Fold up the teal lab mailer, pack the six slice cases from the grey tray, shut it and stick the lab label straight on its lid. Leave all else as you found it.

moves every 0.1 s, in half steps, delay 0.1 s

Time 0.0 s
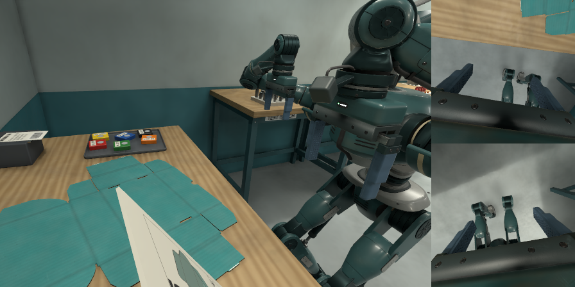C523 R554557447500600500469500595110e540536513 L550549333500600500469500595110e615527315

hold
E490501
E465505
E433509
E407513
E398514
E411512
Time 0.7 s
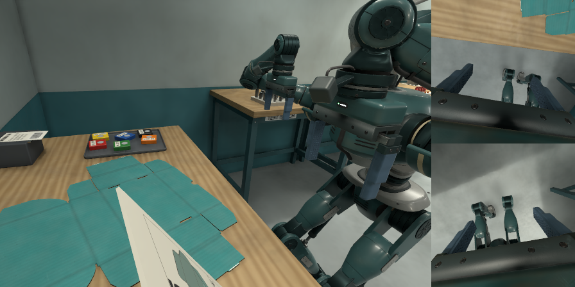C523 R554557447500600500469500595110e540536513 L550549333500600500469500595110e615527315

E442508
hold
hold
hold
hold
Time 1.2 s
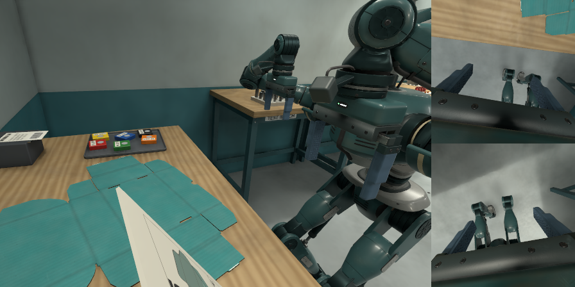C523 R554557447500600500469500595110e540536513 L550549333500600500469500595110e615527315

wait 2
E502500
E518503
E548508
E581514
E604517
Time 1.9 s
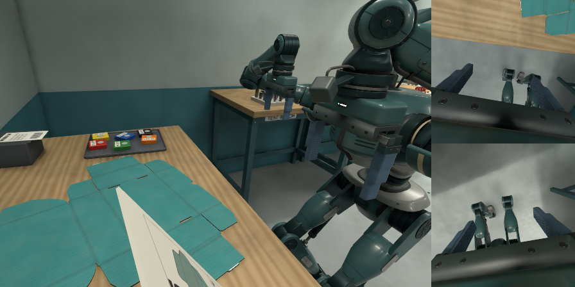C523 R554557447500600500469500595110e540536513 L550549333500600500469500595110e615527315

E609518
E592515
E560510
hold
hold
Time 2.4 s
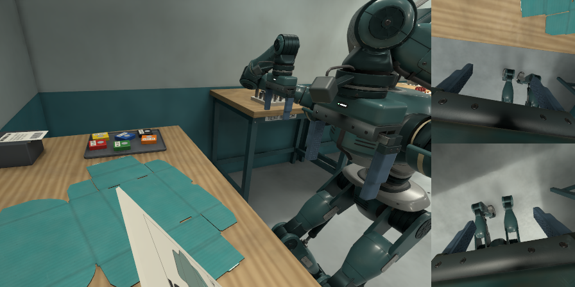C523 R554557447500600500469500595110e540536513 L550549333500600500469500595110e615527315

hold
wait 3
E500502
E500519
E500548
E500580
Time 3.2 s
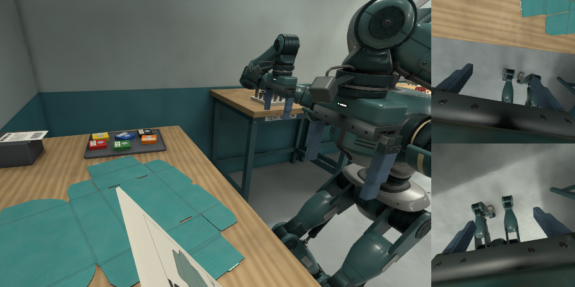C523 R554557447500600500469500595110e540536513 L550549333500600500469500595110e615527315

E500601
E500602
E500581
hold
hold
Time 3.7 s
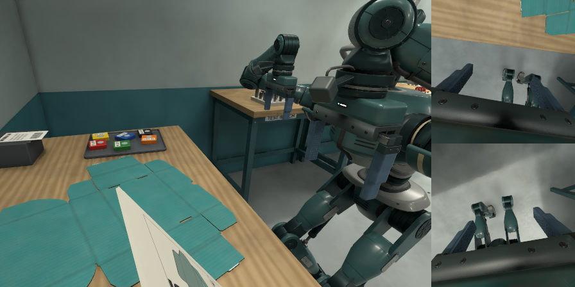C523 R554557447500600500469500595110e540536513 L550549333500600500469500595110e615527315

hold
hold
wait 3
R500498500 L500498500
R500492500e500492500 L500492500e500492500
R500480500e500480500 L500480500e500480500
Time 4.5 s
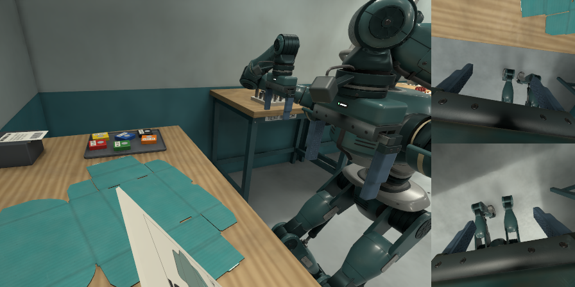C523 R554556447500600500469500595110e540535512 L550548333500600500469500595110e615527315

R500468500e500466500 L500466500e500466500
R500456500e500458500 L500456500e500458500
R500448500e501452498 L500448500e499452502
R500446500e501452498 L500448500e498452504
R500454500e501458498 L500456500e499458502
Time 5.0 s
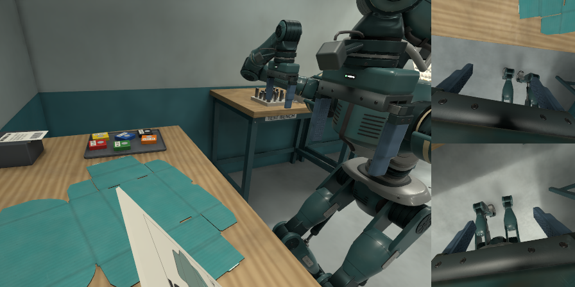C523 R554544447500600500469500595110e540524512 L550536333500600500469500595110e615516316

R500464500e500462500 L500464500e500464500
R500466500e500464500 L500466500e501464498
R500462500e500462500 L500460500e500460500
R500460500e500462500 L500460500e500460500
R500462500e500460500 L500462500e500462500
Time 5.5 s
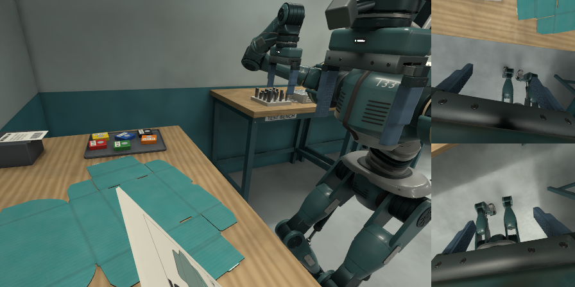C523 R554534447500600500469500595110e540514512 L550526333500600500469500595110e615505316

R500460500e500460500 L500462500e500462500
R500462500e500462500 L500462500e500462500
R500464500e500464500 L500464500e500462500
R500464500e500464500 L500464500e500462500
R500462500e500462500 L500462500e500462500
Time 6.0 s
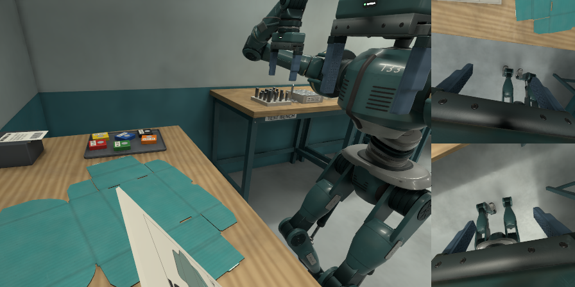C523 R554525447500600500469500595110e540506512 L550517333500600500469500595110e615497316

R500462500e500462500 L500462500e498462499
R500462500e500460500 L500462500e498462499
R500462500e500460500 L500460500e500460500
R500464500e500462500 L500462500e500460500
R500470500e499466502 L500470500e502464496
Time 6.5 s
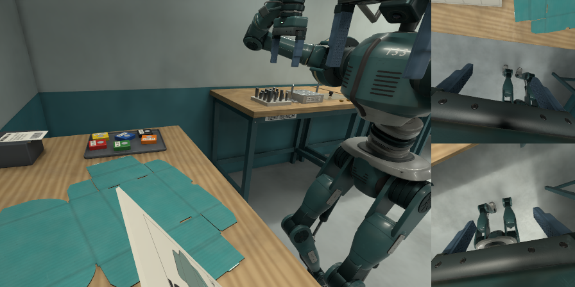C523 R554515447500600500469500595110e540496512 L550507333500600500469500595110e615487316

R500482500 L500484500
hold
hold
hold
hold
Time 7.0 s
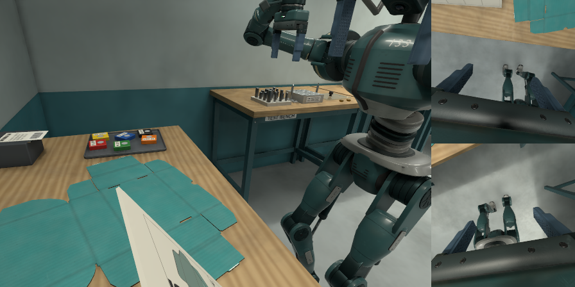C523 R554512447500600500469500595110e539492512 L550504333500600500469500595110e615483315

L500498500
B502500501
B510499503
B523498506
B537497510
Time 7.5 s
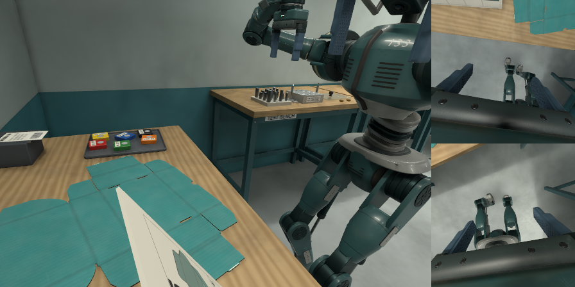C523 R550511446499600500468500595110e535492511 L548503332499600500468500595110e612483314

B548496514
B557495516
B562495518
B564495518
B562495518
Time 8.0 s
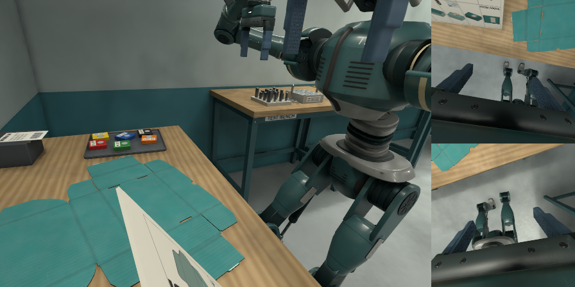C523 R521512433500600500463500593110e502492497 L525504319500600500463500593110e591483305

B558496516
B550496514
B540497511
B527498508
B513499504
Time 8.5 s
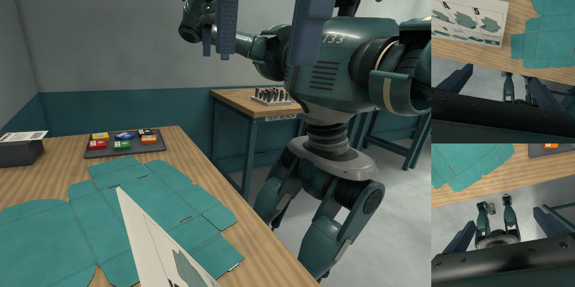C523 R497512421500600500458500591110e476492484 L506504307500600500458500591110e574483297

hold
hold
hold
hold
hold
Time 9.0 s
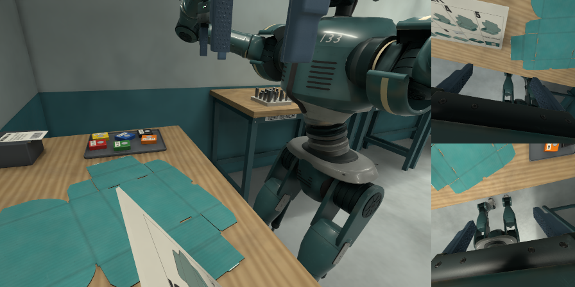C523 R497512421500600500458500591110e475492484 L507504307500600500458500591110e573483297

hold
hold
E497488
E492462
E485430
E481408
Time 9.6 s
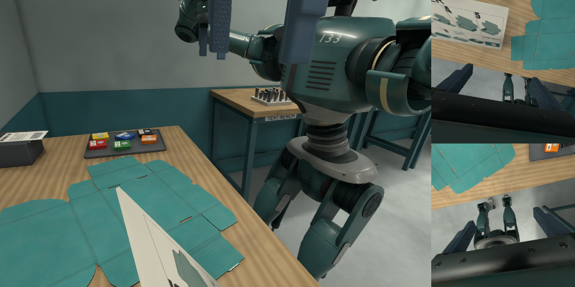C523 R497512421500600500458500591110e475492484 L507504307500600500458500591110e573483297

E480406
E485427
hold
hold
hold
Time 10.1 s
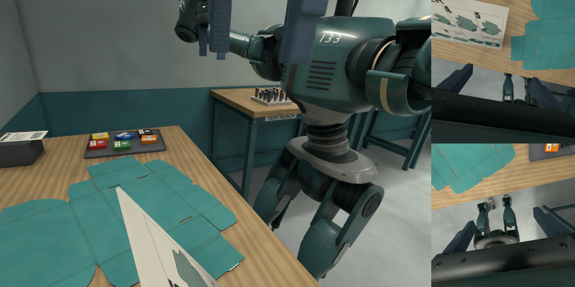C523 R497512421500600500458500591110e475492484 L507504307500600500458500591110e573483297

hold
hold
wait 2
R509528491499500502489e503494508 L486524522500498500500e497494503
R515556483498500504477e506488511 L471548544500494500500e490488508
R516570479497500505500e507486510 L462558553500492500500e485484513
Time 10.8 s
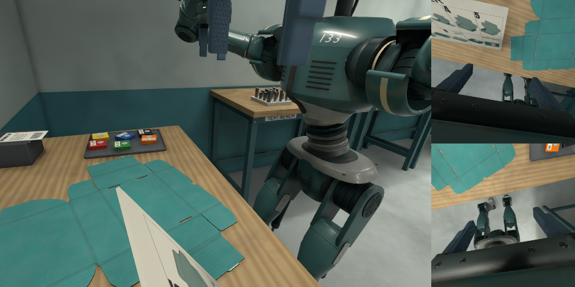C523 R498516419499600500458500591101e476490485 L505507310500600500457500590110e572482298

R516570479497500505480e502496501 L462558553500492500500
R518568480497500505500 L465558552500492500500e471502511
R516568479497500503486 L464560554502492501500
R517570477497500503500 L462558553502492501500
R519570478497500505485 L462560553500494500500
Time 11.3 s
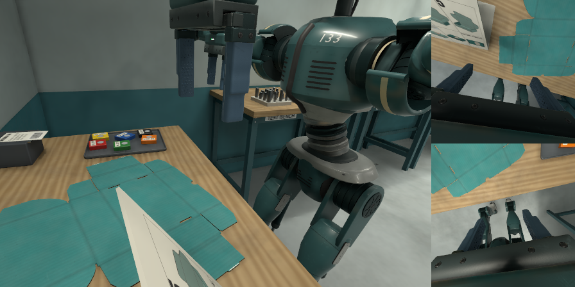C523 R502534414495600498458500591064e474493482 L495523324500600500450500587110e564482301

R516568479497500505500 L461558552500494500500
R516568479497500505485 L462558553499492502500
R516570479496500505500 L462558553499492502500
R518568480496500505486 L464558554502492501500
R518568480497500505500 L462556553502492501500e455516530
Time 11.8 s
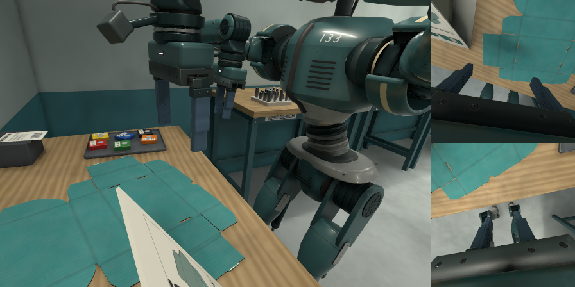C523 R506551408490599496458500591041e473500475 L486537336500600499445500584110e554486305

R518568480497500505492e497528463 L462558553500494500500
R518560490497500505500 L462558553500494500500
R519550502495500506495 L464558554500492500500
R520546509495500506500 L462558553499492502500
R521546512497500507495 L462558553501492503500
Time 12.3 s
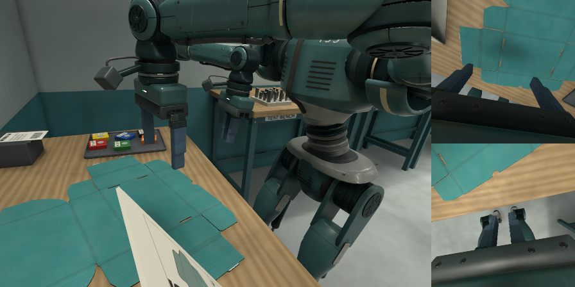C523 R512568406484598493458500591019e472509467 L475554352500600500439500579110e539493317

R521546512497500507500 L463558551501492503500
R520548509496500509495 L468558547500494500500
R520548509496500509500 L480560530500496500500
R519546511497500507500 L493564510
R520546509497500507500 L500568500
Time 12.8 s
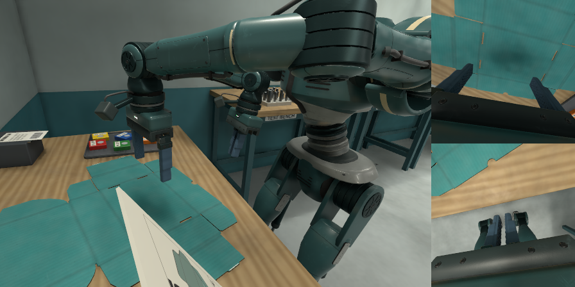C523 R516580408478597490459500591009e473516462 L468568362500600500435500576110e532501325

R520548509497500507491 L500568500
R520546509497500507500 L499566502
R520542509497500507500 L500566500
R513526506497500505500 L502566501
L500560500
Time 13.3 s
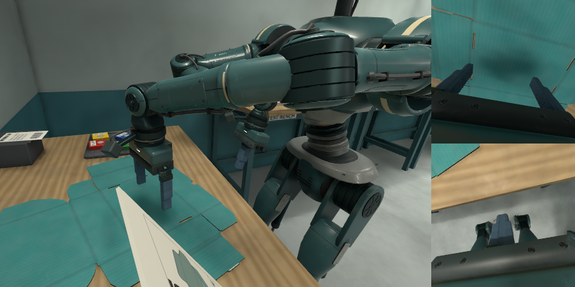C523 R522592411471595487459500591000e475526457 L468585363500600500435500576110e531510327

L500538500
R500500500
L500500500
hold
hold
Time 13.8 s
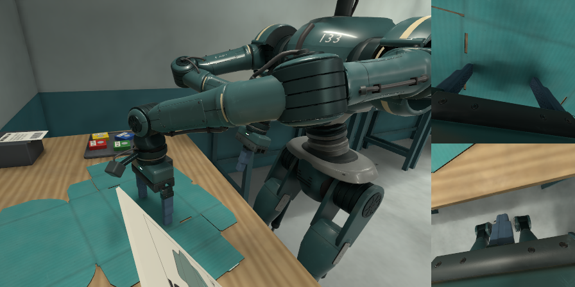C523 R522593411470595486459500591000e475527456 L468594363500600500435500576110e530515328

L500502500
L500506500
L500510500
L500510500
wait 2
L504504500500502500500
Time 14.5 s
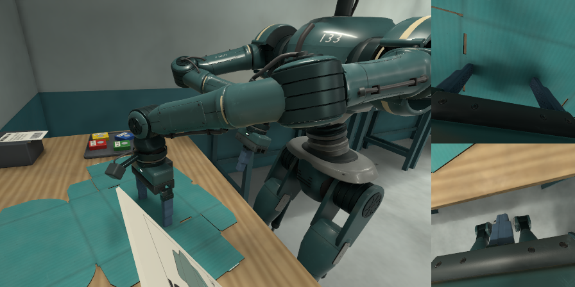C523 R522593411470595486459500591000e475527456 L468595363500600500435500576110e530516328

L511504501500504500500e503492495
L517506501500504500500
L526506501500506500500
L532506502500508500500
L536506503501510498500
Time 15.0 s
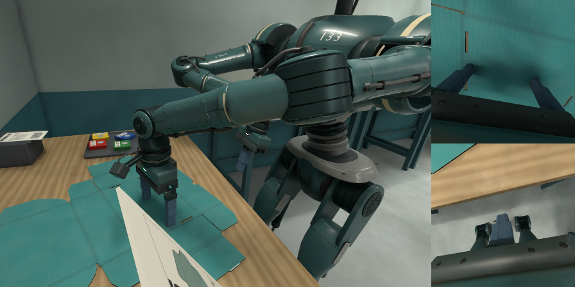C523 R522593411470595487459500591000e475526456 L471595363499600500437500578110e531514326

L538506504501512498500
L542506504503512499500
L545506503500512500500
L545506503500512500500
L545506503500512500500
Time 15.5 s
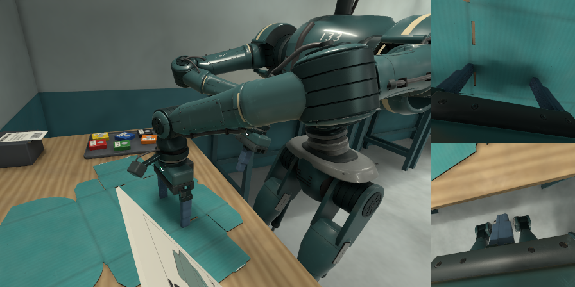C523 R522593411470595486459500591000e475527456 L480595364499600500445500584110e535512320

L543506502501512498500
L542506504501510498500
L539506502501510498500
L534506502501510498500
L530506501501508498500
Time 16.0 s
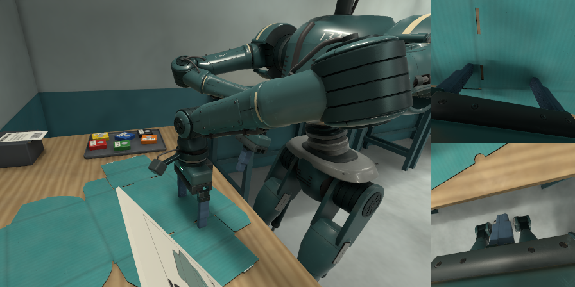C523 R522593411470595486459500591000e475526456 L491595365499600500455500589110e539510314

L523506502500506500500
L519506502500504500500
hold
hold
L503506499501500498500
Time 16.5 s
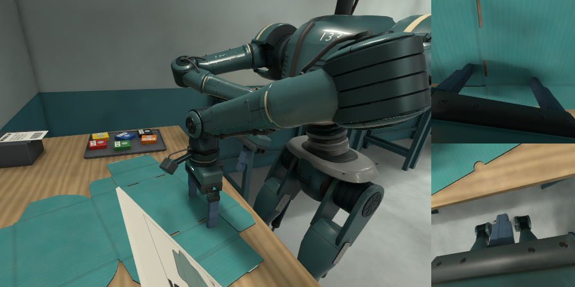C523 R522593411470595486459500591000e475526456 L495595365499600500459500591110e541510313

hold
hold
L502496501
L497490501
L476488500500492500500
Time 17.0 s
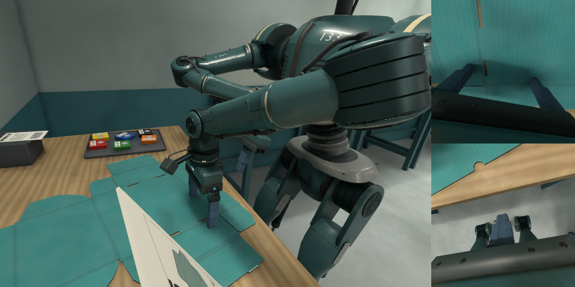C523 R522593411470595486459500591000e475527456 L496595365500600500459500591110e541510313

L457494498500484500500
L446498497500480500500
L444500498500478500500
L444500498500478500500
L450500499500480500500
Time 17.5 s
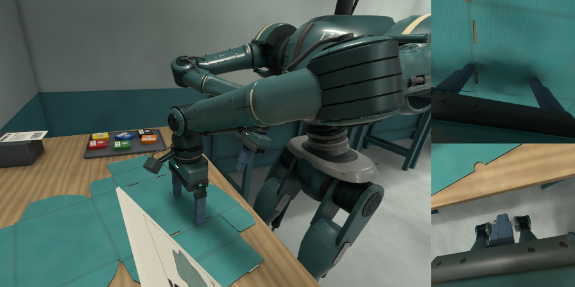C523 R522593411470595487459500591000e475526456 L485593365500600500447500585110e537511317

L468506498501488503500
L487514499
L498518499
L500514500
hold
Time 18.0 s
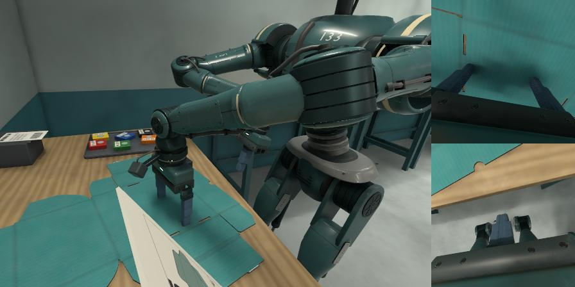C523 R523593411470595486459500591000e475526456 L478595364499600500439500579110e534513322

Le498500504
Re498500499 L502514501500502500500
L506514501e501502498
L511514501500504500500
L517514501501506498500
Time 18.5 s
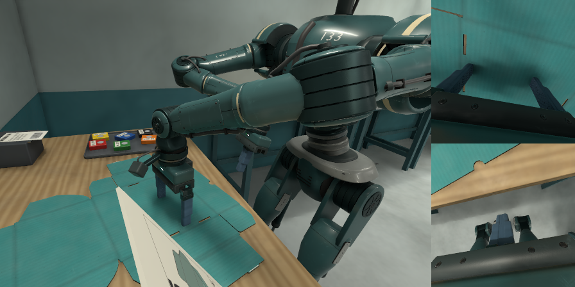C523 R522593411470595486459500591000e475526456 L478595364499600500439500579110e534512321

L523514502501508498500
L526514501501508498500
L526514501501508498500
L529514500501510498500
L530514501501510498500
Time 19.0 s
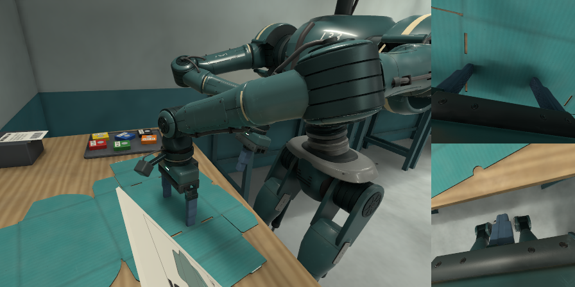C523 R522593411470595486459500591000e475526456 L482595364499600499444500583109e536511319

L529514500501508498500
L528514502501508498500
L528514502501508498500
L530514501501508498500
L529514500501508498500
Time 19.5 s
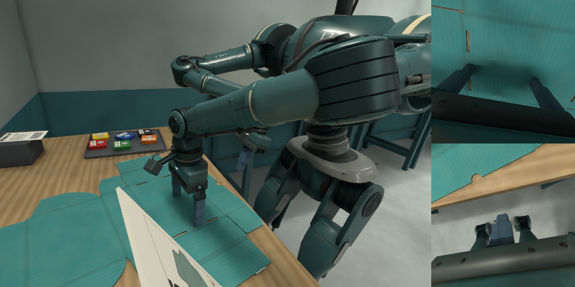C523 R522593411470595486459500591000e475526456 L488595365499600499450500587110e538510316

L529514500502508496500
L528514502502508496500
L526514501501508498500
L524514500501508498500
L524514500501506498500
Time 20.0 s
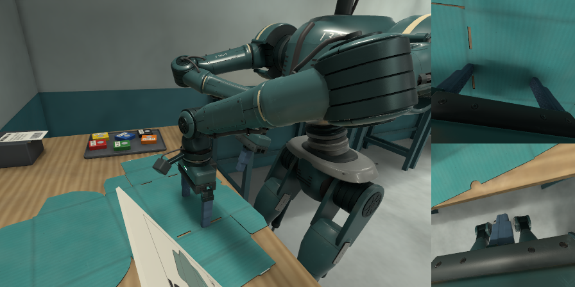C523 R522593411470595486459500591000e475526456 L492595365499600500456500590110e539509314

L520514500501504498500
L517514501501504498500
L515514500
hold
hold
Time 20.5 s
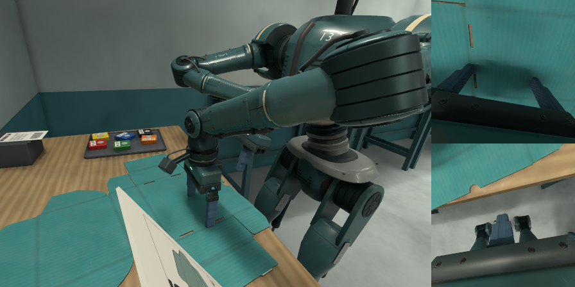C523 R522593411470595486459500591000e475526456 L494595365498600499458500591110e540509314

R487502500505496494500 L504512500
R474504504508492486500 L502512501
R467502505509492484500 L500512500
R467500505510490483500
R467500505508490482500
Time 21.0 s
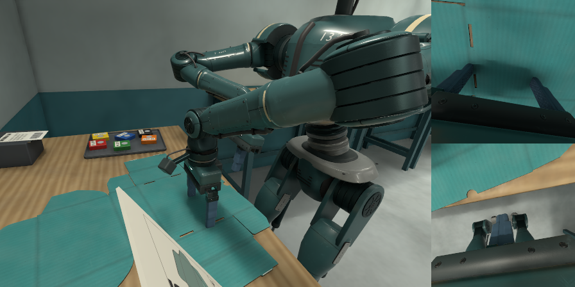C523 R517593412479597491454499589000e473521465 L495595365499600500458500591110e540509314

R468500503508492482500
R468500503508492484500
R468500503509492484500
R467500505510490483500
R468500503509492484500
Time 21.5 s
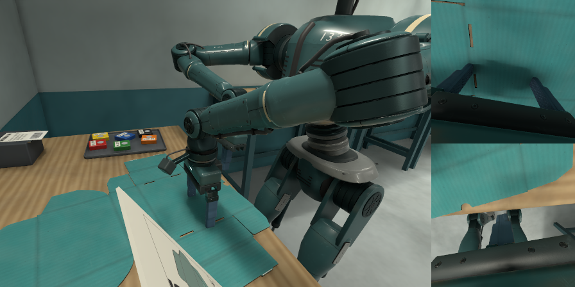C523 R509593413495600498447499585000e472515474 L495595365499600500458500591110e540509314

R476504500505496489500
R488508497502498496500
R493510497
R493508497
R495508497
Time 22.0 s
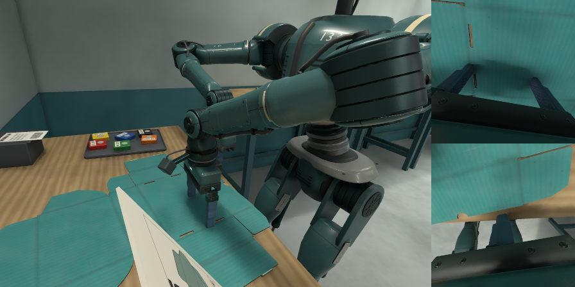C523 R505594412501600501444500583000e472515476 L495595365499600500458500591110e540509314

R498508499
hold
hold
hold
R495500496
R494502495
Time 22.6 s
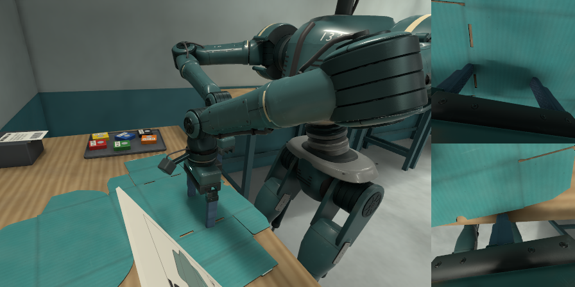C523 R504595412501600501444500583000e473516475 L495595365499600500458500591110e540509314

R492502494
R493502497
R493502497
R494502495
R494502495
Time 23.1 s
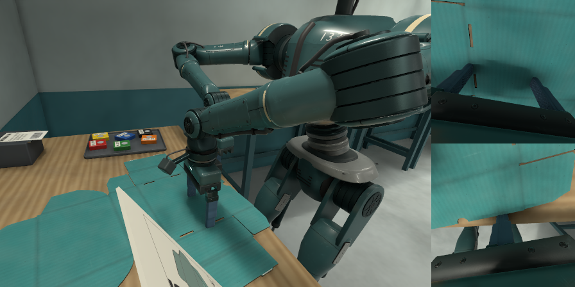C523 R503595412501600501444500583000e472516475 L494595365499600500458500591110e540509314

hold
R495500497
R495498497
R495494497
R495492496
R495490496
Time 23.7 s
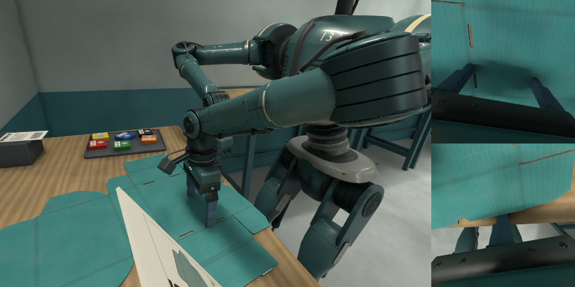C523 R503595411502600501444500583000e472515475 L494595365499600500458500591110e540509314

R495488496
R495486497
R498486499
R497486497
R495484496
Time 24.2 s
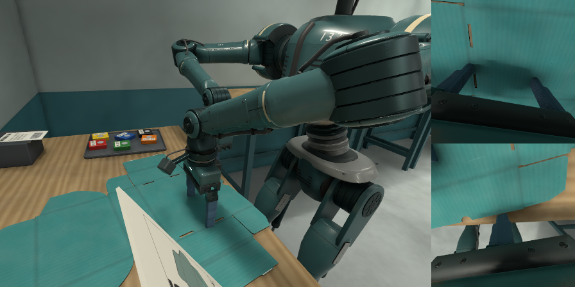C523 R503591411501600501444500583000e472513476 L494595365499600500458500591110e540509314

R495484497
R495486497
R493484497
R490484493
R490484493
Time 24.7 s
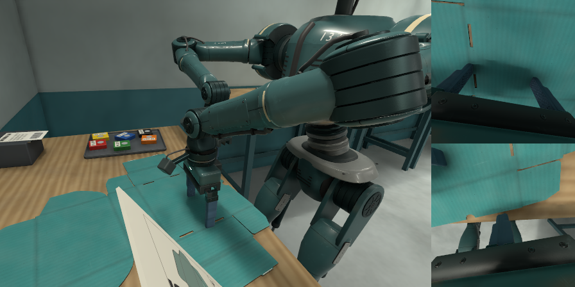C523 R501588410501600501444500583000e472511476 L494595365499600500458500591110e540509314

R490484493
R487484494
R487486494
R486488492
R487488490
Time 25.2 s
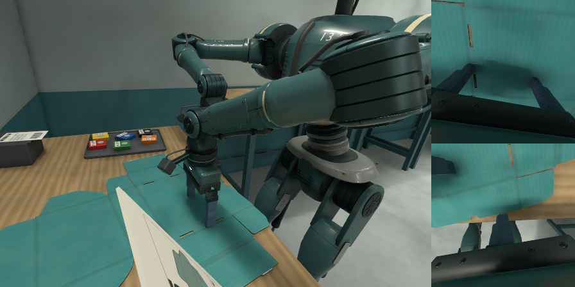C523 R498583408501600501444500583000e472509476 L494595365499600500458500591110e540509314

R487488490
R487490490
R484490491
R483492490
R484494491
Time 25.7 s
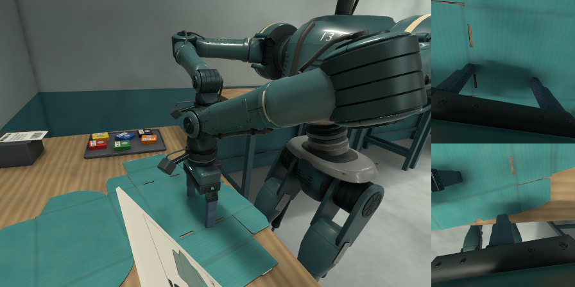C523 R495580406501600501444500583000e472508475 L494595365499600500458500591110e540509314

R486494492
R488496492
R490498493
R494500495
R496500498
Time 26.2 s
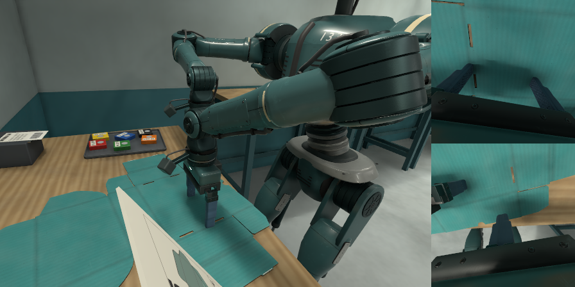C523 R492579404501600501444500583000e472507474 L494595365499600500458500591110e540509314

hold
hold
R518518508
R537536515 L502514501
R546544519500498500500 L502516501
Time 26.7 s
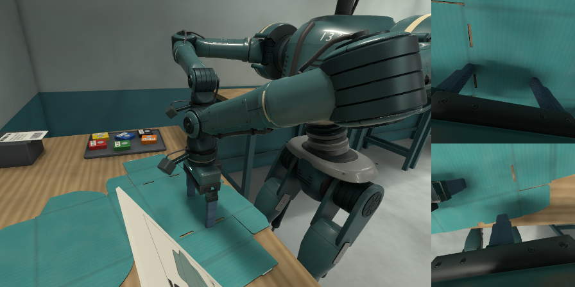C523 R496582405501600501444500583000e472509474 L494595365499600500458500591110e540509314

R543542516 L502518501501500498500
R533538515
R521532512
R515530511 L504518500500500500500
R516530509500500500500
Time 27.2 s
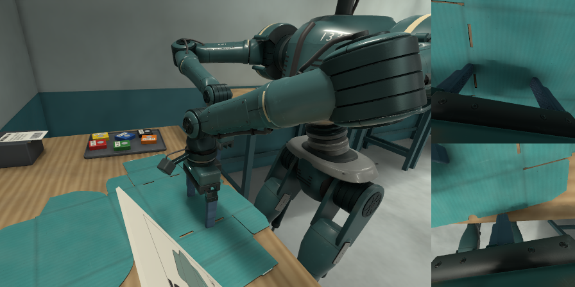C523 R504591409501600501443500582000e472515474 L494595365499600500458500591110e540510314

R508526506e500508496
R501520503
R498512499
R498508499
hold
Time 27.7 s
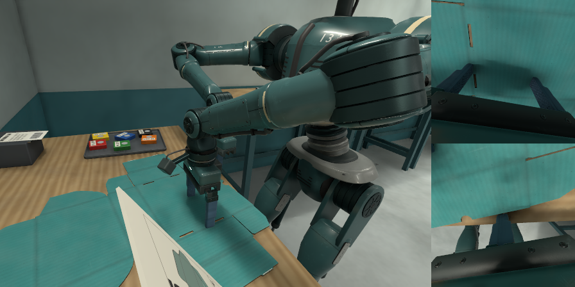C523 R505595410500600501443500582000e472516473 L494595365499600500458500591110e540510314

hold
R498504499
R498502499
R497502497
R494502495
R492502494
R492502494
R492502494
hold
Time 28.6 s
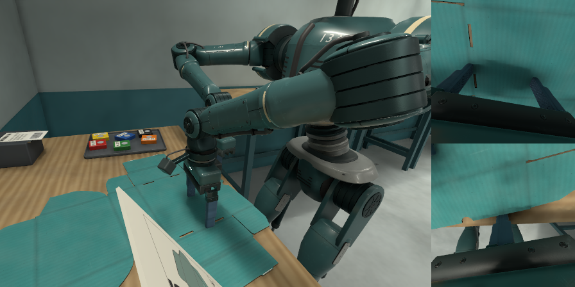C523 R504595410501600501443500582000e472516473 L494595365499600500458500591110e540510314

hold
R492500494
R492496494
R492494494
R494490495
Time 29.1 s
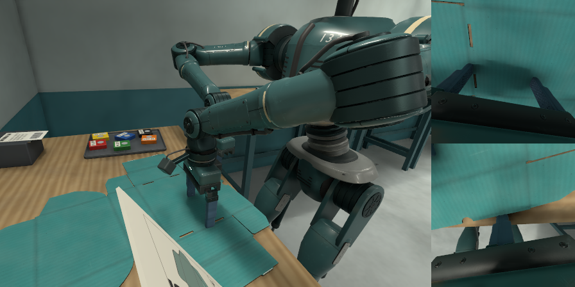C523 R504595410501600501443500582000e472516472 L494595365499600500458500591110e540510314

R494488495 L504518502
R494488495
R494488495
R496488498
R496486498
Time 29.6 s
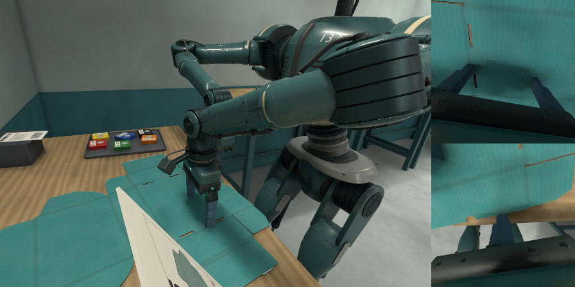C523 R503592409501600501443500582000e472514473 L494595365499600500457500591110e540510314

R495486497
R495486497
R495486497
hold
R496498498
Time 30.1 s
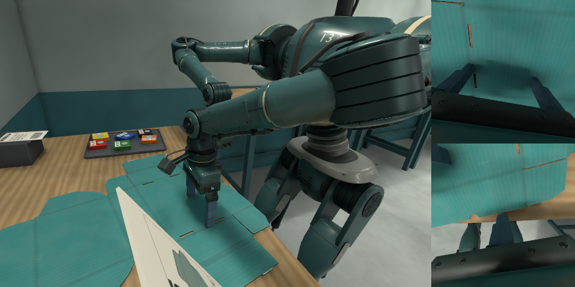C523 R502588408500600501443500582000e472512473 L494595365499600500457500591110e540510314

hold
hold
R458496492496502505500 L504512502
R416492486492504512500 L504506502
R397490484490506513500 L504500502500500500500
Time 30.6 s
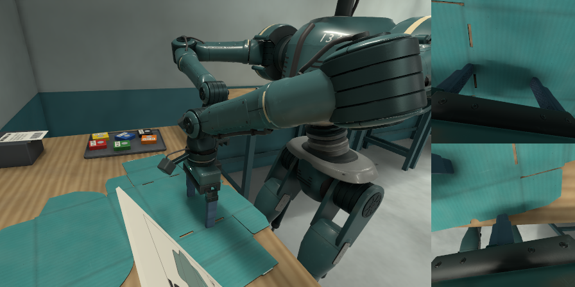C523 R494587407497600498444500583000e472511476 L494595365499600500457500591110e540510314

R399492485490504513500 L504494500
R399492485489504515500 L501490498
R398492482492504514500 L498488499
R402498473494504508500e500494487 L500488500e500486500
R407506464 L501490498
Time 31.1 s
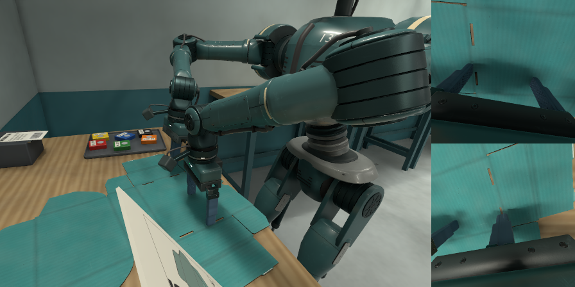C523 R468585402487599491448501585000e472510479 L495592365499600500457500591110e540508313

R408510460499500502500 L501494498
R410514461
R408510460
R410510461
R410510461
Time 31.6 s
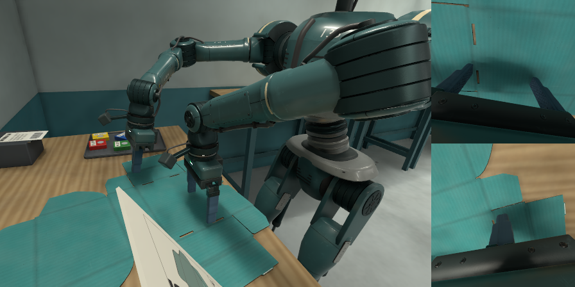C523 R446588392486599490448501585000e472512469 L495592365499600500457500590110e541507313

R415510461
R437514469
R464516479
R479518484
R483518485
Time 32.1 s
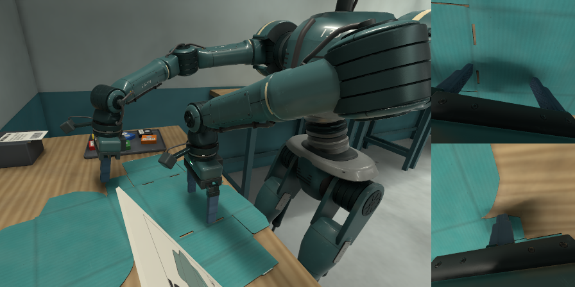C523 R429591384486599490448501585000e475518451 L495591365499600500457500591110e541507313

R487516490
R495512496
R500510500
R500510500
R500508500
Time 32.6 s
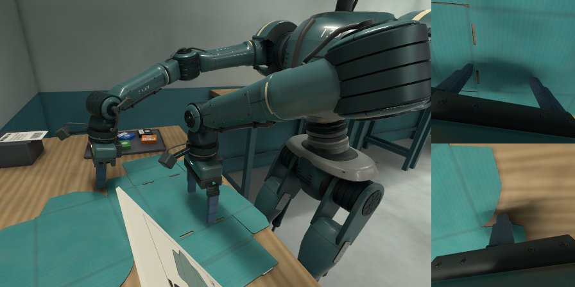C523 R427594383486599490448501585000e476520448 L495592365499600500457500591110e541507313

hold
R505500503
R511500505
R517500510500504500500
R523500513500508500500
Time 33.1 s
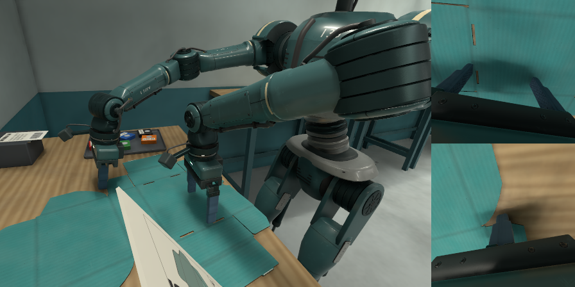C523 R429595384485598490448501586000e476520450 L495592365499600500457500591110e541507313

R525502514498510499500
R527502513498510499500
R527502513499508497500
R527502513499508497500
R527502513499510497500
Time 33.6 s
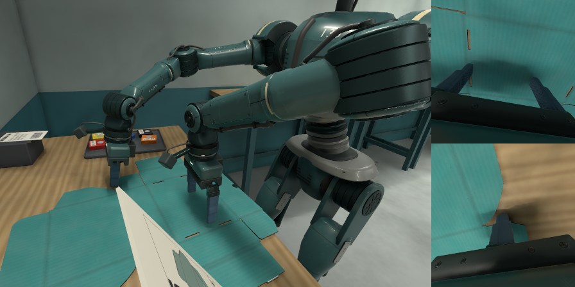C523 R436595387485598490456502590000e474518458 L495592365499600500457500591110e541507313

R526500514498510499500
R527500513499510497500
R525500512499508497500
R515500507
R505500504500502500500
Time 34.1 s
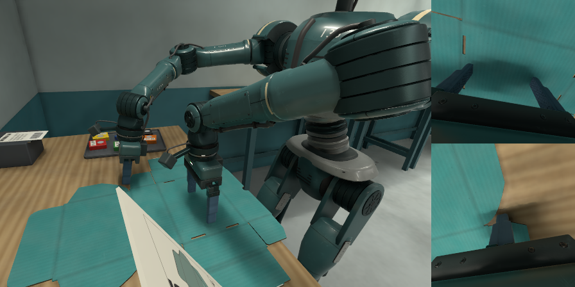C523 R442595390486598490463504593000e473517463 L495592365499600500457500591110e541507313

R500500500
hold
R501498498e498506504 L500502500
R506488501502496501500 L501506498
R511474505504492502500 L502510496
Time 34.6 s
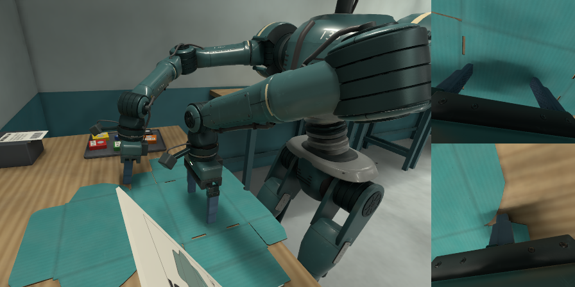C523 R443594391486599491462503593000e473518464 L495592365499600500457500590110e541509313

R513464506505492503500 L502508496
R520470509505492503500 L505514498
R551480514 L503512499
R585490521499498502500 L500510500
R601494524499500502500 L499510502
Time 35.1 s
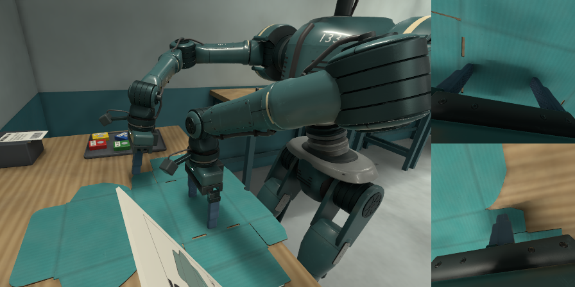C523 R454588394484598492457500590000e472513469 L495595364499600500457500590110e541510313

R603494525 L500510500
R602496523500500500500 L500512500501500498500
R602496523500500500500
R599496524
R600496526500500500500
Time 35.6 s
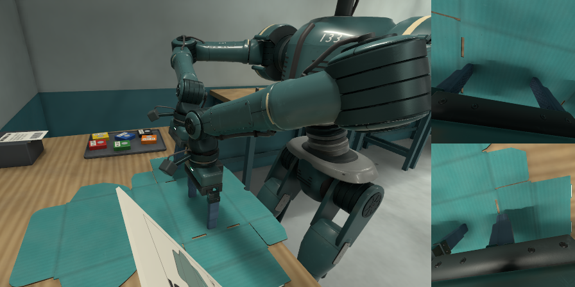C523 R481586400482598492457500590000e472511475 L495595364500600500457500591110e541510313

R600496526
R601498524500500500500
R599498524
R597500523499500502500
R582510518497500505500e503518451
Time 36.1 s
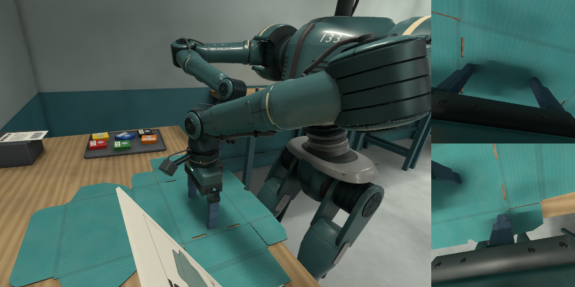C523 R507585407481598491457500590000e472514469 L495595364500600500457500591110e541510313

R567522513497500507500
R558528509496500509500
R551530508496500509500
R531534505497500507500
R510540502497500505500
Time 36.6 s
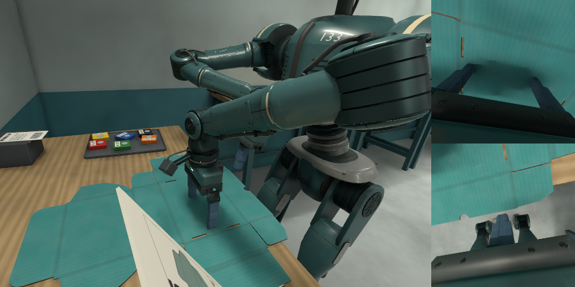C523 R521591410474596488457500590000e474521458 L495595364500600500457500591110e541510313

R498544499498500504500
R495542496498500504500
R489534495
R484526492
R480520491
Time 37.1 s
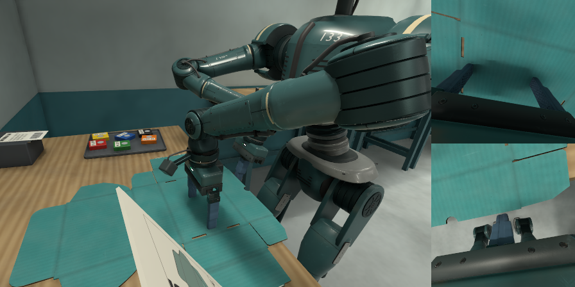C523 R520601409470595486457500590000e476528456 L495595364500600500457500591110e541510313

R479520493
R486512496
R495504497
hold
hold
R498490499
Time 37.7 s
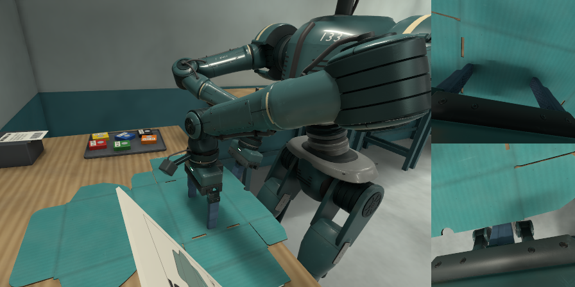C523 R517604408471595486457500590000e476529457 L495595364500600500457500590110e541510313

R496480498499500502500
R496476498
R498476499499500502500
R499476497
R499476497 L502512501
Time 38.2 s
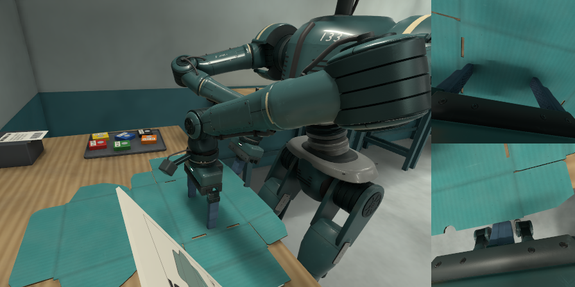C523 R517599408470594486457500590000e475526457 L495595364499600500457500590110e541510313

R495474497499500502500
R495472497
R495472496
R492474494
R489474495
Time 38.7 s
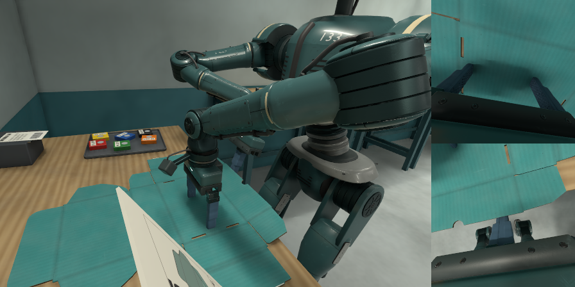C523 R517592408469594486457500590000e474521457 L495595364499600500457500590110e541510313

R487474494
R485476493
R484478491
R484480491
R483480488
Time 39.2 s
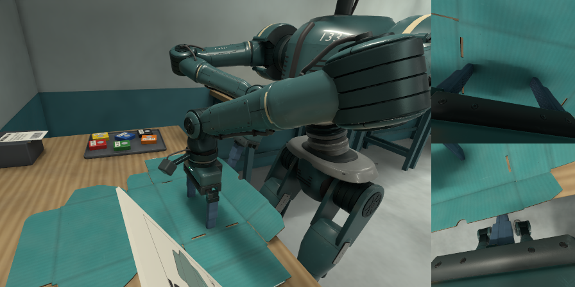C523 R514587406469594486457500590000e473517459 L495595364499600500457500590110e541510313

R479482488
R477484487
R475486486
R475488486
R474490486
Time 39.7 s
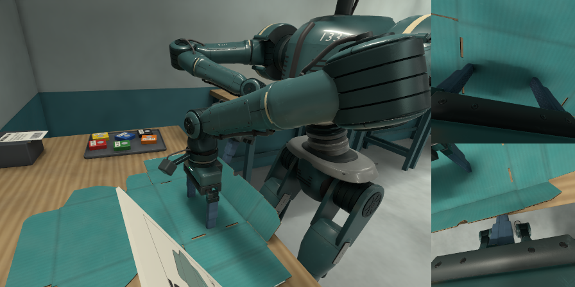C523 R509582404469594486457500590000e472513461 L495595364499600500457500590110e541510313

R473492487
R473496487
R473498487
R473498487
R473500487
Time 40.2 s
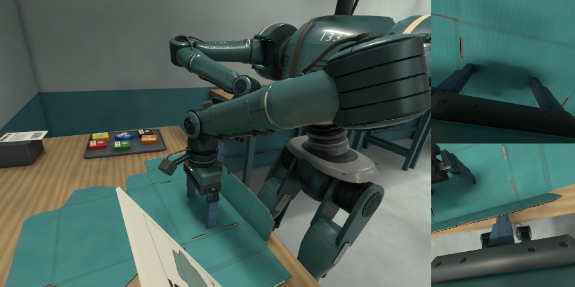C523 R504581401469594486457500590000e472511464 L495595364499600500457500590110e541510313

R476504489
R480506491
R482508492
R484508492
hold
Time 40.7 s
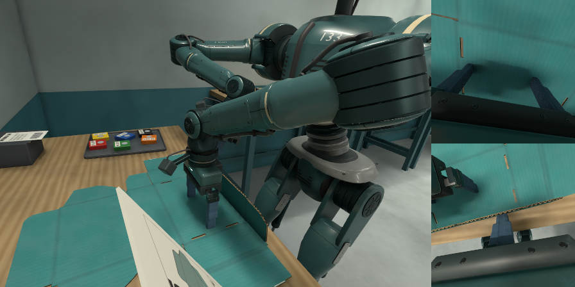C523 R500582399469594486457500590000e472511465 L495595364499600500457500590110e541510313

hold
hold
R503500503
R510500507
R517500510
R524500511
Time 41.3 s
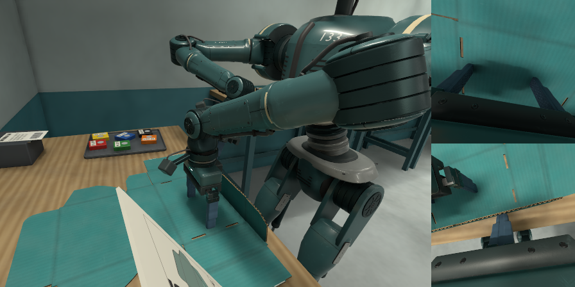C523 R501582400469594485457500590000e472511464 L495595364499600500457500590110e541510313

R527502513
R529504513
R530508516
R532512517
R530514516
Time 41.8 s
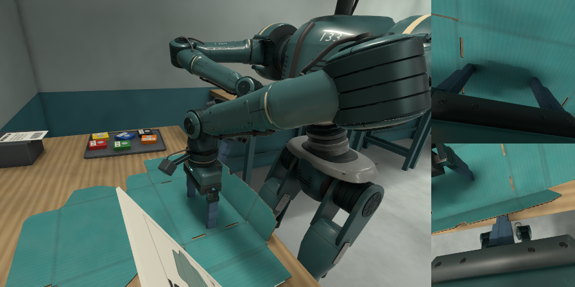C523 R508583404469594485457500590000e472514462 L495595364499600500457500590110e541510313

R525512514
R515508507
hold
hold
R500500500
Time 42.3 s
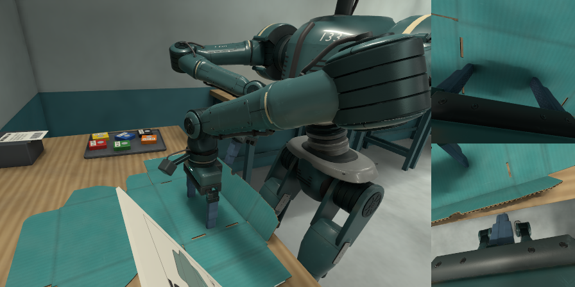C523 R513585406469594485457500590000e473516460 L495595364499600500457500590110e541510313

R497500501
R489498499500498500500 L504514500
R478498499500494500500 L503516499501500498500
R473498496500492500500 L500518500501498498500
R471498496500494500500
R472494494
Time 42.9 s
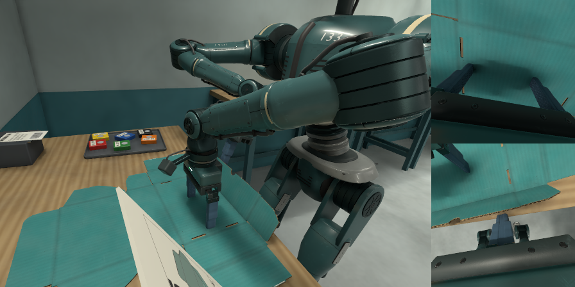C523 R508584406469594484453500588000e472513465 L495595364499600500457500590110e541510313

R470488488 L500518500500496500500
R470488484
R470492484
R468496483
R466500482
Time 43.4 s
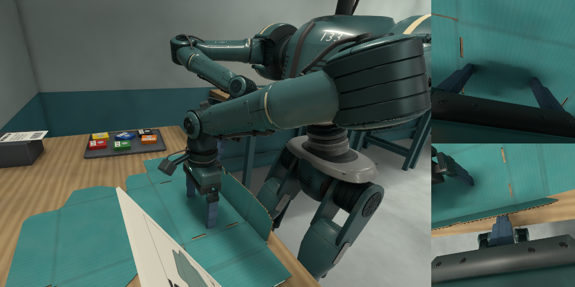C523 R501582402469594484453500588000e472510468 L494595364499600500456500590110e540510313

R468504483
R470508484
R474510486
R476512489500500500500
R482512492
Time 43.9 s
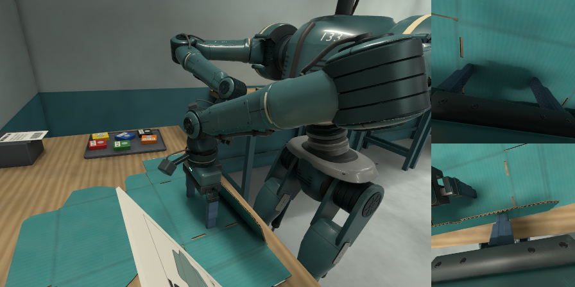C523 R494583399470594484453500588000e472510468 L494595364499600500456500590110e540510313

R484512492
R487512494
R489510495
R493508497
hold
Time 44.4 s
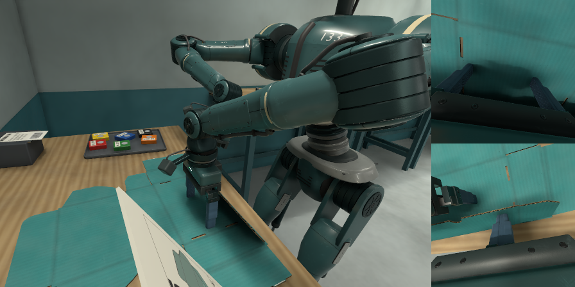C523 R492584398470594484453500588000e472511468 L494595364499600500456500590110e540510313

hold
R505498504
R514492508
R523490513
R526490514
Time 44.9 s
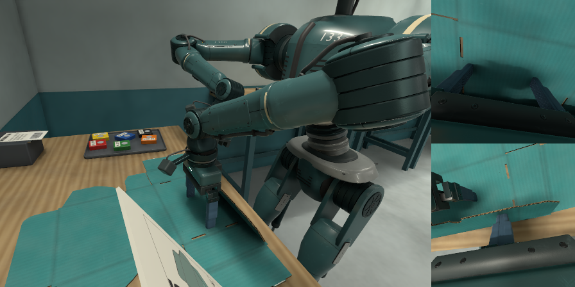C523 R495583399469594484453500588000e472510468 L494595364499600500456500590110e540510313

R528494515
R530496516e501494494
R530502516 Le499508502
R528506515
R528510515
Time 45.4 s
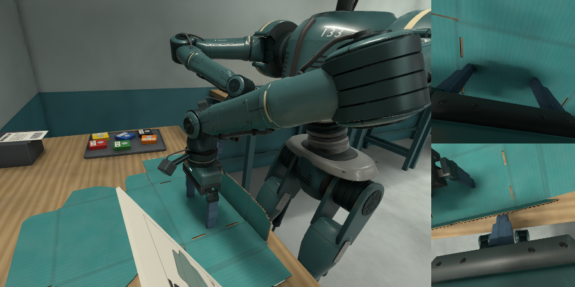C523 R502582403469594484453500588000e472509467 L494595364499600500456500590110e540509313

R523508513
R514508508
hold
hold
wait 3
R496502498
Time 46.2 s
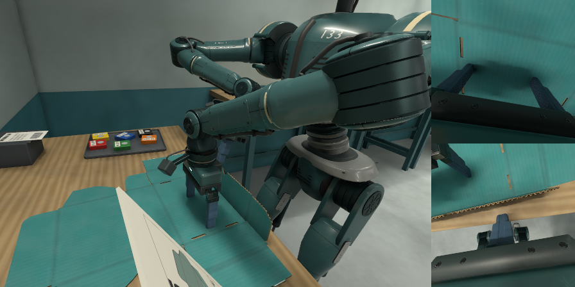C523 R506583405469594484453500588000e472512466 L494595364499600500456500590110e540510313

hold
hold
hold
R488506517502500496500
R476508533503500493500
R467510542504500491500
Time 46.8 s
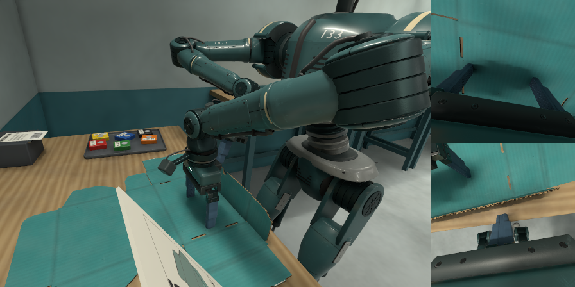C523 R504584407471594485453500588000e472512472 L494595364499600500456500590110e540510313

R468510540504500491500
R468510540504500491500
R466510540506500492500
R462512531506500492500
R459512518506500492500
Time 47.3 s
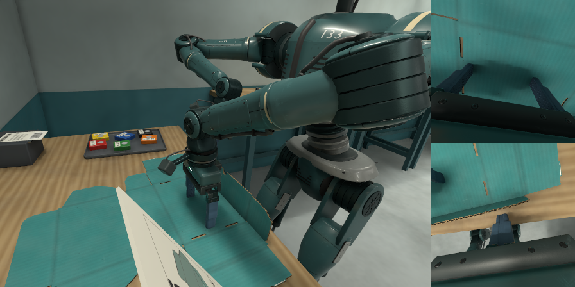C523 R496586418478597489453500588000e474509488 L494595364499600500456500590110e540510313

R456508504500500491500
R458502492494500489500
R461500480490500489500
R465498471490500489500
R470498464492500490500
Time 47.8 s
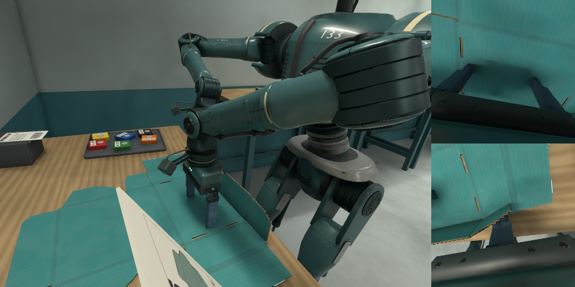C523 R486587417488598485453507588000e476509493 L494595364499600500456500590110e540510313

R478496457492498490500
R489496453495498491500
R498496451501500494500
R505494456503500495500e488492450
R509496462
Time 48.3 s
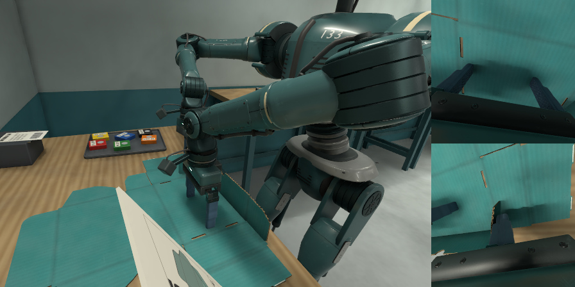C523 R483586405496598482453514587000e473508484 L494595364499600500456500590110e540510313

R512496468502500496500
R517498473503500495500
R519500478
R517500482502498496500
R516502485
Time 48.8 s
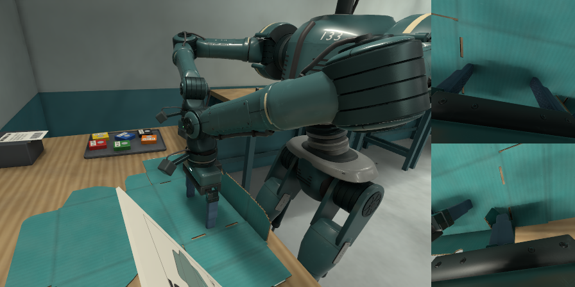C523 R486585399499599484454514588000e472508478 L494595364499600500456500590110e541510313

R512502488
R508502493
R501502498
R488502508
R473502521499502502500
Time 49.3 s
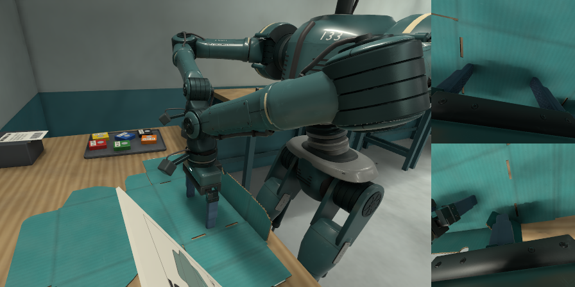C523 R489585397500599485453513587000e472509475 L494595364499600500456500590110e541510313

R467504538497502505500
R467508553497502507500
R466508559495500506500
R469506558497500505500
R479502536
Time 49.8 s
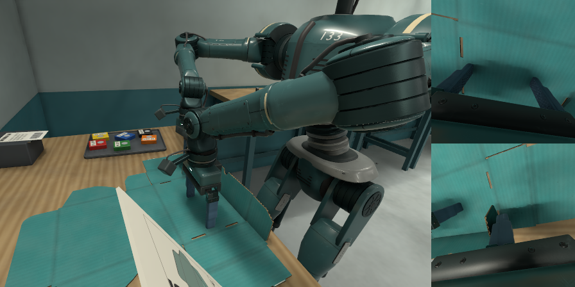C523 R481586409495598481453514587000e475509491 L494595364499600500456500590110e541510313

hold
R498502499500500500500
hold
hold
R491494505498508490500 L501512498
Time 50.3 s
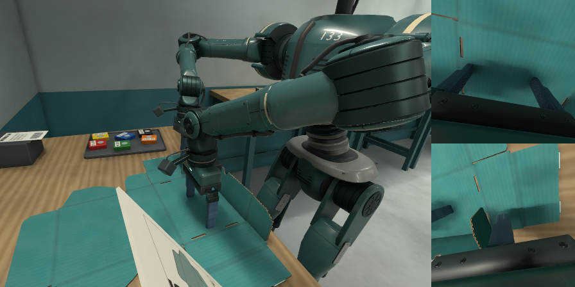C523 R479586412494598481453514587000e475508493 L494595364499600500456500590110e541510313

R484488510496514480500 L500504500
R479484512493518477500 L500496500500500500500
R481484513492516474500 L501488503500498500494
R483484514494516475500e511496525 L505474504499486502500
R481486513494518475500 L507464503499472502488
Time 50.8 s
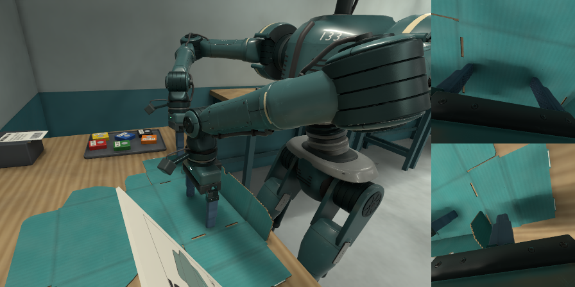C523 R476583414507597477466524591000e478509499 L494594365499600500456500590109e541510313

R477490507492520479500 L508458502500466504500
R472496503494522480500 L512460503501466503493
R468494498493524481500 L510458502499466502500
R470494499493524481500 L510462502499466502495
R469494501493524481500 L513470506498466504500
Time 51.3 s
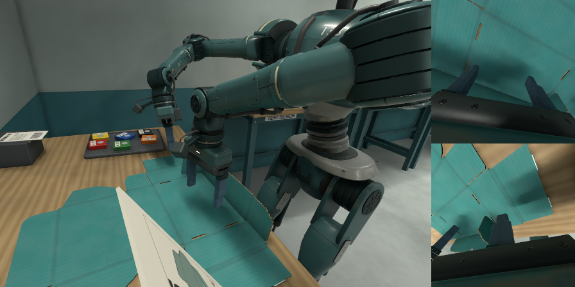C523 R468580416522592467492535593000e479510502 L497582365497600499430499571086e543502311

R469494501493524481500 L516480508501466503494
R467494500493524481500 L519484507501468503500
R468494498493524481500 L519486507501468503494
R468494498493524481500 L519486507500468504500
R470496499493522481500 L518486508500466504494
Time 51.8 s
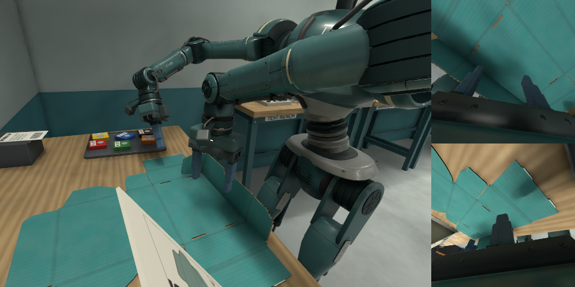C523 R461579416528586457516539590000e480512503 L501577367495600498413496550072e545499309

R475500497493520477500 L518486508500466504500
R478504494494520475500 L519486507501466503495
R481510493496518474500 L517486506501468503500
R481508493495518472500 L517486506501468503494
R481508493495518472500 L518486508501468503500
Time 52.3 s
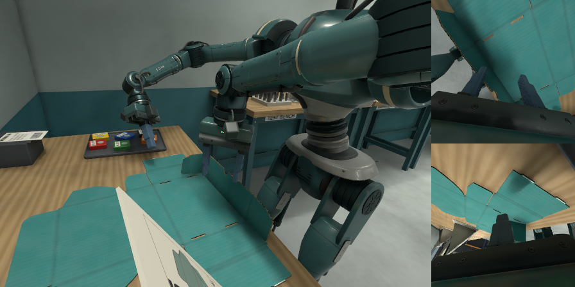C523 R454579415536577447541538583000e479516500 L506573369492600496403493521061e546498308

R481508493495518473500 L518486508500466504496e504486502
R481506493496518474500e492516479 L516494508502466505500
R480508495496518474500 L516504508502468505495
R479504493495518473500 L516508508502468505500
R483510494495518472500 L518512508502468505496
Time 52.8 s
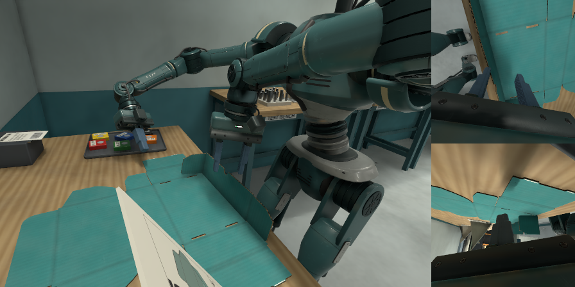C523 R448581413545563437564527572000e477523493 L511572371489599494401488488046e546496308

R480508495495518473500 L516508508502466505500
R478508494495518473500 L517508506502466505496
R478508494495518473500 L516508508502468505500
R479508493497518472500 L515512507502470505500
R479506493497518472500 L507524503501480503500
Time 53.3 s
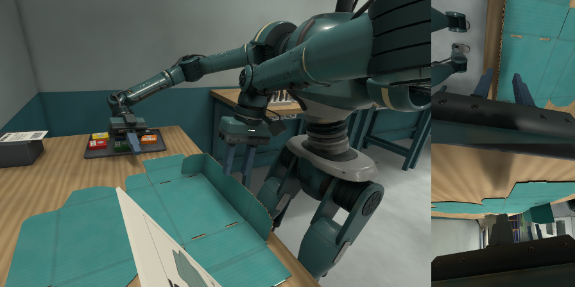C523 R443583412548548426580511559000e477529486 L515574373486599492410484459038e545498309

R478506494496516476500 L499538497
R486504496496510485500 L494546495
L493548497
R500500500 L495548497
L493544497e496520505
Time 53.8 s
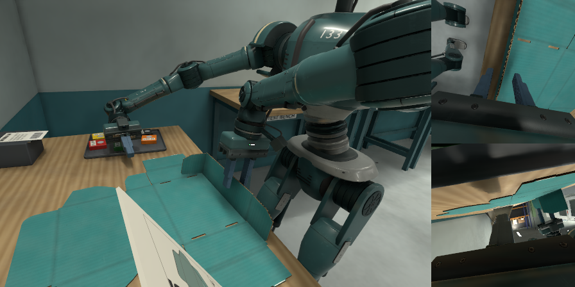C523 R440584410547539421586500551000e477533481 L515584372486599491413483454038e544506310

Re499498502 L495526497
L498508499
R500496500500500500500
R503504499 L503504499500500500462
hold
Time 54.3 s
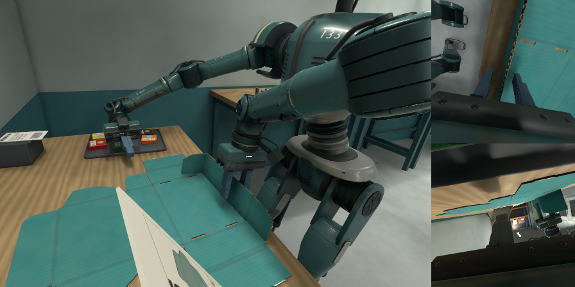C523 R440584411547539421586500552000e477533481 L514589372486599491413483454038e543506311

hold
hold
hold
hold
hold
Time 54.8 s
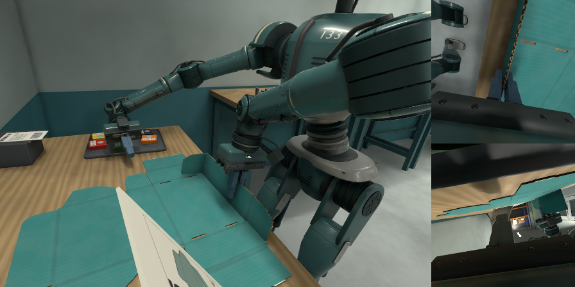C523 R440584411547539421586500551000e477533481 L514589372485599491413483454003e543506310

hold
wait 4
R502500501
hold
hold
R500500500
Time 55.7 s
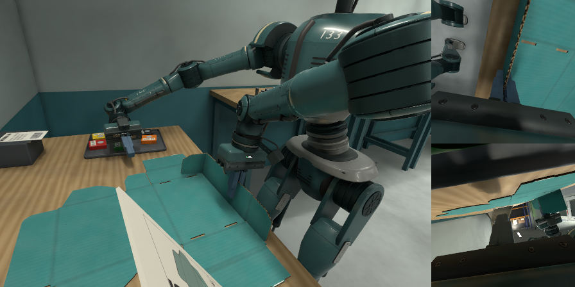C523 R440584411547539421586500551000e477533481 L514589372485599491413483454003e543506310

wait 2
L500496500502500501500
L500492500504502502500
L499486502507502503500
L500482500509502504500
L502480501509504504500
L502478501510504507500
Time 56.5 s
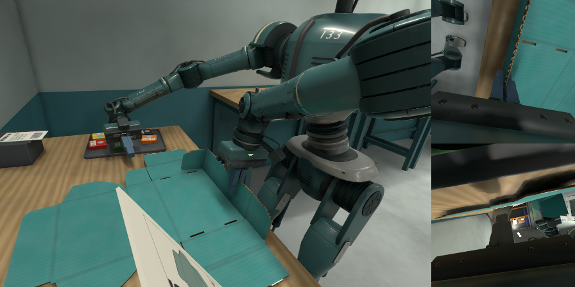C523 R440584411547539421586500551000e477533481 L514586372483599496413483454003e547504307

L502478501510502507500
L503478499511502505500
L501480498511504505500
L501480498511504505500
L501482498509502504500
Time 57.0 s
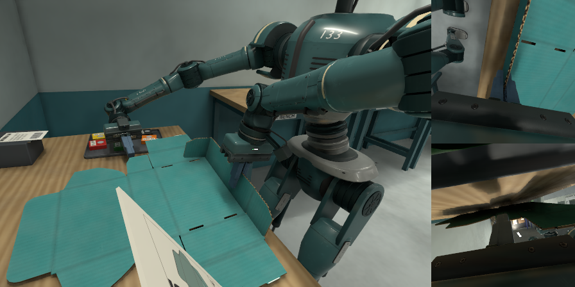C523 R440584411547539421586500551000e477533481 L515581372478597506412483456003e554503302

L503486499507502503500
L503490499505502503500
L501494498
L500498500502500501500
L500500500
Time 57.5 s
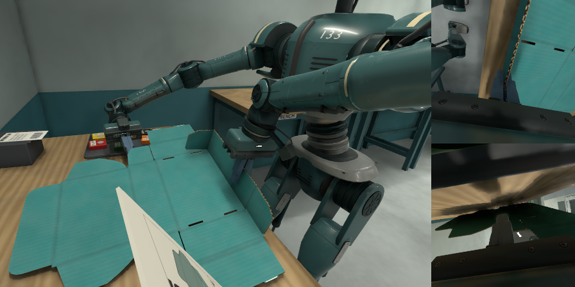C523 R440584411547539421586500551000e477533481 L515578371477597511412484456003e557502300

L500500500502500501500
hold
R501500498
R506508487498500499500
R511516476495498497500
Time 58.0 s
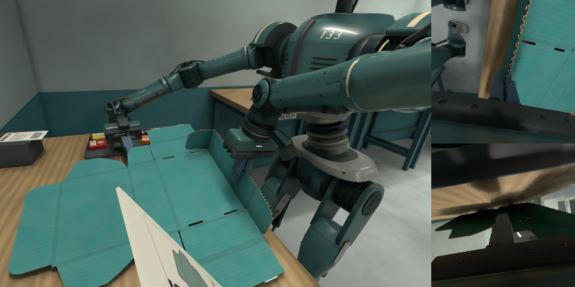C523 R440584410547539421586500551000e477533481 L515578371476597511412484456003e557502300

R513520471494498495500
R514518469494498495500
R517512464
R519506458498498499500
R520500456
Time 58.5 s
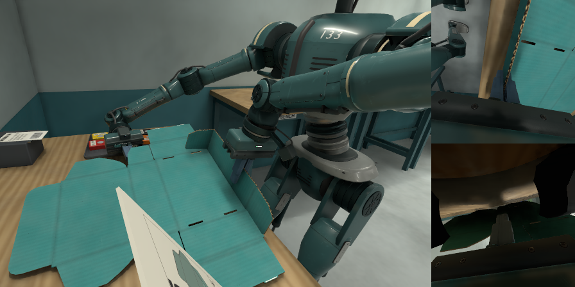C523 R444588401550534420585500553000e478537474 L515578371476597511412484456003e557502300

R522500457
R522500457
R523500455498498499500
R521500455
R519502458
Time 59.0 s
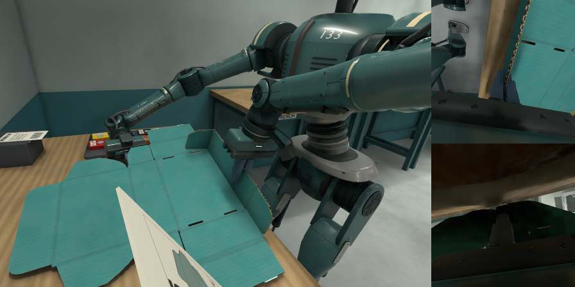C523 R450588389551533421584500554000e478538471 L515578371476597511412484456003e557502300

R513502473 L499504502498500499500
L498508504496500498500
L498514504493500497500
L497520505491500496500
L497522505489500495500
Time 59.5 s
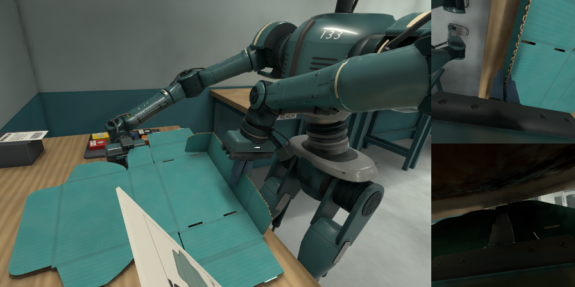C523 R452588386551533421584500554000e479539469 L515580372478597508412483456003e555503301

L497522505487500494500
L497522505487500494500
L498522504489502495500
L499522502489502495500
L499520502489502495500
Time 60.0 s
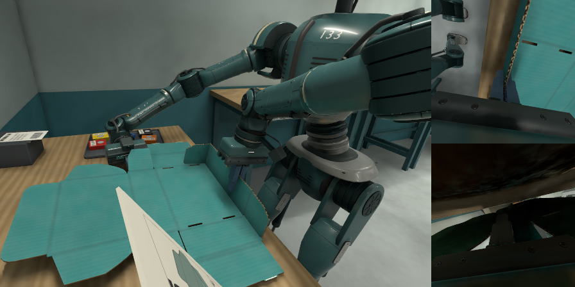C523 R452588386551533421584500554000e479539469 L514586373483598497411483458003e546506308

L500516504491500496500
L501512503
L500506500496502498500
L500502500
hold
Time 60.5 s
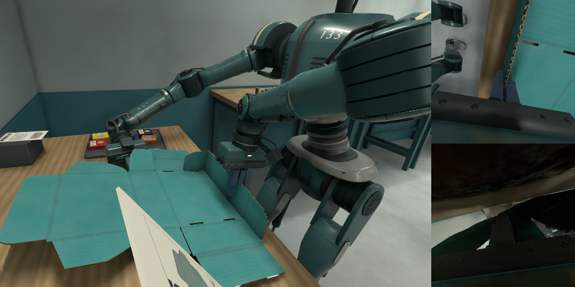C523 R452588386551533421584500554000e479539470 L514589374484598493411483459003e543507311

hold
hold
hold
L502500501
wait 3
L502500501499502497531
hold
hold
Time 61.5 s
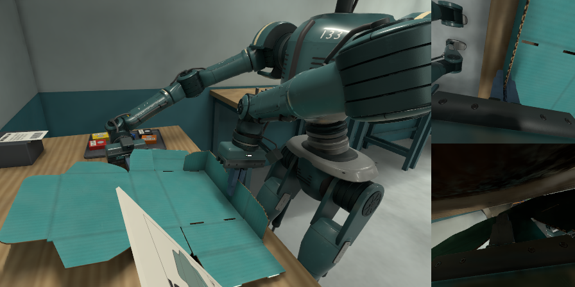C523 R452588386551533421584500554000e479539469 L514589374485599493410483459008e543507311

L498500499500500500500
hold
hold
L502490501
L505470503
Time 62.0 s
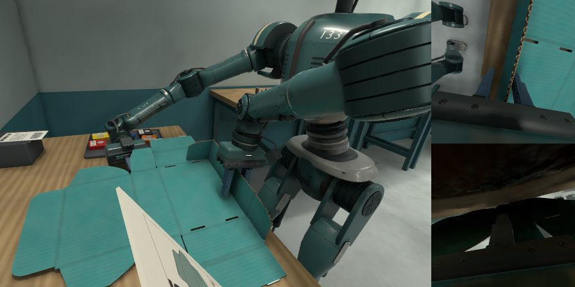C523 R452588386551533421584500554000e479539469 L514589374485599493410483459034e543506311

L506452505500500500504
L509448504
L509450504500500500504
L507450503
L501458503498508499505
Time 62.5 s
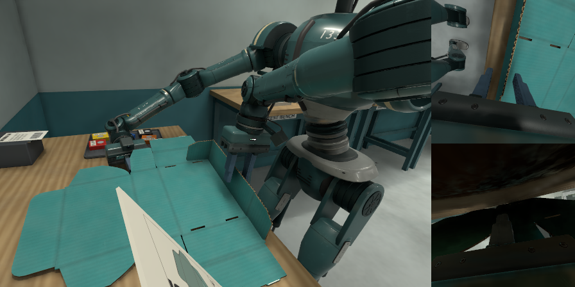C523 R452588386551533421584500554000e479539469 L516577375485599493410483459040e544499310

L491478500494522499500e497474507
L483492499491532500505
L480496500490534502500
L480494500490534502505
L480494500490536502500
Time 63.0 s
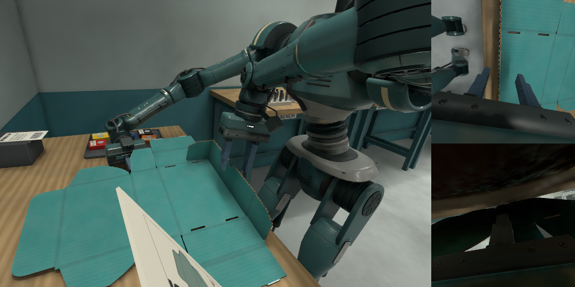C523 R452588386551533421584500554000e479539469 L513572375483598491404481478050e543495311

L480496500491536500505
L478496499491534500500
L478496499491534500505
L480496500490534502500
L480496500490534502505
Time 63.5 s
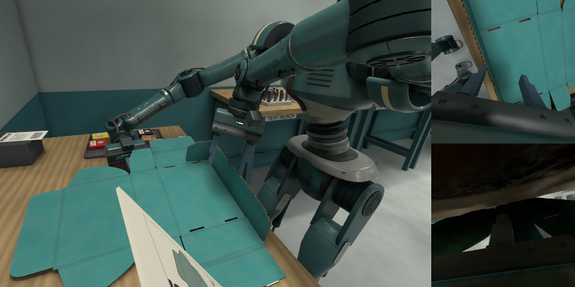C523 R452588386551533421584500554000e479539469 L507571375478597488403480514065e542493314

L480494500492534503500
L478498499490534502505
L476504500487534500500
L473510501486534502505
L471510500486534502500e486492520
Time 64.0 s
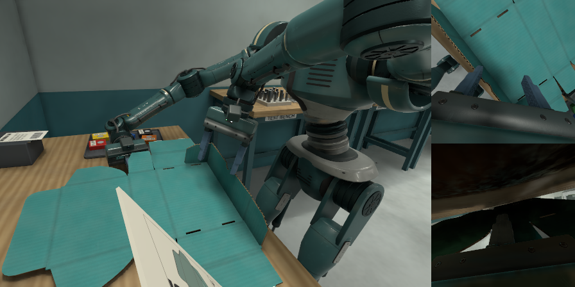C523 R452588386551533421584500554000e479539469 L502571375473595486413482546079e540491317

L474512499486532502505
L473510501484532501500
L475510502484534501505
L473510501486534502500
L473510501485532504505
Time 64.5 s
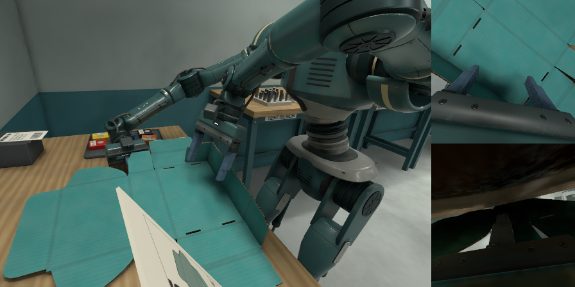C523 R452588386551533421584500554000e479539469 L495573375467593483431489572090e536490321

L473510501485532504500
L473510501486534502505
L473510501484534501500
L477516503488526501503
L488528503
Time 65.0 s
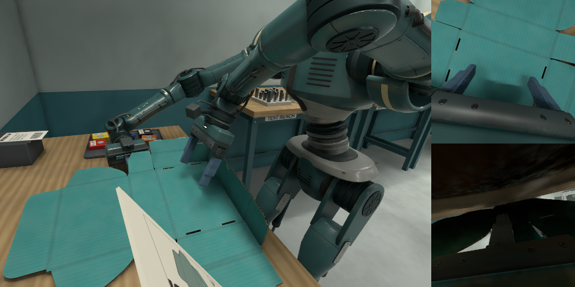C523 R452588386551533421584500554000e479539469 L487576375459589481456499590103e534490325

L495538502497502501503
L497540503
L497540503500500500504
L498540504
L499534502
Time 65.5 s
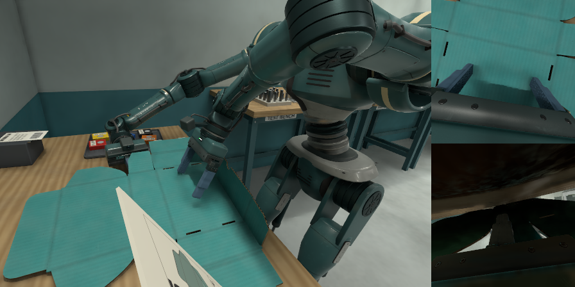C523 R452588386551533421584500554000e479539469 L486586376458589481459500591110e531498327

L500526500
L500518500
L503520499
L503524499
L503528499
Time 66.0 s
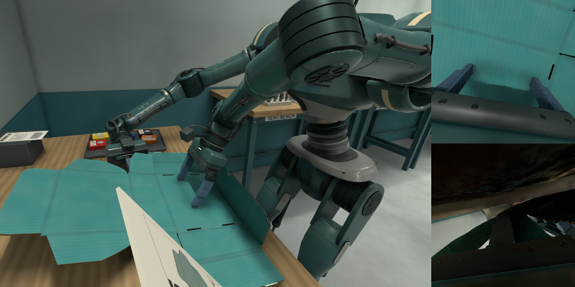C523 R452589386551533421584500554000e479539469 L485591376458589481459500591110e530500328

L504530500
L504534500
L504534500
L506532501
L506526501
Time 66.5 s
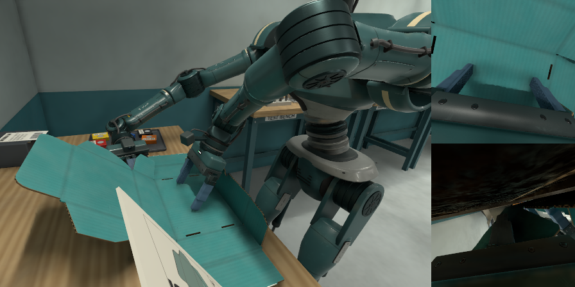C523 R452589386551534421584500554000e479539469 L485593376457588480459500591110e530502329

hold
hold
hold
R498490495502494501500
R496484489505488503500
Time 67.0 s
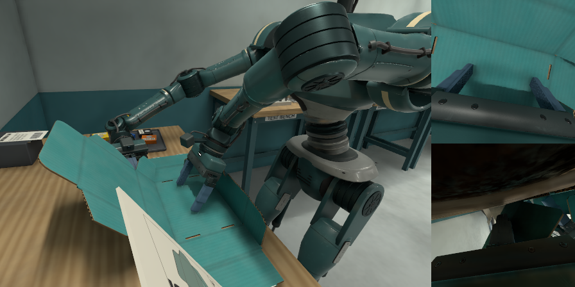C523 R452588386552534422583500555000e478538468 L485594376457588480459500591110e530503329

R504476491507490503500
R517478497505494503500
R525480503504496502500
R526482505502496501500
R530484507502494501500e495478535
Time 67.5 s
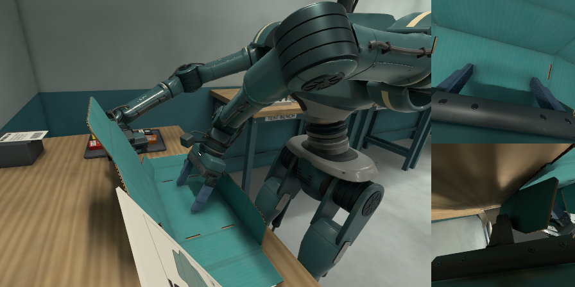C523 R455583385555539426580500560000e477534472 L485594376457588480459500591110e530503329

R533486511504494502500
R534492513504496502500
R533496515504496502500
R530500516504494502500
R526502514
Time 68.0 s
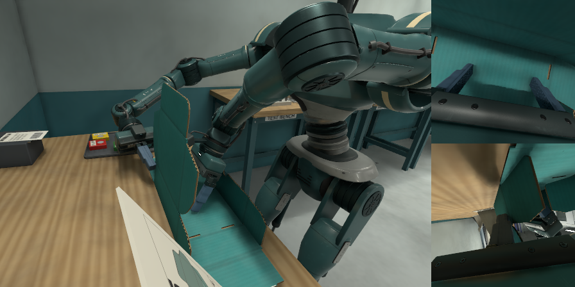C523 R463580388557543430578501563000e476529481 L485594376457588481459500591110e530503329

R525504512503494499500
R525508512503494499500
R524510511503494499500
R522510510503494499500
R519512511
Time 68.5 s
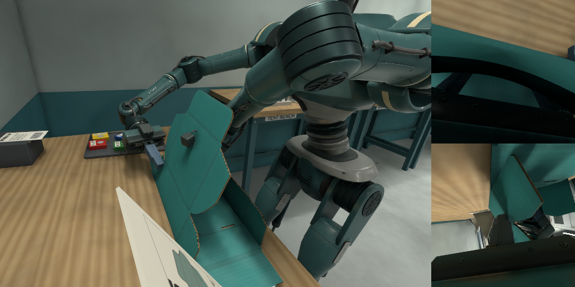C523 R467581390557544431576502565000e476528484 L486593377456588482460498592110e530502328

R519514511503494497500
R518514508
hold
R514514509503496497500
hold
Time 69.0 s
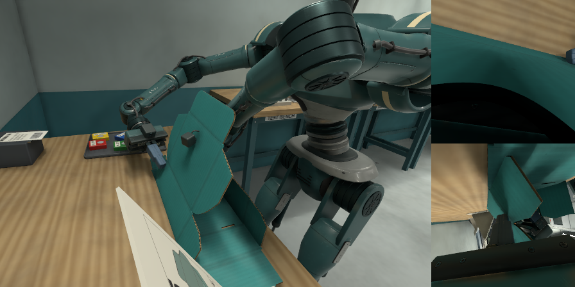C523 R468581391558545432576502565000e476528485 L486594377457589483460498592110e530502328

R509510504
hold
R505508504
R513508506503504499500 L497522497
R520508509503508499500 L497524497
R522508510
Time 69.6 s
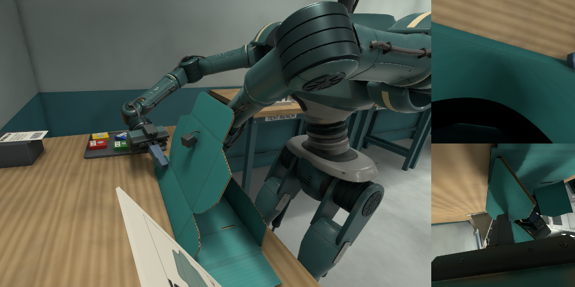C523 R469582391556546431577502563000e477528488 L486594377458589481460500591109e530503328

R518510508502500496500
R516512508
R516512508
R516512508
hold
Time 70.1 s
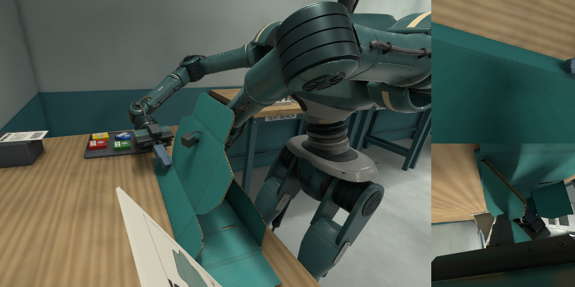C523 R471582392553546429579502561000e478528490 L486594377457589481460500592109e530503329

hold
hold
R500504504501496494500
R488498503499498493500
R475496497
R469498495
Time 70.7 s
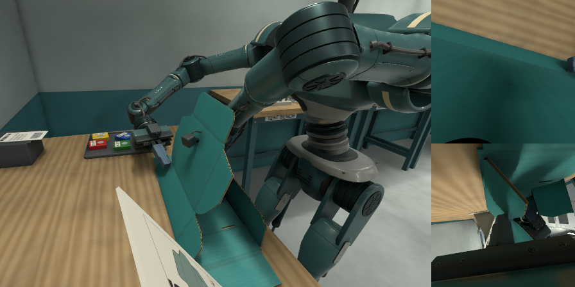C523 R469580392554543428579501561000e477529489 L486594377457588481460500592109e530503329

R463504490
R462508487
R462512487
R462514487
R465516486
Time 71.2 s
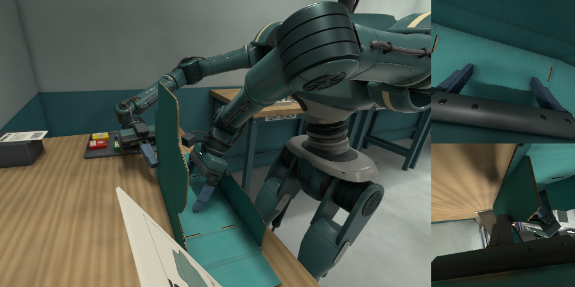C523 R462580389555544429579500562000e476530482 L486594377457589481460500592109e530503329

R471516487
R482514492
hold
hold
hold
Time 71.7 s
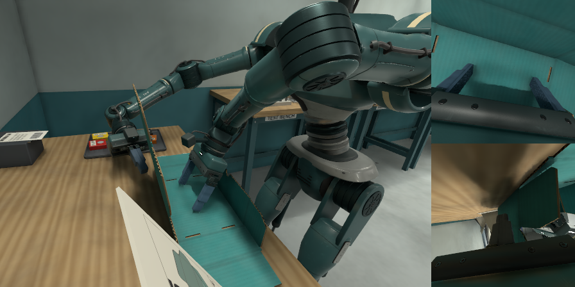C523 R456583387555544429579500561000e476532474 L486594377458589481460500592109e530503329

R496502500
hold
R494504499
hold
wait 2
R494504508 L498512499500498500500
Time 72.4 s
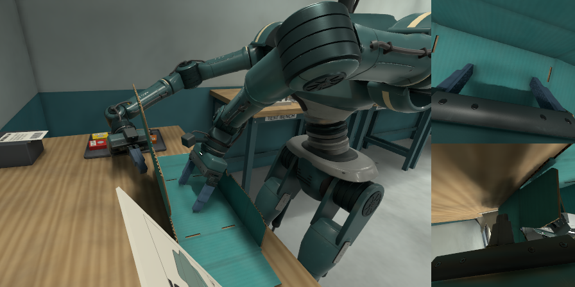C523 R456583387555544429579500561000e476532474 L486594377458589481460500592109e530503329

R492506518e499492506 L501500503500500500481e497492505
R491508524502498501500 L501498503
R494504523 L499496502500500500466
R494506522 L500498500
R494506522 L500498500500500500466
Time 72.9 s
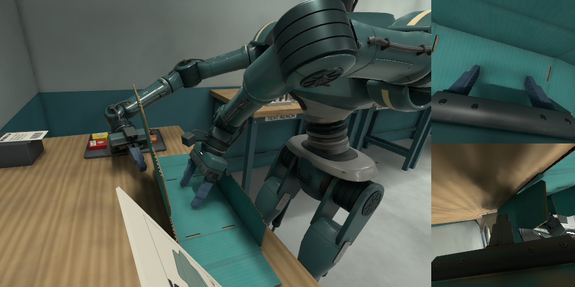C523 R454585392556544430578500562000e476531476 L486593377457589481460500592077e529501329

R494506522500498500500
R494504522 L500500500500500500469
R494506522502498501500
R494506522502498501500 L500502500
R494506522 L500506500
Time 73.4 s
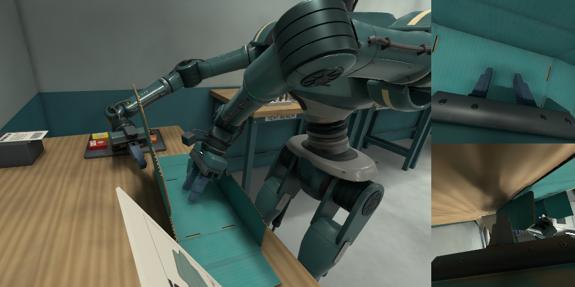C523 R452586398556545431577500563000e476531477 L486593377458589482460500592038e529501329

R496506522500498500500 L500512500
R512510526 L500512500
R529512529 L500514500
R537508524 L500516500
R538502518
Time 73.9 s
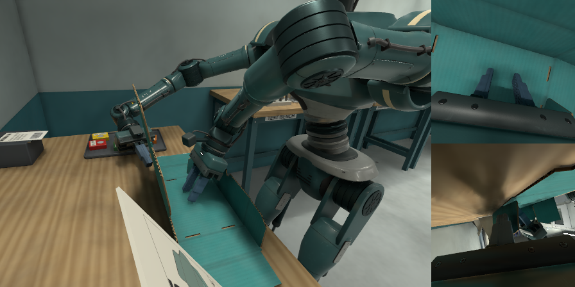C523 R457588405557545431577500564000e478531486 L486594377457588481460500592037e529502329

R542498508500506500500
R546498501500512500500
R546494490500518500500
R543494478501522498500
R537494468501524498500e509488533
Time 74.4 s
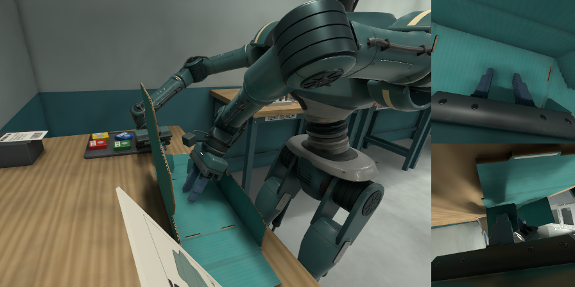C523 R468587405549546426583501556000e481529497 L486594377457588481460500592037e529502329

R530496463500526500500
R519494464498528499500
R511496467498528499500
R506500468500524500500
R503502470501520498500
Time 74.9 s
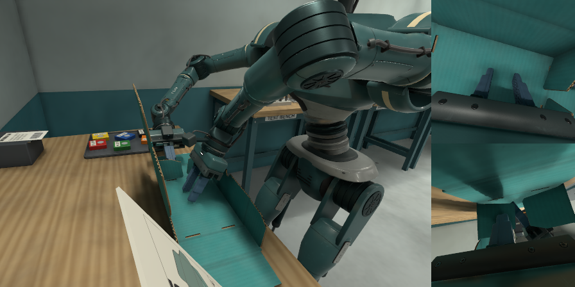C523 R474585395528546416595500532000e483528504 L486594377457588481460500592037e529502329

R499500473500516500500
R497502477500512500500
R498502481500508500500
R496502485500508500500
hold
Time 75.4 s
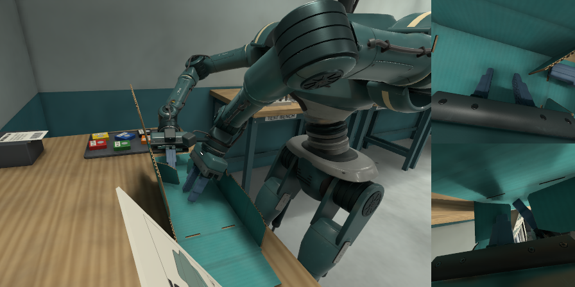C523 R474585390519546413598500521000e482528502 L486594377457588481460500592037e529502329

R499502497
R500502513503494499500
R501502531504488500500
R495500548506486501500
R490500559508486502500
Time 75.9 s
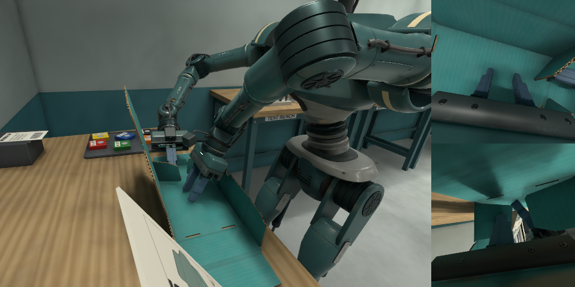C523 R474585395524548415596500527000e483526505 L486594377457588481460500592037e529502329

R485498570512484503500
R483498571512482503500
R487498547508488502500
R494500517
hold
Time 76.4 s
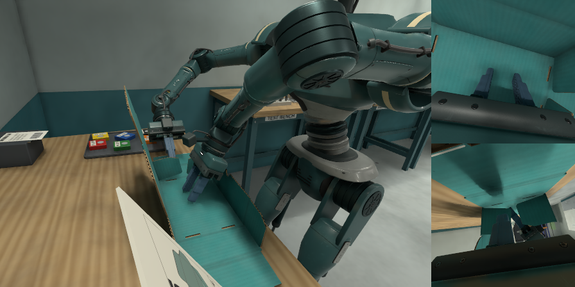C523 R471584409531554422593500537000e485522511 L486594377457588481460500592037e529502329

hold
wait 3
R501500498e496492498
hold
hold
R498502499500500500500
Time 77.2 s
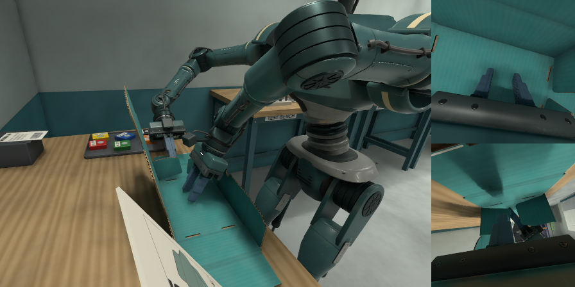C523 R472584408531554422593500537000e485521510 L486594377457588481460500592037e529502329

hold
R498502504499496506500 L500506500
R496498514500488515500 L502488501500500500500
R495494520499484522500 L507468499503496499500
R496492522497482525500 L514452498508490497500
R497494525497480525500 L520450494512484492500
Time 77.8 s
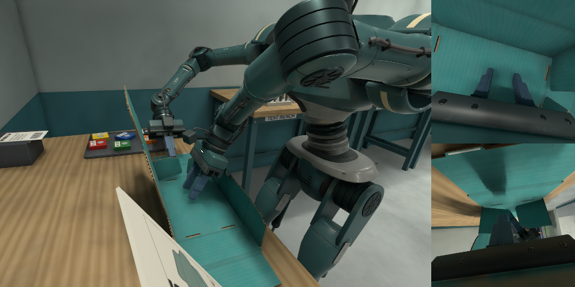C523 R471584411531557424589511545000e486519513 L487589377458589482458499591037e531498327

R497496525497480525500 L519450493515482491500
R495496524497482525500 L518452495515482491500
R498494523500482524500 L520452496513482491500e522468477
R498494523500482524500 L520460494512480492500
R496494522497480525500 L522476490512474497500
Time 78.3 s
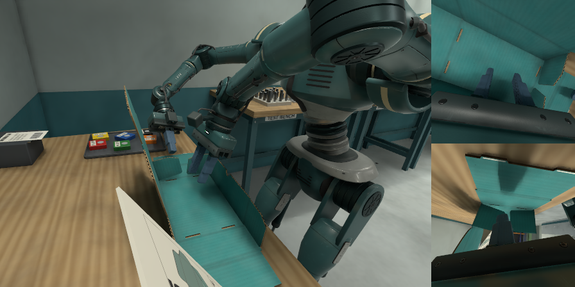C523 R470582418530563429575531559000e488517516 L492576376467593487444492582037e537491320

R496496522497480525500 L525490489512468499500
R496494522498482523500 L526494488511466496500
R496492522498482523500 L526494488511468496500
R496494522497482525500 L526494488510468498500
R496498522497480525500 L525492489510466498500
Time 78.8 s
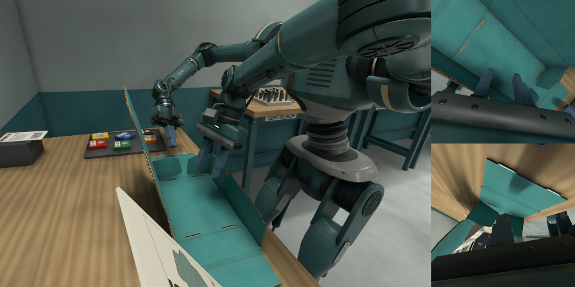C523 R469580424527568432555547569000e492515520 L499573373473595489423486562037e541491315

R496502522494480522500 L525492489511466496500
R497504521493480521500 L523494489512468497500
R498504519493480521500 L523494489512468499500
R497506521493478521500 L523492489510468498500
R497506521493478521500 L526492488510468498500
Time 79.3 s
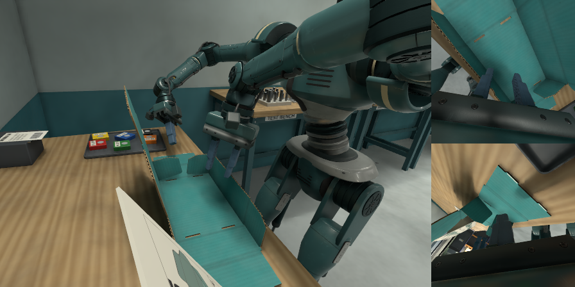C523 R468581429525570433531560574000e494515524 L505571370478597491408482535037e546492310

R497506521493478521500 L525496489510466498500e519498482
R498506519493478519500 L525504489510464498500
R497506521493480519500 L524508491509464495500
R497504521491480520500 L524510491509462495500
R497504521491478520500 L523510493508462497500
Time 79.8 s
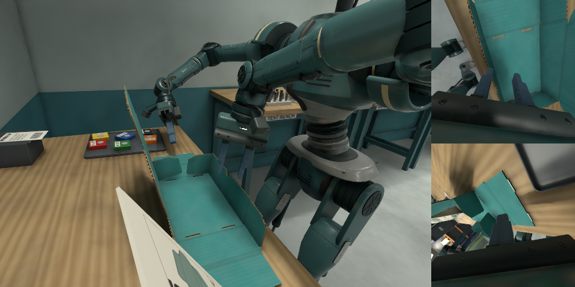C523 R467582435526570433504568573000e497516526 L511571367483598493401483502037e551493305

R498506519493478521500 L524510491506462496500
R499504517494482517514 L519508493506468496500
R499504513496488514509 L513506495505478498500
R498502508496490509500 L511504496503484499500
R500502504497490507500e509522504 L510504498503486499500e503498497
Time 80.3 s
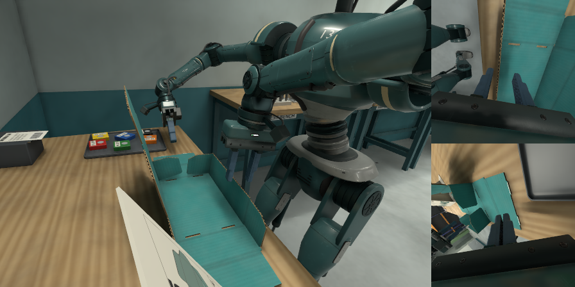C523 R467583439525570433482571568008e498516527 L516573365487599494404486474037e553496303

R500502504497492507500e516540508 L508504497503486497500
R500506509497494505500e523546508 L506510496503488499500
R499508506497496503500e520546505 L502526496
R499514502496500500500e518544499 L496540498500498500500
R498518499496500498500e517548497 L495548497
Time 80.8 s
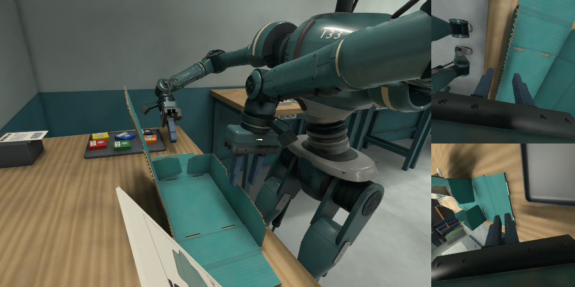C523 R467585440526569432475573564008e503527529 L518577364488599495407487465037e553499303

R499514502496500498500e515540496 L495548497
R500508500 L495548497
L494538499
L498522499
R500500500
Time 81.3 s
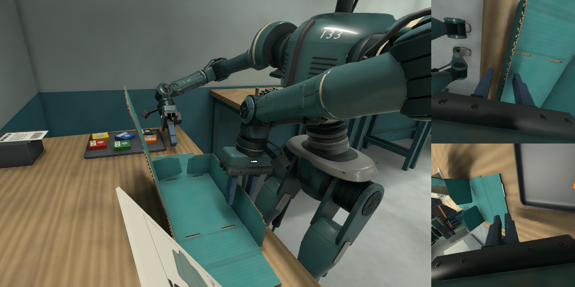C523 R467587440527567431475574563008e505532528 L516589364489599495407487465037e551505304

hold
L500498500500500500463
hold
hold
hold
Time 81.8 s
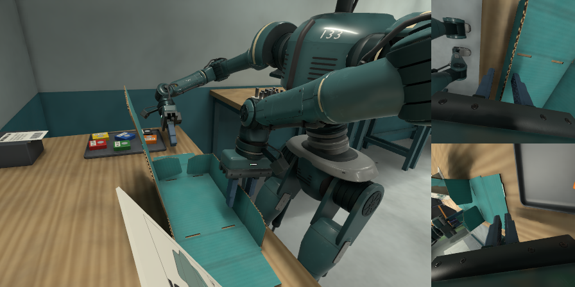C523 R467587440527567431475574563008e505532528 L517589364489599495407487465024e551505304

hold
hold
hold
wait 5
R502500501
R502498501
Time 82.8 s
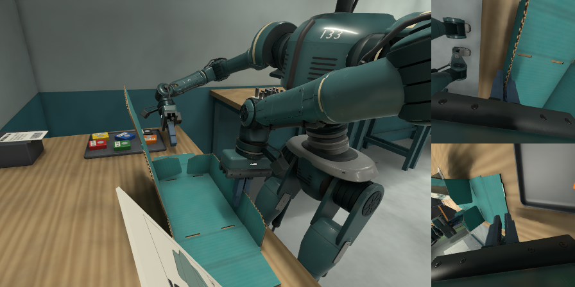C523 R467587440527567431475574563008e505532528 L517589364489599495407487465003e551505303

hold
hold
hold
L500498500502500501500
L500494500504500502500
L498488499507500503500
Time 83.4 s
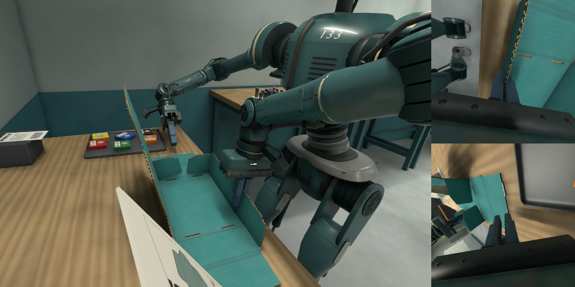C523 R467587441527567431475574563008e505532528 L517589364488599496407487465003e552505303

L499482497509500504500
L502480496512500503500
L502480496514500504500
L501482498511500505500
L500486496509500504500
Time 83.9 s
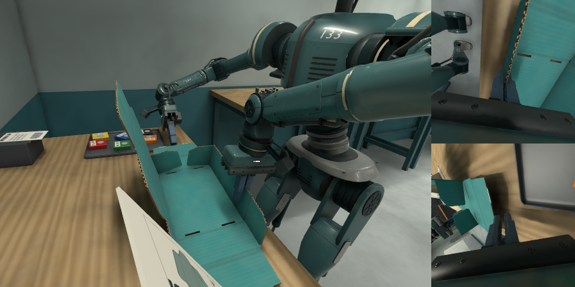C523 R467587441527567431475574562008e505532528 L517585363486599504408488464003e558503299

L499490497507500503500
L501492498505500503500
hold
hold
hold
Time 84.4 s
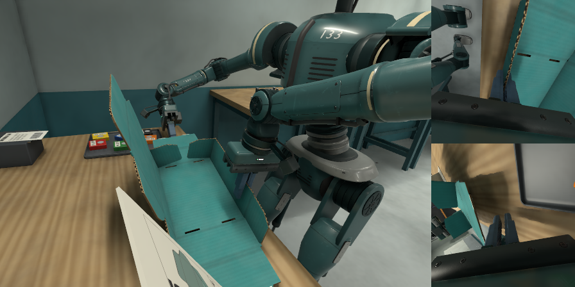C523 R467587441527567431475574563008e505532528 L517582363483598508408487463003e562503297

R504508491
R508514482 L500500500502500501500
R509512476
R509506476
R509502476
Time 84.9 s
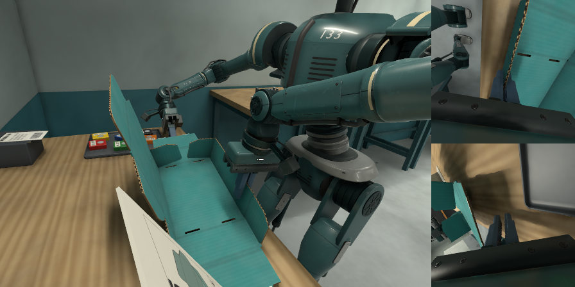C523 R469589436527567431476574563008e504534526 L517582362483598509408487463003e562503297

R510500478
R506500487 L499504502498500499500
L498510504495500497500
L498516504493500497500
R500498500500502500504 L500520504491500496500
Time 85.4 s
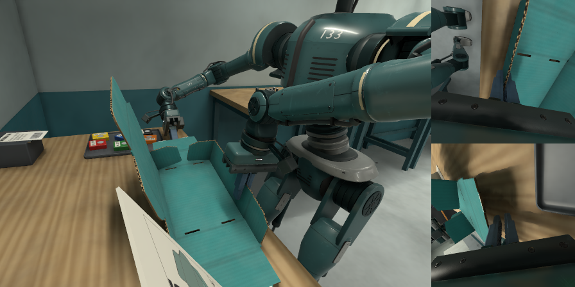C523 R470589433527567431475574563008e504535526 L517583363484599506408487463003e560503298

R501490494 L500520504491500496500e467500520
R502480490500500500504e498498499 L498518504491500496500
R505476489 L499516502491500496500
R508474488500500500511 L502514501493502497500e477502516
R507454481505500503500e490486498 L499504502494502499500
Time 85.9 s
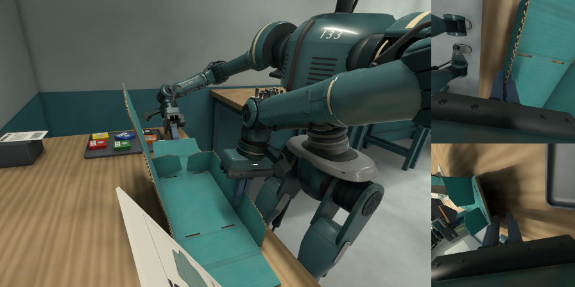C523 R471584431526567431476574563024e504534526 L516588364488599497407488464003e553504302

R512444470511500505512 L500506500495500497500
R517444459514500504500 L503506499
R515444452513500506511 L500502500498500499500
R520460447511500505500 L503502499
R521470446511500505514
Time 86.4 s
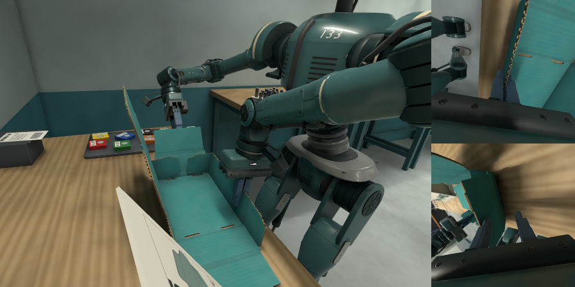C523 R474572422523575438473566570045e499533522 L516589364488599496407487464003e552505303

R520480447514500504500
R519488449514500504500
R520496447512500503500
R522500448509500504500
R518504451507500503500
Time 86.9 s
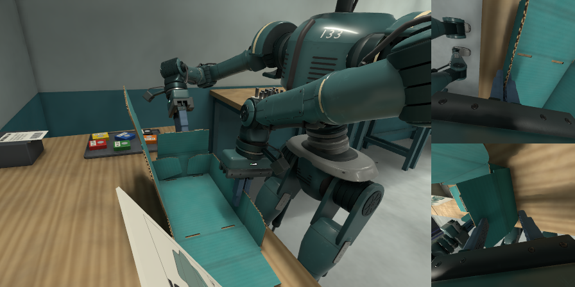C523 R480568407520583448470556577058e489538506 L517589364488599495407487465003e551505303

R516508461507498503500
R509506476
hold
hold
hold
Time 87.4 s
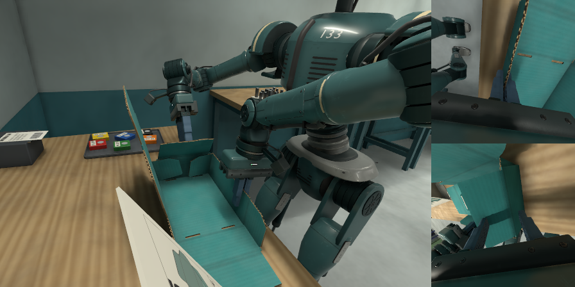C523 R482569401519585451469553579057e486540500 L517589364488599495407487464003e551505303

R506510487504500502500e492514483
R508522477508500502500
R509528476512500503500
R507528481513500506500
R506532487515500507500
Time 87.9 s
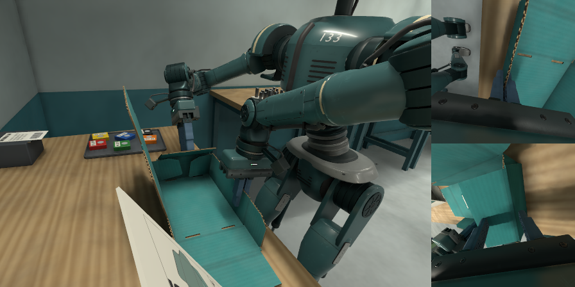C523 R484574397516589457468546583058e484543493 L517589364488599495407487464003e552506303

R503532493517500506500
R501530498521500507500
R499530502523500508493
R499530502524500509500
R498530504524500509489
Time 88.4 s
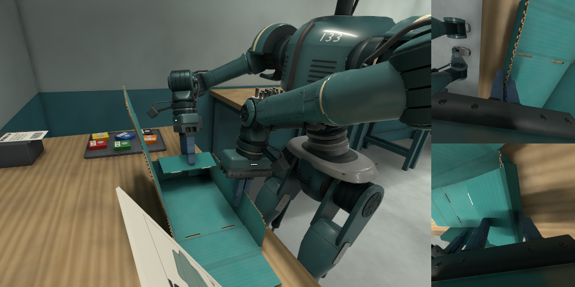C523 R484581396510596473465529589052e481543485 L517589364488599495407487464003e552506303

R498530504523500508500
R497534505523500506486
R496540509523500506500
R495544511523500506500
R495546511520500505500
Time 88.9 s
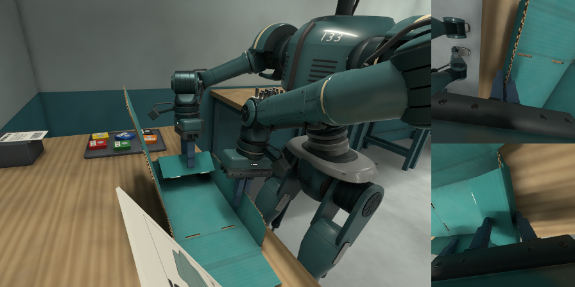C523 R484581397504599487464514592045e479541478 L517589364488599495408486464003e552506303

hold
hold
hold
hold
hold
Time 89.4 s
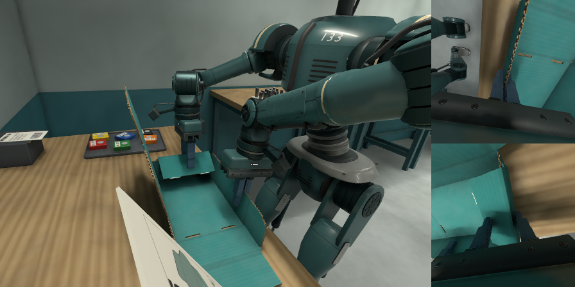C523 R484582397503599490464511593044e479541476 L517589364487599495408486464003e552506303

hold
hold
hold
R496542509
hold
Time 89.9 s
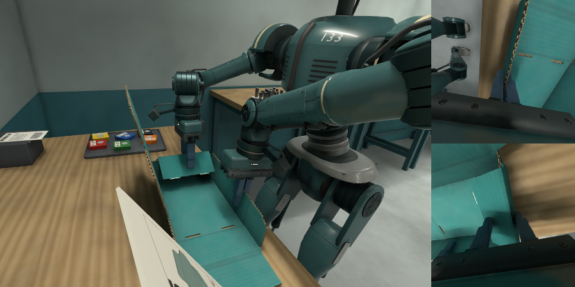C523 R484582397503600490464510593043e479541476 L517589364487599495408486464003e552506303

hold
hold
R497530505503502499507
R499520502499500497514
R500508500497500497500 L498500499
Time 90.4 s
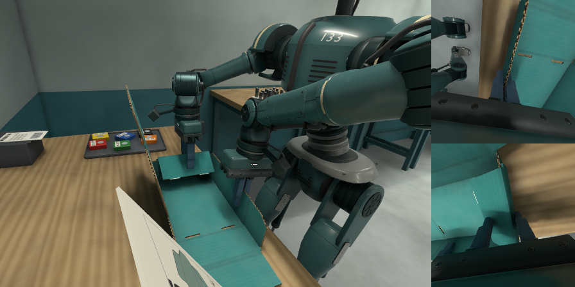C523 R484583397504599489464511592051e479541477 L517589364488599495407487464003e552506303

R501494498496500498500
R500486496495500497493
R500488496
R501494498498500499500 L498502499503500493500
R501496498 L496502500505500485500
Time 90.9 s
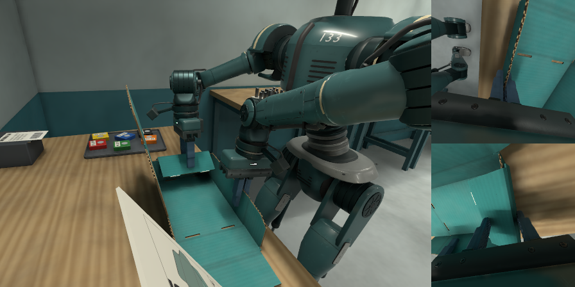C523 R484581396506599486464515592050e479541478 L516589364490599496407489464003e552506303

L496502500506500483500
L496502500505500485500
L498502499505500489500
hold
hold
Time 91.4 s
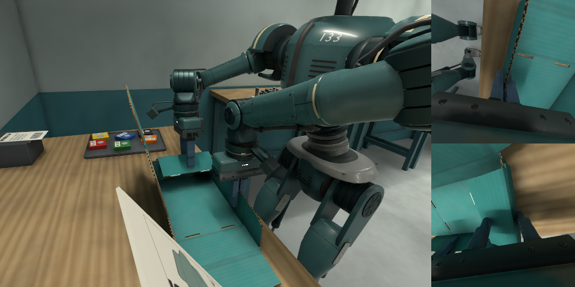C523 R484580396506599486464515592050e479540478 L516589364502600500407501464003e551506304

R502502496
R503502495 L500502500500500500533
hold
hold
hold
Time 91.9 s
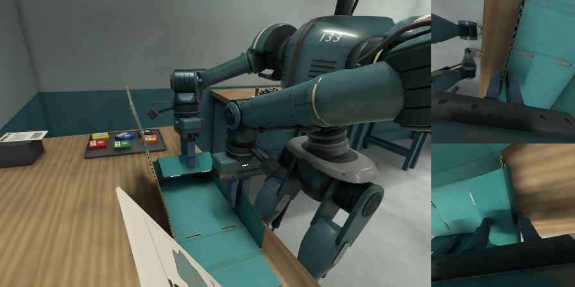C523 R484580396506599486464515592050e479541477 L516589364502600500407501464021e551506304

hold
hold
L500496500
R500502500498502504500 L500480500499500502500
R500502500497502507500 L501460503498500504503
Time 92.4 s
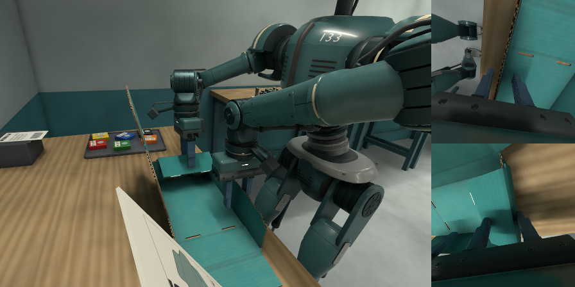C523 R484580396505599485464515592050e479541477 L516587364501600500407501464036e551505304

R500502500496502509500 L503450503498500504500
R500500500496502509500 L504450502498500504500
R500500500496502509500 L501452503497500505500e510466498
R500500500498500508500 L497450501497500505500
L480434495497500505500
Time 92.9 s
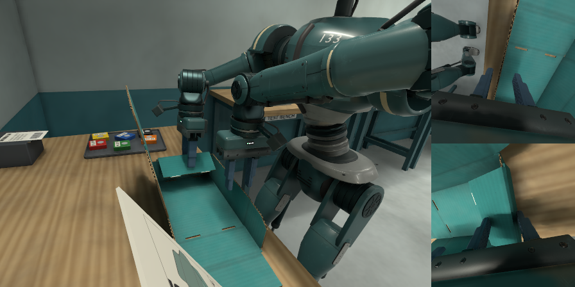C523 R484581396497598482464516592050e479541479 L516576364497600498407496464039e553499303

R501500498499500502500 L462416487498500508503
L453410483497500507500
L450410484497500507500e506454507
L449410486496500509500
L450408484496500509500
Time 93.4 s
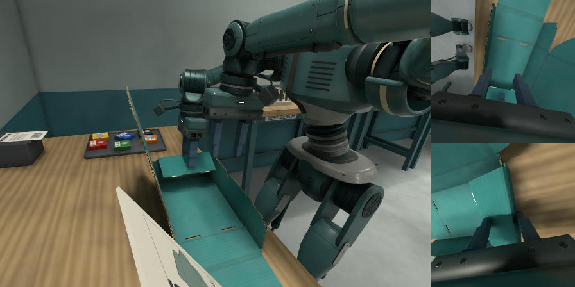C523 R484580396496598482464516592050e480541479 L504551361489599495407488464042e556486304

L450410484496500509500
L450408484496500509500
L450408484496500509505
L449414481496500509500e498464519
L443446480498500510497
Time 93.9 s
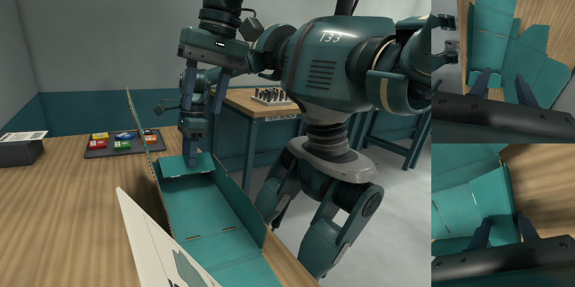C523 R484580396496598482464515592050e480541479 L491527356481598492409480465047e556477308

L437480480498500510500
L433500478496500509500
L434500476496500509500
L434498476496500509500
L438500478496500509500
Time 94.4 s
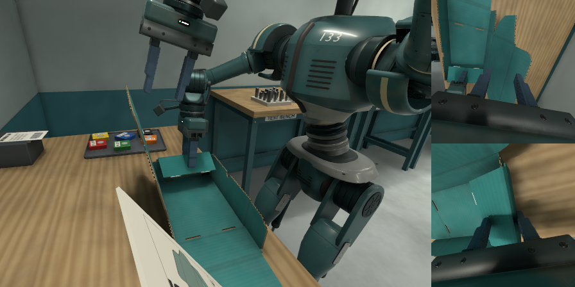C523 R484580396496598482464515592050e480541479 L474524350474596489411472466044e550478313

L457512484
L479524493
L491532496
L491534496
L491532496
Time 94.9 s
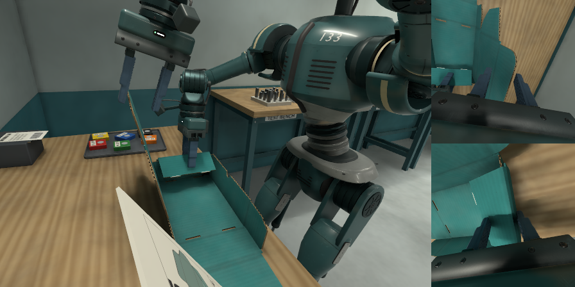C523 R484580396496598482464515592050e480541479 L468530348471595488411469466044e547481314

L493530497
L502516501
L516502508
L534492513e518484489
L546490519
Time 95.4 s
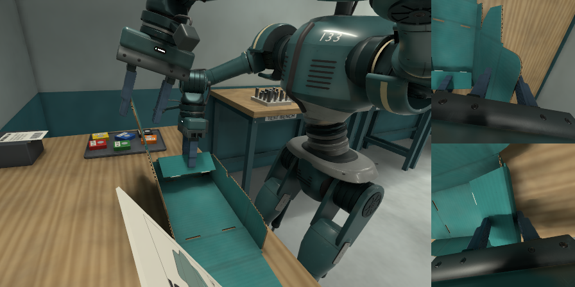C523 R484580396496598482464516592050e480541479 L470533349471595488411469466044e548482312

L554490522
L556492521
L554494521
L553498520
L545502516
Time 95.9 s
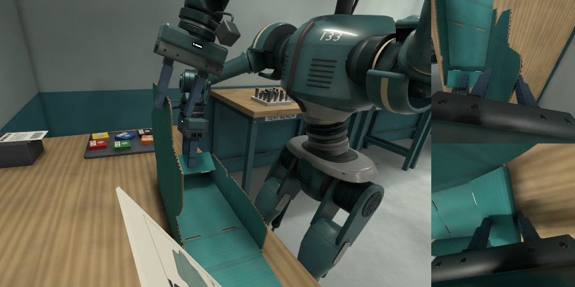C523 R484580396496598482464516592050e480540479 L484531354471595488411469466044e554479308

L535502514500500500500
L528502511
L523502508
L513502506
hold
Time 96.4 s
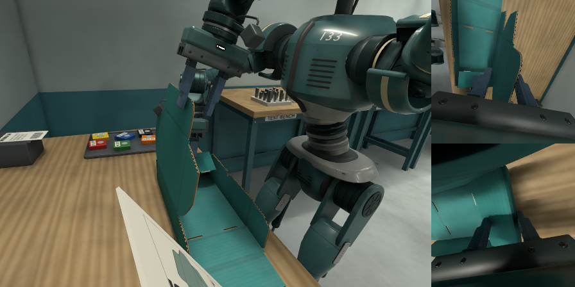C523 R484580396496598482464516592050e480541479 L491532357471595488411468466044e557478307

hold
hold
R497512501504498502497
R497522501507496503491
R499526502509496504500
R501524503509498504500
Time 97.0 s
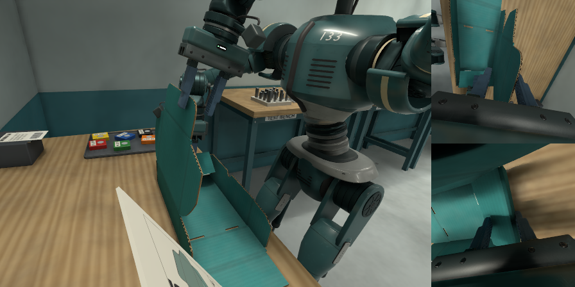C523 R484583396495599485462512592041e480541478 L491532357471595488411469466044e557478307

R498514504
hold
hold
hold
hold
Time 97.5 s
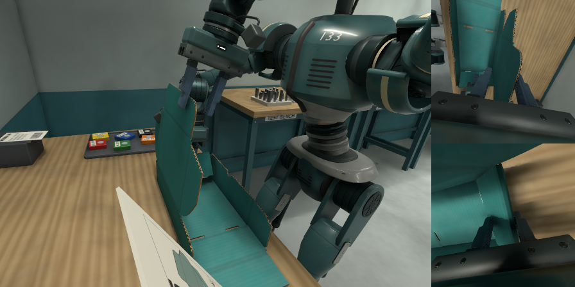C523 R484585396493599488461509592041e480541477 L491532357471595488411469466044e557478307

R499508502504500502492
R497516505508500502481
R497518507510500502500
R497516507507500503500
R498512504
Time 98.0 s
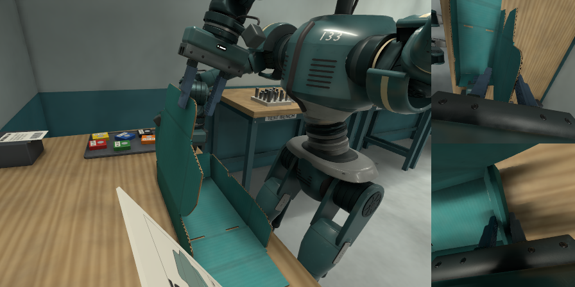C523 R483588398492599493461503592023e480541476 L491532357471595488411469466044e557478307

R498506504502500501500
R499502502
hold
hold
R498506504503500499492
R497510507505500498490
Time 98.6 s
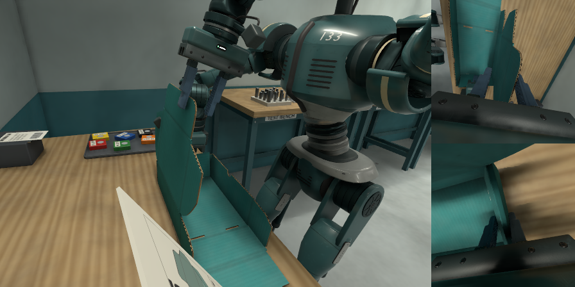C523 R483589398491599495461502592022e480542475 L491532357471595488411469466044e557478307

R497512507504500500488
R497510505502500501492
R500510504500500500493
R501510503500500500494
R501510503500502500495
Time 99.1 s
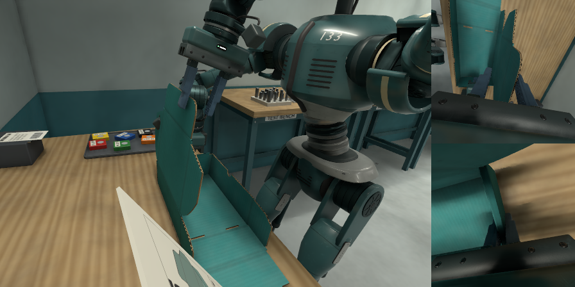C523 R482590399492600496461500592009e480542476 L491532357471595488411469466044e557478307

R501510503502502501495
hold
hold
hold
hold
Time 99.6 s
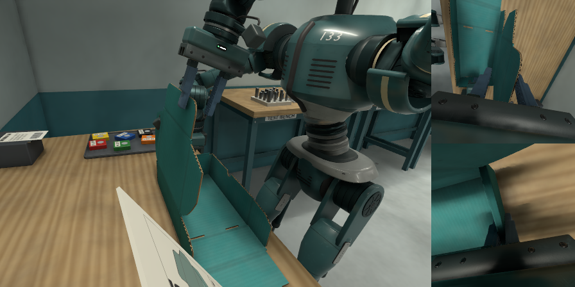C523 R482590400491600497461500592008e480541476 L491532357471595488411469466044e557478307

hold
hold
R502504501500500500500 L485498493500498500500
R502498501 L471498487500496500500
L456498482
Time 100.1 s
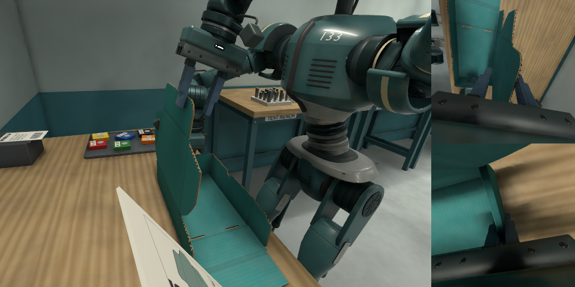C523 R483590400491600497461499592008e480541476 L488531356471595488412469465044e556479307

R500496500 L450498479e483502514
L446500478
L448504478
L456506482
L469500486
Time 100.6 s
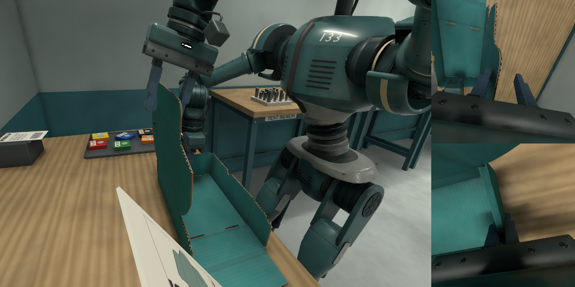C523 R483589400491600497461499592008e480542476 L475532350472595488412469464044e550481311

L489482495
L505462503
L512450508
L515454507503498499495
R498500504 L506474501511498496500
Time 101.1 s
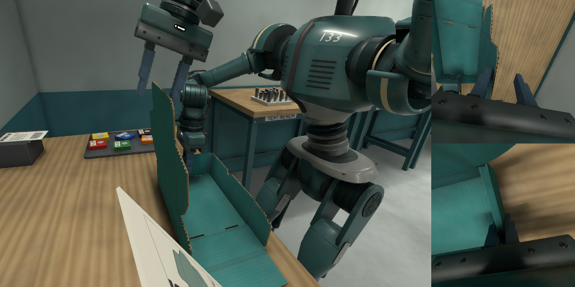C523 R483589400491600497461499592008e480542476 L475524350471595488412469464043e551478312

R496498509 L498496495517498492496
R491496516 L493506492521498492500
R485496524498498499500 L492508494523500493495
R481498537 L493508492523500493500
R476500546 L493510492522498490495
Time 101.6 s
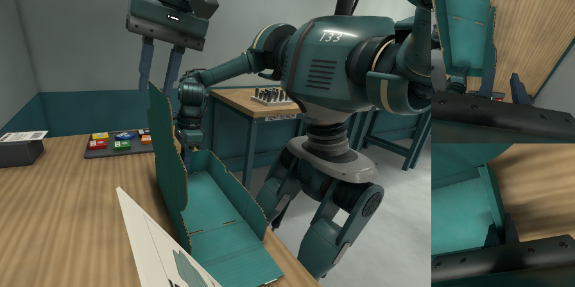C523 R480589404491600497459499591009e479541479 L475522350477597504411480459030e551480310

R471502553496502498500 L492510490520498489500
R468500556 L491508491521500492496
R470498556500498500500 L492504494523500493500
R471498557 L494510495523498493494
R472500556500498500500 L496538500521496498500
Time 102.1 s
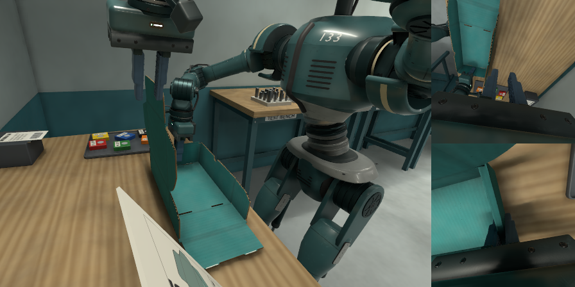C523 R472589419491600497459500591008e482536496 L472525347485595526411498455014e550488308

R473500554500498500500 L497568503517494506496e516538474
R476500546500498500500 L500584504516492509500
R480500539 L500586504516492509497
R484502530 L500586504517494510500
R487502523 L499586506517494510495
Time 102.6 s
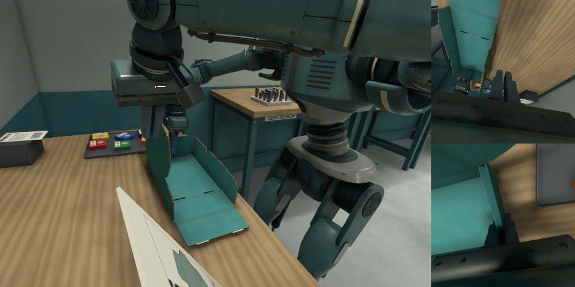C523 R466589431491600496458500591008e486533506 L472545348477589539413499450005e555500301

R492502514500498500500 L501586507517492510500
R494502508 L500584509516492509500
R498502504 L498574508514496508500
L497566512514500508500
L497562512512500508500
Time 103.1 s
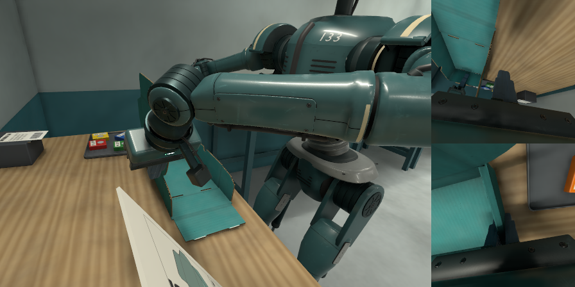C523 R465589433491600497457499590008e486532508 L471566351468581549416499446000e560514298

L498560510512500508500
L497550512510500507500
L497542512508498506500
L496536514508500506500
L497536512509500504500
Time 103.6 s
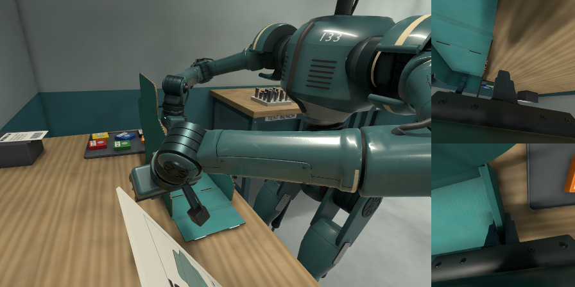C523 R465589433491600497457499590008e486532508 L471579354463574556416499446000e561524299

L497536512509500504500e499524506
L497534512506500505500
L497522505505500504500
hold
L500500500
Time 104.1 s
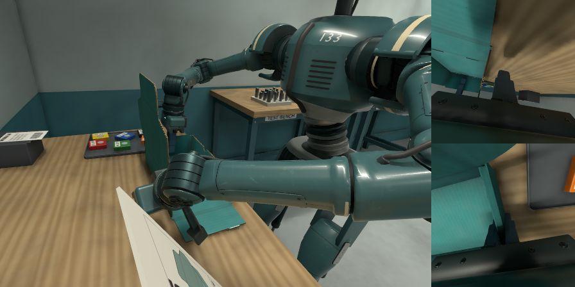C523 R465589433491600497457499590008e486532508 L470585356461569560416499446000e561529300

hold
L503502503
L513510510500498500500
L526518521
L541514525500500500500
L548506524500504500500
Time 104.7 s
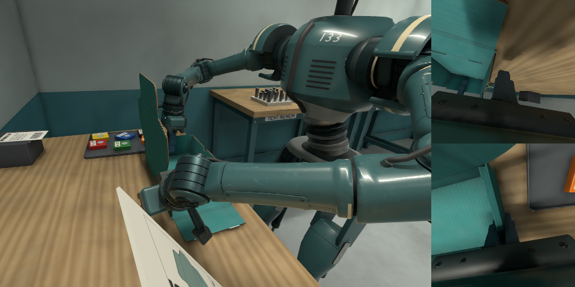C523 R465590433491600497457499590008e486532508 L473588359460569560416499445000e564529299

L547502526504506502500
L539502531507508503500
L530502540509508504500
L522502548511506505500
L513502554514504508500
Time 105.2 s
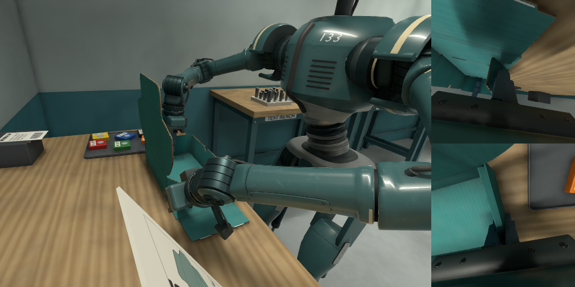C523 R465589433492600497456499590009e486532508 L484588367462565565414500450000e568532298

L502500554517502510500
L492500547517498510500
L485500537516496509500
L482500529514494508500
L483500523514492508500
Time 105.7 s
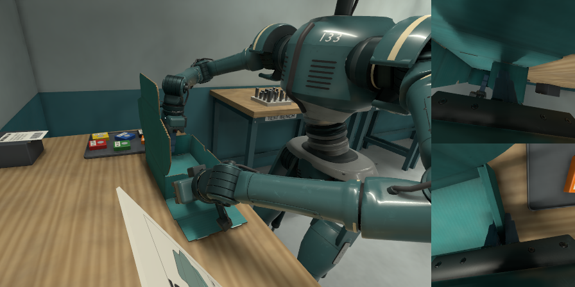C523 R465589433491600497457499590009e486532508 L483589379456552573414499449000e568540301

L483500518511490505500
L484498515507490503500
L483500512503492503500
L487500509503496503500
L491500505502498501500
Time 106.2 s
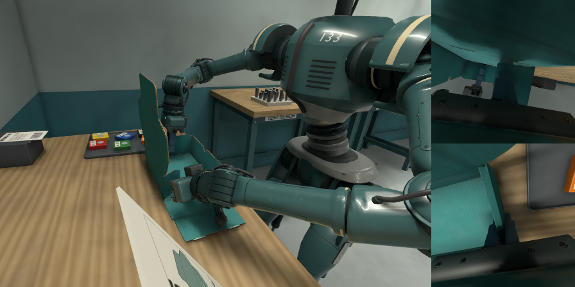C523 R465589433491600497457499590008e486532508 L479588383449545573418499443000e567543303

hold
hold
hold
L514498489495504497500
L527494475490508493500
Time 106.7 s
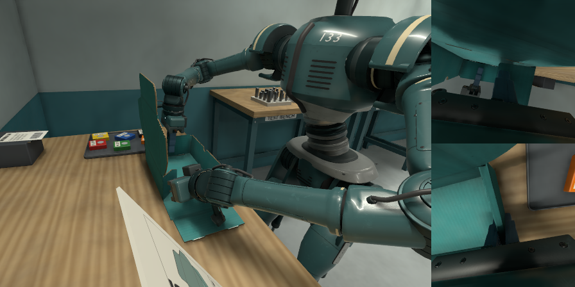C523 R465590433491600497457499590008e486532508 L479588383449546573418500443000e567543303

L537492458483510490500
L540492450480510486500e514440469
Re504504502 L534490454480506486500
L527490464482504487500
L524490471483506490500
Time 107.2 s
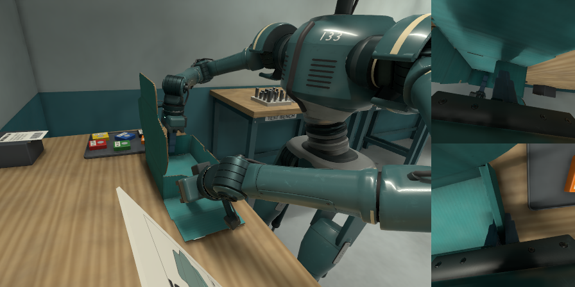C523 R465590433492600497457499590008e487533508 L488586372459562567414500448000e570529296

L521490472484506491500
L515494483
hold
L502500501498500499500
hold
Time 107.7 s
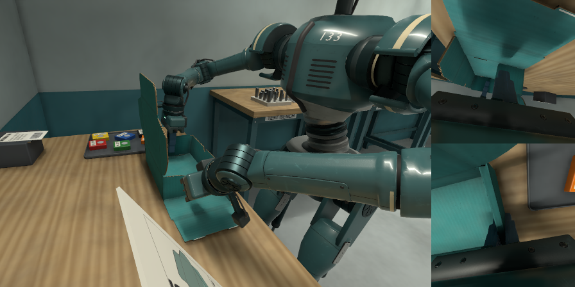C523 R465590433491600497457499590008e487533508 L491585368463568563413500450000e571525295

hold
L505490503491512505500
L513482501482522510500
L517478501478528510500
L517480501478528510500
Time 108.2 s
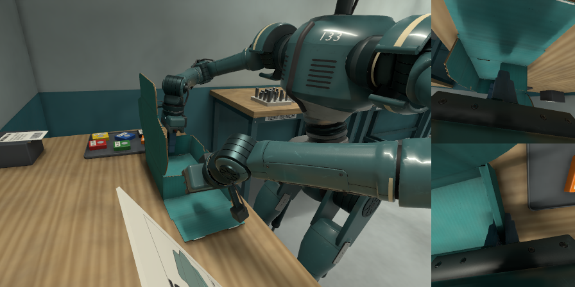C523 R465590433491600497457499590008e487533508 L493582369468573560408491462000e570522294

L517478501478528510500
L517478501478526510500
L517478501478526510500
L516480503478528510500
L514480502478528510500
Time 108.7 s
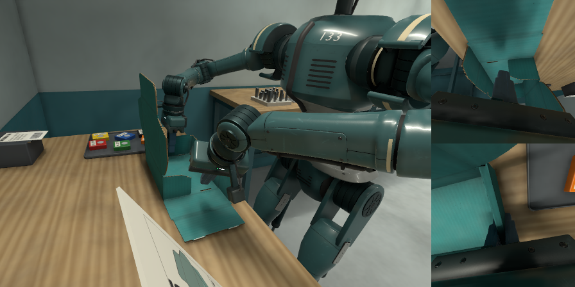C523 R465589433491600497457499590008e487533508 L497576369475582551403477489000e568516294

L515478500478526510500
L515478500478526510500
L517480501478526510500
L519488507479528508500
L522498510479528503500e478476510
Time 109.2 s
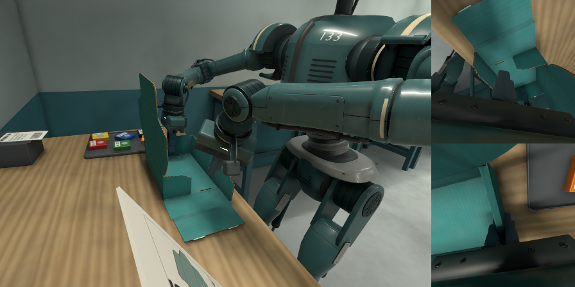C523 R465590433491600497457499590008e487533508 L502571370478589540407469518000e566510295

L523502513479528503500
L522500514479528503500
L522502514477528503500
L520500514477528503500
L521500512479526503500
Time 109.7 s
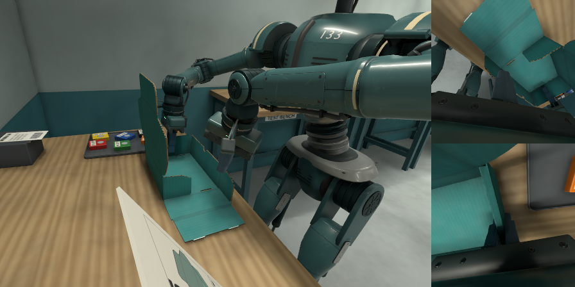C523 R465590433491600497457499590008e487532508 L507571373484595526416473547000e558505299

L523500513479526503500
L521500512479528503500
L520500514477528503500
L520500514477528503500
L523500513479528503500
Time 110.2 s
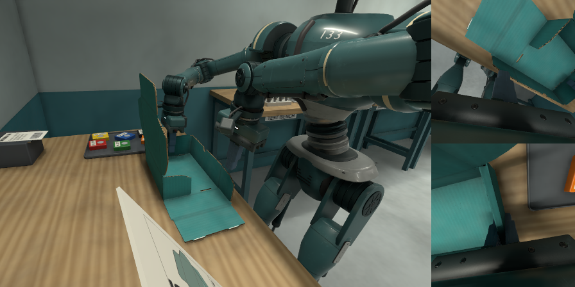C523 R465590433491600497457499590008e487532508 L513571377486599510432483571000e550501304

L521500512479528503500e471476531
L519504511479526503500
L516522509481522502500
L512542508485520504500
L508554506487520505500
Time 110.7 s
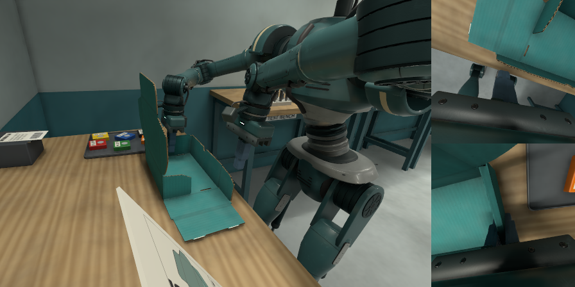C523 R465589433491600497457499590008e487533508 L517576379483598496450495586000e543499312

L505554504488518503500
L491554500492510503500
L481550493
L485530493
L495510497500500500500
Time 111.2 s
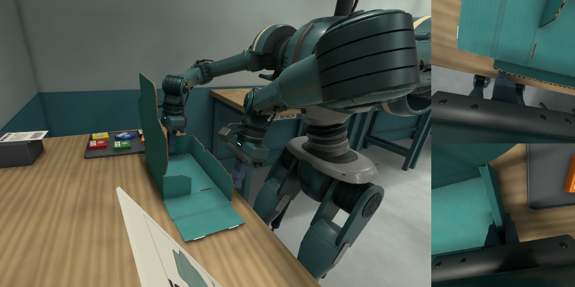C523 R465590433491600497457499590008e487533508 L515588379481598491457500590000e538506316

hold
hold
L484498491506500501500
L469498481511500501500
L460496482515500500500
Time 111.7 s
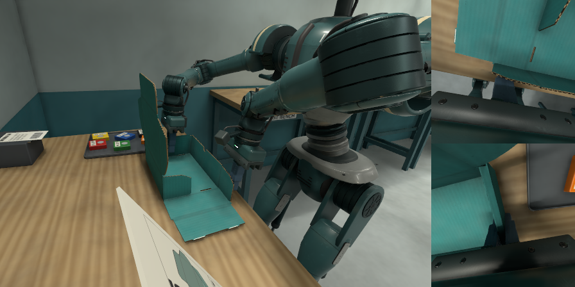C523 R465589433491600497457499590008e487533508 L512588377480598495457496590000e541506313

L458496490515500500500
L454496499515500500500
L450496508513500500500
L452496518508500497500e484498517
Re502496501 L457496526504502495500
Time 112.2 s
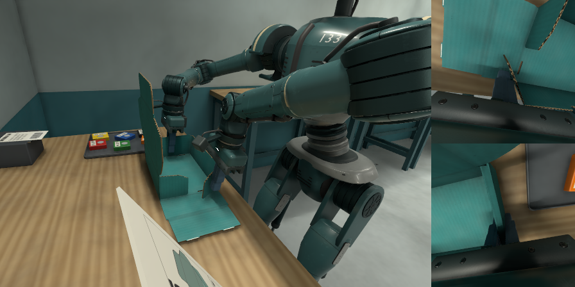C523 R465589433492600497458499591008e487533508 L502587377481598506457486589000e543507310

L466498531502502496500
L475500530502500496500
L485502528502500496500
L487498529503500497500
L492500527503500497500
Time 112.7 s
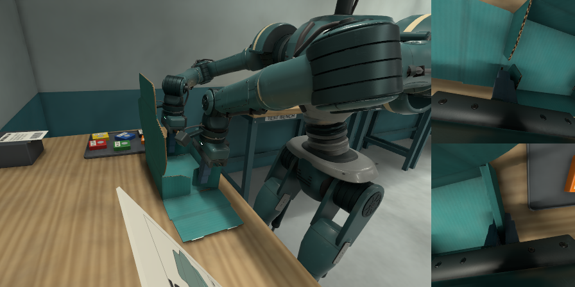C523 R465590433492600497457499590008e487533508 L494587385485599508457486589000e536507319

L495502524502502496500
L500502520
L502500519501500498500
L501500512
L499500502
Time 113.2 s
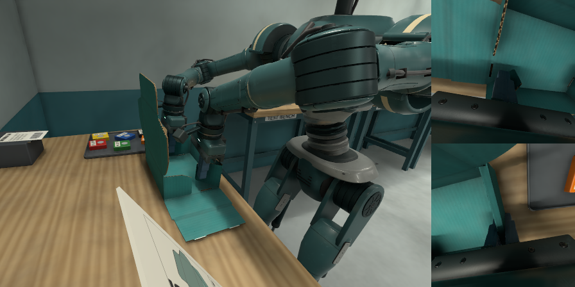C523 R465589433492600497457499590008e487533508 L494587390488599510458486589000e533508322

L500500485499500502500
L504498467498500504500
L515500452497500505500
L525500445498498508500
L529498436510500507500
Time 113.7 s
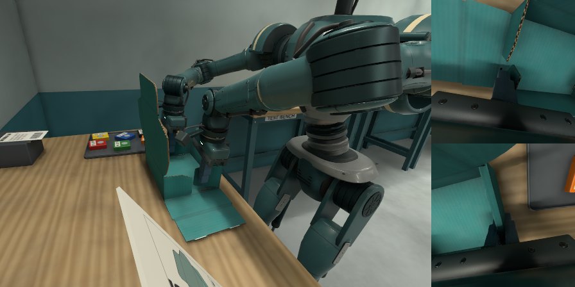C523 R465590433491600497457499590008e487533508 L496587381483598508458485589000e539507315

L528494434520500505500
L519496454516500503500
hold
hold
hold
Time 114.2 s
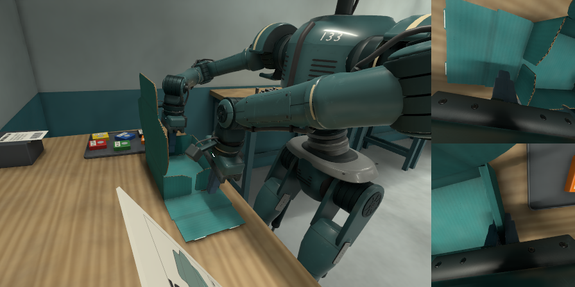C523 R465590433491600497457499590008e487533508 L500586372481596518459475588000e551508304

L501500498
hold
L502500490505500503500
L505496474515500507500
L510494458522500510500
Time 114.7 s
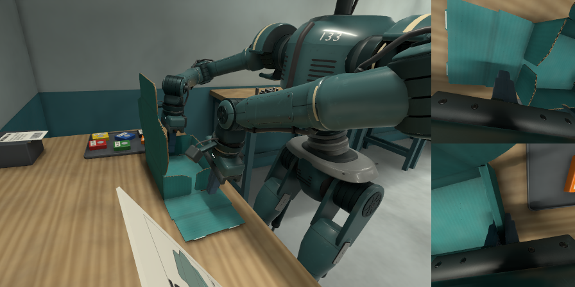C523 R465590433492600497457499590008e487533508 L501586371480596520459473587000e552508303

L512492455524500511500
L509492456524500511500
L511492457524500511500
L512492455524500511500
L512492455524500511500
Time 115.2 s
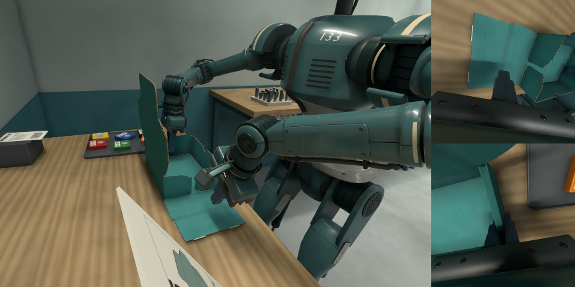C523 R465590433491600497457499590008e487533508 L504584358470586542463449578000e576512291

L510494454524500511500
L512502450524500511500
L515510448522500510514
L515514448521500512509
L511512461517502510500
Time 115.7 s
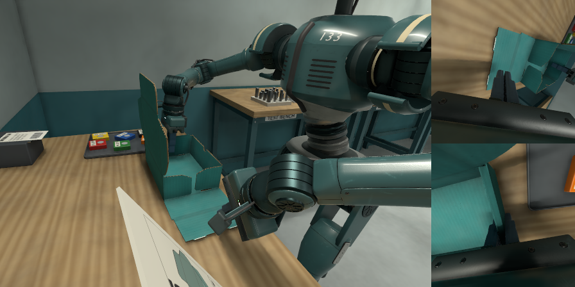C523 R465589433491600497457499590008e487533508 L507584346463573557468432566006e591516289

L505514480511502505500
R500500500498500499500 L500514496505500503500
R500500500495500497500 L499514502504500502500
R499500502493500497500 L500512500
R498498504489500495500 L500506500502500501500
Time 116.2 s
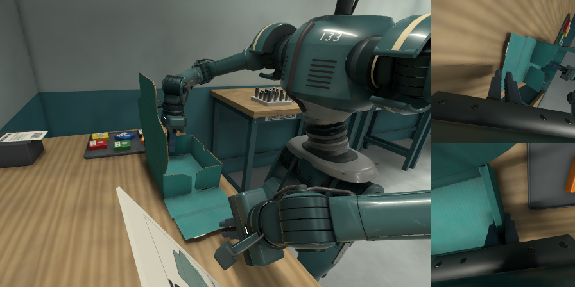C523 R465590433493600494457502590008e487533509 L508588342460567563471426561008e596521289

R498498504487500494500
R498500504485500493500
R499500502487500494500
R499500502487502494500
R499500502489502495500
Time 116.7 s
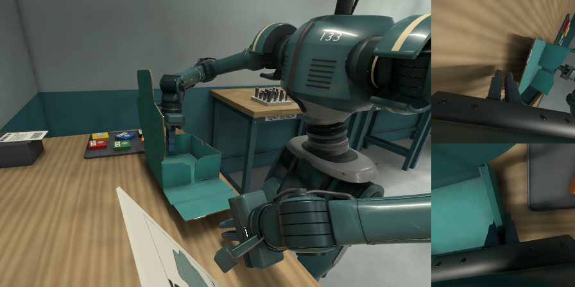C523 R465589434498598483458515589008e490531514 L508588342460566563471425560008e596521289

R499500502493500497500
hold
R500498500498500499500
hold
hold
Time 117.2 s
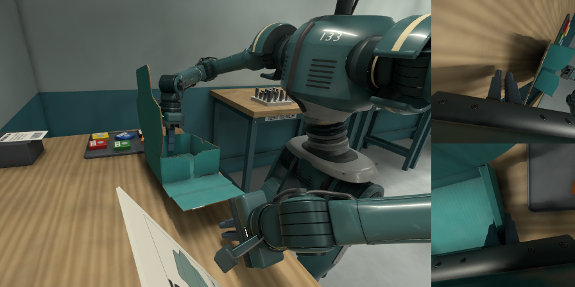C523 R464589434500598480458518589008e491531515 L508588342460566563471425560008e596521289

hold
L494502513
L489504524
L486504531
L486502531e473498501
L487502527
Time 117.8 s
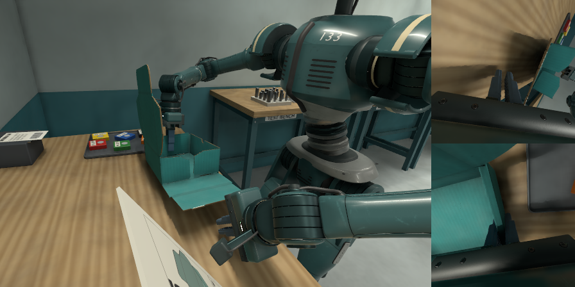C523 R464589434500598480458518589008e491531515 L506589347460566563471425560008e592522289

L489500524
R501500498502500501500 L494500513
R501500498507500503500
R502500496511500505500
R502500496513500506500 L500498500500500500504
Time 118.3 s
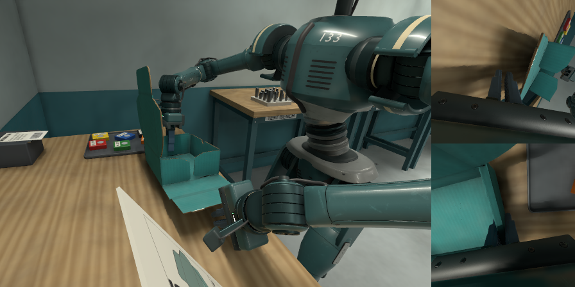C523 R464589434498599483458514590008e490532513 L504589351460566563471425560008e589522290

R503500499513500506500 L499490502
R502500496512500508500 L497482505500500500505
R501500498510498507500 L497478505
R501500498509498504500 L497474507500500500510
R502502501507500503500 L491458516495500497500
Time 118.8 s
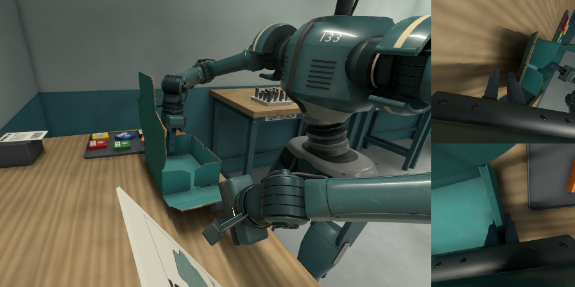C523 R465589433493599493457503590008e487533509 L504586352460566563471426560020e589520289

R501502498505500503500 L487444529489500495512
L481442542487500494500
R499502502 L478450547487500494512e446454508
L476460548487500494500
L475468550487500494514
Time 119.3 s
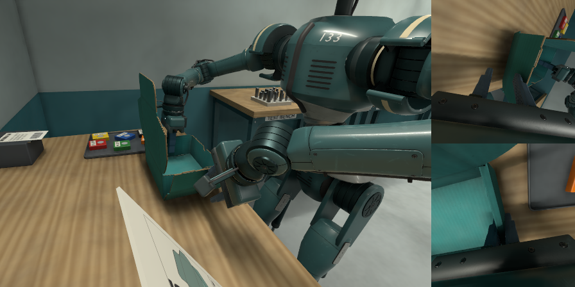C523 R465590433492600495457501590008e487533508 L500574360463573557469432566044e581511290

L477480551487500494500
L477488549487500494500
L477494551489500495500
L477498551491500496500e436478534
L478504547493500497500
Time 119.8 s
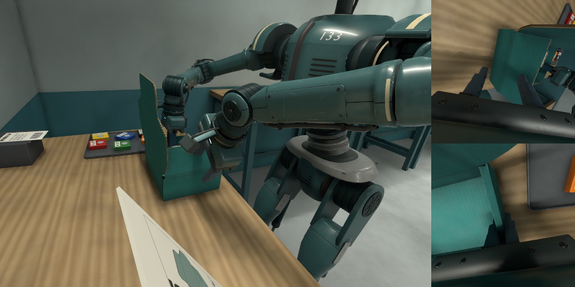C523 R465590433491600496457500590008e487533508 L493569374467582547465443574058e560502298

L482508538493500497500
L489506524
hold
hold
hold
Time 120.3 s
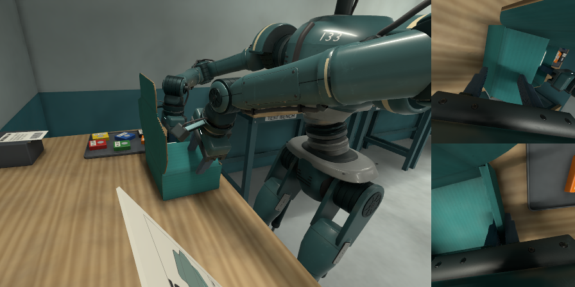C523 R465590433491600496457500590008e487533508 L490570381469584544464447577058e554501302

L494508513496500498500
L489518524493500497500
L488526525491500496500
L491528520490500493500
L494530513486500492500
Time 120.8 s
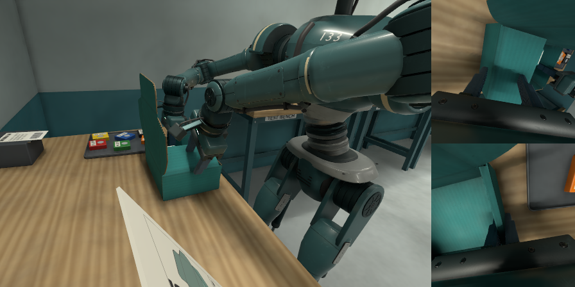C523 R465590433491600496457500590008e487533508 L488574385471587539463452579058e547501308

R501500498 L496530509482500492500
L498530504480500491500e465488539
L500530500480500491494
L501528498478500490500
L500528500480500491500
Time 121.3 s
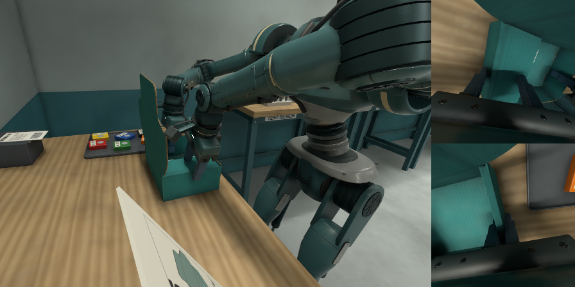C523 R465590433491600496457499590008e487533508 L488581386478595524459469586053e538499317

L500520500487500494500
hold
L500504500500500500497
hold
hold
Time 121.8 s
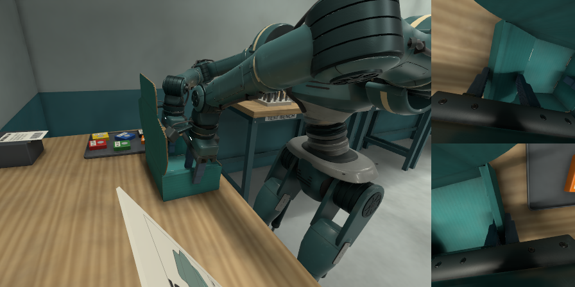C523 R465590433491600496457499590008e487533508 L488583386482597517458477588051e536499320

L501510498492500494494
L502518496483500490490
L502524496480500491490
L502524496484500492490
L504522495487500494490
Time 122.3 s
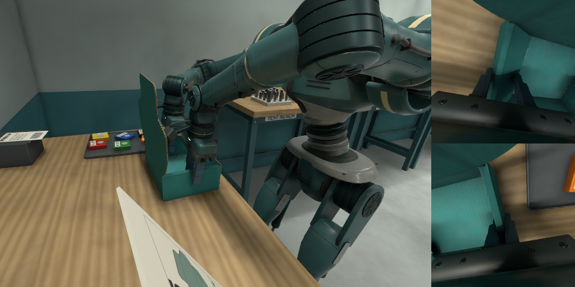C523 R465590433491600496457499590008e487533508 L488586384488599504457491590036e532498326

L504520495489500495491
L503516497
L500510500
hold
hold
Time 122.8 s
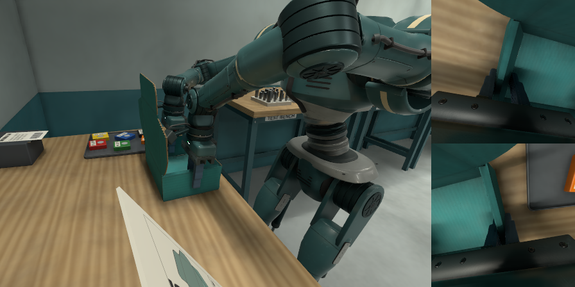C523 R465590433491600496457499590008e487533508 L489589383491600498457498590026e530499329

L502506496498500499490
L503510493496500498490
L502510496500500500490
L503510495
L501508498503500499494
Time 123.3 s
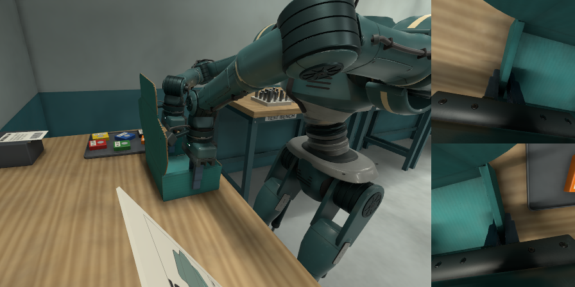C523 R465590433491600496457499590008e487533508 L489590382492600496457500590012e530499329

L502506501501500498495
L502506501500500500495
L502506501500500500495
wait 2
R500498500 L500502500
R497496501 L498498499
R492494498 L495496496
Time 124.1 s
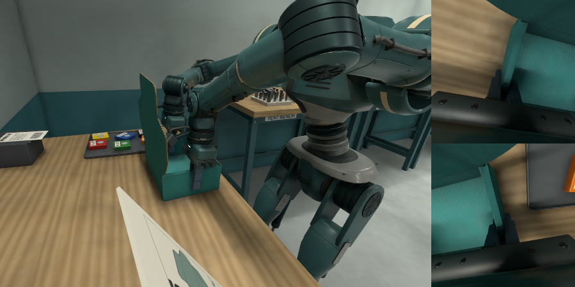C523 R465590433491600497457499590008e487533508 L490590381492600496457500590009e530499328

R486494496 L488494492
R481496493 L481496489
R477498492500502500500 L475500486500502500500
R476500491 L474502486
R476500489 L475504486
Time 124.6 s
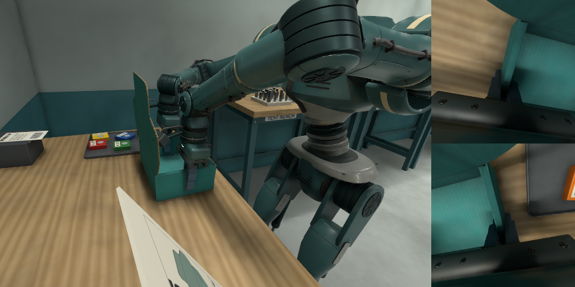C523 R460589431491600497458499591008e485533505 L484589379492600497458500591009e530500328

R481502493 L483504490
R488504497 L488504492
L495504496
R497504501 L499504497
R500502500
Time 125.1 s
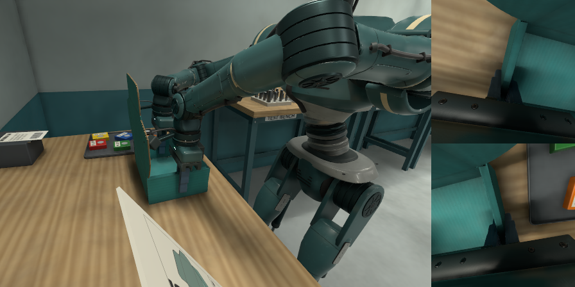C523 R457590430491600497458499591008e484534503 L482590378492600497458500591009e530502328

hold
hold
R499500502500500500525 L501502498500500500525
hold
hold
hold
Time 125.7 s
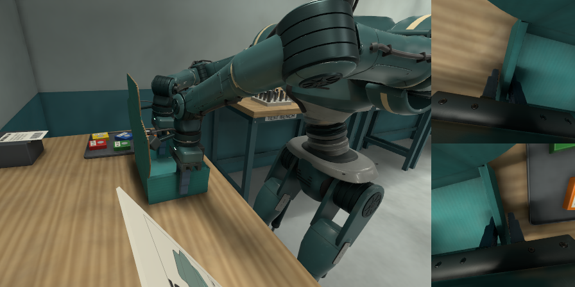C523 R457590430491600497458499591029e485534503 L482590377491600496458500591028e530502328

L500502500
hold
hold
hold
R499502497497500507497 L498500499497500507497
R497502497492500516494 L495500497492500516494
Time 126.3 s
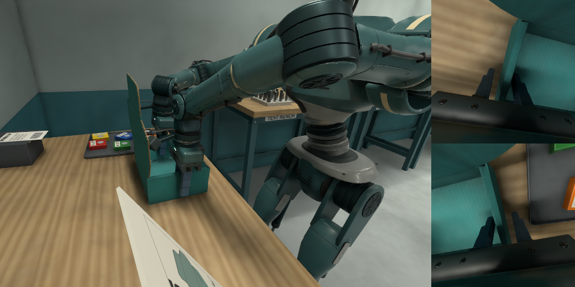C523 R457590430489599495458500591031e485534504 L482590377490599496458500591031e530501328

R496500498491500520500 L495500497490500522500
R494500499490500522497 L495500497490500522497
R493500497490500522500 L495500497491500520500e497480512
R495500497491500520497 L493500497491500520496
R495500497491500520500 L495500497490500522500
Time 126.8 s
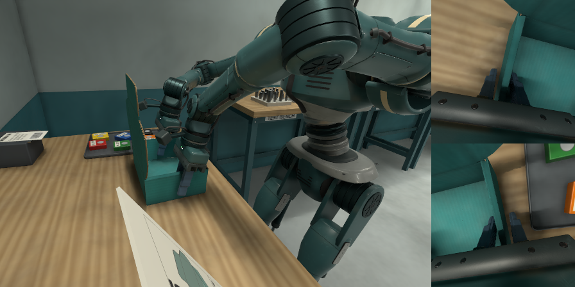C523 R456590429473595488458500591022e487534508 L480590377473596488458499591022e530498330

R495500497490500522497 L495500497490500522497
R495500497490500522500 L495500497491500520500
R495498497491500520496 L495498496489500519497
R495498497491500520500 L495498496488500521500
R495498497491500520500 L495498497491500520500
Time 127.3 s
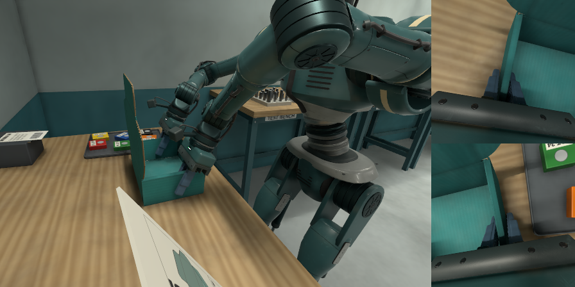C523 R455589428454586479458500591016e491535514 L479590376453586479459500591016e528496334

L498500499494500513500
hold
hold
R499500502500500500484 L500500500500500500484
hold
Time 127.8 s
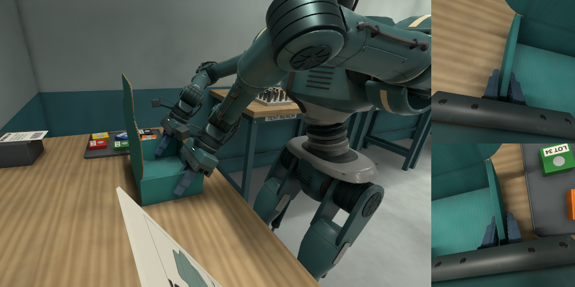C523 R454589428449583477458500591016e492535515 L478590376449583477459500591014e527497335

hold
hold
hold
hold
L498500499501500498514
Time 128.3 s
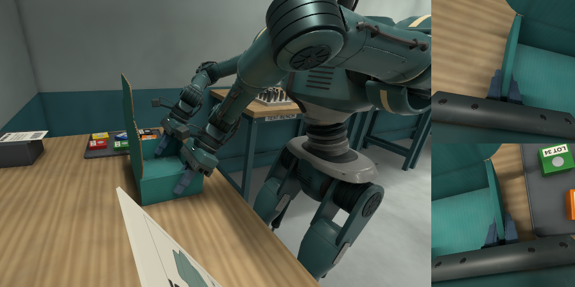C523 R454589428449583477458500591008e492535515 L478590376449583477459500591009e527497335

L495500497501500498504
L488502492
L483502490
R501500498500498500500 L481500489
L482500492499500502495
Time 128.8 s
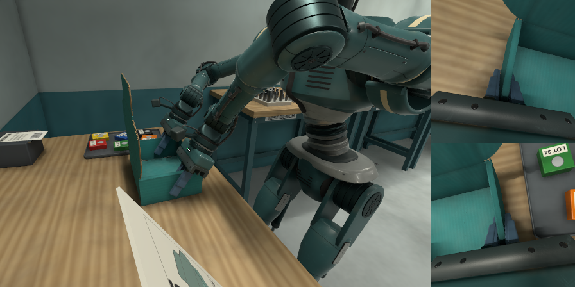C523 R454589428449583477459500591008e492535514 L475590374449583477459500591013e528497334

L487502494
hold
R504500500 L497506497
L499510497
L499514497
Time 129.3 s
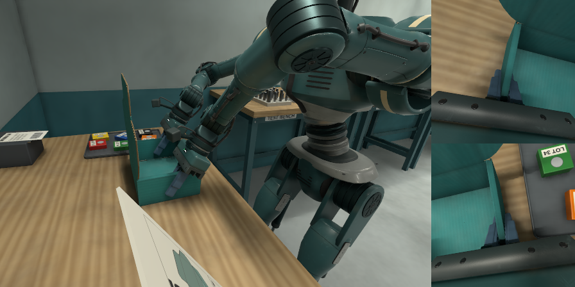C523 R454590428448583478459499591008e492536514 L474590374448583477459499591010e528498334

R503500499 L499516497
L501518498
L502522496
L502524496499498497500
L502524496
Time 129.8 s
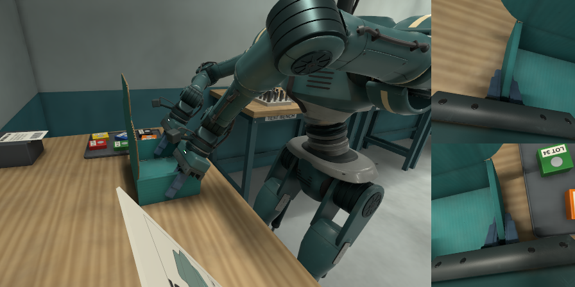C523 R454590428448583478459499591008e492536514 L474591374449583478459499591010e527498334

hold
hold
L499522497
hold
hold
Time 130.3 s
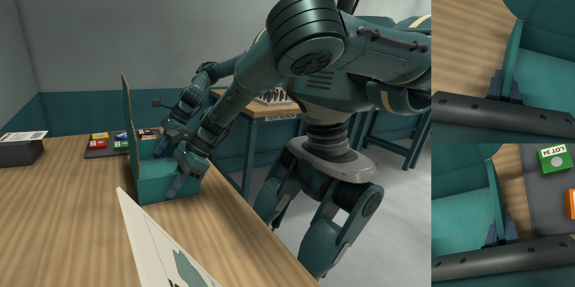C523 R454590428448583478459499591008e492536514 L474592374449583478459500591010e527498334

L500522496499498502495
L500522496499498502495
L500522496497498501495
hold
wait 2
R501500498498496499514
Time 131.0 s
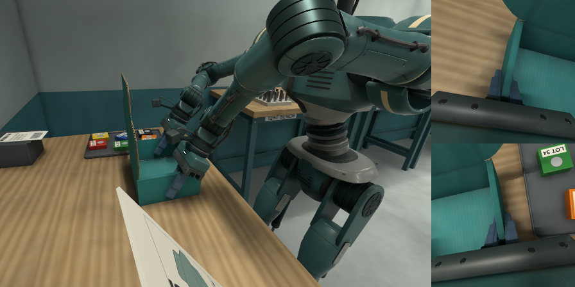C523 R454590428448583478459499591009e492536514 L474592374449583478459500591009e527498334

R497500497498496499504
R491502496
R483502494
R481502493
R483502494500500500494
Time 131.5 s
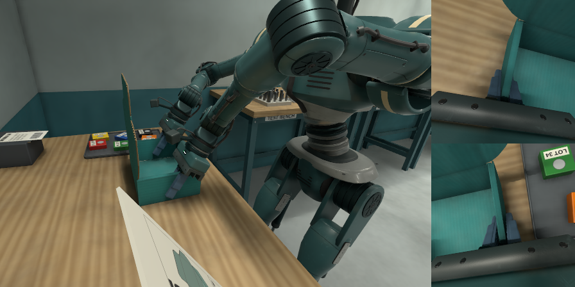C523 R452590427449583476458500591013e492536513 L474592374449583477459500591009e527499334

hold
R495504497
R496506498
R496508498500498500497
R496512498
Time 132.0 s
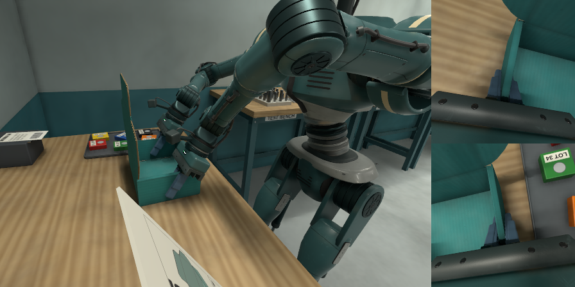C523 R451590427448583477459499591009e491536513 L474592374450583477458500591009e527499335

R496518498 L499522497499500502504
R496524498 L499524497
R496530498 L499526497
R496534498499498497504 L501530498
R498538499 L501532498e496530498
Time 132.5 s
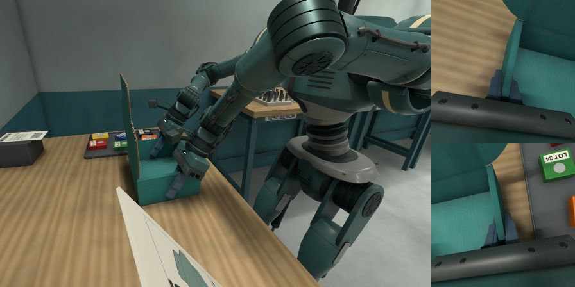C523 R451590427447582477459499591009e492537513 L474592374450583477458500591009e527499335

R498540499 L501536498e499538493
R498542499 L501538498
Le499534497
R498538499e501512498
hold
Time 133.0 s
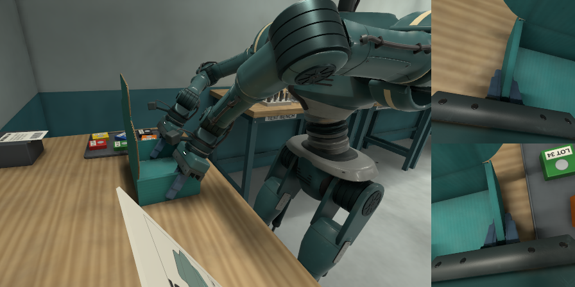C523 R451592427448582477459500591009e491536512 L474592374450584477458500591010e528502332

hold
hold
R497536501505498503515 L500536496493500501514
R496536505509498504510 L502536492487500499510
R493534506511498505500 L502536490486500498500
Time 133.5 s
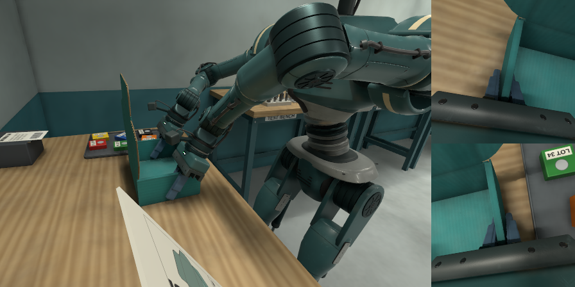C523 R451592427448583479459497591017e491537512 L474592374451584476458502591019e528503332

R492532507512498508506 L502536490483500499504
R490532507511498509500 L501538489483500499500
R490532507511500509500 L501538489484500501500
L500538491488500503500
hold
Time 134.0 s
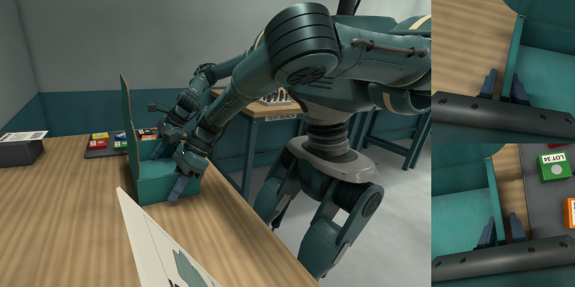C523 R451592428446583487458487590025e489537509 L475593373456584469459512590026e526502336

hold
hold
hold
R493532501500500504510 L498536495493500506509
hold
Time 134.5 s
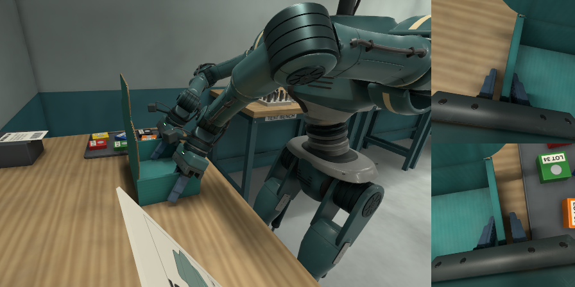C523 R451592428446583487458487590027e489537509 L475593373456584469459512591029e526502336

hold
hold
R492528503 L498534495
R492524503 L498530495
R493520501 L498524495
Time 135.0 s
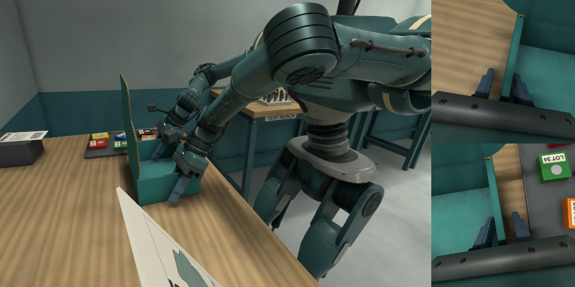C523 R451592428446583487457487590035e489537509 L475593373456584469459512591035e526502336

R493516501 L498520495
R493512501 L498516495
R495508502 L498512495493500506500
R495504502 L498508495
R495500502 L498504495e495494511
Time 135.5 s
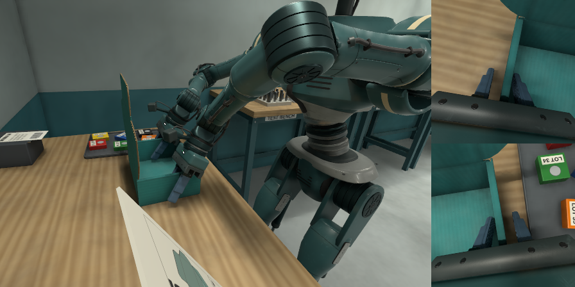C523 R450592428446583487458487590035e489537509 L475592372456584468459513590035e526502336

R496496500e502500501 L498500495
R496496498 L499498497
R501494498 L500496500
R500490500 L500494500
R500494500 L499494502
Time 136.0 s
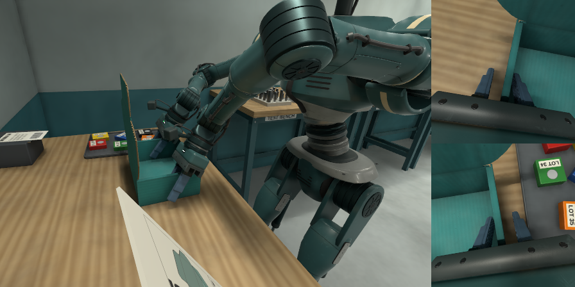C523 R450590428444582487458486590035e489537510 L475591372454582466459514590035e526500337

hold
hold
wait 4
L500504500
hold
hold
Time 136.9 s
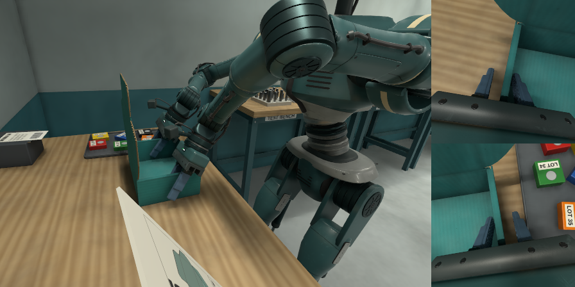C523 R450589428444582487458486590035e489536510 L474590372454582466459514590035e526500337

R500502500
hold
R503492499500500496510 L502490501503500499510
R507476499500502491500 L505474504508500497500
R509454500497504483515 L506448507514500493515
R513434501496504474500 L508426510520500489500
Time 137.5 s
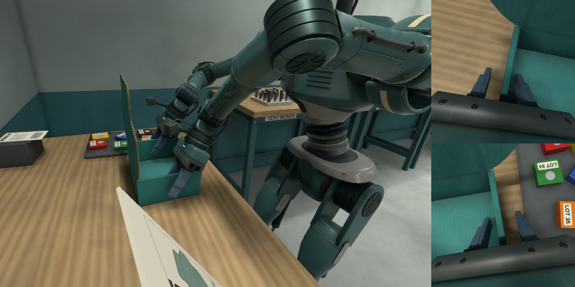C523 R451585428450585487458490590052e488534510 L475585373456585471459510591050e528496334

R508426512498502471506 L515416500524500487500
R494436532498502471500 L528422478523500484500
R477456555501502474508 L535442448516500483500
R463478571503502479500 L538466427511500485500
R455494578506500483500 L539482415507500485500
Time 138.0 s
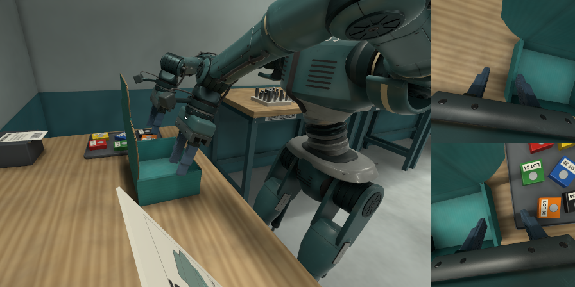C523 R448571439471595487459500591066e489525516 L482568364467593486460500592050e541486317

R453502579507500485500 L541486411507500485500e569490437
R445510567505500489500 L535486424505500489500
R433520544504502491500 L525490445503498493500
R426532512505502494500 L514498469501498494500
R425542481 L504502486
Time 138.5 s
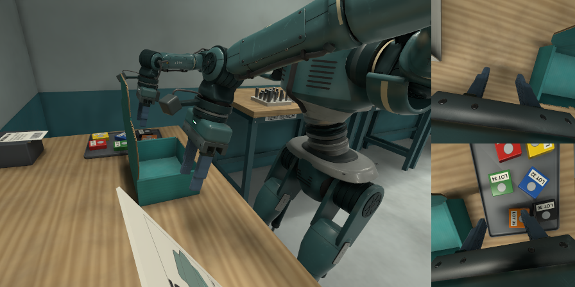C523 R432574452481598491460500591066e489524516 L490565348475596490460499591050e555485305

R433552465
R445564466499502502500 L500500500
R463566476
R483558485
R493544492
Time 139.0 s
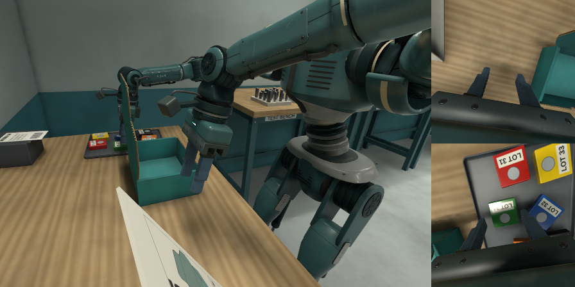C523 R420588446481598492460500592066e483530504 L490565347476597490459500591050e555485305

R500530496
R501518498
R500508500
hold
hold
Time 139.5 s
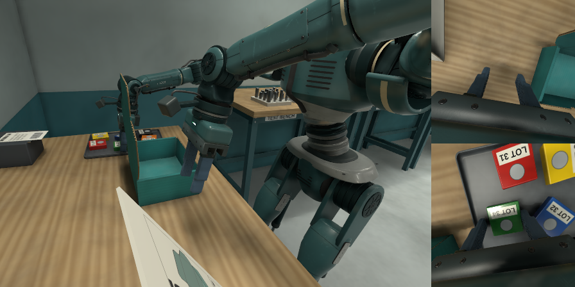C523 R419593445481598492460500592066e483533502 L490565347476597490459500591050e555485305

R500500500500500500481
hold
hold
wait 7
R500498500 L501498498
hold
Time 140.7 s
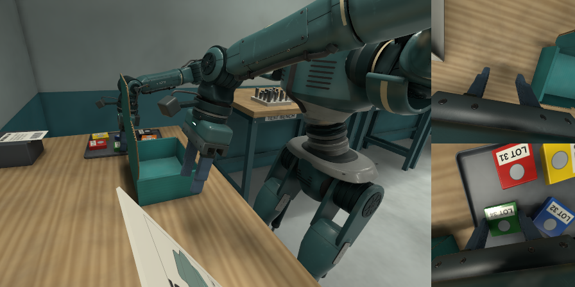C523 R419593445481598492460500592055e483533502 L490565347476597490459500591050e555485305

hold
hold
R500488500
R500476500
R503460503
R511448509
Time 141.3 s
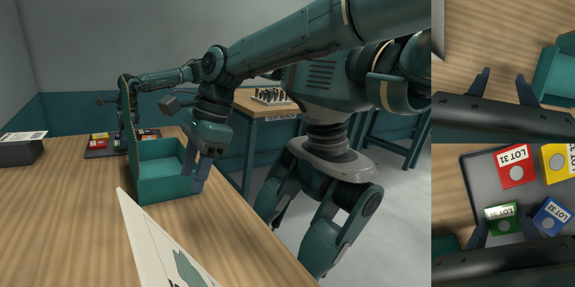C523 R419590445481598492460500592055e483531503 L490564347476597490459500591050e555485305

R528438520
R548434529
R563440536501498498500
R570450530501498498500
R570464497
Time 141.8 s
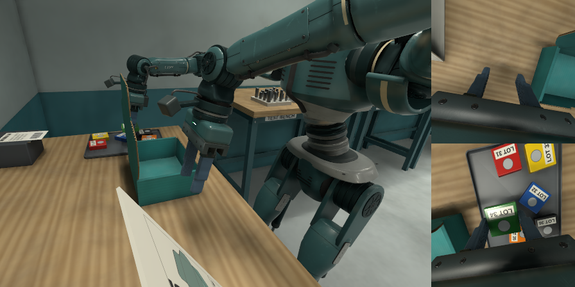C523 R430574452480598492460500592055e489524516 L490564347476597490459500591050e555485305

R566476458
R551488427
R540496413
R535498408500498500500
R535498408
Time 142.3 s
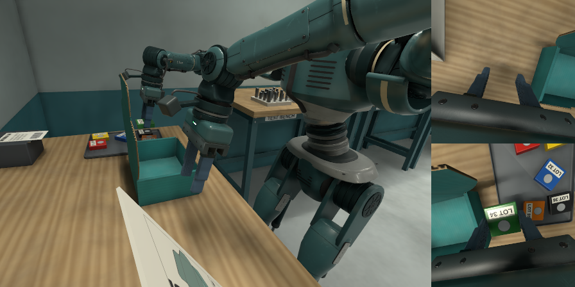C523 R443570440481598492460500592055e486525511 L490564347476597490459500591050e555485305

R535500410
R533498409
R533498409
R534500408
R533500409
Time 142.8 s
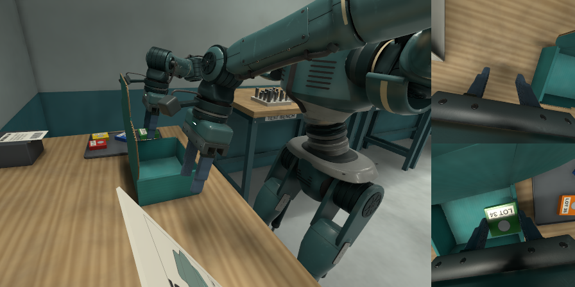C523 R453569414481598492459499591055e477530488 L490564347476597490459500591050e555485305

R533500409
R533500409
R532506411
R521530426
R508558444
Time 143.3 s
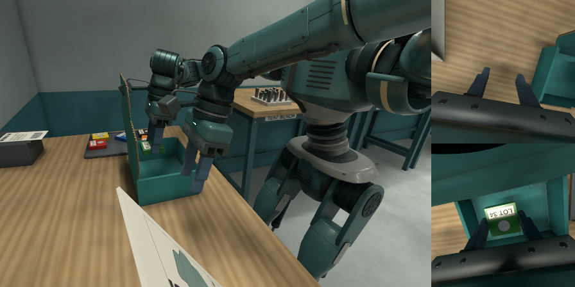C523 R462570390481598492459499591055e475531467 L490564347476597490459500591050e555485305

R495580467
R490586484
R491576496
R496554500
R499534502
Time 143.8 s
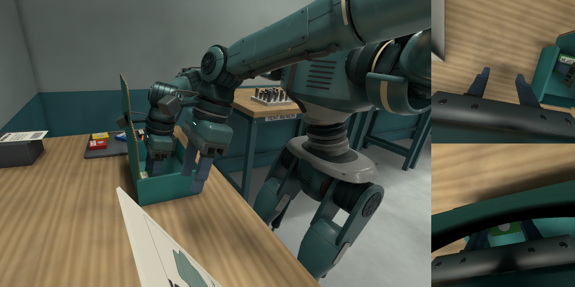C523 R461590384481598492459499591055e478539463 L490564347476597490459500591050e555485305

R501524503500500500514
R499512502500500500506
R500504500
hold
hold
hold
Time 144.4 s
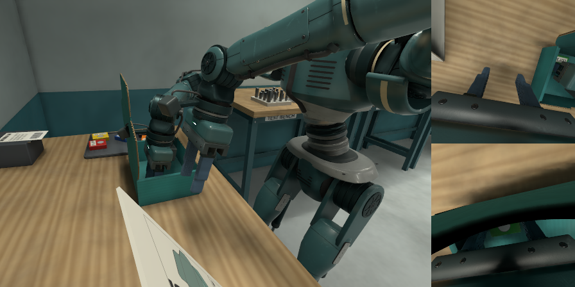C523 R461594384481598492459499591061e479540463 L490564347476597490459500591050e555485305

R500484500
R500466500
R500438500
R504418502500500500505e489472499
R508408510
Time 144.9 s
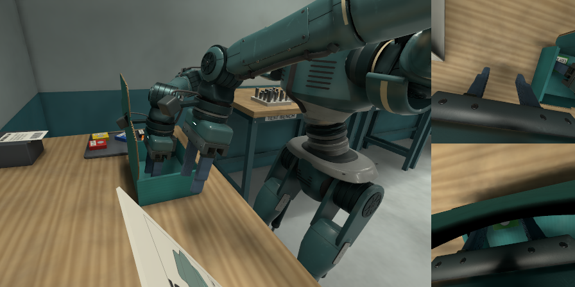C523 R461582384480598492459500591066e477535463 L490564347476597490459500591050e555485305

R511418525
R495444553
R478472576
R468492589
R466502588500500500500
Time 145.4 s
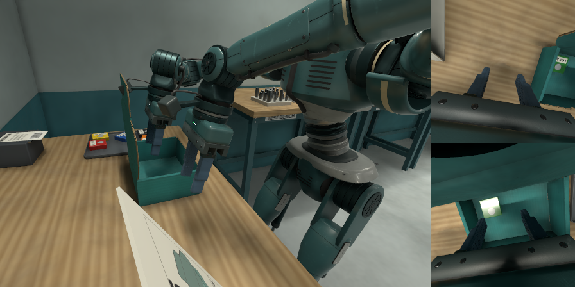C523 R458569399480598492459500591066e475530477 L490564347476597490459500591050e555485305

R466504588
R464502589499500502500
R465502592
R465502590
R465500590
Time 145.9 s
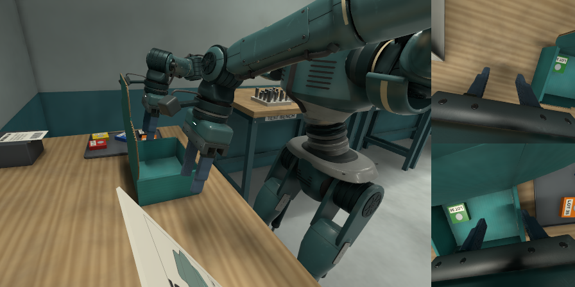C523 R449570422479597491459500591066e480527499 L490564347476597490459500591050e555485305

R465500590
R465502590499500502500
R465502590
R465500592
R460504587
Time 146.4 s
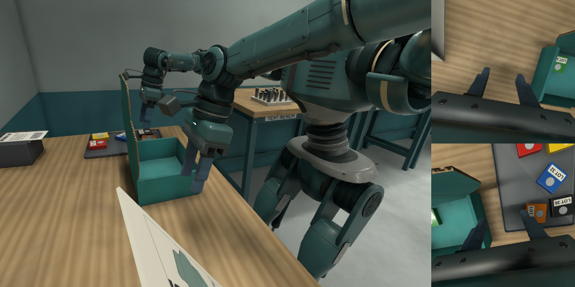C523 R440570446479597490459500591066e489523516 L490564347476597490459500591050e555485305

R444512569499500502500
R431520545
R422530512501498503500
R419536485
R416538468499496502500
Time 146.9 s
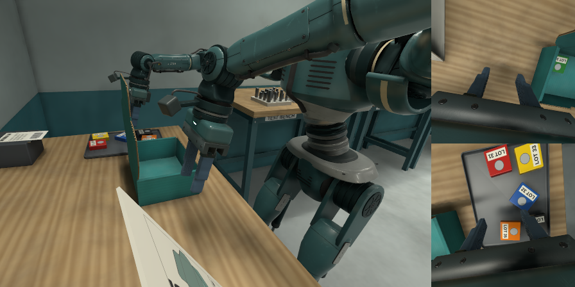C523 R422576455478597490458500591066e487525513 L490564347476597490459500591050e555485305

R416538463
R416538462501498503500
R422534464501498503500
R444524474
R470514484499498502500
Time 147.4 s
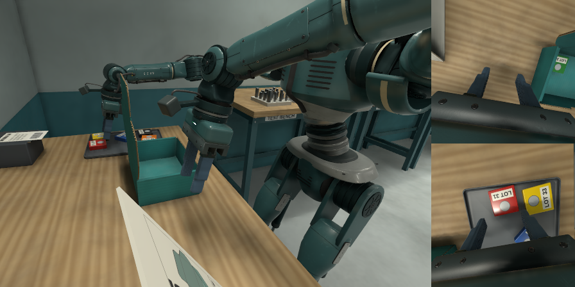C523 R402585447478597489456500590066e478529492 L490565347476597490459500591050e555485305

R484510482499496502500e488484474
R486508483e483456479
R483504494501502503500e483446484
R487500505
R496500505
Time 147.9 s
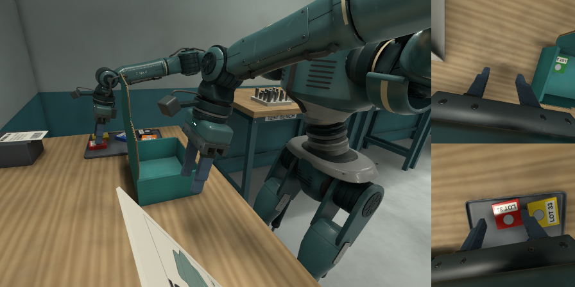C523 R398587444477597489455499589066e475522488 L490564347476597490459500591050e555485305

hold
hold
R499508502496500509500
R499516506492502516500
R501520507
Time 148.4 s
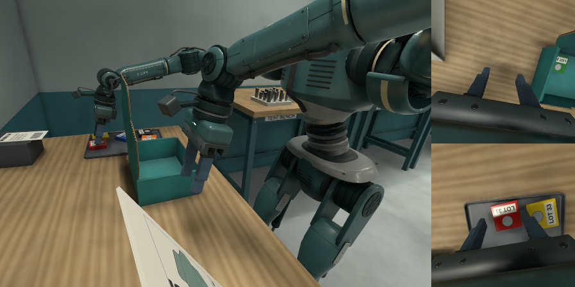C523 R398588445472595487455499589066e476521489 L490565347476597490459500591050e555485305

R500520500
R499520497
R500518500499500502500
hold
R502504501
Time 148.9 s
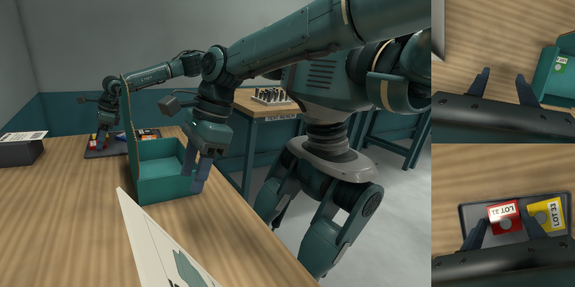C523 R398593446469594485456499590066e477524492 L490564347476597490459500591050e555485305

hold
R500500500500500500481
R500500500
hold
hold
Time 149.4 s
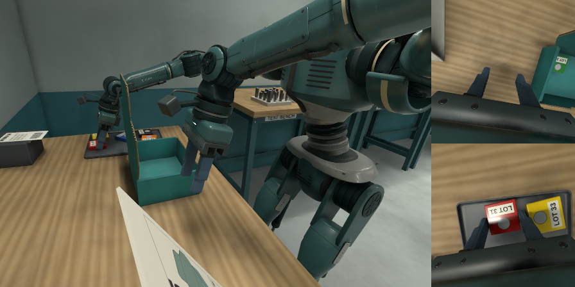C523 R398593445468594485456499590055e477524492 L490564347476597490459500591050e555485305

hold
hold
R500500500500500500491
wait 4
R504488502
R507476503
R515462507
R526454510
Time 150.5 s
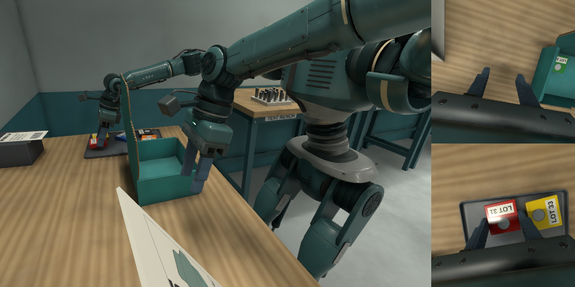C523 R400589446468594485456499590055e478522496 L490564347476597490459500591050e555485305

R547452517499502497500
R568456525e529468571
R580460528500502500500
R582464527500502500500
R583466525
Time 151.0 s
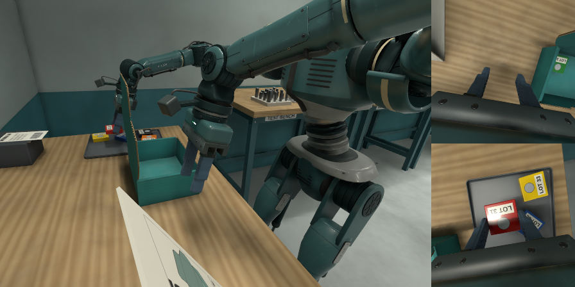C523 R415578451468594486458499591055e483516509 L490564347476597490459500591050e555484305

R582464518499502497500
R581466500
R577470476500502500500
R562482447
R548492425
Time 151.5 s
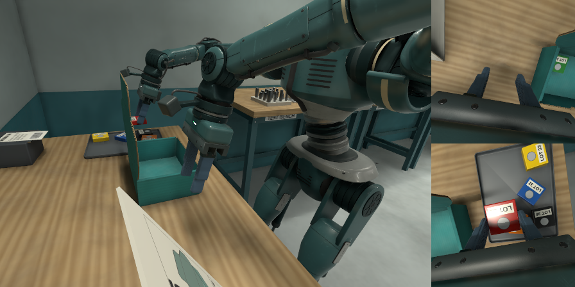C523 R437569449468594486459500591055e492512521 L490564347476597490459500591050e555484305

R536498413
R532498411e456502442
R532500411 Le502502501
R534498412
R535498410
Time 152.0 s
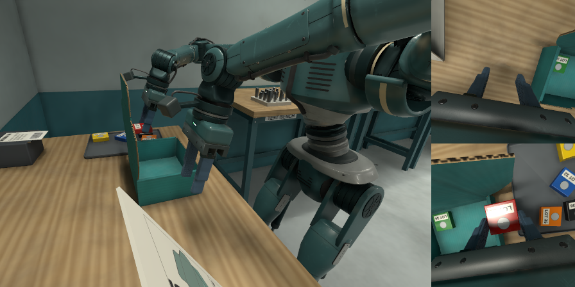C523 R446569426468594486459500591055e481512506 L490564347476596490459500591050e555484305

R533502414
R531500413
R529504417
R524528429
R513556447
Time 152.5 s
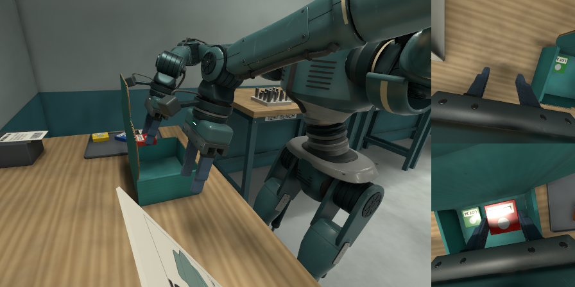C523 R454571405468594486459499591055e474514487 L490564347476597490459500591050e555485305

R503580470
R494586489
R496572498
R499552502
R500534500 L500500500
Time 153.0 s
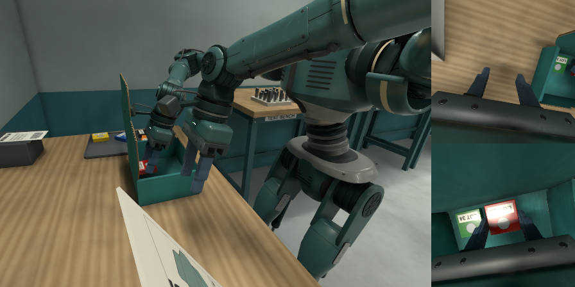C523 R454589400468594486459500591055e474522482 L490564347476597490459500591050e555485305

R500524500
R504512491
R508504482
R510500478
R509502480
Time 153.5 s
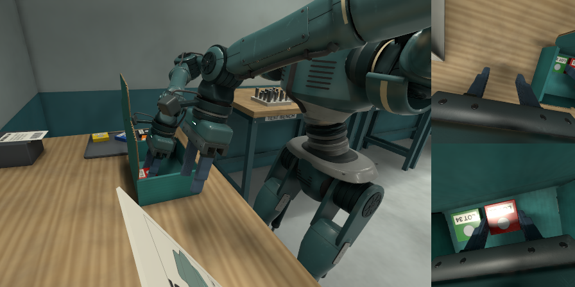C523 R455593398468594486459500591055e474525478 L490564347476597490459500591050e555485305

R506502487
R503502495501500498514
R500502500501500498504
hold
hold
hold
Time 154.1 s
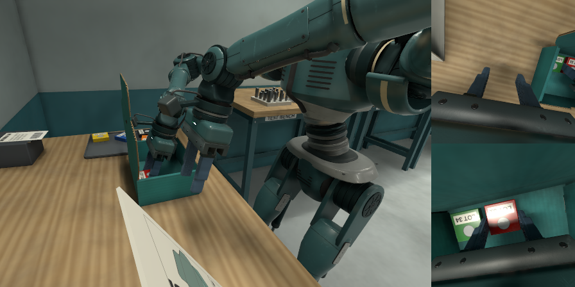C523 R456593396468594487459499591055e474525477 L490564347476597490459500591050e555485305

hold
hold
hold
R500486500
R499468502
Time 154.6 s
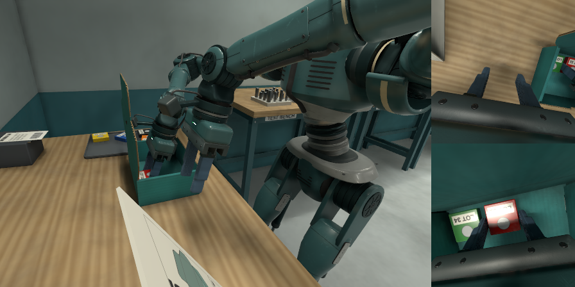C523 R456593396469594487459499591059e474525477 L490564347476597490459500591050e555485305

R499440502
R502418505500500500507
R505408509
R507416519
R495442544
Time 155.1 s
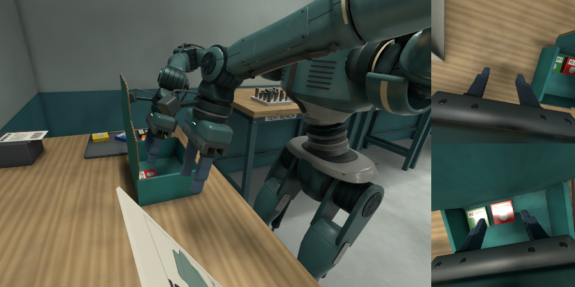C523 R457573398469594486459500591066e473516481 L490564347476597490459500591050e555485305

R481472570499502502500
R470490585
R467500586
R467504586500502500500
R469504587
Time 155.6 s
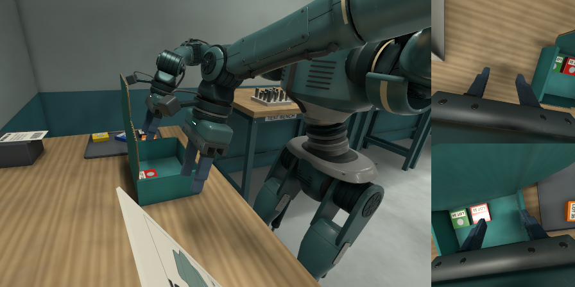C523 R450569417468594486460500592066e477514497 L490564347476597490459500591050e555485305

R468502584499502502500
R466502583499502502500
R465502585
R466502588499502502500
R467502586
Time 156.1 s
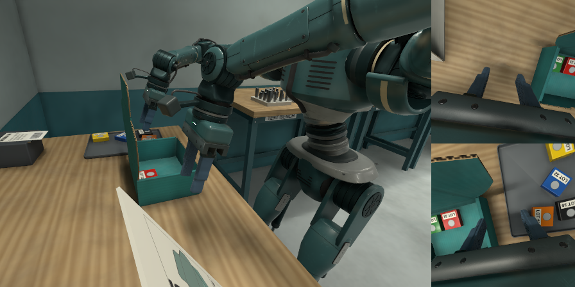C523 R441570441466593486462500592066e489513518 L490564347476597490459500591050e555485305

R465504585
R453508578502502501500
R442514568
R430520547499502502500
R421524528
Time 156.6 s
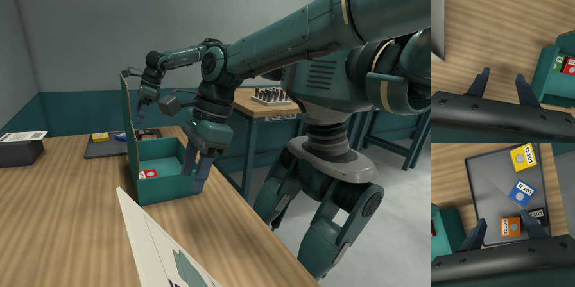C523 R427573460465593486463500593066e495513524 L490564347476597490459500591050e555485305

R415528514e465506462
R413530508
R412530504
R415532503
R417536504
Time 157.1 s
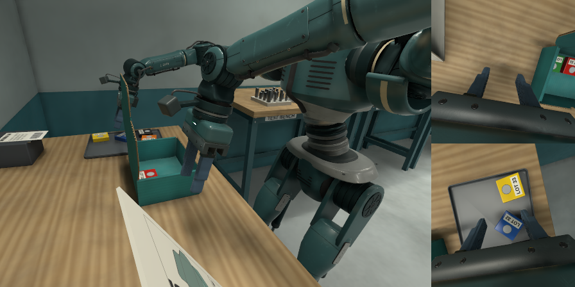C523 R407580463465593486463500593066e487515515 L490564347476597490459500591050e555485305

R426540503
R453538501
R481534498
R496528498
R500522500
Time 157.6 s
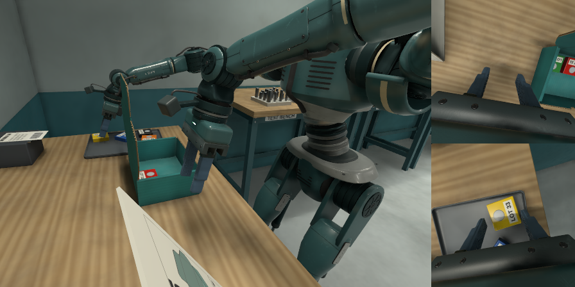C523 R394589463465593486463500593066e480521502 L490564347476597490459500591050e555485305

R500518500
R498512499
R501508498
hold
hold
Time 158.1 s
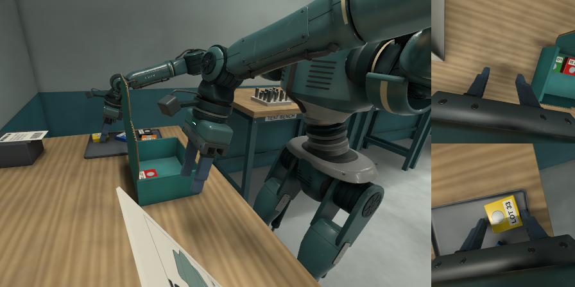C523 R394593463465593486463500593066e480523500 L490564347476597490459500591050e555485305

R500500500500500500481
hold
hold
hold
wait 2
R504488502
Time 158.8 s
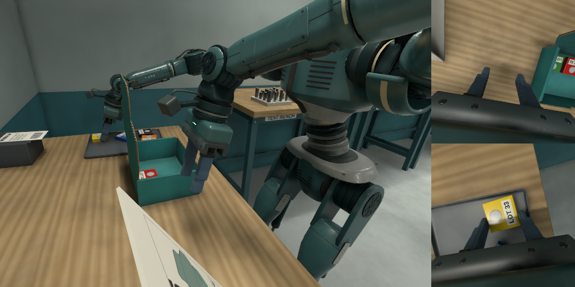C523 R394593463465593486463500593056e480523500 L490564347476597490459500591050e555485305

R507476503
R514462504
R526454501
R550452497
R572458491501498498500
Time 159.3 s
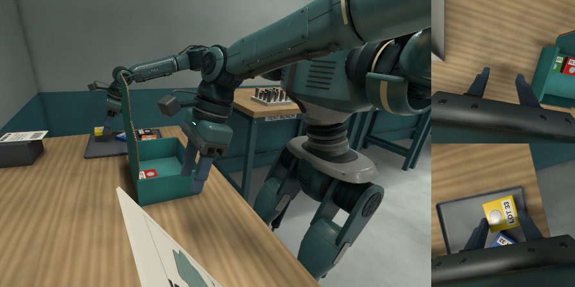C523 R399584464465592486463500593056e482519506 L490564347476597490459500591050e555485305

R582462489501496498500
R583464487
R585464486500496500500
R586464485
R582466476
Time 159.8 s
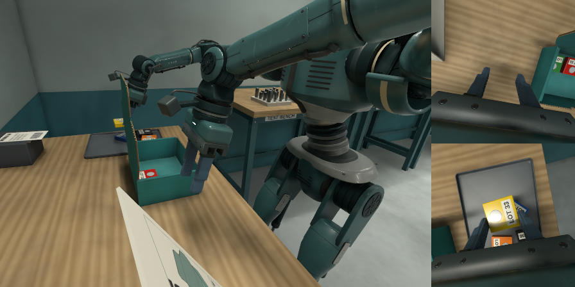C523 R423573460465592486460499592056e493513522 L490564347476597490459500591050e555485305

R576472464499498497500
R564480446
R552486429e479494479
R543492416500498500500
R536496413
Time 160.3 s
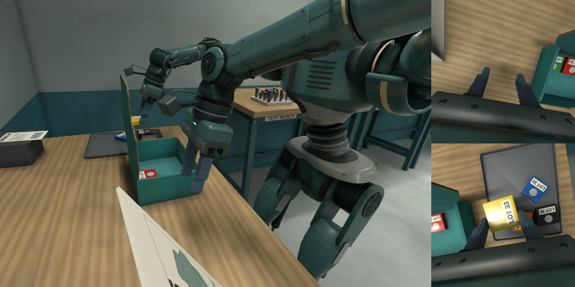C523 R438569448466593485460500591056e493512522 L490565347476597490459500591050e555485305

R533500414
R533500414
R533500414
R533502414
R529514419
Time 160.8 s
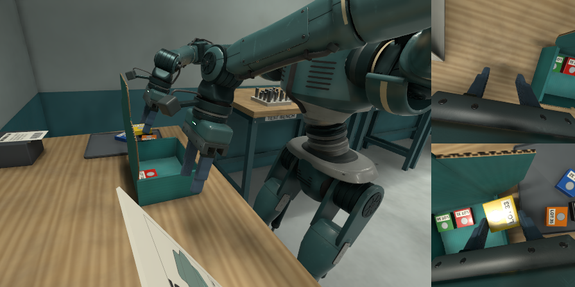C523 R447568423466593485459499591056e480514504 L490564347476597490459500591050e555485305

R524530428
R512558455
R500578480
R495570496
R496550498
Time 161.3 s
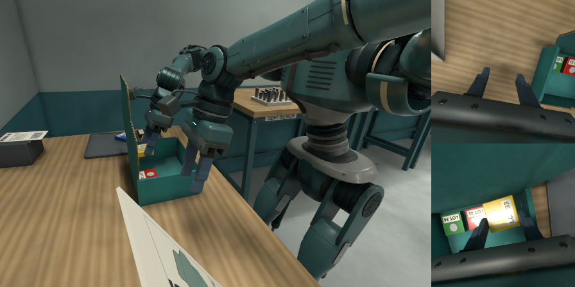C523 R450581412466593485459499591056e477519494 L490564347476597490459500591050e555485305

R498524499
R500508500
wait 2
R503510503500506500500
R504520506500512500500
R505526504
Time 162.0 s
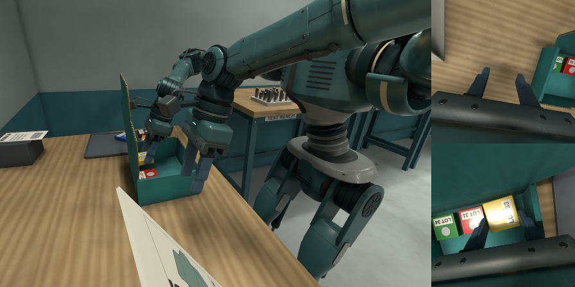C523 R450588412465593486461500592056e477523493 L490564347476597490459500591050e555485305

R501526503
R500522500
R500516500500500500515
R501508498500500500504
R500502500
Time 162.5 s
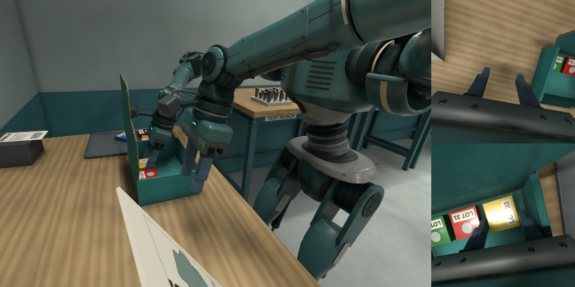C523 R450593413465593487464500593061e477525493 L490564347476597490459500591050e555485305

hold
hold
hold
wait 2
R500486500e497486501
R500466500
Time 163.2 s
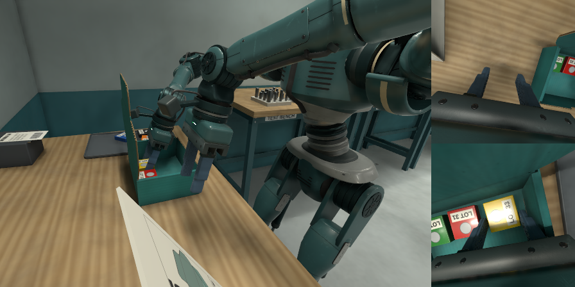C523 R450593413465593487464500593060e477525493 L490564347476597490459500591050e555485305

R500438500
R502416501500500500510
R498406508500504500500
R497416521501508498500
R485446548501516494500
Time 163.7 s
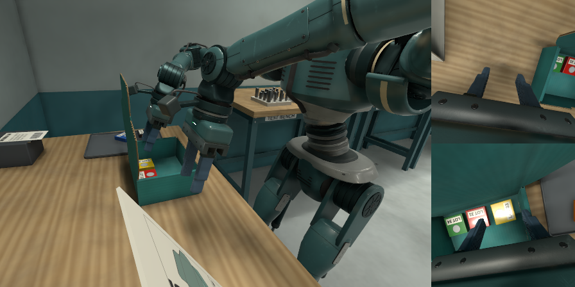C523 R450572415465593488466500594070e477516496 L490564347476597490459500591050e555485305

R472474575502524492500
R465494592502530492500
R466500592502532492500
R467504591502532490500
R464506589502532490500
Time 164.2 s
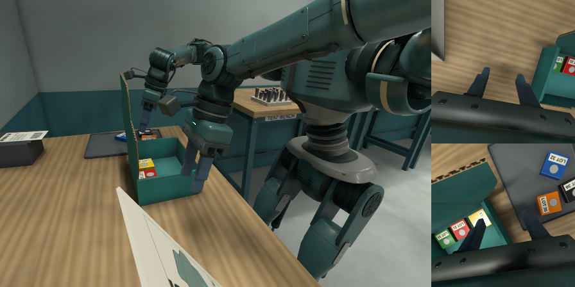C523 R442569437470595497491500600070e483513509 L490564347476597490459500591050e555485305

R455512583500532491500
R450520576500532491500
R442528568500530491500
R438532559499528493500e496502494
R434536553499528493500
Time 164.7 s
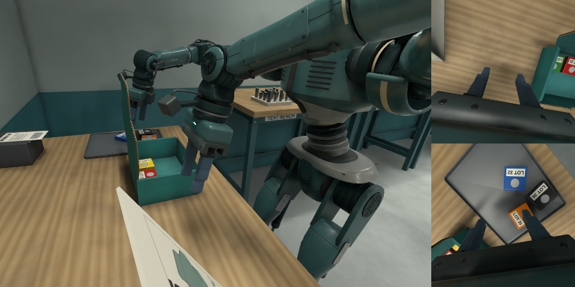C523 R428575456478598504519500598070e486514513 L490564347476597490459500591050e555485305

R435540550499528493500
R444554545500524496500
R455562535499518497500
R476558520501510498500
R490544507
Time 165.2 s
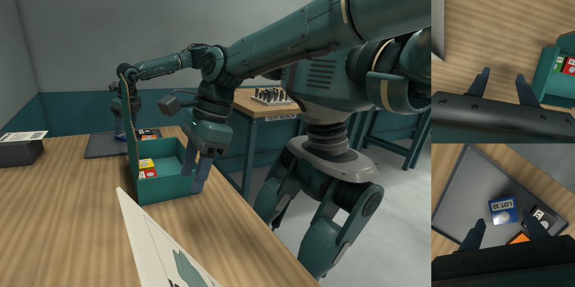C523 R415588466485599507538500593070e482519507 L490564347476597490459500591050e555484305

R498530499
R500522500
hold
R501504498
R501500498
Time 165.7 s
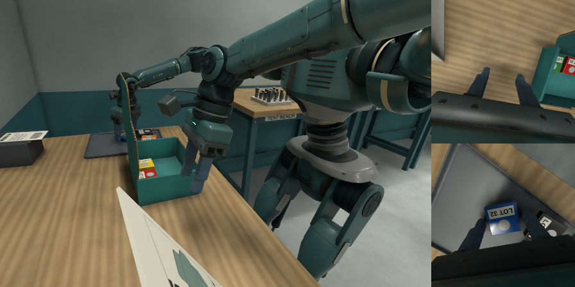C523 R415593466484598507538499593070e482521506 L490564347476597490459500591050e555484305

R500500500500500500477
hold
hold
hold
hold
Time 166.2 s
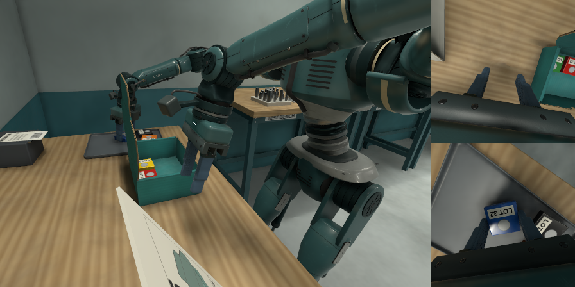C523 R415593466484598507538499593055e482521506 L490564347476597490459500591050e555484305

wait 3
R500488500
R500476500
R503460497
R512450492500496500500
R533448476500488500500
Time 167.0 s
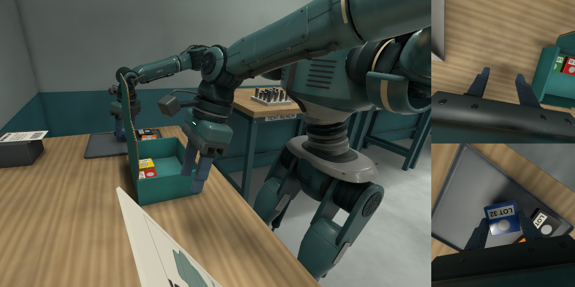C523 R416586465484598507537500593055e483518508 L490564347476597490459500591050e555484305

R557452458500478500500
R571458447500472500500
R574460444500472500500
R576462445501472498500
R575464442499472497500
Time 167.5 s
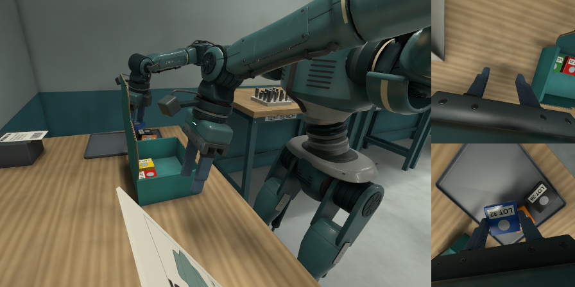C523 R433574452482598503514499599055e485514513 L490564347476597490459500591050e555484305

R569470437499472497500e494486493
R565478431501474498500
R560486422500476500500
R556492416500478500500
R551496413498480499500
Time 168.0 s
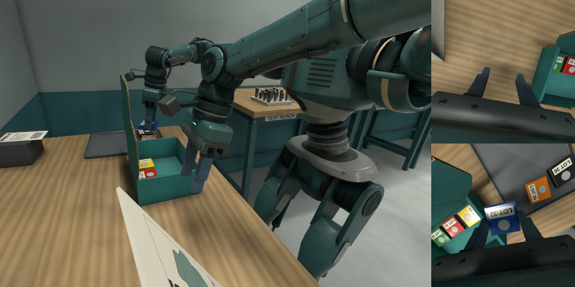C523 R450569434482598499492499600055e481513506 L490565347476597490459500591050e555484305

R549500412498480499500
R550502415500480500500
R551500413500480500500e473498428
R549500412500480500500
R547500412500482500500
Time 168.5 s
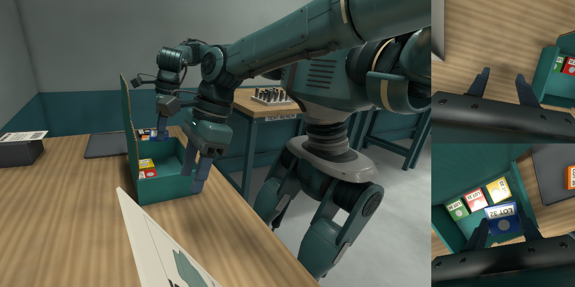C523 R463569411483598496474499596055e474514488 L490565347476597490459500591050e555485305

R549500412498482499500
R549506417498482499500
R540532432500484500500
R529560452500488500500
R514584474
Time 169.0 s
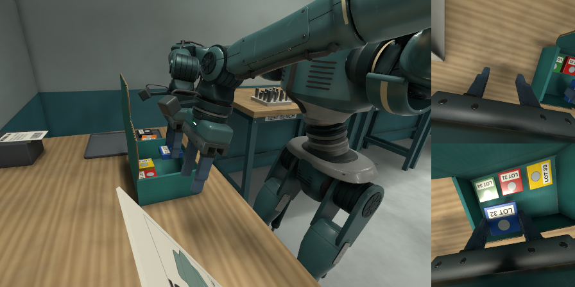C523 R474575392484598494460499592055e472518470 L490564347476597490459500591050e555485305

R504590491
R500576500
R500552500
R500532500
R500522500500498500514
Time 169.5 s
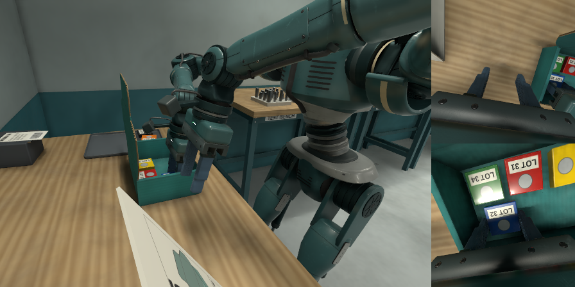C523 R475592390484598493460500591055e474526468 L490564347476597490459500591050e555485305

R499512502500498500506
R499504502500500500500
hold
hold
hold
R500486500
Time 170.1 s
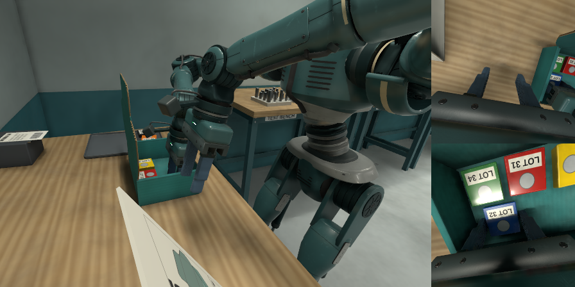C523 R475594391484598493459500591061e474527468 L490564347476597490459500591050e555485305

R500466500
R501438498
R498418499500500500507
R497408505500504500500
R493414515500508500500
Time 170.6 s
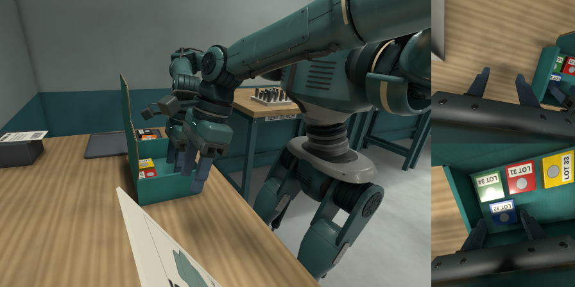C523 R475577391484598493460500592068e473519469 L490564347476597490459500591050e555485305

R484442535500518500500
R476474553501528498500
R471492564501532498500
R470500565502532501500
R471502564502532501500
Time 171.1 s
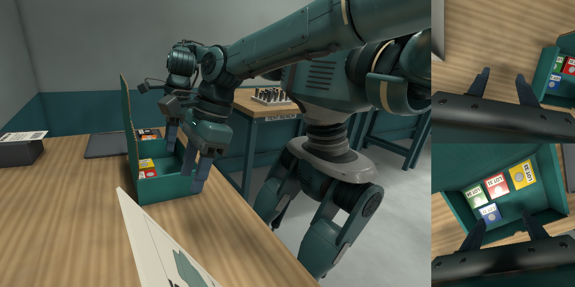C523 R469569402483598496479500598068e473515478 L490564347476597490459500591050e555485305

R472502562500534500500
R469498563500534500500
R469498563500532500500
R469500563500532500500
R472500562500534500500
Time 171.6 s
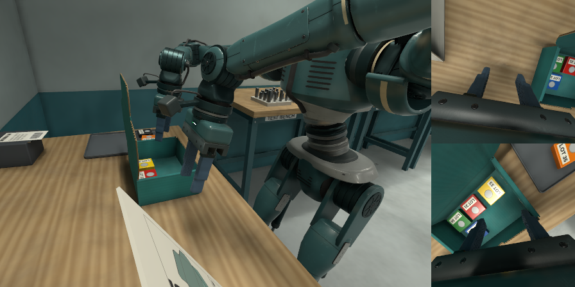C523 R461569420483598502512500599068e476515494 L490564347476597490459500591050e555485305

R472500562500534500500
R472500562500532500500
R472500562502532501500
R472500562502532501500
R470500561500534500500
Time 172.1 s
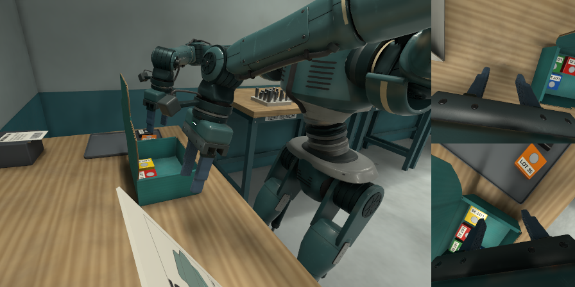C523 R453569437484598507541500591068e481514505 L490564347476597490459500591050e555485305

R469502563501534498500
R468506565500532500500e520492533
R467512566500532500500
R466518568500532500500
R464526569500532500500
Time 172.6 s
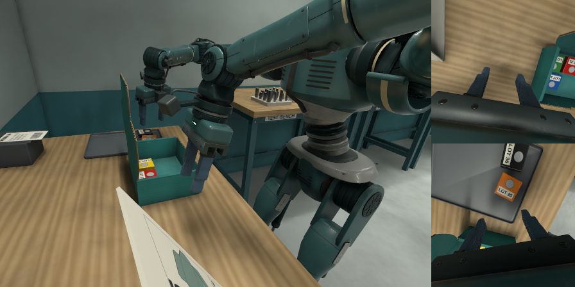C523 R445572454488599512567500575068e486513514 L490564347476597490459500591050e555484305

R461528570502534501500
R461528570502534501500
R460528568500532500500
R460530568500532500500
R466546559500528500500
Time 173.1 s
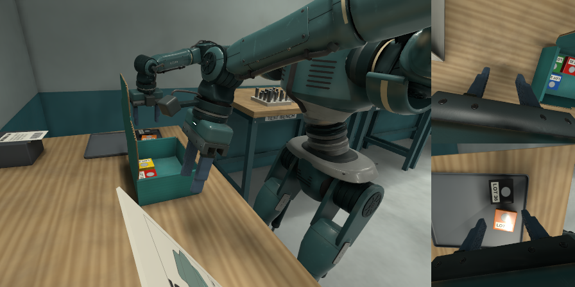C523 R434579472492599515586499551068e489515518 L490564347476597490459500591050e555484305

R474558547500522500500
R486556526499512502500
R495542506
R501530498
R501522498
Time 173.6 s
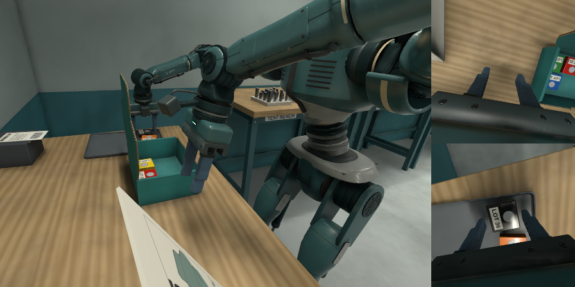C523 R431592478493599515591500542068e489519518 L490564347476597490459500591050e555484305

R500512500
hold
hold
R500500500500500500479
hold
hold
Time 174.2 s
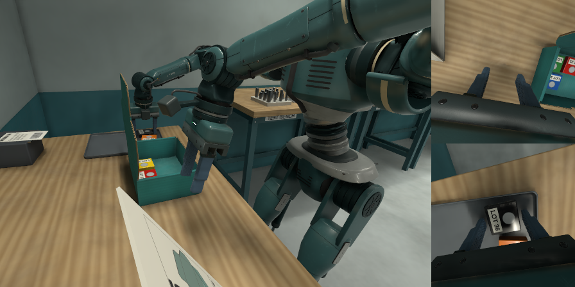C523 R431593478493599516591500542060e489519517 L490564347476597490459500591050e555484305

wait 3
R500500500500500500491
hold
hold
R500488500
R500474500
R501458498500498500500
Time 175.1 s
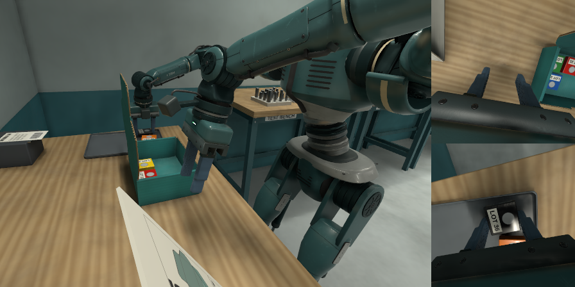C523 R431591478493599516591500542055e490519518 L490564347476597490459500591050e555484305

R504448491500496500500
R513450471501484498500
R525458454503474499500e496482498
R532468444500468500500
R532472444500468500500
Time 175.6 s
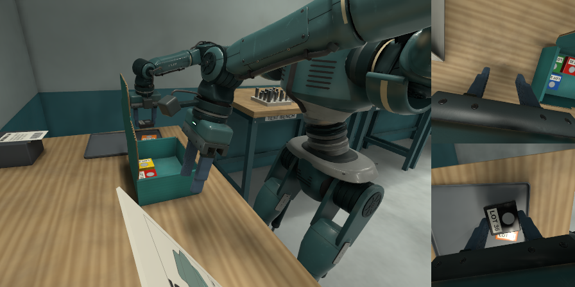C523 R435579470490598515582500557055e489515518 L490565347476597490459500591050e555485305

R532476444500466500500
R531474442500466500500
R531472442500466500500
R532472444501468498500
R531478446501468498500
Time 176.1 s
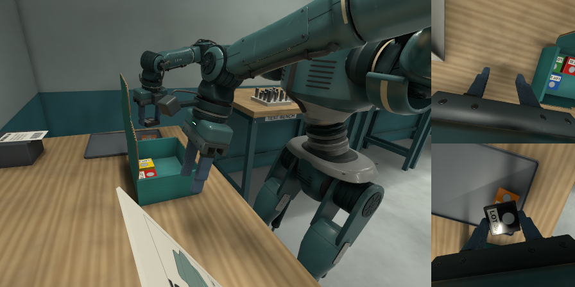C523 R443573456486598512564500577055e488514516 L490564347476597490459500591050e555485305

R530482445498466499500
R529486447498466499500
R526490448500466500500
R524496447500468500500
R524498447500468500500
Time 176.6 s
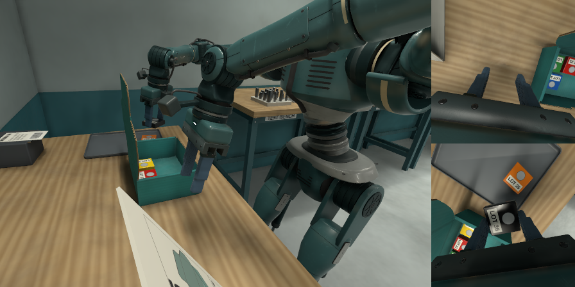C523 R450569443484598507537499593055e484513511 L490564347476597490459500591050e555485305

R523500449500466500500
R523500449500466500500
R523500449498468499500e485496471
R526500448498468499500
R526498448500466500500
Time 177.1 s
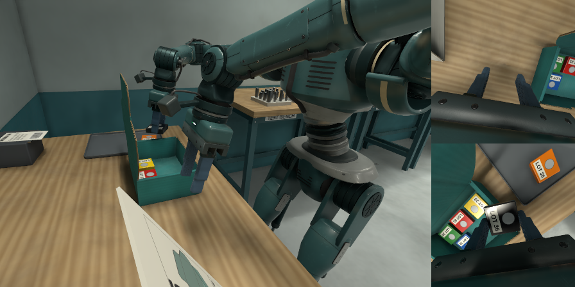C523 R457569428483598501505500600055e479514501 L490565347476597490459500591050e555485305

R523498449500466500500
R523498449500466500500
R525500450500468500500
R526500448500468500500
R525504450500468500500
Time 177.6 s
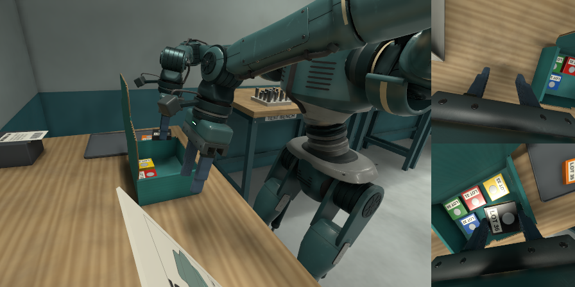C523 R464569414483598496475499597055e475514491 L490564347476597490459500591050e555485305

R522528457500472500500
R517558468498478499500
R508582482498488499500
R503588493
R501574498500498500500
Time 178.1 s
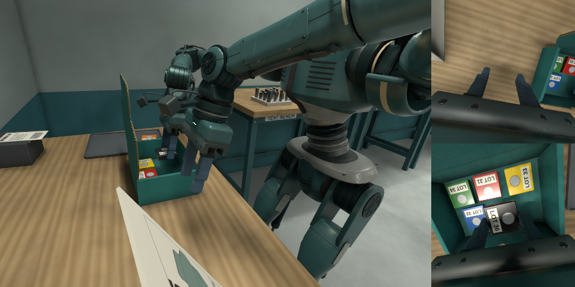C523 R468584407484599493459500591055e475522485 L490564347476597490459500591050e555485305

R500552500
R500532500
R500522500
R504512491
R508504482
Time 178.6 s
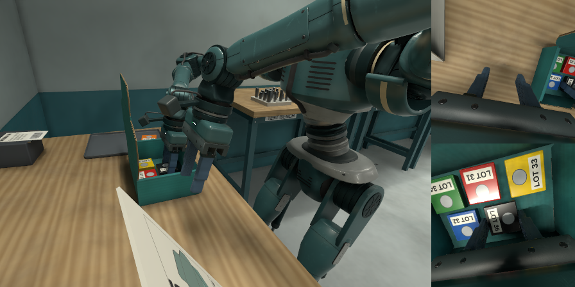C523 R468593406484599493459500591055e475526484 L490564347476597490459500591050e555485305

R511500476
R510502478
R506502487
R503502495500500500514
R500502500500500500504
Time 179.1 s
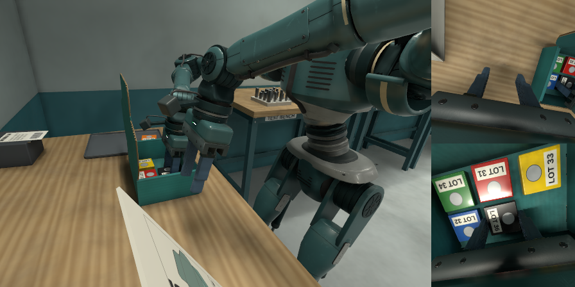C523 R470593402484598493459500591056e475527480 L490564347476597490459500591050e555485305

hold
hold
hold
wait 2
R500484500
R500466500
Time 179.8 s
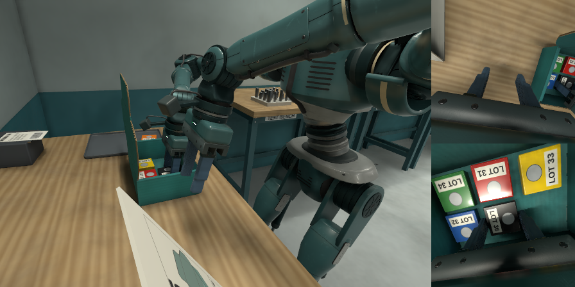C523 R470593402484599493459500591059e475526480 L490564347476597490459500591050e555485305

R500438500
R499416502500500500509
R494406508500502500500
R490414522
R477444551500504500500
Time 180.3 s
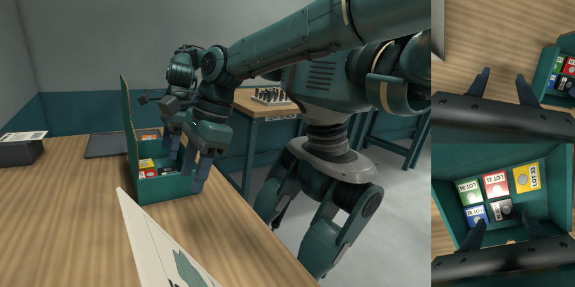C523 R469573404484598493460500591068e474517483 L490564347476597490459500591050e555485305

R465474576500508500500
R459496589500510500500e524486582
R458500591500508500500
R456502590502508501500
R456502590502508501500
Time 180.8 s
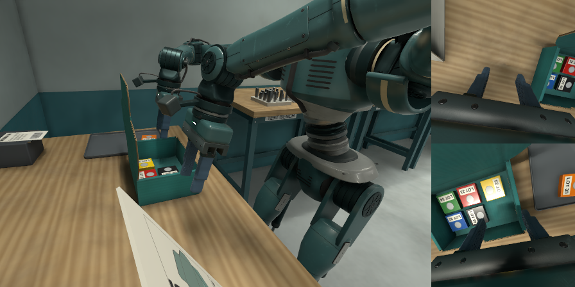C523 R458569426483598494466500594068e480513504 L490564347476597490459500591050e555484305

R457504588500508500500
R457508588500508500500
R456518586500510500500
R454526585503510499500
R454536580503508499500
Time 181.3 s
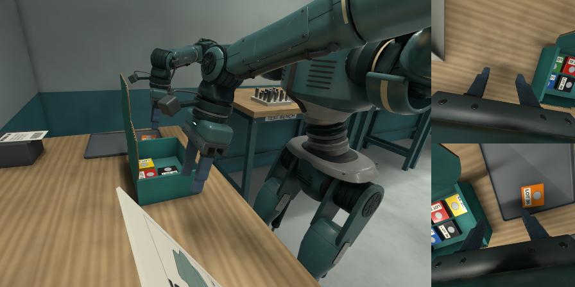C523 R447573449483598496474500597068e489513518 L490564347476597490459500591050e555485305

R459546574500506500500
R466562559499504502500
R475574541500504500500
R486564520
R495546506
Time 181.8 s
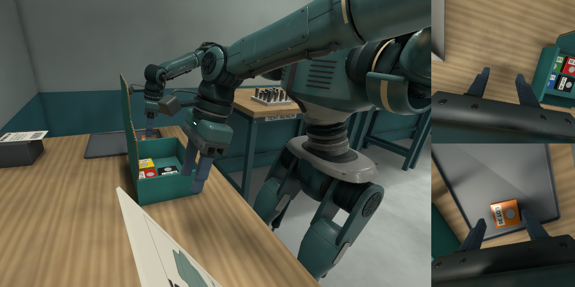C523 R439588463484599496478500597068e493517522 L490564347476597490459500591050e555484305

R500530500
R501522498
R501512498
hold
hold
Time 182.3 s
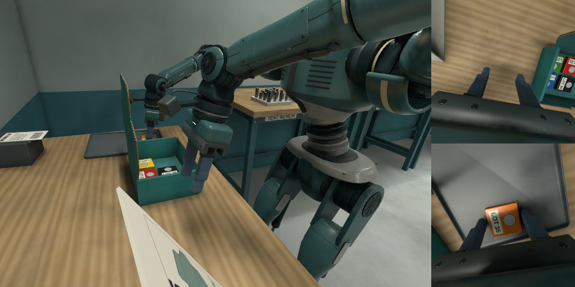C523 R439593462483599496478500597068e492518521 L490564347476597490459500591050e555484305

R500500500499500502479
hold
R500500500
hold
hold
hold
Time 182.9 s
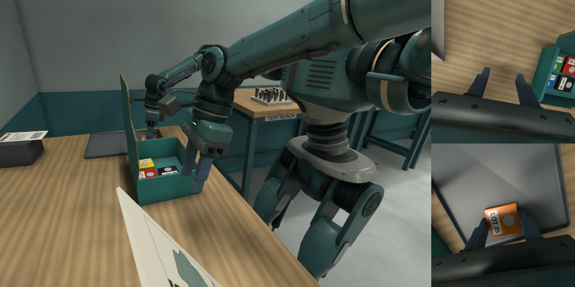C523 R439593462483598496478500597055e493518521 L490564347476597490459500591050e555484305

R500498500500500500491
hold
hold
R500500500
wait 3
R500488500
R500474500e499486502
R501458498
R503446495
R512438479501496498500
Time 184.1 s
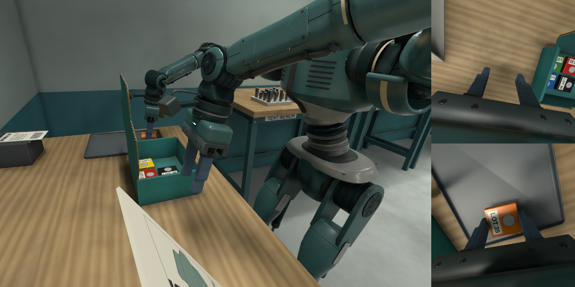C523 R439587462482598496478500597055e493515522 L490565347476597490459500591050e555485305

R523436460501492498500
R533444443500490500500
R540452432500490500500
R542462427500488500500
R543470425500488500500
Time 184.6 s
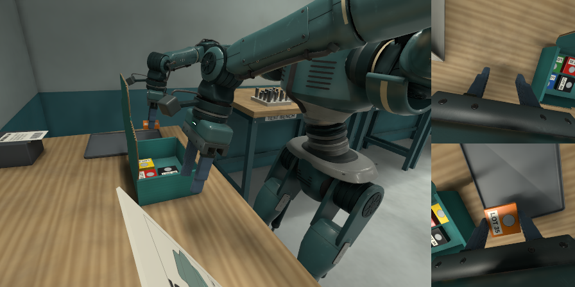C523 R447572449483598495470500596055e489513518 L490564347476597490459500591050e555485305

R542480423500490500500
R542490418500492500500
R540498417501492498500e463498441
R539502419500492500500
R537518429500492500500
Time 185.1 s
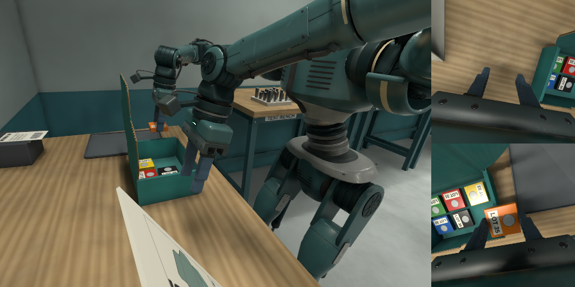C523 R457569428484598494462499593055e480513504 L490564347476597490459500591050e555485305

R534538441498494499500
R519564464
R507580485
R501576498
R499560502
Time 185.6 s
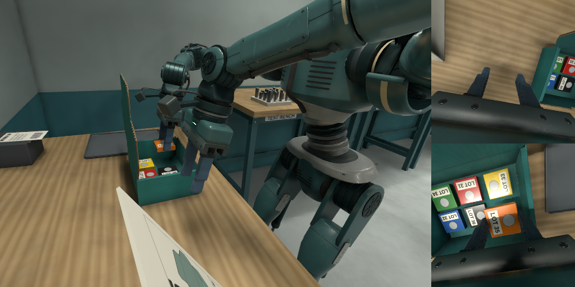C523 R463583418484599493459500591055e478521496 L490564347476597490459500591050e555485305

R499544502
R499536502
R500526500
R498516499500500500514
R498508499500500500504
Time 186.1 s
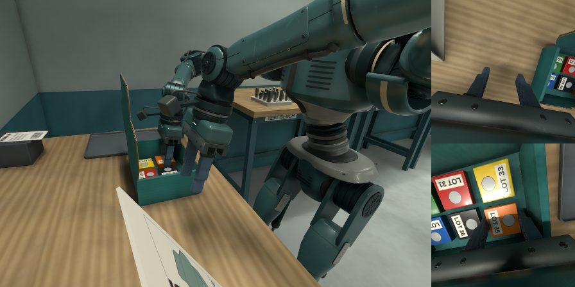C523 R463593418484598493459500591055e478524495 L490564347476597490459500591050e555485305

hold
hold
hold
hold
R500486500
R500466500
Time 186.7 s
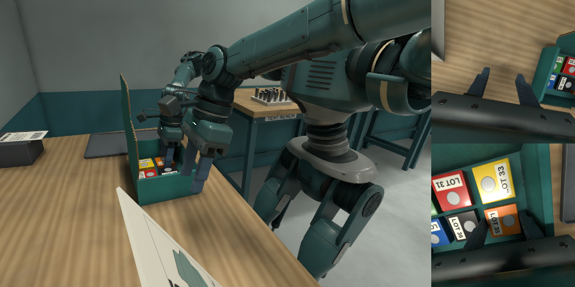C523 R463594418484598493459500591059e478525495 L490564347476597490459500591050e555485305

R500438500
R498416499500500500491
R497410503500504496500
R496418505496510489472
R492440512493518481500
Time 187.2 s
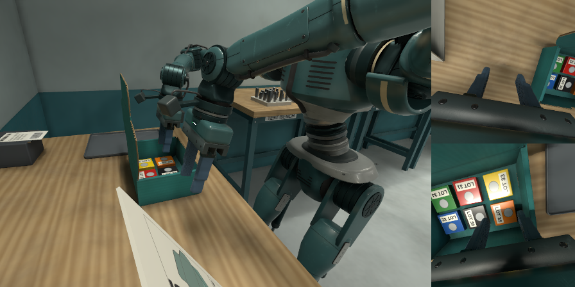C523 R462577418485599493460501592050e477518497 L490564347476597490459500591050e555485305

R489460519491522476500
R486470520490524473500
R486470520490526473500
R487470518490526473500
R487470518489526475500e509488519
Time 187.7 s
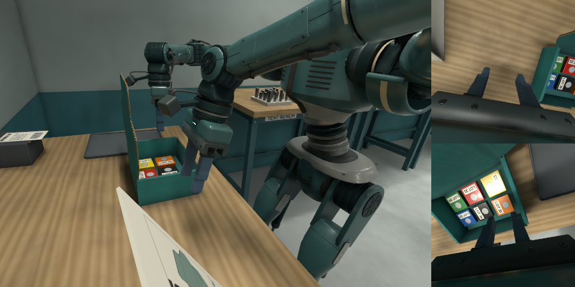C523 R459565423505599485483516597030e480514503 L490564347476597490459500591050e555485305

R487470518489526475500
R486470520490526473500
R486470520490524473500
R486470520489524475500
R487470518489526475500
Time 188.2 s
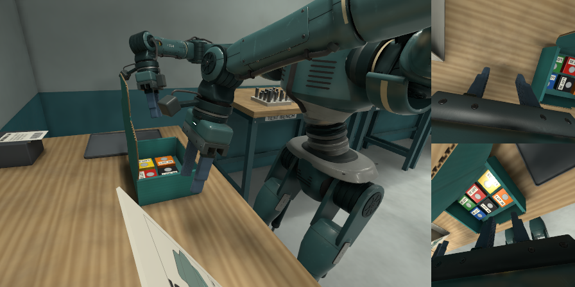C523 R456556428523593473511526596030e482513508 L490564347476597490459500591050e555485305

R487468518490526473500
R485468517490526473500
R485468517490526473500
R485468517490524473500
R484468517489524475500
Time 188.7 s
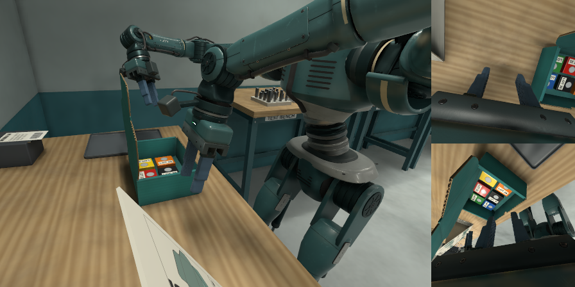C523 R452549432535584459537528589030e483513510 L490564347476597490459500591050e555485305

R484468517489526475500
R482468516490526473500
R480468506490526473500
R477470494489526475500
R474472479489524475500
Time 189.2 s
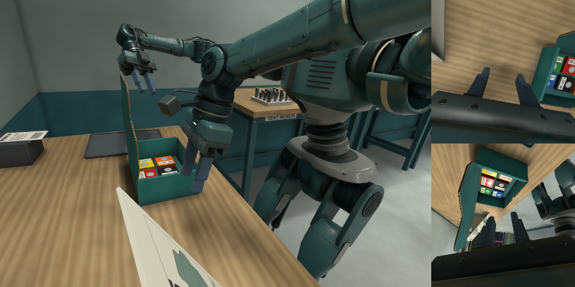C523 R447539436542569441565523573030e484513512 L490564347476597490459500591050e555485305

R471474467488524474500
R470476460488526473500
R469478457490526473500
R469478457489526475500
R470480455489524475500
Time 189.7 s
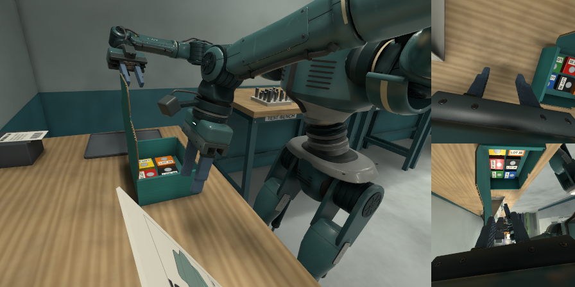C523 R440533428542554427582513556030e481514506 L490564347476597490459500591050e555485305

R485494442491520481500e491504481
R500510432495516487500
R509516442497510492500
R509514467
R505506485
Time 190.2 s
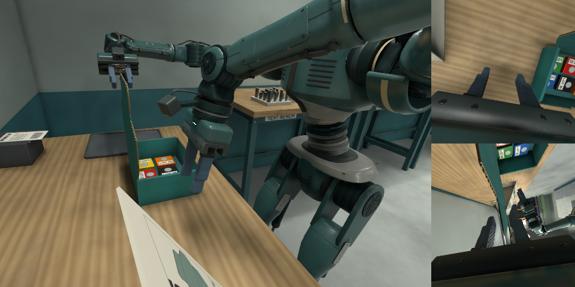C523 R438533413536543417591502541030e479517501 L490564347476597490459500591050e555484305

R502502496
hold
hold
hold
R500500500500500500470
hold
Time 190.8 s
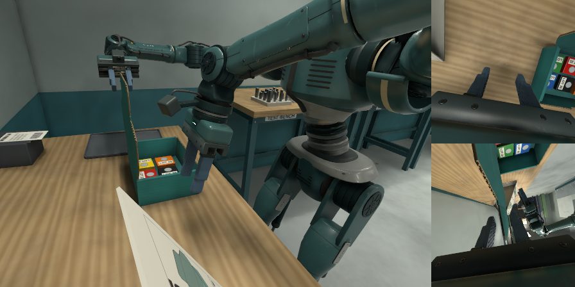C523 R438534412536542417591502541026e479517501 L490564347476597490459500591050e555484305

hold
hold
hold
hold
R500500500499500502500
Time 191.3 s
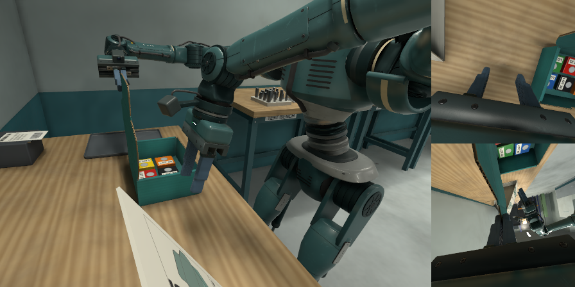C523 R438534412536542417591502541002e479517501 L490564347476597490459500591050e555484305

R502500501497500507500
R505500503493500515500
R509500504489500524500
R511502505486500531500
R513502506485500533500
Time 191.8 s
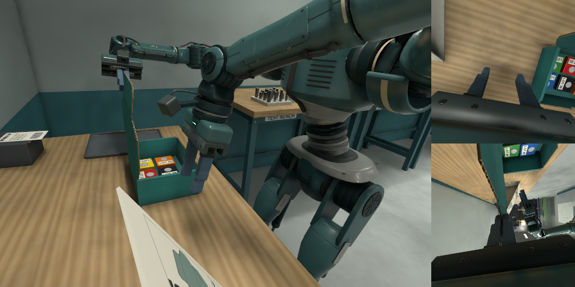C523 R440534412530542414589519540002e482518506 L490564347476597490459500591050e555484305

R513502506485500533500
R511502505484500535500
R509502504484500535500
R511504505484500535500
R511504505484500535500
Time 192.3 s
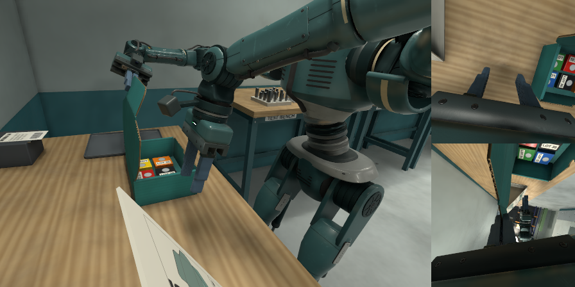C523 R443535414518537409579550536002e488521515 L490564347476597490459500591050e555484305

R510504507484500535500
R510502507484500535500
R511504505484500535500
R511506505484500535500
R509506504484500535500e521504521
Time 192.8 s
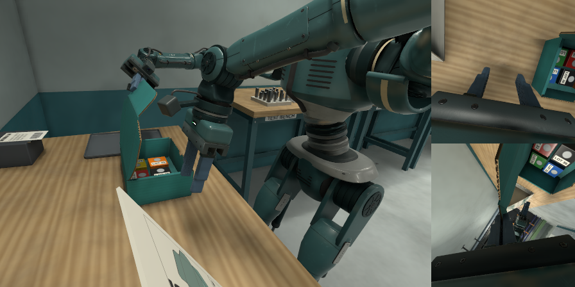C523 R446536415508528404560575527002e494523521 L490564347476597490459500591050e555484305

R509506504484500535500
R509506504484500535500
R509508504484500535500
R507508503484500535500
R507508503484500535500
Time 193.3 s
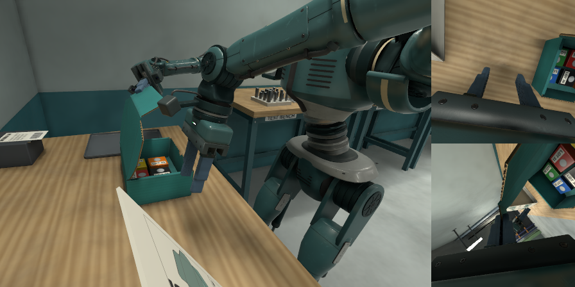C523 R448538416501517401534593516002e499526525 L490564347476597490459500591050e555484305

R508508502484500535500
R506506501485500533500e513536500
R503506497485498533500e518562490
R503504497486498531500e525588479
R501506498486500531500e533604467
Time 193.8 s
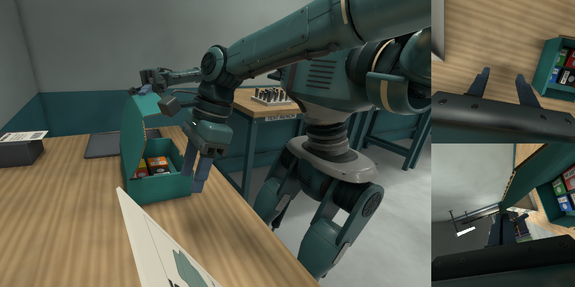C523 R450540416499504400506600504002e503538524 L490564347476597490459500591050e555484305

R499506502487500529500e537610453
R498506499486500531500e539616434
R498504499484500530500e541616411
R498504499485500528500e541612387
R498502499487502527500e538604355
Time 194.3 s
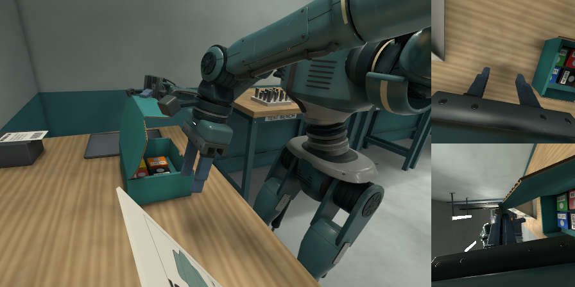C523 R449542417500493400483598493002e511561511 L490564347476597490459500591050e555485305

R494490504489502528500e527584317
R490482507491504524500e511552285
R499500497494502513500e502512270
R508516488496498500500e502492332
R508510486497496497500
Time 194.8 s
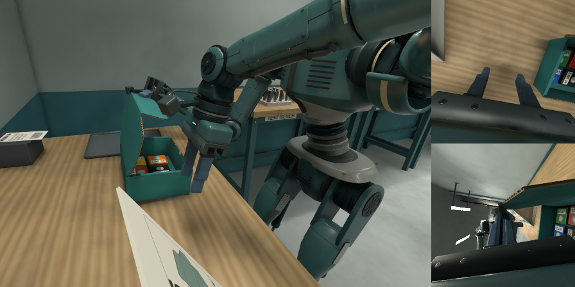C523 R449543417500485401467593486002e518578456 L490565347476597490459500591050e555484305

hold
R500496500
hold
hold
R495498497505500489500
R489498495511500476500e492500523
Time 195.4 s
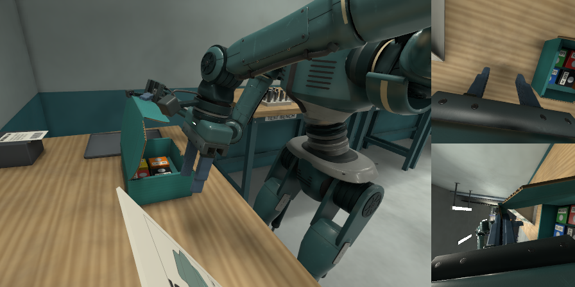C523 R449543416500486401469594486002e517577455 L490564347476597490459500591050e555485305

R485494493513500471500
R485490493514500469516
R485488493513500471500
R484490492513500471529
R484492492513500466500
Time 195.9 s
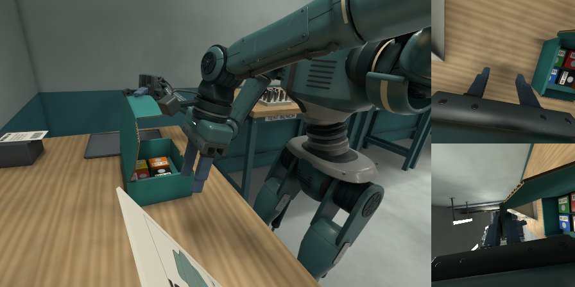C523 R445541414498498400495600499020e512576459 L490564347476597490459500591050e555484305

R484490492514500465526
R484490492516500465500
R483490494514500469500
R489492510509500480500e480490530
R496494529
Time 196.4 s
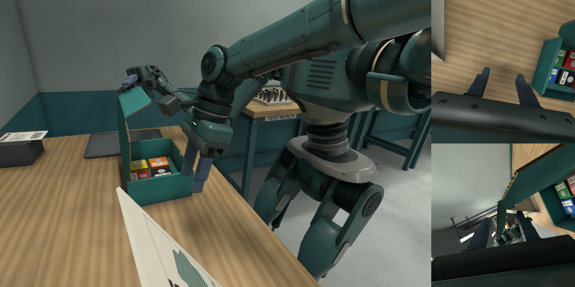C523 R441538413500512401525596511050e505571463 L490564347476597490459500591050e555485305

R501496547
R502494549e500500539
R500496533
R500498513
hold
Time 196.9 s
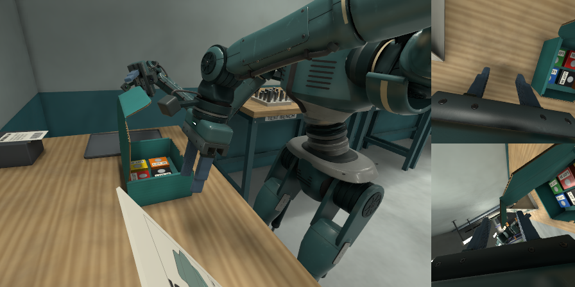C523 R441537422500512401526596512050e504571471 L490564347476597490459500591050e555485305

hold
R494504508503498503488e492494516 L494500499505502503488
R485506517510496507475e484484535 L486498498511502505475
R473510534516492514500e470468561 L475496497521500507500
R466514546520488518472e460454576 L464496497531500510472
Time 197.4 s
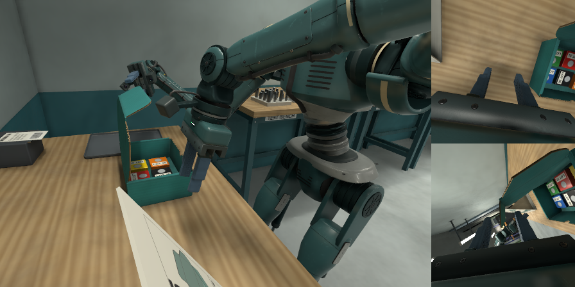C523 R439538425501517401522596517036e501568478 L488564347474596495460494592036e557487303

R461518550524486520500e458446573 L460494497536502512500
R461518546526486521478e459440560 L458494496535502514478
R461522533526486521500 L459492494535500514500
R459526517526486521500e462446525 L458492496535500514500
R461532500526486521500 L456490495535502514500
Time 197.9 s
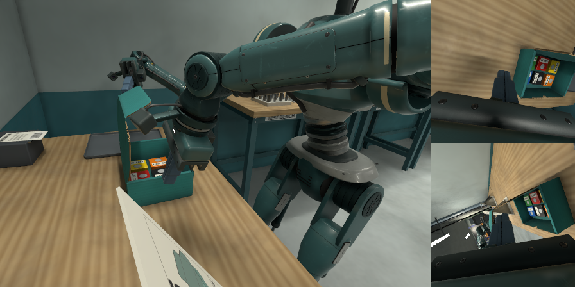C523 R429543436509539408501592539000e490554491 L478562346463590525463461585000e562497297

R460534491526486521500e466452498 L450490494534502513500
R461534484526486521500 L437486493534500513500
R464536483526488521500 L428488498534500513500
R479542473523488517500 L424490516532502512500
R495546463517490515500 L429494531528502511500
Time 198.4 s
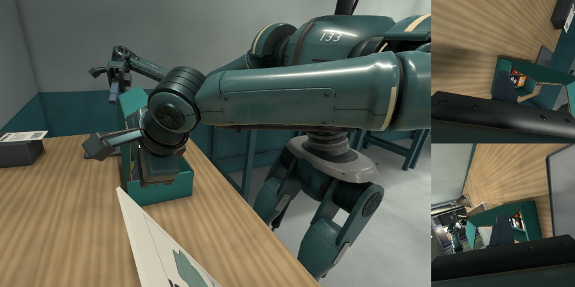C523 R419552432511560421479579557000e483544487 L462560345454573551470434569000e558510299

R508538464509494509500 L453498536516500508500
R515522476 L480502530
R512508488 L496500518
L499500506500500500500
hold
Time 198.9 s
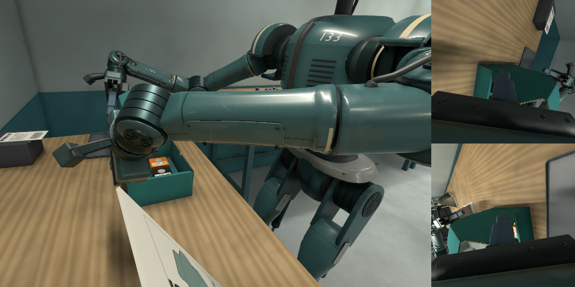C523 R421559426510565425473574561000e484547486 L454559352451565558474426562000e553514303

hold
R513500506 L515502505
R525500514 L526502510
R530502516 L533502511
R528502515 L530502512
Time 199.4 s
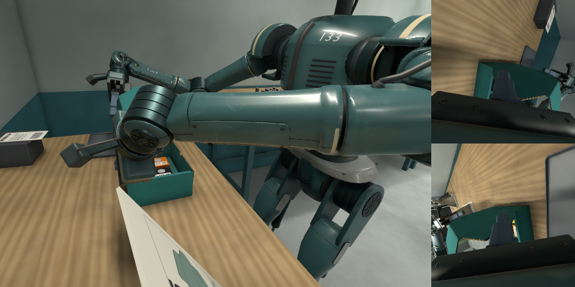C523 R424559428510565425473574561000e487549489 L457560353452565558473426562000e556513301

R527504513 L528504511e519490487
R526504510 L524504511
R524506509e517514510 L523504513
R523504506 L522504514
R531506503500500500500 L525508518
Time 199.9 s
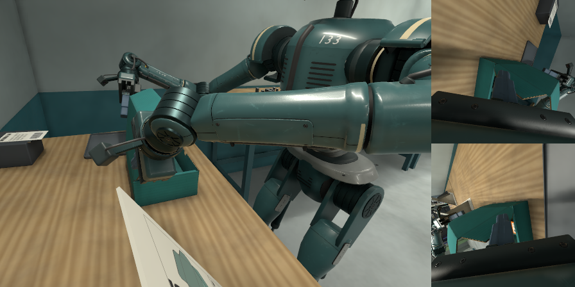C523 R431560430510565425473574561000e491554494 L464560356451565558474426562000e560511298

R536508503 L526510525
R537504497 L522502530
R535502490 L518498533
R531496486 L513494530
R525492483 L506492529
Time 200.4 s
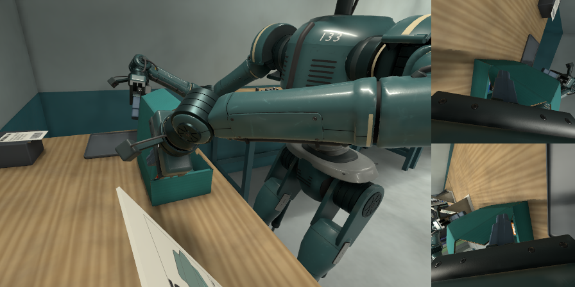C523 R439561430510565425473574561000e496557497 L469561362452565558473426562000e561509297

R514492489 L502494519
hold
hold
hold
R500496500502506496500 L502496496502494496500
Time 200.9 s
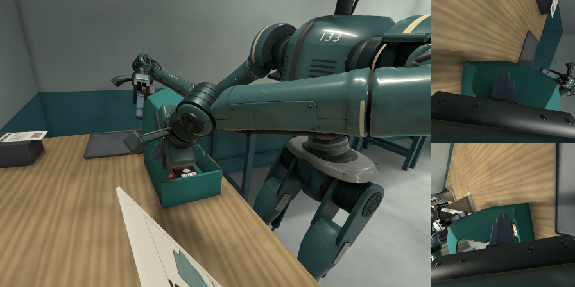C523 R442560428510565425473574561000e497558498 L470560366452565558473426562000e560508298

R497492501506512492500 L502492492504486491500
R494486504509520484500 L501486487508480484500
R490482507512526479500e489490495 L500484485507474479500
R490480507513530477500 L501482483508472477500
R491482505513530477500 L503482484508472477500
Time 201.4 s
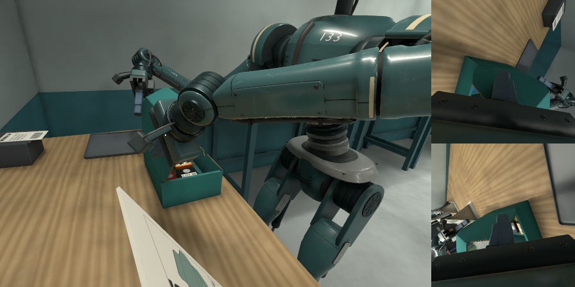C523 R441556429506570429496571570000e495556497 L470557363451569553452428550000e561501298

R491482505513530477500 L503482484508472477500
R492482507513530477500e484472515 L503482484507472479500
R492482507513530477500 L503482484507472479500
R492482507511530476500 L505482485508472477500
R493482506511530476500e484468510 L503482484508472477500
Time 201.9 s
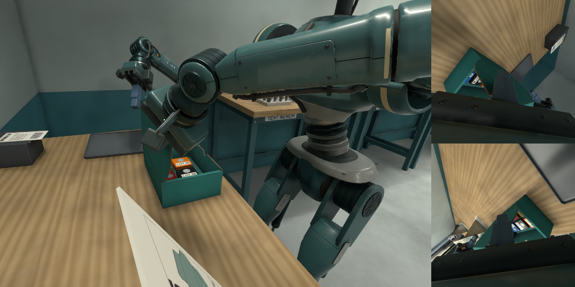C523 R439551431503577436530560574000e491550498 L471552358453575546428437529000e561494299

R493480506512530479500 L504484482508472477500
R492480507512530479500e482464510 L504482482508472477500
R493482506513528477500e482462510 L504482482508472477500
R494482508513528477500e482460510 L503482484508472477500
R498482508513530477500e486462511 L505482485508472477500
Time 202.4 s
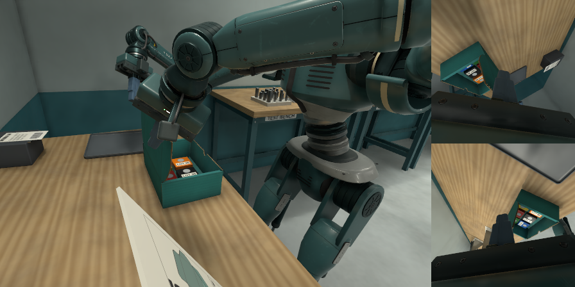C523 R437546432504583445560542568000e486540501 L472547354458581540412452504000e562488300

R507486508513530477500e490466513 L508484488508472477500
R515488507513530477514e494468517 L513486491507472479500e503472508
R519490507511530476500 L520490494507472479500
R521490507510530478527e498478510 L526492496508472477514
R522492506512528479500e497476512 L527494499508472477500
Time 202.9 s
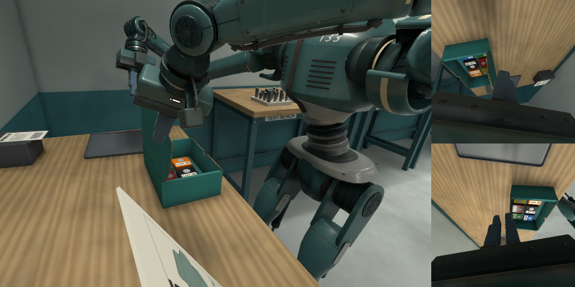C523 R441543434507588453583521551019e484533504 L476544351465586537407472478002e563481302

R519492507512528479500e498470514 L527494499508472477526
R513494506507518485500 L529494500508472477500
L526492501507474479500
L515496500504484486500
L504498500
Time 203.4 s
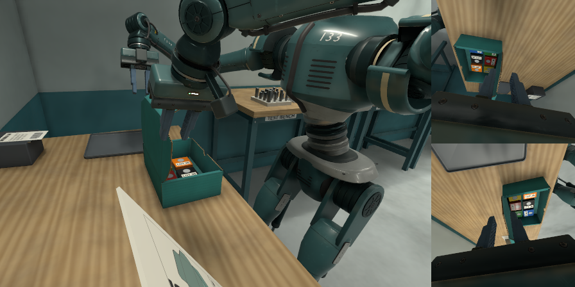C523 R443542435510589457591509541028e484529506 L482543351472589535411489456028e565478302

hold
L500500500500500500500
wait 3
Re496502498 Le502504501
R500498500e495506497 Le504510502
Re494512495 Le505514503
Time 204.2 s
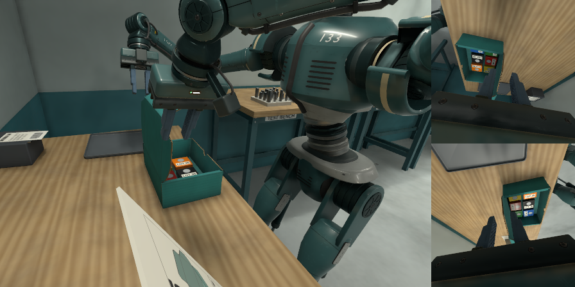C523 R443542435510589457591509541028e484529506 L483543351473590535411491455028e565478303

Re493516492 L500496500e505516503
Re492518490 Le505520503
Re492520490 Le507524503
Re490522489 Le506526505
Re489522486 Le506528505
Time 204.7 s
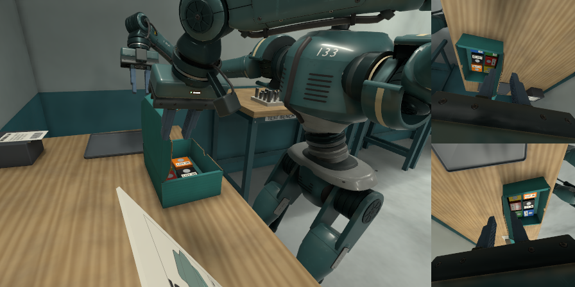C523 R443542435510589457591509541028e482535504 L483542351473590535411490455028e567484304

Re489522486 Le505528504
Re489522486 Le505528504
Re489520486 Le504528506
Re489520486 Le504528506
Re490520484 L498500499e503528508
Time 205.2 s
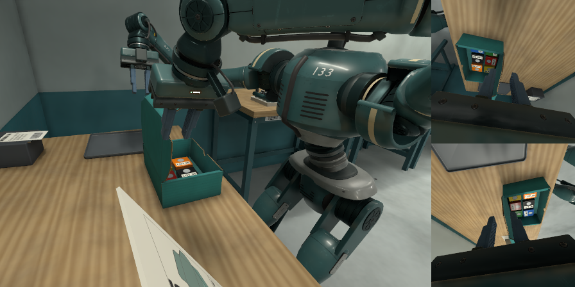C523 R443542435510589457591509541028e479540500 L483542351473590535411490455028e568491305

Re490520484 Le503528508
Re492516488 Le503526508
Re494510493 Le502522505
R500502500e497504497 Le502518505
Re498502499 L500502500e501514503
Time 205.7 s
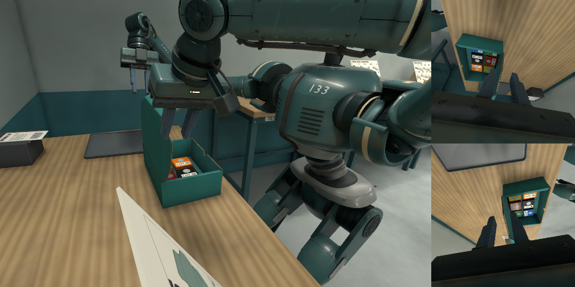C523 R443542435510589456591510541028e477544498 L482542351473590535411490455028e568497307

Re500502500 Le501512503
L500502500
hold
hold
hold
R504528486e505504513 L492528512
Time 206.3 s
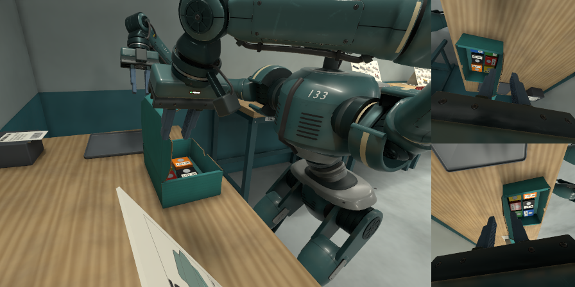C523 R443542435510589456591509541028e477544497 L482542351473590535411490455028e568499307

R506556472e511506525 L483556523
R506570468e511510525 L479572528
R508566468 L479566526
R509552476 L485554519e476512504
R506536483 L489534515
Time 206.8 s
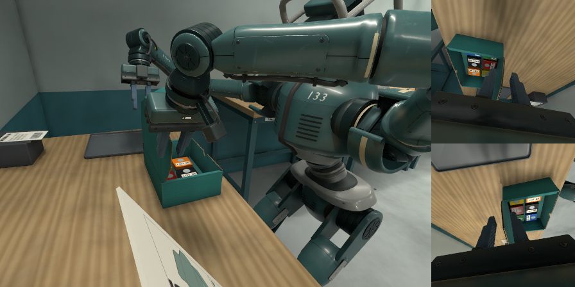C523 R445556428510590457591509541028e479547502 L478557357473590535411491455028e562503309

R502518492 L495518506
hold
R500500500 L500500500
R500500500500500500472 L500500500500500500472
L500500500
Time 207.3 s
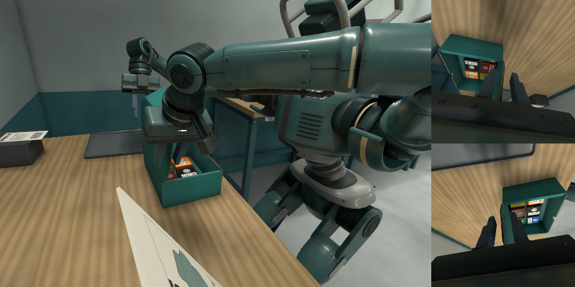C523 R445559426510589457591510541028e479548502 L477560358473590535411491455028e560503309

hold
hold
hold
hold
hold
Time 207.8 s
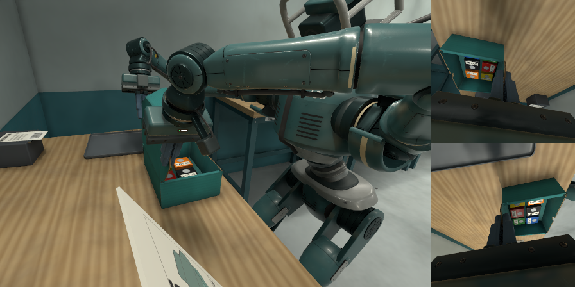C523 R445560427510590457591509541003e479548502 L477560358473590535411491455003e560503309

hold
R500500500500508500500 L500500500502492501500
R501500498498516499500 L500500500502484501500
R501502498498524499500 L498500499504476502500
R500502496497530501500 L496500498503470503500
R500502496496534500500 L498500499503466503500
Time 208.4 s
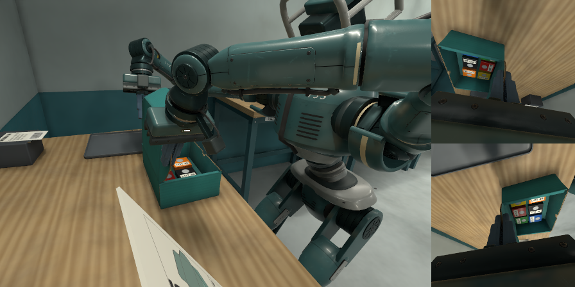C523 R445560426505589455595509529002e481549505 L477560358468589532418491444003e563501309

R501502494496536500500 L499500502503464503500
R501502494496536500500 L497500501503464503500
R502502492496536500500 L497500503503464503500
R502500492496536500500 L497500503503466503500
R502500492496536500500 L496500505503466503500e502476521
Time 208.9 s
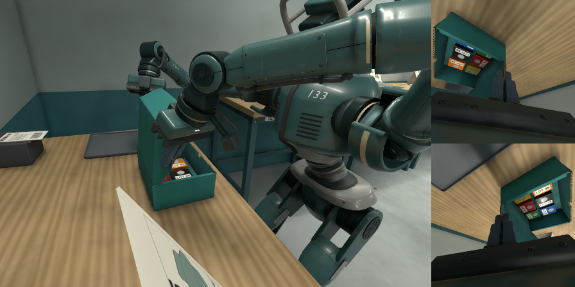C523 R446560424490587452599509497002e483549509 L476561358456587522440490421003e565493313

R502502490496534500500 L496502505503466503500e497484516
R502502490496534500500 L494502504503464503500e494486517
R503500488496534500500 L493502506503464503500e493486521
R501500487495536502500 L493502506502464505500e490486522
R501502487495536502500 L493502506502466505500e488488521
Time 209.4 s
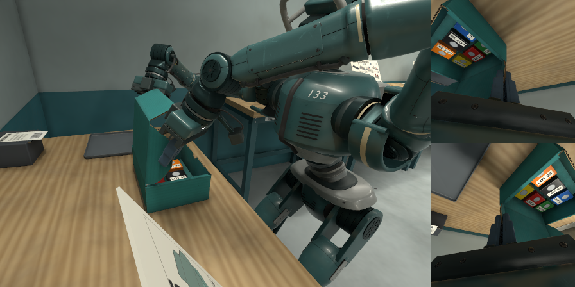C523 R446560422475585454593509465002e483549509 L475561360448585509468491406003e564489318

R501502487495534502500 L493502506502466505500e486490522
R501502487495534502500 L492502507502466505500e482494520
R500502485495534502500 L490502507504466506500e480496519
R500502485492534503500 L490502507503466508500
R500504485492534503500 L488504508503464508500
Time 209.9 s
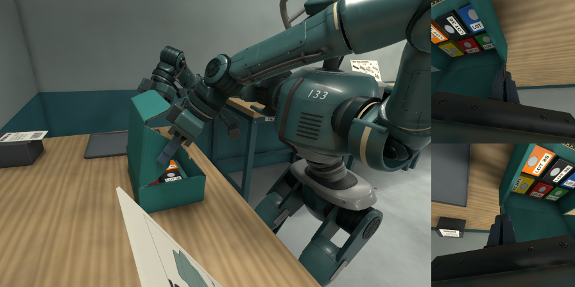C523 R446561419461583459579507440002e482549507 L473561361444583496495492400003e561488322

R500504485492534503500 L488502508503464508500
R499502482492534503500 L489502506503466508500
R499502482492534503500 L489502506503466508500
R499504482490534502500 L488504508505466509500
R497504483490534502500 L486504507505466509500
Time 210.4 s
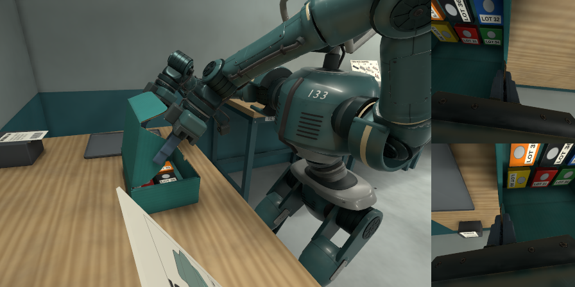C523 R446562414447579469554503416002e478551499 L470562363442579479530497405003e554484335

R498504481490532502500 L484502506504468511500
R496502485492526503500 L487502505503474508500
R499502488494520504500 L490502502501482507500
R499500493 L495500502500490504500
hold
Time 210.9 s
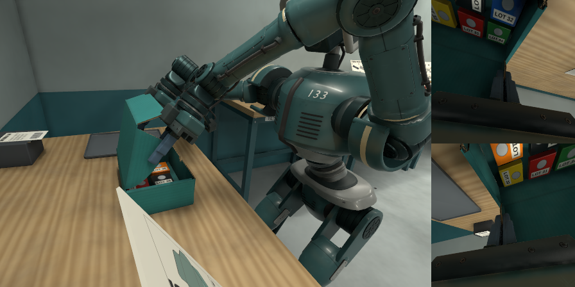C523 R446563410439576477532497405002e476552492 L467563364443575468552503414003e550484342

R500500500500500500500
hold
R500502500499500502500 L502500501499500502500
R503506499496500509500 L504504500496500509500e501502498
R506510496492500518500 L507510499492500518500e497506497
R509514495489500524500 L509514495489500524500
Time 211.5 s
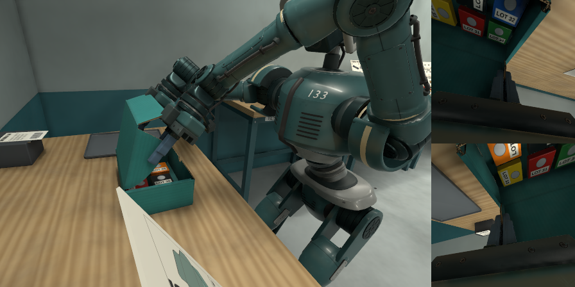C523 R446563410435572475532496405002e477554493 L467564364440572466552503415003e549485342

R510516493488500525500 L508516493488500525500e488510501
R508518493490500526500 L507516490488500525500e481520493
R507518490490500526500 L505518489488498525500
R507518490488500525500 L504516491489500524500e474528495
R506516492490500522500 L505516494490500522500e473536487
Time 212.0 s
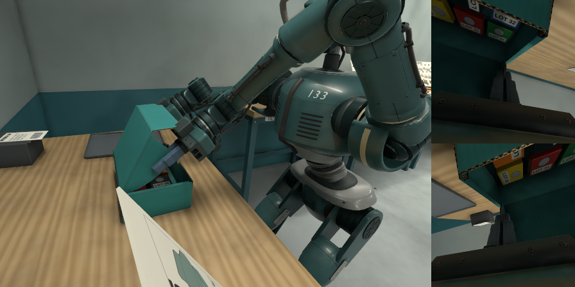C523 R448568408421553469533494406002e479560497 L469568362426553459551506414003e545489341

R505512489492500518500e497478507 L504514491492500518500e475534486
R502510492493500515500e490438508 L503510495493500515500e480528491
R499506497 L501506498497500507500
Re497480503
hold
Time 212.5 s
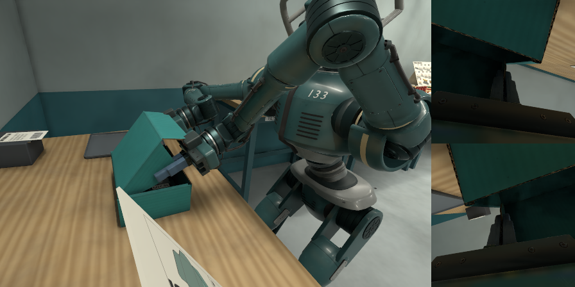C523 R449570407415541466534492406002e478553498 L470571361420541456550507414003e541495339

hold
R500500500500500500523 L500500500500500500523
hold
hold
hold
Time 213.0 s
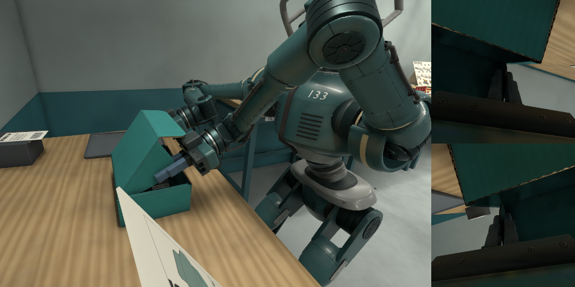C523 R449570407415541466534492406016e478552499 L470571361420541456551507414017e541495339

hold
hold
R502500501 L502500501
R513494506 L512496508
R528490511 L525488514
R549488518502500496500 L542476524
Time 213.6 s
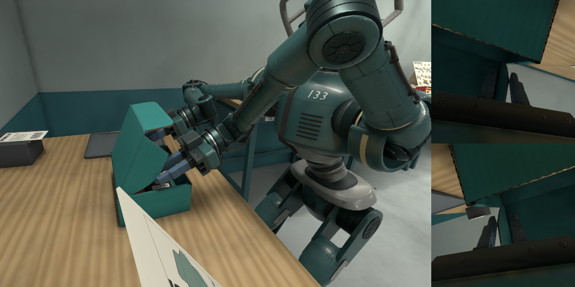C523 R450570408415541466534492406025e479552499 L472570362420541457550507414026e542494339

R557494529504502491500 L556468530e520470514
R536508545507510485500 L559466538499502497500
R508522554507516485500 L552470539500504496500
R493518539505514489500 L530482525500502496500
R495508515
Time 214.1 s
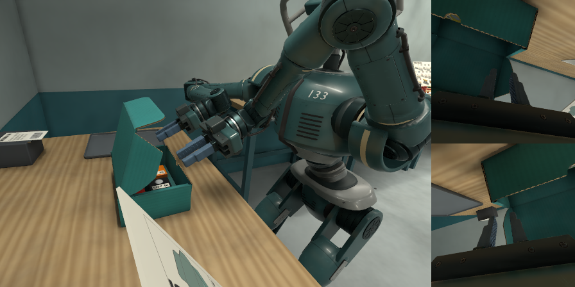C523 R459571417417550474527493404025e480552503 L485563370420542458549507413026e547488342

hold
hold
R497494501503494499506 L500500496504502500488
R492484503505488498500 L501500487512504499474
R485472504511482496500 L504500473521506498500e533500443
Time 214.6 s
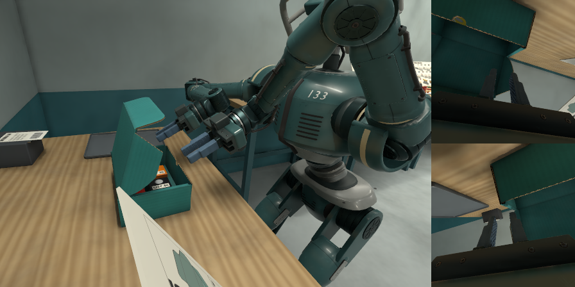C523 R458571418418552474526494404025e480551504 L485562370420543459549507413022e547488341

R480464506516476494500 L503500464527508499500
R477460507516470494506 L503498460529508498500
R478460505516470494506 L505498460531510499500
R480460504515470491496 L505496460531510499500
R485462500515470491500e513472519 L505496460531510499500
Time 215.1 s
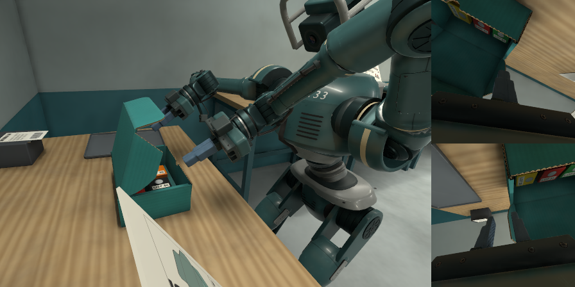C523 R453561420429560463549505413030e486542514 L486562360418553478542529414000e563492316

R487468494516470494500 L500496462531510499500e570558415
R489476486516470494500e496480494 L490496465529508498500e566576423
R489486477516470494500 L469498466529508498500
R481492474513474495500 L449490472530510501500
R470522469509484495500 L436494477531510499500
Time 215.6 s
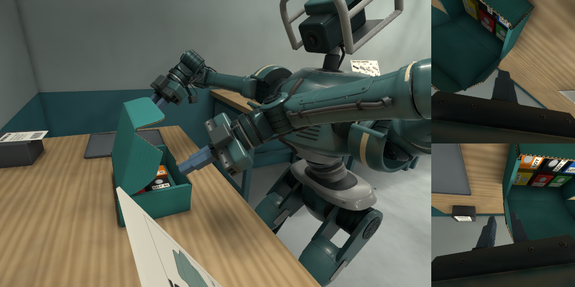C523 R449554417444570455571513431028e485538512 L483561351418557500536552422000e577507299

R460548466 L431494477529510498500
R465548471 L444494483522508499500
R478532481 L465494490515504500500
R489514491 L484496497
hold
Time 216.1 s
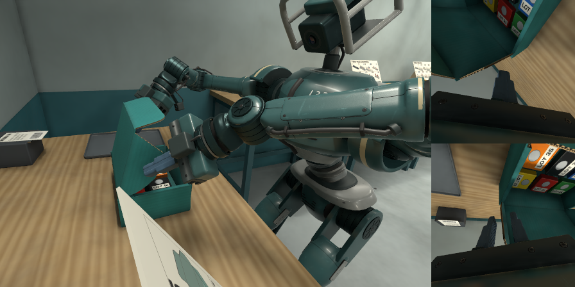C523 R442563410448572455574513435028e481542507 L469559347419556517532567432000e575509299

hold
R502500501499500502472
hold
R500500500500500500500
hold
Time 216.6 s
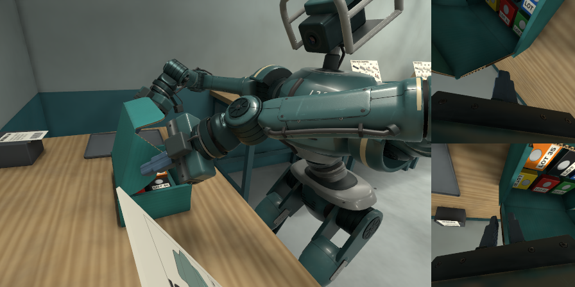C523 R441564409447571454574513434015e482542507 L469559347419556517532567432000e575509299

hold
hold
hold
hold
R501500498498508499500 L500502515
R504500495496518498500 L500504529e484498506
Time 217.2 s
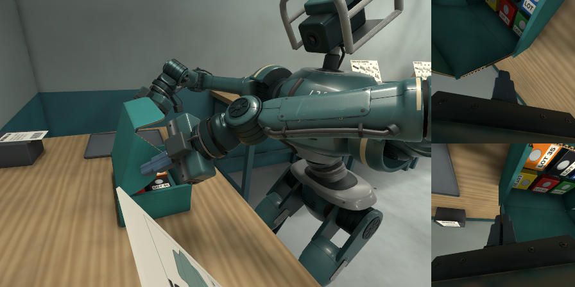C523 R441564409447572454574513434002e481542507 L469559347419556517532567432000e575509299

R508500493492528498500 L503506528
R510500492490532498500 L504506520
R509500489488534497500 L503506517
R510502487488536497500 L501504518
R510502487487534499500 L501504518
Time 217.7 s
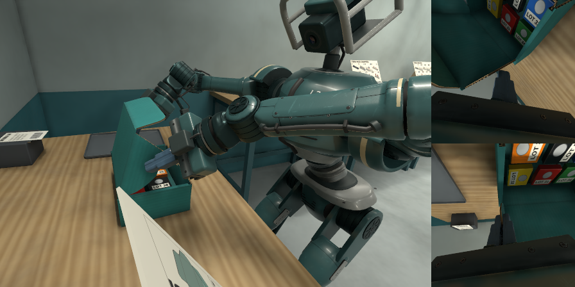C523 R443564407438570464554504416002e478542499 L469561353419556516532567432000e571510300

R509502489487530500500 L501504518
R509504491488524503500 L501506516
R507506494489518506500e494502484 L504508515
R507510499490510513500 L507510510e496502500
R508512502492504518500e503514508 L510514507
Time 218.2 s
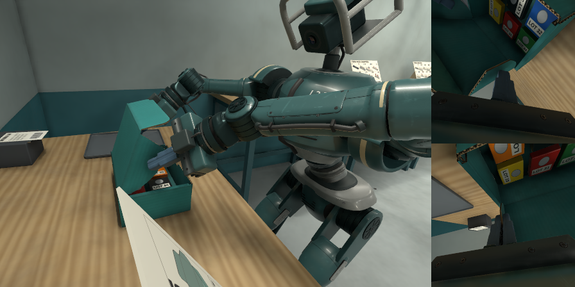C523 R445565405428564472533495406002e476544494 L470562357419556516532567432000e569511300

R507514503491500520500 L508514506
R507518503490500522500 L509520504
R508514502493500521500 L509514504
R508514502493500519500 L509514504
R506512501492500516500e504506506 L505512503
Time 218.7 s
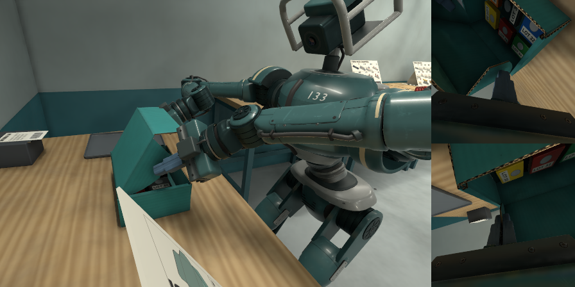C523 R447569406418547468533493406002e477550497 L472566358419556516532566432000e569514299

R504510502494500513500 L503510503
R502506501e501492503
hold
hold
hold
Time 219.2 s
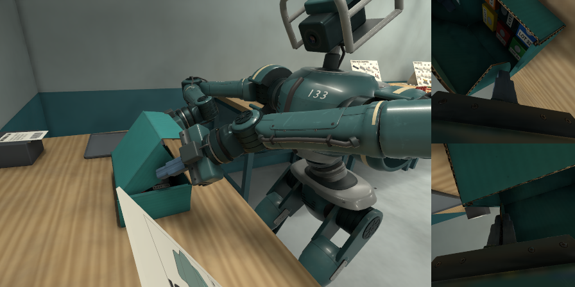C523 R448570406415540466534492406002e478549498 L473568358419556516532566432000e568515298

L503500495
L505500489
L507498485
L507496485
L505498489
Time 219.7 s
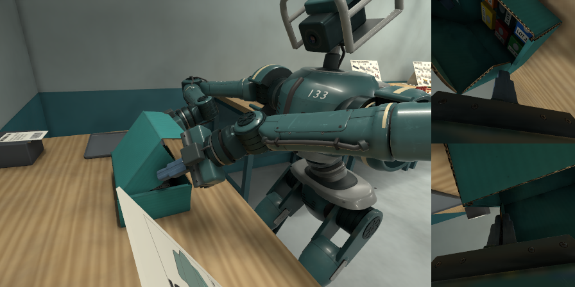C523 R448570406415540466534492406002e478549498 L474567356418555517531567432000e571515297

hold
hold
hold
L507484499495500497500e507474510
L515462496486500496500
L524436496478498494500
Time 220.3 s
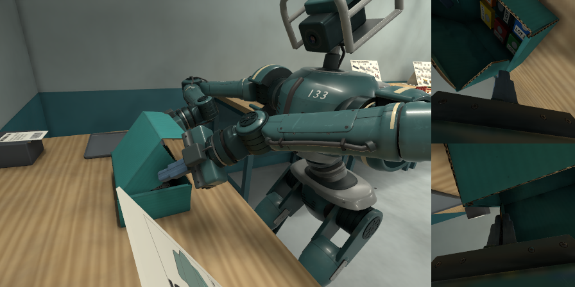C523 R448570406415540466534492406002e478549498 L475565355419557515532564431000e573511298

L530424496475498493500e530420531
L529422500471498491500
L523428508469498490500
L509448528469498490500e489432559
L494468548469498490500
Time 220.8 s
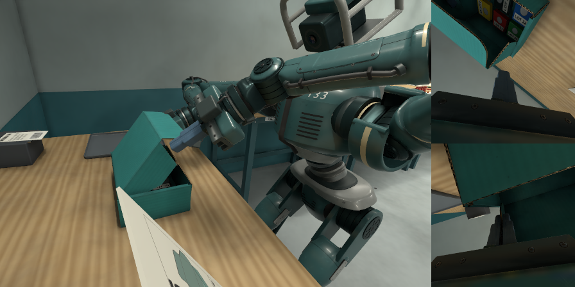C523 R448570406415540466534492406002e478549498 L482548355423563501537546419000e578495306

L481488566469498490500
L475498579469498490500e428450603
L472502584469498490500
L470502585471500491500
L470510579471500491500
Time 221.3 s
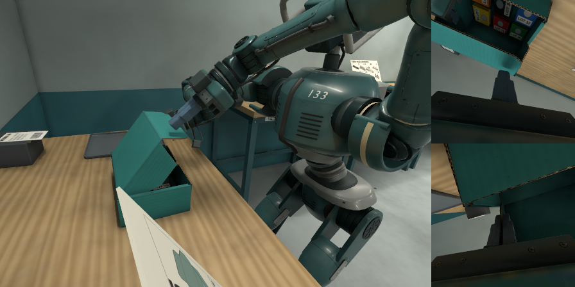C523 R448570406415540466534492406002e478549498 L477544375429568479541515410000e559480336

L475518570475498493500e448496604
L484522543485498495500
L492522516
R501500498500500500500 L498520499
L499516497
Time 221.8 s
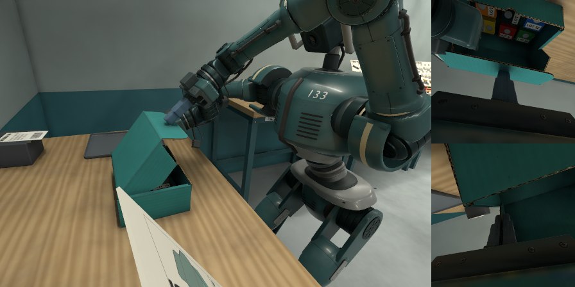C523 R448570406415540466534492406002e478549498 L472549387433567468543500410000e551481351

L498510499
hold
hold
R500500500501500498515
R500500500501500498511
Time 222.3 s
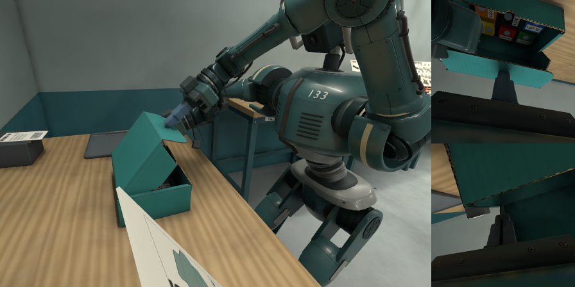C523 R448570406414539466534493406002e478549498 L472550387433567468543500410000e550481351

hold
hold
R500498500500500500512
R500502500e498490499
R504504502
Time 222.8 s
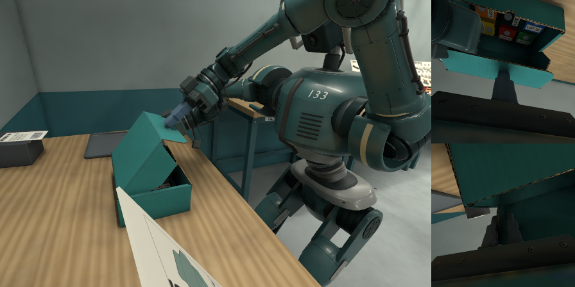C523 R448571406415539466534493406019e478549498 L472550387433567468543500410000e550481351

R514498504e499486502
R526490510
R546492519503500495500 L500502500
R555500530505502489500
R533508548504512486500
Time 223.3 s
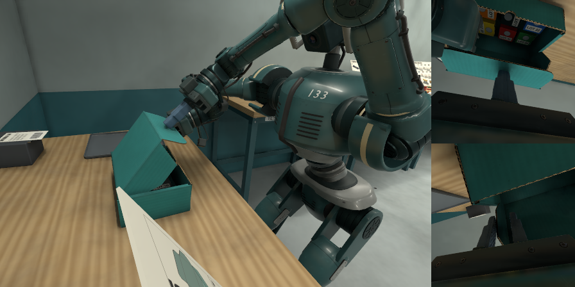C523 R456570409416542466534493406026e478546499 L472550387433567468543500410000e550481351

R500516566504522486500
R475516583504530491500e519492544
R462506588503532495500
R454498576500520491500
R452498557500506485500
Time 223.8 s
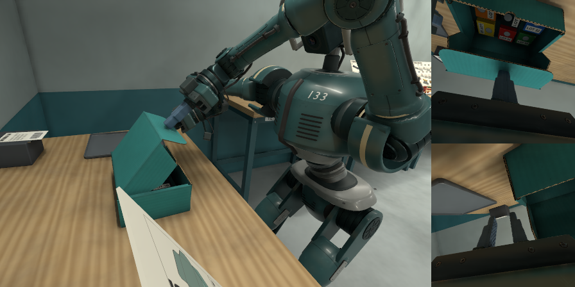C523 R454572426414549484515493401026e482545508 L472551387433567468542500409000e551482350

R455498532500490480500
R460498510499478478514
R463496499497472477500
R464494497496472474529
R465496495496474474500
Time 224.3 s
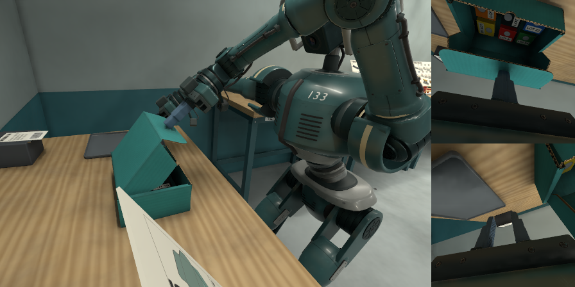C523 R442571433429565474525489404039e492542522 L472550387433567468543500409000e551482350

R464498492499476473526e498486499
R462504482503478470500
R462508472503482469500
R463512461506486468500
R465512457509488467500
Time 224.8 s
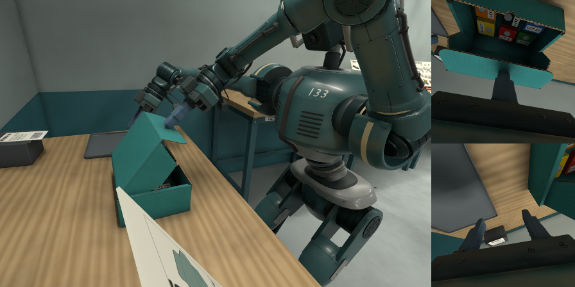C523 R432572429455581463539481410070e486539515 L472550387433567468542500409000e550480351

R464514455509490467500
R464514455509490467500
R463512456509490467500
R465512457509490467500
R471512449509492467500
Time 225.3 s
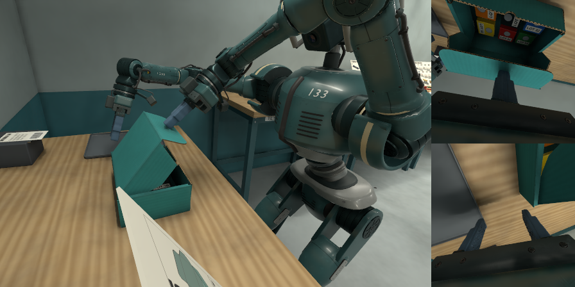C523 R422575417486593467541475412070e475538490 L472550387433567468543500409000e550480351

R479514440510492469500
R502514428506494478500
R523514420503496488500
R536514417501500494500
R539514415500500496500
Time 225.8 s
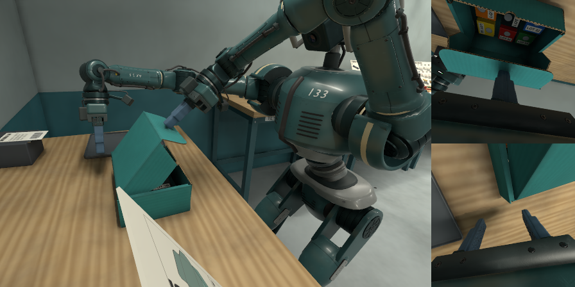C523 R421578401507596472542471414070e472537467 L472550387433567468543500409000e550480351

R541514415500500496500
R542514414500500496500
R540514413500500496500
R538514416500498496500
R533510443
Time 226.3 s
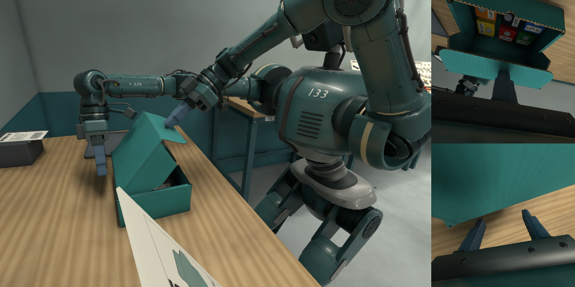C523 R433582376512595472540470414070e475539447 L472550387433567468543500409000e550480351

R525506474
R517502497
R513500501
R508500502
hold
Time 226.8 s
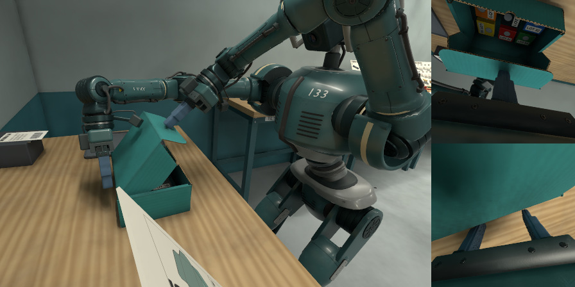C523 R439583371513595472541469414070e475539447 L472550387433567468543500409000e550480351

hold
hold
L500508500
L500516500
L500526500
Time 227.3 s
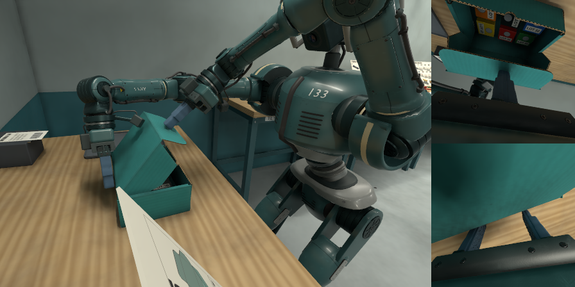C523 R439583371513595472541469414070e475539448 L472551387433567468543500409000e550481351

L502530501
L502534501
L502534501
L502530501
L502528501
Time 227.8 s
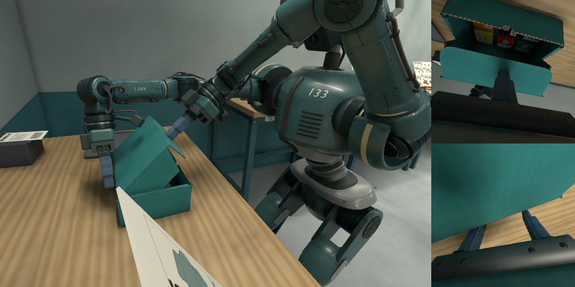C523 R439583371513595472541469414070e475539448 L473559387433567468542500409000e547483352

L500528500
L498528499
L498526499
L498524499e497510507
Re499496502 L496518498
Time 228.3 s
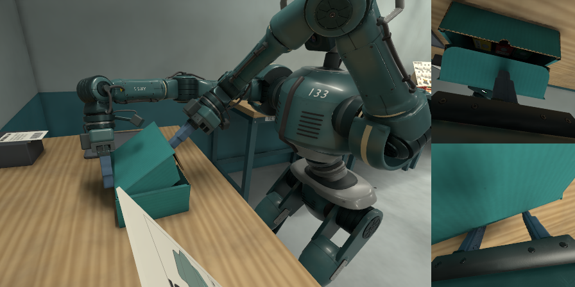C523 R439583371513595472541469414070e475540447 L474565388433567468542500409000e545485354

Le499504502
hold
hold
hold
hold
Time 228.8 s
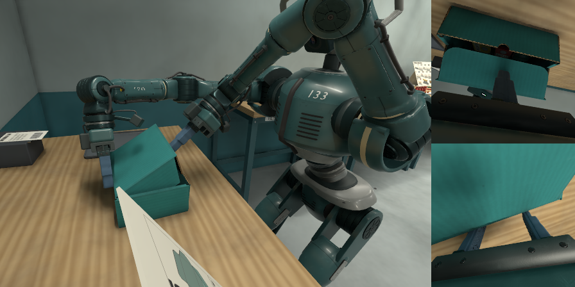C523 R439583371513595472541469414070e475540447 L474566388433567468542500409000e545485354

L496508498
L498516499
L500522500
L500522500
L500524500
L500524500
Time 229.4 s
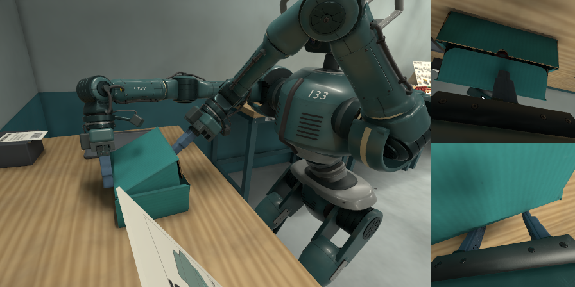C523 R439583371513595472541469414070e475540447 L475569388433567468543500409000e543487355

L498520499
L496516498
hold
hold
hold
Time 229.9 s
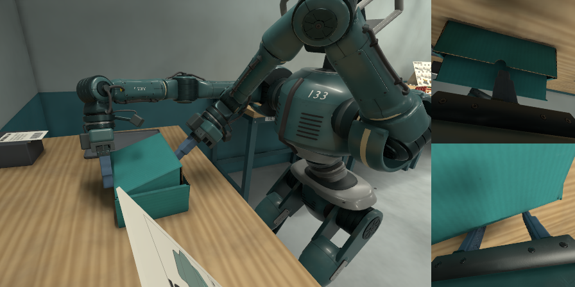C523 R439583371513595472541469414070e475540447 L476574389433567468542500409000e541488356

L501500498
L508498502
L514486504
L514474504
L510462502
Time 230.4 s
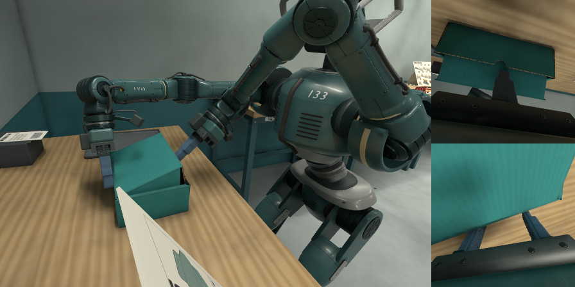C523 R439583371513595472541469414070e475540447 L478573389433567468542500409000e542488356

L502456501e523478493
L489458495
L477466492
L467482485
L460496482
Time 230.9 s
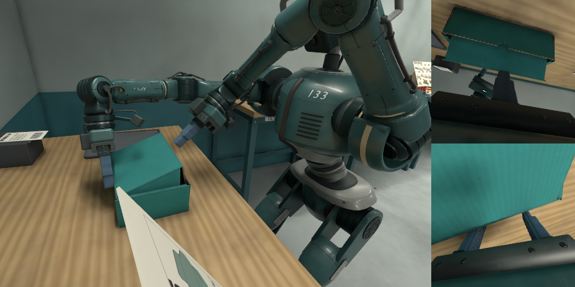C523 R439583371513595472541469414070e475540448 L476562388433567468542500409000e546484353

L456502480
L460502482
L475500488
hold
hold
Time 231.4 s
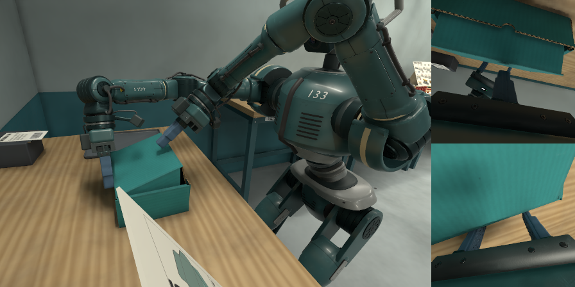C523 R439583371513595472541469414070e475540448 L467562384433567468542500409000e544487351

hold
L505516503
L511530505e494504513
L513534506
L509528504
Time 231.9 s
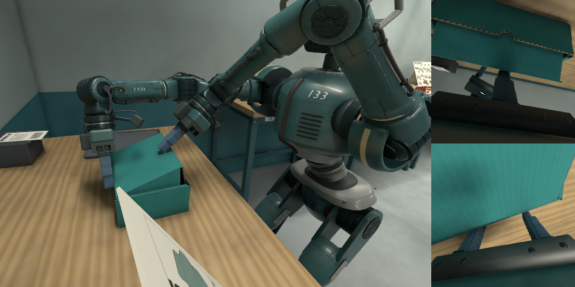C523 R439583371513595472541469414070e475540448 L469567385433567468543500410000e543488353

L507530503
L507530503
L505526503
L504522502
L502520501
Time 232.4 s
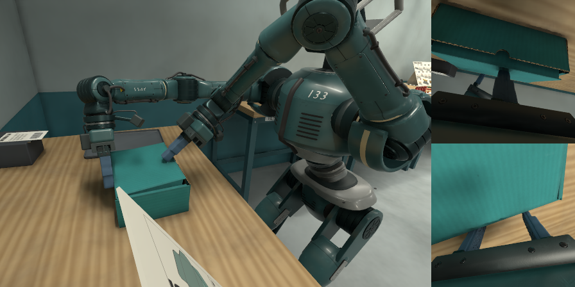C523 R439583371513595472541469414070e475540448 L470573385433567468543500409000e540490354

L502518501
L500512500
L500508500
L498506499
L498506499
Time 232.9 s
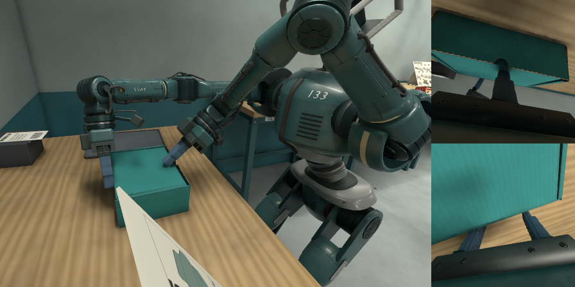C523 R439583371513595472541469414070e475540447 L470576386433567468542500409000e539492355

hold
L500504500
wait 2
R492492498 L501494498
R484482497500502500488 L503482495
R475468502497504505500 L503456479504502500500e530472472
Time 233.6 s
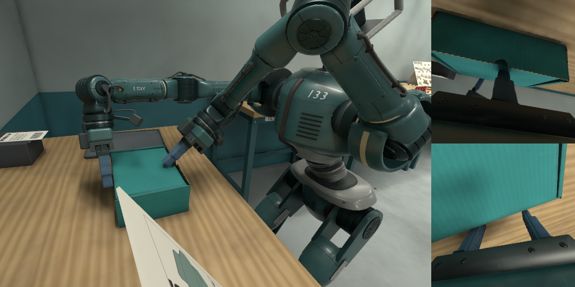C523 R438582371513595472541469414070e475539447 L470576385433567468542500409000e539492354

R470458508497508512474 L505440465510502498500
R467456515497514516500 L504452449518504495500
R467458518497516521475 L501478436525504494500
R468458523497518521500 L500492428529504494500
R470460522497516521500e495472540 L501494430531506494500e551520398
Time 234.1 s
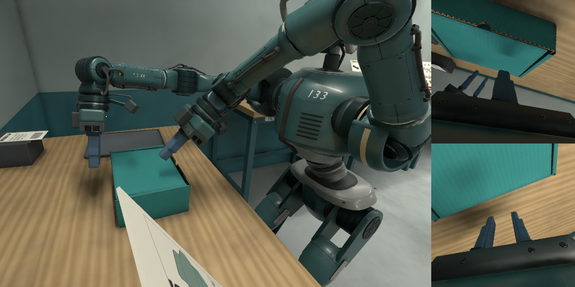C523 R429570375495595469534472410024e474533452 L471566371435574483540514409000e551488333

R481474513499510513500 L501494430532506493500
R494490504 L499492429530504492500
L500492428529504494500
R500500500500500500500 L502492428529506494500
L501490430529506494500
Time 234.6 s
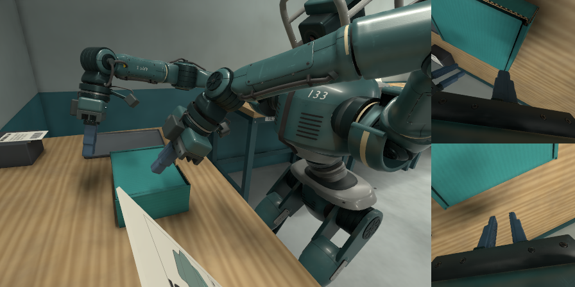C523 R427567377489594468532473409024e474530455 L472564353439579507537537415000e565498309

L500490432529506494500
L500494447522504495500
L499496464515502496500
L499498484
hold
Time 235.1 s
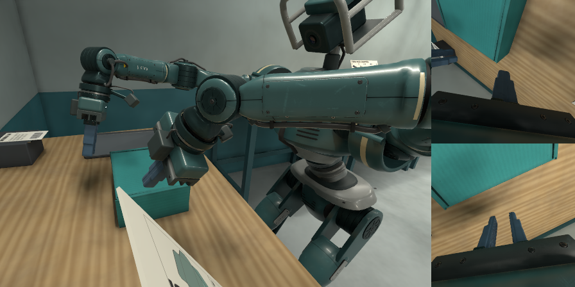C523 R427567377488594468532473409024e474530455 L472562341443579523536550421000e572509300

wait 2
R501500498497500501500
R499500493494500499500
R496500489489498499500e498502508
R495500482482498501500
R492498479475498502500e496502522
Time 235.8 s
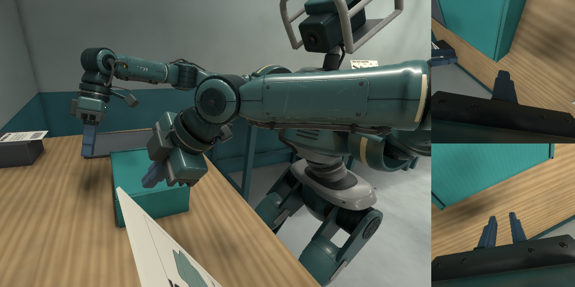C523 R426567375489592463532468411024e473531457 L472562341443579523537550421000e572509300

R489496475469500501500e496500527 Le502498501
R488490473464500501500e497500531
R486486474461502500500e495504535
R480482476456506500500e496508538 Le500500500
R473476481452510500500e498506543 L500500500
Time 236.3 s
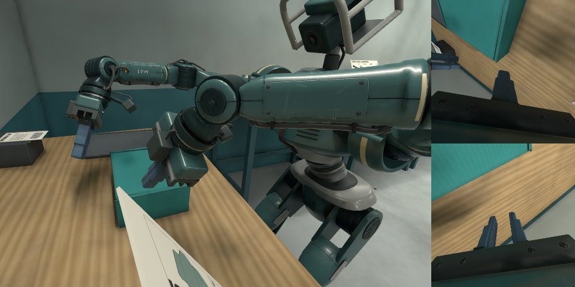C523 R424565369488579440532446422024e473531463 L472562341443579523537550421000e572508300

R467474491449516501500e498510547
R457464502447522500500e501506551
R450470519450528499500e502510549
R438470533452534500500e503510550
R431472550452538500500e505508551
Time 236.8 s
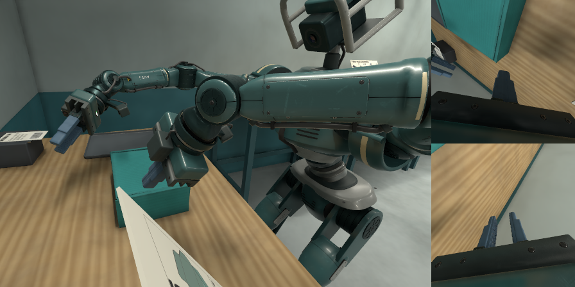C523 R414558368476546414522417449024e472533475 L472562341443579523537550421000e572508300

R424480569456544500500
R421492587461550498500
R424502597467552496500
R428510608471552496500e511506543
R437518614478552496500
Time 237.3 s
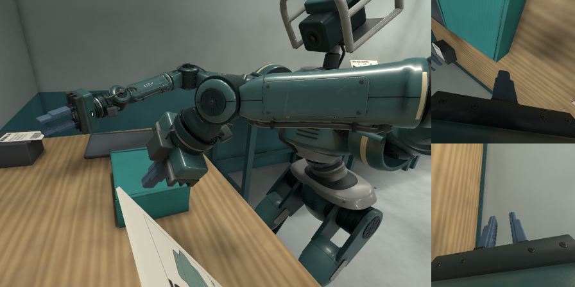C523 R393555390438513423504402481024e475535490 L472562341443579523537550421000e572509300

R444530617483552494500e511510538
R455528612487548494500
R467536606492542494500
R477536593494536493500
R483528576496530494500
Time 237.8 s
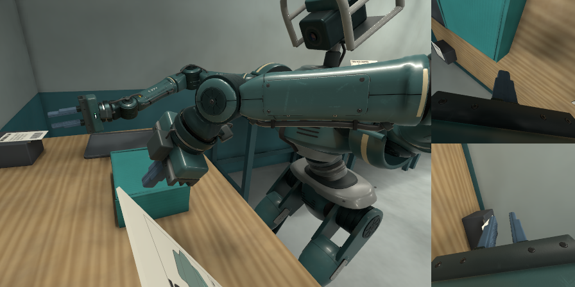C523 R381562419412508454494400494024e478538499 L472562341443579523537550421000e572507300

R489520557497524497500
R495514535499514497500
R499506517
R500500504500502500500
hold
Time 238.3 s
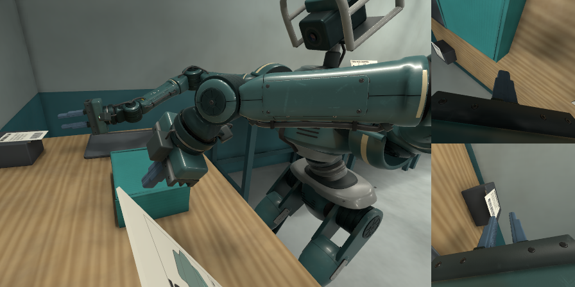C523 R379566430406510467490401497024e478538501 L472562341443579523537550421000e572507300

hold
R498502499500500500505
R489512495
R477524492
R472530489499500502500
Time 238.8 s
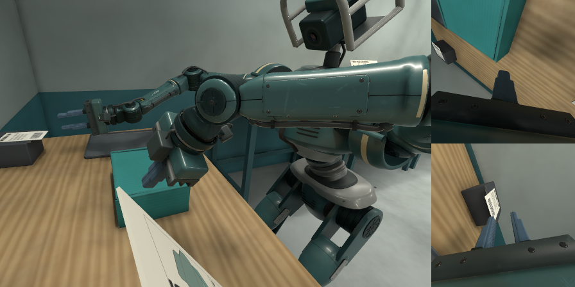C523 R378568429406510468490401497029e477540498 L472562341443579523537550421000e572507300

R472532489
R469526490499502502500
R467520489499502502500
R464512488498500504500
R462508487500500504496
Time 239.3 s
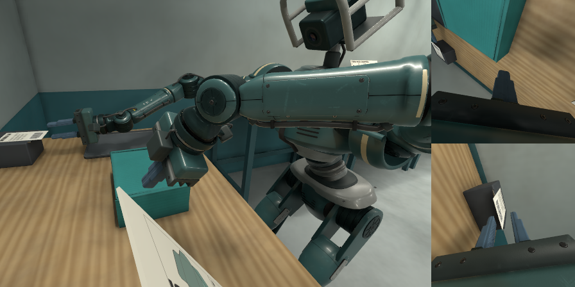C523 R369575426406508468492400498029e475547489 L472562341443579523537550421000e572507300

R469506490500500504500
R481506493497500505496
R488506497497500507500
R493506497497500507500
R496504498
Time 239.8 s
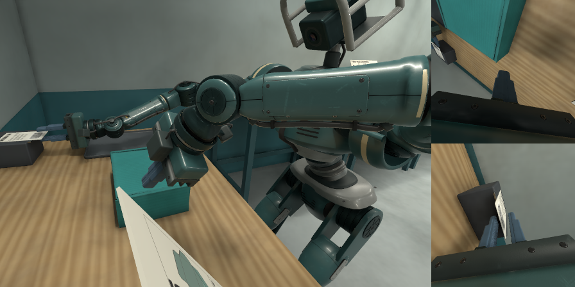C523 R363576424405503468497400499022e474552482 L472562341443579523537550421000e572507300

hold
hold
R500500500
R500500500500500500478
hold
hold
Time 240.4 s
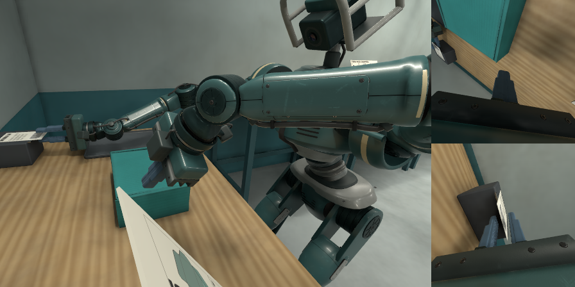C523 R363577424405501468499400500017e474553481 L472562341443579523537550421000e572507300

hold
hold
hold
hold
hold
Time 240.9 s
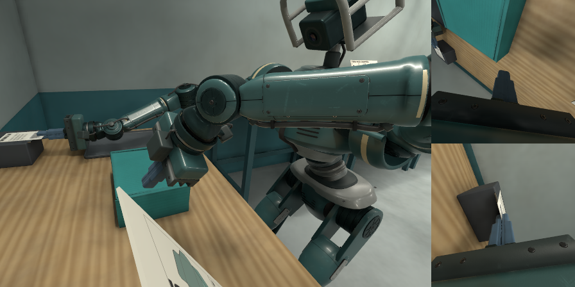C523 R363577424405501468499400500000e474553481 L472562341443579523537550421000e572507300

R502498501
R504496502
R504492502
R504490500
R508488502
R510486502
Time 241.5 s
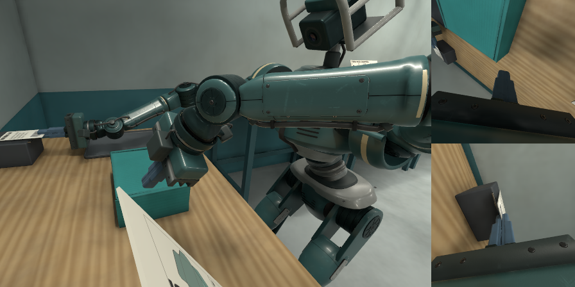C523 R364575424405501468499400500000e474551484 L472562341443579523537550421000e572507300

R511482505
R512480503e501478518
R514480504
R514480504
R514482504
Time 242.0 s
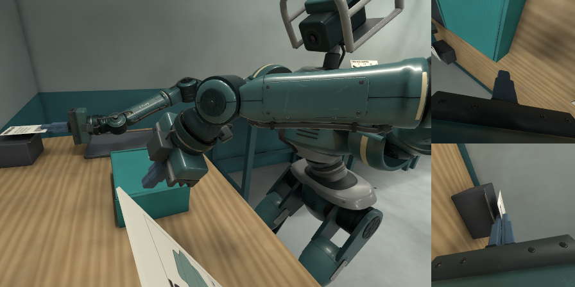C523 R367570425405501468499400500000e475547489 L472562341443579523537549421000e572508300

R514484504
hold
hold
R500500500
hold
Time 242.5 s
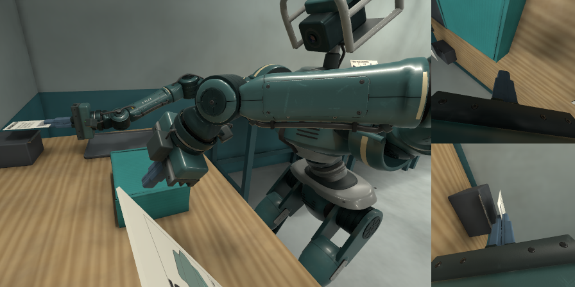C523 R369567426405501468499400500000e475545491 L472562341443579523537550421000e572508300

R504498500
R520496496
R541490492501498498500
R568482487
R584476484501498498500
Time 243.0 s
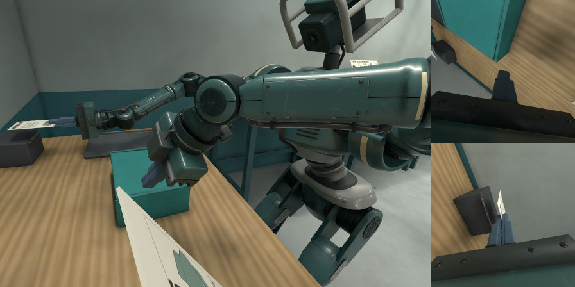C523 R375566425405502467498400500000e476544494 L472562341443579523537550421000e572508300

R594478482502496496500e518474543
R596478483
R597480481501496498500
R598484479501496498500
R597482476501496498500e511484518
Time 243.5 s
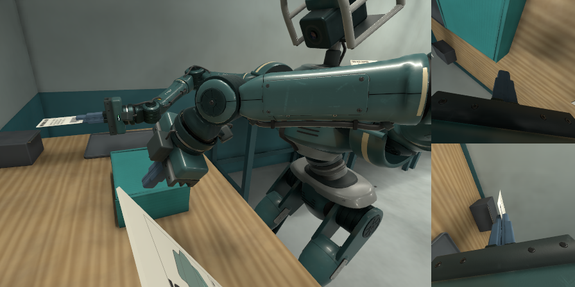C523 R403560420407505464495400498000e481538506 L472562341443579523537550421000e571507300

R598484474502496496500 Le503506499
R597488470
R598494468501496498500e495496491 L497502503
R597496465501496498500 L484500521503502499500e480496511
R595500465501496498500e485494471 L473504540504504495500
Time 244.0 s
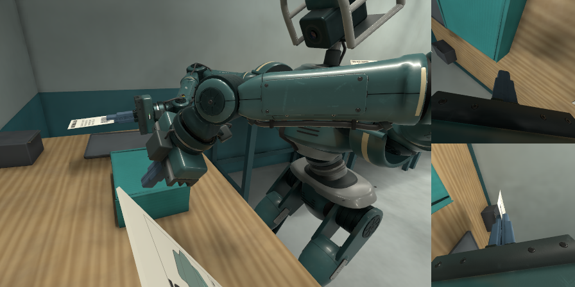C523 R429557412408507461493400497000e481536506 L470562342443579524536550421000e570506300

R593508461 L469508549505504494500e453508525
R592502458501498498500e476496447 L465500552504504495500
R594514459502496496500 L469508549504504495500e454514527
R590510458 L464500550506504496500
R585526453501498498500 L467502549506504496500
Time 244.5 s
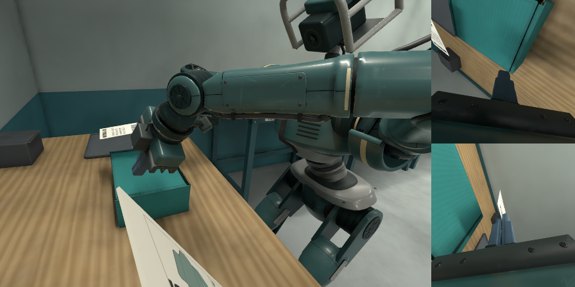C523 R453559402409510459491400496000e475536492 L461563355448580530536552422000e557508307

R574542450501498498500 L469506549504504495500
R550542457 L466504550504504495500
R528538469 L467504553504504495500
R512530479 L466504550504504495500
R505522485 L468502545506504496500
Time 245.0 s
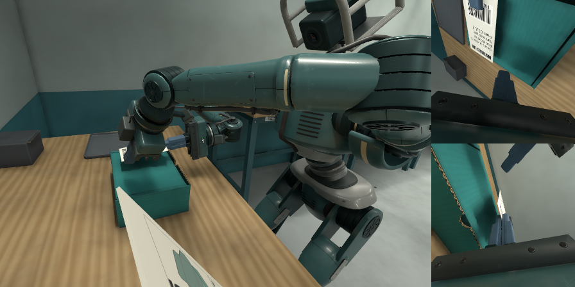C523 R465569393410510458491401496000e472545475 L453564369453581535535553423000e545511316

R502512492 L480500528
L493500510
L500500500500500500500
hold
R500500500
L498502504
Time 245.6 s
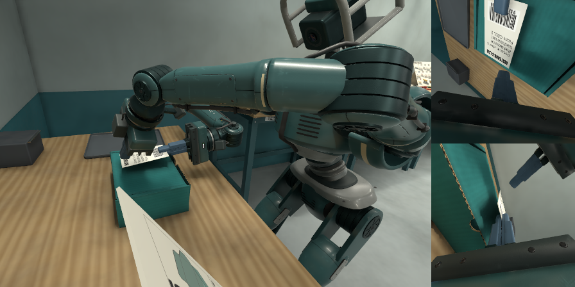C523 R465571392410510458490401496000e472546473 L450565372455581537535554424000e542512319

R500506500 L493508515
R500514500 L486518526
R500516500e499502497 L482524534
R500514500 L480524533
R500508500 L483524532
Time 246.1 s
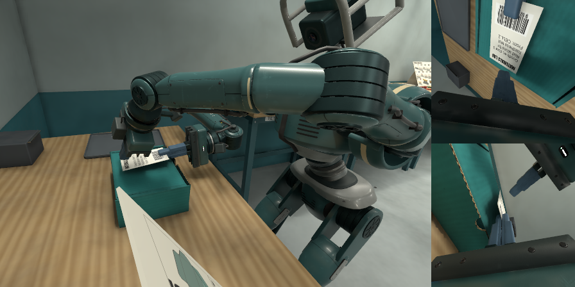C523 R465573392410510458491401496000e472547473 L447569379455581537535554424000e537514324

R500508500 L484528530
L490526522
L492518512
L497512503
L499510502
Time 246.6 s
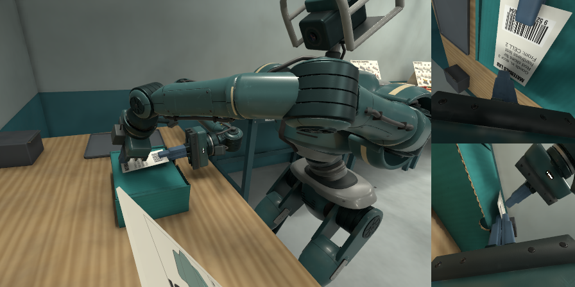C523 R465574392410510458491401496000e472547473 L444574383455581537535554424000e534517328

L500506500
R500500500 L500504500
hold
R500500500500500500500 L500504500
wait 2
L500504500
L500506500
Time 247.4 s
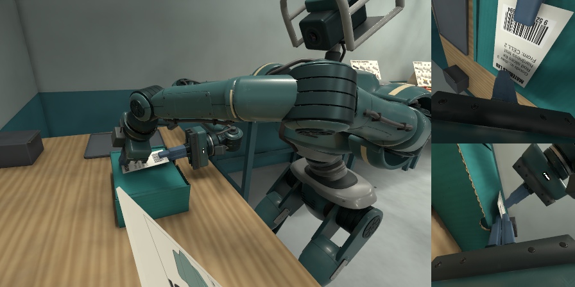C523 R465574392410511458490401495000e472547473 L444575383454581537535554424000e534517327

hold
L500508500
hold
hold
R500496500500500500514
R502494501500500500508
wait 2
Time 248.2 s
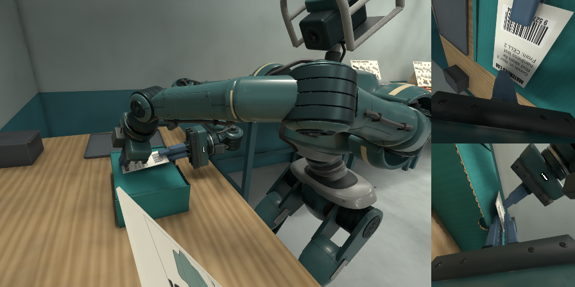C523 R466574392410511458490401495006e472547473 L444575383454581537535555424000e534518327

R503500503
R508498506
R513498506 L498508499
R516498508
R518498508 L498510499
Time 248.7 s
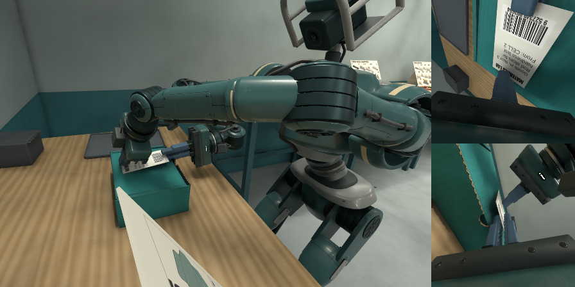C523 R468573393410511458490401495006e472548473 L444575383454581537535555424000e534518327

R520498509
R518498508
R516498508 L500510500
R509498504
hold
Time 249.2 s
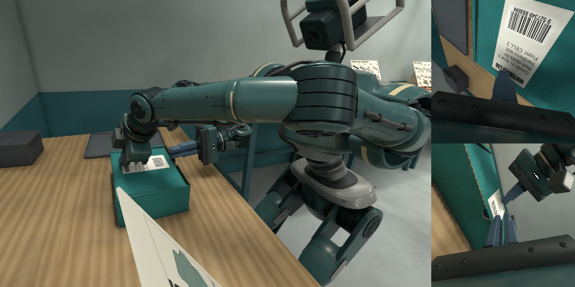C523 R473572395410511458490401495006e473549471 L444576383454581537535555424000e534518327

hold
hold
hold
L499510502
L499512502
L499514502
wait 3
L499506502
L501498503
L508490506
L519486511
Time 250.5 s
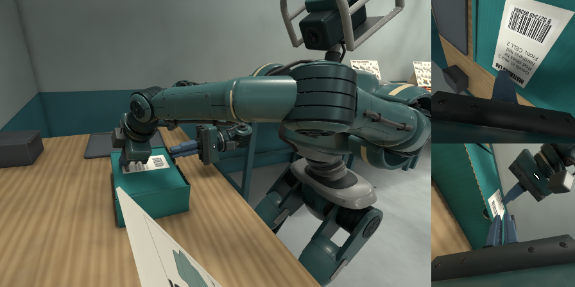C523 R472573395410511458490401495006e472549471 L445575384455581537535554424000e534517327

L533488515
L541496517e519466493
L535504516
L525512512
L513514506
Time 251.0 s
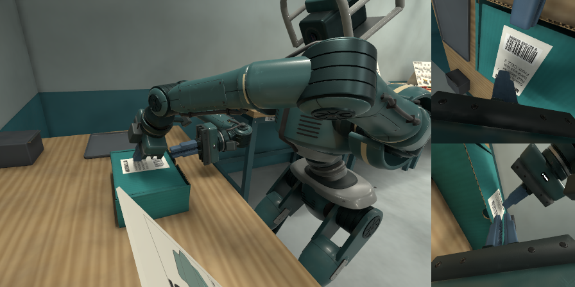C523 R473572395410511458490401495006e473549471 L453575388454581537535554424000e537511326

L504512502
L500512500
L500512500
R500502500 L500514500
L500516500
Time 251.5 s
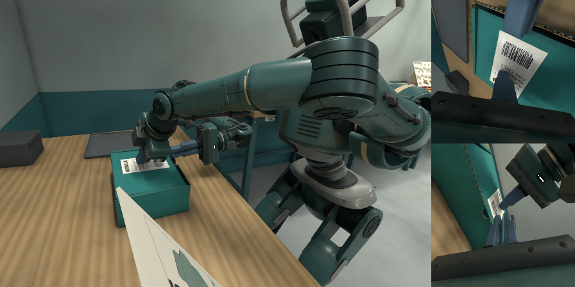C523 R473572395410511458490401495006e472549471 L453576388454581537535555424000e537511326

hold
hold
R491496505503498495500e500484515 L500506500
R484490510506498487504 L502498501
R476484518509498480500 L509490504
R475482521514496475508 L520486509
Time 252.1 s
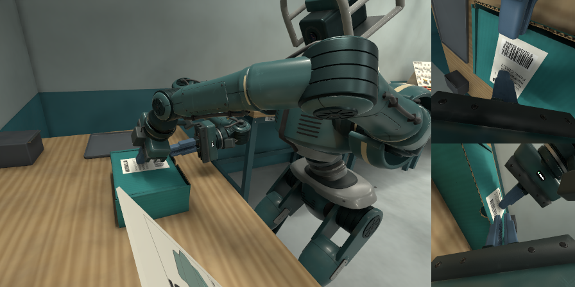C523 R471571397411518458484402492009e472545477 L454576388454581537535554424000e538510326

R473478525514494474500 L533490515
R472476527513494473505 L539498516
R466474535513494473500 L534506513
R459472545514494475507 L522510510
R453470553511492481500 L510514507
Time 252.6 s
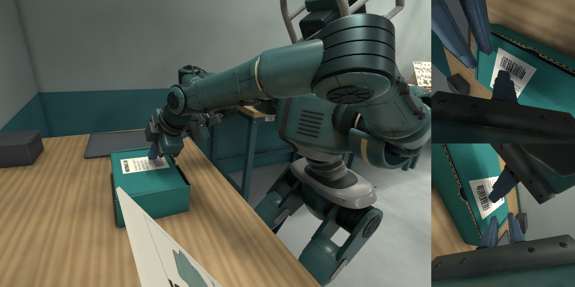C523 R462565404420543458462410479023e478534499 L462575391454581537535554424000e541504326

R452470557507492485507 L505512504
R451472559504492491500 L502510501
R451472559504492491506 L500512500
R450472561506492492500 L500514500
R450474561506490492507 L500514500
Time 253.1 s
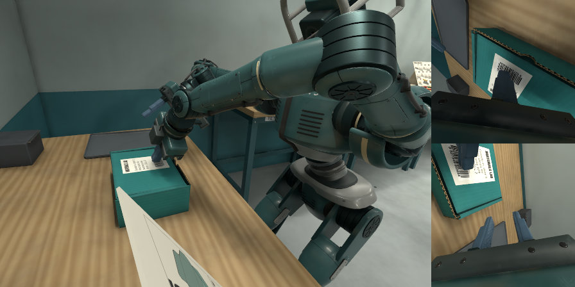C523 R450557419429554455454416471039e491532520 L462576392454581537535555424000e540505326

R448476560506490492500
R449476558503492493503
R459480547503494495500 L502514501
R471484535504496495500
R485492519
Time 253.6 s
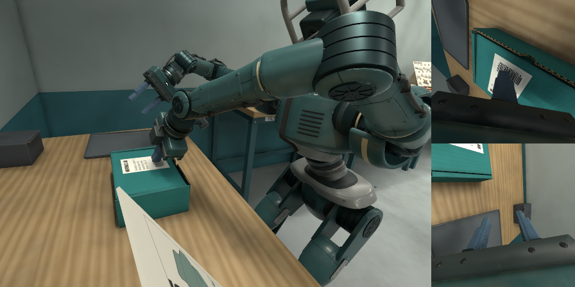C523 R438551433436560452451420464049e499533528 L462577392454580537535555424000e540505326

hold
R497502501500500500500
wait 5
R498502499
hold
hold
hold
L500510500
L500506500
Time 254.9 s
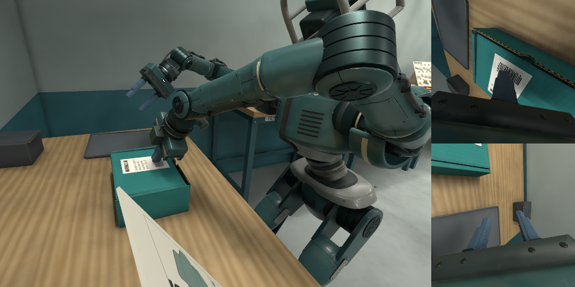C523 R437550435437561453451421463049e499533528 L462577392454580537535555424000e541505326

L498506499
L496506498
L493506497
L489506495
hold
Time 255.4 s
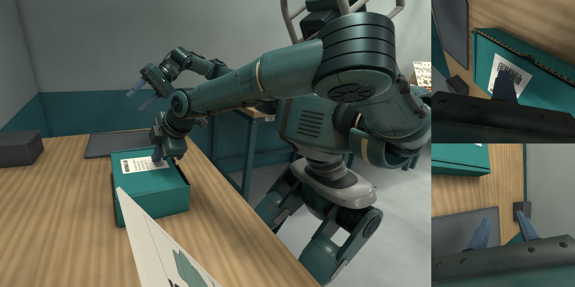C523 R437550435437561453451421463049e499533528 L462576392454581537535555424000e540505326

hold
hold
L497496497
L498486495
L500470491
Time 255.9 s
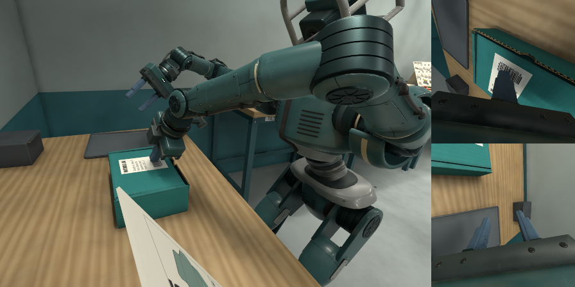C523 R436551435437561453451421463049e499533528 L461576391455581537535554424000e540506326

L507458485500500500514
L513450462499500502510
L520450437498498504519
L527456418498498504500
L529462412498498504523
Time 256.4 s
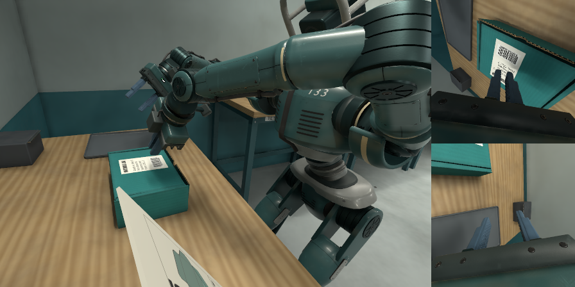C523 R437550435437561453451421463049e499533528 L465563379453580536535554424010e551502316

L529468412498496504500
L528468411498496504535
L528466411497498503500
L526466415497498503534
L523474431498498504500
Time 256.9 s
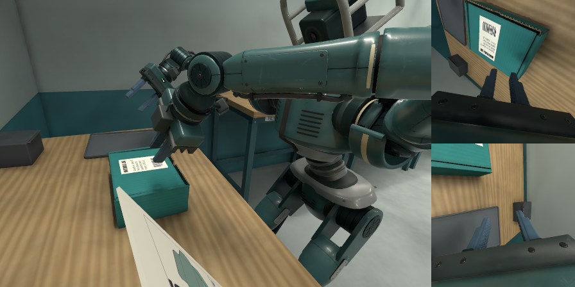C523 R437550435437561453451421463049e499533529 L473554356449579533535554423034e567504303

L515484452
L507492475
hold
hold
hold
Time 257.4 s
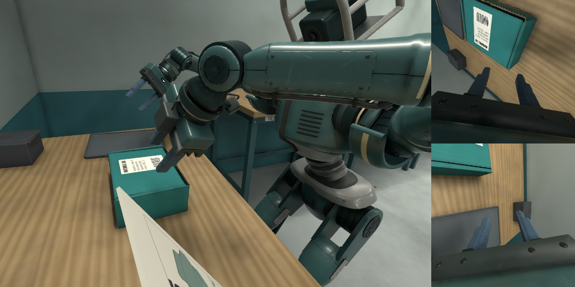C523 R436551435437561453451421463049e499533529 L475552349448579532535554424050e572506300

hold
hold
hold
hold
hold
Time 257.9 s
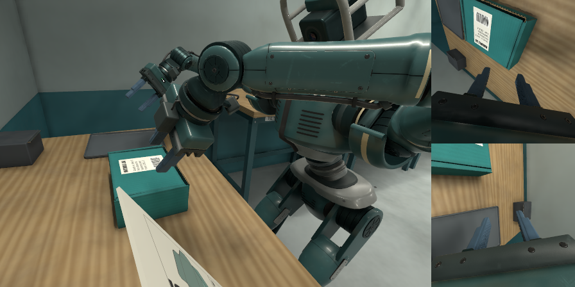C523 R437550435437561453451421463049e499533528 L475552349448579532535554424050e572506300

hold
hold
hold
hold
hold
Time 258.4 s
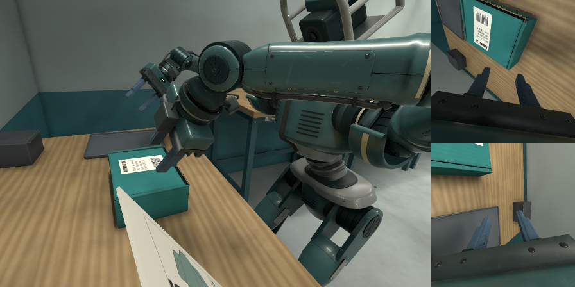C523 R437550435437561453451421463049e499533528 L475552349448579532535554424050e572506300

done
